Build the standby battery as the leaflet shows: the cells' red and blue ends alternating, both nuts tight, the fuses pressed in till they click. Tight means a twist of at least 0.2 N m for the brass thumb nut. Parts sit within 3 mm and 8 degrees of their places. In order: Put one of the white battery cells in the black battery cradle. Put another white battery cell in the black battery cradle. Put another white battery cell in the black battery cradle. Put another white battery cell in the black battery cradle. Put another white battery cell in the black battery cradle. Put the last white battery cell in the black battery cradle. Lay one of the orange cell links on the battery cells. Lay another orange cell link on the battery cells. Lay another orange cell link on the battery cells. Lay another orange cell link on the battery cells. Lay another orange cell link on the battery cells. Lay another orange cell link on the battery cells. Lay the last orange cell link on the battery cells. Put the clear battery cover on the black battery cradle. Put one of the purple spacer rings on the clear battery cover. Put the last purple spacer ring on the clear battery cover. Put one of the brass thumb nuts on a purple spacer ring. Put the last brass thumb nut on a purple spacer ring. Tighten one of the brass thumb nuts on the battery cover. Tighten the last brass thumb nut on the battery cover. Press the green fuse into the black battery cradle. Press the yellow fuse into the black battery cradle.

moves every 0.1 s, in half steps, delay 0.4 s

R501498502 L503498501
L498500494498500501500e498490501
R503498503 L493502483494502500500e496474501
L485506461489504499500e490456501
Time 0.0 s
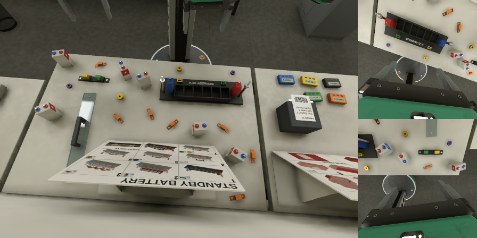C569 R428601379500600500401500488110e360585428 L524596363500600500401500488110e611566383

L477510436483506499500e481454500
L471516417477508501500
R501498502 L466518408473510502500
L463516405473510502500
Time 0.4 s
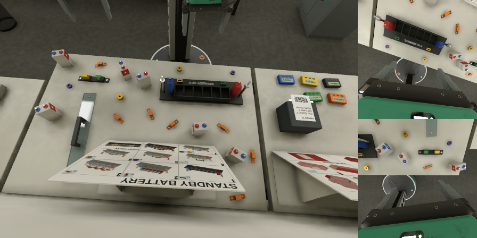C569 R428601379500600500401500488110e361586428 L522596360500600498401500489110e610564383

L463516405473510500500
L464514407473510500500
L464516407473510500500
L463516405471508501500
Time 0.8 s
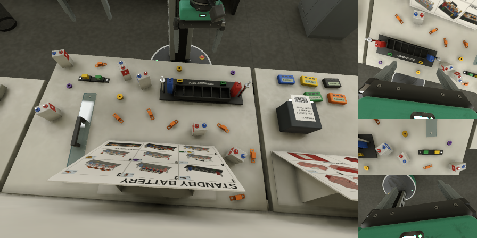C569 R428601379500600500401500488110e361586428 L516600342499598482400498495110e605558382

L465518404471508501500
L464516407473510502500
L464516407473510502500
L464514409473510502500
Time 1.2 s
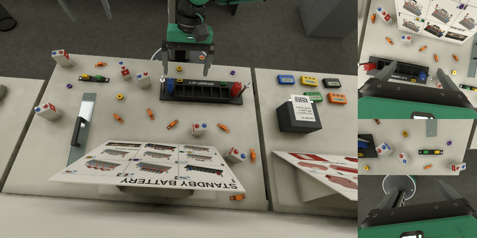C569 R428601379500600500401500488110e361586428 L508603322498594465400498502110e595560380

L467514412473510500500
L473512429477508501500
L480508452484504501500
L490502476
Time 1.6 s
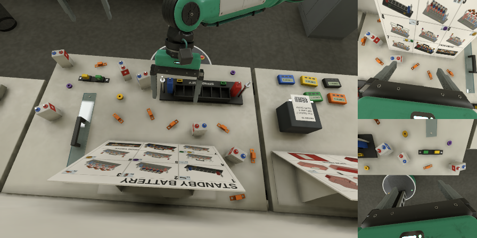C569 R428601379500600500401500488110e361586428 L500607302494586449400499509110e585563378

hold
hold
hold
hold
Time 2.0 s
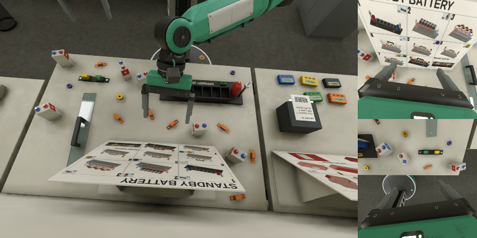C569 R428601379500600500401500488110e361586428 L495610288492578438401500513110e576566378

hold
L503496503
L504496505
hold
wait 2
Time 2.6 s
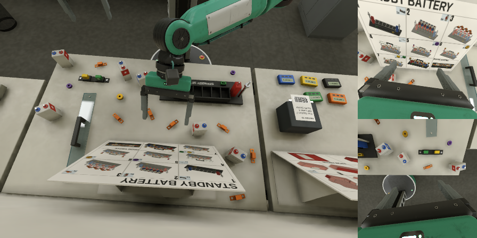C569 R428601379500600500401500488110e361586428 L494610288492578438401500513110e574567378

L503498503
L506498506 B502500499
L509496510 B504500497
L512498511 B505500496
L515500514500498500500 B506499495
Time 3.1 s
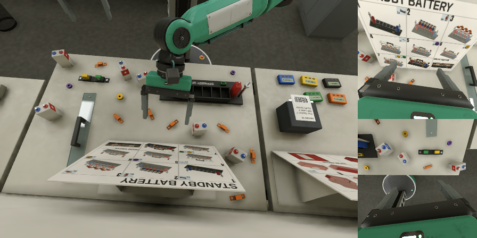C569 R428601379500600500401500488110e361586428 L495610288492578438401500513110e575566378

L517498520 B508499494
L520496521500496500500 B510499493
L522498522 B512499492
L527498524500496500500 B513499491
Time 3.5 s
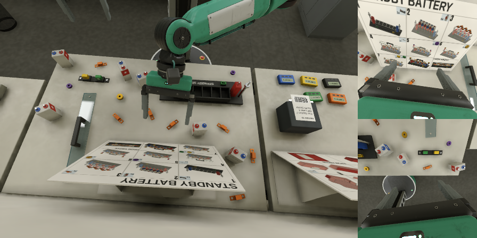C569 R427601378500600500401500489110e360586428 L495610288491578438401500514110e577566376

L529498528500496500500 B514499490
L530496530500496500500 B515499490
L531496531500496500500 B516499489
L533500532500494500500 B516499488
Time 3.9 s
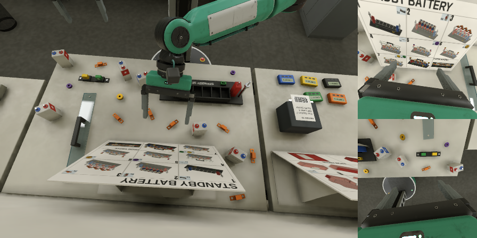C569 R425601376500600500400500491110e359586427 L495610289491578438401500514110e580565371

L534500534 B516498488
L533498534500496500500 B517498488
L533498534500494500500 B517498488
L533498534500494500500 B517499488
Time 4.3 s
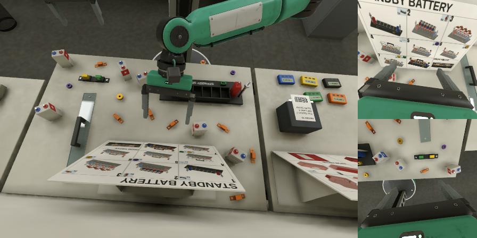C569 R422601372500600500400500494110e358586426 L495609289491578438401500514110e584564363

L533498532500496500500 B517499488
L533496531500496500500 B517499488
L532498532502494499500 B516499489
L529498531 B515499489
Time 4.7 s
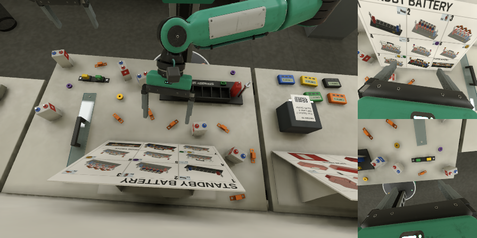C569 R418601368500600500400500497110e356585424 L495610289491577437401500513110e588563355

L527498529500496500500 B514499490
L527498525 B513498491
L525498524500496500500 B512499492
L521498521 B511499492
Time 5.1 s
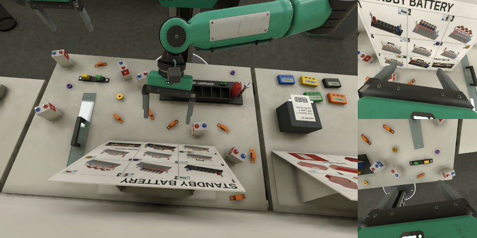C569 R415601365500600500400500501110e354586423 L495609289492578438401500513110e590562346

L518498518500498500500 B509499493
L517498516500498500500 B508499495
L512498514 B506500496
L510498511500498500500 B504500497
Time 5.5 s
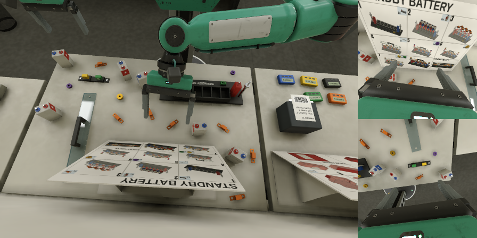C569 R411601362500600500400500503110e352585422 L495609289492578437401500513110e592561339

hold
hold
hold
L509502504504498500465
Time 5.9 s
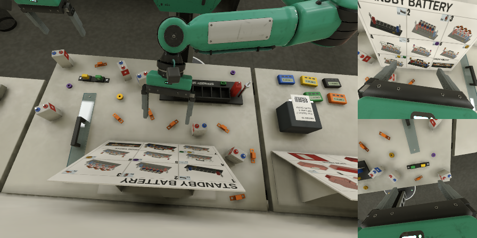C569 R410601361500600500400500505110e352585421 L495610289491578437401500514110e592561335

L519510506509496500500
L534518509518494500500
L545526513527492499500
L552530513534490500500
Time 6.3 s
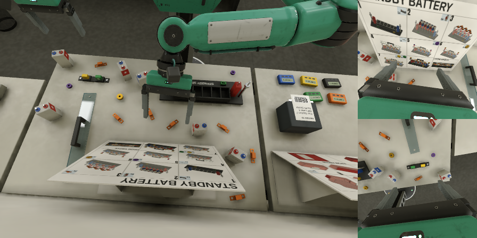C569 R410601361500600500400500505110e351585421 L495609289492578438401500513110e592561335

L556534516536490499500
L558534515536490499500
L557532518536490499500
L557532518536490499500
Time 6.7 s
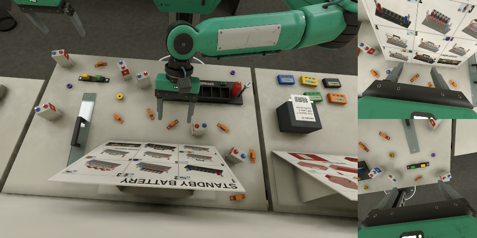C569 R410601361500600500400500505110e351586421 L502614291495586450400499508075e596562335

L557532518533490498500
L555530519533490498500
L550524517531490499500
L538518512524494499500
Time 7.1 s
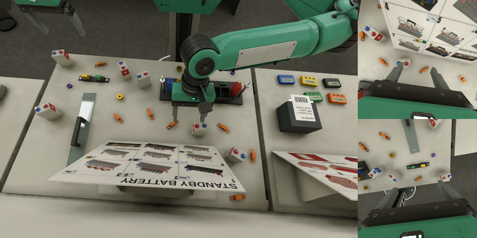C569 R410601360500600500400500505110e351585421 L514621294498596473400498501075e603567337

L524512508515496499500
L512506505
hold
hold
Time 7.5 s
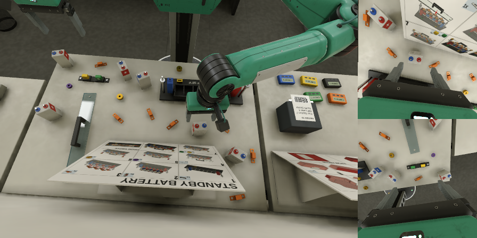C569 R410601361500600500400500505110e351585421 L524627297500600496400499493075e609571338

L503498501
hold
hold
hold
hold
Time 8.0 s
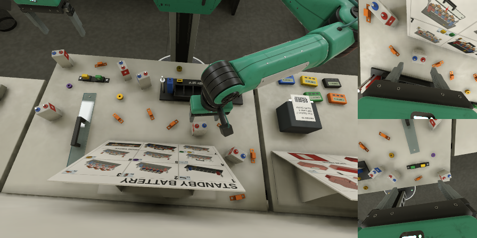C569 R410601361500600500400500505110e351585421 L526629297500600500400500492075e610573339

hold
L501510497
L500524496500498500500
L499546494
L496560493
L497566495500498500500
L499560498
L502542499
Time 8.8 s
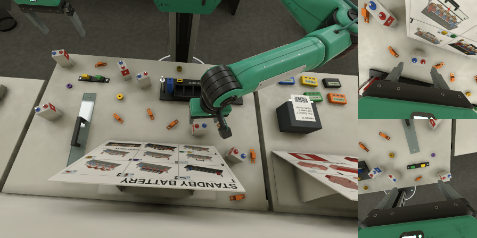C569 R410601361500600500400500505110e351585421 L526632296500600500400500492075e609574338

L501524502
L501508502
hold
hold
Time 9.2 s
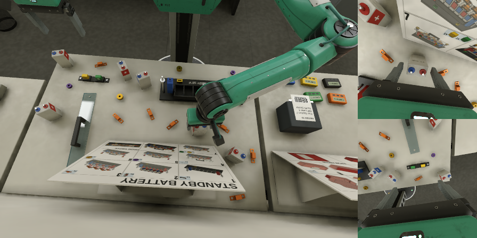C569 R410601360500600500400500505110e351585421 L525645295501600501400501491075e607581338

L503498501498500501493
hold
L502498504500500500493
hold
L501500502500500500493
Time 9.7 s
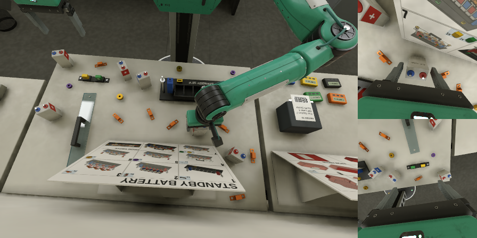C569 R410601361500600500400500505110e351585421 L525647295500600501400500491075e607582338

hold
L503498501500500500493
hold
L503498501500500500493
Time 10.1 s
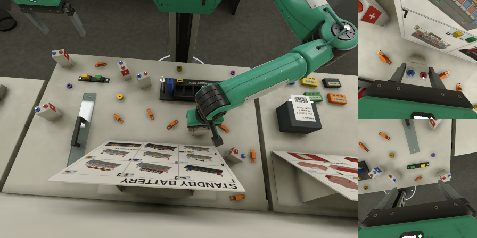C569 R410601361500600500400500505110e351585421 L525647295500600500400500491061e607582338

hold
hold
L502498504500500500504
hold
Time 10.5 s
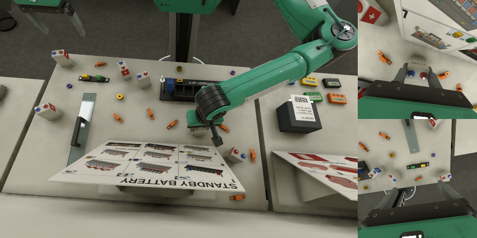C569 R410601360500600500400500505110e351585421 L525648295500600500400500491050e607582338

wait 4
L501488502
L503476501
L504458507500496500500
L507446514498488501500
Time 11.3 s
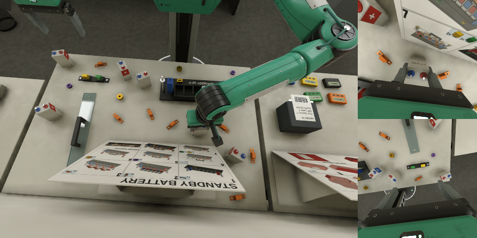C569 R410601360500600500400500505110e351585421 L525648295500600500400500491050e607582338

L513438525498478501500
L518444534500470500500
L521456541501466502500
L522470543501464502500
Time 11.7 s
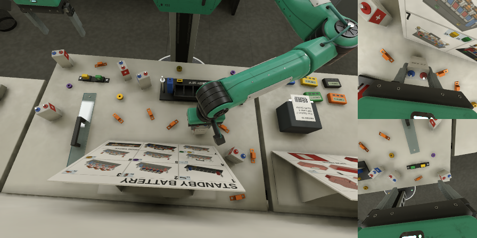C569 R410601360500600500400500505110e351585421 L525642296500600500401500489050e608581338

L521484541500462500500
L520492539502462499500
L520496539502462499500e523494510
L521498541500462500500
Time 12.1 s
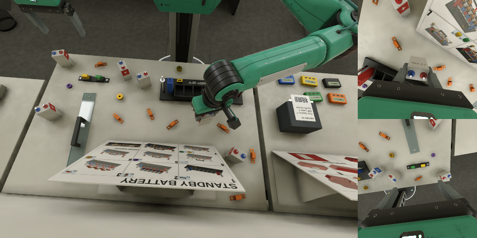C569 R410601361500600500400500505110e351585421 L529633303499600500405499467050e613576340

L521498541500462500500
L519498540500464500500
L519498540500464500500
L519498540500462500500
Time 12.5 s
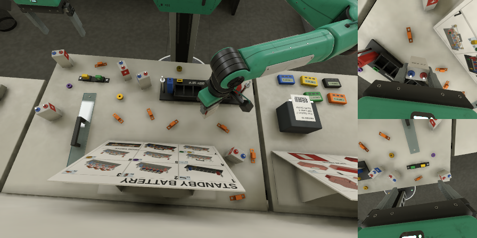C569 R410601360500600500400500505110e351586421 L533632310500600500418500443050e619575343

L521498541500462500500
L521498541500462500500
L521498541500462500500
L519498540500462500500
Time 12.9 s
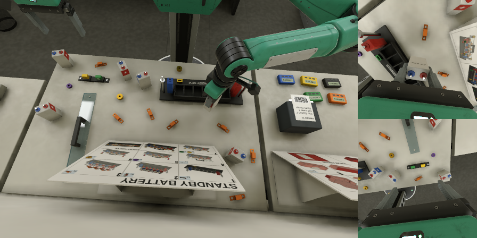C569 R410601360500600500400500505110e351586421 L537632319500600500436500423050e625575346

L519498540501464502500
L519500537501464502500
L519500537500464500500e522496516
L519498535500466500500
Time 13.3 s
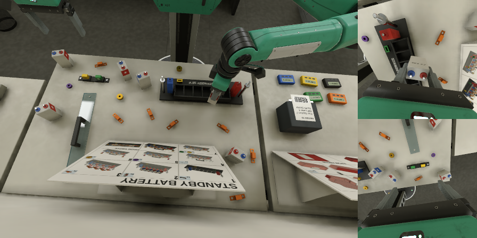C569 R410601360500600500400500505110e351586421 L541632327500600500460500408050e630575349

L515496528500474500500
L510498519502484499500
L505498509
L502498504500498500500
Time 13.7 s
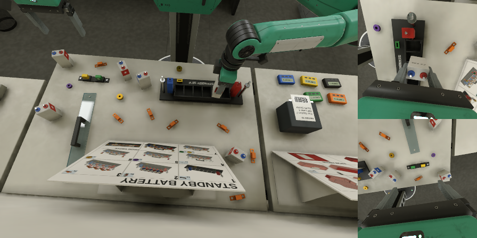C569 R410601360500600500400500505110e351585421 L544632334500600500485500401050e635575353

hold
L502496504
hold
hold
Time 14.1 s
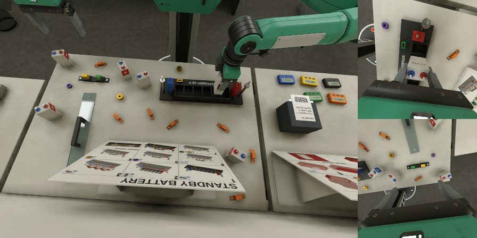C569 R410601360500600500400500505110e351585421 L546633337500600501496501400050e637575355

hold
L501502502
L499508503
L499516503
L498520501
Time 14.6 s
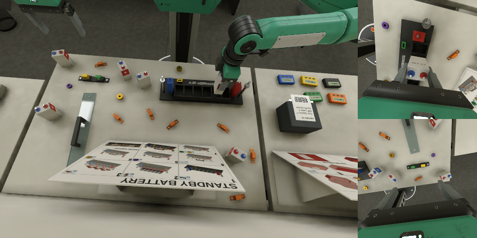C569 R410601360500600500400500505110e351585421 L546633337500600500496500400050e637575355

L501516502
L501508502
hold
hold
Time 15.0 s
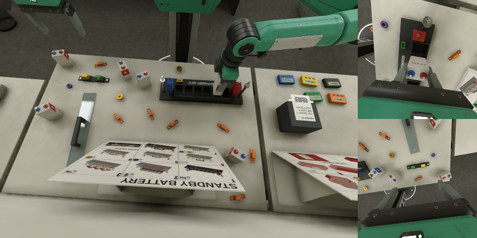C569 R410601360500600500400500505110e351585421 L546635337500600500496500400050e637576354

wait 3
L501498502
L502500504
L502504504
L502508504
L501510502
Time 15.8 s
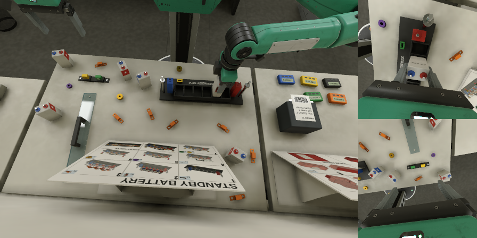C569 R410601360500600500400500505110e351585421 L545637337500600500496500400050e637578354

L501512502
L501516502
L502516504
L502518504
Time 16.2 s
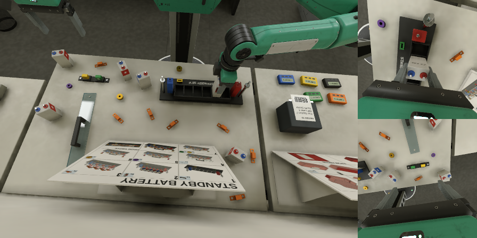C569 R410601361500600500400500505110e351585421 L546639337500600500496500400050e637578354

L501518502
L499514503
L499508503
hold
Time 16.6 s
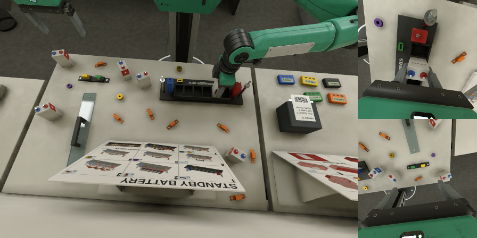C569 R410601360500600500400500505110e351585421 L546643337500600500496500400050e637580354

hold
hold
L501508502500500500522
hold
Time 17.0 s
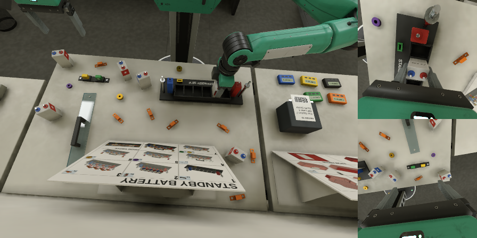C569 R410601361500600500400500505110e351585421 L546645337500600500496500400050e637582354

hold
hold
L502490504
L502478504
L501458502
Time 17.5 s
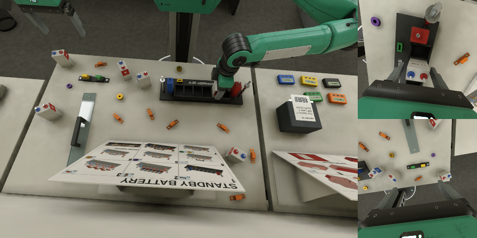C569 R410601360500600500400500505110e351585421 L545646337500600500496500400072e637582354

L501438502e501462497
L501434502
L501448502
L501468502
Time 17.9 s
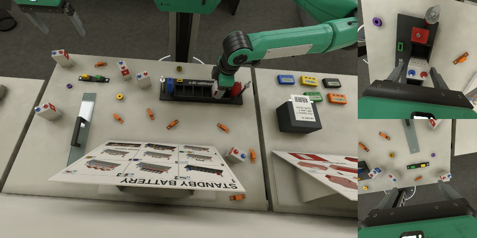C569 R410601361500600500400500505110e351585421 L545643337500600500496500400072e637581354

L502486504
hold
hold
hold
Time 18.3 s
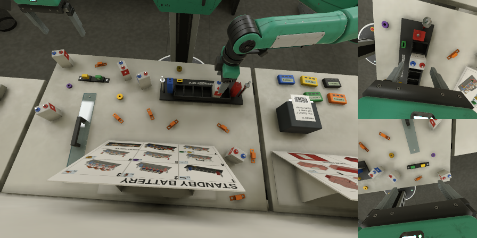C569 R410601361500600500400500505110e351586421 L545632337500600500496500400072e637575354

hold
L503498496500504500500
L503498489500512500500
L507496478500522500500
L509494470500528500500
L511494465500534500500
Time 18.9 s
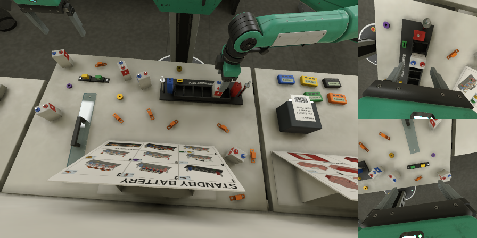C569 R410601361500600500400500505110e351586421 L545631338500600500496500400072e637574354

L511494460500536500500
L511494460500536500500
L511492460498536501500
L511492460498538501500
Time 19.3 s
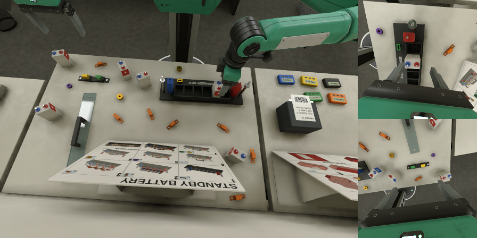C569 R410601360500600500400500505110e351586421 L547630332500600500479500402072e637574354

L511492460500538500500
L509494461500536500500
L508494460500536500500
L511494460498536501500
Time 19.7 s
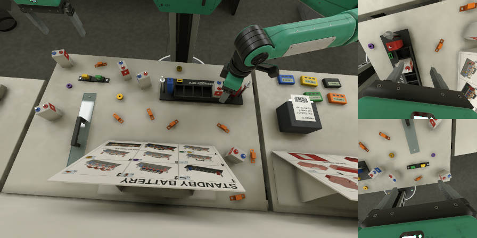C569 R410601360500600500400500505110e351586421 L548629324500600500454500411072e637574354

L511492460498538501500e493492495
L511492460500538500500
L509494461500536500500
L509496461500536500500
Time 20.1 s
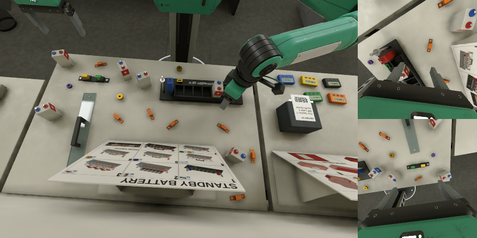C569 R410601360500600500400500505110e351586421 L550628315500600501432501427072e635574353

L511498460498536501500
L509500461498538501500
L508504460498538501500
L508506460499536498500
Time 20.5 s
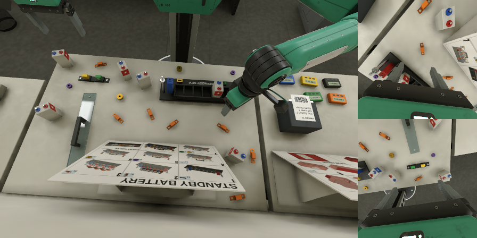C569 R410601360500600500400500505110e351586421 L552627306500600501415500447072e634573352

L508506460499536498500
L508506460500536500500
L508506460498536501500
L508506460498538501500
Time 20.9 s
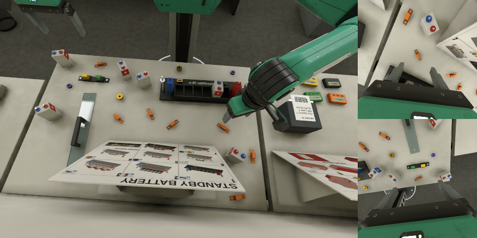C569 R410601361500600500400500505110e351586421 L554627298499600501404500472072e631573350

L508506460498538501500
L507506458500536500500
L508506460500536500500
L506506461500536500500
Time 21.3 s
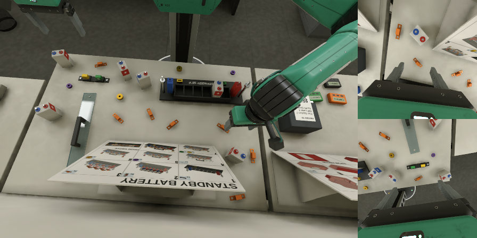C569 R410601360500600500400500505110e351586421 L555629289500600500400500498072e628574348

L508506460498536501500
L509506461498536501500
L509504466497534499500
L507504474497524499500
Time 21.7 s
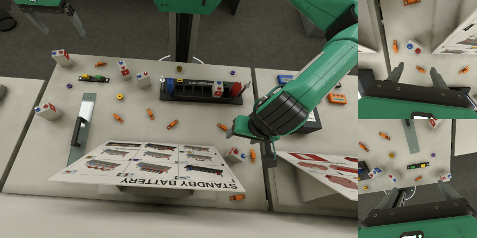C569 R410601360500600500400500505110e351586421 L556631280500600501403499525072e624575345

L503502485500516500500
L503500494
hold
hold
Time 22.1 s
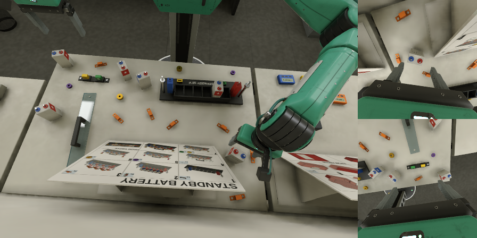C569 R410601360500600500400500505110e351586421 L558632272500600500412500548072e619576343

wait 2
L503510501
L503522501
L503540501500502500500
L503548501
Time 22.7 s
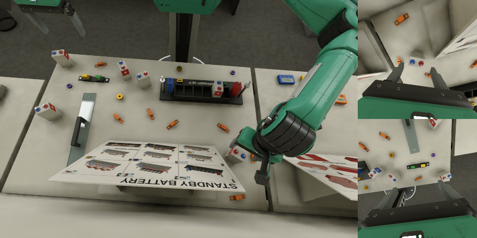C569 R410601361500600500400500505110e351586421 L558633270500600501415499552072e618576342

L502552504
L501546502e493516499
L501532502
L501516502
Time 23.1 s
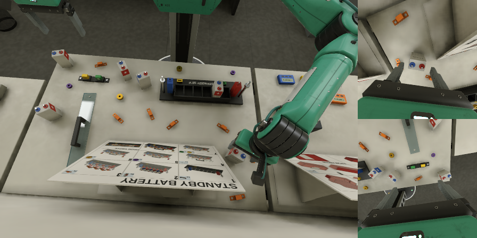C569 R410601361500600500400500505110e351586421 L558639270500600501415499553072e617578342

L502508504
L503500501
hold
hold
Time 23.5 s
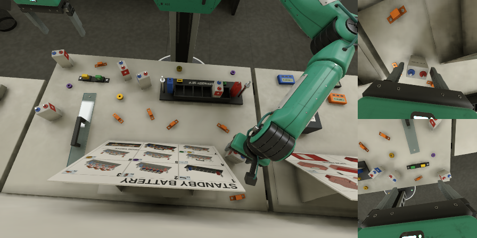C569 R410601361500600500400500505110e351584422 L558647270500600501415499553072e617581342

L501498502498500501493
hold
L501498502500500500493
hold
L501498502500500500493
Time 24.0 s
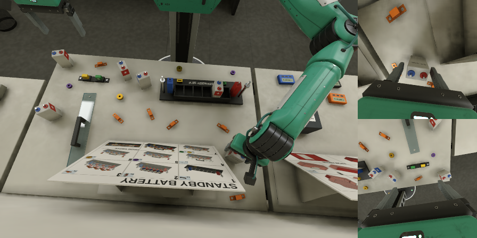C569 R410601361500600500400500505110e351585422 L558648270500600501415499553072e617582342

hold
L501498502500500500493
hold
L501498502500500500493
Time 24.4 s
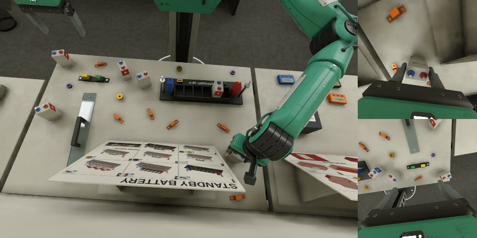C569 R410601361500600500400500505110e351585422 L558648270500600501415500553058e617582342

L502498504500500500504
hold
hold
hold
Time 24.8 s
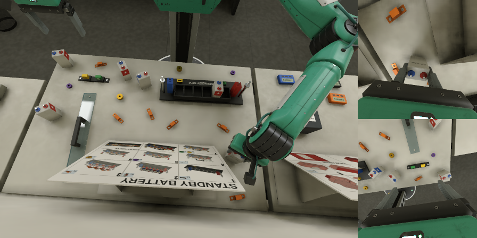C569 R410601360500600500400500505110e351585422 L558648270500600501415500553050e616582342

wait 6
L502488504
L502476504
L497462508498496501500
L490456516498490501500
L483460527500480500500
L477470537500470500500
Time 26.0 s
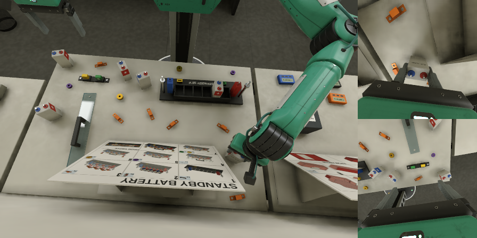C569 R410601360500600500400500505110e351585422 L558647270500600501415500553050e617582342

L471480544500464500500
L468482546500462500500
L465482545501462502500
L465482545501462502500
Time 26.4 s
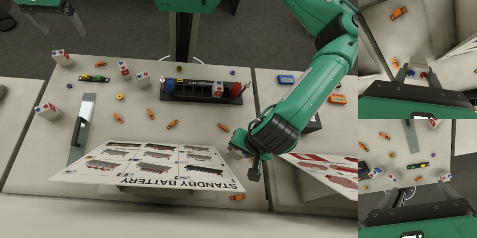C569 R410601361500600500400500505110e351585422 L556640273500600500411500546050e618579343

L466484547500462500500
L466484547500462500500
L466482547500464500500
L466482547500462500500
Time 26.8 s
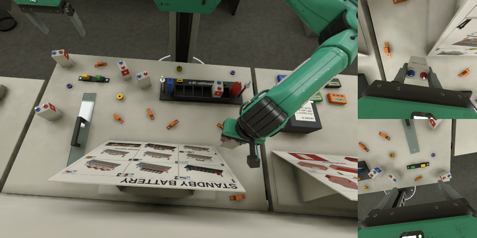C569 R410601360500600500400500505110e351585422 L550637282500600500402500521050e620577343

L466482547500462500500
L466482547501462502500
L468482546501462502500
L469484548500462500500e490488494
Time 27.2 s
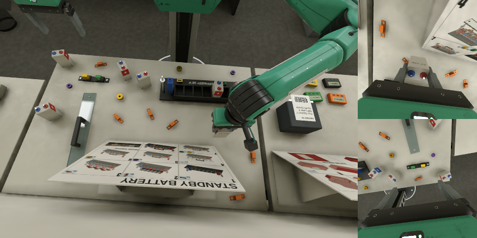C569 R410601360500600500400500505110e351585422 L542634291500600500400500494050e620576343

L470486547500462500500
L474486545500462500500
L483490545501462502500
L490494546501462502500
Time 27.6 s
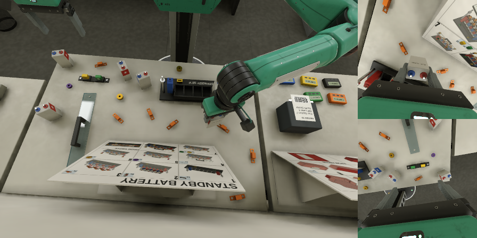C569 R410601360500600500400500505110e351585422 L535631300500600500406500466050e618576343

L495498546502462499500
L495498543502462499500
L495498543500462500500
L495498543500462500500
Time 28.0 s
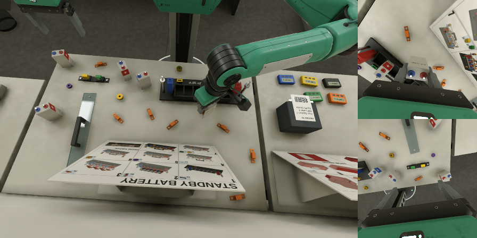C569 R410601360500600500400500505110e351585421 L529629310500600500419500442050e617574342

L498498544500462500500
L498500544500462500500
L497500542500462500500
L495498543500464500500
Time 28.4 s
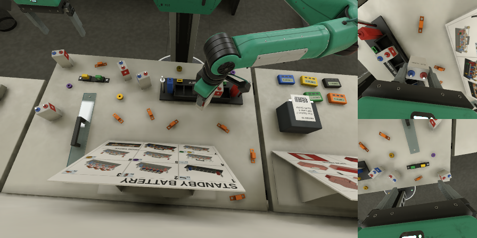C569 R410601360500600500400500505110e351585421 L528629319500600500438500422050e618574342

L495498543500464500500
L497500542500464500500
L498504539500466500500e502500499
L500508534500470500500
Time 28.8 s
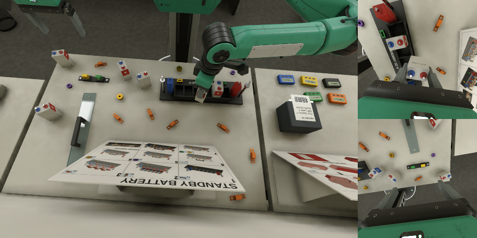C569 R410601361500600500400500505110e351585421 L527630327500600500461500408050e618575343

L499518523500480500500
L499526512501490502500
L501526506
L504516503
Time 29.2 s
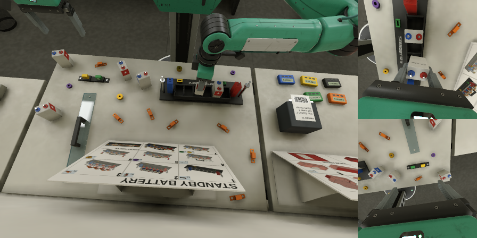C569 R410601361500600500400500505110e351586421 L526630336500600500486500401050e618575342

L503506501
hold
hold
hold
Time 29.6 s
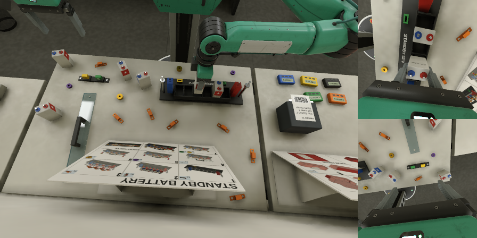C569 R410601360500600500400500505110e351586421 L525635339500600501496501400050e618578342

hold
L501498502
L501500502
L501502502
L501506502
L501508502
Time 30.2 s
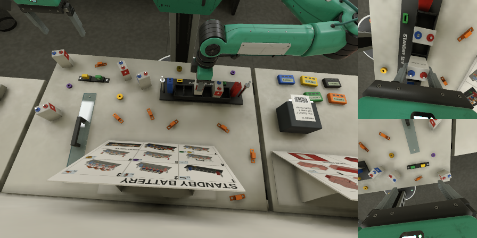C569 R410601360500600500400500505110e351586421 L525637338500600501496501400050e618578343

L503512501
L504516503
L500522504500500500500
L500522504
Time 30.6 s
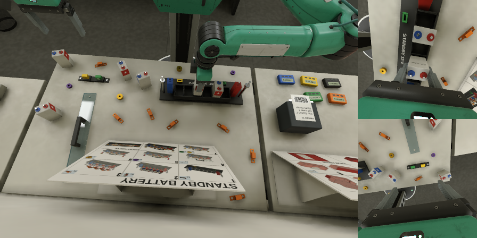C569 R410601360500600500400500505110e351586421 L525638338500600501496501400050e618579342

L500518504
L500514504
L500508504
hold
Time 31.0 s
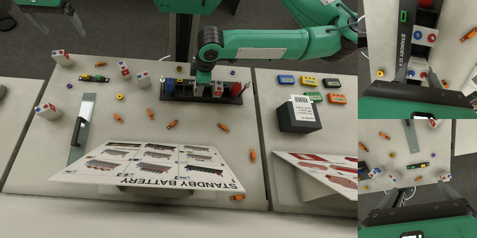C569 R410601360500600500400500505110e351586421 L525642338500600500496500400050e618581343

hold
L500502504501502502522
hold
hold
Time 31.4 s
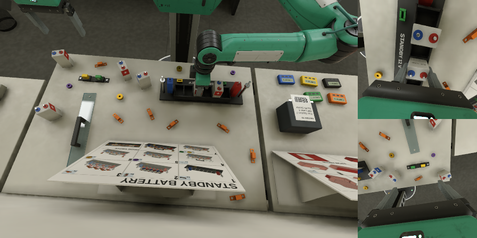C569 R410601360500600500400500505110e351586421 L525645338500600500496500400050e618583343

hold
L503490501
L503476501
L503456501
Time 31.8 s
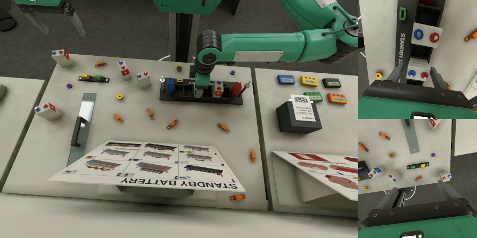C569 R410601361500600500400500505110e351586421 L525645338500600500496500400072e618583343

L503434501
L503430501e499456498
L503444501
L501466502
L501484502
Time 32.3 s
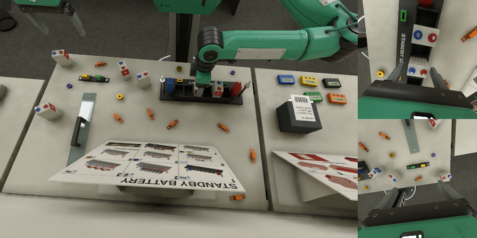C569 R410601360500600500400500505110e351586421 L525641338500600500495500400072e618581343

hold
hold
hold
hold
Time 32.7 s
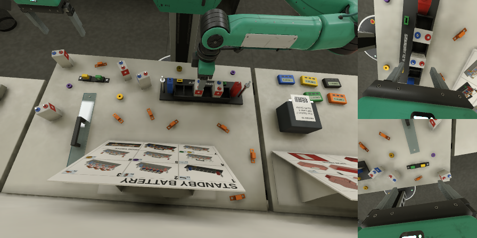C569 R410601361500600500400500505110e351586421 L525629338500600500496500400072e619574343

R505502502500504500462e500494500 L509498495500504500493
R511506503500508500500 L515496485500510500500
R520512503500514500500e500492496 L528494472500518500493
R527520504500518500500e501494493 L539494462500526500500
R529522503500522500500e502494490 L546492451500532500493
R531522504500524500500 L549490447500536500500
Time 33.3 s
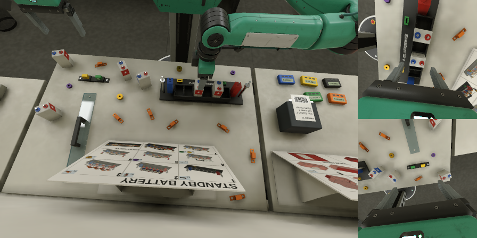C569 R410601360500600500400500506110e351586421 L526629338500600500494500400066e619573343

R530524502500526500500 L551490446500536500493
R530524502500526500500 L551490446498536501500
R531524504500524500500 L551490446498536501495
R531524504498524501500 L551492446498536501500
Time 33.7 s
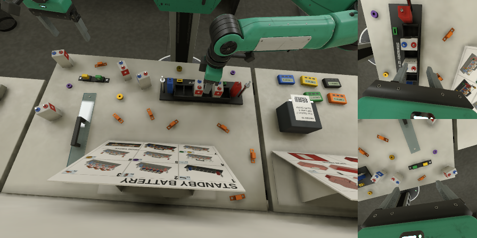C569 R414605361500600501402500518089e351584420 L532628330500600500477500403052e624573346

R529524503498524501500 L547496448500536500500
R529526503500524500500e506506481 L546506449499536498500
R529526503499526498500 L542514451499536498500
R530524502499526498500e506504481 L540520452500536500500
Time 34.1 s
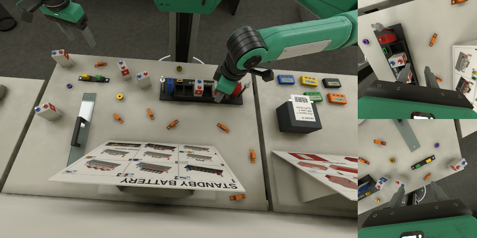C569 R420611361500600501407500536072e353587416 L543626318500600500453500412040e631573350

R531524504500524500500 L538524453498536501500
R531524504500524500500 L539524450498536501500
R530524502500524500500 L539524450500536500500
R530524502500526500500 L538522451500536500500
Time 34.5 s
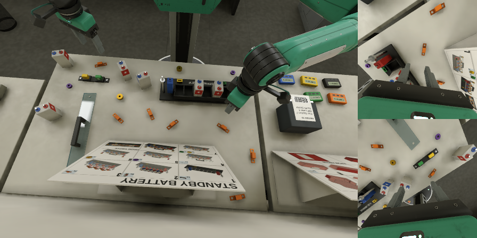C569 R426616361500600500415500552072e354589412 L552627307500600501432500427040e634573352

R529526503500526500500 L536524452497536499500
R530526505500524500500 L537524454497534499500
R530524505500524500500e512512476 L537522454500534500500
R531524504500524500500e509502475 L538522453500536500500
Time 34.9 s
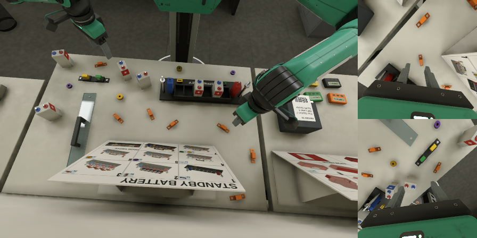C569 R432622361500600500425500566072e356592407 L560632297500600501415500447040e635576353

R529524503498524501500 L538524451498536501500
R526522502500522500500 L536524452498536501500
R519514501499516498500 L534522453499534498500
R513508502499510498500 L532520458499532498500
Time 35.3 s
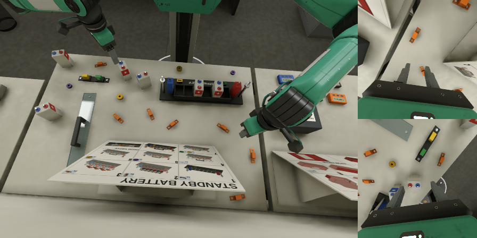C569 R439627362500600501439499579072e359596402 L568638286500600501405500470040e634578352

R506504503 L524514469498524501500
R502500504500502500500 L516508483498514501500
L508502494
L502500499499502498500
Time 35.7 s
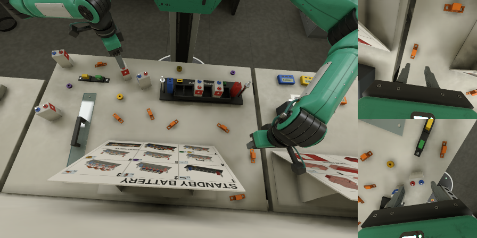C569 R444632362500600500451500587072e361598398 L575643276500600501400500496040e631580350

hold
hold
hold
hold
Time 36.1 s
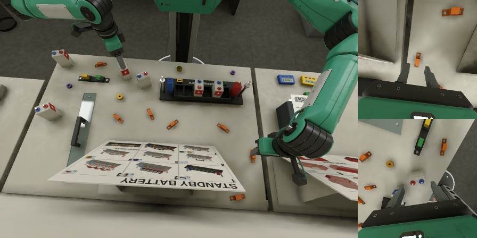C569 R444633362500600500454500589072e361599398 L579645271499600501400499508040e629581349

hold
R502498504
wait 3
R501508502
R500520500
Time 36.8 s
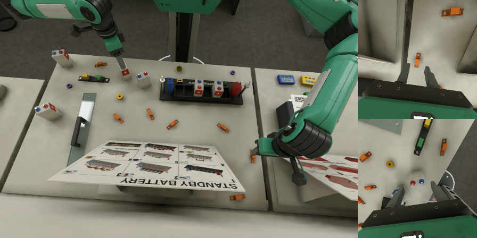C569 R444633362500600500454500589072e361599398 L579645271500600500400500508040e629581349

R500538500
R500550500
R499552503
R500544500
R500530500
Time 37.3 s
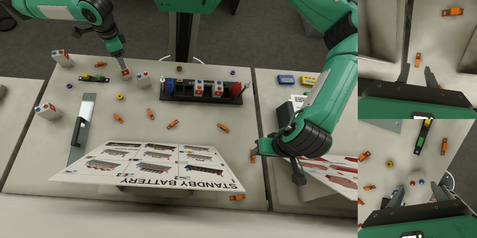C569 R445635362500600500453500588072e361600398 L579645271500600500400500508040e629581349

R501518502
R499508503
hold
hold
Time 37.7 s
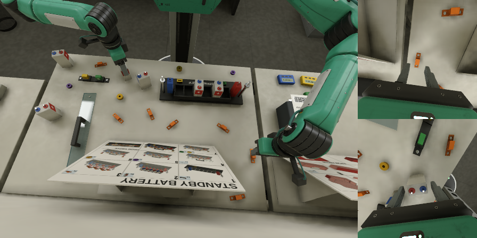C569 R444645362500600500454500589072e361603401 L579645271500600500400500508040e629581349

R501498502
R501498502500500500493
hold
R501498502500500500493
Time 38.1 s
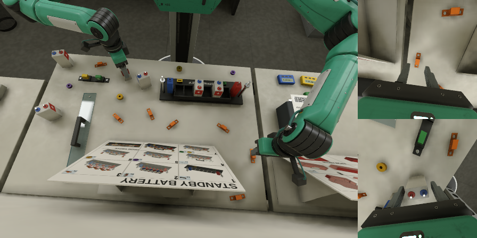C569 R444648362500600500453500589072e361604402 L579645271500600500400500508040e629581349

hold
R501498502500500500493
hold
R501498502498500501493
hold
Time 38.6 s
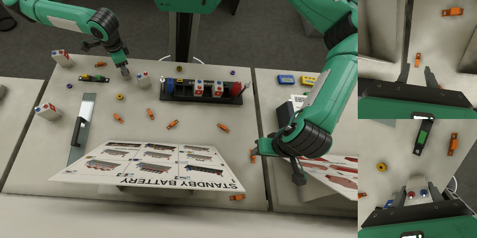C569 R444648362500600500453500589058e361604402 L579645271500600500400500508040e629581349

R501498502500500500500
hold
R501498502500500500493
R499498503500500500504
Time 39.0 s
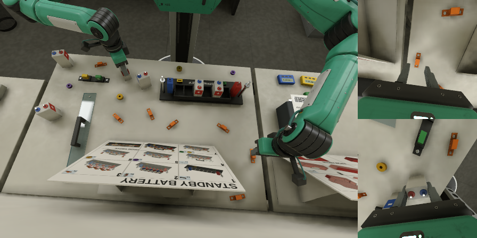C569 R444648362500600500453500589050e361604402 L579645271500600500400500508040e629581349

hold
hold
hold
hold
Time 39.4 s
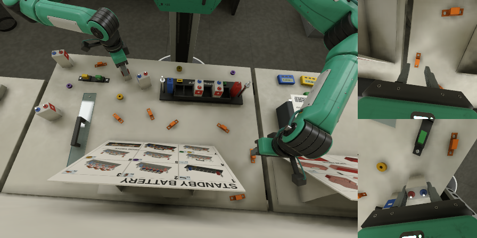C569 R445648362500600500453500589050e361604402 L579645271500600500400500508040e629581349

R501490502
R503478501
R503458501
R505438502498502501500
R514420502498506501500e509474461
R525414500500508500500e511454444
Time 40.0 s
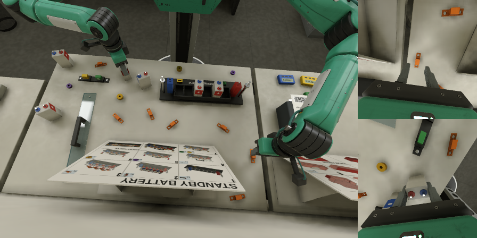C569 R444647362500600501453500589050e361604402 L579646271500600500400500508040e629581349

R539420497500512500500e522444430
R556432495500516500500e533442417
R577452496500520500500e549440404 L501496502
R593472496500520500500e566450398
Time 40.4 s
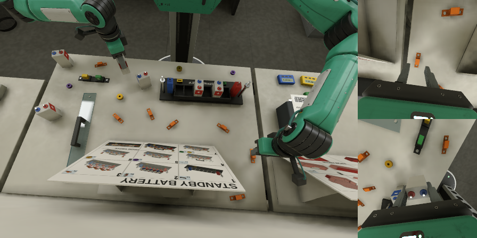C569 R446634362500600500456500590050e362600397 L579645271500600500400500508040e629581349

R600482497500522500500e579456400
R602486496500522500500e584460406
R602488496499522498500
R601490495499522498500
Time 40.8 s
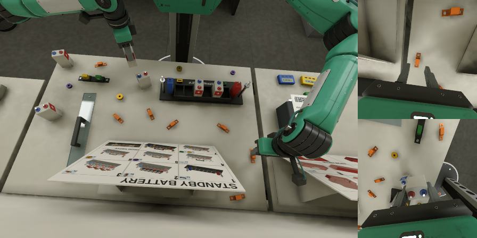C569 R459622361499600500467500594050e369588381 L579645271500600500400500508040e629582349

R596492486499522498500
R589498471500520500500e587496446
R575504449500518500500
R561510432499516498500
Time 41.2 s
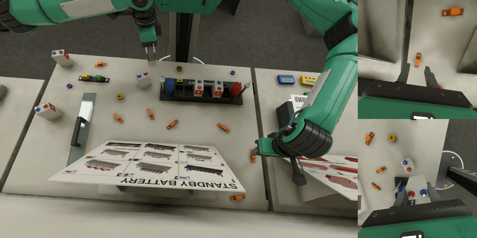C569 R480620360500600500482500598050e387581360 L579645271500600500400500508040e629581349

R548516428499514498500
R537524438499512498500
R523534458
R509544479497504499500
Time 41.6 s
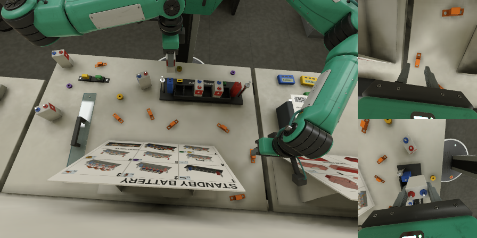C569 R498620351499600501497499600050e406580349 L579645271500600500400500508040e629582349

R499550494
R497546499
R496534502
R499520503
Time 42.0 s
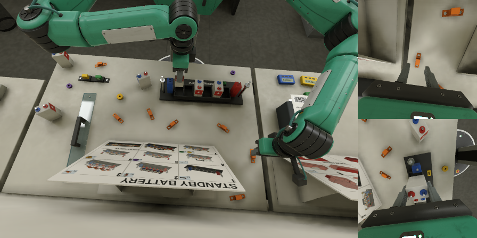C569 R505627340500600501504499600050e413583345 L579645271500600500400500508040e629581349

R499508503
hold
hold
hold
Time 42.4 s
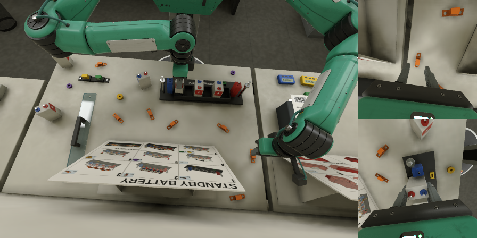C569 R505636339500600500505500600050e413588346 L579645271500600500400500508040e629581349

hold
hold
hold
R496496502
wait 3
R498498501
R500500500
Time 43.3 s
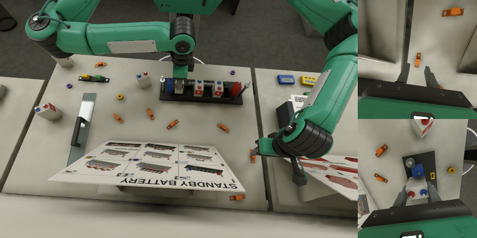C569 R505637340500600500504500600050e413589346 L579645271500600500400500508040e629581349

R500502500
R500504500
R500508500
R498512501
R498516501
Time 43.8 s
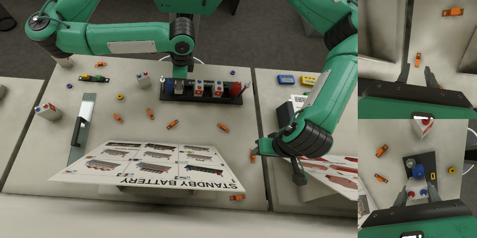C569 R505637339500600500504500600050e413589346 L579645271500600500400500508040e629581349

R496520500
R496520502
R496518502
R496514502
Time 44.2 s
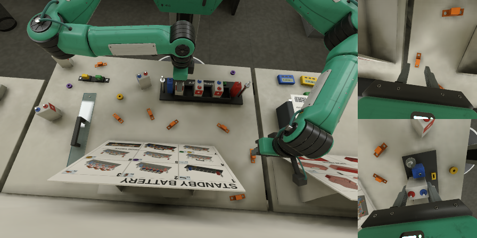C569 R506639339500600500504500600050e413590346 L579645271500600500400500508040e629581349

R496508502
hold
hold
R496502502501500502522
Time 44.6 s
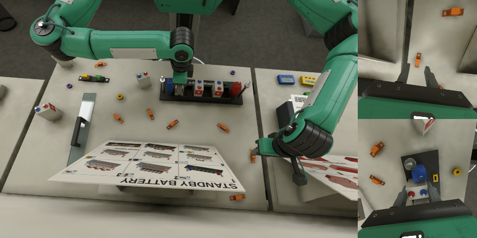C569 R506644339500600500504500600050e413593347 L579645271500600500400500508040e629581349

hold
hold
hold
R499494503
R499484503
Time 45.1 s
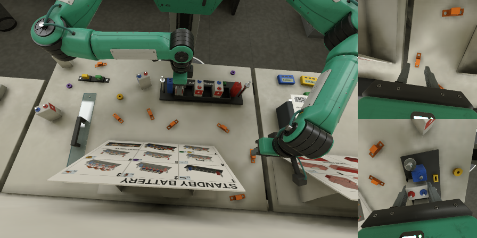C569 R506645339500600500504500600056e413593347 L579645271500600500400500508040e629581349

R499466503
R498444501
R499430503
R499426503
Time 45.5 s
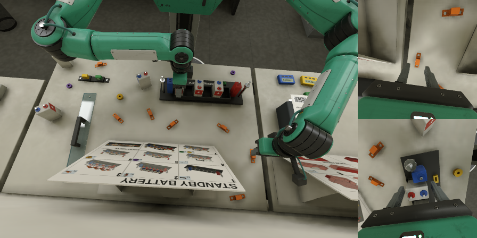C569 R505645339500600501504499600072e413593347 L579645271500600500400500508040e629581349

R500438504
R499456503
R499476503
R496488502
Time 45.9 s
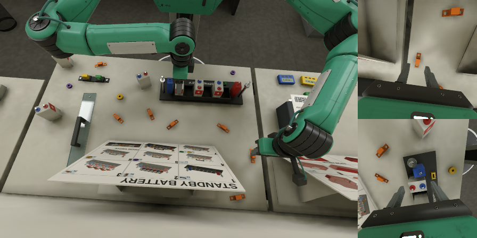C569 R505635339500600500504500600072e413588346 L579645271500600500400500508040e629581349

R496496502
hold
hold
R494498505500504500500
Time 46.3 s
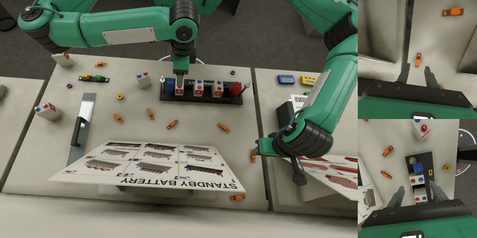C569 R506625339500600500504500600072e414583345 L579645271500600500400500508040e629581349

R489496508499510498500
R476492515499518498500
R468490521500526500500
R462488527500532500500
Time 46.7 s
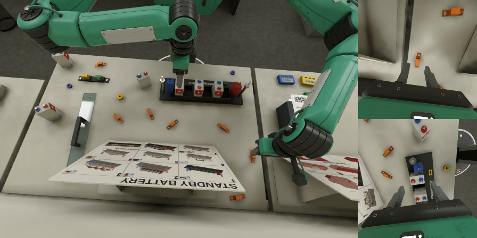C569 R505625339500600500504500600072e414583345 L579645271500600500400500508040e629581349

R460488528500534500500
R458486527500534500500
R458486527500534500500
R458490527500534500500
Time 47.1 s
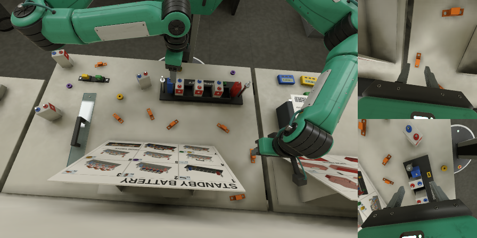C569 R500624342500600500519500598072e410582347 L579645271500600500400500508040e629581349

R457496522501534502500
R456504516501534502500
R454514511500536500500
R452522507500534500500e451508535
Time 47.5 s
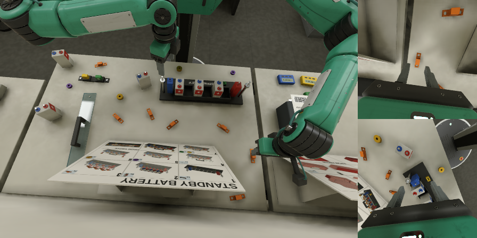C569 R492621347500600500543500590072e401581351 L579645271500600500400500508040e629581349

R452526503500534500500
R452528503500534500500
R452528503500534500500
R454526502500532500500
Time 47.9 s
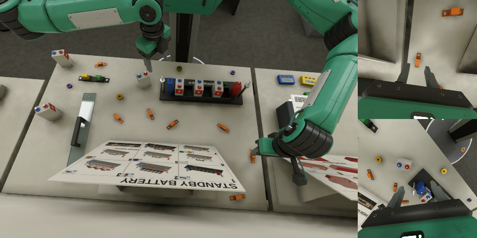C569 R483623350500600500564500577072e393582356 L579645271500600500400500508040e629581349

R459522503500530500500
R470516502500522500500
R481510503500514500500
R492504502
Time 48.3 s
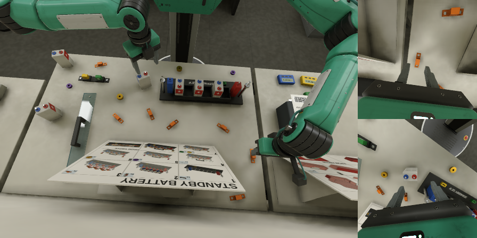C569 R473629350500600500581500559072e383584364 L579645271500600500400500508040e629581349

hold
hold
hold
hold
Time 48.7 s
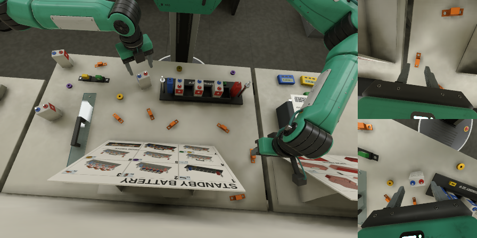C569 R467632350500600500589499546072e377586370 L579645271500600500400500508040e629581349

hold
hold
hold
R501500502
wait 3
R499508503
R499522503
R499538503
R500548500
R500552500
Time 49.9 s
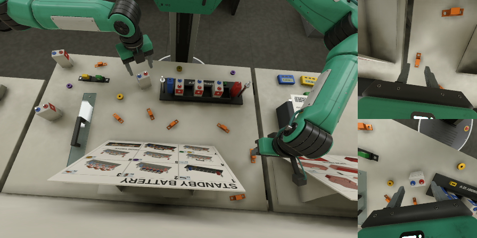C569 R467632350500600500588500547072e377587371 L579645271500600500400500508040e629581349

R501546502498500501500
R499532503
R499518503
hold
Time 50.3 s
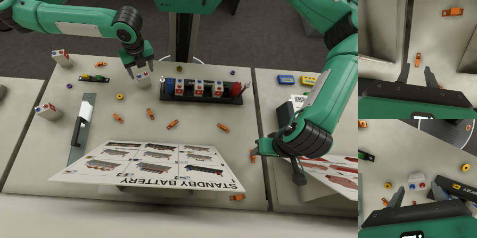C569 R467640350500600501589499547072e377590371 L579645271500600500400500508040e629581349

hold
R501498502
hold
R501498502500500500493
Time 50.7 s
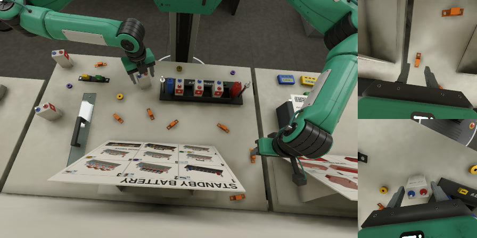C569 R467647350500600500589500547072e377594372 L579645271500600500400500508040e629581349

hold
R499498503500500500493
hold
R499500503500500500493
hold
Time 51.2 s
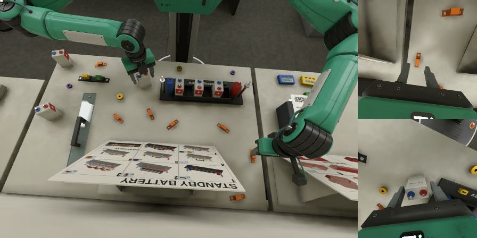C569 R467648350500600500589500547065e377594372 L579645271500600500400500508040e629581349

R501498502500500500493
hold
hold
hold
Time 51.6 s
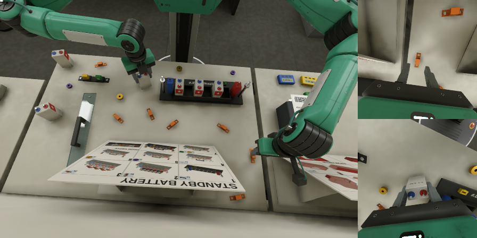C569 R467647350500600500589500547051e377594372 L579645271500600500400500508040e629581349

R500488500500500500493
R500476500500500500504e500482496
R501456502
R502436504500496500500
R507416505500486500500
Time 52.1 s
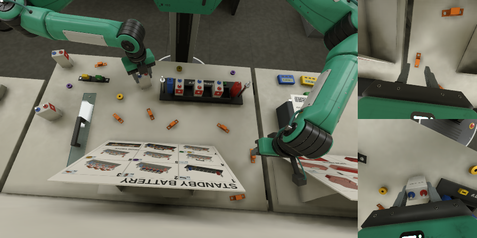C569 R467648350500600500589500547050e377594372 L579645271500600500400500508040e629581349

R513406507500476500500
R521410509500470500500
R529424512500466500500
R543448514500462500500
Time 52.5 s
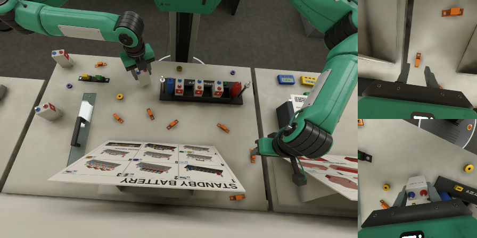C569 R467640350500600500588500547050e377590371 L579645271500600500400500508040e629581349

R557470513500462500500
R564484514500462500500e560488451
R566486515500462500500
R567488517500462500500
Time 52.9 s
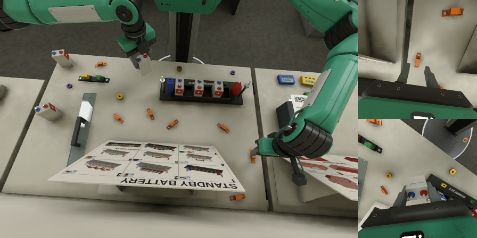C569 R471622352500600500577500564050e381581366 L579645271500600500400500508040e629581349

R568488514499462498500
R569492498499464498500e566488463
R570494479500464500500e566466466
R573498457500464500500
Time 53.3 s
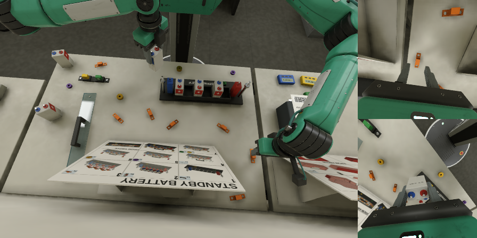C569 R484618354499600500556500583050e393579356 L579646271500600500400500508040e629582349

R573502441499464498500
R569506437499468498500
R557510445499472498500
R538522464499482498500
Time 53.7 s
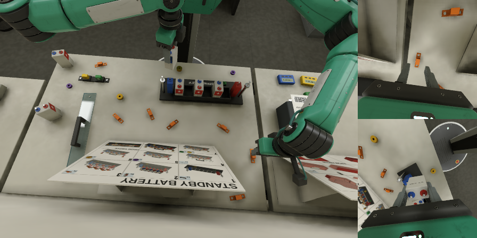C569 R498617354499600500532500595050e407575347 L579645271500600500400500508040e629581349

R518534484499490498500
R504546495
R497552499e496524502
R496554502
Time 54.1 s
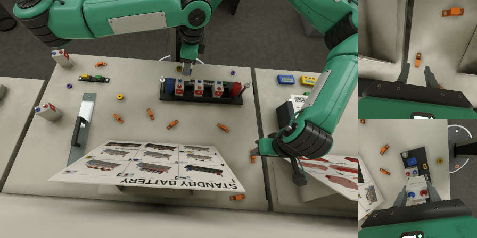C569 R513618341499600501509499600050e421575342 L579646271500600500400500508040e629581349

R496550502
R496534502
R496520502
R499508503
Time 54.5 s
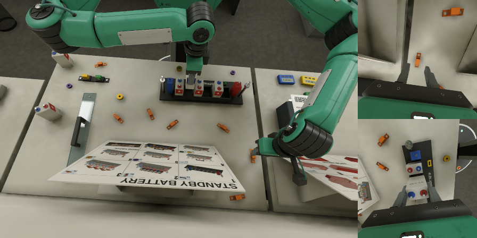C569 R516628339500600500504500600050e423579342 L579645271500600500400500508040e629581349

hold
hold
hold
hold
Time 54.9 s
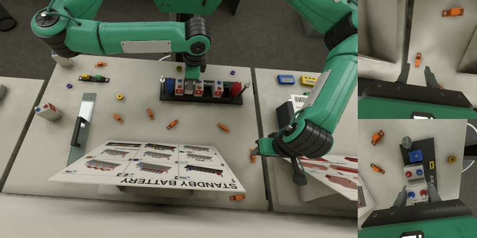C569 R515636339500600500504500600050e422584342 L579645271500600500400500508040e629581349

hold
hold
R496496502
hold
R496496502
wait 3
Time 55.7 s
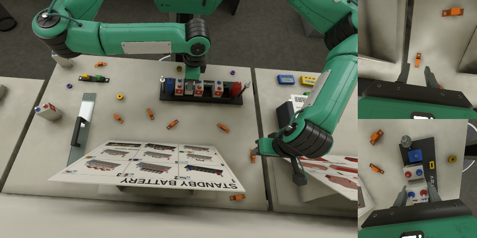C569 R515637339500600500504500600050e422584342 L579645271500600500400500508040e629581349

R499498503
R498502501
R498506501
R498508501
R499510503
R499514503
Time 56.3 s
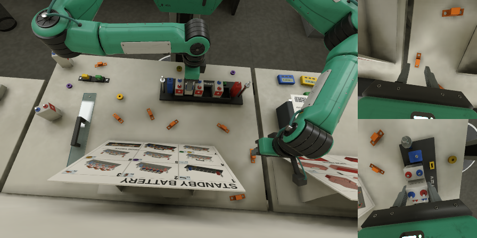C569 R515637339500600500504500600050e422584342 L579645271500600500400500508040e629581349

R499520503
R499520503
R499518503
R498512501
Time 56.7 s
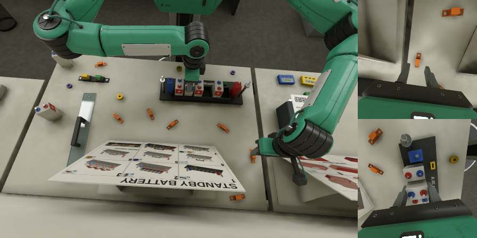C569 R515640339500600500504500600050e422585343 L579645271500600500400500508040e629581349

R496506502
hold
hold
hold
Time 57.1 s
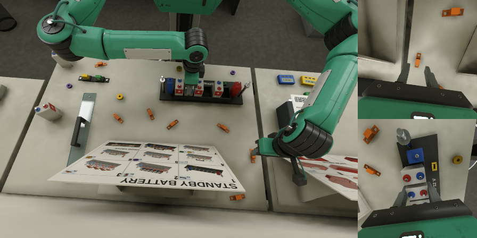C569 R515644339500600500504500600050e423588343 L579645271500600500400500508040e629581349

R498502501500500500522
hold
hold
hold
R499490503
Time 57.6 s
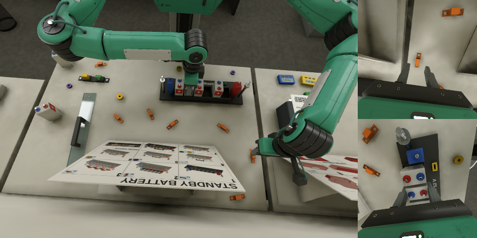C569 R515645338500600500504500600050e422588343 L579645271500600500400500508040e629581349

R499476503
R499452503
R501428502
R495414503500502500500
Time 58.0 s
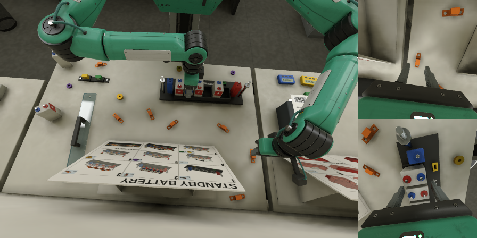C569 R515645338500600500504500600072e422588343 L579645271500600500400500508040e629581349

R481414503500504500500
R457430504500508500500
R433452506500514500500
R411470506501518502500
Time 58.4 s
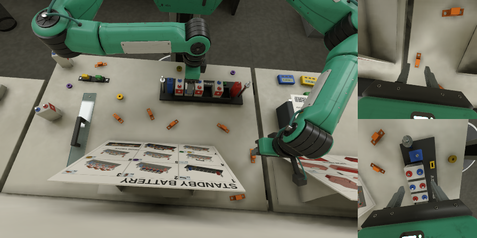C569 R515634338500600500504500600072e423584342 L579645271500600500400500508040e629581349

R400480507500520500500
R396484509500522500500
R395486507500524500500
R398490499501524502500
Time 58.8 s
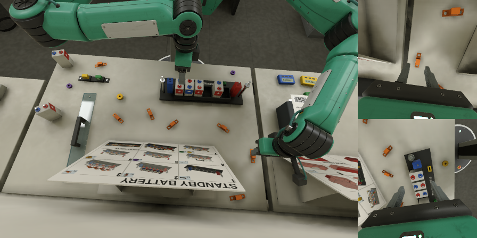C569 R505621339500600500512500599072e415576344 L579645271500600500400500508040e629581349

R400496489501524502500
R401502479501524502500
R400506473500524500500e431500563
R400508469500524500500
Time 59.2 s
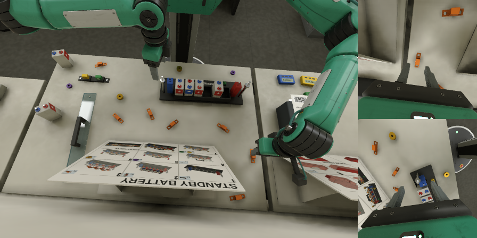C569 R484618340501600500528500596072e396575354 L579645271500600500400500508040e629581349

R400506469500526500500
R401508471500526500500
R401508471498526501500
R401508471499526503500
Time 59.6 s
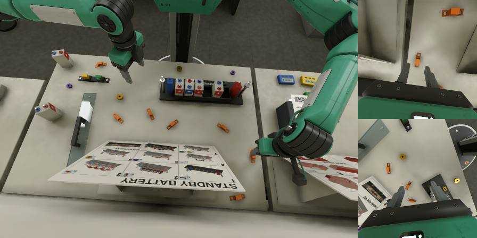C569 R463619335500600500544500590072e379576367 L579645271500600500400500508040e629581349

R402508468501526502500
R404508467500524500500
R404508467498524501500
R403506470498526501500
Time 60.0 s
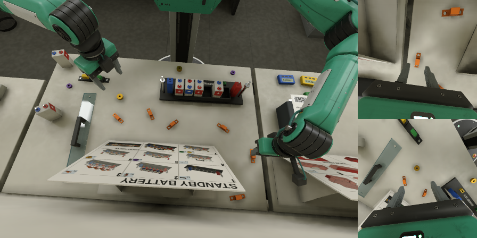C569 R443621329500600500560500580072e368576380 L579645271500600500400500508040e629581349

R403506470500526500500
R403506470500524500500e486494525
R403508470499524503500
R403512474499520503500
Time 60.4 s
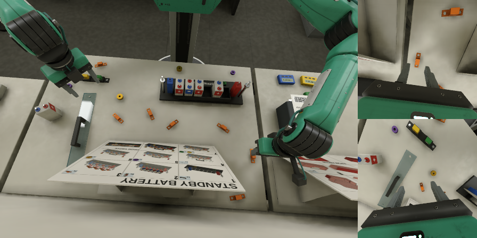C569 R422623321500600500573500568072e362577390 L579645271500600500400500508040e629581349

R405518478498514501500
R406524484498508501500
R410526488
R427524493
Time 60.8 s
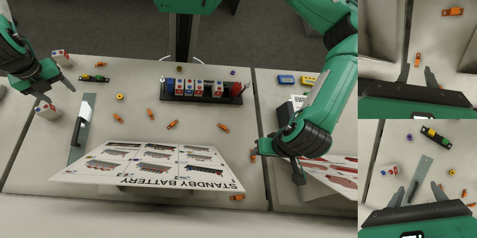C569 R402625315500600500584500554072e358577397 L579645271500600500400500508040e629582349

R448518496
R471508497
hold
hold
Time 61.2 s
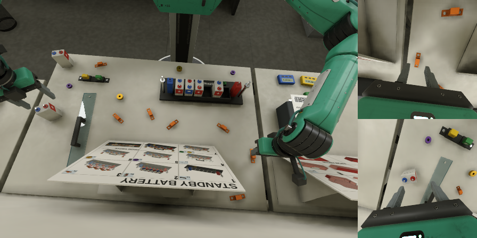C569 R382630311500600500587500549072e357578401 L579645271500600500400500508040e629582349

hold
hold
hold
hold
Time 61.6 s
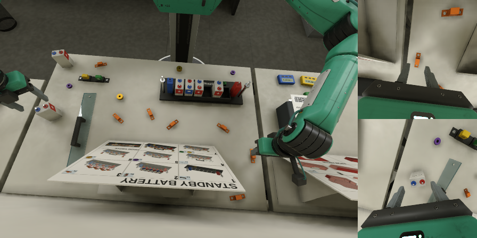C569 R377633310500600500587500550072e356579402 L579645271500600500400500508040e629582349

hold
R505496502
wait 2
R501498502
hold
R501500502
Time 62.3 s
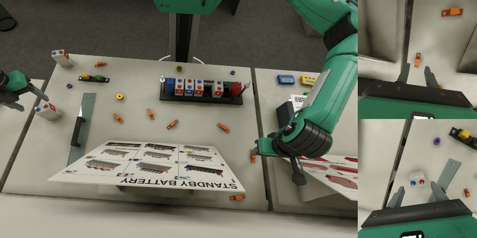C569 R377632310500600500587500550072e356579402 L579645271500600500400500508040e629582349

R501508502
R501520502
R501536502
R501548502
R501550502
R502544504e504508491
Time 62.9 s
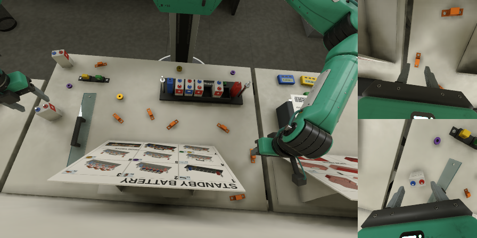C569 R377634310500600500587500550072e356579402 L579645271500600500400500508040e629582349

R501532502
R501518502
R501506502
hold
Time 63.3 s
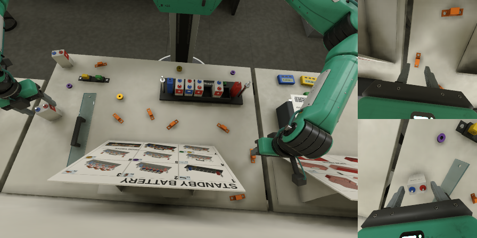C569 R377644310500600500587500550072e356582401 L579645271500600500400500508040e629582349

hold
R501498502500500500493
hold
hold
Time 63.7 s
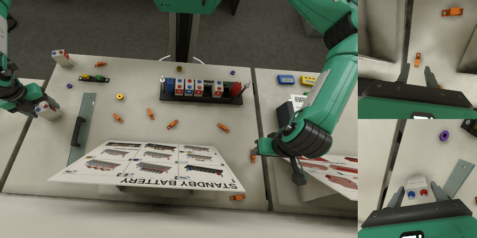C569 R377648310500600500587500550072e357582401 L579645271500600500400500508040e629581349

R504498503500500500493
hold
R501496502500500500493
hold
R501496502500500500493
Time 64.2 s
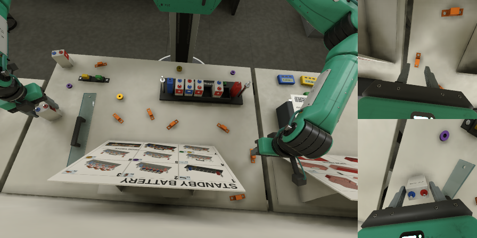C569 R377648310500600500587500550065e357582401 L579645271500600500400500508040e629581349

hold
hold
hold
R501498502500500500493
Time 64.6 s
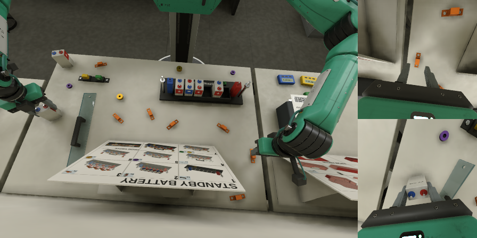C569 R377648310500600500587500550051e357582401 L579645271500600500400500508040e629581349

R501498502500500500504
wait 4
R501488502
R504476503
R506456503
R513440504500498500500
R532428510500494500500
R555430514500488500500
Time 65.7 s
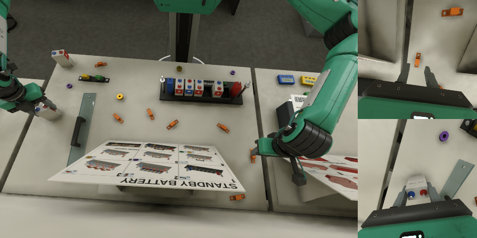C569 R377647310500600500587500550050e357582401 L579645271500600500400500508040e629581349

R575434517500486500500
R584438519500484500500
R588442522500484500500
R587448524500482500500e509484477
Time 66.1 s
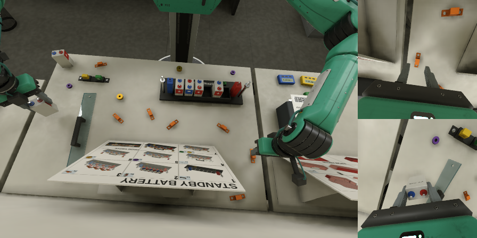C569 R381635312500600500585500552050e356580402 L579645271500600500400500508040e629581349

R590460530500482500500
R595470534500482500500
R597480539502482499500
R598482541502482499500
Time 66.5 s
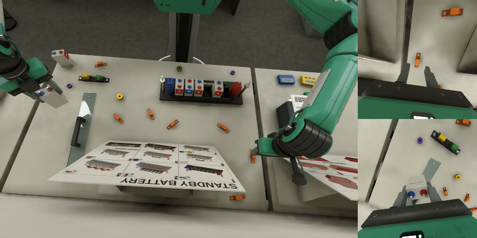C569 R398623315500600500579500561050e357577400 L579645271500600500400500508040e629581349

R598484541499482498500
R598482541499482498500e522492459
R598484541500480500500
R600484540500480500500
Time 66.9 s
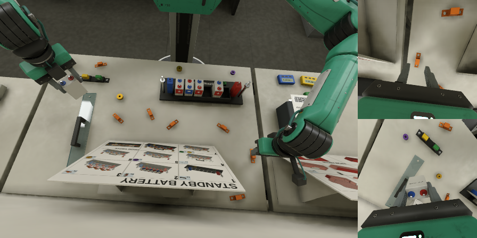C569 R417618322500600500570500571050e359575395 L579645271500600500400500508040e629581349

R598486541502482499500
R598484541502482499500
R598484541500482500500e550490436 Le493502495
R600484540500482500500
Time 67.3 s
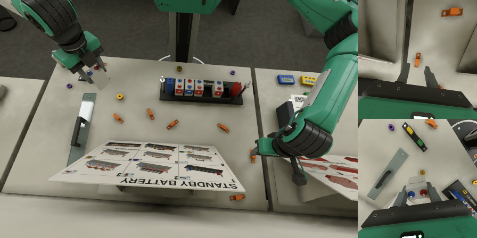C569 R438615331499600500559501580050e363574387 L579645271500600500400500508040e629581349

R601484542499482498500
R600486540499482498500
R600488531500482500500e579488431
R600490522500482500500 Le496500497
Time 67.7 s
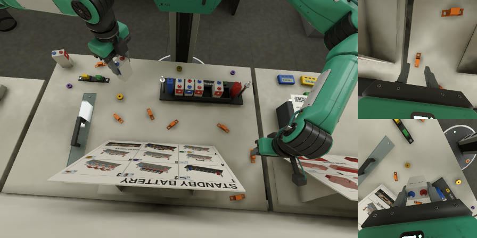C569 R458613339499600500549500587050e372573375 L579645271500600500400500508040e629581349

R602494505500482500500
R602498492499482498500
R600506484502482499500
R599506482500482500500
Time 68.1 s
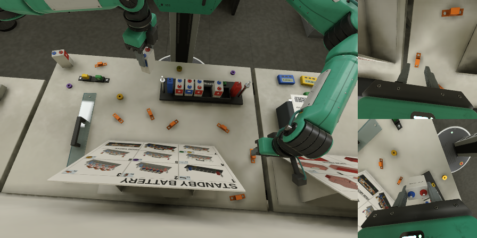C569 R479611346499600500537500593050e386571361 L579646271500600500400500508040e629582349

R601506481499482498500
R601508481499482498500
R601510481499484498500
R598512485499484498500
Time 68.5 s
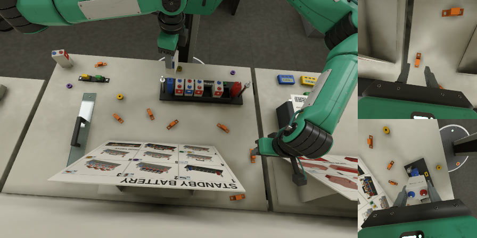C569 R500611344499600501524499597050e406569348 L579645271500600500400500508040e629581349

R587520489499486498500
R571530492499488498500
R544538497499492498500
R521544498
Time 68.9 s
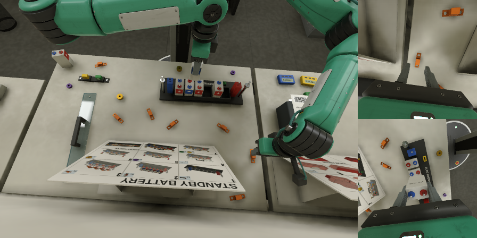C569 R522614340499600501512499599050e427570341 L579645271500600500400500508040e629581349

R504548500
R498552501500500500500
R496550502
R496548502
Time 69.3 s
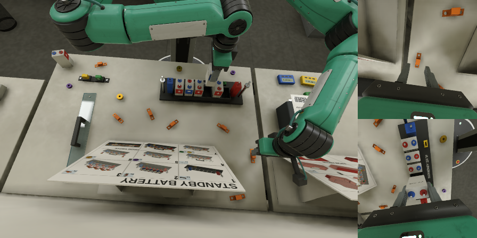C569 R535621338500600500504500600050e442573339 L579645271500600500400500508040e629581349

R498536501
R498522501
R496508502
hold
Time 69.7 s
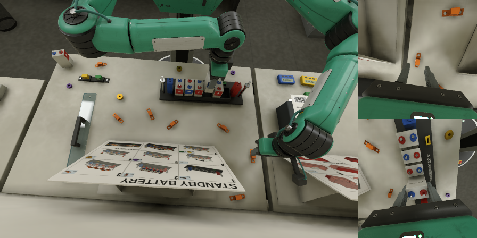C569 R535632338500600501504499600050e443579339 L579645271500600500400500508040e629581349

R499496503
hold
hold
hold
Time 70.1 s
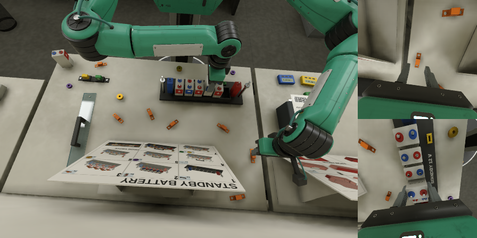C569 R535637338500600500504500600050e443582339 L579645271500600500400500508040e629581349

hold
R496496502
R495496503
hold
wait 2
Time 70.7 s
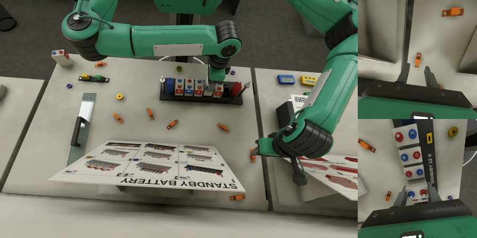C569 R536637338500600500504500600050e443582339 L579645271500600500400500508040e629581349

R498498501
R498500501
R496502502
R497504504
R499508503
R499510503
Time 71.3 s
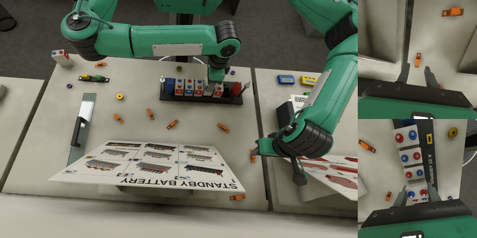C569 R535637338500600500504500600050e442582339 L579645271500600500400500508040e629581349

R498518501
R498526501
R498536501
R496540502
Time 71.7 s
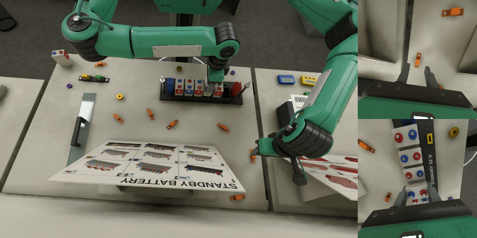C569 R535638338500600500505500600050e442583339 L579645271500600500400500508040e629581349

R495540503
R493534504
R493528504
hold
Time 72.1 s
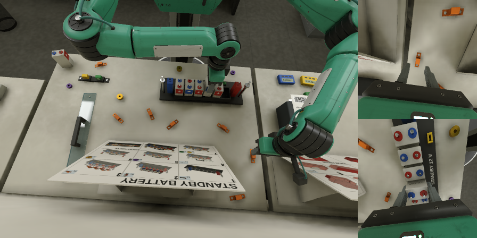C569 R536639338500600500505500600050e443583339 L579645271500600500400500508040e629581349

hold
hold
R490518503
R490514503
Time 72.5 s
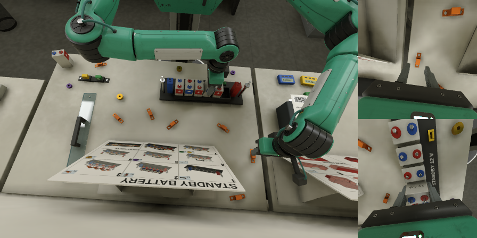C569 R536642338500600500504500600050e443585339 L579645271500600500400500508040e629581349

R493508504
R493502504
R493496504500500500500
R493490504500500496500
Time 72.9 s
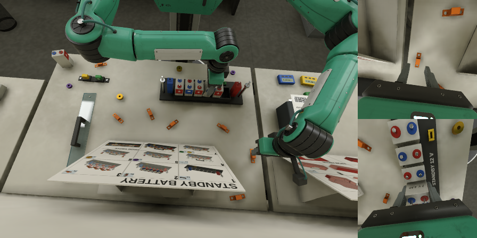C569 R536642338501600500504500600050e443585339 L579645271500600500400500508040e629581349

R493486504499500489500
R495486503499500485500
R495488503501500484500
R496488502501500484500
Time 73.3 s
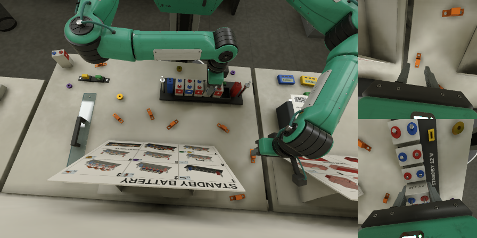C569 R536642338502600500504500600050e442585339 L579646271500600500400500508040e629581349

R498492501500500487500
R498494501498500492500
R499496503500500496500
hold
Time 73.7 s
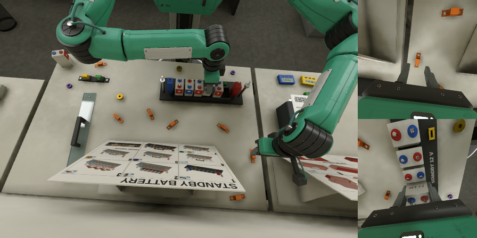C569 R535640338513599500504500600050e436587340 L579645271500600500400500508040e629581349

hold
hold
hold
hold
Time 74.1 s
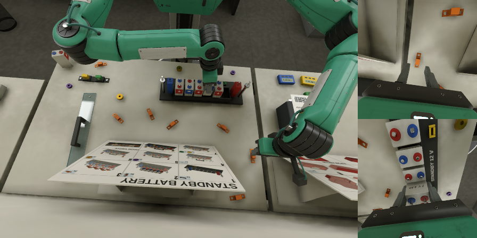C569 R535639338518598500504500600050e433588341 L579645271500600500400500508040e629581349

R499498503499500498500
R501500502
R501502502498500496500
R502504504
R502506504501500497500
R501506502
R498506501
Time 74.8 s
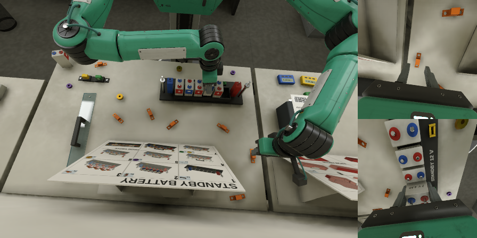C569 R536640338519598499504500600050e432589341 L579645271500600500400500508040e629581349

R496504502
hold
hold
hold
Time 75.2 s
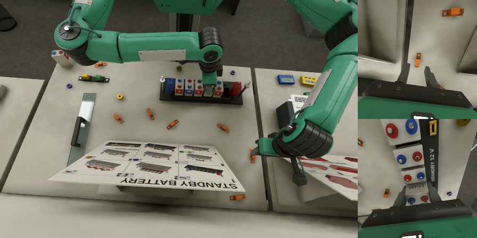C569 R536641338520598500504500600050e432590341 L579645271500600500400500508040e629581349

hold
R499500503
R499504503
R499510503
R497512504
R497516504
R499516503
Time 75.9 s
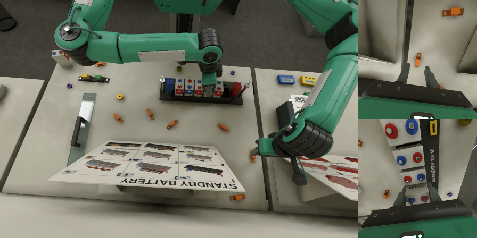C569 R536642338520598499504500600050e432591341 L579645271500600500400500508040e629581349

R499512503
R499504503
hold
hold
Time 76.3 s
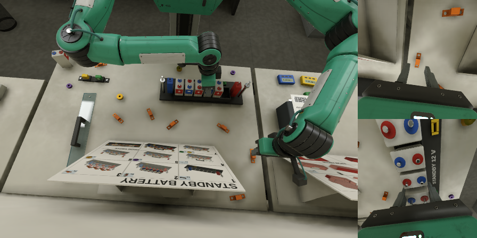C569 R536646338520598499504500600050e432592341 L579645271500600500400500508040e629581349

R499500503500500500522
hold
hold
hold
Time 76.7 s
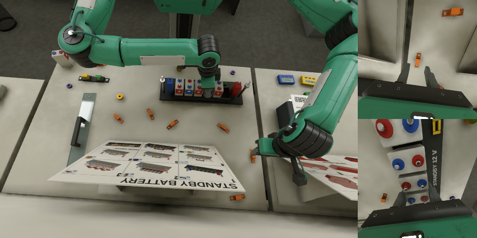C569 R536648338520598499504500600050e432594342 L579645271500600500400500508040e629581349

R496490502
R496476502
R498452501
R499426503
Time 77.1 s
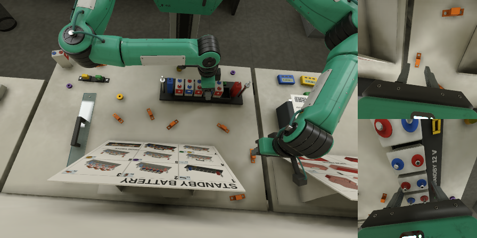C569 R536648338520598499504500600072e432594342 L579645271500600500400500508040e629581349

R495410503500502500500
R488406504
R467422506502506504500
R440448511501510506500
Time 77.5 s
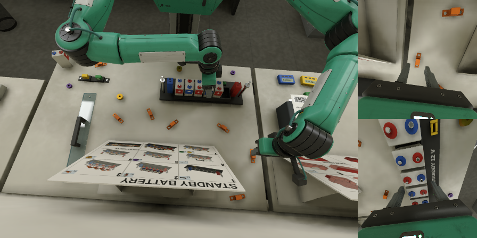C569 R536641338520598499504500600072e432591341 L579645271500600500400500508040e629581349

R416470517502514508500
R397484520503518510500
R391490521504520512500
R392492523502520512500
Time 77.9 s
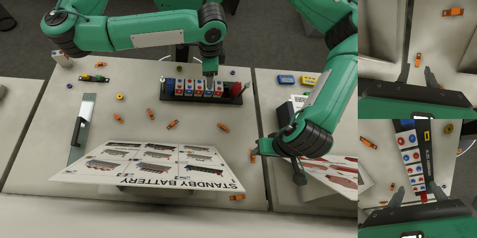C569 R532624338519598499507499600072e430581340 L579645271500600500400500508040e629581349

R392492523502518512500e415482536
R392492523502518512500
R389492522504520512500
R390492524504520512500
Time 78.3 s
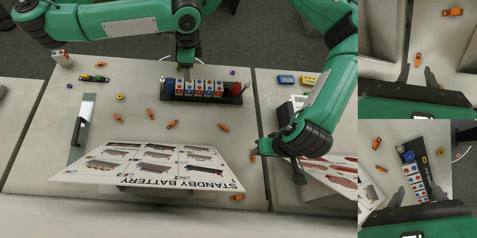C569 R511621342512599499520499598072e415578344 L579645271500600500400500508040e629581349

R391496525503522510500
R396500525503526505500
R397504527502528504500
R398506529501528502500e413500588
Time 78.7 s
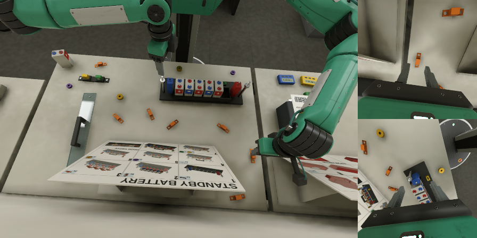C569 R489619346504600499534500594072e397575353 L579645271500600500400500508040e629581349

R400506532501530502500
R400506532500530500500
R399506531500530500500
R398506529501530502500
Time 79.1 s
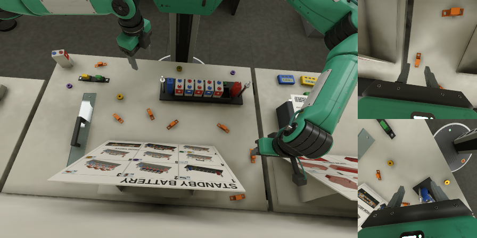C569 R467620351500600500550500587072e379575367 L579645271500600500400500508040e629581349

R398506529501530502500
R399506531501530502500
R399506531498530501500
R399506531498530501500
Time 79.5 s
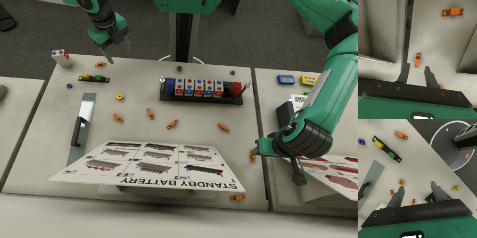C569 R446621357501600500568499574072e362575390 L579645271500600500400500508040e629581349

R399506531501530502500
R400506530501530502500
R400506530501528502500
R400506530500528500500
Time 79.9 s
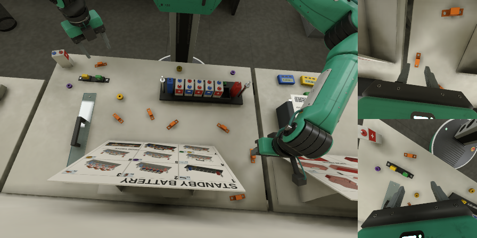C569 R425623363500600500582500557072e352575416 L579645271500600500400500508040e629581349

R400512530500526500500e508492593
R401518527500520500500
R404524523499514503500
R408528523499512503500e513496554
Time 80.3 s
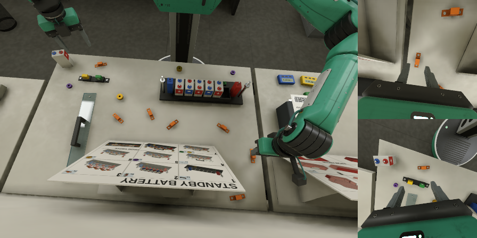C569 R404624369500600500592500539072e349573442 L579645271500600500400500508040e629581349

R425524521501508502500
R447516514500506500500
R471508509
R488502504
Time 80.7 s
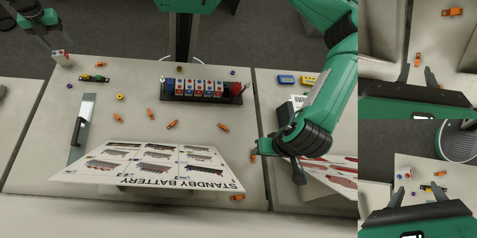C569 R383629374500600500597500526072e352571461 L579645271500600500400500508040e629581349

hold
hold
hold
hold
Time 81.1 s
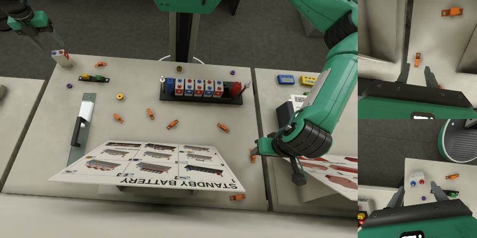C569 R373632377501600500598499522072e354571468 L579645271500600500400500508040e629581349

hold
hold
R505496502
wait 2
R503498501
hold
R501500502
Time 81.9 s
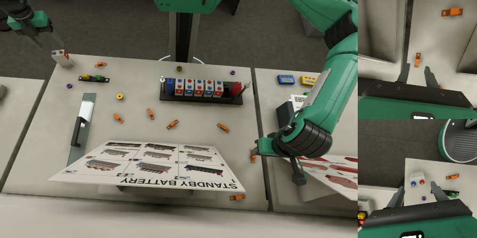C569 R373632377500600500598500522072e354571468 L579645271500600500400500508040e629581349

R501508502
R501518502
R501534502
R500546500
R502550499
R503544501
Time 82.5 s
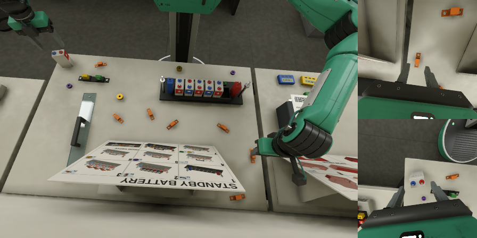C569 R373633377500600500598500522072e354571468 L579645271500600500400500508040e629581349

R504532503
R502520504
R501508502
hold
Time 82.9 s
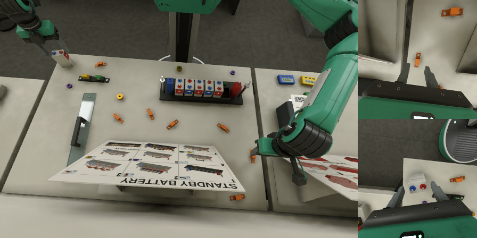C569 R373642376500600501598500522072e353570466 L579645271500600500400500508040e629581349

hold
R503498501498500501493
hold
R501498502500500500493
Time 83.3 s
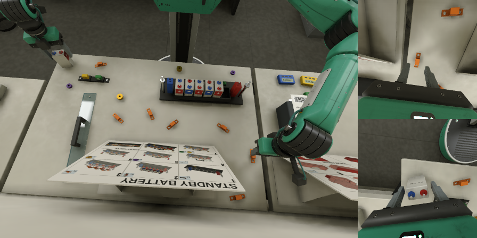C569 R373647377500600500598500522072e353570465 L579645271500600500400500508040e629581349

hold
R501496502500500500493
hold
R503498501500500500493
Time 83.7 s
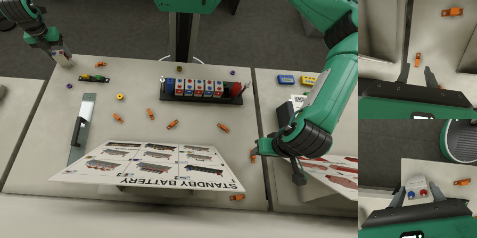C569 R373647377500600500598500522058e353569465 L579645271500600500400500508040e629581349

R503498501
hold
hold
R502490504500500500493e500508500
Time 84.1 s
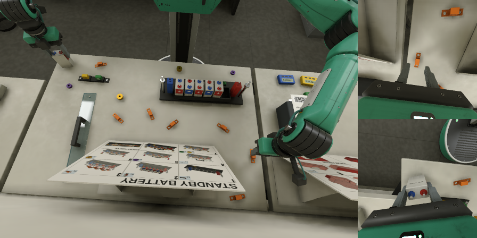C569 R373647377500600500598500522050e353569465 L579645271500600500400500508040e629581349

R504478503500500500504
R506456499500498500500
R514440497500496500500
R531432490500490500500
R552434482500486500500
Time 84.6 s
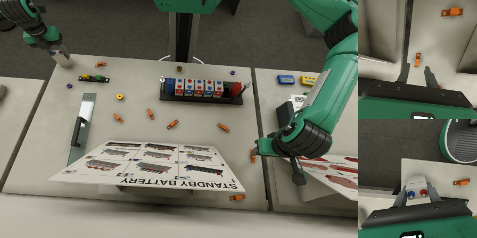C569 R373646377500600500598500522050e353570465 L579645271500600500400500508040e629581349

R569438473500480500500
R577440471500476500500
R584442472500476500500
R588448474500476500500
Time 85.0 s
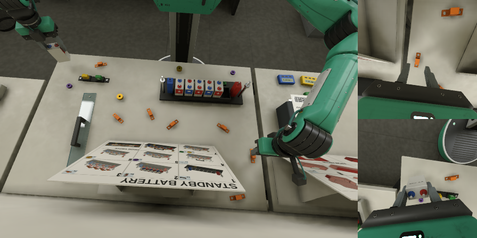C569 R377635375500600500596500527050e353571465 L579645271500600500400500508040e629581349

R594462478500476500500
R599474482500476500500
R601482486500476500500
R604484486499476498500e507502393
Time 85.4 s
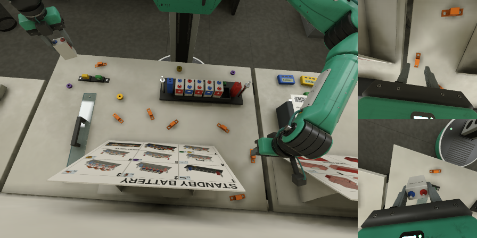C569 R393623369500600500591500542050e350572453 L579645271500600500400500508040e629581349

R604486488499476498500
R604486488500478500500e522496378 Le496502497
R604488488500478500500
R605486485500476500500
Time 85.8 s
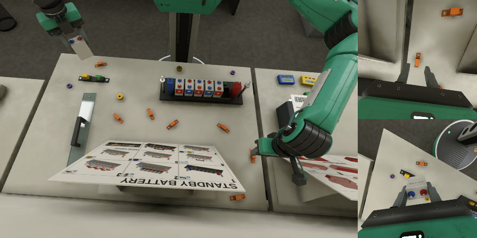C569 R414619365500600500582500557050e349574434 L579645271500600500400500508040e629581349

R606486487500476500500
R604488488499476498500e560492378
R604488488499476498500
R604488488499476498500
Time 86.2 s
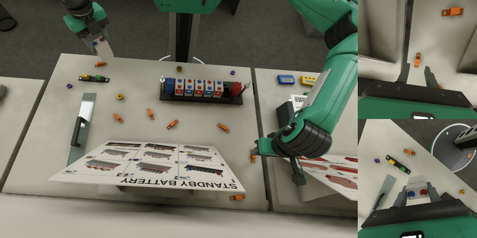C569 R435616362500600500571500570050e354573409 L579645271500600500400500508040e629581349

R603490489500478500500e587492394
R602488487500478500500
R601490486500478500500
R602488483499478498500
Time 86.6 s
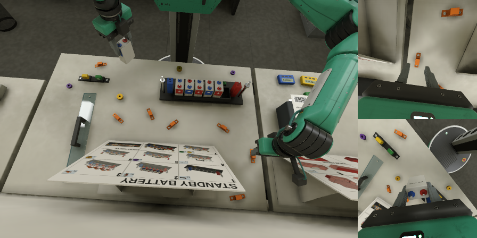C569 R457614359500600500558500582050e366572383 L579645271500600500400500508040e629580349

R601496481499480498500
R602498476499484498500
R602500476499486498500e599494444
R601500477499486498500
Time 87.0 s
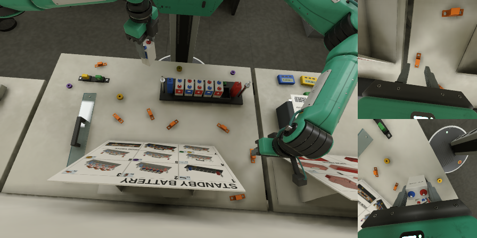C569 R478613355499600500544500590050e385570362 L579645271500600500400500508040e629581349

R600502475499484498500
R597504474500484500500
R598500471500486500500
R596500472499486498500
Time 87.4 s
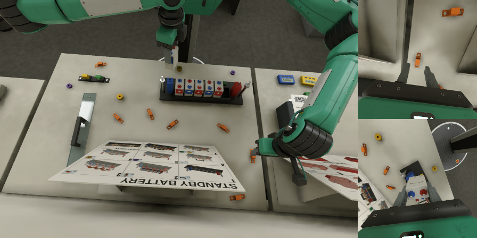C569 R500613350500600500533500594050e406569349 L579645271500600500400500508040e629581349

R597502474499486498500
R596504472499484498500
R597506474497484499500
R596508477499486498500
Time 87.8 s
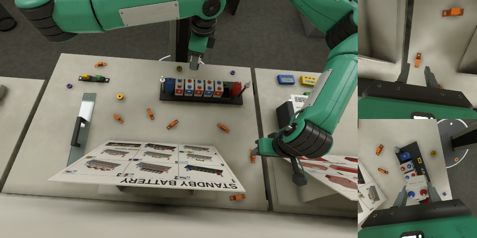C569 R521614345499600501522499597050e427568341 L579646271500600500400500508040e629580349

R586512484499488498500
R571520490499488498500
R545532495
R520542499
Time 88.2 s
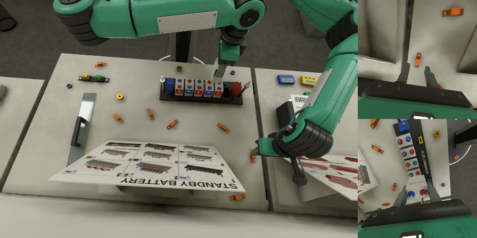C569 R542615339499600500511500599050e447569338 L579645271500600500400500508040e629580349

R504548498
R496552497500498500500
R496552500
R496546502
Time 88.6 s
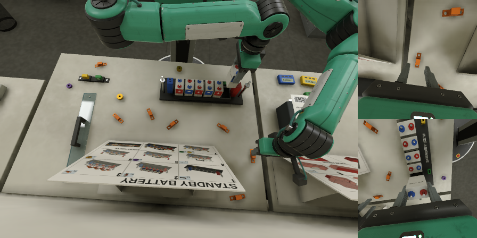C569 R556621337500600500505500600050e462570339 L579645271500600500400500508040e629580349

R497534504
R498520501
R498508501
hold
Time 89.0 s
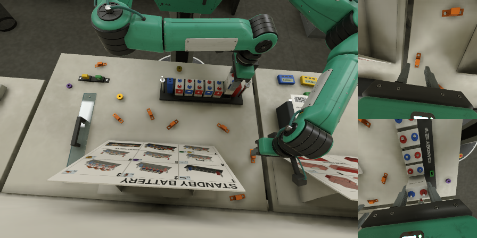C569 R556632337500600501504499600050e463576339 L579645271500600500400500508040e629580349

hold
R497496504
hold
hold
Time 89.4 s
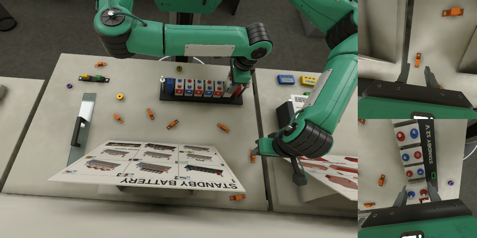C569 R556637337500600500504500600050e463579339 L579645271500600500400500508040e629580349

hold
hold
hold
R495496503
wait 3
R499498503
hold
R496502502
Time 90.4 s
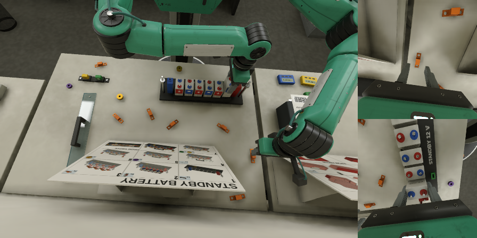C569 R555637337500600501504499600050e462579339 L579645271500600500400500508040e629580349

R496504502
R497506504
R499504503
R496504502
R496504502
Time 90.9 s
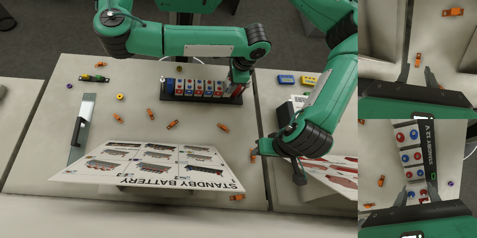C569 R555638337500600501504499600050e462580339 L579645271500600500400500508040e629580349

R496502502
hold
hold
R495500503
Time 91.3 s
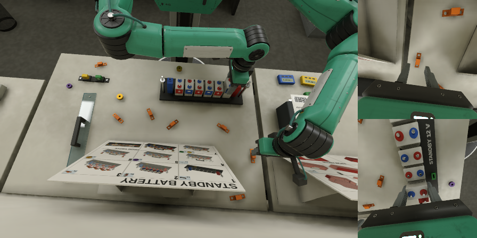C569 R555639337501600500504500600050e462581339 L579645271500600500400500508040e629580349

R495502503
R495508503
R496514502
R496516502
R495516503
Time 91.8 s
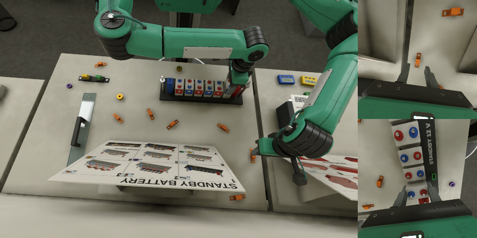C569 R555640337501600500504500600050e462581339 L579645271500600500400500508040e629580349

R495512503
R495506503
hold
hold
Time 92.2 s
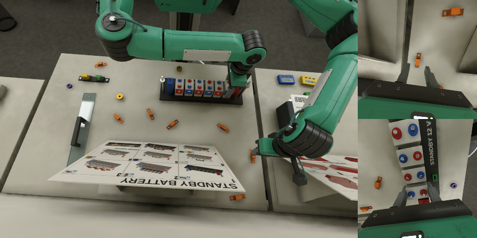C569 R555643337500600501504499600050e462583340 L579645271500600500400500508040e629580349

R495500503499500503522
hold
hold
R499498503500500500500
R501492502
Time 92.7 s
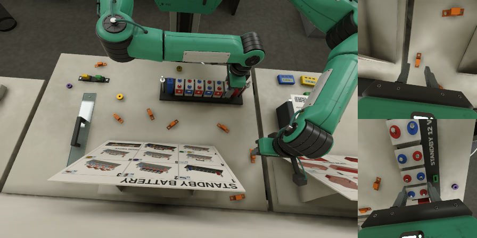C569 R555644337501600500504500600050e462584340 L579645271500600500400500508040e629580349

R499482503
R496460502
R491438500
R480426497
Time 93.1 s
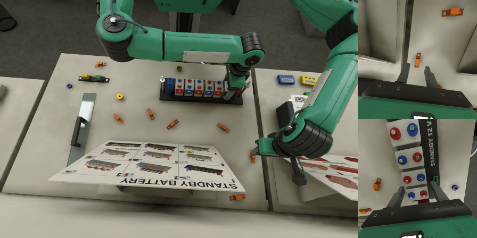C569 R555644337500600500504500600072e462583340 L579645271500600500400500508040e629580349

R461430494
R440442489
R427456486
R433470488
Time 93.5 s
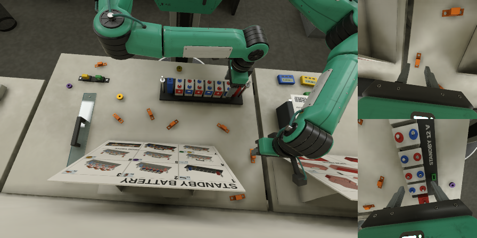C569 R554637337500600500504500600072e462579339 L579645271500600500400500508040e629580349

R451480492
R473488496
hold
R496498502
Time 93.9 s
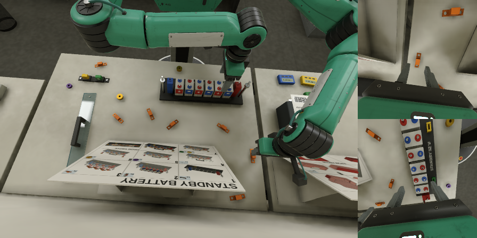C569 R544625334500600500504500600072e451573338 L579645271500600500400500508040e629580349

hold
hold
hold
R488500495500496500493
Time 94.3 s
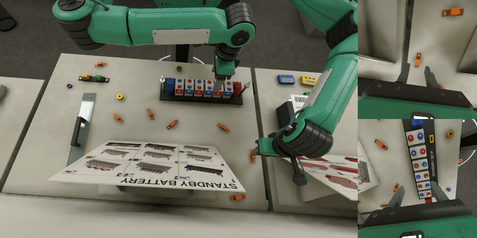C569 R537622333500600500504500600072e445572338 L579645271500600500400500508040e629580349

R477502487500490500500
R459506474500480500500
R443508464500472500493
R429510456500468500500
R426512453500466500493
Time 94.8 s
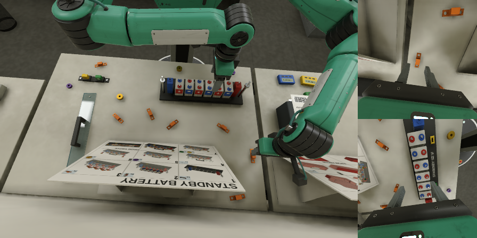C569 R536623332500600500503500600065e444572338 L579645271500600500400500508040e629580349

R425512451500466500500
R427514450500466500493
R428516452500466500500
R430522453500466500493
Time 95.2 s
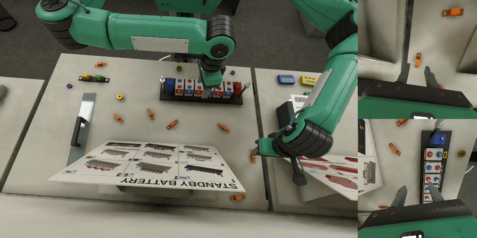C569 R524625324500600500482500598051e434573339 L579645271500600500400500508040e629580349

R441538456500466500500
R455556461500468500497
R469568467500472500500
R476570472497476499500
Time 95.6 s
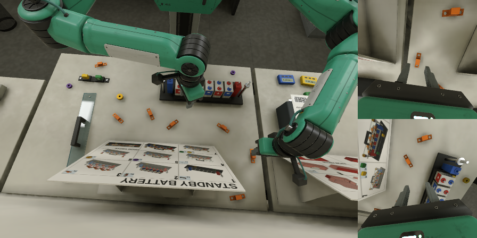C569 R509628313500600500459500591037e422575342 L579645271500600500400500508040e629580349

R484556482499482498500
R490536489500488500500
R495514496
R498504501498498501500
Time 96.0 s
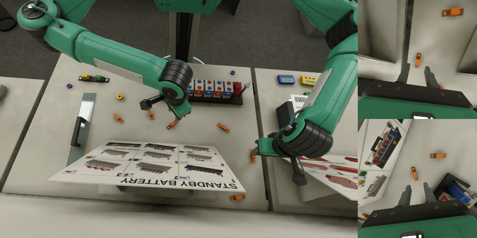C569 R501641305500600501440499580034e416580344 L579645271500600500400500508040e629580349

hold
hold
hold
R498506501
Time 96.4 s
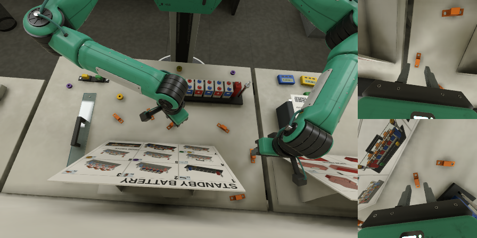C569 R499648303500600501434499575034e416584345 L579645271500600500400500508040e629580349

R498516501
R499530503
R499540503
R501540502
R500532500
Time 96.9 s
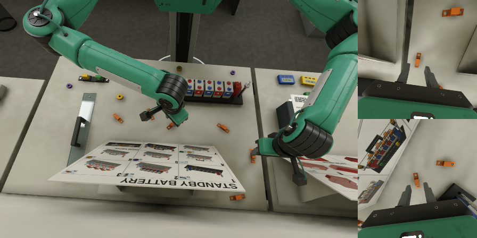C569 R499648303500600500434500575034e416585345 L579645271500600500400500508040e629580349

R498520501
R496510502
hold
R499500503
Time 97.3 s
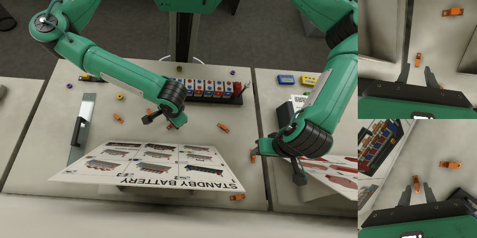C569 R499656303500600500434500575034e417588345 L579645271500600500400500508040e629580349

hold
hold
R499498503500500500497
hold
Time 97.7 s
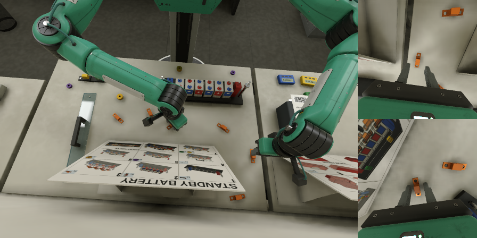C569 R499659302500600500434500575034e417590345 L579645271500600500400500508040e629580349

R498498501500500500497
R498498501500500500497
R498498501500500500497
R499498503500500500497
R499498503500500500497
R499498503499500498497
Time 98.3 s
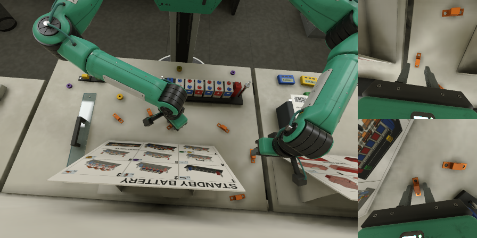C569 R499659302500600500434500575029e417590345 L579645271500600500400500508040e629580349

R499498503499500498497
R498498501500500500497
R498498501500500500497
R498498501500500500497
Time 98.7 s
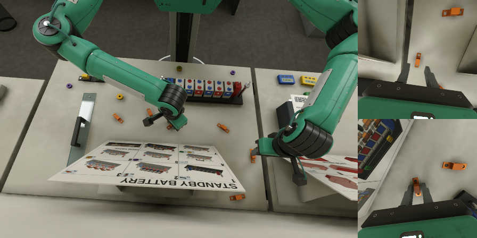C569 R499659302499600500434499575023e417590345 L579645271500600500400500508040e629580349

R499500503500500500497
R499498503500500500497
R499498503500500500497
R499498503500500500497
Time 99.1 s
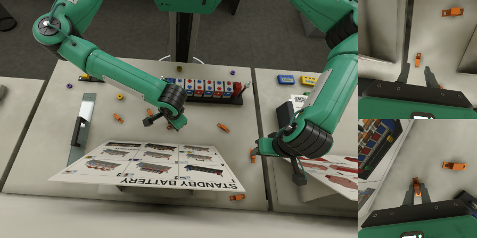C569 R499659302500600500434500575017e417590345 L579645271500600500400500508040e629580349

R498498501500500500497
hold
R499498503500500500497
R499498503
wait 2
R499492503
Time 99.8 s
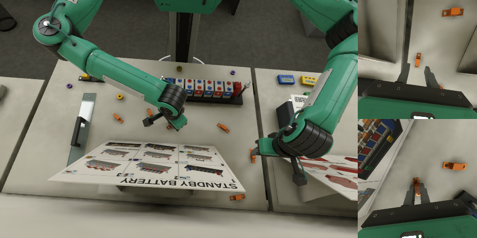C569 R499659302500600501434499575014e417590345 L579645271500600500400500508040e629580349

R499480503
R501462506500504500500
R506448512500508500500
R517436525499516498500
R528430535500526500500
R537426544500534500500
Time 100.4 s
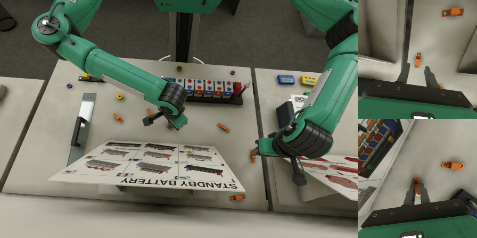C569 R499656303500600501434499575014e417589345 L579645271500600500400500508040e629580349

R544428549500536500500
R546434553500538500500
R548446554500538500500
R553462558500538500500
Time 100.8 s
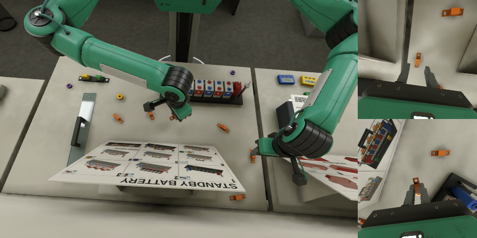C569 R503643308500600500446500584014e417584344 L579645271500600500400500508040e629580349

R556480563500538500500
R558490562500538500500
R557496558500536500500
R549500551500530500500
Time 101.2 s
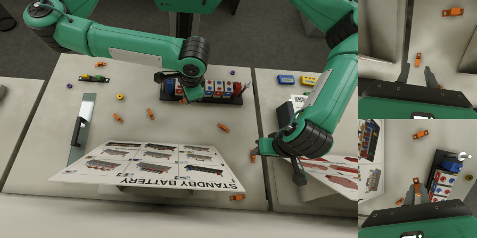C569 R514631318500600500470500595014e422578342 L579645271500600500400500508040e629580349

R537506540502522499500
R518514522502514499500
R506520508
R499518503
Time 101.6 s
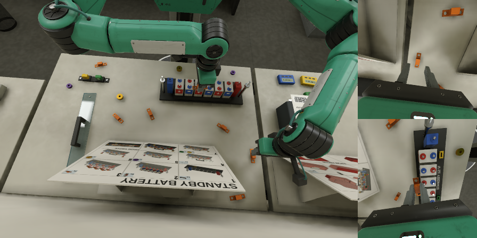C569 R526629331500600500496500600014e432577340 L579645271500600500400500508040e629580349

R499512503
hold
hold
hold
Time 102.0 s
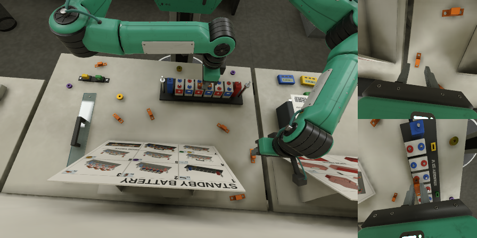C569 R530633334500600501505499600014e437579339 L579645271500600500400500508040e629580349

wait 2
R499498503
R499500503
R500502504
R500504504
R500504504
R499506503
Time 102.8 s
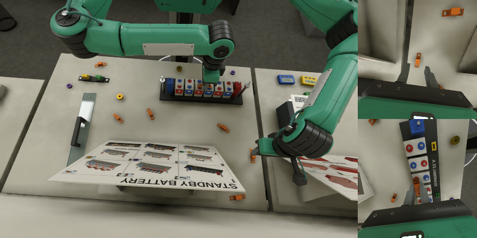C569 R530634334500600501505499600014e437580339 L579645271500600500400500508040e629580349

R499506503
R499506503
hold
hold
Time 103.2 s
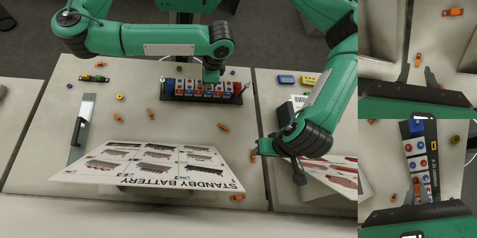C569 R530635335500600501505499600014e437581339 L579645271500600500400500508040e629580349

R499500503
hold
hold
hold
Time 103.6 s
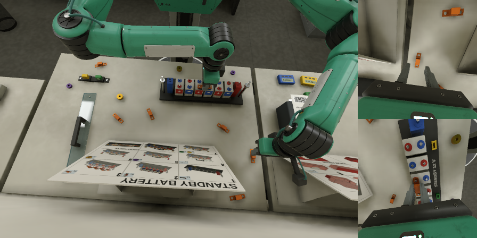C569 R530636335500600501505499600014e438581339 L579645271500600500400500508040e629580349

R497502504
R497504504
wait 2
R499502503500500500516
hold
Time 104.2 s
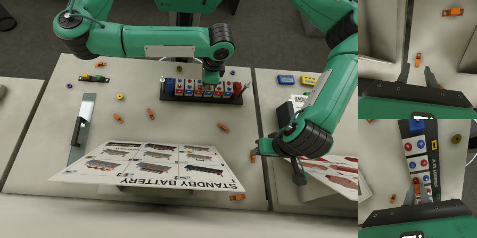C569 R530636335500600501505499600014e438582339 L579645271500600500400500508040e629580349

hold
hold
R496494502
R496486502
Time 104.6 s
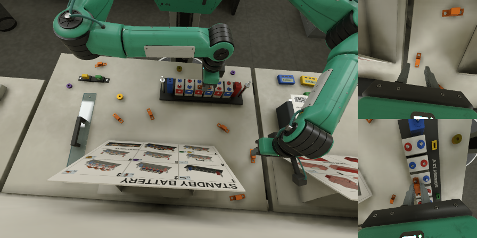C569 R530637335499600500504500600027e438582339 L579645271500600500400500508040e629580349

R496474502
R496460500499502498500
R484458495499508498500
R465464489500516500500
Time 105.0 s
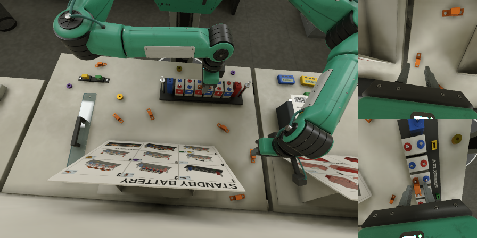C569 R530637335500600501505499600030e438582339 L579645271500600500400500508040e629580349

R445474481500526500500
R431482475500532500500
R423488473500536500500
R422488471500536500500
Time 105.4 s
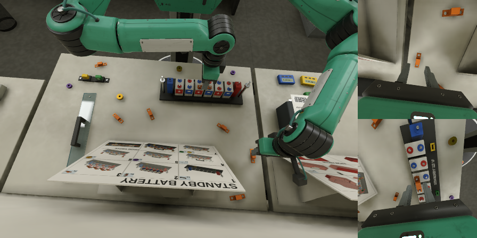C569 R528630334500600500508500600030e436578339 L579645271500600500400500508040e629580349

R422488471500538500500
R424490472501538502500
R427498473499536503500
R433508476498536501500
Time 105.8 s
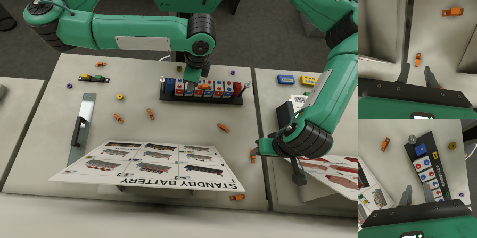C569 R514626328501600500531500595030e424577342 L579645271500600500400500508040e629580349

R438518481500536500500
R439524482500538500500
R439526482500538500500
R442528483500536500500
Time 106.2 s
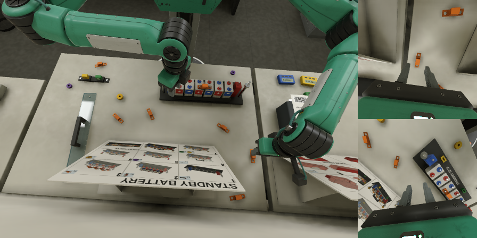C569 R499625322500600500555500583030e411576346 L579645271500600500400500508040e629580349

R444530484500536500500
R447534485500534500500
R455544487500528500500
R469556492498518501500e486522512
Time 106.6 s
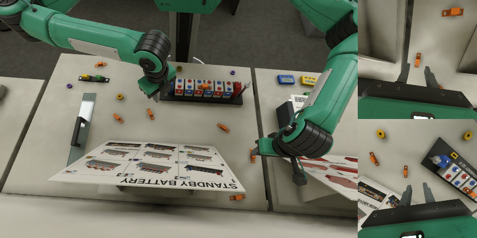C569 R486630318500600500576500565030e401579351 L579645271500600500400500508040e629580349

R482558496498510501500
R493546499
R499528503
R501510502500500500500
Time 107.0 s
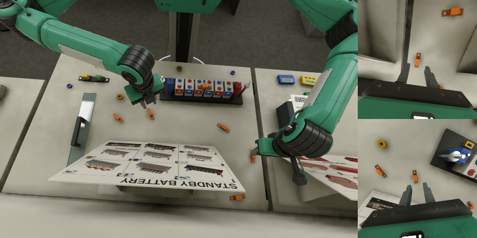C569 R476639315500600500588499547030e393583356 L579645271500600500400500508040e629580349

hold
hold
hold
hold
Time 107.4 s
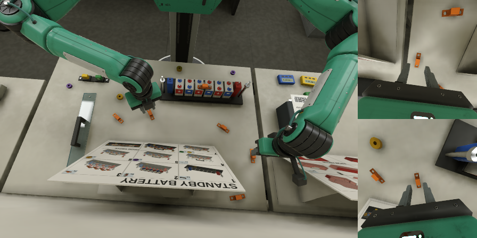C569 R475648314500600500590500544030e392586357 L579645271500600500400500508040e629580349

hold
hold
R501498502
hold
R501498502
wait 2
R499508503
R499518503
R499532503
R500540500500498500500
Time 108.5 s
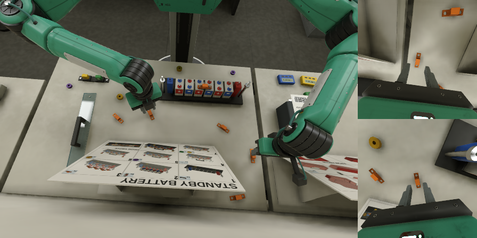C569 R475648314500600500590500544030e393587357 L579645271500600500400500508040e629580349

R498538501
R499530503
R499518503
R499510503
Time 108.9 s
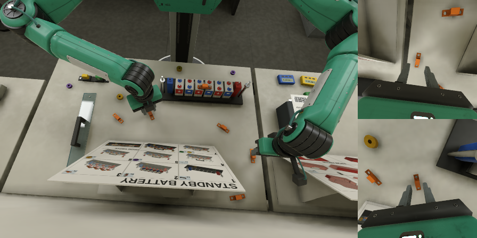C569 R475652314500600500590500544030e393589357 L579645271500600500400500508040e629580349

R500504500
hold
hold
R499498503
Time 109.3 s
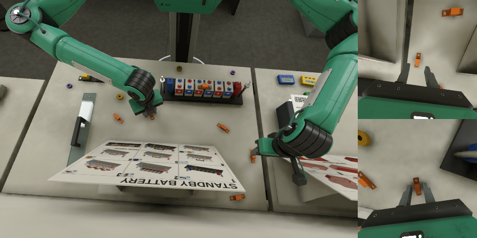C569 R475658314500600500589500545030e394592357 L579645271500600500400500508040e629580349

R499498503500500500497
hold
R499498503500500500497
hold
R499498503500500500497
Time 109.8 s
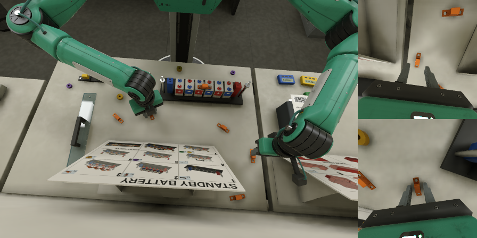C569 R475659314500600500589500545030e394592357 L579645271500600500400500508040e629580349

hold
R498498501500500500497
hold
R501498502498500501497
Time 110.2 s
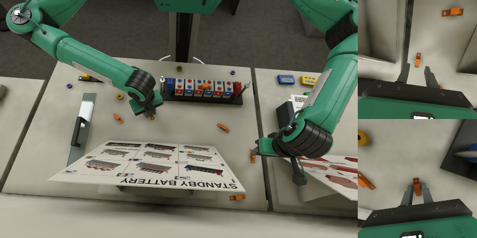C569 R475659314500600500589500545024e394592357 L579645271500600500400500508040e629580349

hold
R499498503500500500497
hold
R498500501500500500497
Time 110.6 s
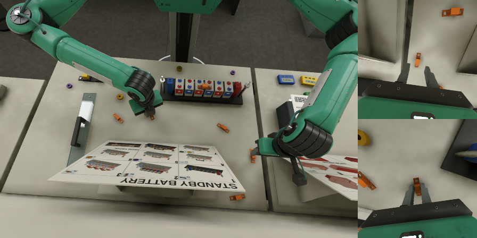C569 R475659314500600501589500545018e394592357 L579645271500600500400500508040e629580349

hold
R501498502500500500497
hold
hold
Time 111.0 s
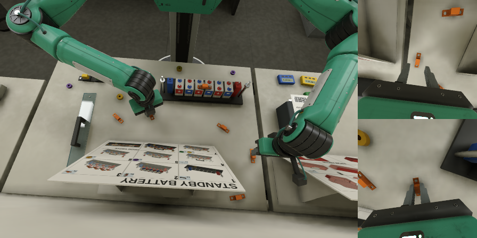C569 R475659314500600500589500545014e394592357 L579645271500600500400500508040e629580349

R499490503
R499480503
R501460502499498498500
R505442502499492498500
R509424504500482500500
R514414509501472502500
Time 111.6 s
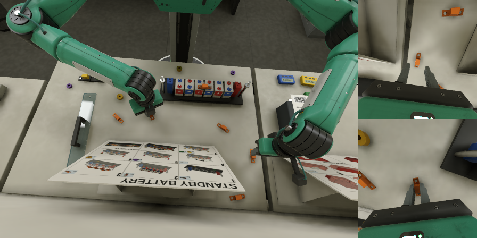C569 R475658314500600500589500545014e394592357 L579645271500600500400500508040e629580349

R519408510500466500500e510448485
R523412513500462500500
R524428519500462500500
R528448528500462500500
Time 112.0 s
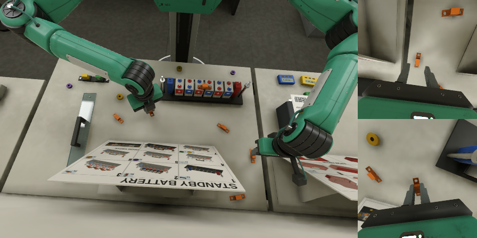C569 R476648314500600500586500551014e393587357 L579645271500600500400500508040e629580349

R531472538500462500500 L499498503
R536486542500462500500
R537492544502462499500
R537492544502462499500
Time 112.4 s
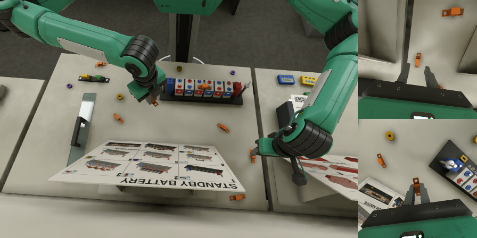C569 R481630317500600500570500571014e395577354 L579645271500600500400500508040e629581349

R536494547500462500500
R534496548500462500500
R535502554500462500500
R531510556500462500500
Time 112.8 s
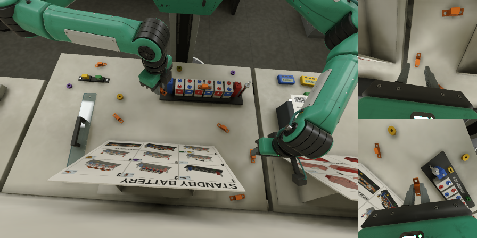C569 R488626325500600500548500588014e399576352 L579645271500600500400500508040e629581349

R527518551500468500500
R520522542502476499500
R511526526502488499500
R504524512500494500500
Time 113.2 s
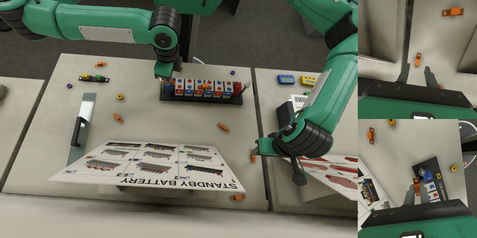C569 R495626334500600500522500597014e404576349 L579645271500600500400500508040e629581349

R499518503
R498510501
R498504501
hold
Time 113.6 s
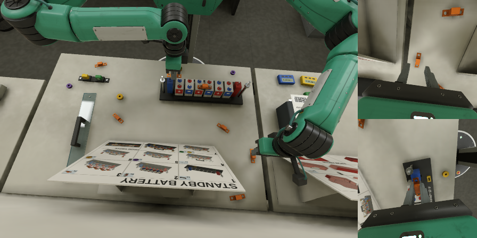C569 R500631343500600500504500600014e408579348 L579645271500600500400500508040e629581349

hold
hold
hold
R499500503
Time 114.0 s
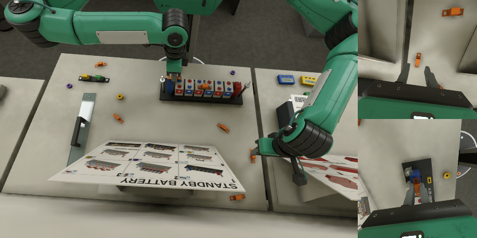C569 R500633343500600500504500600014e408580347 L579645271500600500400500508040e629581349

R499502503500502500500
R501504502500504500500
R501504502500504500500
R501504502
R499504503499502498500
R498504501
R498504501
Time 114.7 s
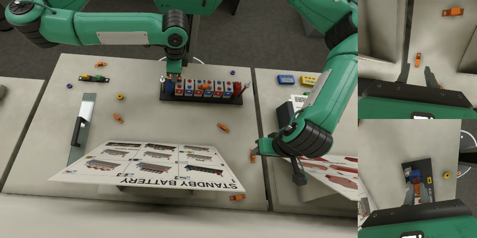C569 R500634343500600500505500600014e408581347 L579645271500600500400500508040e629581349

R499504503
R499502503
hold
hold
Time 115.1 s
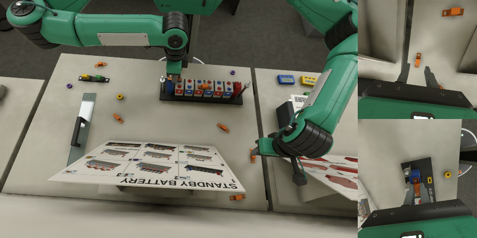C569 R500635343500600500507500600014e408582348 L579645271500600500400500508040e629581349

hold
R501502502
R501506502
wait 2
R498502501500500500516
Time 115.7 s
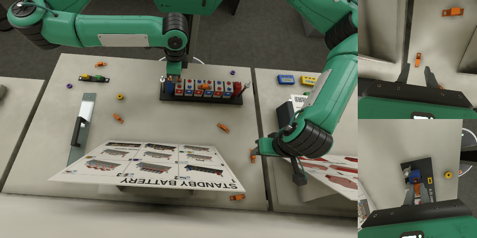C569 R500636343500600500507500600014e408582348 L579645271500600500400500508040e629581349

hold
hold
hold
R499492503
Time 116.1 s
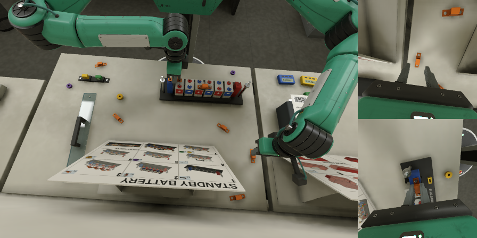C569 R501637343500600500507500600014e408582348 L579645271500600500400500508040e629581349

R499484503
R499470503
R498456501
R488448495500504500500
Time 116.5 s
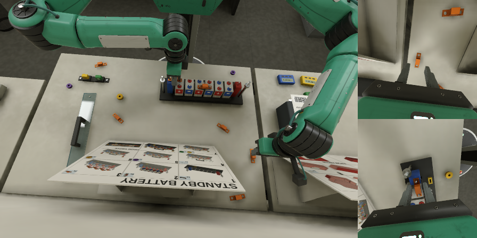C569 R501637342500600500507500600030e408582348 L579645271500600500400500508040e629581349

R474452484500508500500
R456466471500516500500
R437482458500522500500
R423492448500526500500
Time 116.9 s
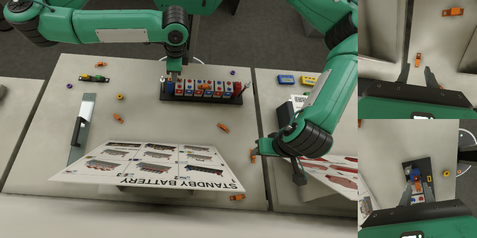C569 R501630342500600500507500600030e408580347 L579645271500600500400500508040e629581349

R417496444500528500500e442492535
R416502447500530500500
R415510450500530500500
R415520454501528502500
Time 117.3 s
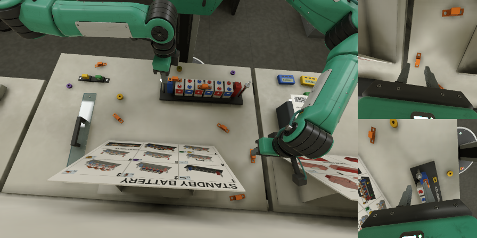C569 R490624335500600500519500598030e401576351 L579645271500600500400500508040e629581349

R413526455499528503500
R415530459498528501500
R414532461498530501500
R416534460498528501500
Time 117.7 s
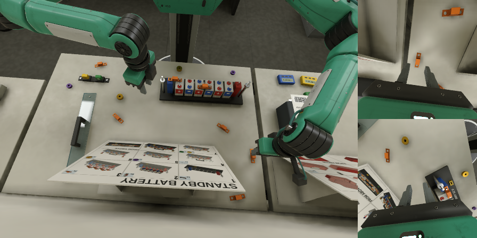C569 R473626324501600501540499592030e388576359 L579645271500600500400500508040e630581349

R420536463500528500500
R432544470500522500500
R450554479498516501500
R472556490498510501500e497516506
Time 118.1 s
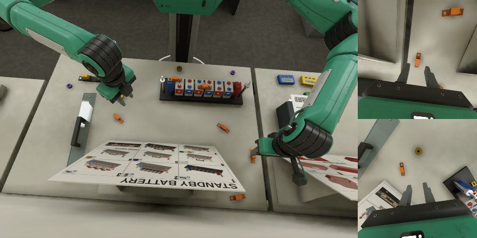C569 R455632315500600500558500582030e379579367 L579645271500600500400500508040e629581349

R489542497
R498524501
R501510502
hold
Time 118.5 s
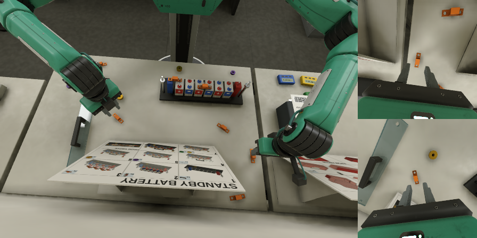C569 R442643309500600500569500572030e375583372 L579645271500600500400500508040e629581349

hold
hold
hold
R501506502500498500500
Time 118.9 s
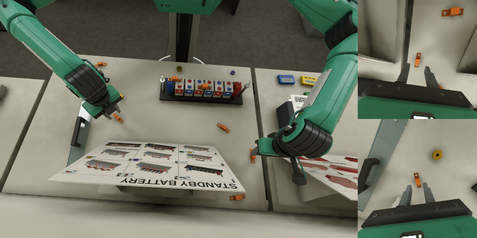C569 R442648308500600500570500572030e374584373 L579645271500600500400500508040e629581349

R501518502500496500500
R502532504500494500500
R502540504500494500500
R500538504
R499530503500498500500
R499520503
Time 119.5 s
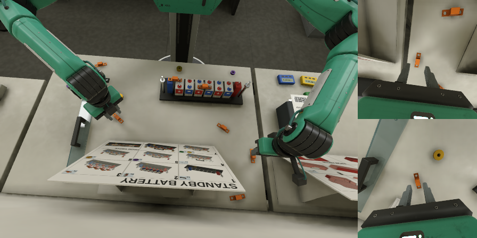C569 R442650308500600500568500573030e375585372 L579645271500600500400500508040e629581349

R499510503
hold
hold
hold
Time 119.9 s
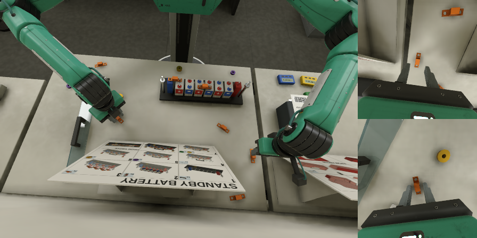C569 R442658309500600500566500575030e375588372 L579645271500600500400500508040e629581349

R501498502500500500497
hold
R500498500500500500497
hold
R501498502500500500497
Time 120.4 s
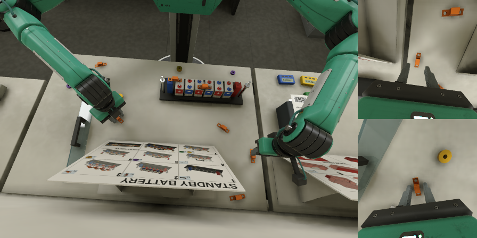C569 R442659309500600500566500575030e375589372 L579645271500600500400500508040e629581349

hold
R499498503500500500497
hold
R499498503498500501497
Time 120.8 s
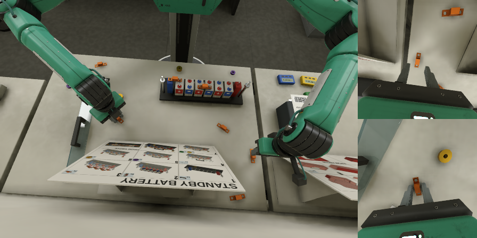C569 R442659308500600501566500575021e376589372 L579645271500600500400500508040e629581349

hold
R501498502500500500497
hold
R501498502500500500497
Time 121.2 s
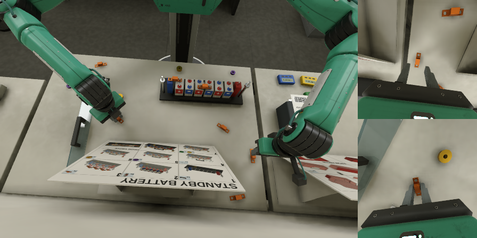C569 R442659309500600501566500575015e375589372 L579645271500600500400500508040e629581349

hold
R501498502500500500497
hold
hold
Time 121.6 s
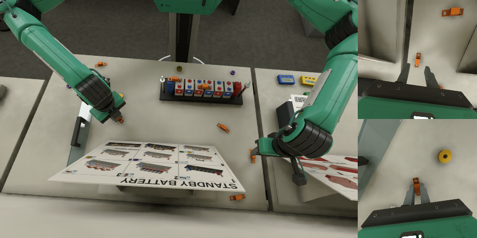C569 R442659309500600500566500575014e376589372 L579645271500600500400500508040e629581349

R499492503
R501480502
R506462503500498500500
R514448506500496500500
R532438515500490500500
R551434523500486500500
R566432526500482500500
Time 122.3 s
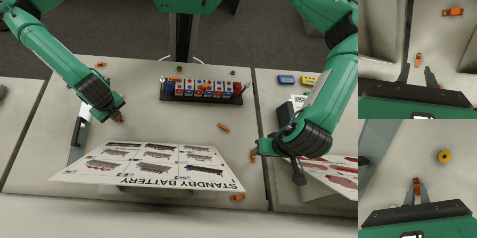C569 R442657309500600500566500575014e375588372 L579645271500600500400500508040e629581349

R572432530500480500500
R576434533500478500500e533470464
R577438534500478500500
R581452534500476500500
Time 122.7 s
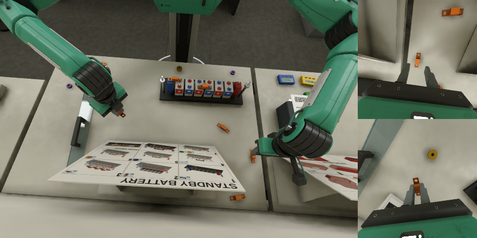C569 R448645311500600500562500579014e377584370 L579645271500600500400500508040e629581349

R588464535500474500500
R595478534502472499500
R598484532502472499500
R599488534500472500500
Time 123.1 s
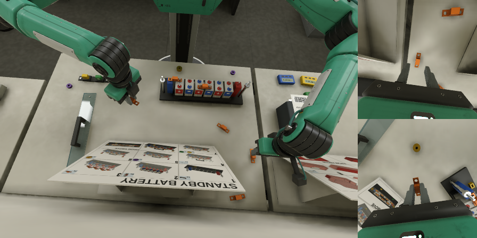C569 R464632317500600500549500587014e383578364 L579645271500600500400500508040e629581349

R600490536500472500500
R597498539499470498500
R591508540499472498500
R571518537500476500500
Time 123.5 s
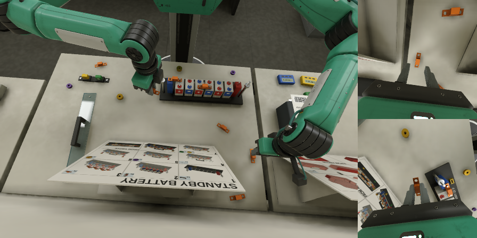C569 R483627324500600500531500595014e395577354 L579645271500600500400500508040e629581349

R550524530502482499500
R525528518501490497500
R508526507499496498500
R499518503
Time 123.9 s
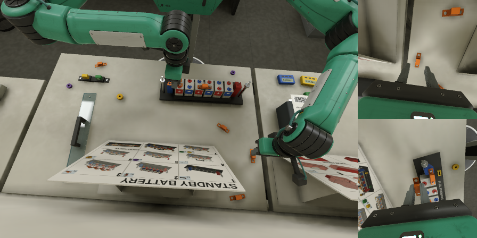C569 R503627331500600500511500599014e412577346 L579645271500600500400500508040e629581349

R499510503
R499504503
hold
hold
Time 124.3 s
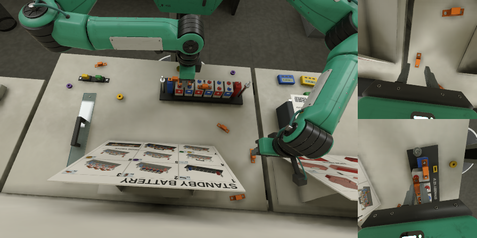C569 R510632335500600500502500600014e418580343 L579645271500600500400500508040e629581349

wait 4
R496500502
R496502502
R496504502
R497504504
R499504503
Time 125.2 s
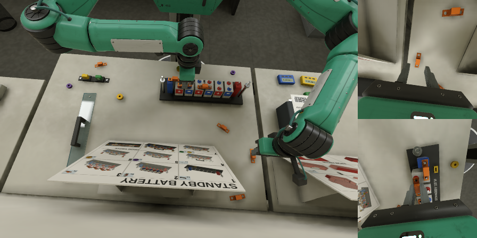C569 R510634335500600500502500600014e418581344 L579645271500600500400500508040e629581349

R499504503
R498504501
R496502502
R496502502
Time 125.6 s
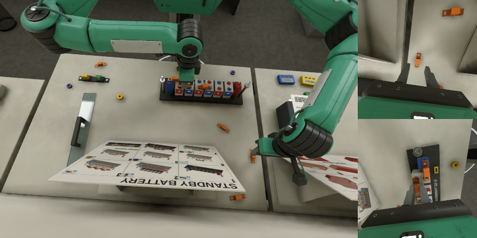C569 R510635335500600500502500600014e418581344 L579645271500600500400500508040e629581349

hold
hold
hold
hold
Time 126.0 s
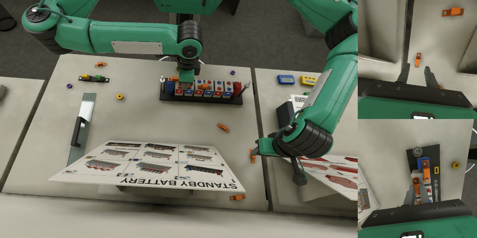C569 R510636335500600500502500600014e418582344 L579645271500600500400500508040e629581349

hold
R496498502
hold
hold
R496502502
R496504502
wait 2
R496502502500500500516
hold
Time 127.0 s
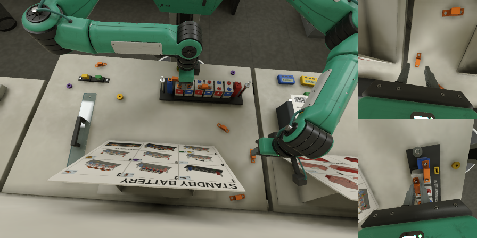C569 R510636335500600500502500600014e417582344 L579645271500600500400500508040e629581349

hold
R497500504
R497496504
R497486504e502488499
R496470502
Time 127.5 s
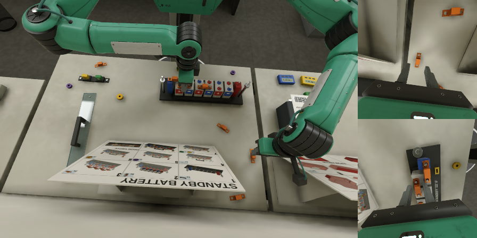C569 R510637335500600500502500600030e417583344 L579645271500600500400500508040e629581349

R496450502
R490446507
R478452518500498500500
R459468533
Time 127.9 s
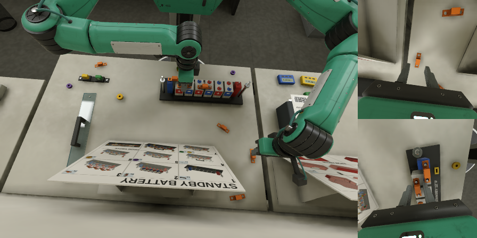C569 R510636335500600500502500600030e417582344 L579645271500600500400500508040e629581349

R438486550500496500500
R423498561500496500500
R418502563500494500500
R416506564501494502500
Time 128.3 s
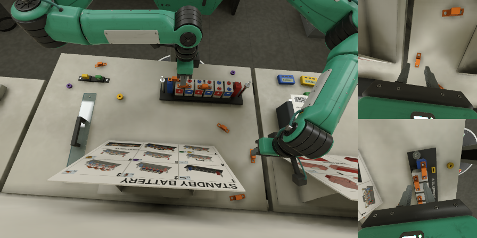C569 R508626337500600500501500600030e415576344 L579645271500600500400500508040e629580349

R415510562501494502500
R413514554503494501500
R410516543502492499500e407506573
R406518536500492500500
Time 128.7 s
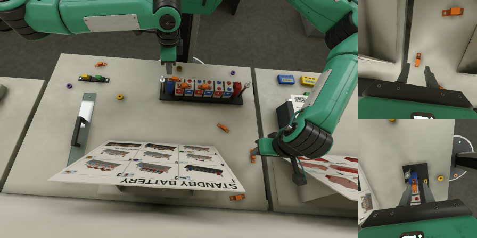C569 R493625348500600499498501600030e401576351 L579645271500600500400500508040e629580349

R403518530501490502500
R402518529501490502500
R401522527500490500500e418502615
R401522527500490500500
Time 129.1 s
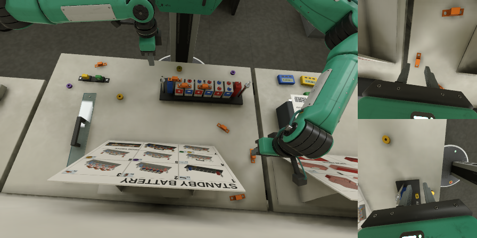C569 R476628359500600500493500600030e383577364 L579645271500600500400500508040e629581349

R401522527501490502500
R403524526501490502500
R403522526500490500500
R405522525500490500500
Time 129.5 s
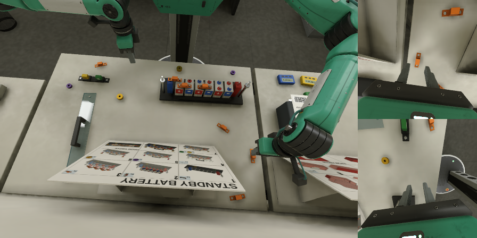C569 R455632364500600500486500599030e365579385 L579645271500600500400500508040e629581349

R406522527500490500500
R412530526499492503500
R422540527499494503500
R441540524
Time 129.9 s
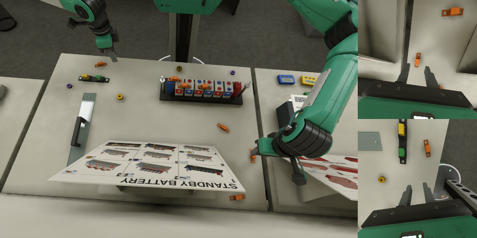C569 R435637369500600500479500598030e353578413 L579645271500600500400500508040e629581349

R462532518500498500500
R483520511
hold
R501500502
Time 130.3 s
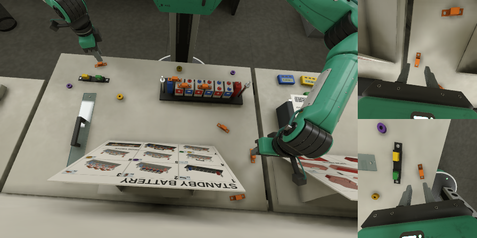C569 R416644375500600500473500596030e349576438 L579645271500600500400500508040e629581349

R501498502
hold
hold
hold
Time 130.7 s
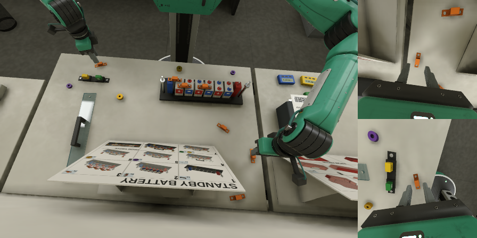C569 R411649377500600500472500596030e349574444 L579645271500600500400500508040e629581349

hold
hold
R505498502
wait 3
R503506501
R503516501
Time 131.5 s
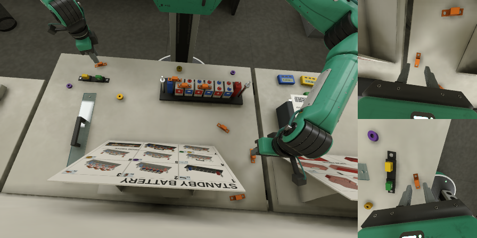C569 R411649377500600500472500596030e349574444 L579645271500600500400500508040e629581349

R504528500
R504534500
R505532502
R503526501
R501518502
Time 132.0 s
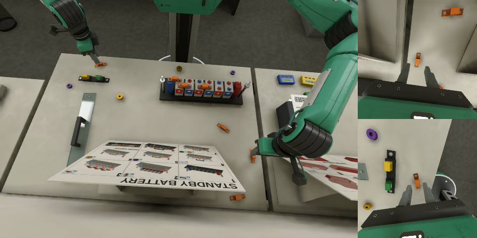C569 R412650377500600500472500596030e349575443 L579645271500600500400500508040e629581349

R501510502
hold
hold
hold
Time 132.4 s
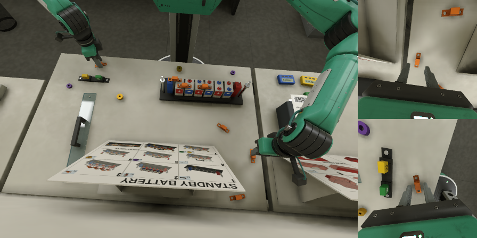C569 R412657377500600500472500596030e349576440 L579645271500600500400500508040e629581349

R501498502500500500497
hold
R501498502500500500497
R501498502500500500497
R501498502500500500497
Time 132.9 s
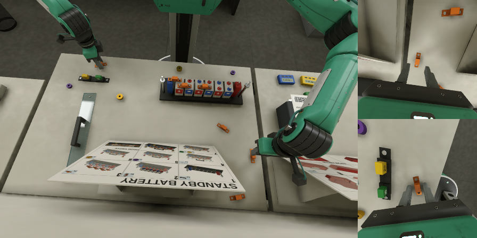C569 R412659377500600500472500596030e349576440 L579645271500600500400500508040e629581349

R501498502500500500497
R501498502500500500497
R501498502498500501497
R501500502498500501497
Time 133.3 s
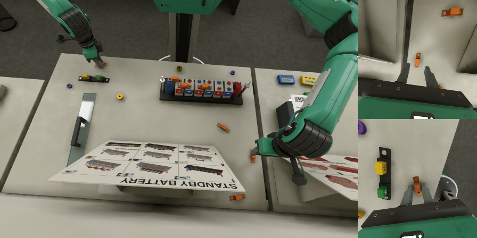C569 R412659377500600500472500596023e349576440 L579645271500600500400500508040e629581349

R501500502500500500497
R501498502500500500497
R501498502500500500497
R501498502
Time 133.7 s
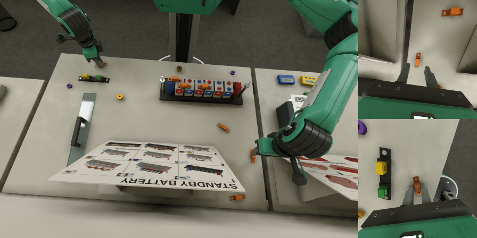C569 R412659377500600500472500596017e349576440 L579645271500600500400500508040e629581349

R501498502500500500497
hold
R501498502500500500497
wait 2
R502490499
R502482499
R507468496
R517458493500502500500
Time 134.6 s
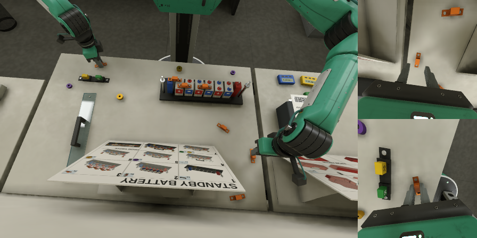C569 R412659377500600500472500596014e349576440 L579645271500600500400500508040e629581349

R534450482500504500500
R553450472500506500500e502508427
R569452464500506500500
R578454459500508500500
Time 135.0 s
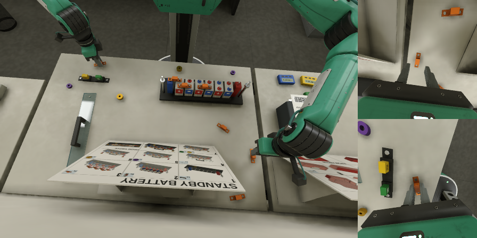C569 R413655376500600500472500596014e349576440 L579645271500600500400500508040e629581349

R586456462500508500500
R592460468500508500500e535506369
R595468479500508500500
R598476485500508500500
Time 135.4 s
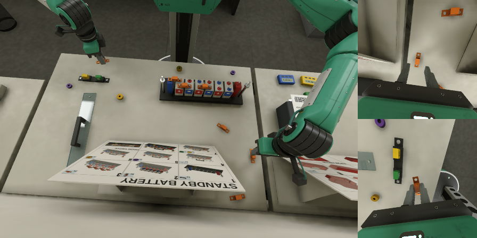C569 R422645371500600500476500597014e350577428 L579645271500600500400500508040e629580349

R599478486500508500500
R600480484500508500500
R600480484500510500500
R601480486499510498500
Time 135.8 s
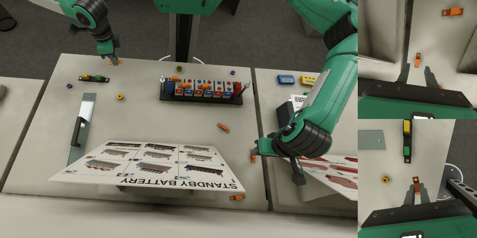C569 R441638364500600500482500598014e356579402 L579646271500600500400500508040e629581349

R599478486499508498500
R600478488500508500500
R600480488500508500500e598488419
R599480487499508498500
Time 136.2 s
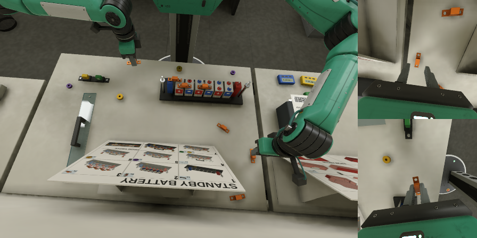C569 R462634360499600501488499599014e371580377 L579645271500600500400500508040e629581349

R597482483499508498500
R593488479500508500500
R592492468500506500500
R590500460499506498500
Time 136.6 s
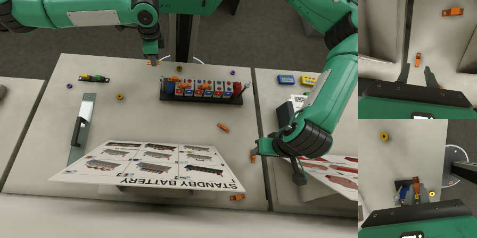C569 R482629357499600501494499600014e390579358 L579645271500600500400500508040e629581349

R585506455
R577508457497504499500
R560512468497504499500
R539516480
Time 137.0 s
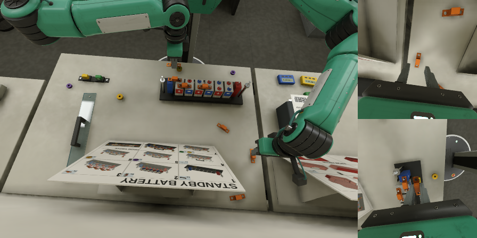C569 R502627352499600501500499600014e411577346 L579645271500600500400500508040e629580349

R516522492
R504522498
R498516501
R498508501
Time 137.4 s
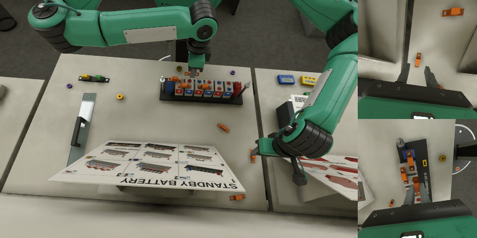C569 R519629343499600500503500600014e427578341 L579646271500600500400500508040e629580349

R498504501
hold
hold
hold
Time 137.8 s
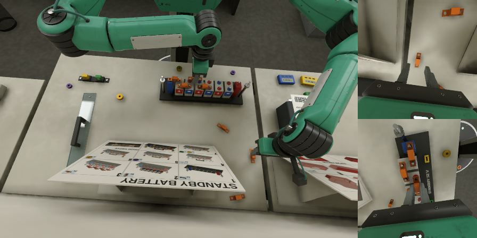C569 R521633342500600500503500600014e429581341 L579645271500600500400500508040e629580349

hold
hold
hold
R495498503
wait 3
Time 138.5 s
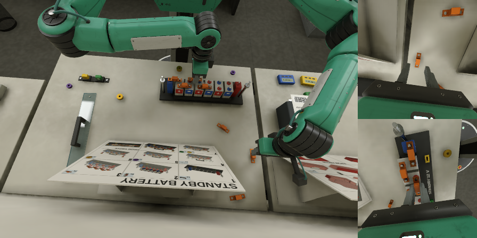C569 R521634342500600500503500600014e429581341 L579645271500600500400500508040e629580349

hold
R499500503
R499502503
R499504503
R499504503
R496504502
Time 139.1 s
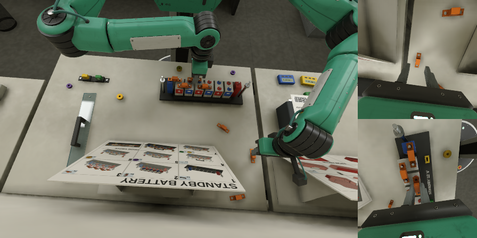C569 R521634342500600500503500600014e428581341 L579645271500600500400500508040e629580349

R496506502
hold
R497502504
hold
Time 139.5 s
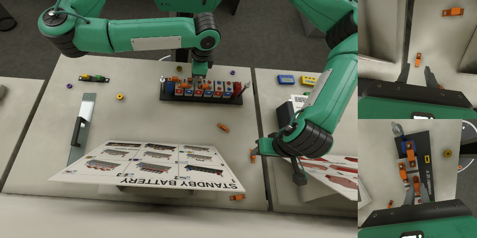C569 R521635342500600500503500600014e428582341 L579645271500600500400500508040e629580349

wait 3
R496502502
R498504501
R498504501
hold
hold
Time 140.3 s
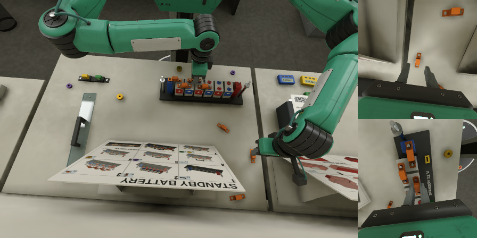C569 R521636342500600500503500600014e428582341 L579645271500600500400500508040e629580349

R496500502500500500508
hold
hold
hold
R499492503
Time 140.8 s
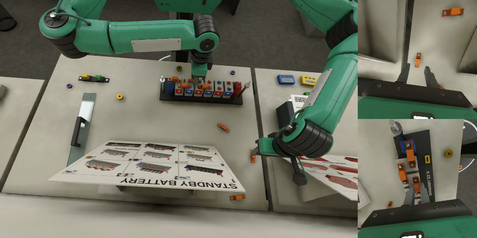C569 R521637342500600500503500600014e428583341 L579645271500600500400500508040e629580349

R499484503
R499468503
R498452501
R488444499500504500500
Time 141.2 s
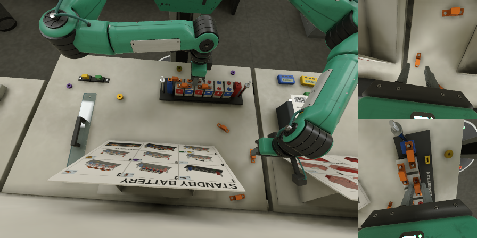C569 R521637342500600500503500600022e428583341 L579645271500600500400500508040e629580349

R470446495500510500500
R445460490500518500500
R421476483500524500500
R405488478500530500500
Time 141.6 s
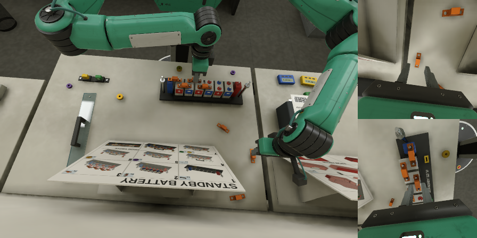C569 R521629342500600500504500600022e428580341 L579645271500600500400500508040e629580349

R397492475500534500500
R395492476500534500500e405494543
R395492476500534500500
R395492476500534500500
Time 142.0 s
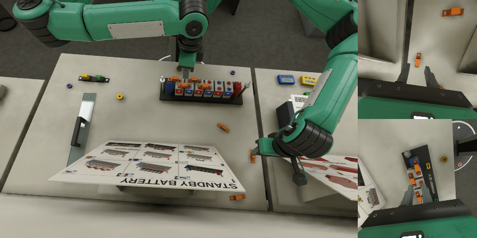C569 R508622339500600500518500598022e418575343 L579645271500600500400500508040e629580349

R395490476501534502500
R397494475501534502500
R402496468500534500500
R405496462500536500500
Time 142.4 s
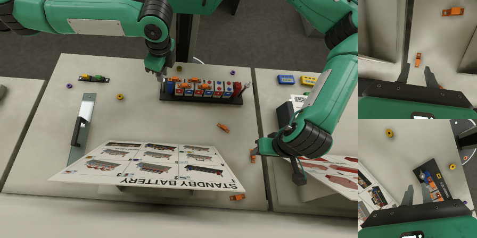C569 R487621333501600500541500591022e399575352 L579646271500600500400500508040e629581349

R411494454500536500500
R413494451499538503500e468492533
R415496450499538503500
R415496450498538501500
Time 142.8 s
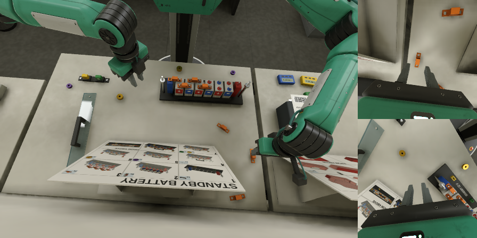C569 R466620327501600500563499578022e383575364 L579645271500600500400500508040e629581349

R415496450500538500500
R414496448500538500500
R416496447498538501500
R415498450498538501500
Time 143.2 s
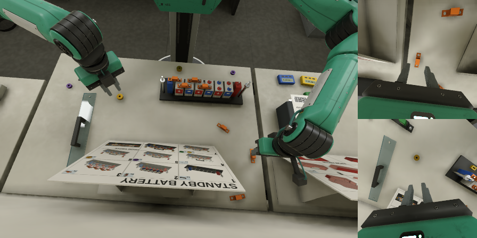C569 R448619316500600500581500558022e375574372 L579645271500600500400500508040e629580349

R415498450498538501500
R417498449498536501500
R419496450499536503500
R434496460501530502500
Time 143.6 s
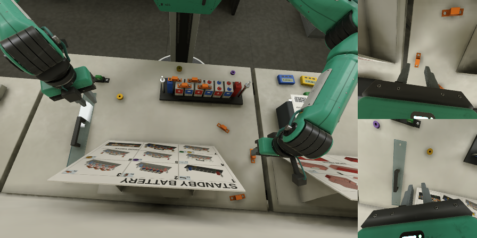C569 R430619305500600500594500534022e371574376 L579645271500600500400500508040e629580349

R454496472500520500500
R476496485498512501500
R491498496
hold
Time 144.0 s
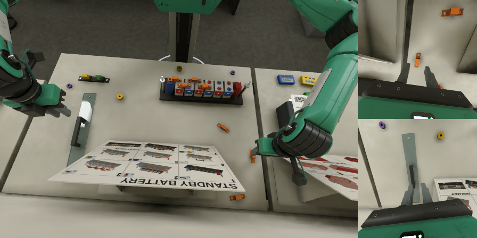C569 R412619294500600501600500508022e370574377 L579645271500600500400500508040e629580349

R501498502
hold
L501502502
L499508503
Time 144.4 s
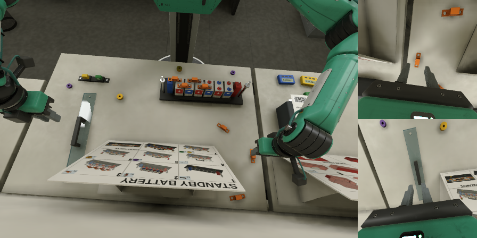C569 R407619291500600500600500500022e371574377 L579645271500600500400500508040e629580349

L499520503
L497532504500498500500
L500540504
L500540504
L500536504
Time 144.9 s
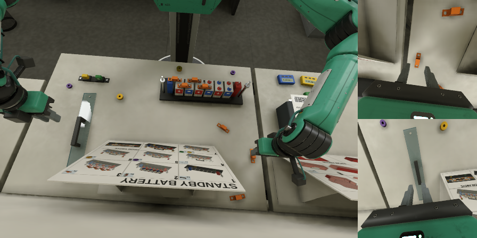C569 R408619291500600500600500500022e371574377 L579646271500600500400500508040e629581349

L499528503
L501516502498498501500
L501510502
hold
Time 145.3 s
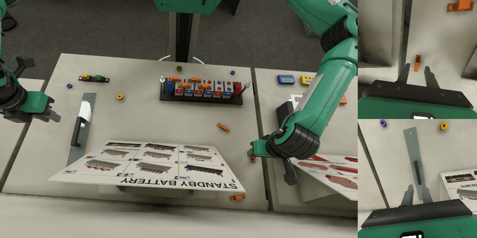C569 R408619291500600500600500500022e371574377 L579654271500600501400500507040e629584349

hold
L499500503
hold
hold
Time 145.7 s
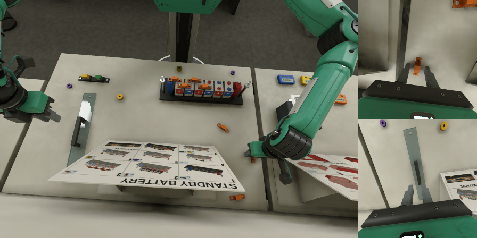C569 R408619291500600500600500500022e371574377 L578659271500600500400500506040e628586349

L501500502500500500497
hold
L501500502500500500497
hold
L501500502500500500497
hold
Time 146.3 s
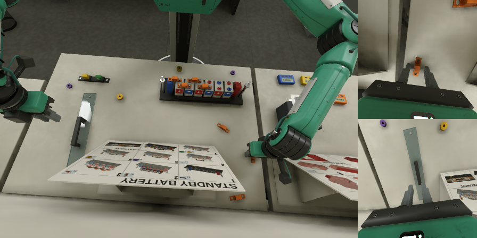C569 R408619291500600500600500500022e371574377 L578659272500600500400500506037e628586349

L501500502500500500497
hold
L501500502500500500497
hold
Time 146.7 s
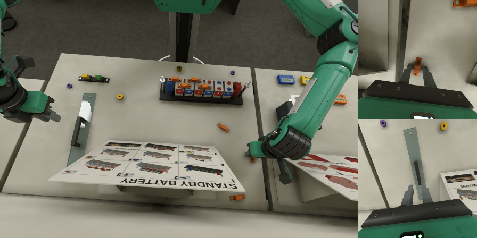C569 R408619291500600500600500500022e371574377 L578659272500600500400500506031e628586349

L501500502500500500497
hold
L501500502500500500497
hold
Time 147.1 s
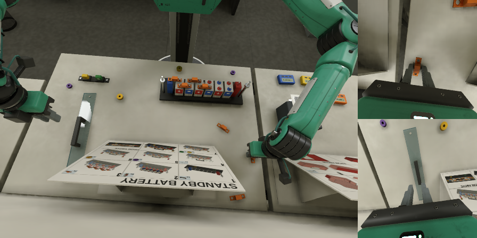C569 R408619291500600500600500500022e371574377 L578659272500600500400500506025e628586349

L501500502500500500497
hold
L501500502500500500497
hold
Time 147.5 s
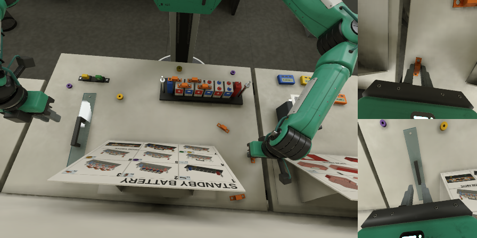C569 R408619291500600500600500500022e371574377 L578659271500600500400500506018e628586349

L501500502500500500497
hold
L501500502500500500497
hold
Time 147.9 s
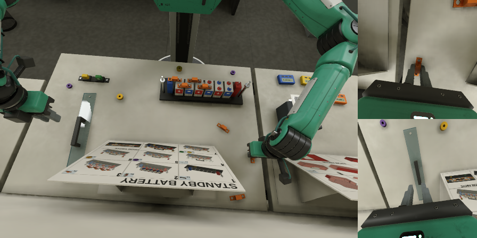C569 R408619291500600500600500500022e371574377 L578659271500600500400500506014e628586349

hold
L501492502
L499480503
L498464505500498500500
L496452513500492500500
L492448527500482500500
L485450540500472500500
L479454547500466500500
L479456550500464500500
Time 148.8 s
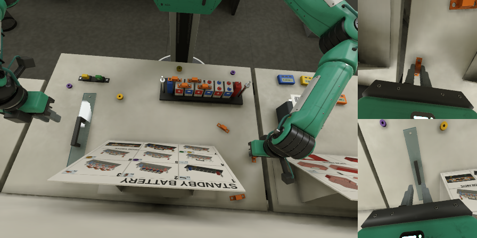C569 R408619291500600500600500500022e371574377 L578654272500600500400500505014e629585349

L478458552501462502500
L479456554501462502500
L478454552500462500500
L480456551502462499500
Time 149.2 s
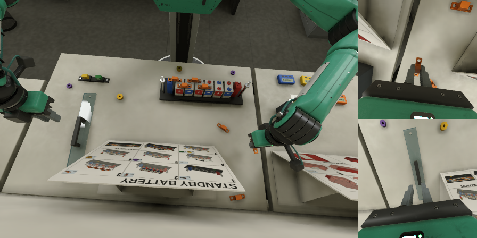C569 R408619291500600500600500500022e371574377 L575644280500600500401500485014e633581352

L478462552502462499500
L478464552501462502500
L480470553501460502500
L483476554500460500500
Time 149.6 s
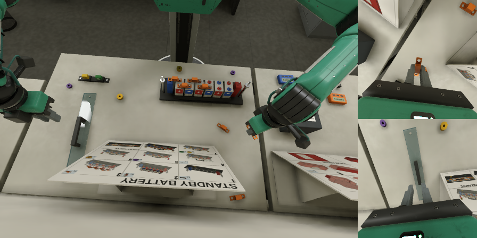C569 R408619291500600500600500500022e371574377 L570636291500600500409500458014e637577355

L482484557500462500500
L482488557500462500500
L484488556502462499500
L483488554502462499500
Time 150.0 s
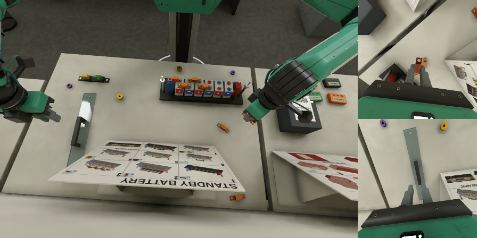C569 R408619291500600500600500500022e371574376 L566629301500600500424500434014e640575357

Re503502496 L484488556501462502500e505490506
L485490558501462502500
L486490559500462500500
L489494560500462500500
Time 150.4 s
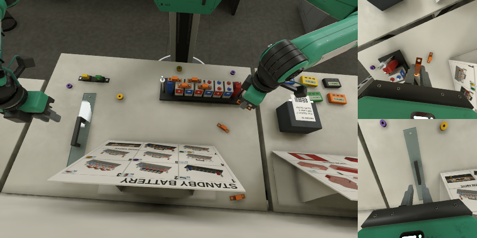C569 R408619291500600500600500500022e371574376 L562626312500600500445500416014e642574359

L498506569500464500500
L507518578500466500500
L511526569500472500500
L512528553503480501500
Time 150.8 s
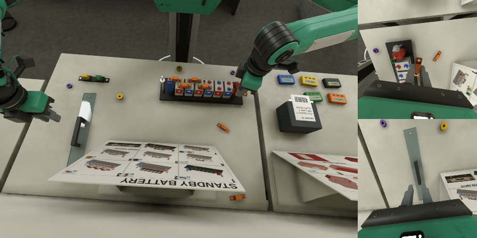C569 R408619291500600500600500500022e371574376 L558625324500600500470500405014e644572361

L507528530503490501500
L502524512
L499518503
L500510500500500500500
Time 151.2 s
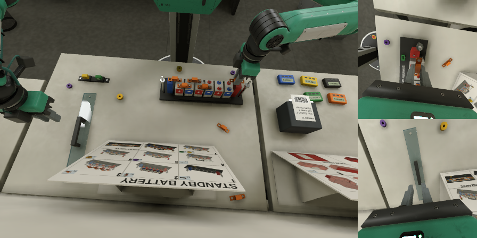C569 R408619291500600500600500500022e371574376 L560629338500600500492500400014e648574365

hold
L501500502
hold
hold
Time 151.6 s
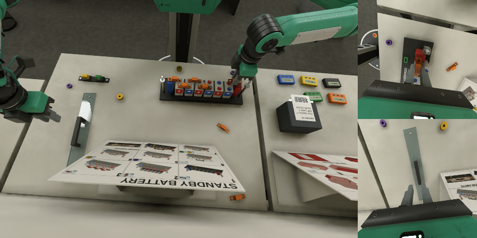C569 R408619291500600500600500500022e371574376 L560634340500600501495501400014e649577366

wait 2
L501500502
hold
L501502502
L501502502
L501504502
L501504502
L501506502
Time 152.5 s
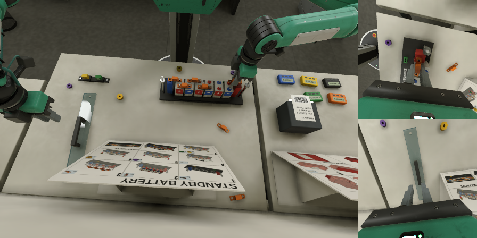C569 R408619291500600500600500500022e371574376 L560634340500600501495501400014e649577366

L501504502
L501502502
L501500502
hold
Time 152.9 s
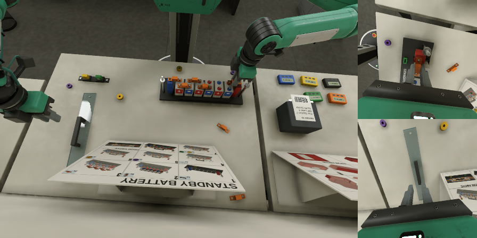C569 R408619291500600500600500500022e371574376 L560635340500600501495501400014e649578366

hold
hold
L501502502
L501504502
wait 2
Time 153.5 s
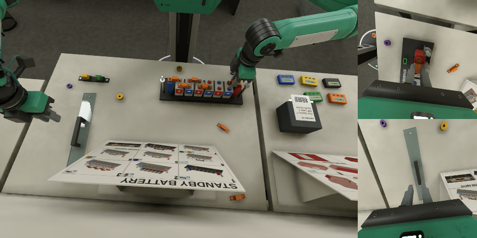C569 R408619291500600500600500500022e371574376 L560636340500600501495501400014e650578366

L501500502500500500516
hold
hold
hold
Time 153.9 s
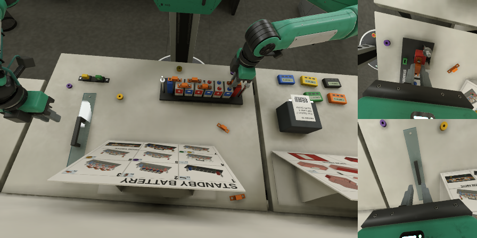C569 R408619291500600500600500500022e371574376 L560637340500600501495501400014e650578367

L501494502
L501484502e499488498
L499470498
L497456495500502500500
L494458476500510500500
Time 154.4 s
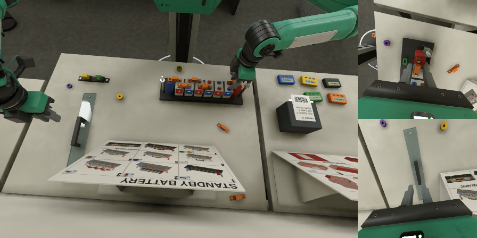C569 R408619291500600500600500500022e371574376 L560637340500600501495501400030e650578367

L490470451500520500500
L484486427500528500500
L480498411498534501500
L478508406498538501500e454500456
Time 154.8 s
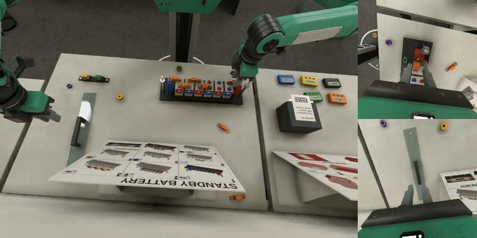C569 R408619291500600500600500500022e371574376 L560631339500600501494501400030e649575366

Re503498496 L479516409500538500500
L482526414500538500500
L487542423498538501500
L490558438497534499500
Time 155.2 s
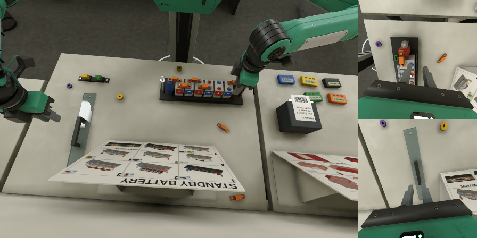C569 R408619291500600500600500500022e371574376 L557628325500600501476501403030e644574360

L493568452497528499500
L495562469498518501500
L499548485498508501500
L501530497
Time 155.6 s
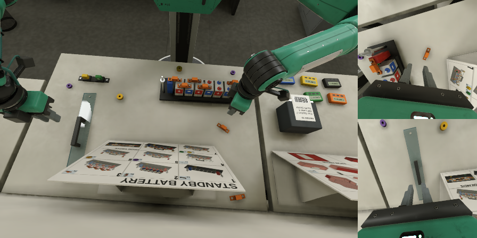C569 R407619291500600500600500500022e371573377 L553633307500600501451501413030e634576352

hold
hold
hold
hold
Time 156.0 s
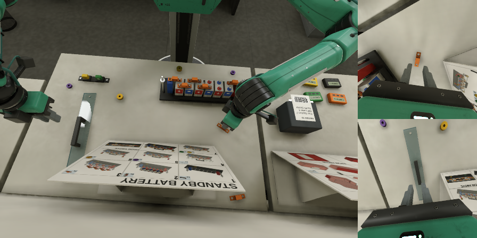C569 R408619291500600500600500500022e371573377 L552646299500600501439501421030e630581349

hold
L501506502
L502518504
L502532504
L504540503500498500500
L504538503
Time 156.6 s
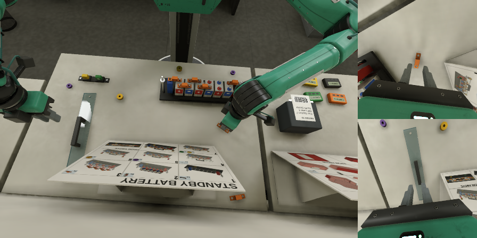C569 R407619291500600500600500500022e371573377 L552648299500600500439500421030e630582350

L502530504
L501520502
L501510502
hold
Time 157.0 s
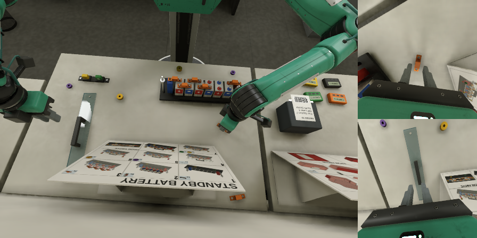C569 R407619291500600500600500500022e371573377 L552654300500600500439500421030e630585350

L501500502
hold
hold
L501498502500500500497
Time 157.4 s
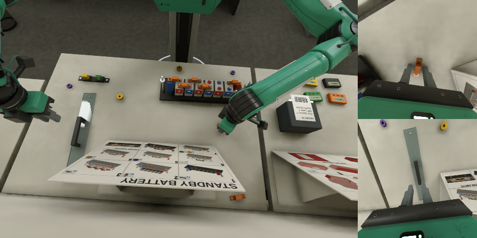C569 R408619291500600500600500500022e371573377 L552658300500600500439500420030e629587350

hold
L501498502500500500497
L501498502498500501497
L501498502498500501497
L502498504500500500497
L501498502500500500497
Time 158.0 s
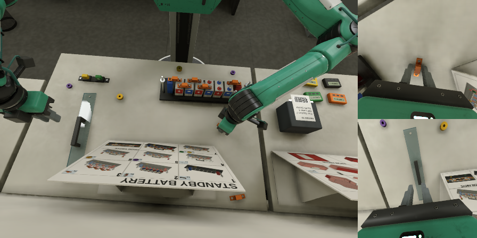C569 R408619291500600500600500500022e371573377 L552659300500600501439501420027e629588350

L501498502500500500497
L501498502500500500497
L501498502500500500497
L501498502500500500497
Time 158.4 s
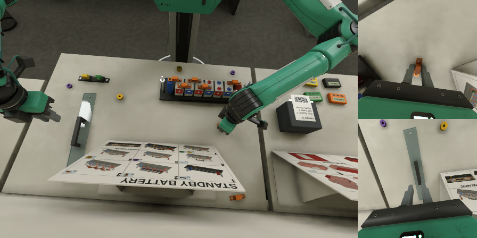C569 R408619291500600500600500500022e371573377 L552659300500600500439500420021e629588350

L501498502500500500497
hold
L501498502500500500497
hold
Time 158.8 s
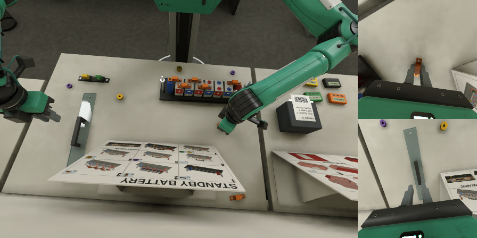C569 R407619291500600500600500500022e371573377 L552659300500600500439500420015e629587350

L501500502500500500497
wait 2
L501492502
L501484502
L502466504498498501500
L500452509498494501500
L498436517500486500500
L496426527500478500500
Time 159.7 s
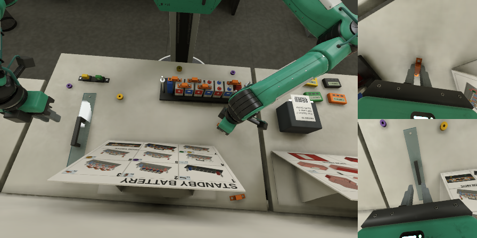C569 R408619291500600500600500500022e371573377 L552658300500600501439501420014e629587350

L494416535500472500500
L494418544500468500500e512462505
L495428555502466499500
L497446567502466499500
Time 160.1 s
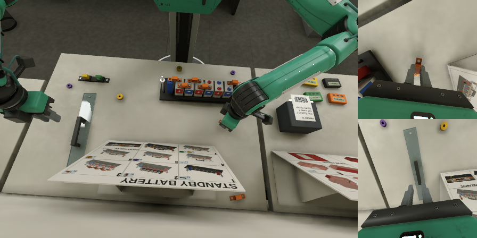C569 R408619291500600500600500500022e371573377 L552649301500600500443500418014e631584350

L499466580501466502500
L501484588501466502500
L503492584500468500500
L502498573502472499500
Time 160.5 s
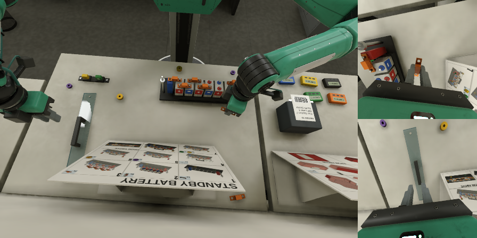C569 R407619291500600500600500500022e371574377 L551633310500600500463500407014e634576352

L500506552502480499500
L500516530500490500500
L500520513500496500500e500504500
L501520506
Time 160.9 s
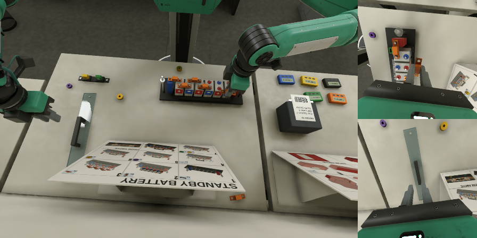C569 R408619291500600500600500500022e371574377 L550629327500600500486500401014e639575356

L501514502
L500510500
hold
hold
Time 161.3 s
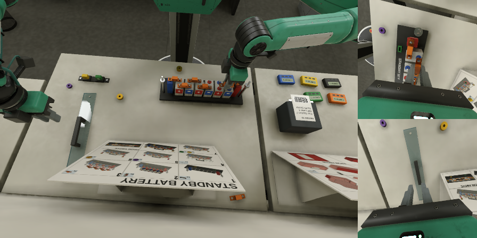C569 R408619291500600500600500500022e371574376 L550631334500600500496500400014e640576357

hold
hold
hold
hold
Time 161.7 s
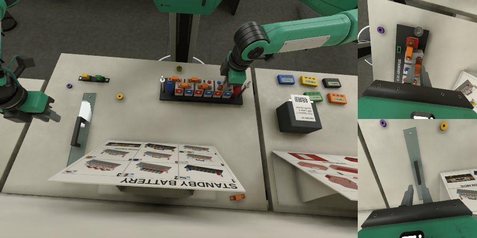C569 R408619291500600500600500500022e371574376 L550634334500600500496500400014e640577357

L501500502
L501502502
L501504502
L501504502
L499504503
L499504503
L501504502
L501502502
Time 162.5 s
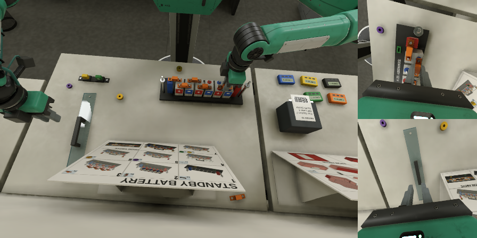C569 R408619291500600500600500500022e371574376 L550634334500600500496500400014e640577357

hold
hold
hold
hold
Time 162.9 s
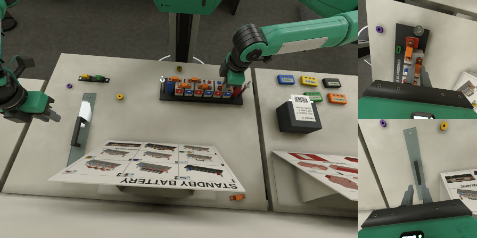C569 R408619291500600500600500500022e371574376 L550636334500600500496500400014e640578357

L501502502
L501504502
L501504502
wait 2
L501502502500500500510
hold
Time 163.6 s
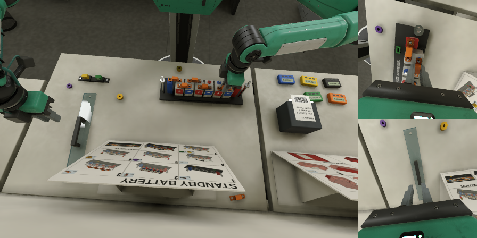C569 R408619291500600500600500500022e371574376 L550636334500600500496500400014e640578357

hold
hold
L502492504
L502484504
L501468502
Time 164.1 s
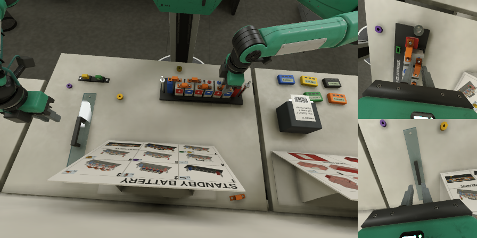C569 R408619291500600500600500500022e371574376 L550637334500600500496500400024e640578357

L500450500
L501444497500496500500
L505450493500488500500
L508464485500478500500
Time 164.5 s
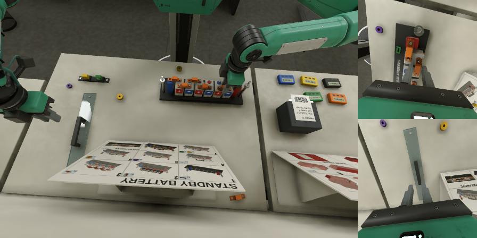C569 R408619291500600500600500500022e371574376 L550636334500600500496500400024e640578357

L511480478500470500500
L511490474500464500500
L513492473500462500500e500492500
L513494473500462500500
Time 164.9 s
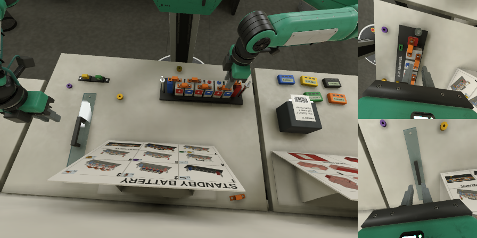C569 R407619291500600500600500500022e371574376 L550625333500600500500500400024e640573357

L513494473500462500500
L512496471500462500500
L512494471498462501500
L513494473498462501500
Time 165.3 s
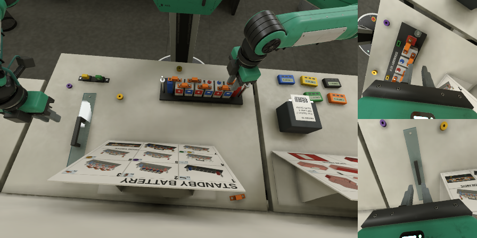C569 R408619291500600500600500500022e371574376 L553623327500600500524500403024e641572357

L513494473500462500500
L512494471500462500500
L512494471499462498500
L513494473499462498500
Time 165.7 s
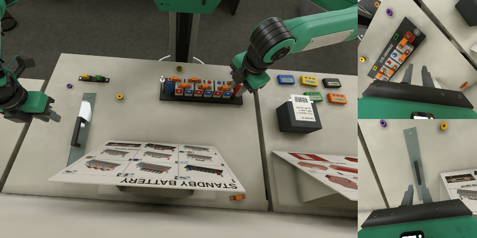C569 R408619291500600500600500500022e371573377 L555622321500600501550501413024e641571358

L513494473500462500500
L512496476500462500500e496494497
Re504498495 L509498479500462500500
L509498482500462500500
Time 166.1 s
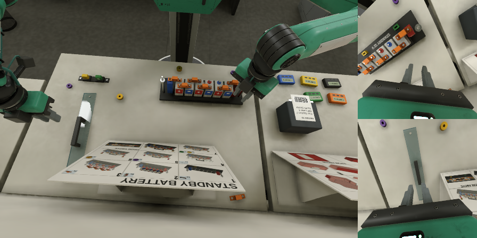C569 R408619291500600500600500500022e371573377 L557621315500600500571501430024e640571357

L507496483498462501500
L510502484500462500500
L507500483500462500500
L507500483499462498500
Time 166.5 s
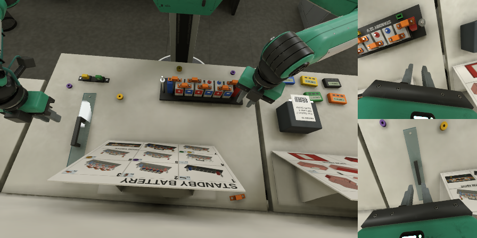C569 R408619291500600500600500500022e371574377 L560620309500600501588500452024e640570357

L507500483499462498500
L508500485500462500500
L508500485498462501500
L508498485498462501500
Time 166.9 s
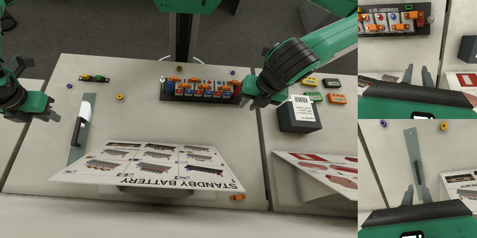C569 R408619291500600500600500500022e371573377 L561620305500600501598501478024e639570356

L508500485500462500500
L507500483500462500500
L507500483500462500500
L507500483500462500500
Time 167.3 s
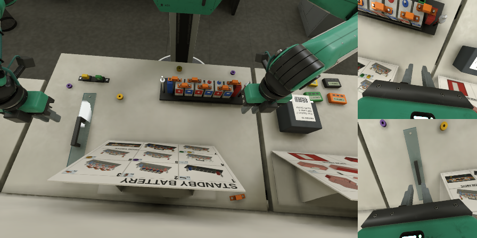C569 R408619291500600500600500500022e371573377 L563621302500600500600500506024e639570356

L508500485500462500500
L507500483499462498500
L508502480497462499500
L506504477496462502500
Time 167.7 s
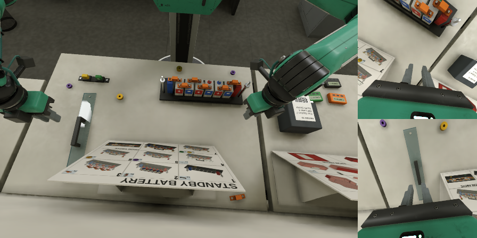C569 R408619291500600500600500500022e371573377 L564621298500600500594500533024e638570355

L504508473496462505500
L503508471493464504500
L503510467493464504500e488500490
L500510466493464504500
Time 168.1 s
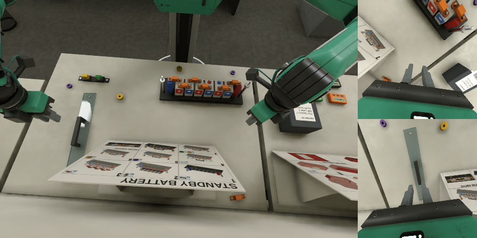C569 R408619291500600500600500500022e371573377 L565622294500600500582500558024e636570354

L501510468491462505500
L503512467491462505500
L505510466491462505500
L503510467493464504500
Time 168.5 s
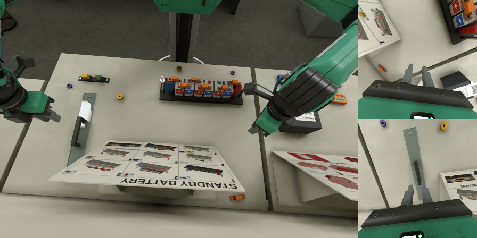C569 R408619291500600500600500500022e371573377 L566624287498600496563505577024e635571353

L503510467493464504500
L499514460490464503500
L496520450488464502500
L491530435486468503500
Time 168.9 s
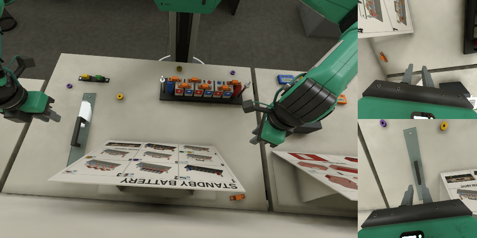C569 R408619291500600500600500500022e370572377 L566626280497599490539511591024e634572352

L485540420483470502500
L481546413482472500500
L480544411481472499500
L481542420484478499500
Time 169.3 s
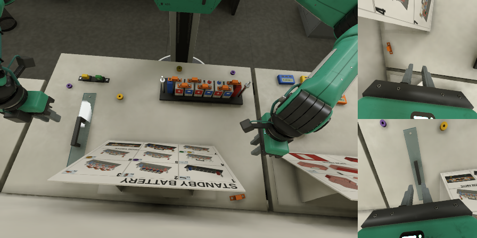C569 R408619291500600500600500500022e370572377 L566630271498598483514517597024e630574349

L483536432488484499500
L487528446493492499500
L491522457
L495516469
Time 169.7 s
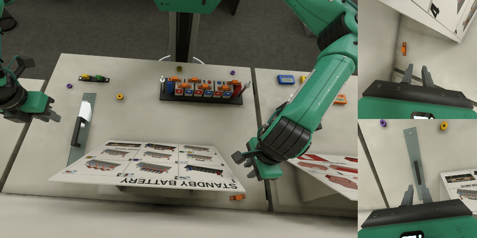C569 R408619291500600500600500500022e370572377 L562639253502596472493529596024e618579343

L496512479498500501500
L499506489
hold
hold
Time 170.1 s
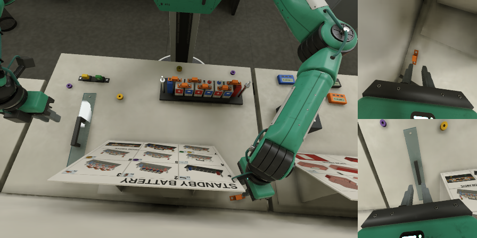C569 R407619291500600500600500500022e370572377 L559646240505594467486533593024e606583338

hold
hold
hold
L501500502
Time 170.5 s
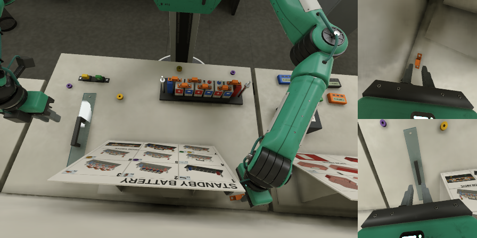C569 R407619291500600500600500500022e370572377 L559648237505594467486534593024e602585337

L502506499
L502514495
L503520492500498500500
L504522491
L503520492
L503518496
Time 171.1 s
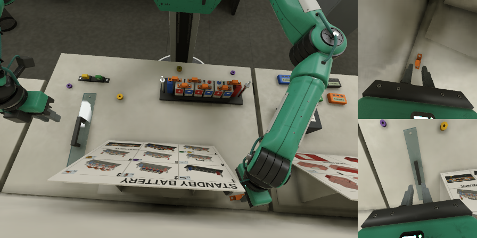C569 R407619291500600500600500500022e370572377 L559649236505594466486534593024e601585337

L503518501
L503516501
L501512502
L501508502
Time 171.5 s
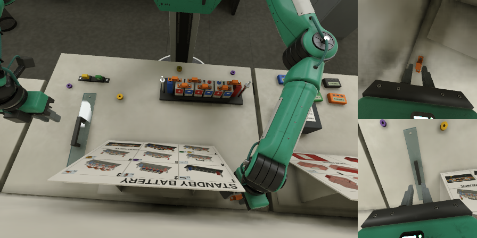C569 R407619291500600500600500500022e370572377 L559653234505594467485534593024e597587336

hold
L501502502
hold
hold
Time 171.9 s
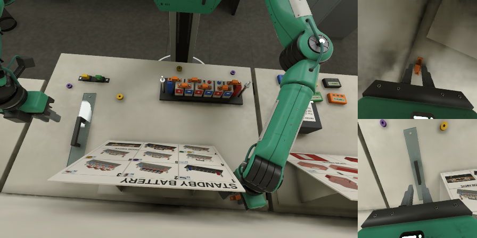C569 R407619291500600500600500500022e370572377 L559657234505594467485534593024e596589336

L501502502500500500497
hold
L501502502500500500497
hold
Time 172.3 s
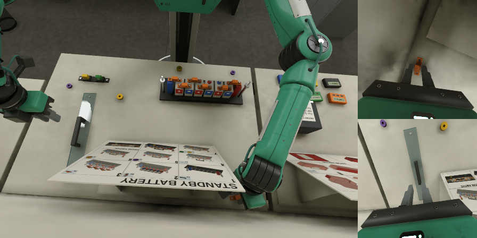C569 R407619291500600500600500500022e370572377 L559657234505594467486534593024e596590336

L502500504498500501497
hold
L504500503500500500497
hold
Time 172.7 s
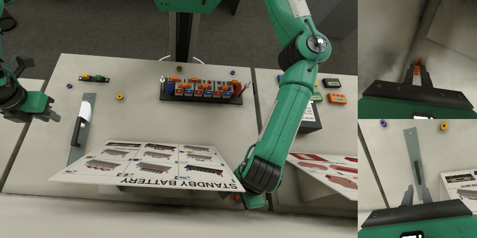C569 R407619291500600500600500500022e370572377 L559657234505594467486533593019e595590336

L502500504500500500497
hold
L501502502500500500497
hold
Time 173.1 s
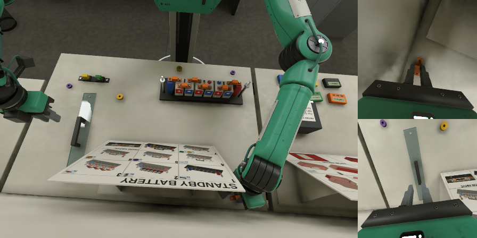C569 R407619291500600500600500500022e370572377 L559657234505594467486534593016e596590336

L502502504500500500497
hold
hold
L502498504
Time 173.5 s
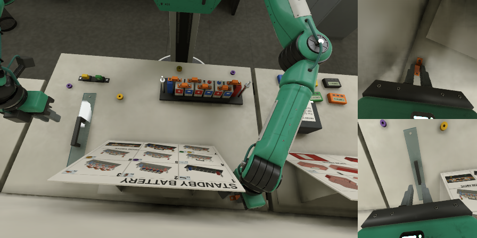C569 R407619291500600500600500500022e370572377 L559657234505594466486534593016e596590336

L502494504
L502484508500500500497
L502474512500500500497
L503466523500500500497
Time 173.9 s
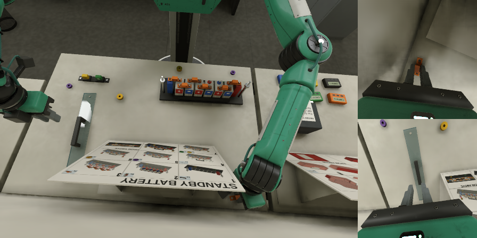C569 R407619291500600500600500500022e370572377 L559657234505594466486534593016e596590336

L505462531
L504462538500500500497e540476508
L504464538
L504472529
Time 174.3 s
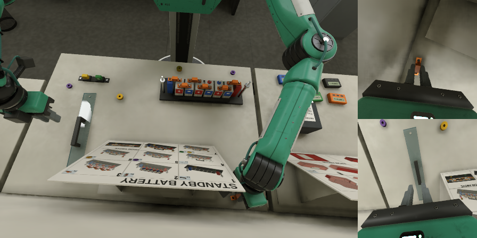C569 R407619291500600500600500500022e370572377 L559654235505594466486534593014e598588336

L503478519
L501490511501500502500
hold
hold
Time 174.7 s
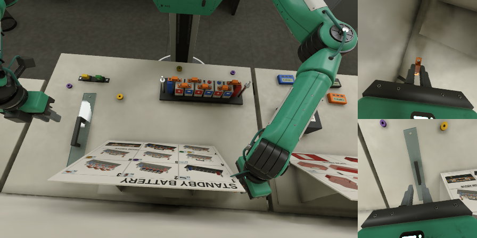C569 R407619291500600500600500500022e370573377 L560647242506594466486534593013e607583338

L504492516503504501500
L508482532504508500500
L514468553509514500500
L519458571512520501500
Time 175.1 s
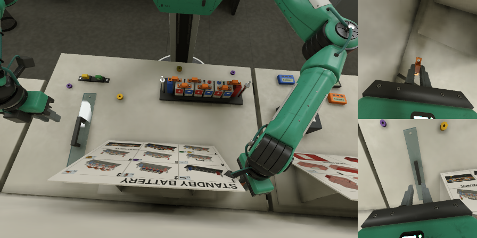C569 R407619291500600500600500500022e370573377 L560645244505594467486534593013e610582339

L524450585514524502500
L525448591516526501500
L520450586518528500500
L515458576515530499500
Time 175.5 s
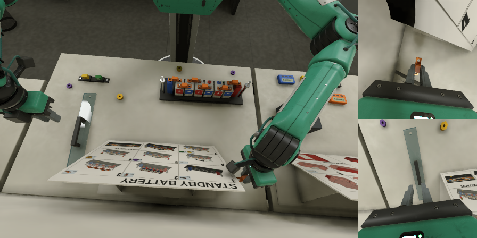C569 R407619291500600500600500500022e370573377 L561641251503596471493530595013e615580341

L509470561512532498500
L503478548512534496500
L498484539509536495500
L496486536509538495500
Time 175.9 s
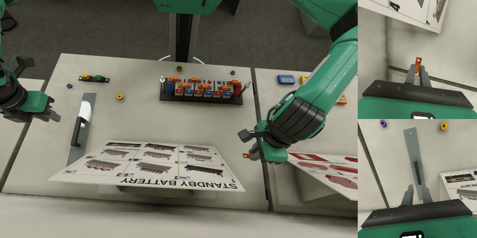C569 R408619291500600500600500500022e370573377 L566631269498598481511519597013e629576348

L496486536509536495500e505488504
L496486536507536496500
L497486538507536496500
L497488538507536496500
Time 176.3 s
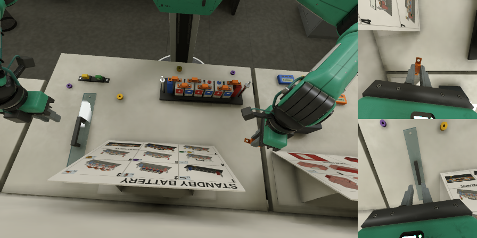C569 R408619291500600500600500500022e371573377 L566627278497599488535513593013e633573351

L498486535507536496500
L496488536507536496500
L495488534507536496500
L494488532505536497500
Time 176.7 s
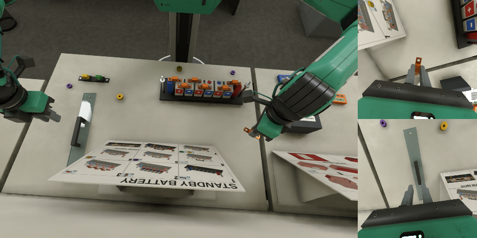C569 R408619291500600500600500500022e371573377 L565624285497600494559506581013e635571353

L492492529504536498500
L490494528502538499500
L490496528500538500500
L490498528500536500500
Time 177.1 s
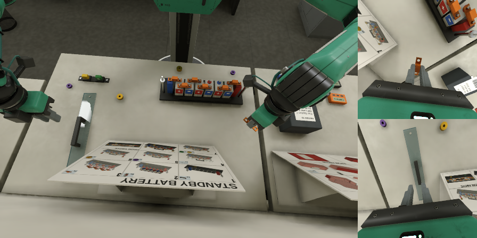C569 R408619291500600500600500500022e371573377 L564622292499600499578501563013e636570353

L490498528500536500500
L490498528501536502500
L490496528501538502500
L489498526500538500500
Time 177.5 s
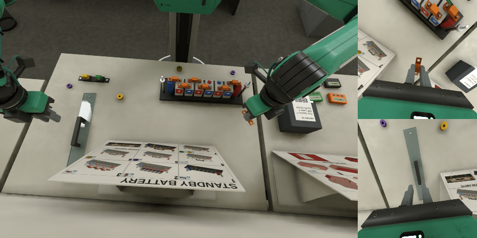C569 R408619291500600500600500500022e371573377 L562621298500600500592500540013e636570354

L487498527500536500500e496494497
L490498528500536500500
L490496528500536500500
L490496528500538500500
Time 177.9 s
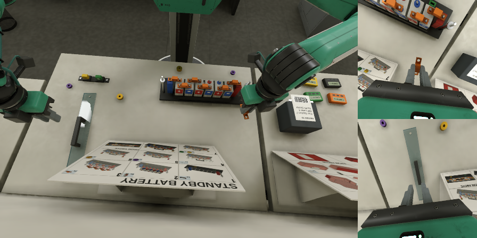C569 R408619291500600500600500500022e371573377 L560621303500600500599500514013e638570355

L489496526500538500500
L489498526500536500500
L489498526500536500500
L490498528501538502500
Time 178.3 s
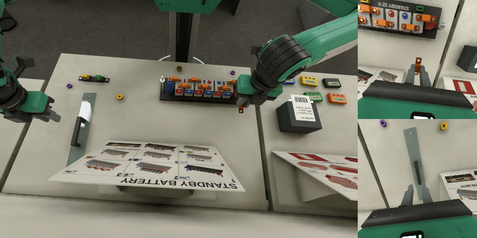C569 R408619291500600500600500500022e371572377 L557621308500600500599500487013e638570355

L488498529501538502500
L488498529500536500500
L486500530500536500500
L485502532500536500500
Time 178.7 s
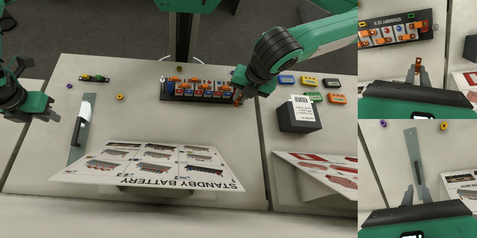C569 R408619291500600500600500500022e371572377 L555620313500600500592500461013e638570355

L485504532500538500500
L484504531500538500500
L484504531500536500500e493496495
L483504532501536502500
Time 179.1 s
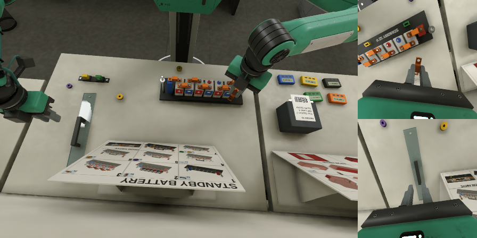C569 R408619291500600500600500500022e371572377 L552621319500600501579500438013e638570355

L484504533501536502500
L485504532500538500500
L485504532500538500500
L484504533500536500500
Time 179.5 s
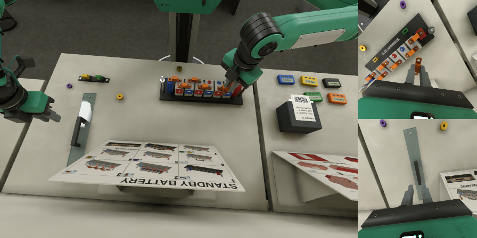C569 R408619291500600500600500500022e371573377 L549622325500600500559500419013e637571354

L483504532500536500500
L484506531500536500500
L486508530501536502500
L489512531501536502500
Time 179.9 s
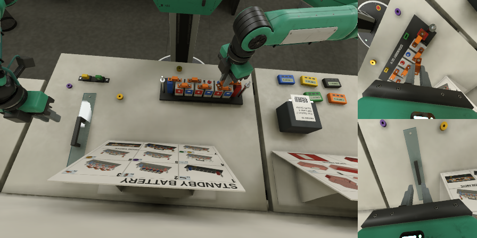C569 R408619291500600500600500500022e371573377 L545623332500600500535500406013e636571353

L492518524500530500500
L496522518500522500500
L499526512
L501524506500504500500
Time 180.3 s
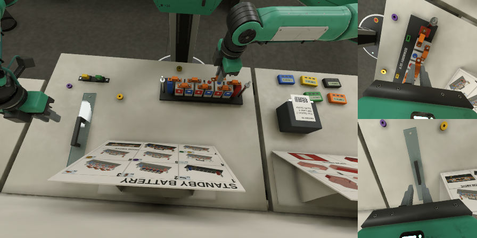C569 R407619291500600500600500500022e371573377 L542625338500600501510501400013e634572352

L502518504
L501510502
hold
hold
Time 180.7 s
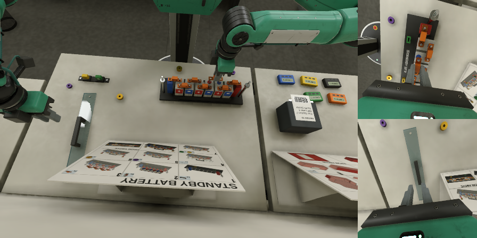C569 R407619291500600500600500500022e371573377 L541630341500600501496501400013e633575351

L501498502498500501500
hold
hold
L502500504
L503502501
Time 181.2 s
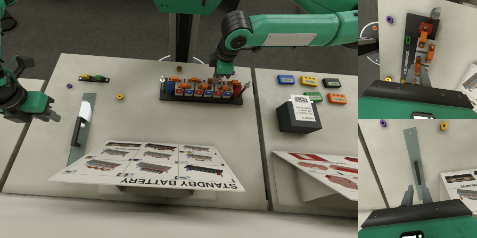C569 R408619291500600500600500500022e371573377 L541632341500600501496501400013e633577351

L503502501
L503504501
L503504501
L501506502
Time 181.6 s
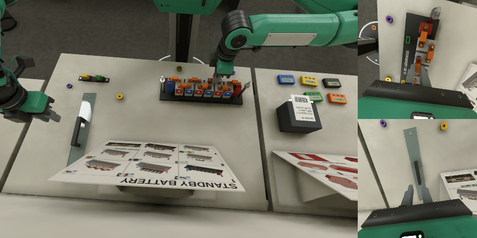C569 R407619291500600500600500500022e371573377 L541632341500600500496500400013e633577352

L501504502
L501504502
L503502501
L501502502
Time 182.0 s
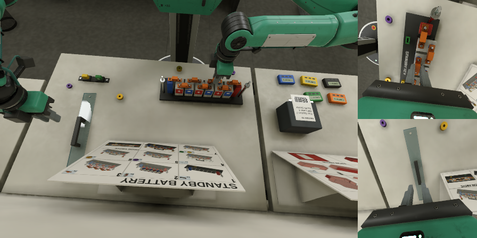C569 R407619291500600500600500500022e371573377 L541633341500600500496500400013e634577352

hold
hold
hold
L502502504
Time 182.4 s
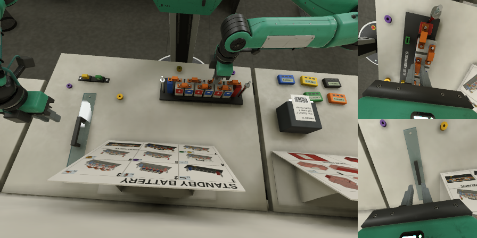C569 R407619291500600500600500500022e371573377 L541634341500600500496500400013e634578352

L502504504e500496500
L501504502
hold
hold
hold
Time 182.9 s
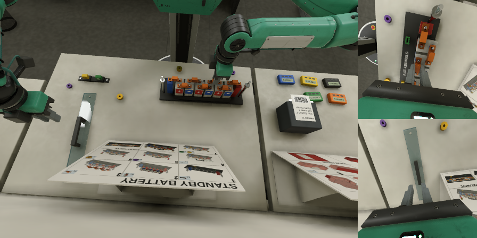C569 R407619291500600500600500500022e371573377 L541635341500600500496500400013e633578352

L503504501500500500521
hold
hold
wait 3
L501500502
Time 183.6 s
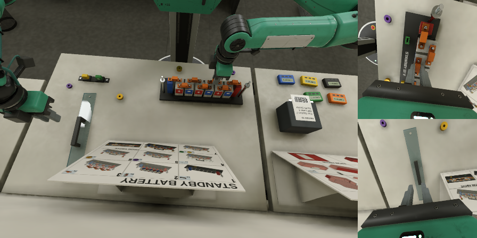C569 R407619291500600500600500500022e371573377 L541635341500600500496500400013e634577352

hold
hold
hold
L501498502
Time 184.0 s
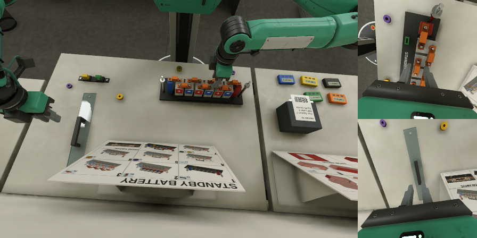C569 R408619291500600500600500500022e371573377 L541636341500600500496500400034e634578352

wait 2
R501494502 L501494502
R501480502e504488495 L501482502e500484500
R501462502e504468495 L501464502e497468499
R502448504e504452495 L501450502e500450500
R502444504e504450495 L502444504e500448500
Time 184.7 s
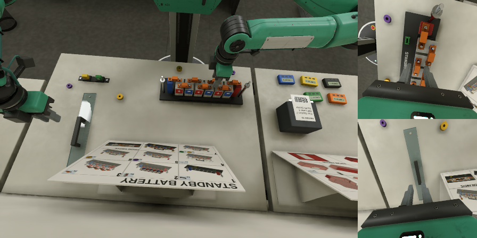C569 R407619291500600500600500500022e371573377 L541635341500600500496500400034e634578352

R501442502e504450495 L501442502e500448500
R501448502e504452495 L501448502e500452500
R502460504e503458496 L501462502e497460499
R502478504 L501480502
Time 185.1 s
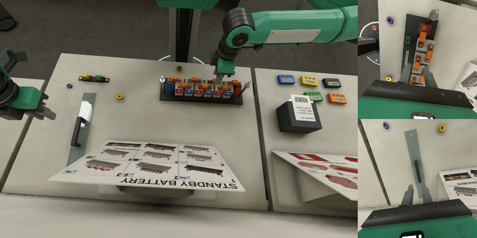C569 R407612291500600500600500500022e371567377 L541629341500600500496500400034e633571352

hold
hold
hold
hold
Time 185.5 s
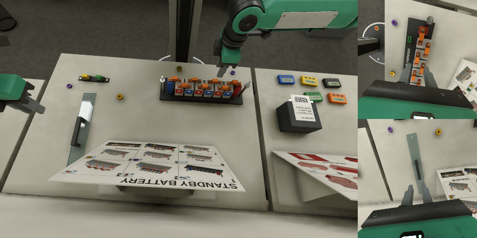C569 R407602291500600500600500500022e371557377 L541618341500600500496500400034e634561352

R503506501500500500518 L511498512500500500506
R503518501 L521502523
R504538503 L536508538
R502552504 L549514551
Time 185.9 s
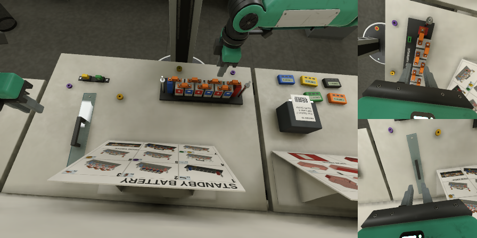C569 R407602291500600500600500500022e371556377 L541618341500600500496500400034e633560352

R502564504 L562516562
R501566502 L565520568
R501568502 L561530565
R501566502 L558544560
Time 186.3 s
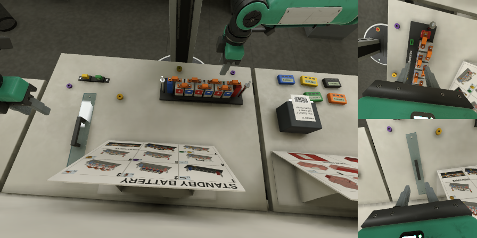C569 R408606291500600500600500500040e371557377 L545619345500600500496500400040e637561355

R503568501 L554556551
R503568501 L549566546e540520558
R501566502e508522494 L541568539
R499560503 L533566532
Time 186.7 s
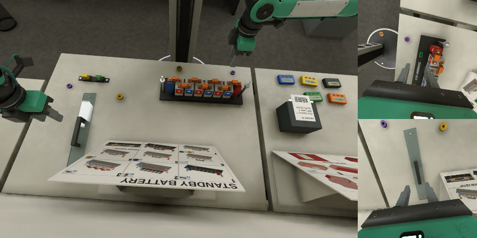C569 R408620291500600500600500500040e371563377 L557624358500600500496500400040e650563367

R498544501 L521558523
R500528500 L511548512
R500512500 L503534505
L502522504
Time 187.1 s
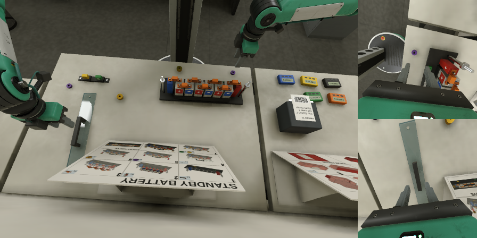C569 R408634291500600501600500500040e372568376 L567637367500600500496500400040e659568380

hold
hold
hold
hold
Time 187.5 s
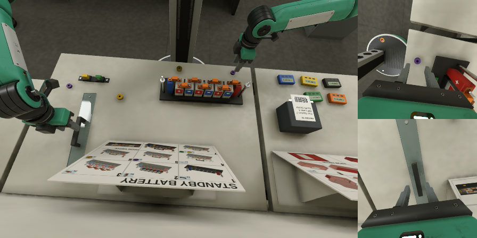C569 R408641291500600500600500500040e372571376 L570647370500600500496500400040e660572383

hold
hold
hold
R504496503 L498500501
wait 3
R501504502 L500502500
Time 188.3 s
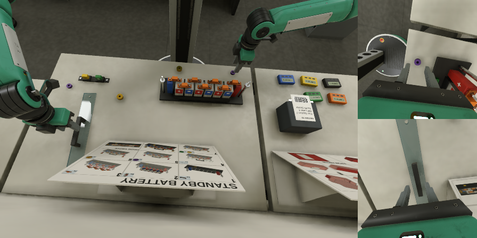C569 R408642291500600500600500500040e372571376 L571649370500600500496500400040e660573384

R502512504 L500510500
R502526504500498500500 L498520501
R502536504 L499526503
R502542504 L499530503
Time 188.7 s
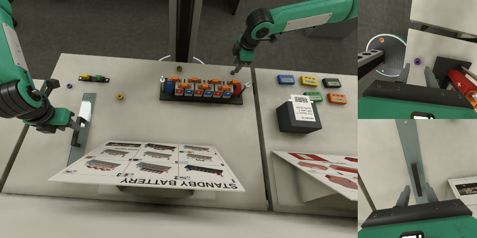C569 R408641291500600500600500500040e372571376 L570649370500600500496500400040e660573383

R500542504 L501528502
R500536504 L501524502
R501528502 L501518502
R501520502 L499510503e496500493
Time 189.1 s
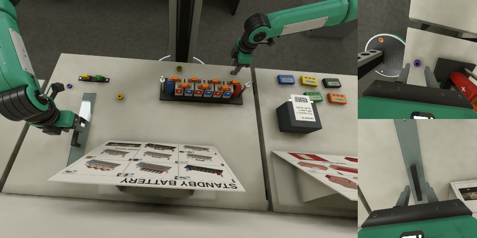C569 R409648291500600500600500501040e373573376 L570653370500600500496500400040e659575383

R501512502 L499506503
hold
hold
hold
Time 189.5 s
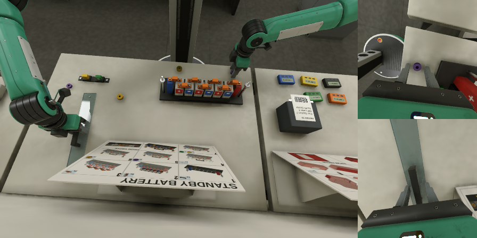C569 R409655292500600501600500501040e374576375 L570658370500600500496500400040e659577382

R501498502500500500460
hold
hold
hold
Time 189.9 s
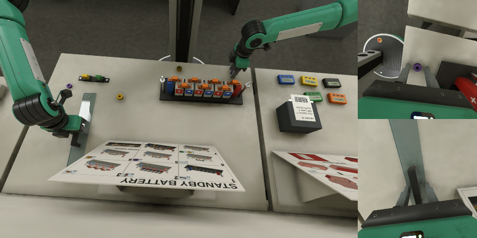C569 R409656292500600500600500501040e375577375 L570659370500600500496500400040e658577382

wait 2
L500498500500500500497
hold
L501498502500500500497
hold
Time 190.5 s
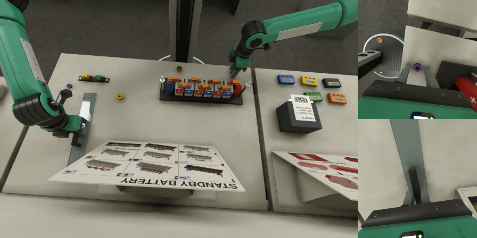C569 R409656291500600501600500501016e375577375 L570659370500600500496500400040e658577382

L501500502500500500497
hold
L499500503500500500497
L499498503
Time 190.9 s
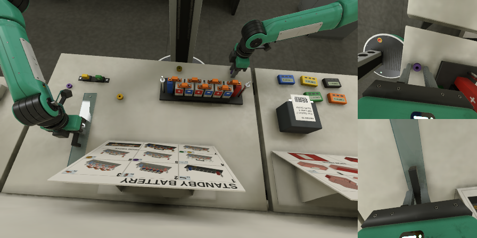C569 R409656291500600501600500501016e375577375 L570659370500600500496500400034e658577382

L501498502500500500497
hold
L501500502500500500497
hold
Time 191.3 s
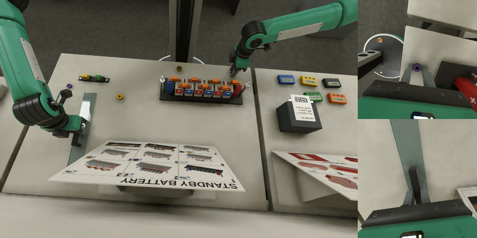C569 R409656291500600501600500501016e375577375 L570659370500600500496500400028e658577382

L498498501500500500497
hold
L501498502498500501497
hold
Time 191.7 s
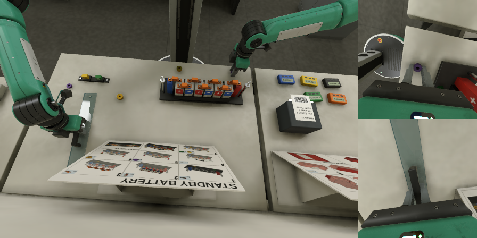C569 R409656291500600501600500501016e375577375 L570659370500600501496501400022e658577382

L501500502500500500497
hold
hold
hold
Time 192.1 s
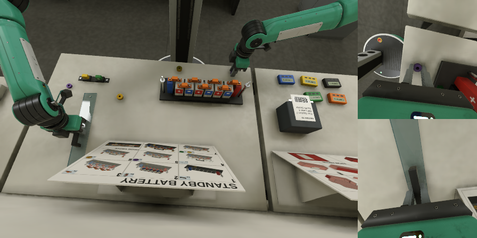C569 R409656291500600501600500501016e375577375 L570659370500600500496500400021e658577382

R499492503 L499492503
R499484503 L499484503
R502468504 L501472502
R503456510498498501500 L502462504
R506442524500494500500 L503454501
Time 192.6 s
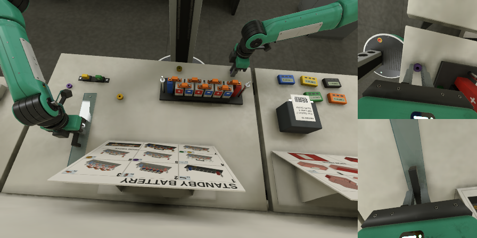C569 R409656291500600500600500501016e375577375 L570659370500600500496500400021e658577382

R511436542500492500500 L505448497
R516428557500490500500 L511444492
R520424569500488500500e468464537 L515440485
R525424573502484499500 L518440484
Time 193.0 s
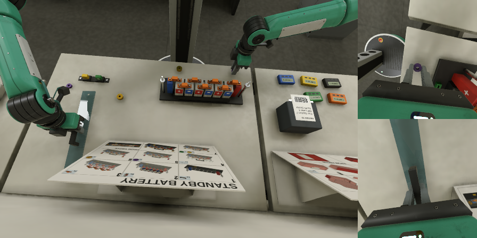C569 R409651292500600500600500502016e373575376 L570654370500600500496500400021e659575383

R528430571502484499500 L519440481
R538444559502480499500 L521446475e510468515
R546458546500476500500 L523454470
R559472535502470499500 L528462467
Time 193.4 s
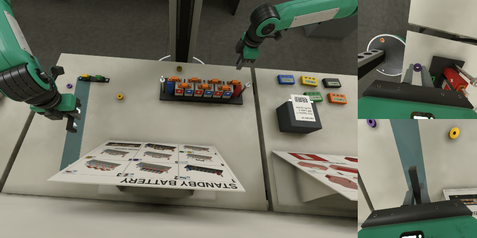C569 R412637303499600499600501509016e367569383 L572642368500600500496500400021e662569385

R564480527502468499500 L527468470
R569482525500466500500 L522476477
R569484525500466500500 L513484486
R567484524500468500500 L506492495
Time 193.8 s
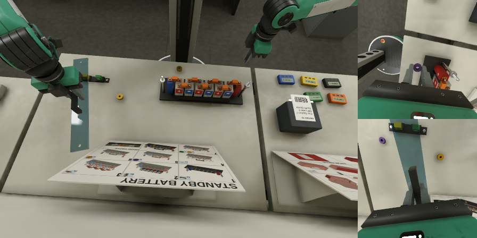C569 R419626315500600500597501523016e363564389 L576631363500600500496500400021e664563389

R566482522500468500500
R567482524500466500500
R568482526502466499500e526492464
R568482526501468497500
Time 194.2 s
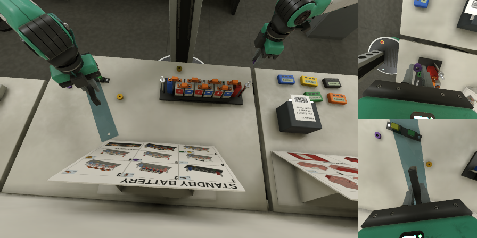C569 R433622320499600500589501546016e366564384 L581626357499600501496500400021e666561393

R567482524499468498500
R567484524500468500500
R570484522500468500500
R576486521500468500500
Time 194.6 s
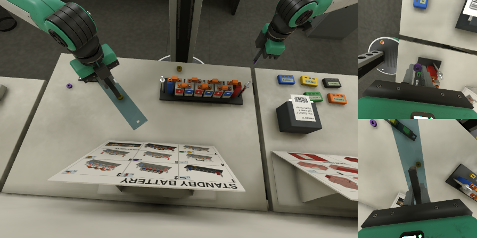C569 R447619324499600500575500566016e370563377 L581626357500600500496500400021e666560393

R584490522500470500500
R592496520500474500500
R599498516499476498500e573500441
R603500516499476498500
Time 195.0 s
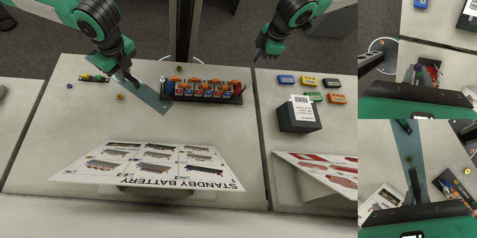C569 R461616329500600500558500581016e377563369 L581626357500600500496500400021e666560393

R605500515500476500500
R604498513500476500500
R604498513499476498500
R603498516499476498500
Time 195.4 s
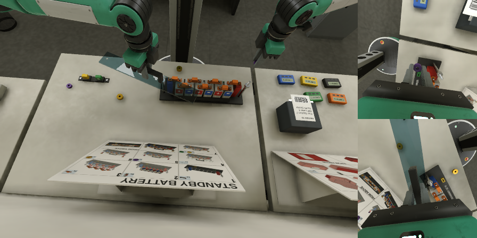C569 R480615332500600500541500591016e391563357 L581626357500600500496500400021e666561393

R603500516499476498500
R598502514499478498500
R588504513499482498500
R570510509500488500500
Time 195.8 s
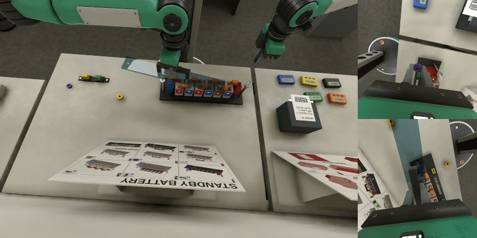C569 R502616335499600500524500597016e410563346 L581626357500600500496500400021e666561393

R550516505500492500500
R526520502
R510522502499498498500
R501516502
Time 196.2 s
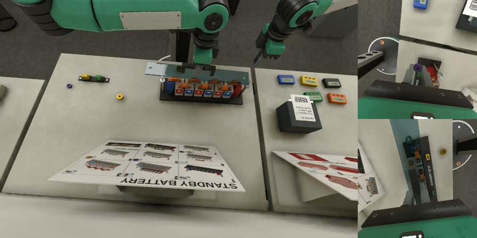C569 R523617337500600500509500600016e430564340 L581626357500600500496500400021e666561393

R499510503
R499504503
hold
hold
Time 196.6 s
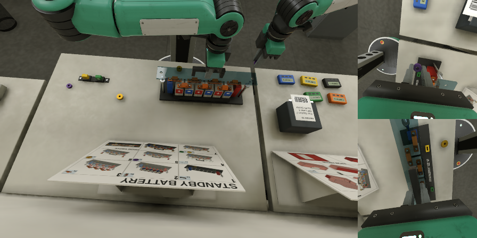C569 R530621338500600500505500600016e437567339 L581626357500600500496500400021e666561393

hold
hold
hold
hold
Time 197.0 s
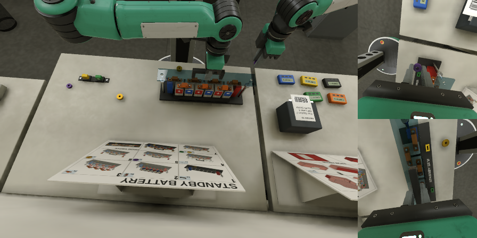C569 R530623338500600500505500600016e437568339 L581626357500600500496500400021e666561393

R496496502 L496498502
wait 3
R497500504
R497504504
R497506504
R497504504
hold
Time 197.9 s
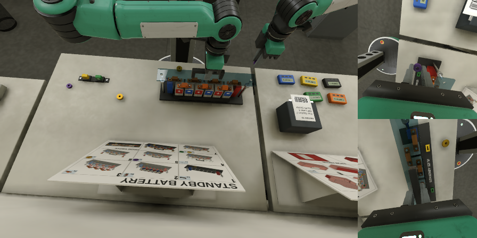C569 R530623338500600500505500600016e437568340 L581626357500600500496500400021e666561393

hold
hold
R499498503
R499498503500498500500
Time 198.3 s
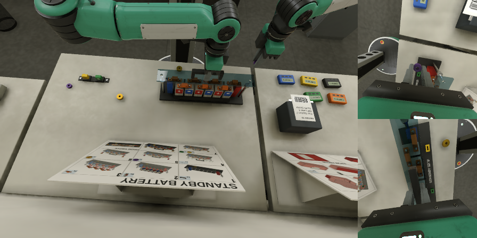C569 R530624338500600500505500600016e437568340 L581626357500600500496500400021e666561393

R499500503
R496500502
R496502502
R498502501
R499506503
R499508503
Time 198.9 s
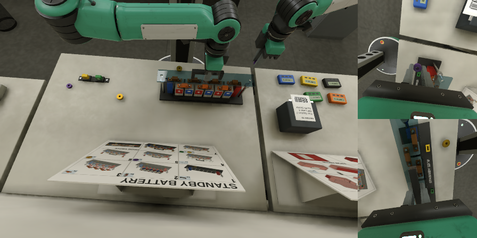C569 R530625338500600500504500600016e437568340 L581626357500600500496500400021e666561393

hold
hold
hold
R498502501
R498498501
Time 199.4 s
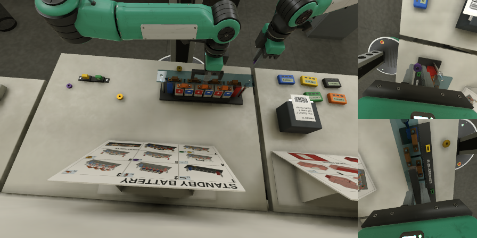C569 R530625338500600500504500600016e437569340 L581626357500600500496500400021e666561393

R498496501
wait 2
R499496503
R502496504
hold
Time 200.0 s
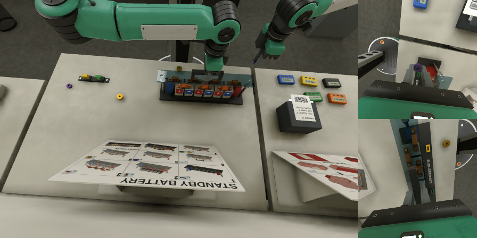C569 R530625338500600500504500600016e437569340 L581626357500600500496500400021e666561393

R501498502
hold
hold
hold
hold
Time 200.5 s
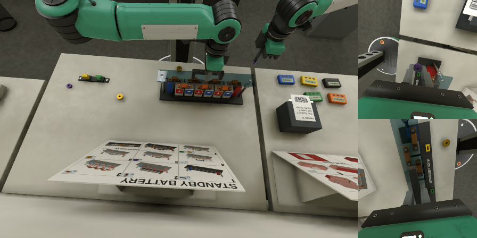C569 R530624338500600500504500600016e438568340 L581626357500600500496500400021e666561393

R498500501
R498502501
R496502502
R497502504
R499502503
R499500503
hold
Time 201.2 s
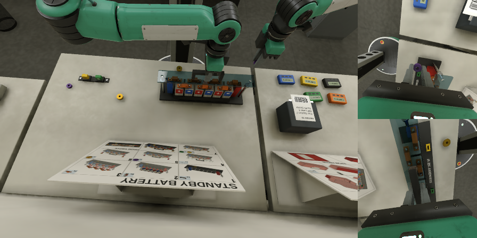C569 R531625338500600500504500600016e438569340 L581626357500600500496500400021e666561393

hold
R496498502
R496500502
R499504503
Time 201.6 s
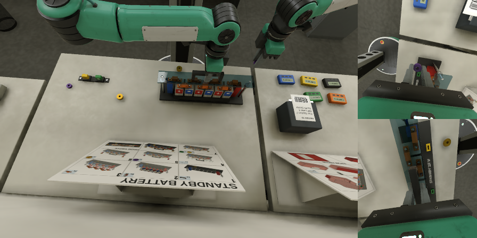C569 R531626338500600500504500600016e438569340 L581626357500600500496500400021e666561393

R499508503
R499510503
R498510501
R498510501
R499508503
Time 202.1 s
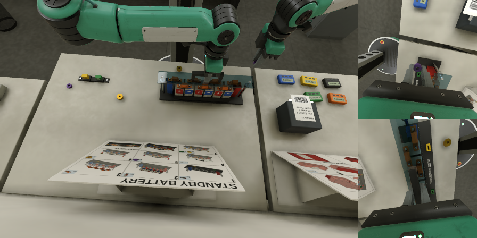C569 R531627338500600500504500600016e438570340 L581626357500600500496500400021e666561393

R499506503
hold
R496500502
hold
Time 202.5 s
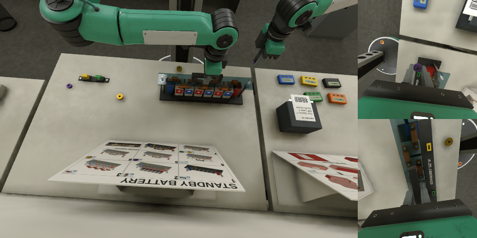C569 R531630338500600500504500600016e438571340 L581626357500600500496500400021e666561393

hold
R499502503
hold
R499504503
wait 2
R499502503500500500524
R498500501
hold
R496494502
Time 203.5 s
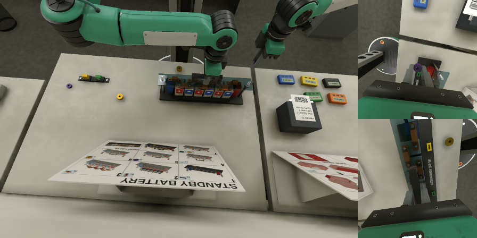C569 R531630338500600500504500600016e438571340 L581626357500600500496500400021e666561392

R497486504
R497474504
R499460503
R499454503
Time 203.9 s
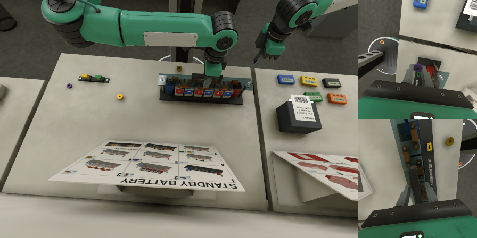C569 R531631338499600500504500600040e438572340 L581626357500600500496500400021e666561393

R499466503
R498486501500502500500
hold
hold
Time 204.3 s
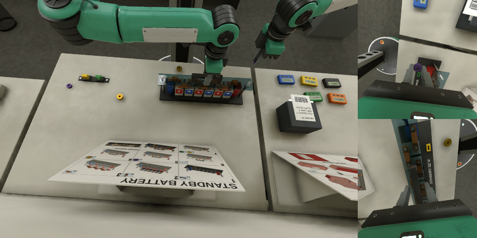C569 R530626338500600500504500600040e438569340 L581626357500600500496500400021e666561393

R490494503
R479490504
R460484505
R441482508
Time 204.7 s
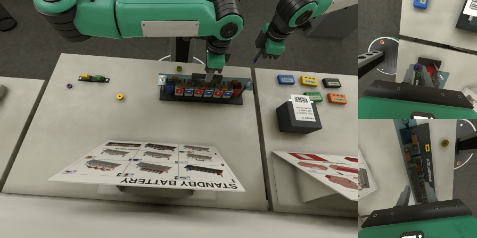C569 R531622338500600500505500600040e438567339 L581626357500600500496500400021e666561393

R423484509
R411488511
R402494511
R398496513
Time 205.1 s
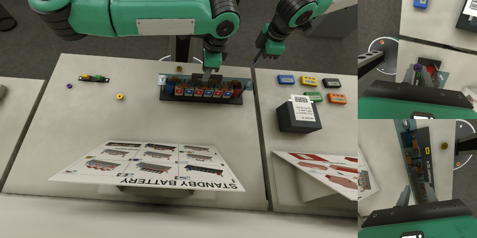C569 R527620338500600500505500600040e434566340 L581626357500600500496500400021e666561393

R396498514e404492541
R396498512
R397500511 L495498496
R397504511 L490498489
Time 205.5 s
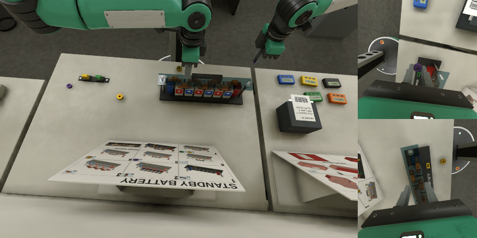C569 R509618340500600500505500600040e416565344 L581626357500600500496500400021e666561393

R398510508 L483496477
R400518507 L478496466
R400524507 L473496458
R399524505 L472496456
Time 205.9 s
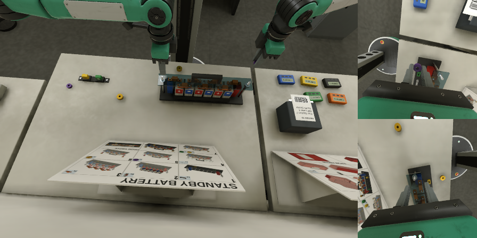C569 R488618342500600500505500600040e396564354 L581626357500600500496500400021e666561392

R399526505500500500500e430498582 L477496456
R402526506 L481498456e474496459
R402526506 L486500460
R403526505 L490502464
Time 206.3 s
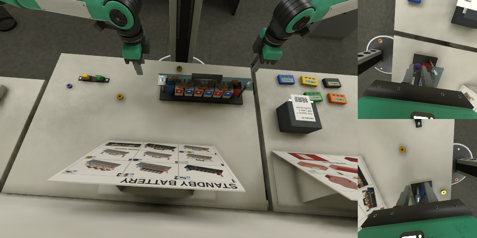C569 R467621343500600500505500600040e378565369 L576625350500600501496501400021e662561385

R403526505 L494502476
R403526505 L496502484
R402526506e467490578
R401524505
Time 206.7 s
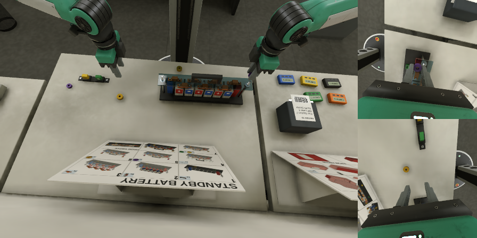C569 R446627344500600500504500600040e364565387 L572625340500600501496501400021e657561377

R401524505
R402526506
R402526506
R402526506
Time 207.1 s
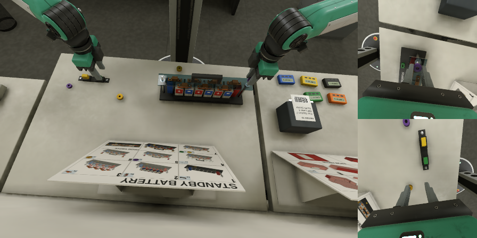C569 R426633345500600500504500600040e356564404 L571626336500600501496501400021e656561374

R407528504
R416532503
R432536504
R446534504
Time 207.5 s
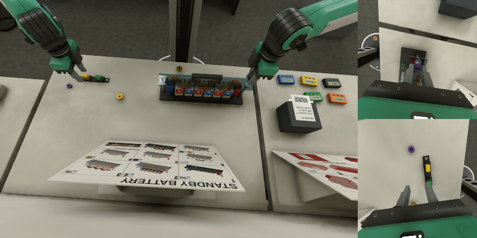C569 R405639346500600500504500600040e351563419 L571626336500600500496500400021e656561374

R465526502
R479516502
R492506502
hold
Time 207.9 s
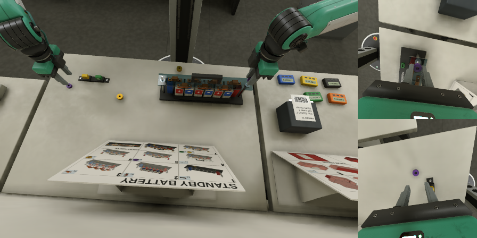C569 R388646346500600500505500600040e350562427 L571626336500600500496500400021e656561374

R501498502
hold
hold
hold
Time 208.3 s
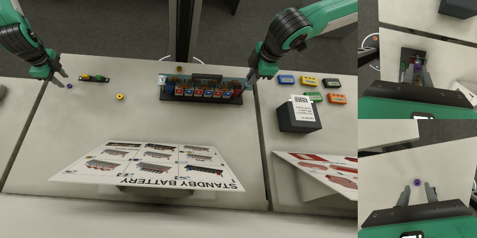C569 R382650346500600500505500600040e350562428 L571626336500600500496500400021e656561374

hold
R505498502 L504500503
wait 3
R501500502 L503498501
R503506501
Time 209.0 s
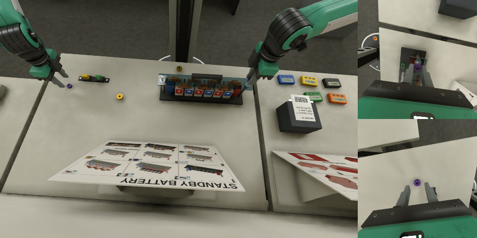C569 R382650346500600500505500600040e350562427 L571626336500600500496500400021e656561375

R504514500 L503500501
R504520500 L504504503
R503522501 L504504503
R503522501 L504504503
R503520501 L501504502
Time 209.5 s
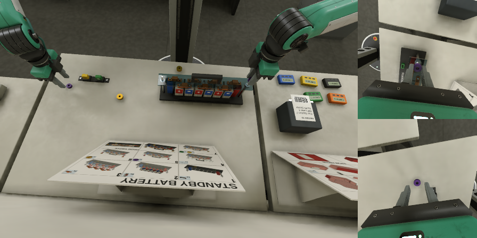C569 R383651346500600500505500600040e350562427 L572626336500600500496500400021e656561375

R503518501 L501506502
R501512502
R501506502 L503502501
hold
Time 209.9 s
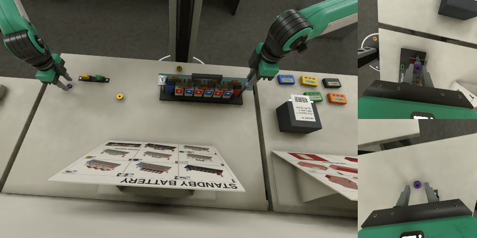C569 R383656346500600500505500600040e350564425 L572627336500600500496500400021e656561375

hold
hold
R501498502500500500497 L501500502
L501502502
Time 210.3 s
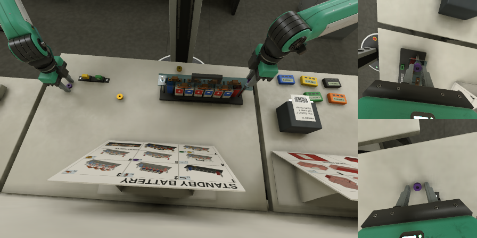C569 R383659346500600500505500600040e351565424 L572628336500600500496500400021e656562375

R501498502500500500497 L501504502
L501506502
R501498502500500500497 L501508502
L501508502
R503498501500500500497 L502506504
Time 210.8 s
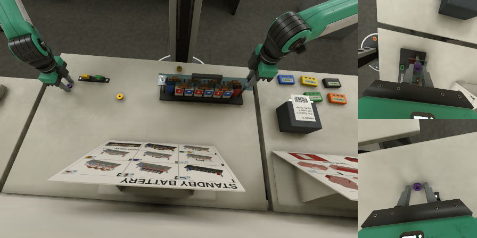C569 R383659346500600500505500600037e351565424 L572628336500600500496500400021e656562375

L502506504
R501498502500500500497 L501508502
L501508502
R501498502500500500497
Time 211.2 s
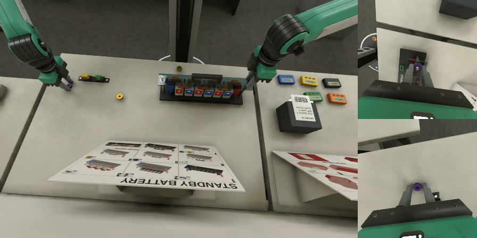C569 R383659346500600500505500600031e351565424 L572630336500600500496500400021e656563375

L501506502
R501498502498500501497
hold
R501498502500500500497
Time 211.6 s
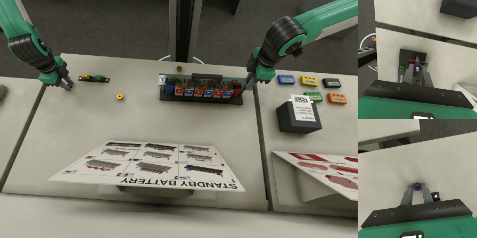C569 R383659346500600500505500600025e351565424 L572631336500600500496500400021e656563375

hold
R502498499500500500497
hold
R503496501 L501506502500500500519
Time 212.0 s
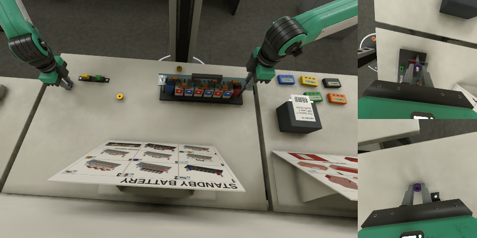C569 R383659346500600500505500600020e351565424 L572631336500600500496500400021e656563375

R501490502 L501504502
R501480502 L501502502
R503464501500500500497 L501500502
R510452502
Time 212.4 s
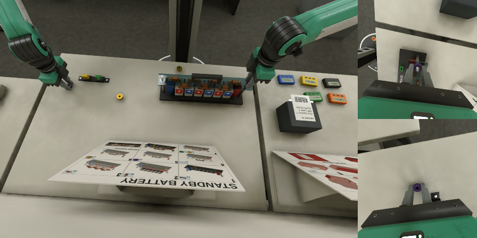C569 R383659346500600500505500600020e351565424 L572631336500600500496500400021e656563375

R528448501e499486498
R549448499
R576454494 L501498502
R594458494 L503494501
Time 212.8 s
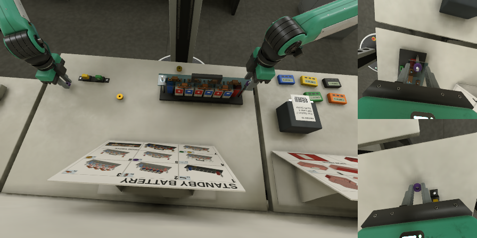C569 R384654346500600500505500600020e350564425 L572631336500600500496500400040e656563375

R601460495 L504488503
R602460496 L505482506
R602460496e519504429 L510476511
R603460494 L516474514
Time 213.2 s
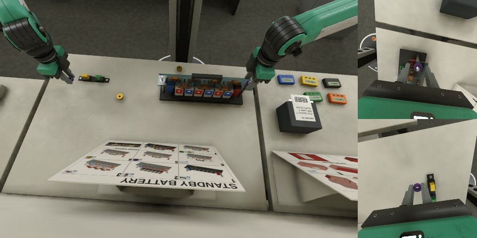C569 R395644345500600500505500600020e350562424 L572631336500600500496500400040e656563375

R601460495 L519474519
R601464495 L522476520
R603468494 L517480516
R604472495 L510486511
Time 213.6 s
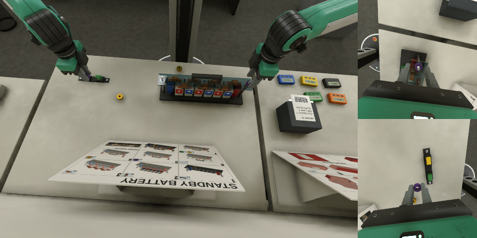C569 R416636344500600500505500600020e353563412 L574627337500600500496500400040e657562376

R604478495e555502406
R604486495 L502498504
R606490496
R607490498
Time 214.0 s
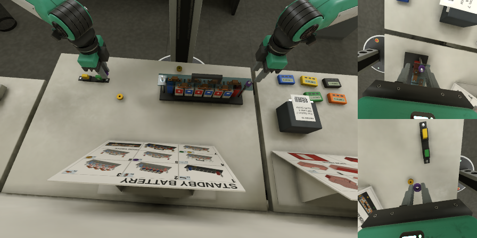C569 R437629342500600500505500600020e359565396 L577623341500600500496500400040e660560381

R606490499
R601490499e579500422
R588494499
R572496499
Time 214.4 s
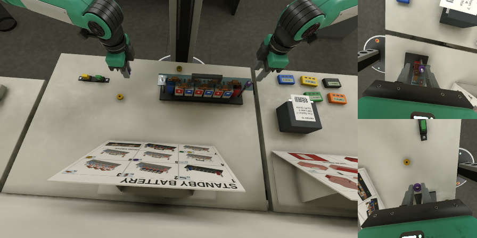C569 R459626341500600500505500600020e371566377 L578623341500600500496500400040e661560382

R556498500
R545500499
R530502500
R519500501
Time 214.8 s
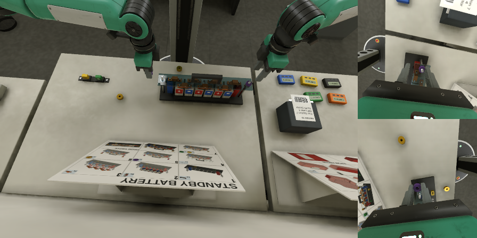C569 R479625340500600500505500600020e387566361 L578623341500600500496500400040e661560382

R508500503
hold
hold
hold
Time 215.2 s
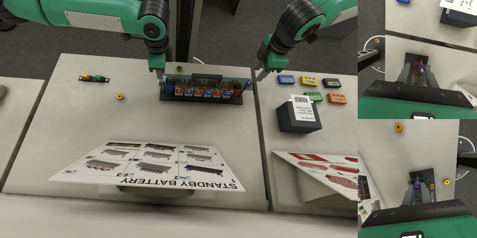C569 R488625340500600500505500600020e396568354 L578623341500600500496500400040e661560382

hold
hold
hold
R496498502 L496498502
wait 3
R499500503
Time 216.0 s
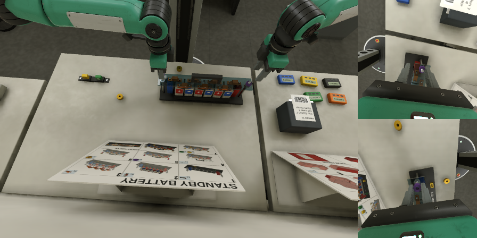C569 R489625340500600500505500600020e397568354 L578623341500600500496500400040e661560382

R499502503
R501504502
R501504502
R501504502
R500506500
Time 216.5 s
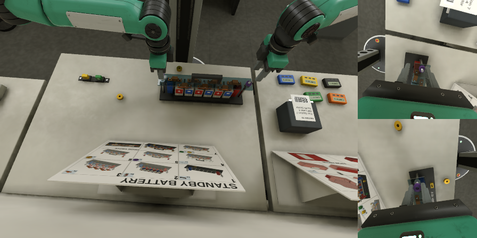C569 R488625340500600500505500600020e397568354 L578623341500600500496500400040e661560382

R500506500
R499504503
R499504503
hold
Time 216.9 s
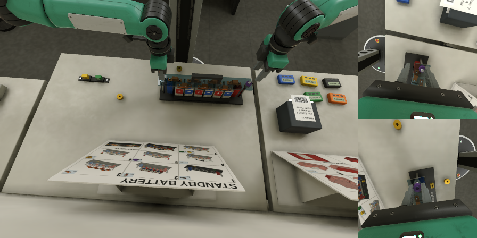C569 R489627340500600500505500600020e397568354 L578623341500600500496500400040e661560382

R498502501
hold
hold
hold
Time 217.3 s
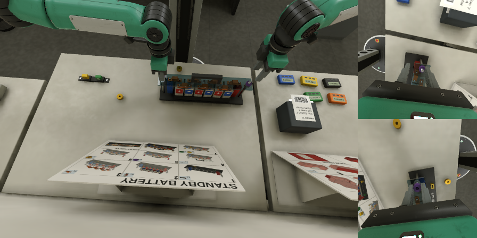C569 R489628340500600500505500600020e397569354 L578623341500600500496500400040e661560382

hold
R499500503
R499502503
R499504503
R499504503
R499506503
R498508501
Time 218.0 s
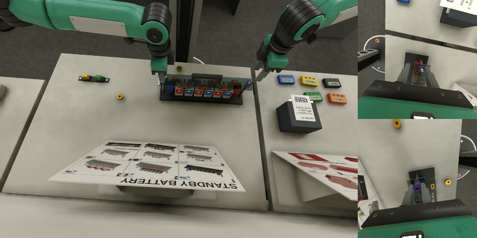C569 R489628339500600500505500600020e397569354 L578623341500600500496500400040e661560382

R498508501
R499508503
R497506504
R497506504
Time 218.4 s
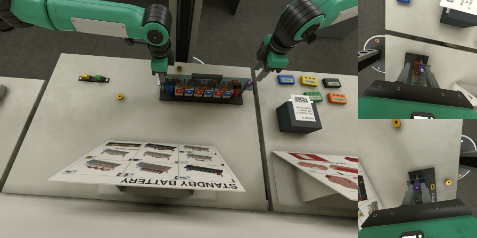C569 R489629340500600500505500600020e397570354 L578623341500600500496500400040e661560382

R498504501
R498504501
L498498501
hold
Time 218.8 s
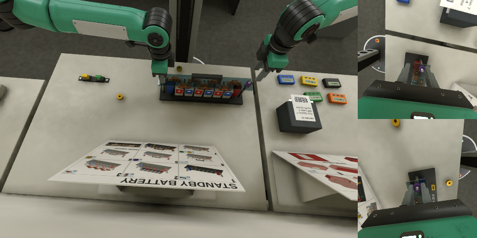C569 R489631340500600500505500600020e397571354 L578623341500600500496500400040e661560382

hold
R498502501500500500526
R498500501
hold
hold
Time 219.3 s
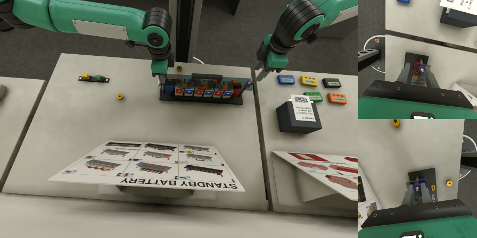C569 R489631340500600500505500600020e397571354 L578623341500600500496500400040e661560382

R499494503
R499486503
R499476503
R499470503
R499478503
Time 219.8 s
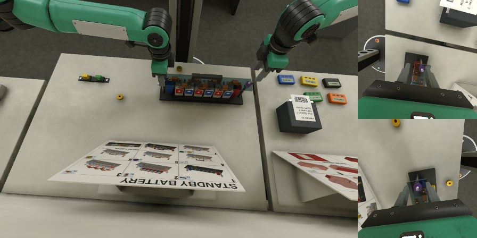C569 R489631339500600500504500600046e397571354 L578623341500600500496500400040e661560382

R498490501
hold
hold
R496494502500496500500 L498498501500500500506
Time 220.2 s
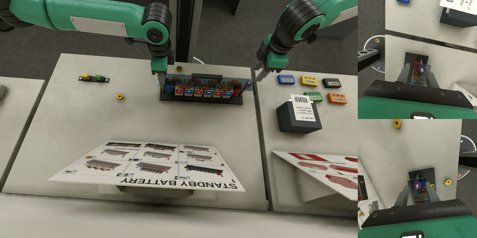C569 R489628340500600500505500600046e397569354 L578623341500600500496500400040e661560382

R492488502500492500500
R482482500500486500500
R473482501500480500500 L496498505
R461486498500472500500 L489498513500498500500
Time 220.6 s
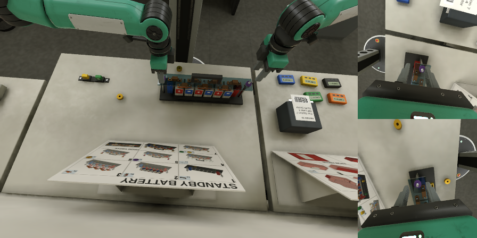C569 R489626339500600500505500600046e397569354 L578623341500600500496500400040e661560382

R450494495500468500500 L479500525500494500500
R444500493500466500500 L462502545500488500500e487498480
R443504494500464500500 L447504562500484500500
R440506493500464500500 L436504572500482500500
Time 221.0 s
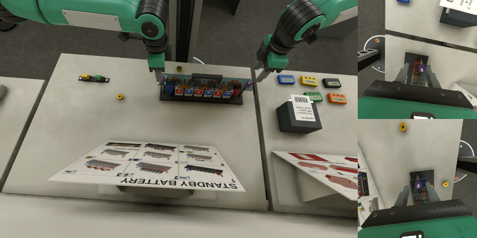C569 R486624339500600500495500600046e394567355 L577623341500600500496500400046e661560382

R441508495500464500500 L432506576500480500500
R441506495500464500500 L432506576500478500500
R444508496500464500500 L430508573500478500500
R448516496500464500500 L424512558500478500500e425522422
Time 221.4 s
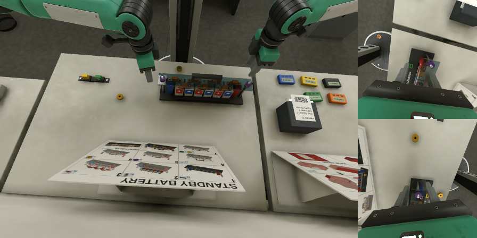C569 R475623338500600500471500596046e386565362 L570623349500600500504500400046e658560378

R454528495500466500500 L417518539500478500500
R459538495500466500500 L410526522500476500500
R460544496500464500500 L406530515501476502500
R462546497500464500500 L405530513501476502500e391538438
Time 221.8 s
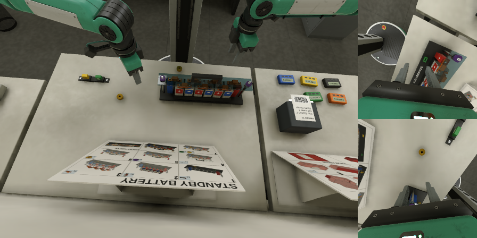C569 R463625336500600500447500585046e377565370 L556625364500600500519500402046e649565366

R462546497498464501500e486510521 L405528513500476500500
R465544498498464501500 L404530512500478500500
R465544498500464500500 L408530510500478500500
R464546501500466500500 L423538509500480500500
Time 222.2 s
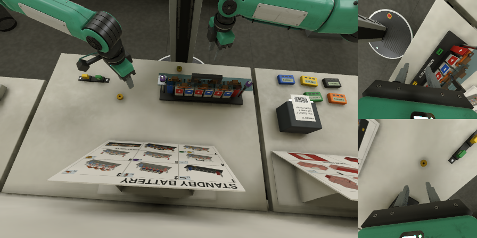C569 R454633335500600501427500568046e372567376 L538630370500600500535500406046e628572350

R467540497498470501500 L438542507499482503500
R478528500500476500500 L454546506499486503500
R488518499500484500500 L466546504498488501500
R496506500 L479536502498492501500
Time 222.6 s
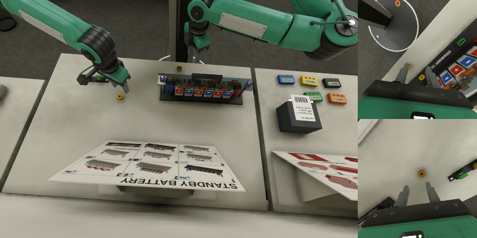C569 R446643334500600501412500547046e368569381 L518637372501600500550500413046e605580340

L488522502
L495508503501498502500
hold
hold
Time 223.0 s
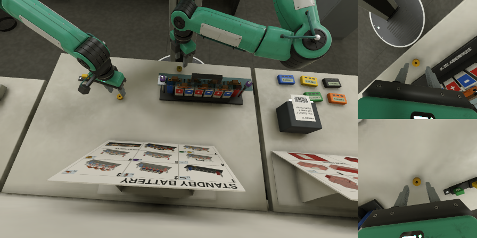C569 R441650333500600501405500531046e367571384 L507646373500600500559500419046e593588339

hold
hold
hold
R503498501 L503500501
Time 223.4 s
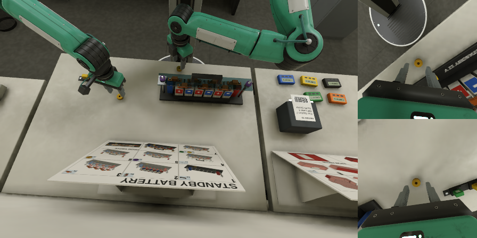C569 R440650333500600500405500530046e366571384 L505649373500600501561501421046e592590340

R505498502 L505500502
R505498502
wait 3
R503500501500494500500 L501502502
R503506501500488500500 L503508501
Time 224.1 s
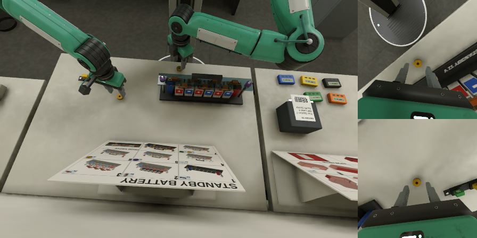C569 R441650333500600500405500530046e367571384 L506649373500600501561501421046e592590340

R504512500500478500500 L504516500
R504518498500472500500 L504522500
R502522499500470500500 L503526501
R501522502500476500500 L503524501
R501522502498486501500 L503520501
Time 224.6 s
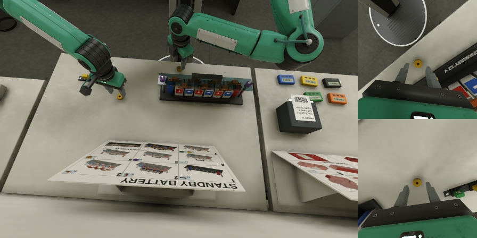C569 R441651333500600500404500526046e367571384 L505650373500600501561501421046e592591340

R503520501498494501500 L501518502
R503514501 L502514504
R503508501 L502508504
hold
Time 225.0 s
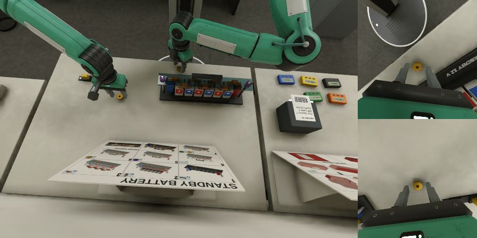C569 R441655333500600501400500507046e368572383 L506655373500600501561501421046e593593341

hold
hold
R501498502500500500497 L503498501500500500497
hold
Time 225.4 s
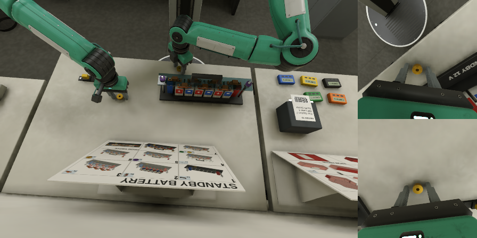C569 R441659333500600500400500504046e368574382 L506659373500600501561501421046e593595342

R501498502500500500497 L501498502500500500497
L501500502498500501497
R504498503500500500497 L501500502498500501497
L503498501500500500497
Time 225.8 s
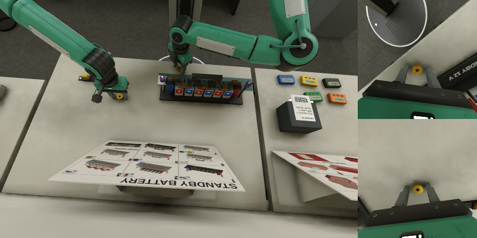C569 R441659333500600500400500504043e368574382 L506659373500600501561501421045e593595342

R503498501500500500497 L503498501500500500497
R501498502 L501498502500500500497
R501498502500500500497 L502500504500500500497
L501498502500500500497
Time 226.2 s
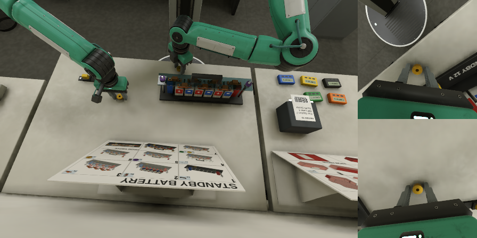C569 R441659333500600500400500505037e368574382 L506659373500600500561500421039e593595342

R501498502501500502497 L503498501500500500497
L501498502500500500497
R503498501498500501497 L501500502500500500497
L501500502500500500497
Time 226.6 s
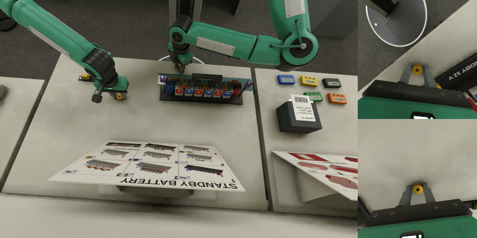C569 R441659333500600500400500505031e368574382 L506659373500600500561500421033e593595342

R501498502500500500497 L503500501500500500497
R501498502
R501498502500500500497 L503500501500500500497
hold
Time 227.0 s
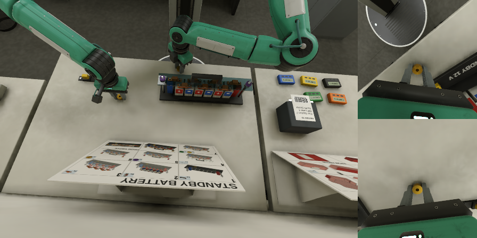C569 R441659333500600500400500505025e369574382 L506659373500600500561500421027e593595342

R503498501500500500497 L501500502498500501497
hold
L501500502500500500500
L501496502500498500500
L502488504500496500500
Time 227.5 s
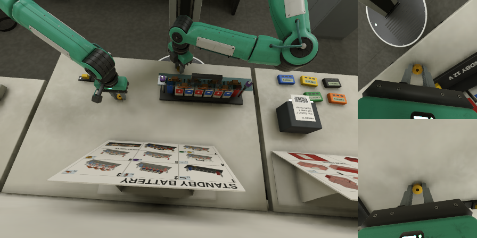C569 R441659333500600500400500504025e369574382 L506659373500600501561500421026e593595342

L502474504500492500500
L501458502500488500500
L503448501500482500500e502478490
L509446500500478500500
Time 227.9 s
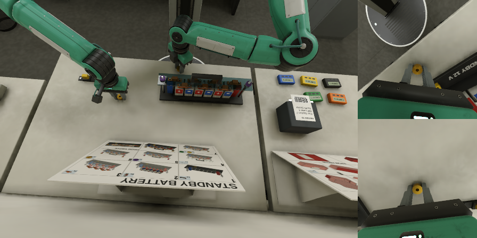C569 R441659333500600500400500505025e369574382 L506658373500600500562500421026e593595342

L517450498500474500500
L527458495500468500500
L533462494500464500500
L537466494500464500500
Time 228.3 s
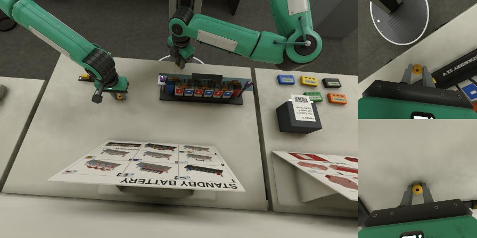C569 R441659333500600500400500505025e369574382 L506650373500600500569500428026e593592341

R502494504500498500500e502492495 L537468494500464500500
R502486504500496500500 L537468494500462500500
R501472502500492500500 L537468494500462500500
R500456500500488500500 L539468493500462500500
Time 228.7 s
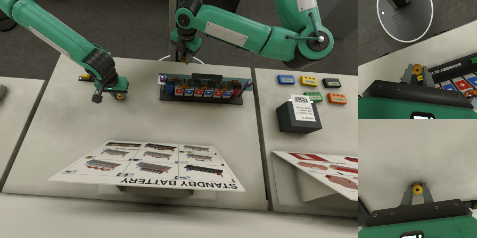C569 R441659333500600500400500505025e369574382 L512641371500600500584500446026e598589341

R503446501500486500500 L539470493499462498500
R508444503500484500500 L539470493499464498500e540482511
R518450504498480501500 L541474492500464500500
R529456508500478500500 L544480488500462500500
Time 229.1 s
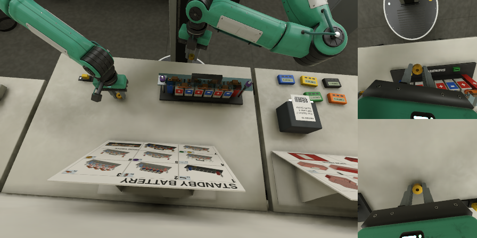C569 R441655333500600500400500500025e368572382 L519635370499600500596501471026e607588343

R536462508501478502500 L546486485500462500500
R539464506501478502500 L549488481500462500500
R542466507500476500500 L551490480500462500500
R542466507500476500500 L550490483500462500500
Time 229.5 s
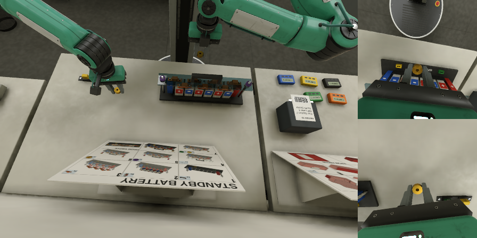C569 R444645333500600500401500487025e367568382 L527629368500600500600500497026e616584346

R542464507500476500500 L550490483500462500500
R540464508500476500500 L550492483502464499500
R540464508500476500500 L549492481502464499500e550482535
R539464506500476500500e524484472 L548490479499462498500
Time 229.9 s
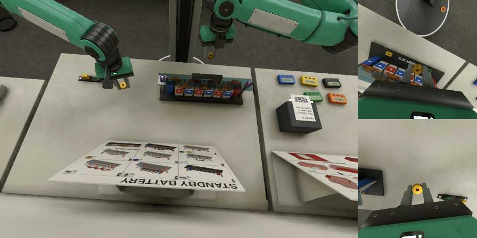C569 R452638334500600500404500471025e370566377 L537627363499600500597501525026e627583352

R539468506500476500500 L548490479499462498500
R538472507500476500500 L547492482500462500500
R537482510500476500500 L544494481500462500500
R535488511500476500500 L541492479499462498500
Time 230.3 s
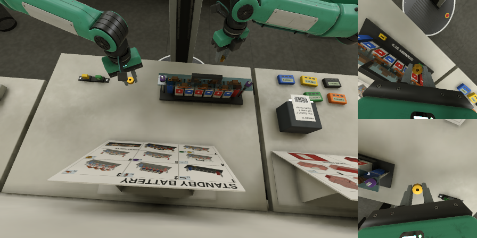C569 R460631335500600500411500455025e375563372 L547625359500600501587500550026e639580359

R534494509500476500500 L536494474499464498500
R533494507499476498500 L531496473500464500500
R531494508499478498500 L528498472500462500500
R531492508500478500500 L528500472500462500500
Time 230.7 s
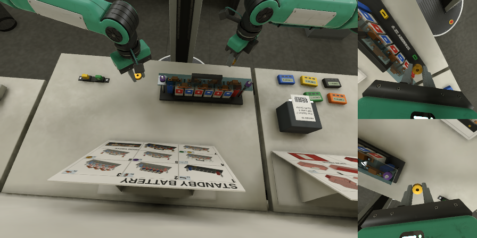C569 R468626337499600500420500440025e380561366 L557624355500600501570500572026e648577368

R531492508500476500500 L527500470500462500500
R533494507500476500500e531492477 L525500471500462500500
R531496508500476500500 L525500471497462499500
R533498507500478500500 L525500471497464499500
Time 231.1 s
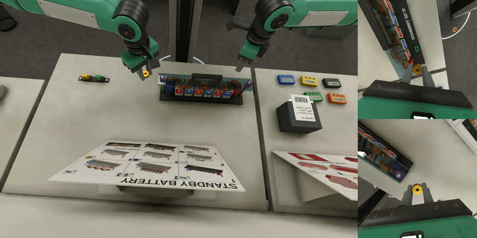C569 R475625338500600500431500428025e385561362 L564623349500600501548499588026e652575373

R533500507500480500500 L522502473500466500500
R531500504500482500500 L516500474500466500500
R526500502500484500500 L509500479500472500500
R519500501499490498500 L504500487499480498500
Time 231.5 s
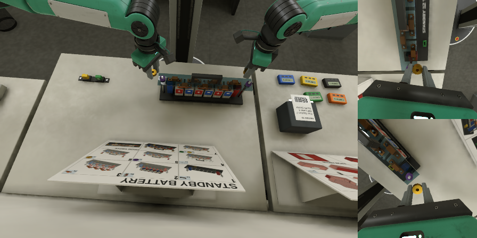C569 R482624339500600500445500417025e391559357 L569624342500600500522500598026e655573376

R510498502499494498500 L502498495499490498500
L500498500
L498498501
L498498501500500500500
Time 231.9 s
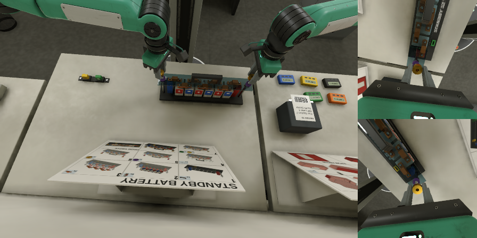C569 R488624340499600500456500410025e396560354 L573625337500600501500499600026e656574378

hold
hold
hold
L497498504
R496500502 L496498505
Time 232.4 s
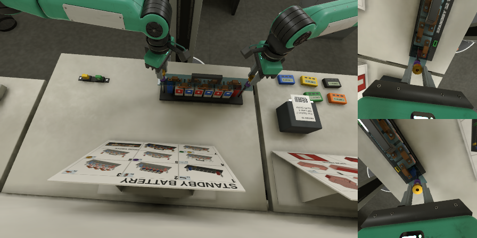C569 R489624340500600500457500410025e397560353 L573625336500600500497500600026e656574377

R495500503
hold
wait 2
R499500503 L498498501
L500500500
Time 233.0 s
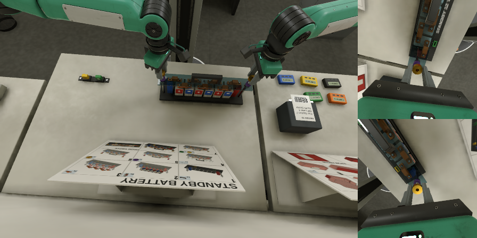C569 R489625340500600500457500410025e397560353 L572625336500600500497500600026e656574377

R497504504 L501502502
R497506504 L503504501
R497506504 L503504501
R497504504 L503506501
R499506503 L501506502
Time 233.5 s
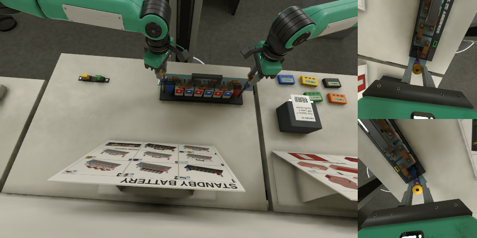C569 R488625340500600500457500410025e397560353 L572625336500600500497500600026e655574377

R499506503 L499504503
R498504501 L498504501
R498504501 L498504501
L498504501
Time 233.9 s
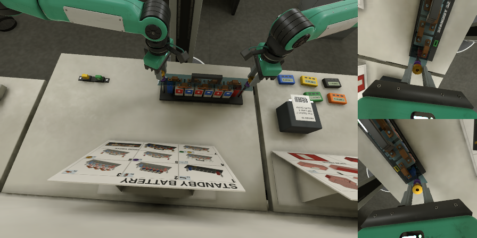C569 R488626340500600500457500410025e397561353 L573626336500600500497500600026e656574378

L498506501
R501504502500500500497
hold
hold
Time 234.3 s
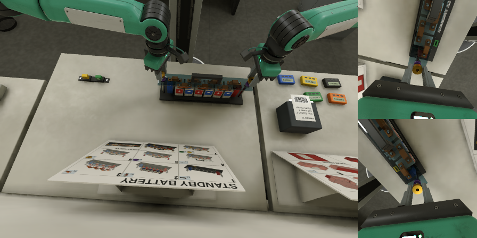C569 R488627340500600500457500410025e397562353 L573627336500600500497500600026e656575378

hold
R498504501500500500497
hold
hold
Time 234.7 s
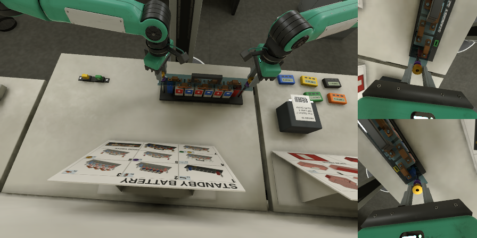C569 R488627340500600500457500410025e397562353 L573627336500600500497500600026e656575378

R500504500
hold
R502504499 L499504503
R502506499 L499506503
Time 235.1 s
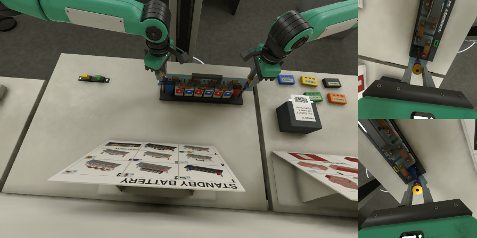C569 R488627340500600500457500410024e397562353 L573627336500600500497500600026e656575378

hold
R500508500 L498508501
hold
L498502501
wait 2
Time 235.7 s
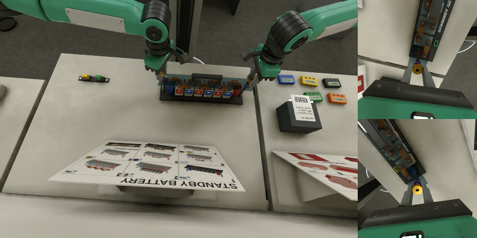C569 R488628340500600500457500410025e397562353 L573628336500600500497500600027e656575378

R500502500500500500505 L498498501500500500495
R501498502 L498496501
R501496502
hold
hold
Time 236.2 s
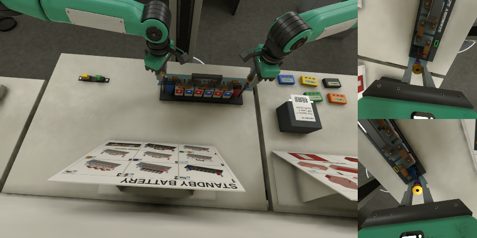C569 R488628340500600500457500410025e397562353 L573628336500600500497500600026e656575378

hold
R498498501
hold
hold
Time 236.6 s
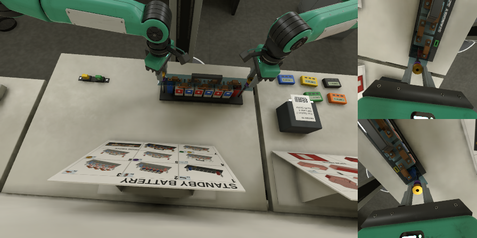C569 R489627340500600500457500410024e397562353 L573628336500600500497500600026e656575378

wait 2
R498500501 L500498500
L500500500
R500502500500502500500 L500500500498502501500
R500504500500514500500 L500500500498514501500
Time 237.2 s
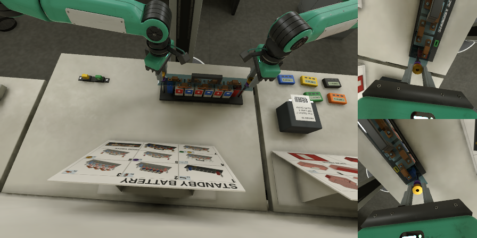C569 R489627340500600500457500410024e397562353 L573628336500600500497500600026e656575378

R499504503500528500500 L500500500500528500500
R499504503500536500500 L500500500500534500500
R499504503500536500500 L500500500500536500500
R498504501500536500500 L500500500500536500500
R498504501500536500500 L500500500499536498500
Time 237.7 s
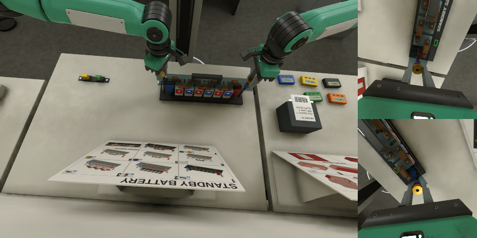C569 R489628340500600500451500413024e398562353 L573628336500600500504500600026e656575379

R496504502500538500500 L500500500499536498500
R498504501500538500500 L500500500500536500500
R499504503500536500500 L500500500500538500500
R499504503500536500500 L500500500498538501500
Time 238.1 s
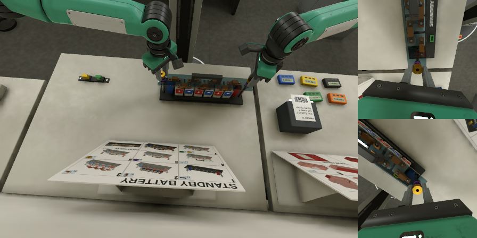C569 R489628340500600500431500428024e398563353 L573628336499600501529499596026e656575378

R499504503502538499500 L500500500498536501500
R499504503502538499500 L500500500499536498500e500492496
R498504501500536500500 L500500500499536498500
R497504504500536500500 L501500502500536500500
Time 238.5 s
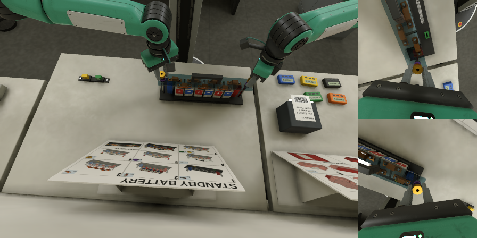C569 R489628340500600500414500448024e397564353 L573628336500600501553500585026e656575378

R497504504500538500500 L501500502500538500500
R497504504501538502500 L501500502500538500500
R497502504501536502500 L501500502497536499500
R498500505500536500500e502498499 L501500502497536499500
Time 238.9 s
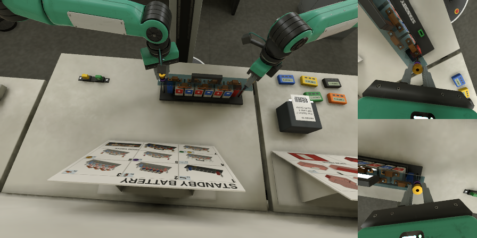C569 R489628339500600500404500472024e397565354 L573628336500600500573500568026e656573378

R498498505500536500500 L501500502500536500500
R500500504500536500500 L501502502500536500500
R500500504500536500500 L501502502500536500500
R500500504500538500500 L501502502500538500500
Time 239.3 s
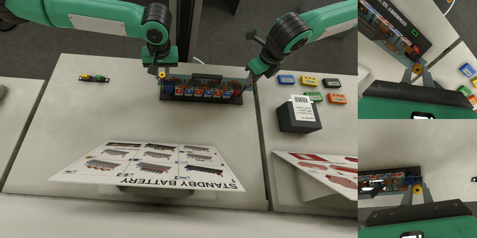C569 R489628339500600500400500499024e397567354 L573628336500600500588500547026e656573378

R498500505500538500500 L501502502500538500500
R498498505500534500500 L502502504500534500500
R500498504500522500500 L502502504500522500500
hold
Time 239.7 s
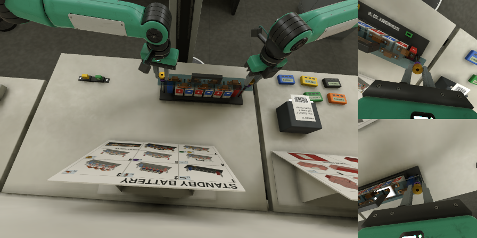C569 R489628339500600500403500524024e397567354 L573628336500600501597500523026e656573378

hold
R500500504500528500500 L504502503499528498500e501492497
R500500504500558500500 L504502503499558498500
R500500504500572500500 L504502503500572500500
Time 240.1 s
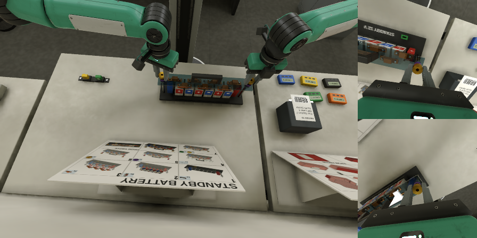C569 R489628339500600500410500543024e397568354 L573628336499600501600501503026e656573378

R500500504500572500500 L504502503500574500500
R500500504500574500500 L504502503500574500500
R500500504500574500500 L504502503499574498500
R500500504500574500500 L504502503499572498500
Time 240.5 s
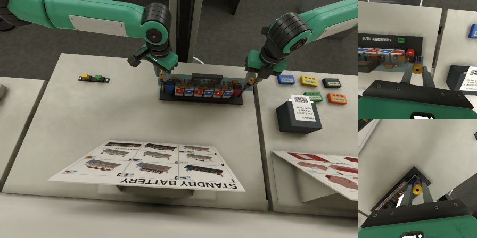C569 R489628339500600500424500565024e397569354 L573628336500600500597500477026e656572377

R501500502500572500500 L503502501500572500500
R501500502500572500500 L504502500500574500500e501490497
R501500502500574500500e501508502 L504502500500574500500
R501500502500574500500 L504502500499572498500
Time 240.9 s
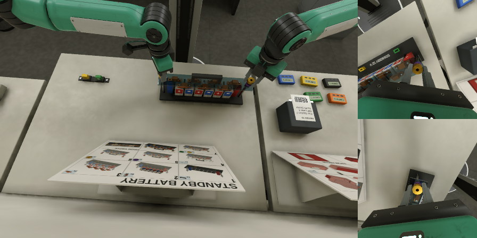C569 R488628339500600500467500594024e397571355 L572628336500600500573501431026e656571377

R501500502500572500500 L504502500497572499500
R501500502500572500500 L504502500498574501500
R500500500500572500500 L504502500500574500500
R500500500500572500500 L506502499499574498500
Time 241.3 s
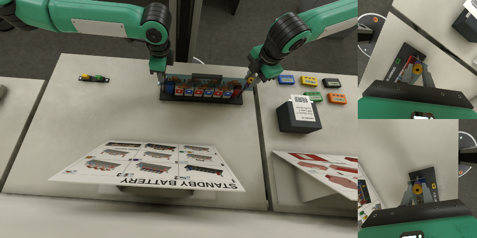C569 R488628340500600500519500598024e397573355 L572628336499600501529501404026e656570377

R500500500500568500500 L506502499499568498500
R500500500500544500500 L506502499499544498500
hold
hold
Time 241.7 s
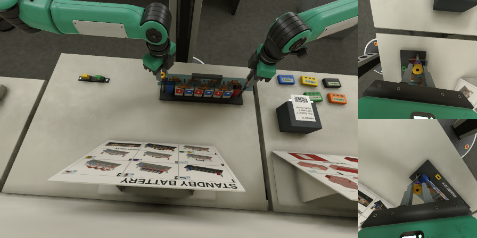C569 R489629340500600500565500576024e397576356 L572628336499600501477500403026e656569377

R500500500500500500500
hold
hold
R500500500500526500500 L504502498499526498500
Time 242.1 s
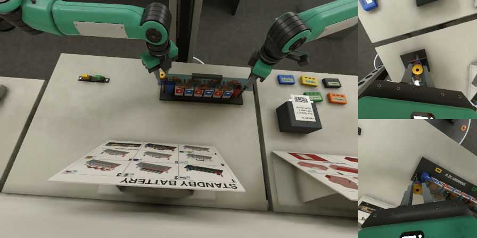C569 R489629340500600500583500556024e397578356 L572628336499600501452500412026e656569377

R500500500500552500500 L502502499499554498500
R500500500500564500500e501506502 L502502499497566499500
R499500498500566500500 L502502499498566501500
R499502498500566500500 L502502499500566500500
R497502499500566500500 L502504499500568500500
R497502499500566500500 L502504499497568499500e501492497
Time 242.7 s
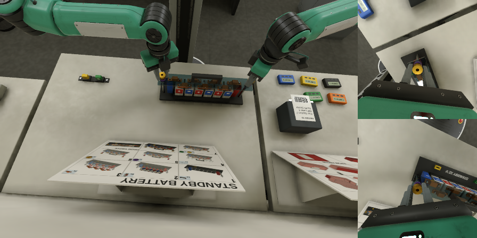C569 R489629340500600500591500541024e398579356 L572628336500600501437500422026e656569376

R497502499500568500500 L502504499497568499500
R497502499500568500500 L502504499500566500500
R497502499500566500500 L500504500500566500500
R497502499500566500500e502508504 L500504500499568498500
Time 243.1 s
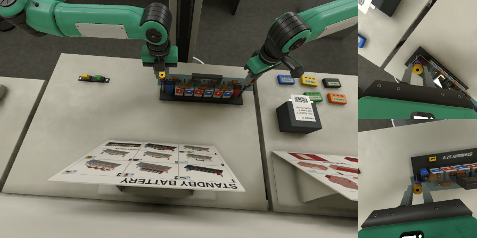C569 R489629340500600500600500494024e398581357 L572628337499600501409500460026e656568376

R496502500501566502500 L499504498499568498500
R496502500501566502500 L499504498500566500500
R496504500500566500500 L499504498500566500500
R496504500500566500500 L499504498500568500500
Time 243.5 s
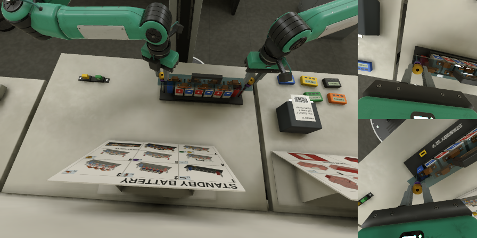C569 R489629340500600500586500449024e398584357 L573629337499600500400499506026e656567376

R496504500501562502500 L499504498499564498500
R496504500501540502500 L498504501497540499500
L498504501498516501500
L498504501500504500500
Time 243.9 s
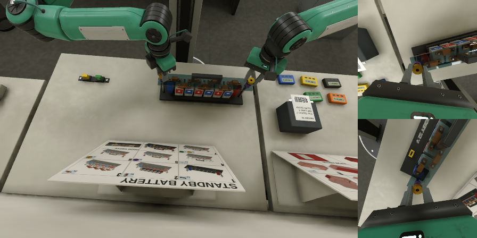C569 R489629340500600500553500415024e398586358 L573629337499600501414499551026e656566376

hold
hold
R495502503 L497502499
R495498503 L497498499
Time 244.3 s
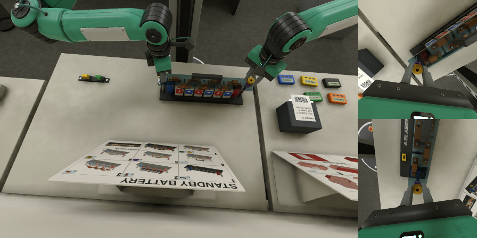C569 R489629340500600500525500403024e399589359 L573629336499600500433500575026e656566376

R495496503 L497496499
R495494503 L497494499
hold
L498492501
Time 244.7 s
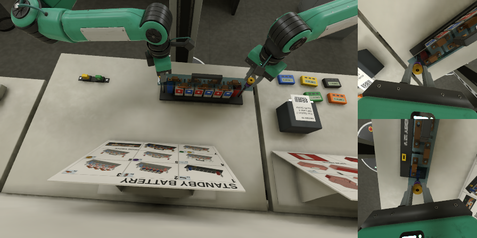C569 R489629340500600500525500403024e399589359 L573629336500600500434499575026e656566376

hold
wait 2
R495496503500500500515 L497496499500500500515
R495498503500500500512 L497498499500500500510
hold
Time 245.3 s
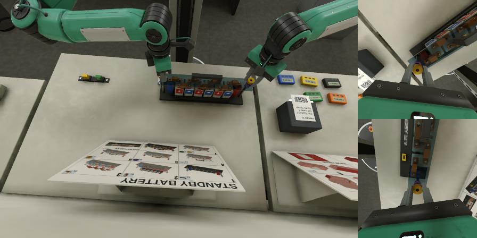C569 R489629340500600500525500403024e399589359 L573629336500600501434499575026e656566376

R499500503501492502500 L499502503500492500500
R501500502500456500500 L501500502500456500500e499498498
R501500502500416500500 L499500503500416500500
R499498503500394500500 L499498503499394498500
R499498503500390500500 L496498502499390498500
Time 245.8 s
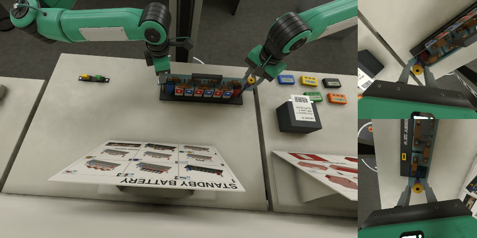C569 R488628340500600500525500403036e399588359 L573628336500600501434499575036e656566376

R498498501499390498500 L496498502500390500500
R498498501499390498500e495472494 L498498501500390500500e499504498
R499498503500390500500 L499498503500390500500
R499498503500390500500 L499498503500390500500
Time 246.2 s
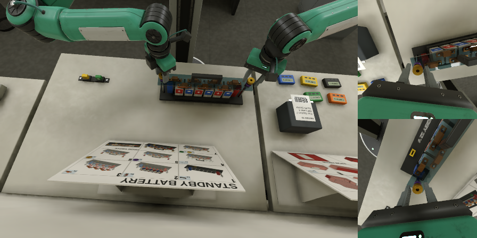C569 R489629340500600501568501427036e399586358 L573629336500600501406500534036e656566376

R499500503500390500500 L499500503500390500500
R498498501499390498500 L498498501500390500500
R498498501499390498500 L498498501500390500500e497502499
R498498501500390500500 L499498503500390500500
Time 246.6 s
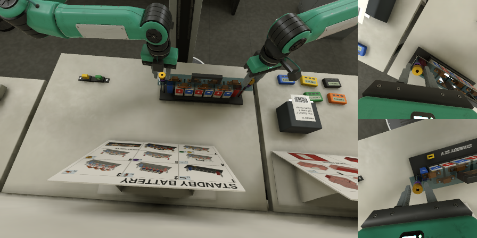C569 R489629340500600500600500497036e398580356 L573629336500600500410500457036e656567376

R499498503500390500500 L499498503499390498500
R499500503500390500500 L499498503499390498500
R498498501500390500500 L499498503500390500500
R498498501500390500500 L498498501500390500500e499504498
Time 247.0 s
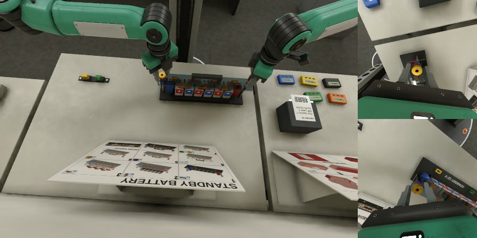C569 R489629340500600500572500569036e397576356 L573629336500600501467500406036e656569377

R499498503502390499500 L499498503500390500500
R499498503500390500500 L499498503500390500500
R499498503500390500500 L499498503500390500500
R499500503500390500500 L499498503500390500500
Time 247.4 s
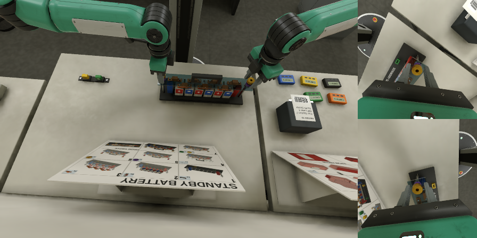C569 R489629340500600500502500600036e397573355 L573629336500600500544500410036e656571377

R498498501500390500500 L498498501499390498500e497504495
R498498501500390500500e500480496 L499498503502390499500
R499498503502390499500 L499498503502390499500
R499496503500390500500 L499498503500388500500
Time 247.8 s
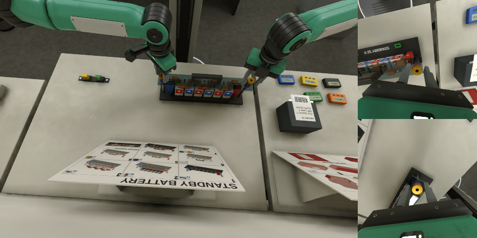C569 R489629340500600500430500571036e397570354 L573629336499600500595501469036e656572378

R497498504500390500500 L498498501499390498500
R498500501500390500500 L496498502500390500500
R498500501500390500500 L496498502500390500500e496504497
R499498503500396500500 L499498503500398500500
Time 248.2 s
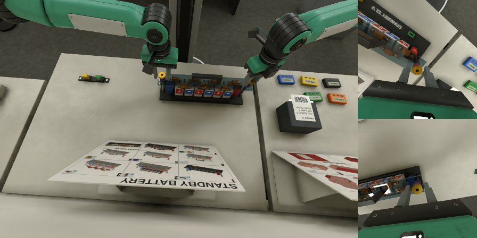C569 R489629340500600500400500500036e397566354 L573629336500600501589500546036e656573378

R499498503500434500500 L499498503500434500500
R499498503500474500500 L499500503502474499500
L498498501
hold
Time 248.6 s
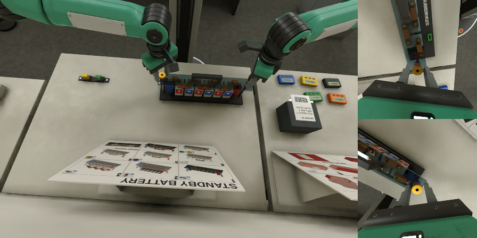C569 R489629340500600500430500429036e397564353 L573629336499600500530500596036e656575378

R498498501500500500497 L498498501498500501497
L499498503
R499498503500500500497 L499498503500500500497
hold
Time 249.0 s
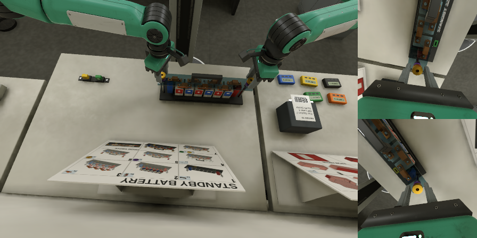C569 R489629340500600500454500411036e397563353 L573629336500600501501499600036e656575378

R499500503500500500497 L498498501499500498497
hold
R498500501500500500497 L499498503500500500497
R498498501
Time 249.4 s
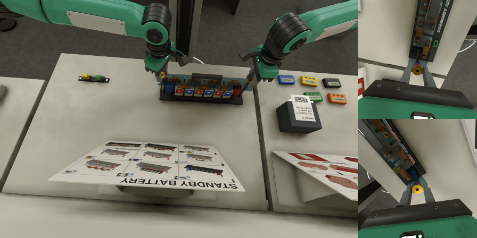C569 R489629340500600500454500411030e397563353 L573629336499600500501500600030e656575378

R499498503500500500497
hold
R499498503500506500500 L498498501500506500500
R499498503500540500500 L498498501500538500500
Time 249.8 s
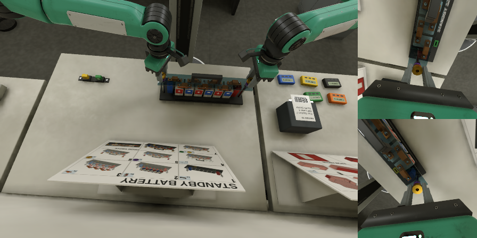C569 R489629340500600501454500411025e398563353 L573629336500600500501500600027e656575378

R499498503500574500500 L498498501500574500500
R499498503500592500500e498506501 L498498501500594500500
R499498503498596501500 L498498501500596500500
R499498503498596501500 L498498501500596500500e500490496
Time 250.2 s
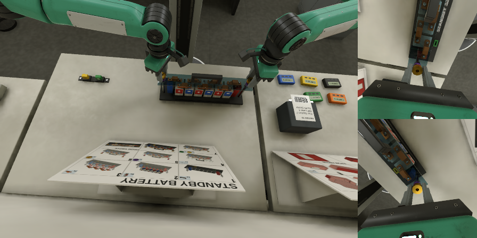C569 R489629340500600501450500413025e398563353 L573629336500600500505500600026e656575378

R499498503499596498500 L500498500498596501500
R498498501499596498500 L500498500498598501500
R498498501500596500500 L500498500500596500500
R498498501500596500500 L498498501500596500500
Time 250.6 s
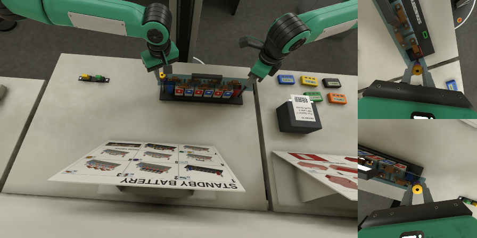C569 R489629340499600500408499461025e398564353 L573629336500600501564500577026e656575378

R498498501500598500500 L498498501498596501500
R498498501500598500500 L498498501498596501500e501488497
R496498502500596500500 L500498500500596500500
R496498502500596500500 L498498501500596500500
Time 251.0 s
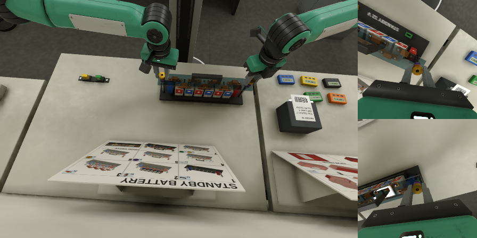C569 R489629340500600500404500529025e397567354 L573629336500600501598500518026e656573377

R497498504500596500500 L498498501498596501500
R497498504500596500500 L498498501498596501500
R497498504500596500500e503508501 L499498503500596500500
R497500504500596500500 L499498503500598500500
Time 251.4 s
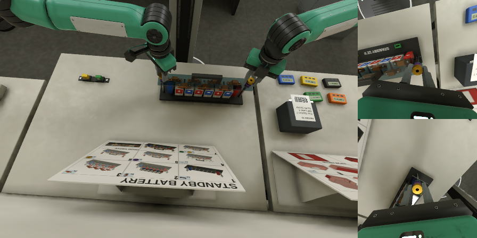C569 R489629340500600500445500584025e397570354 L573629336500600501587500451026e656571377

R497500504500596500500 L498498501500598500500e500490496
R497500504501596502500 L498498501498596501500
R497500504501596502500 L498498501498596501500
R499500503500596500500 L498498501500596500500
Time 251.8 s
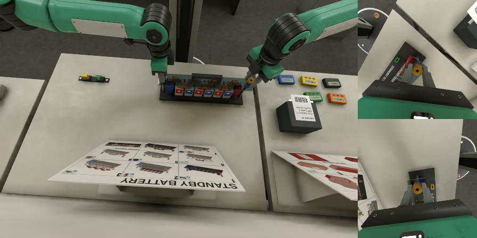C569 R489629340500600500511500599025e397573355 L573629336500600501535501406026e656571377

R499500503500596500500 L500498500500596500500
R499500503500596500500 L500498500500596500500
R499500503500598500500 L500498500500596500500e500490496
R499500503500598500500 L498498501498596501500
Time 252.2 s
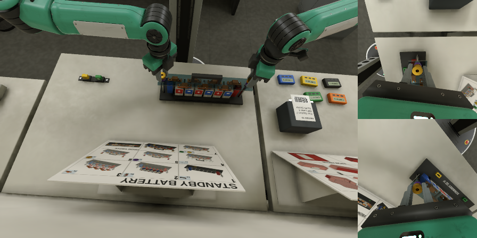C569 R489629340500600500572500569025e397576356 L573629336500600500467500406026e656569377

R497500504500596500500 L499498503498596501500
R499500503501596502500e504514503 L499498503500596500500
R499500503500596500500 L499498503500596500500
R499500503500596500500 L499498503500596500500
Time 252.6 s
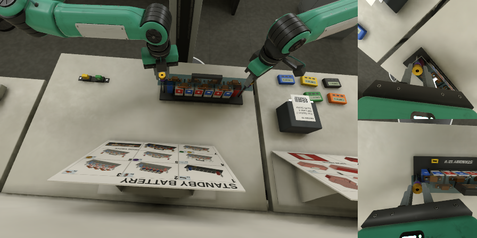C569 R489629340500600500600500506025e398580357 L573629336500600501414500448026e656568376

R499500503500596500500 L498498501498596501500
R499500503500596500500 L498498501500598500500
R499500503500590500500 L498498501500590500500e499490494
R499500503500558500500e503510501 L498498501500558500500
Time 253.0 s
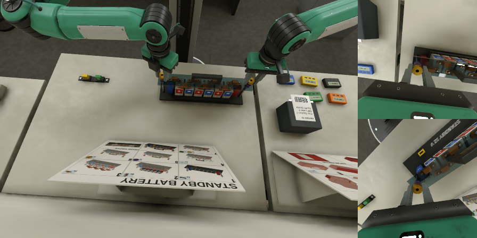C569 R489629340500600500581500441025e398583358 L573629336499600501401499515026e656567376

hold
hold
R499500503500500500500
hold
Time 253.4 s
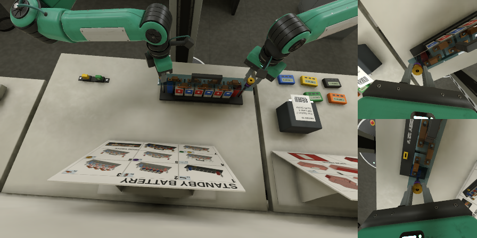C569 R489629340500600500529500404025e399588359 L573629336500600501430499572026e656566376

hold
R499500503500500500511 L498498501498500501510
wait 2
L499498503
hold
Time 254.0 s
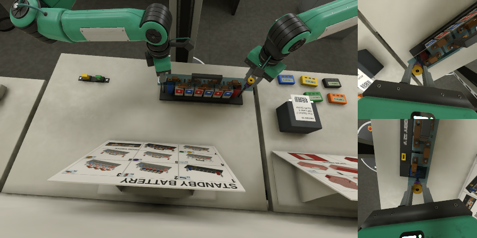C569 R489629340500600500525500403025e399588359 L573629336500600501433499575026e656565376

hold
R499498503500492500500 L499498503500494500500
R498498501500454500500 L499498503500456500500
R498498501500414500500 L499498503501414497500
R498498501500392500500 L499498503501392497500
R499498503500388500500 L498498501500388500500
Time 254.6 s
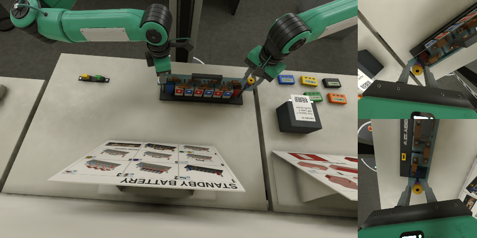C569 R489629340500600500525500403036e399588359 L573629336499600500433499575036e656565376

R499498503500388500500 L499498503500388500500
R499498503500388500500 L499498503500386500500e499504498
R499498503500388500500e496474493 L499500503500386500500
R498498501500388500500 L498498501500388500500
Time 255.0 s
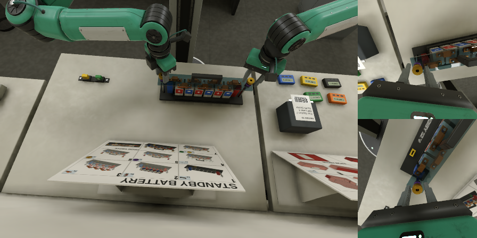C569 R489629340500600500569500428036e398585358 L573629336500600501406500533036e656566376

R498496501502388499500 L498496501500388500500
R497498504502388499500 L499500503500388500500
R499498503499386498500 L498498501499388498500
R498498501499386498500 L498498501499388498500
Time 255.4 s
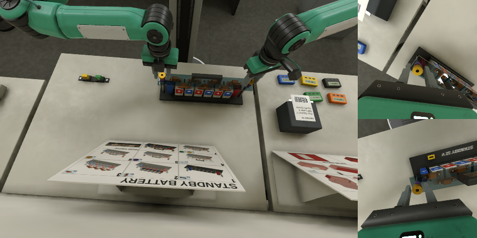C569 R489629340499600500600501500036e398581356 L573629336500600501411500454036e656567376

R498500501500388500500 L499498503500388500500
R497500504500388500500 L499498503500386500500e500504500
R499498503500388500500 L499498503500386500500
R498498501500388500500e500478496 L498498501500388500500
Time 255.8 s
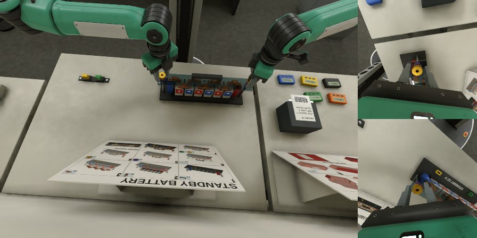C569 R489629340500600500569500573036e397576356 L573629336500600500472500404036e656569377

R498498501500388500500 L499498503500388500500
R498498501500388500500 L498498501499388498500
R499500503502386499500 L499498503499388498500
R499498503502386499500 L498498501500388500500e496506497
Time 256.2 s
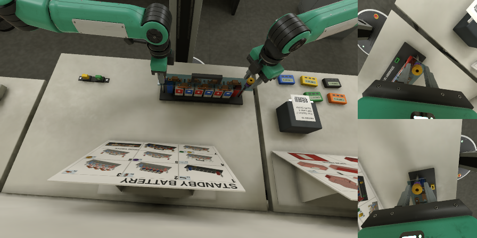C569 R489629340500600500495500600036e397573355 L573629336500600500550501414036e656570377

R499498503500388500500 L499498503500388500500
R499498503500388500500 L499498503500386500500
R501498502500388500500 L499498503500386500500
R498498501500388500500e503480496 L499498503502388499500e496506497
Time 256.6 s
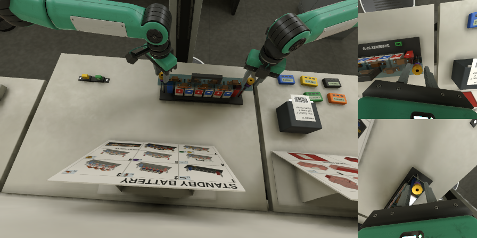C569 R489629340500600500424500565036e397569354 L573629336500600500597500476036e656572377

R498498501500388500500 L498498501502388499500
R498498501500388500500 L498498501500388500500
R499500503500388500500 L499500503500388500500
R499498503500394500500 L499498503500394500500
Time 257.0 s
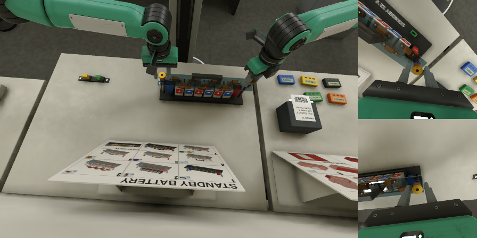C569 R489629340500600500401500490036e397566354 L573629336499600500584500555036e656574378

R499498503500432500500 L498498501499432498500e497502495
R499498503500474500500
L499498503500496500500
R498498501
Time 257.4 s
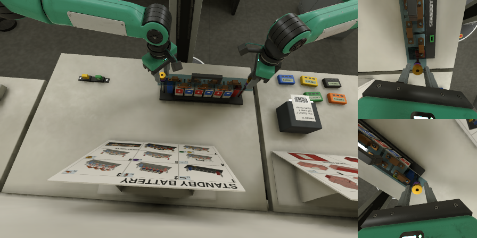C569 R489629340500600500438500421036e398563353 L573629336499600500519500598036e656576378

R498500501500500500497 L499498503500500500497
hold
L498498501500500500497
R499498503500500500497
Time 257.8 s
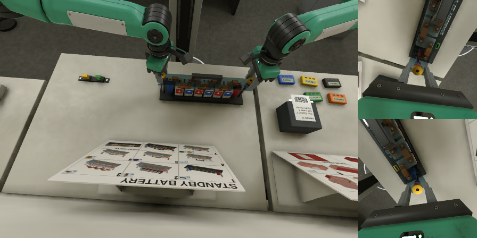C569 R489629340500600500465500406036e398562353 L573629336500600500488500599036e656576378

L499498503500500500497
R499498503499500498497 L499498503
L499498503500500500497
R499498503500500500497
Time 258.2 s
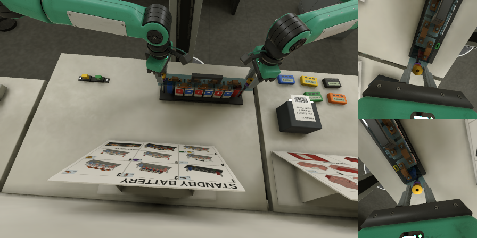C569 R489629340500600500465500406033e398562353 L573629336500600500488500599030e656576378

L498498501
R499498503 L498498501500500500497
R499498503500508500500 L498498501500508500500
R499498503500542500500 L498498501500544500500
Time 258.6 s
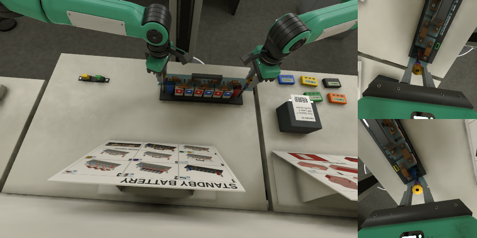C569 R489629340500600500465500406027e397562353 L573629336500600500488500599026e656576378

R499498503500580500500 L498498501500582500500
R499498503500602500500e498508501 L498498501500602500500
R499498503500608500500 L498498501498606501500
R499498503500608500497 L498498501498606501500e500488496
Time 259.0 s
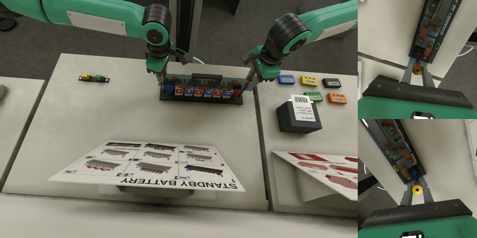C569 R489629340500600500463500407026e398562353 L573629336499600500490499600026e656576378

R499498503500606500500 L499498503500606500500
R499498503500606500500 L499498503500606500500
R499498503500606500500 L499498503498608501500
R499498503500608500500 L499498503498608501500
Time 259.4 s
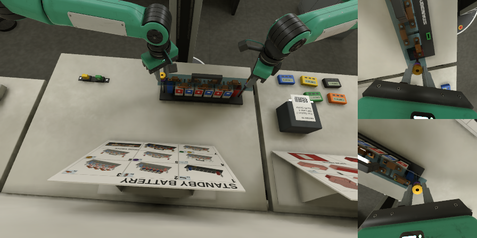C569 R489629340500600500414500449025e397564353 L573629336500600500553500585026e656575378

R499498503500608500500 L499498503500606500500e498490496
R499498503498606501500 L499498503500606500500
R499500503498606501500 L499498503500606500500
R499500503500606500500 L499498503500606500500
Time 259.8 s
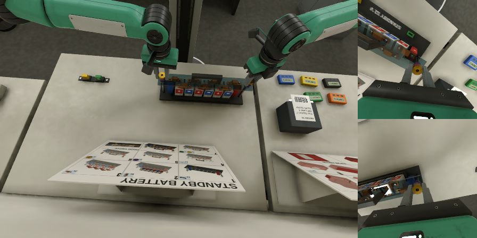C569 R489629340500600501403500522025e397567354 L573629336500600500597500524026e656573378

R499500503500608500500 L499498503500608500500
R499498503500608500500 L501498502498608501500e501490497
R499498503500606500500e499514503 L501498502498606501500
R499498503500606500500 L501498502500606500500
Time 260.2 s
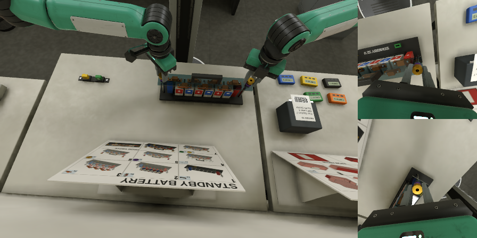C569 R489629340500600500445500584025e397570354 L573629336500600501587500450026e656571377

R499498503500606500500 L501498502500606500500
R499498503500608500500 L501498502500606500500
R499498503500608500500 L501498502500606500500
R499498503500606500500 L501498502500608500500
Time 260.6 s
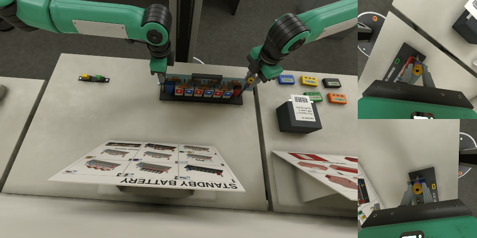C569 R489629340500600500519500598025e397574355 L572629336500600500528500404026e656570377

R499498503498606501500e501514502 L501498502500608500500e500490496
R499498503500606500500 L500498500498606501500
R499498503500606500500 L500498500498606501500
R499498503500606500500 L500498500500606500500
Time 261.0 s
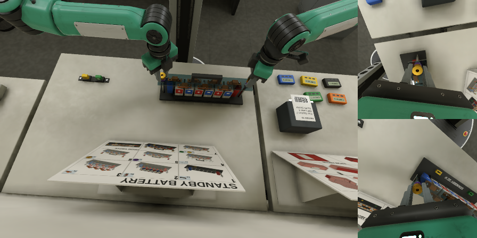C569 R489629340500600500582500557025e397578356 L572629336500600501453500412026e656569377

R499498503500608500500 L500498500499606498500
R499498503500608500500 L500498500498606501500e498490496
R499498503500606500500 L500498500498608501500
R499498503500606500500 L500498500500608500500
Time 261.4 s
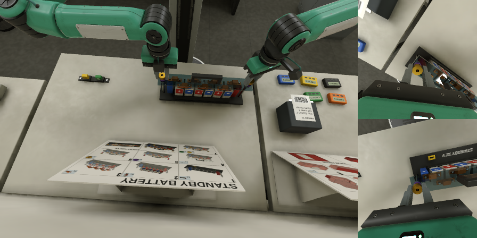C569 R489629340500600500599500484025e398581357 L573629336499600500405499469026e656567377

R499498503500600500500 L500498500499600498500
R499498503500564500500 L498498501497564499500
R499498503500526500500
L498498501500504500500
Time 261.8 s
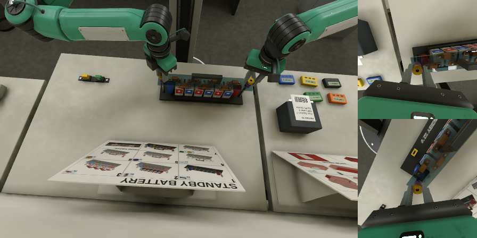C569 R489629340500600500560500420025e398586358 L573629336499600501410499544026e656566376

hold
hold
R499500503500498500511 L498498501498500501510
hold
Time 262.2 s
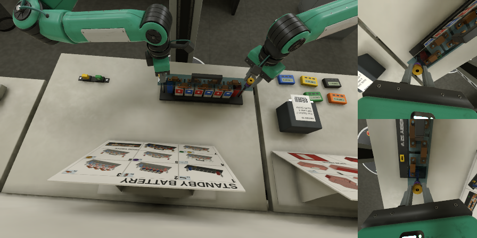C569 R489629340500600500516500401025e399590359 L573629336500600500440500580026e656565376

R499502503
R498500501500494500500 L499498503500492500500
R498498501500456500500e497482495 L499498503502454499500
R498498501500412500500 L499498503502412499500
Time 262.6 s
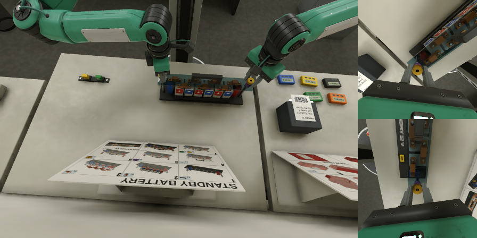C569 R489629340500600500516500401026e399590359 L573629336500600500441500581036e656565376

R499498503500390500500 L498498501500390500500
R499498503500386500500 L499498503500386500500e499502498
R499496503500386500500 L499498503500386500500
R496496502500386500500 L498498501499386498500
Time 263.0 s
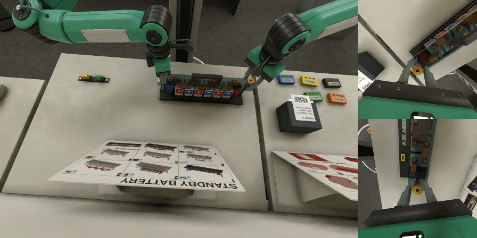C569 R489630340500600500528500404036e399588359 L573629336500600500431499572036e656566376

R496496502500386500500e495472496 L498498501500386500500
R499498503499386498500 L499498503500386500500
R499498503501386497500 L499498503500384500500
R499500503502386499500 L499498503500386500500
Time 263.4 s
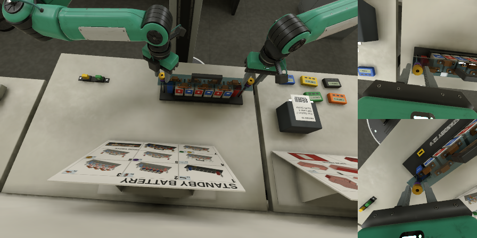C569 R489630340499600500589501454036e398584357 L573629336499600500400499501036e656567376

R498498501500386500500 L498498501500386500500
R498500501500386500500 L499498503500386500500e496504497
R498498501500386500500 L498498501500386500500
R499498503500386500500e499476494 L498498501500386500500
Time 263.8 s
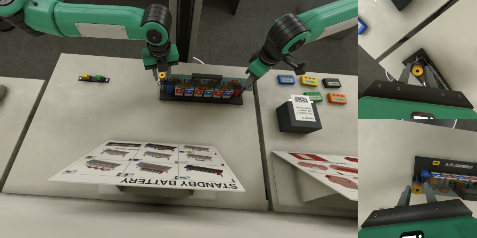C569 R489629340500600500594500534036e397579356 L573629336500600500432500427036e656568377

R499498503499384498500 L499498503500386500500
R499498503499384498500 L499498503499386498500
R498498501500386500500 L499498503501386497500e496506497
R499498503500386500500 L498498501500384500500
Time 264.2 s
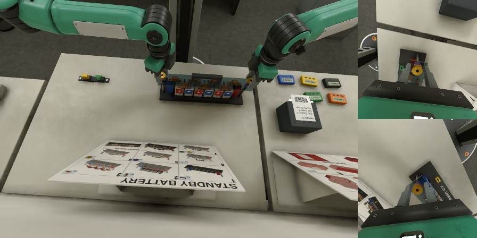C569 R489630340499600500539500592036e397575355 L573629336499600500507500400036e656569377

R499498503500386500500 L499500503500384500500
R499500503500386500500 L499500503500386500500
R498498501500386500500 L498498501500386500500e498506496
R498498501500386500500 L498498501500386500500
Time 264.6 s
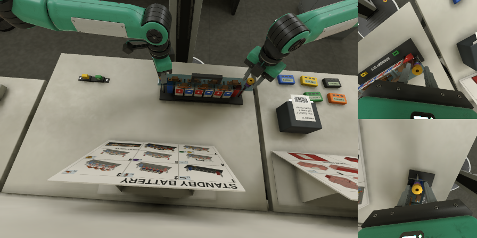C569 R489629340500600500459500591036e397570354 L573629336500600500578500437036e656571377

R499498503500386500500 L499496503500386500500
R499496503500386500500 L499496503502386499500
R499498503500386500500e503482496 L499498503502386499500
R499498503500386500500 L499500503500386500500e495506498
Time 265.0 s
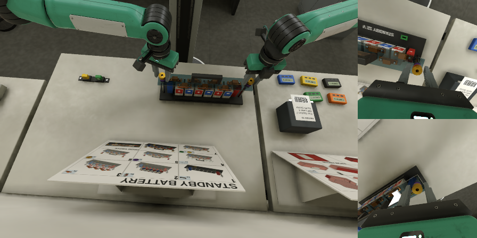C569 R489629340500600500405500532036e397567354 L573630336500600500599500515036e656573378

R498498501500386500500 L499500503499386498500
R499498503500392500500 L499498503499394498500
R498500501500430500500 L496498502500432500500
L498498501500472500500
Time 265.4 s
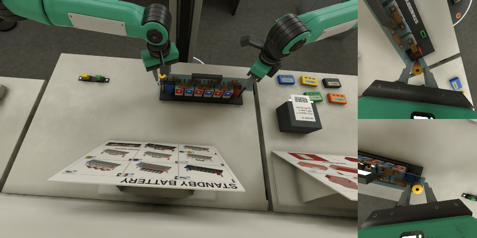C569 R489629340500600500412500453036e397564353 L573629336499600501557500582036e656575378

R498498501
L499498503
R499498503500500500497 L497498504500502500497
hold
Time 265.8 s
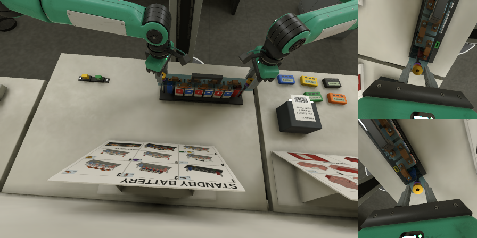C569 R489629340500600500464500407036e398562353 L573629336500600500491500600036e656576378

R499498503500500500497 L498498501500500500497
hold
R498498501500500500497 L499498503500500500497
L499498503
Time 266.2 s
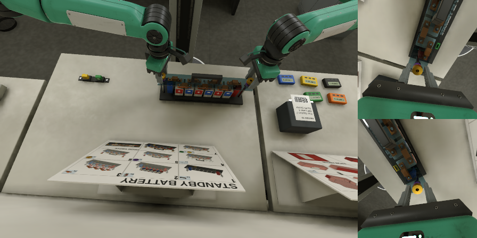C569 R489629340500600500465500406032e398562353 L573629336500600500488500599033e656576378

R499498503498500501497 L499498503500500500497
hold
R499498503500508500500 L498498501500506500497
R499500503500542500500 L498498501500542500500
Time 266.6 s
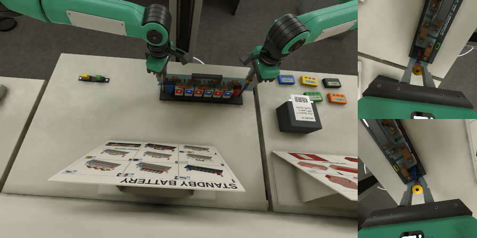C569 R489629340500600501465501406027e398562353 L573629336500600500488500599027e656576378

R499500503500582500500 L499498503500582500500e500490496
R499500503500602500500 L501498502500602500500
R499500503500606500500 L499498503500606500500
R499500503500606500500 L499498503498606501500
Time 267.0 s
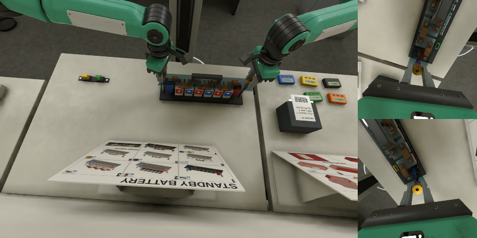C569 R489629340500600500463500407026e398562353 L573629336500600500490500599025e656576378

R499500503500608500500 L498498501498608501500
R499500503500608500500e499510503 L498498501500608500500e502488495
R498500501500606500500 L498498501500606500500
R498500501500606500500 L498498501500606500500
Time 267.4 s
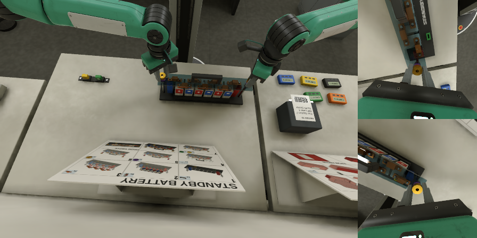C569 R489629340500600500414500448026e398564353 L573629336500600501553499585025e656575378

R498500501498608501500 L498498501498606501500
R498500501498608501500 L500498500498608501500
R499500503500606500500 L500498500500608500500
R499500503500606500500 L500498500500606500500e500488496
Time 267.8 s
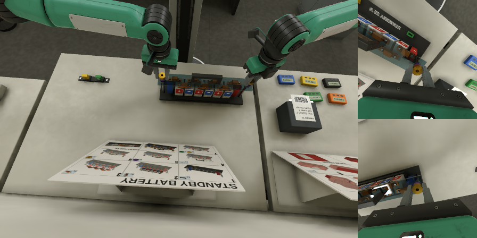C569 R489629340500600501403500522026e397567354 L573630336500600501597500524025e656573377

R499500503500606500500 L498498501498606501500
R499500503500606500500 L498498501498606501500
R499500503498608501500e499512503 L498498501500606500500
R499500503498608501500 L498498501500606500500
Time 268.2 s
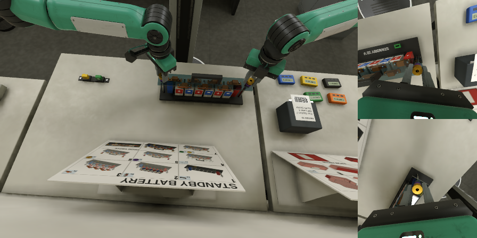C569 R489629340500600500446499584026e397570354 L573630336500600500586500450025e656572377

R499500503500606500500 L498496501500608500500
R499500503499606498500 L498496501500608500500
R499500503500606500500 L498496501498606501500
R499500503500606500500 L498498501498606501500e501488497
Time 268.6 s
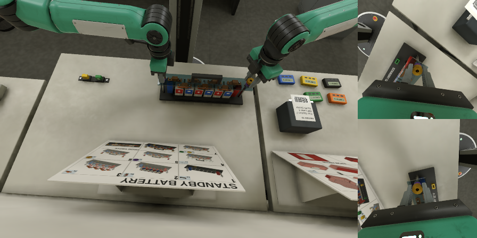C569 R489629340500600500519500598026e397573355 L573630336500600500528500404025e656570377

R499500503500608500500 L499498503500608500500
R499500503500608500500e502516504 L499498503500608500500
R499500503500606500500 L498498501500606500500
R499500503500606500500 L498498501500606500500
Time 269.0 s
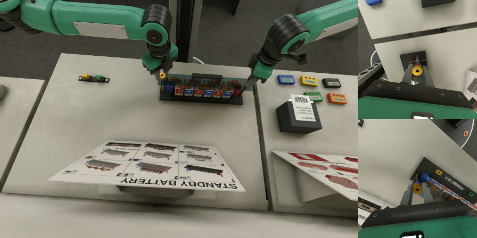C569 R489629340500600500582500557026e397577356 L573630336500600500453500412025e656569377

R499500503500606500497 L498498501500606500500
R499500503500608500500 L498498501500606500500
R499500503500608500500 L499498503500608500500
R499500503500606500500 L499498503500608500500e500490496
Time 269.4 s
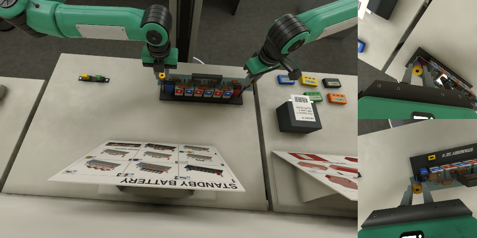C569 R489629340500600500599500484025e398581357 L573630336500600500405500469025e656567376

R499500503500598500500e504518503 L499498503500600500500
R499500503500564500500 L499498503500564500500
R499500503500526500500
hold
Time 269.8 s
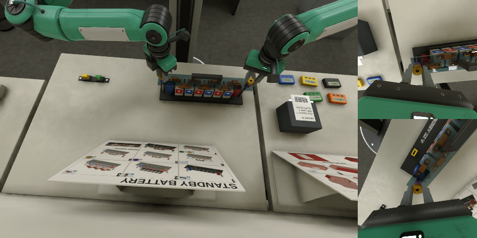C569 R489630340500600500560500420025e398586358 L573630336500600500410500544025e656567376

hold
R499500503500498500511 L498498501500500500511
hold
R499498503
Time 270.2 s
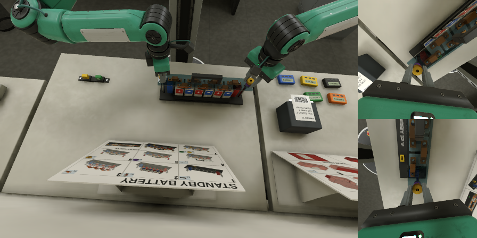C569 R489630340500600500516500401025e399589359 L573630336500600500440500580025e656565376

L499498503
hold
hold
R498498501500494500500 L499498503500492500500
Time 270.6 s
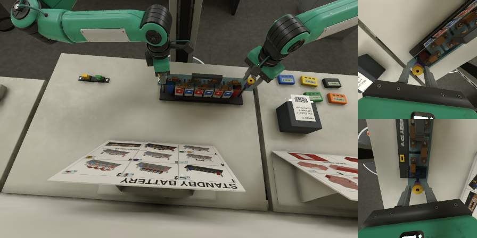C569 R489630340500600500517500401036e399589359 L573630336500600501440500580036e656565376

R498498501500456500500 L499498503500454500500
R498498501500412500500 L498498501500412500500
R499498503500390500500 L498498501500390500500
R499500503500386500500 L498498501500386500500e500504500
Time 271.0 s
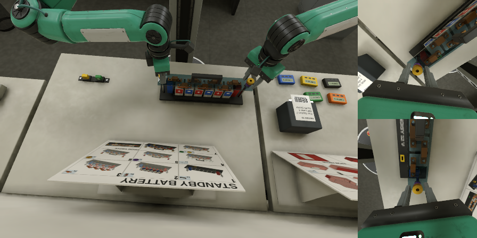C569 R489629340500600500517500402036e399589359 L573630336500600501440500580036e656565376

R499500503500386500500 L499498503500386500500
R498498501499386498500 L499498503499386498500
R496498502499386498500 L499498503500386500500
R498498501500386500500 L499498503500386500500
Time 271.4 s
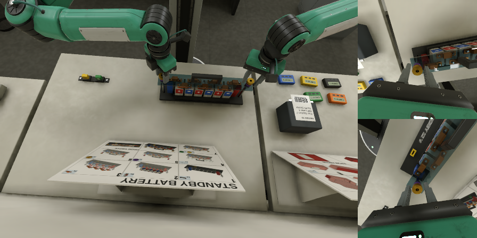C569 R489629340500600501571501429036e399585358 L573630336500600501405499530036e656567376

R499498503500386500500 L501498502500386500500e497504499
R499498503500386500500 L498498501500386500500
R496498502500386500500 L498498501500386500500
R497500504500386500500e497476495 L497498504500386500500
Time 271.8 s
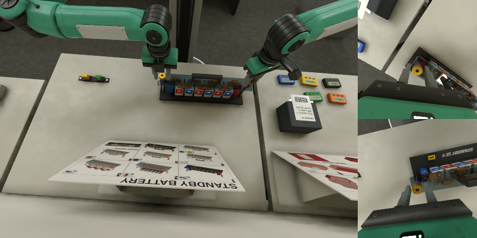C569 R489629340500600500600500504036e398581357 L573630336499600500413500451036e656568376

R499498503499386498500 L499498503500386500500
R499498503502386499500 L499498503500386500500e496504497
R498498501502386499500 L499498503502386499500
R500498500500386500500 L498498501500386500500
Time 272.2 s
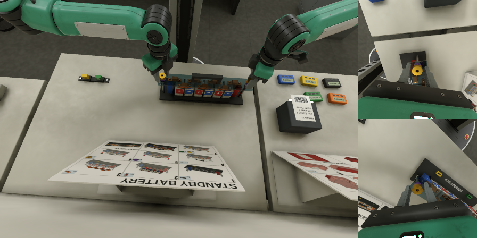C569 R489630340499600500565500576036e397577356 L573630336500600500476500403036e656569377

R498498501499386498500 L498500501499386498500
R499498503500384500500 L499498503499386498500e496506497
R499498503500386500500 L499498503500386500500
R499498503500386500500 L499498503500386500500
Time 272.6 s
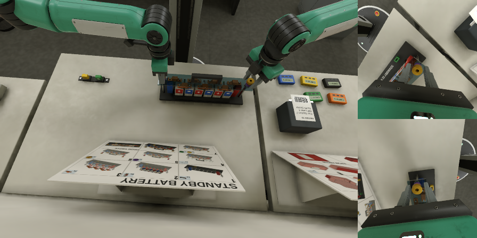C569 R489630340500600500489500599036e397572355 L573630336499600501555501417036e656570377

R499500503500386500500 L499498503500384500500
R498498501500386500500e503480496 L498498501500384500500e496506497
R498498501500386500500 L498498501500386500500
R498498501500386500500 L498498501500386500500
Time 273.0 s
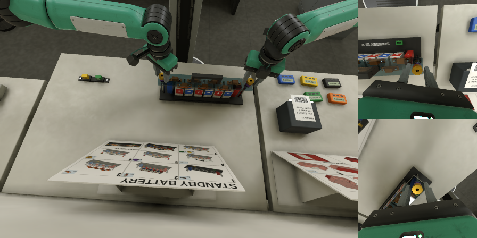C569 R489630340500600500420500560036e397569354 L573630336500600500599500483036e656572377

R499500503500386500500 L499498503502386499500
R499498503500386500500 L499498503502386499500
R499498503500384500500 L498498501500386500500e496506497
R499498503500392500500 L499498503499394498500
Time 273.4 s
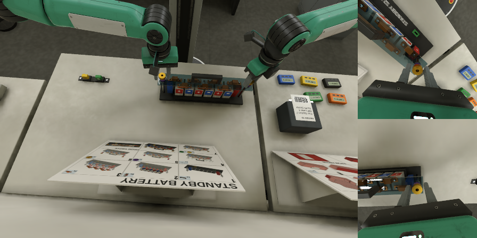C569 R489630340500600500402500482036e397565354 L573630336499600500579500561036e656574378

R499498503500432500500 L499498503499432498500
R499498503500474500500 L499498503500472500500
hold
hold
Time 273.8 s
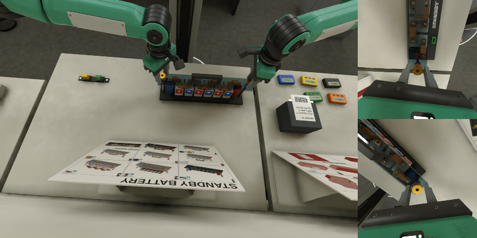C569 R489630340500600500447500415036e397563353 L573630336499600500509500600036e656576378

R498500501500500500497 L498498501500502500497
hold
R498498501500500500497 L498498501500500500497
L499498503500500500497
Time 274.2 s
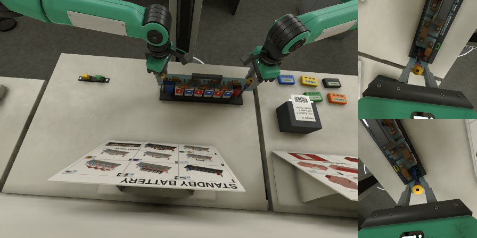C569 R489630340500600500465500406036e398562353 L573630336500600500488500599036e656576378

R499498503500500500497 L499498503500500500497
L499498503500500500497
R499498503500500500497 L499498503500500500497
L498498501500500500497
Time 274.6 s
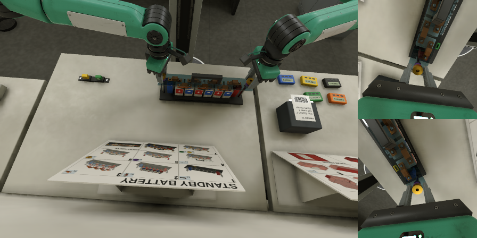C569 R489630340500600500465500406029e398562353 L573630336500600500488500599030e656576378

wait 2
R499498503500508500500 L498498501499508498500
R499498503500544500500 L498498501500542500500
R499500503500582500500e500504500 L498500501500582500500
R499500503500602500500 L498498501498602501500
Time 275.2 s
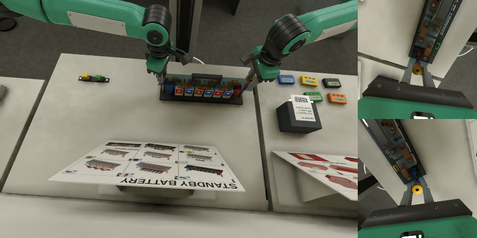C569 R489630340500600500465500406026e398562353 L573630336499600501488499599026e656576378

R499498503500606500500 L498498501498606501500e500488496
R499498503500606500500 L498498501498606501500
R499498503500606500500 L498498501500608500500
R499498503500606500500 L498498501500608500500
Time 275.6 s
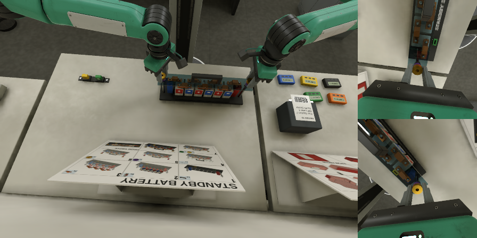C569 R489630340500600500439500421026e398563353 L573630336500600501517499598026e656576378

R499498503500608500500 L498498501498606501500
R499498503500608500500 L498498501498606501500e501490497
R499498503498606501500 L499498503498606501500
R498498501498606501500 L499498503500606500500
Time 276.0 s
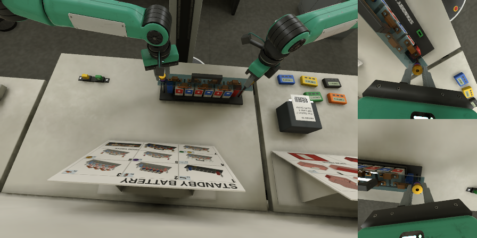C569 R489630340500600500401500484026e397565353 L573630336500600501581500559026e656574378

R499500503500606500500 L499498503500608500500
R499500503500608500500 L499498503500608500500
R499500503500608500500e499512503 L499498503500606500497e501488497
R499500503500606500500 L499498503500606500500
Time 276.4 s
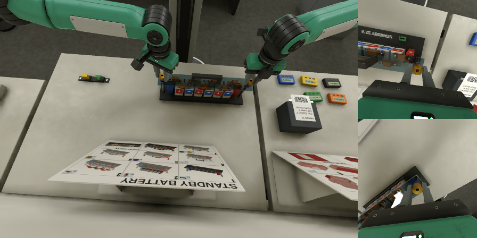C569 R489630340500600500418500557026e397568354 L573630336500600500599500486026e656572377

R499500503500606500500 L501498502500606500500
R499500503500606500500 L501498502500606500500
R499500503498608501500 L501498502500608500500
R497500504498608501500 L501498502500608500500
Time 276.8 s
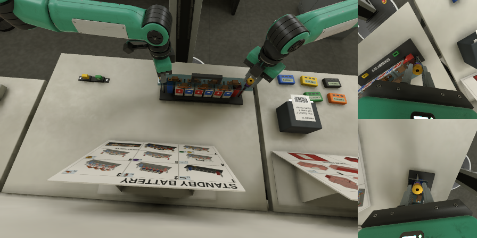C569 R489630340500600500481500598026e397572355 L573630336500600500562500421025e656571377

R499500503500606500500 L500498500500608500500e500490496
R499500503500606500500 L498498501501608502500
R499500503500606500500e502514504 L498498501501608502500
R498500501500606500497 L499498503500608500500
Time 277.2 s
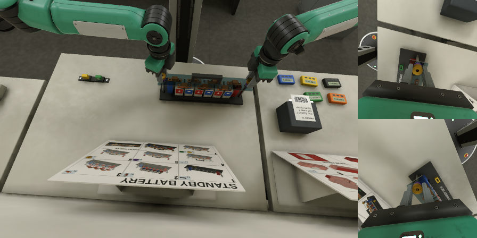C569 R489630340500600500555500584026e397575355 L573630336500600500490500401025e656570377

R498500501500608500500 L499498503500608500500
R498500501498608501500 L499500503500608500500
R498500501498608501500 L499500503500608500500
R498500501500608500500 L499498503500608500500e500490496
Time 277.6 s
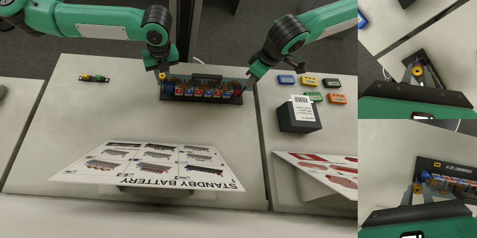C569 R489630340500600500597500523025e398579356 L573630336499600500424500436025e656568377

R497500504500608500500 L499498503498606501500
R497498504500608500500e504518503 L498498501498606501500
R499498503500600500500 L499498503500600500500
R499498503500564500500 L501498502500566500500
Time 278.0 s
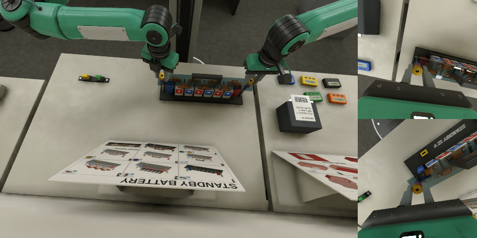C569 R489630339500600500586500449027e398583358 L573630336500600501400500507025e656567376

R499498503500526500500 L501498502500526500500
hold
R499498503500500500507
hold
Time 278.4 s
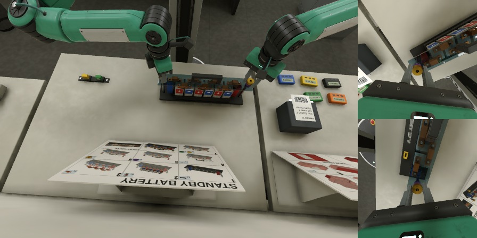C569 R489630340500600500528500404027e399588359 L573630336500600500431500573026e656566376

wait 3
R499498503500500500514 L499498503500500500511
R499496503500500500510
hold
R499498503500492500500 L498498501500492500500
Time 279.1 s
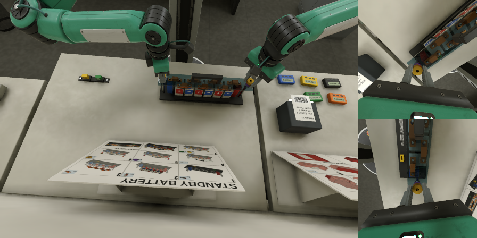C569 R488630340500600500516500401026e399589359 L573630336500600500440499580025e656566376

R499500503500454500500 L498498501500454500500e498496496
R500500500500412500500 L498498501499414498500
R500498500500390500500 L499498503499390498500
R498498501500386500500 L499498503500386500500
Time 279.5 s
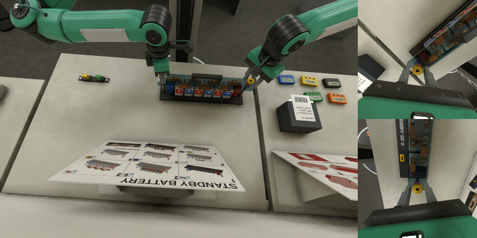C569 R489630340500600500516500401036e399588359 L573630336500600501440499580036e656566376

R499500503499386498500 L499498503500386500500
R499500503499386498500 L499498503500386500500e497504499
R497500504500386500500 L498498501500386500500
R498498501500386500500 L498498501500386500500
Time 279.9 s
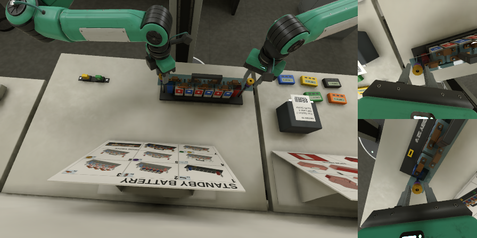C569 R489630339500600500563501423036e399585358 L573630336500600500409500540036e656566376

R498498501500386500500 L499500503500386500500
R498496501500386500500 L499498503500386500500
R497498504500386500500 L499498503500386500500e499504498
R499498503500386500500e497476495 L498498501500386500500
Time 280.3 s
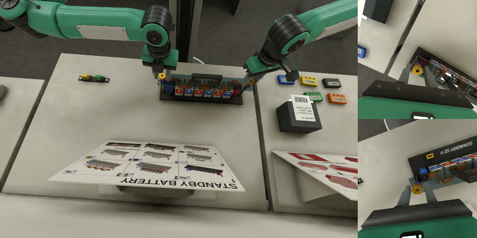C569 R489630340500600500600500494036e398580357 L573630336500600500408500461036e656567376

R498498501502386499500 L498498501500384500500
R498496501502386499500 L499498503500384500500
R499500503500386500500 L499500503499386498500
R499498503499386498500 L498498501499386498500
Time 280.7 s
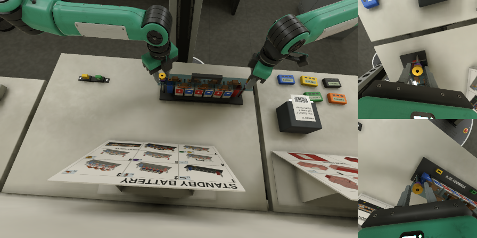C569 R489630340499600500573500569036e397577356 L573630336500600500466500406036e656569377

R499500503500386500500 L498498501500386500500
R498498501500386500500 L499498503500386500500
R501498502500386500500 L499498503500386500500e498504496
R499498503502386499500e500480496 L499496503500386500500
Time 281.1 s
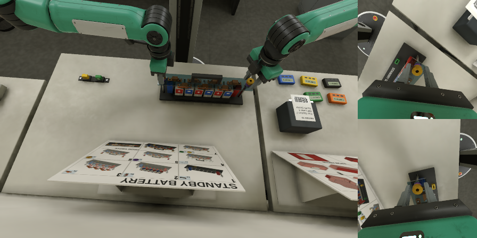C569 R489630340499600500499500600036e397572355 L573630336500600500547500411036e656570377

R499498503502386499500 L498496501500386500500
R498496501500386500500 L499498503500386500500
R499500503500384500500 L499500503502386499500
R499500503500384500500 L499498503502386499500
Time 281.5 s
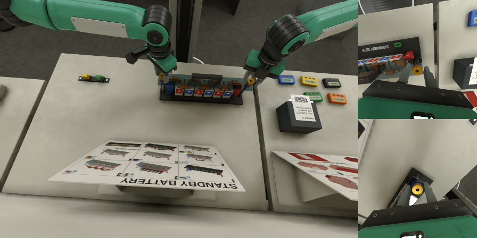C569 R489630340500600500426500568036e397569354 L573630336500600500596500474036e656572377

R498500501500386500500 L498498501500386500500
R498498501500386500500 L497498504499386498500e497506499
R499498503500386500500 L499498503499386498500
R499498503500394500500 L498498501500392500500
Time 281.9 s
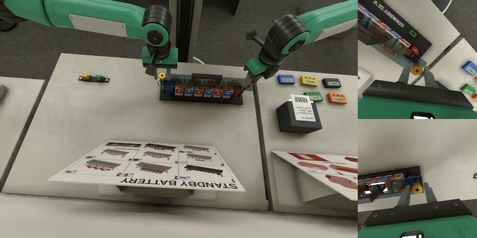C569 R489630340500600500400500491036e397565353 L573630336500600500585500553036e656574378

R499500503500432500500 L498500501500430500500
R498498501500472500500
L499498503500496500500
hold
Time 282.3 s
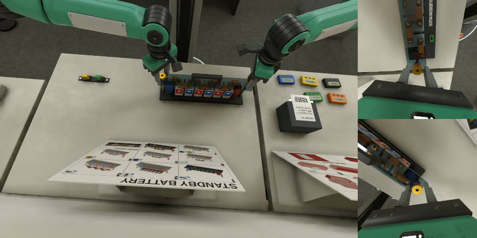C569 R489630340500600500438500421036e398563353 L573630336500600500519500598036e656575378

R499498503500502500497 L499498503500500500497
hold
R499498503500500500497 L498498501500500500497
hold
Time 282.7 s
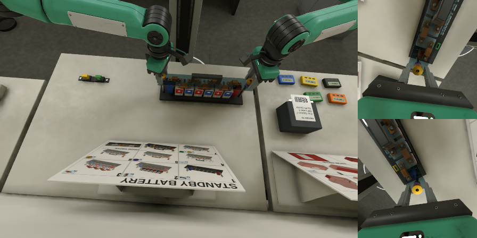C569 R489630340500600500466500406036e398562353 L573630336500600500488500599036e656577379

R499498503500500500497 L499498503500500500497
hold
R498498501499500498497 L498498501500500500497
hold
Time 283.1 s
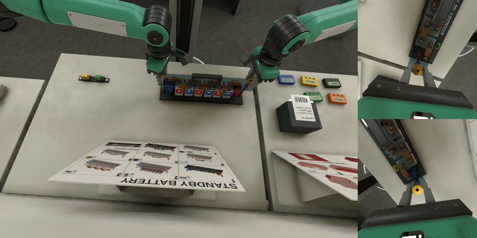C569 R489630340499600500465500406030e398562353 L573630336500600500488500599030e656577379

R499500503500508500500 L498498501500508500500
R499500503500544500500 L498498501500544500500
R499500503500582500500 L498498501500582500500
R499500503500602500500e500508500 L498498501500602500500e499488494
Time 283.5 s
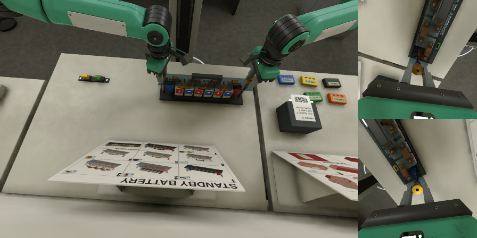C569 R489630340500600500465500406026e398562353 L573630336500600500488500599026e656577379

R499498503500606500500 L498498501498606501500
R499498503500606500497 L500498500498608501500
R499498503500608500500 L501498502498608501500
R498498501500608500500 L499498503500608500500
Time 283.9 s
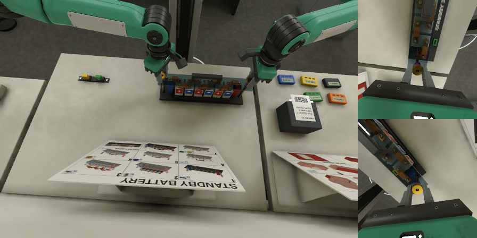C569 R489630340500600500440500420026e398563353 L573630336500600501517499598026e656576378

R498500501500608500500 L499498503500606500497
R498500501498608501500e500510500 L499498503500606500500e499488494
R498500501498608501500 L499498503498608501500
R499500503500608500500 L499498503498608501500
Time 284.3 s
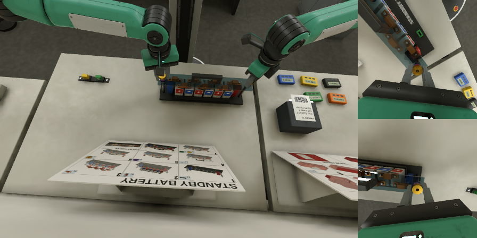C569 R489630340500600500401500484027e397565353 L573630336499600500581500559026e656574378

R499498503500608500507 L499498503500608500500
R499498503500606500507 L499498503500608500500
R499498503500606500500 L500498500500608500500
R499498503500608500507 L500500500498608501500e501488497
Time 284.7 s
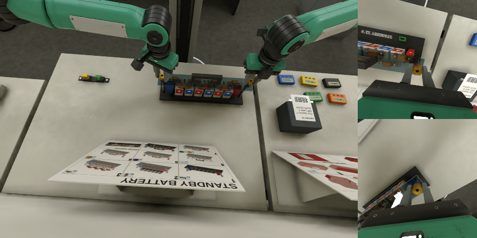C569 R489630339500600500418500557027e397568354 L573630336500600500599500486025e656572377

R499500503500608500500 L500500500498606501500
R499500503500608500500e503512501 L500498500500606500500
R499500503500608500507 L500498500500608500500
R499498503500608500507 L498498501500608500500
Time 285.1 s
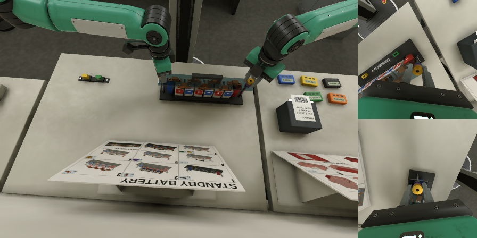C569 R489630340500600500480500598027e397572355 L573630336500600501562500421025e656571377

R499498503500606500500 L498498501500608500500e500490496
R498500501500606500500 L498498501500608500500
R499500503500608500507 L500498500498608501500
R499500503500608500507 L499498503500608500500
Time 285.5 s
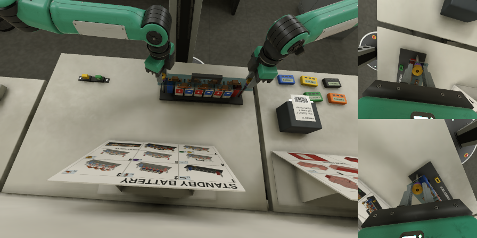C569 R489630340500600500555500584027e397575355 L573630336500600500490500401025e656570377

R498498501500608500500 L499498503500606500500
R498498501500608500500 L499498503500608500500e497490495
R498498501500608500507 L499498503500608500500
R498500501500608500507 L499498503500608500507
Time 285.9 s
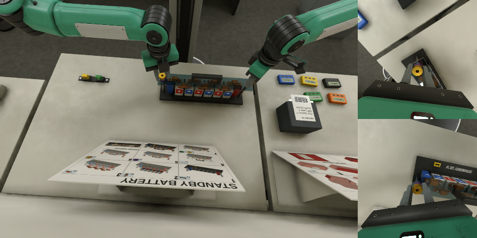C569 R489630340500600500597500523027e397579356 L573630336499600500423500436025e656568377

R499500503500608500500e505518504 L499498503500606500507
R499500503500606500500 L499498503498606501500
R499500503501600502507 L499498503498600501507
R499500503500566500507 L499498503500566500500
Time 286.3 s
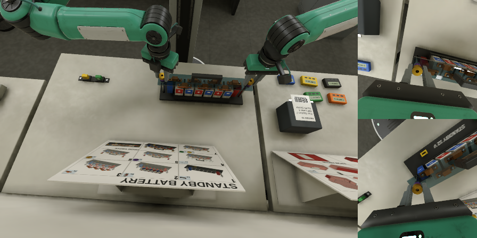C569 R489630340500600500586500449027e398584358 L573630336500600500400500507026e656567376

hold
L498498501500504500507
hold
hold
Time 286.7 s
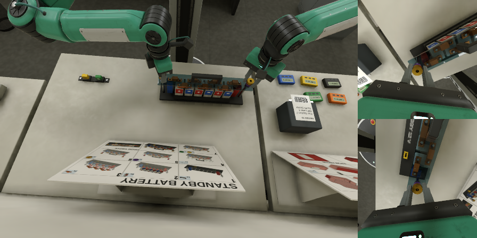C569 R489630340500600500528500404027e399588359 L573630336500600500431500573026e656566376

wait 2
R499500503500500500514 L498498501500500500514
R499498503500500500510 L498496501500500500511
hold
R498498501500492500500 L499496503500492500500
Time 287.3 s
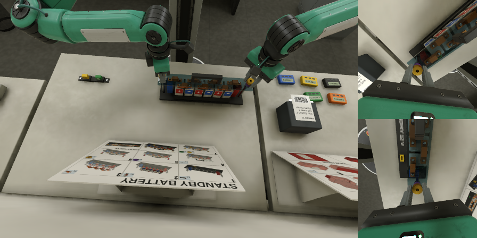C569 R489630340500600500517500401026e399589359 L573630336500600500440500580025e656566376

R498500501500454500500 L499498503500454500500e499496498
R499500503500414500500 L499500503500414500500
R499498503500392500500 L499500503500392500500
R498498501500386500500 L499500503500386500500
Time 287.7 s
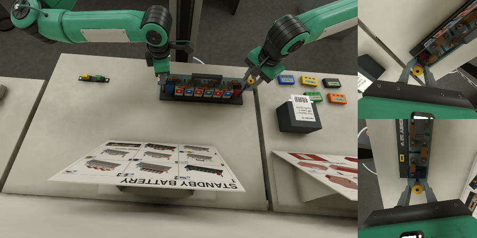C569 R489630340500600500517500401036e399589359 L573630336500600500440500580036e656566376

R498498501500386500500 L498498501500384500500
R499498503500386500500 L499500503500386500500e496504497
R499498503500386500500 L499498503500386500500
R498498501499386498500 L498498501500386500500
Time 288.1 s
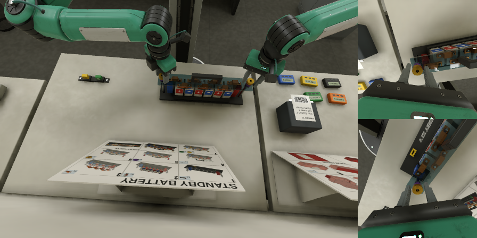C569 R489630340500600500571500429036e398585358 L573630336500600500405499531036e656566376

R498498501502386499500 L498498501500386500500
R499498503502386499500 L499498503500386500500
R499498503500386500500e499474494 L499498503500386500500e498504496
R498498501499386498500 L499498503502386499500
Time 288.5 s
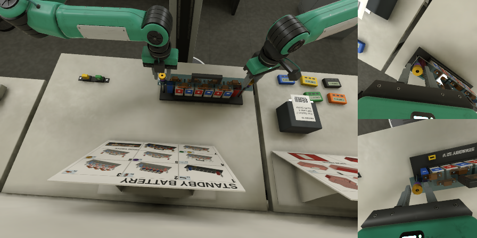C569 R489630340499600500600501503036e398581357 L573630336499600500413500451036e656567377

R498498501499384498500 L498498501502386499500
R499498503500386500500 L499498503500386500500
R499498503500386500500 L499498503499386498500
R499498503500386500500 L499498503499384498500e496506497
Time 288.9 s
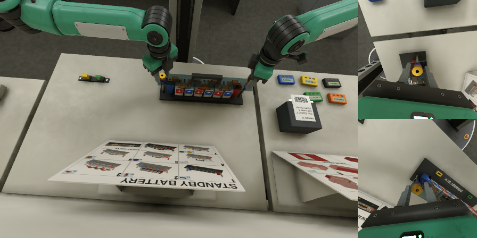C569 R489630340500600500565500576036e397576356 L573630336499600500476500403036e656569377

R498500501500386500500 L498498501500384500500
R498498501500386500500 L498498501500386500500
R499498503500386500500 L499500503500386500500
R499498503500386500500 L499498503500386500500e496506497
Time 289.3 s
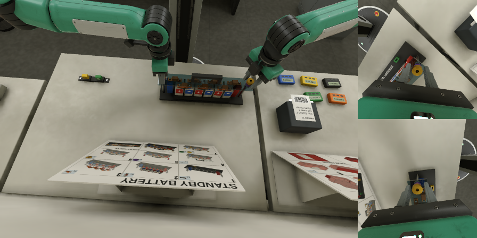C569 R489630340500600500489500599036e397572355 L573630336500600501555501416036e656571377

R499498503502386499500e500480496 L499498503500386500500
R499498503502384499500 L498498501499386498500
R498498501500384500500 L498498501502386499500
R499500503500386500500 L499498503502386499500
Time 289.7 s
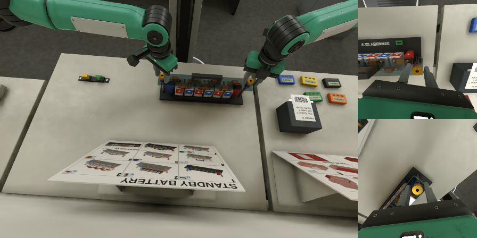C569 R489630340500600500420500560036e397569354 L573630336499600500599501484036e656573378

R499500503500386500500 L499498503500386500500e497506499
R498498501500386500500 L497498504499386498500
R498498501500386500500 L498498501500386500500
R498498501500394500500e501484497 L498498501500392500500
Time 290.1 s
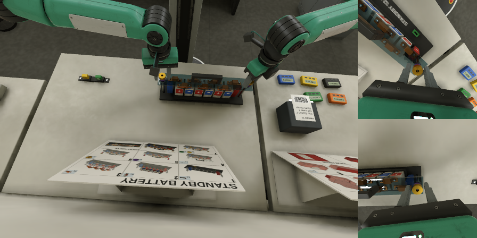C569 R489630340500600500402500481036e397565353 L573630336499600501579500561036e656574378

R499498503500432500500 L499498503500430500500
R499498503500472500500 L499498503
hold
hold
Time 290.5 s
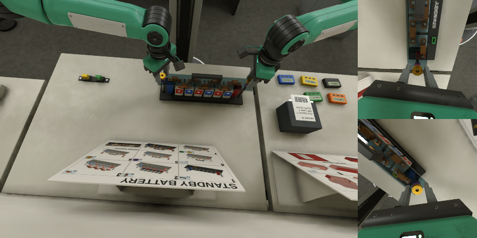C569 R489630340500600501446500416036e398563353 L573630336499600500509500600036e656576378

R498498501500502500497 L498498501500500500497
hold
R498498501500500500497 L499498503500500500497
hold
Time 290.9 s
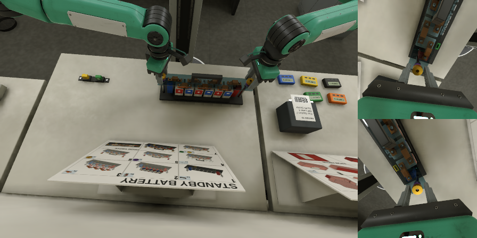C569 R489630340500600501466500406036e398561353 L573630336499600500488500599036e656577378

R499498503499500498497 L499498503500500500497
hold
R499500503500500500497 L498498501499500498497
R498500501
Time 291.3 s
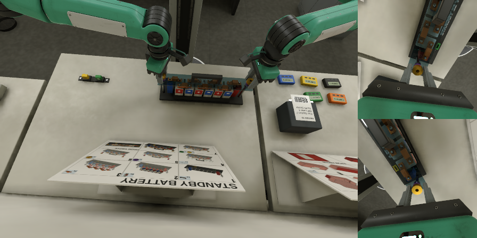C569 R489630340500600501465501406030e398561353 L573630336499600500488500599030e656577378

R498500501498508501497 L498498501500508500500
R498500501498544501500 L498498501500542500500
R498500501500582500500 L498498501500582500500e498490496
R498500501500602500507 L498498501500602500500
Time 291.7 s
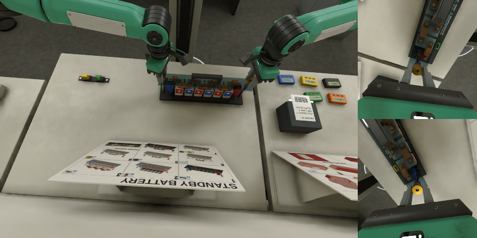C569 R489630340500600501465501406026e398561353 L573630336500600500488500599026e656577378

R498500501500606500500 L498498501500606500497
R498500501500608500507 L498500501498608501500
R498500501500608500500 L498500501498608501500
R499500503498608501507 L499498503500608500500e500488496
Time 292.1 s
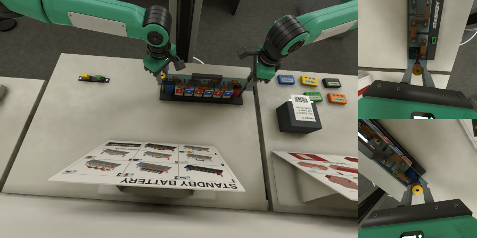C569 R489630340500600500432500426026e398562353 L573630336500600501527499596026e656576378

R499500503500608500500 L499498503500606500500
R499498503500606500500 L499498503500608500500
R498498501498606501507 L499498503500608500500
R498498501498608501507e498510501 L499498503500608500500
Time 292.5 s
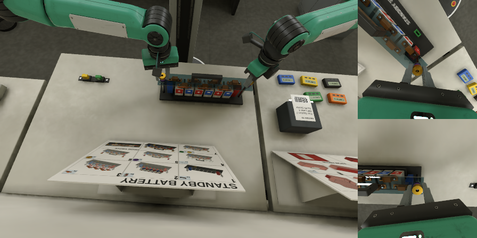C569 R489630340500600500400500494026e398565353 L573630336500600500586500551026e656575378

R499498503499608498500 L499498503498606501500e501490497
R499498503500608500500 L499498503498608501500
R499498503500606500507 L498498501500608500500
R499500503500608500507 L499498503500608500500
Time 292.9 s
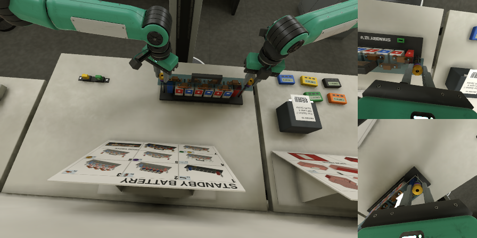C569 R489630340500600500424500565027e397569354 L573630336500600501597500477025e656573377

R499500503500608500500 L499498503500608500500
R498500501500606500500 L499498503500608500500e500490496
R498500501498606501507 L498498501500608500500
R498500501500608500507 L498500501500606500507
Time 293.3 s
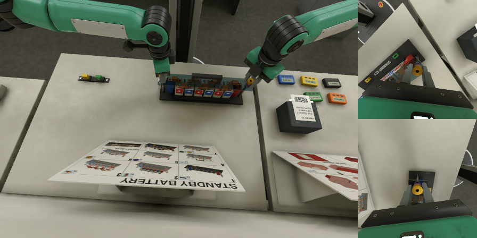C569 R489630340500600500490500600027e397571355 L573630336500600500554500416025e656571377

R500500500500608500500e504514503 L501498502500606500507
R500500500500608500500 L501498502500608500500
R498498501498608501507 L498498501500608500507
R496498502500608500507 L497498504500608500500
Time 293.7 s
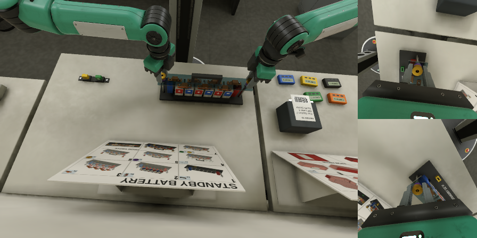C569 R489630340500600500562500579027e397575356 L573630336500600500480500402025e656569377

R499498503500608500500 L497498504500608500500e497490495
R498500501501608502500 L499498503500608500500
R499500503500606500507 L498498501500608500500
R499500503500606500507 L498498501500608500500
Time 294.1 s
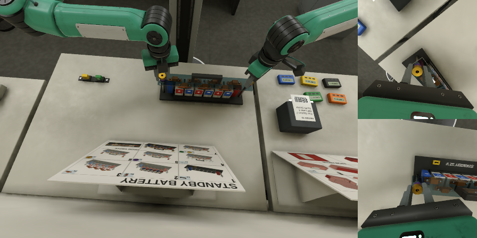C569 R489630340500600500599500513027e397579356 L573630336500600500418500443025e656568377

R499500503500608500500e504520503 L498498501498606501500
R498500501500608500500 L498498501498606501500e501490497
R499500503500600500507 L498498501500600500500
R501500502500564500507 L498498501500566500500
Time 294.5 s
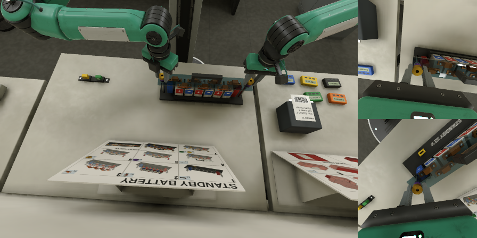C569 R489630340500600500581500441027e398583358 L573630336500600501401500517025e656567376

R499500503500526500507 L498498501500526500500
L499498503500504500507
hold
hold
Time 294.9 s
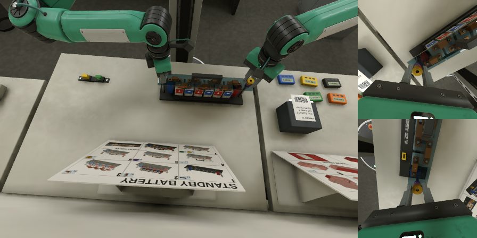C569 R489630340500600500521500402027e398588359 L573630336500600501436499577026e656565376

hold
hold
R499500503500500500515 L501498502500500500514
R499500503500500500510 L501498502500500500511
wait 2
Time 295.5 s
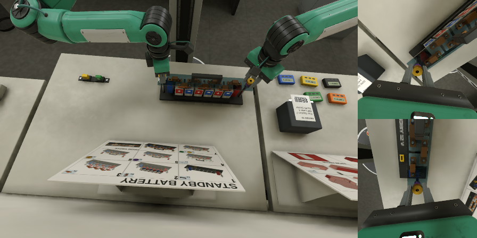C569 R489630340500600500517500401026e399588359 L573630336500600500440499580025e656565376

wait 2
R498498501500476500500 L497498504500476500500
R500498500500432500500 L497498504500432500500
R498496501500400500500 L499498503499400498500
R498496501500388500500 L501498502499388498500
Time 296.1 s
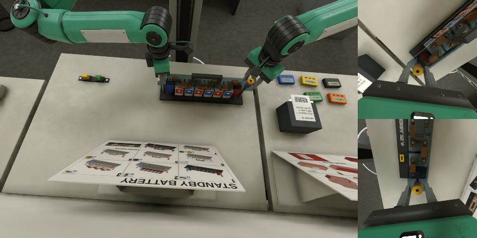C569 R489631340500600500517500401036e399589359 L573630336500600500440499580036e656565376

R499498503500388500500 L498498501500386500500e499502498
R499498503499388498500 L498496501500386500500
R499496503499386498500 L498496501500388500500
R498496501500386500500 L499498503500388500500
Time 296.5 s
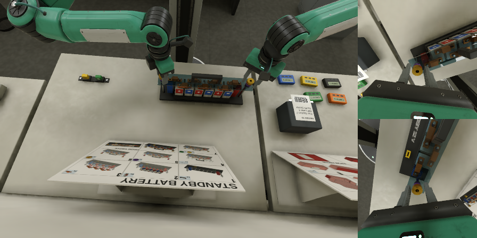C569 R489630340500600500555501416036e398586358 L573630336500600500413500550036e656566376

R498498501500386500500e499472494 L499498503500386500500
R499500503500388500500 L499498503500386500500
R497498504500388500500 L498498501500388500500
R497498504500386500500 L499500503500388500500
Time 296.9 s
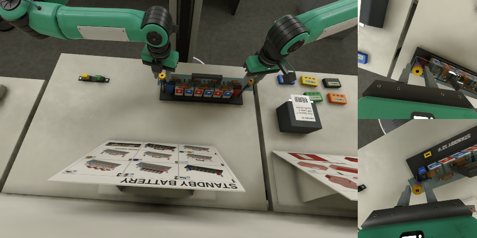C569 R489630340500600500598500482036e398581357 L573630336500600500404500471036e656567376

R498498501499410498500 L498498501500410500500
R498498501502454499500 L499498503500454500500e498498496
hold
R499498503500500500500
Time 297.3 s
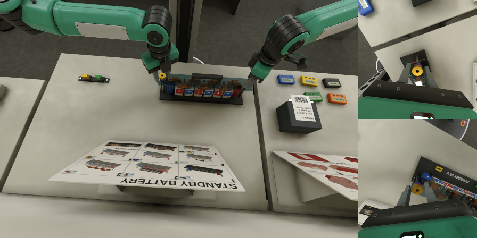C569 R489630340499600500581500559036e398576356 L573630336500600500455500411036e656569377

hold
hold
R498500501500500500494 L498498501500500500494
hold
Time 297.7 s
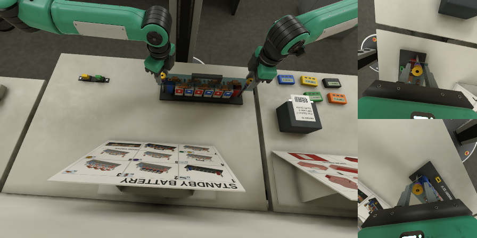C569 R489630340500600501550500586036e397575355 L573630336500600500494500400036e656569377

R499498503500500500494 L498498501500500500494
R499498503500500500494 L497498504499500498494
R498498501499500498494 L498498501499500498494
hold
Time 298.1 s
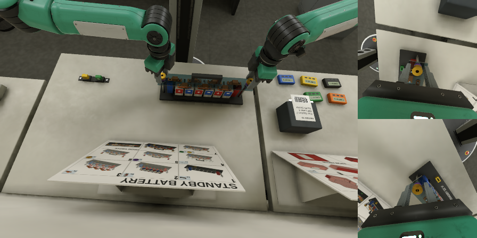C569 R489630340500600500550500586032e397575355 L573630336499600500494500400032e656569377

R498498501500500500494 L498498501500500500494
hold
hold
R498498501500510500500 L498498501500508500500
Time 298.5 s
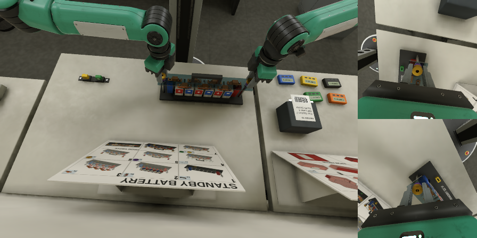C569 R489630340500600500550500586026e397575355 L573630336500600500494500400025e656569377

R498498501500520500500 L498498501498518501500
R498498501500526500500 L498498501498524501500
R500498500500526500500 L499498503500524500500
R500498500500526500500 L501498502500526500500
R498498501498526501500 L499498503500528500500
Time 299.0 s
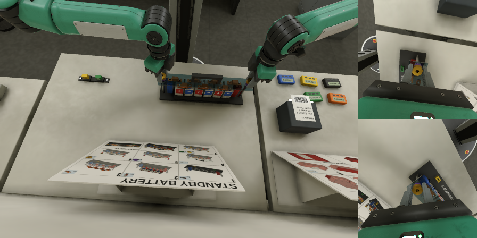C569 R489630340500600500554500584026e397575355 L573630336500600500490500401025e656569376

R498498501498524501500 L498498501500526500500
R498498501500522500500 L498498501500524500500
R498498501500514500500 L498498501500516500500
R498498501500506500504 L498498501500508500500
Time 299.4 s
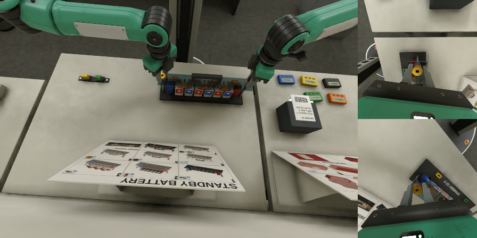C569 R489630340500600501568500573026e397576356 L573630336500600500473500404025e656569377

hold
hold
hold
hold
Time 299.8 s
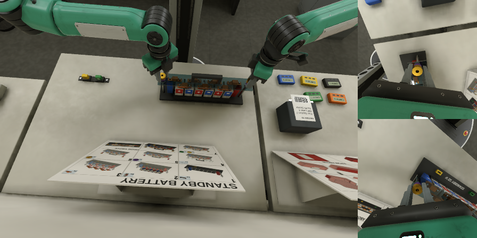C569 R489630340500600501577500564025e398577356 L573630336500600500461500408026e656569377

hold
R498498501499500498490 L498498501500502500490
hold
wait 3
R498498501500506500500 L498498501500508500500
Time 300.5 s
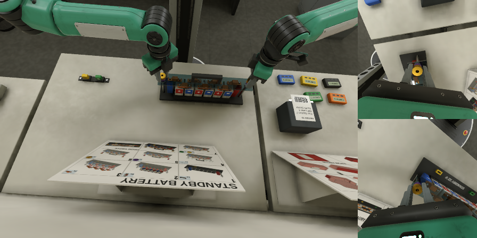C569 R489630340500600500578500563024e397577356 L573630336499600500461500408025e656569377

R498498501500514500500 L498498501500516500500
R498498501498518501500 L498498501499522498500
R496498502498520501500e502496499 L498498501499524498500
R496498502500522500500 L498498501500524500500
R498498501500524500500 L498498501500522500500
R498498501500524500500 L498498501500522500500
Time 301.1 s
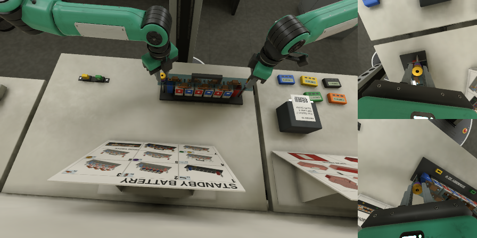C569 R489630340500600500580500560024e397577356 L573630336499600501457500410026e656569377

R498498501500522500500 L496498502500522500500
R498498501500522500500 L498498501500522500500
R498498501500524500500 L498498501498520501500
R499498503500524500500 L498498501498520501500
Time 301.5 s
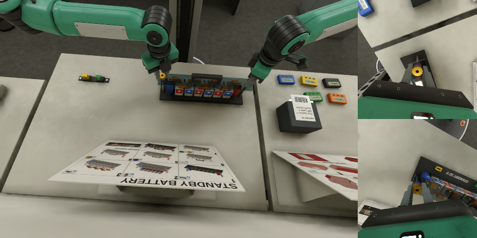C569 R489630340500600500587500549024e397577356 L573630336500600501444500417026e656568377

R499498503500522500500 L496498502500520500500
R499498503500516500500
hold
hold
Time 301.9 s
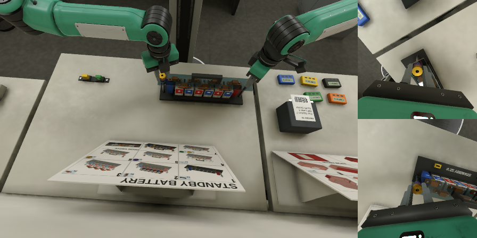C569 R489630340500600500593500537024e397578356 L573630336500600500433500426026e656568377

hold
hold
hold
hold
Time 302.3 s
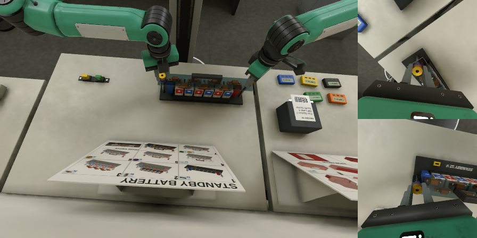C569 R489630340500600500596500528025e398578356 L573630336500600501427500432025e656568376

hold
L498498501500508500500
L498498501500514500500
L498498501498518501500
L498498501498518501500
L498498501500518500500
L498498501500516500500
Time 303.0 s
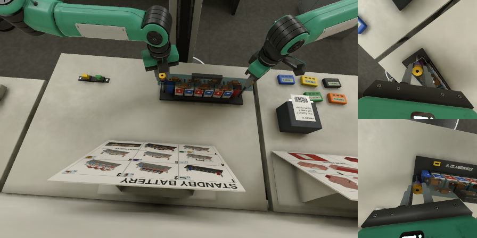C569 R489630340500600500596500528025e398578356 L573630336500600501424500435025e656568376

L498498501500518500500
L499498503500520500500
L499498503500520500500
L499498503500522500500
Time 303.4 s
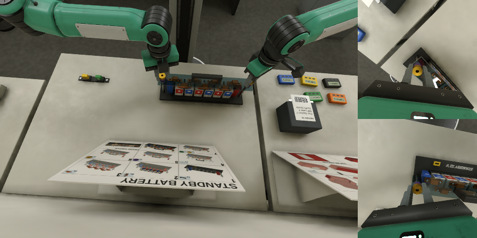C569 R489630340500600500596500528025e398578356 L573630336500600501417500445024e656568377

L499498503500522500500
L499498503500522500500e497492495
L499498503500522500500
L499498503498522501500
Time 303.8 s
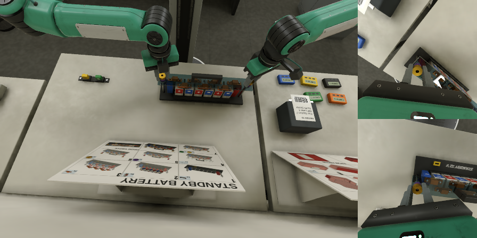C569 R489630340500600500596500528025e398578356 L573630336500600501411500455024e656568377

hold
hold
hold
hold
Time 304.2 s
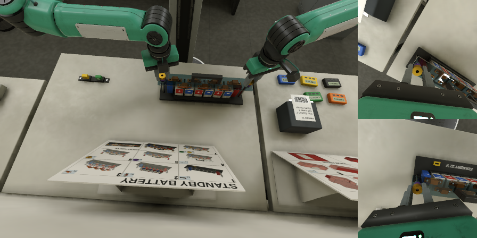C569 R489630340500600500596500527025e398578356 L573630336500600501406500467025e656567376

hold
R499498503500502500515 L499498503500504500515
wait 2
R498500501
hold
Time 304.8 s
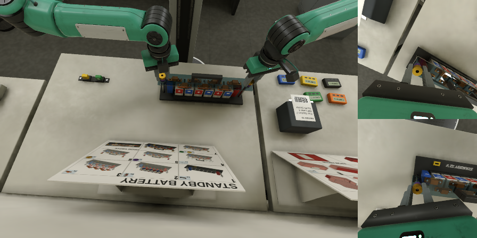C569 R489630340500600500596500527025e398578356 L573630336499600500405499470025e656567377

hold
hold
hold
hold
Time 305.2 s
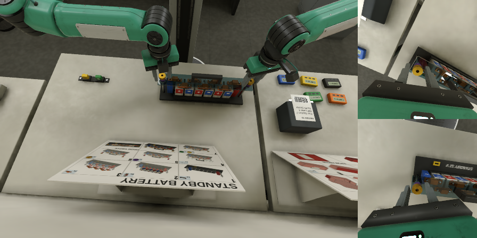C569 R489630340500600500596500527040e398579356 L573630336499600500404499472040e656567377

hold
R499492503500498500500 L498494501
R499486503500494500500 L498488501
R498474501500488500500 L499480503
R496468502500482500500 L498472505
R495464503500480500500 L500468504
R490468503500476500500 L505468504
R482476505500472500500 L516474510
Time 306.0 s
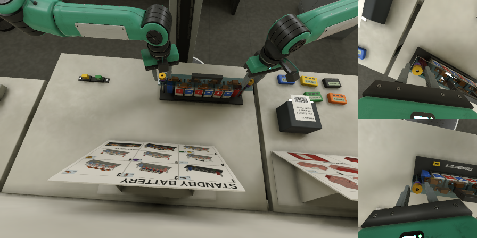C569 R489629340500600501596500528040e398578356 L573629336499600500404499472040e656567376

R471486506500466500500 L531480516
R465492507501464502500 L544486524
R463496508502464504500 L553492529
R463498508504462503500 L560496532
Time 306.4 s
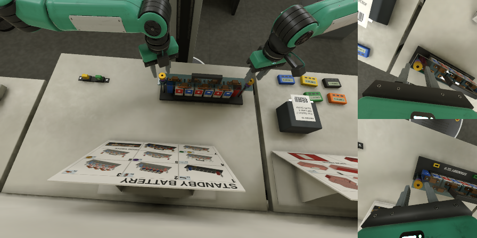C569 R488623340500600501591500542040e397574355 L573624336499600500404499472040e657565377

R463498506503462501500 L561496531
R463496506501462502500 L557498531
R461496507501462502500 L553502533
R461498507501462502500 L553506536
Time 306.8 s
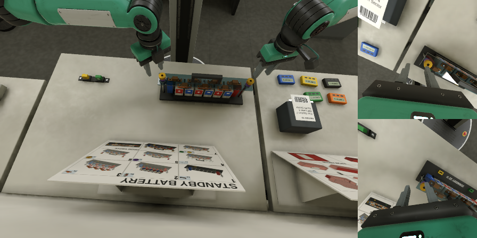C569 R482621341498600501578501563040e392572358 L582621340499600500404499472040e663562387

R462498504501462502500 L553508537
R460500505502462504500 L553510537
R459502508502464504500 L552512538
R455504510500464504500e475486525 L549510538
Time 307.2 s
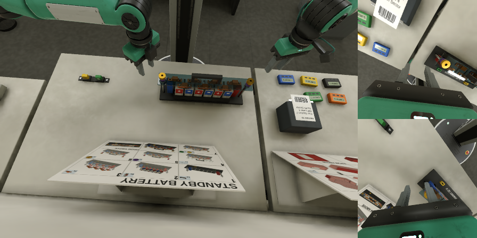C569 R474620342497600502557501582040e386570363 L594621347499600500404499472040e669560402

R453506509501462506500 L545510535
R453506509501462506500 L535506527
R455508508500462504500 L522504516
R455508508498464505500 L508500507
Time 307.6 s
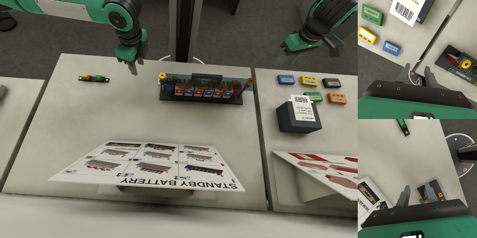C569 R466621343494600502533500594040e380568368 L605623354499600500404499472040e673557417

R455508508499464507500
R455506508501462506500
R455506510500462504500
R455508510500464504500
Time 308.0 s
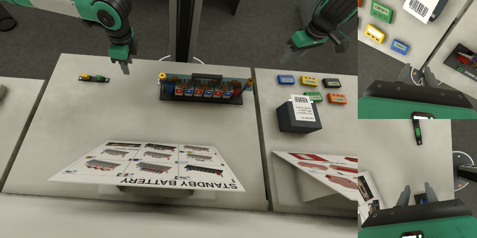C569 R457622344490600500506501600040e374566374 L613625359499600500404499472040e674554428

R457508509498464505500
R457508509498462505500
R456510512498462505500
R456514514497462506500
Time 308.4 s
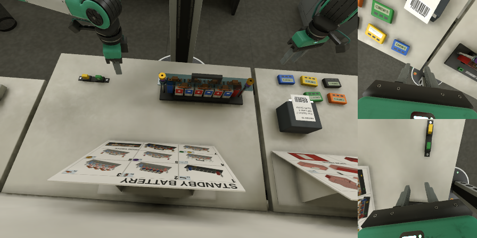C569 R447624345487599496479501598040e368565381 L613625360499600500404499472040e674553428

R459518517496462505500
R459520517496464505500
R459520517496464505500
R459520517494464505500
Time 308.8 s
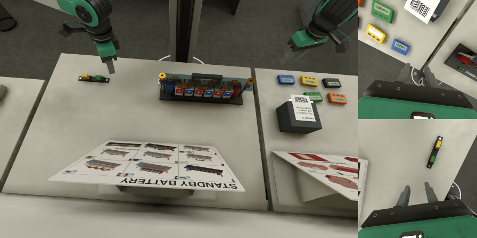C569 R438626347485598492453500588040e362564390 L613625360499600500404499472040e674553428

R460520519493462504500
R460520519495462503500
R459520517496464505500
R462520518496464505500
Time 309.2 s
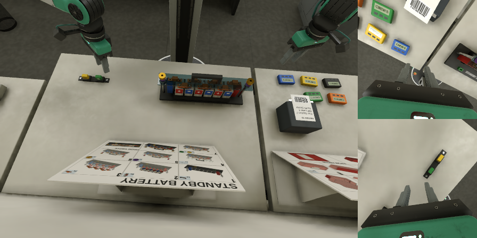C569 R430630350485598484431501573040e357563401 L613625360499600500404499472040e674553428

R464520517494462505500
R468524512493462504500
R478528509495464503500
R488532504494464501500
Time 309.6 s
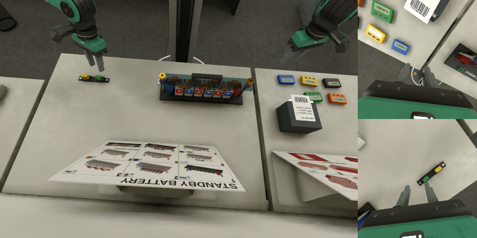C569 R422635353487596477414501551040e352562415 L613625360499600500404499472040e674553428

R498534501496466500500
R501526502496476502500
R501516502498484501500
R501506502
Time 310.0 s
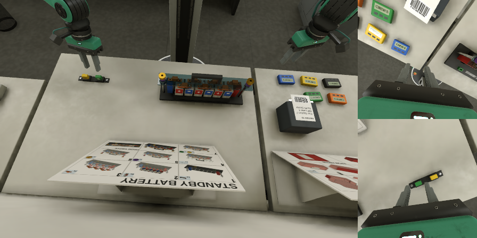C569 R415640356492595470404500527040e350560427 L613625360499600500404499472040e674553428

hold
hold
hold
hold
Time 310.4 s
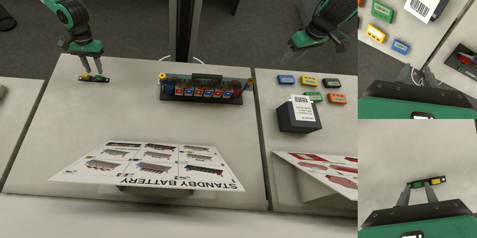C569 R415646356497594466400500508040e350560429 L613625360499600500404499472040e674553428

hold
R501502502
R501508502
R498518501
R498524501
R501526502
R501522502
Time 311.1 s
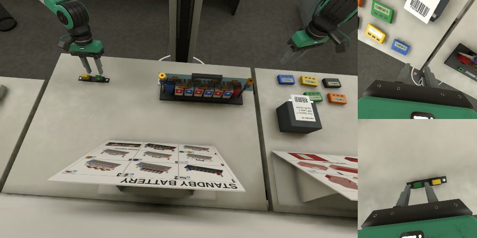C569 R415646356497594466400500507040e350560429 L613625360499600500404499472040e674553428

R501518502
R501516502
R501510502
R500506500
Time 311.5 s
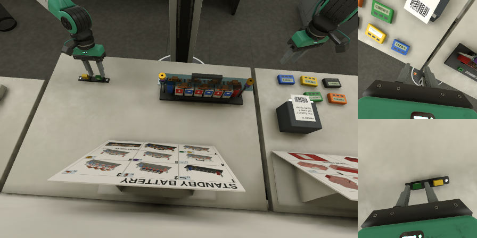C569 R415652356497594467400500507040e350562428 L613625360499600500404499472040e674553428

hold
R499500503
hold
hold
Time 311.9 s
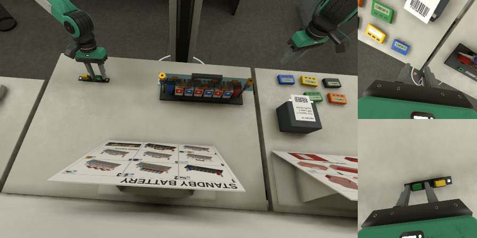C569 R415655356497594466400500507040e350563426 L613625360499600500404499472040e674553428

hold
R501498502500500500460
hold
hold
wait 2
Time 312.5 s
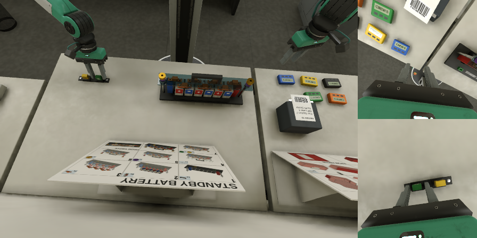C569 R415655356497594466400500507040e350563426 L613625360499600500404499472040e674553428

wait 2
R498494501
R498488501
R499484503
R501482502
R501480502
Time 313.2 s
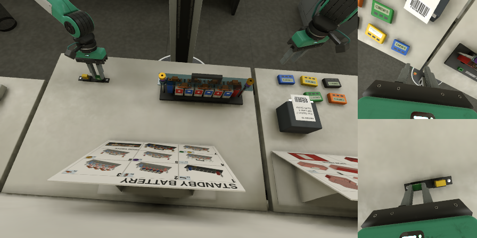C569 R415655356497594467400500507023e350563426 L613625360499600500404499472040e674553428

R504478500
R510476502
R522470504
R537466506
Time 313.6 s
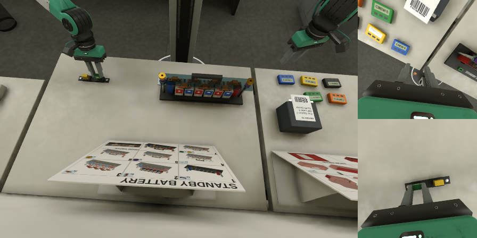C569 R415652356497594467400500507023e350562427 L613625360499600500404499472040e674553428

R553464506e505504459
R566470506
R581480505
R591490506500498500500 L501498502
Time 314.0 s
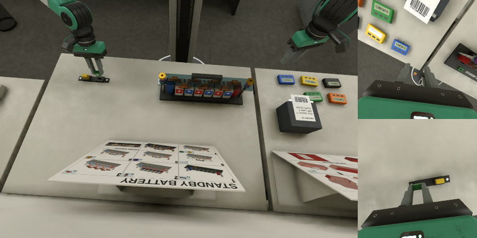C569 R418646356497594467400500507023e350562427 L613625360499600500404499472040e674553428

R599496504e541536384
R602500505
R603498507
R604496509499498498500
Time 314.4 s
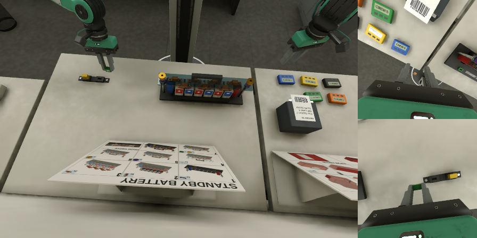C569 R433641357497594467400500507023e352564415 L613625360499600500404499472040e674554428

R604498509
R603500507
R603500507500498500500e604538401
R603498507
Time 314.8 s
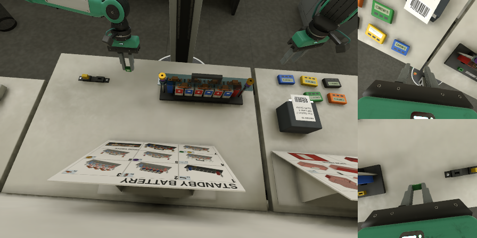C569 R454641358497594466400500506023e363573391 L613625360499600500404499472040e674554428

R602498505
R602498505
R602498501
R601500499
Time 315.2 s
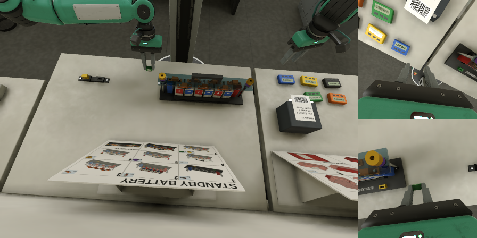C569 R476641359498594466400500505023e382582369 L613625360499600500404499472040e674554428

R600502497
R599502495e609488459
R598502494
R598500494
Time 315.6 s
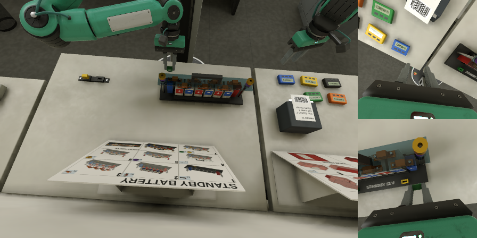C569 R498641359498594466400500505023e406589354 L614625360499600500404499472040e674554428

R599502495
R600502493
R596502493
R587504493
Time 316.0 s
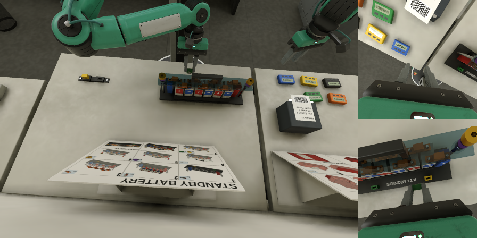C569 R519642357498594466400499505023e430589346 L614625360499600500404499472040e674554428

R569506493
R553508493
R539510493
R532512492
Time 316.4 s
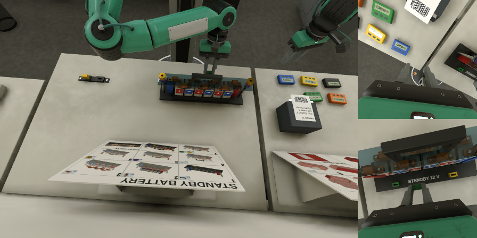C569 R540643356498594466400499505023e451590345 L614625360499600500404499472040e674554428

R527512491
R525510491e522508507
R518506495
R511504499
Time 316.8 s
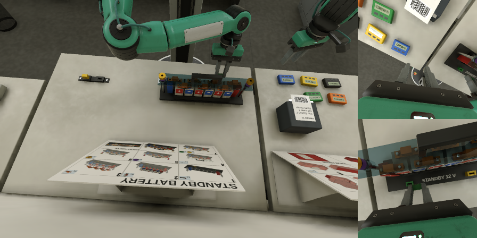C569 R551645354498594466400500505023e462590346 L613625360499600500404499472040e674554428

hold
hold
R498498501
hold
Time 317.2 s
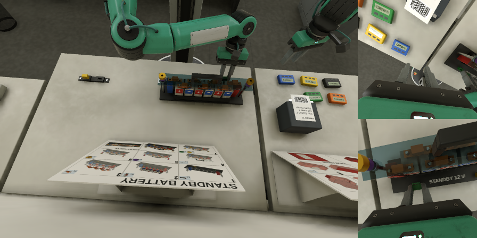C569 R556647352498594466400500505023e466591347 L614625360499600500404499472040e674554428

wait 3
R498500501
R501502502
R501506502
R501506502
R498506501
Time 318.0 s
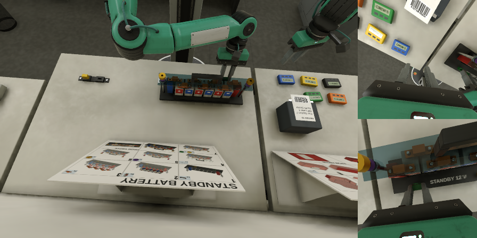C569 R556647352498594466400500505023e467591347 L613625360499600500404499472040e674554428

R498506501
R498506501
R499504503
R498504501
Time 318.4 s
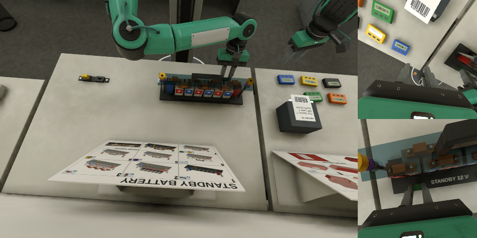C569 R556649352498594466400500505023e467592347 L614625360499600500404499472040e674554428

R498504501
hold
hold
hold
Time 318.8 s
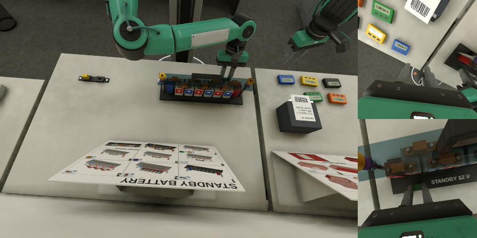C569 R556650352498594466400500505023e467592347 L613625360499600500404499472040e674554428

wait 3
R498504501
R498508501
R498510501
R498510501
R498512501
R498512501
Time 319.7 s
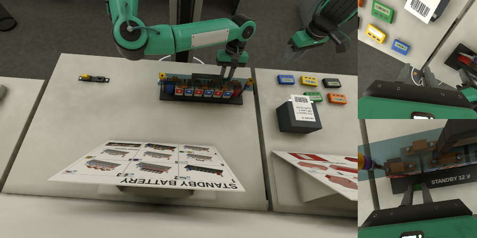C569 R556650352498594466400500505023e467592347 L613625360499600500404499472040e674554428

hold
hold
hold
hold
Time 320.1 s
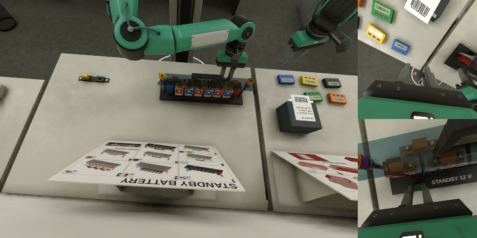C569 R556652352498594466400500505023e468593348 L613625360499600500404499472040e674554428

hold
R498508501
hold
R498510501
R498512501
R498514501
hold
R498516501
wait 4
R498512501
R498508501
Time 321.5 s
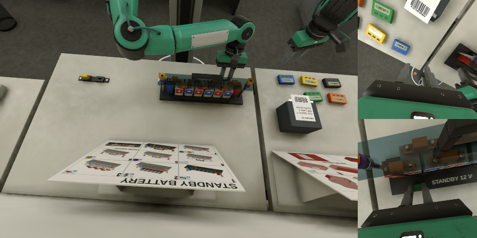C569 R556652352498594465400500505023e468593348 L613625360499600500404499472040e674554428

R498504501
R498502501
R498498501
R498496501
R498494501
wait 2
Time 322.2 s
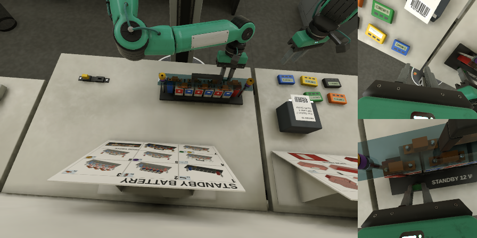C569 R556652352498594466400500505023e468593348 L614625360499600500404499472040e674554428

hold
hold
R498496501498500501517
R498498501
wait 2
R497494504
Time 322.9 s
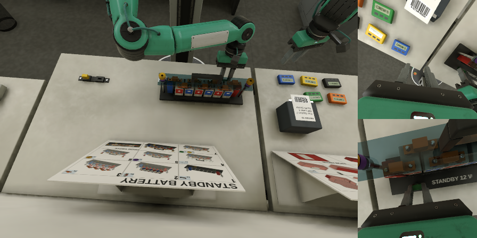C569 R556652352498594467400500505023e467593348 L614625360499600500404499472040e674554428

R497486504
R498476505e500498500
R499472507
R497480506
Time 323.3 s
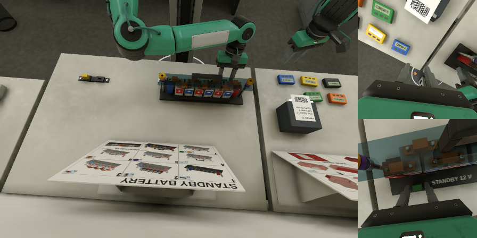C569 R556652352498594466400499505040e468592347 L613625360499600500404499472040e674554428

hold
hold
R499498503
hold
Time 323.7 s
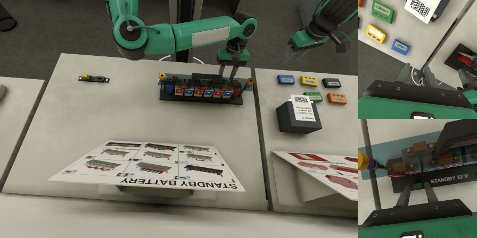C569 R556648353498594466400500505040e468592347 L613625360499600500404499472040e674554428

R494494505
R486490507
R472482510
R457476513
R440478515
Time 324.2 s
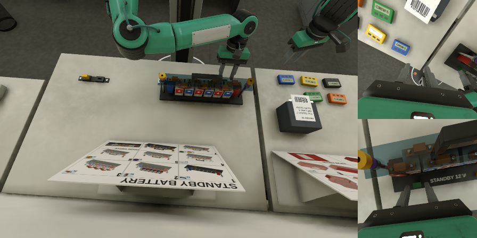C569 R556647353498594466400499505040e468591347 L613625360499600500404499472040e674554428

R425484512
R410492509e416500494
R399496505
R396498505
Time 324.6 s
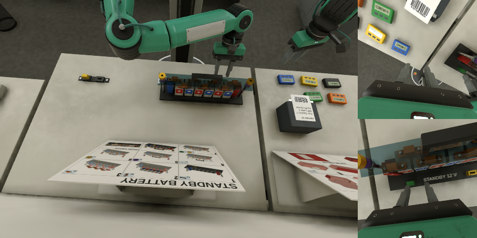C569 R550643355498594466400500505040e463590346 L613625360499600500404499472040e674554428

R396496505
R395498503500502500500e394494513
R393498502
R393500502
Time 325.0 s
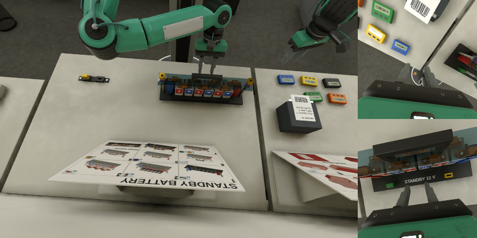C569 R531642356498594466400500505040e447589345 L613625360499600500404499472040e674553428

R395500503
R394500501
R395500503
R395498503
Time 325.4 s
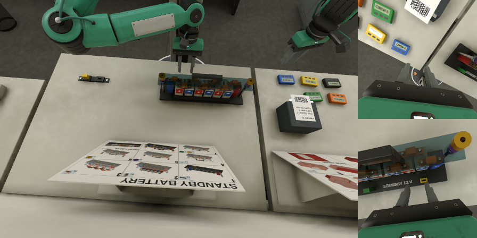C569 R509641357498594466400500505040e425587347 L613625360499600500404499472040e674554428

R394498504
R394498504
R395498503500502500500
R396498505
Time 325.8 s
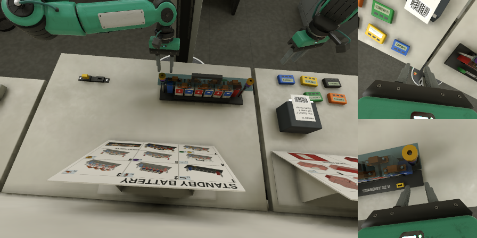C569 R488642357498594466400500505040e401582355 L613625360499600500404499472040e674554428

R395498506
R395498503
R395498503
R397500502
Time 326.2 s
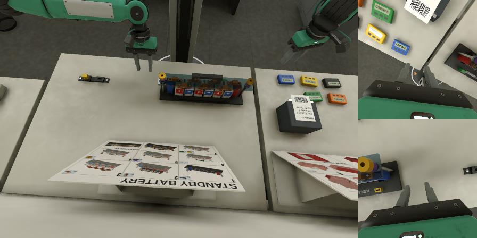C569 R466641357498594466400500506040e378575371 L613625360499600500404499472040e674554429

R400500503501502502500
R406502502
R414504500
R423508500
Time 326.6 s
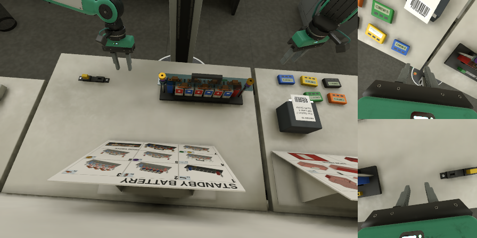C569 R444641358498594466400500506040e360568396 L613625360499600500404499472040e674554429

R428510501
R430510500
R432508499
R434508499
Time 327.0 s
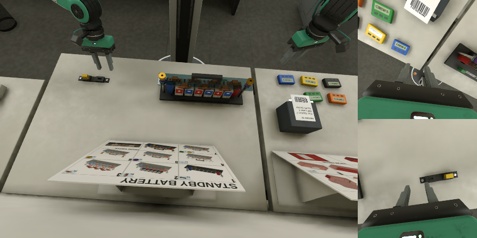C569 R425642358497594466400500507040e351562419 L613625360499600500404499472040e674554428

R436510499
R444512500
R457514500
R476518501
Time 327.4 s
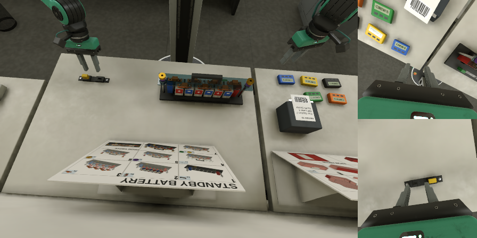C569 R411644357498594466400500507040e349558433 L613625360499600500404499472040e674554428

R492520502
R499522503
R500522500
R500520500
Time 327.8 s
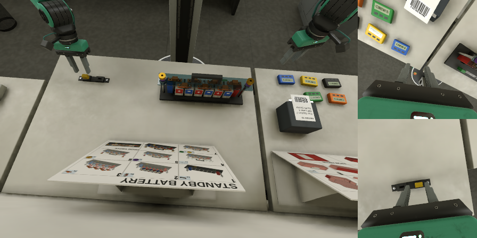C569 R401647357497594466400500507040e349557441 L613625360499600500404499472040e674554428

R501518502
R501514502
R501508502
hold
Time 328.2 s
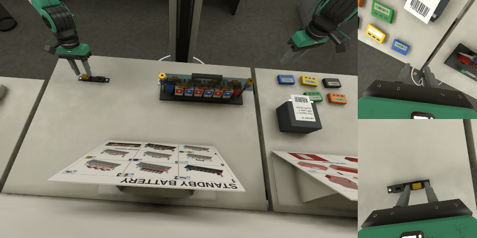C569 R400652357497594466400500507040e349557440 L613625360499600500404499472040e674554428

R499500503
hold
hold
hold
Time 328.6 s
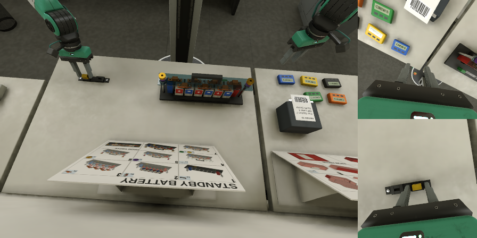C569 R400655357497594466400500507040e349558438 L613625360499600500404499472040e674554428

R500498500500500500460
hold
hold
hold
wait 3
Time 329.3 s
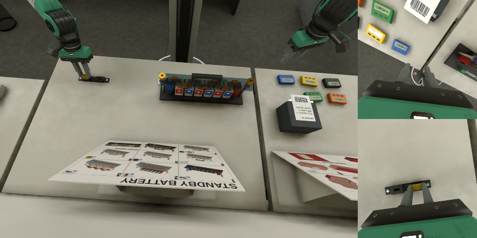C569 R400655357497594466400500507023e349558438 L613625360499600500404499472040e674554428

hold
hold
R501498502
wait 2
R501496502
R501494502
R501488502
R501484502
R501482502
R502480504
R505478502
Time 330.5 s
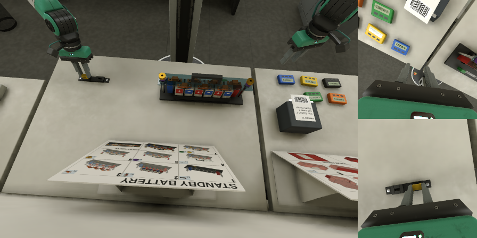C569 R400654357497594466400500507023e349558438 L613625360499600500404499472040e674554428

R511478503
R524474503
R539470505
R558470503
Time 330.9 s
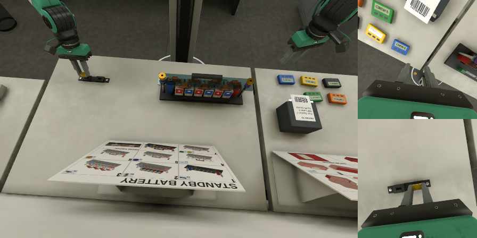C569 R400651357497594466400500507023e349557439 L613625360499600500404499472040e674554428

R573476505
R588484504e505514423
R597492504 Le501504497
R600496502e518522387
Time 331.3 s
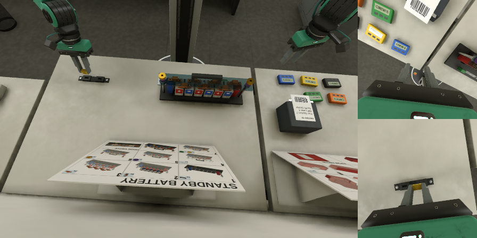C569 R405646357497594466400500507023e349557439 L613625360499600500404499472040e674554428

R601500503499498498500
R602494501
R603500503
R603500503
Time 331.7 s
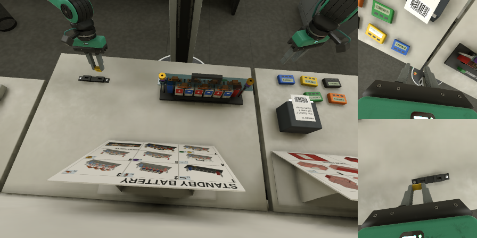C569 R422642358497594466400499507023e350561424 L613625360499600500404499472040e674553428

R602502501500498500500
R602500501
R602500501e593536388
R605500502
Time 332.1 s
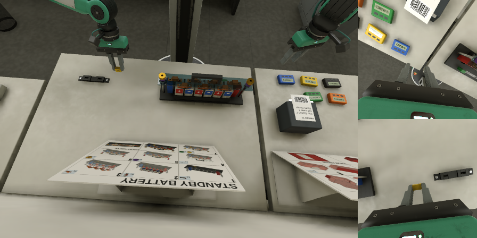C569 R444642358498594466400500506023e358567399 L613625360499600500404499472040e674554428

R604500500
R603498503500498500500
R598498503
R586500500
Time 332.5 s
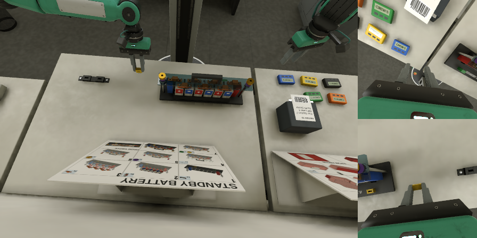C569 R465643357498594466400500505023e375575375 L613625360499600500404499472040e674554428

R569504498
R549508495
R537510494
R530510493
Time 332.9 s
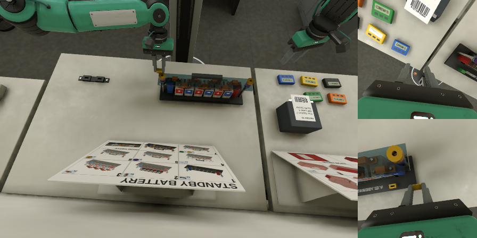C569 R487643357498594466400499505023e397583357 L613625360499600500404499472040e674554429

R530508493
R528508492
R527508495
R519506497
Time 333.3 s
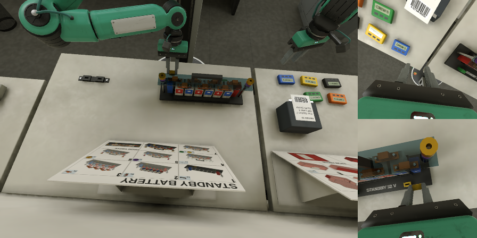C569 R499644356498594466400499505023e410586352 L613625360499600500404499472040e674554429

R511504499
hold
hold
R499498503
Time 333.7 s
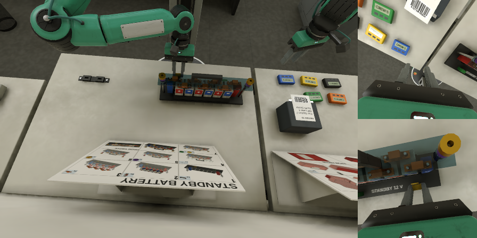C569 R505646354498594466400499505023e416588350 L614625360499600500404499472040e674554429

hold
hold
hold
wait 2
R496500502
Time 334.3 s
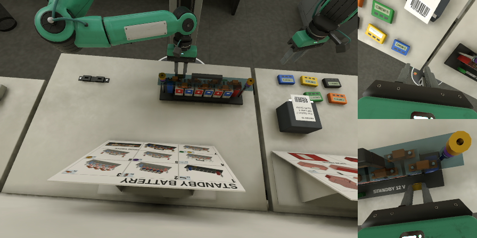C569 R507647354498594466400500505023e418588349 L613625360499600500404499472040e674554429

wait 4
R496500502
R497502504
R497504504
R499506503
R499506503
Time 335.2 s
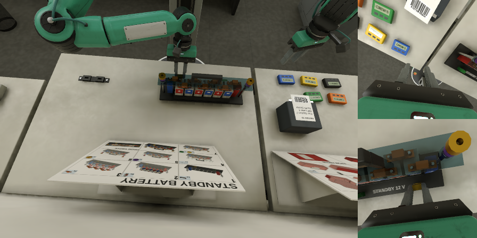C569 R506647354498594466400500505023e418588349 L613625360499600500404499472040e674554429

R499506503
R499506503
R499506503
R497504504
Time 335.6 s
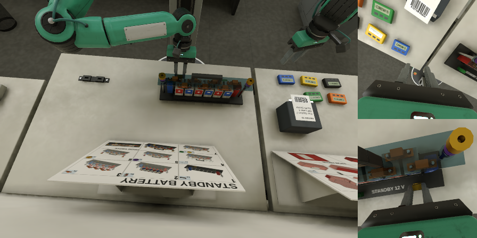C569 R506649354498594466400500505023e418589350 L613625360499600500404499472040e674554429

R497504504
hold
hold
hold
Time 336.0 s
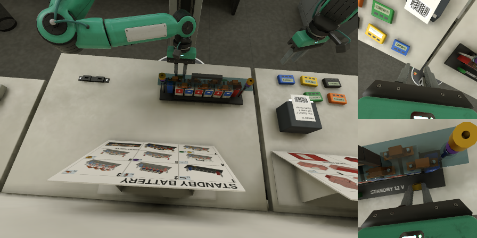C569 R506650354498594466400500505023e418590350 L613625360499600500404499472040e674554429

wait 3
R497504504
R498506501
R498508501
R499508503
R499508503
R499510503
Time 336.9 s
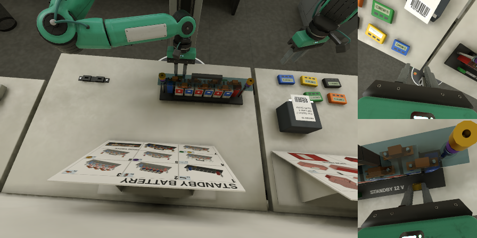C569 R506650354498594465400500505023e418590350 L613625360499600500404499472040e674554429

R498512501
R498512501
R496510502
R496510502
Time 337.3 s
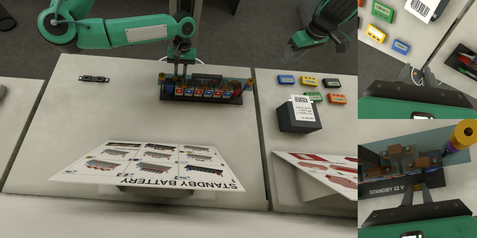C569 R506651354498594465400500505023e418590350 L613625360499600500404499472040e674554428

R496512502
R496514502
hold
hold
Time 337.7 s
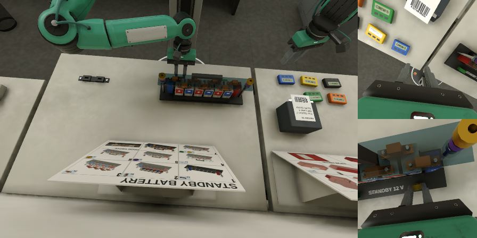C569 R506652354498594465400500504023e418591350 L613625360499600500404499472040e674554428

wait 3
R496510502
R496506502
R496504502
R496500502
R496496502
R496494502
R497492504
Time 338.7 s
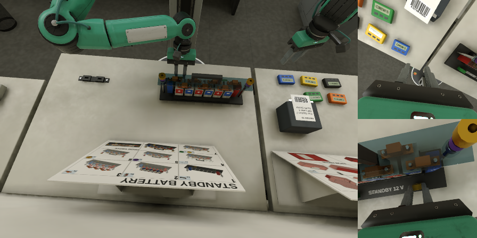C569 R506652354498594465400500504023e418591350 L613625360499600500404499472040e674555428

hold
hold
hold
hold
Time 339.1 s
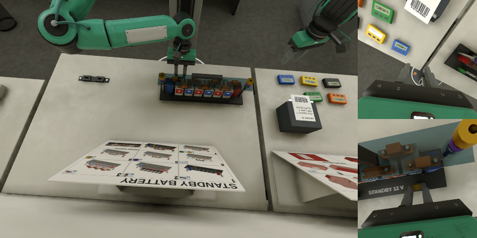C569 R506652354498594466400500504023e418590350 L614625359499600500404499472040e674555429

R497494504500500500522
R497496504
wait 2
R498498501
R498492501
R499484503
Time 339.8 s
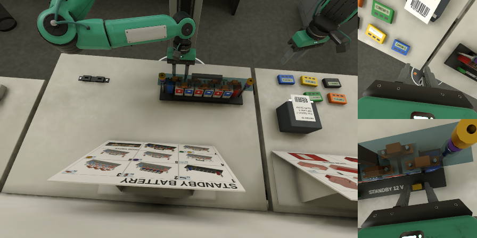C569 R506651354498594466400500504045e418590350 L613625360499600500404499472040e674554429

R498478505
R495474507
R489472510
R476470510
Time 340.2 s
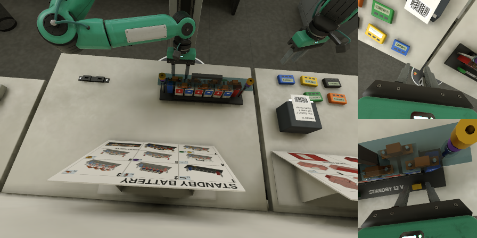C569 R506651354498594466400500504045e418590350 L613625360499600500404499472040e674554429

R462466513
R444466514
R430470514502500499500
R417478510504500500500
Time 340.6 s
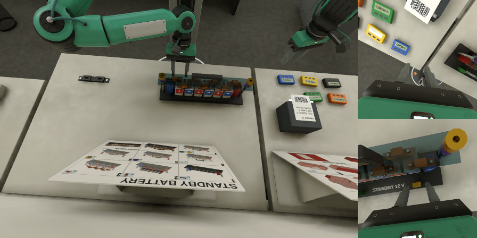C569 R506646356498594466400500504045e417588349 L613625360499600500404499472040e674554429

R407482504504500500500
R402484502504500500500
R399486501507500501500
R400486498507500501500
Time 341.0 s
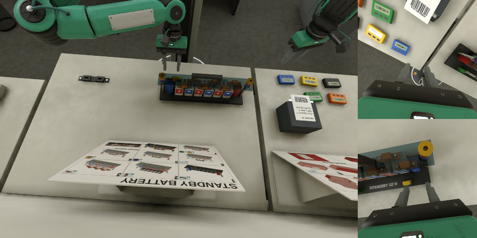C569 R495639358499594466400500504045e406583352 L613625360499600500404499472040e674554429

R405486496507500501500
R411486490509500500500
R417488487511500499500
R420488485511502499500
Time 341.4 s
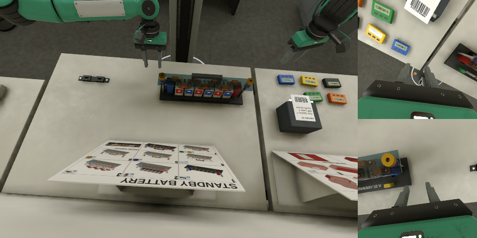C569 R475636358499595470400500504045e384575365 L613625360499600500404499472040e674554429

R424488484512502501500
R428490483512500501500
R434492482509500500500
R451492488507500501500
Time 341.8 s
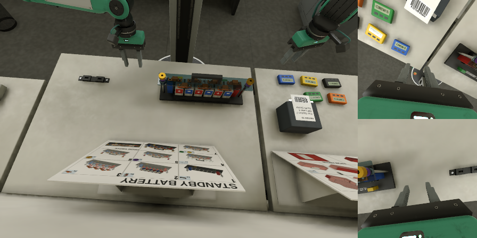C569 R457634356500597476400500504045e366567384 L613625360499600500404499472040e674554429

R468494494
R486496498503500501500
R494498501
hold
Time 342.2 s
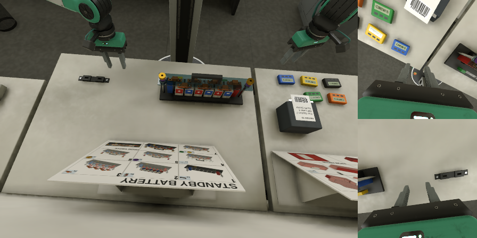C569 R442632352500599484400500504045e358563398 L613625360499600500404499472040e674554429

hold
hold
R501500502
hold
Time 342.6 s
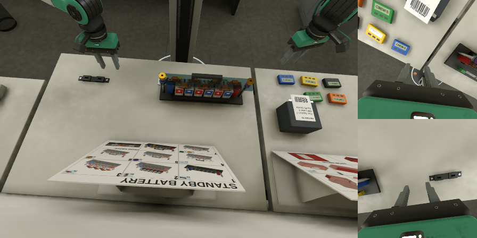C569 R438631351499599487400500504045e357562401 L613625360499600500404499472040e674554429

R503500501
hold
R501500502
hold
hold
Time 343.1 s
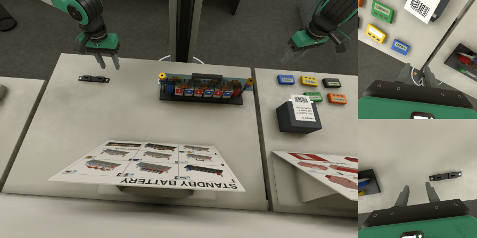C569 R438631351499599487400500504045e357562401 L613625360499600500404499472040e674554429

hold
hold
hold
hold
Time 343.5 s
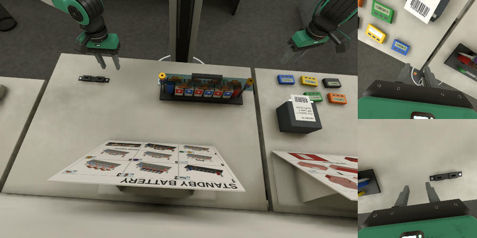C569 R438631351499599487400500504045e357562401 L613625360499600500404499472040e674554429

hold
hold
hold
hold
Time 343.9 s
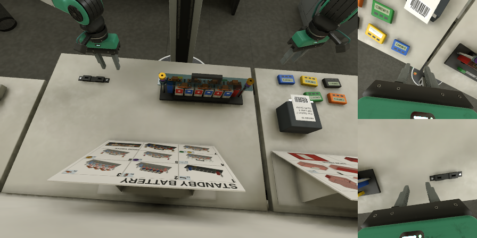C569 R438631351499599487400500504045e357562401 L613625360499600500404499472040e674554429

done
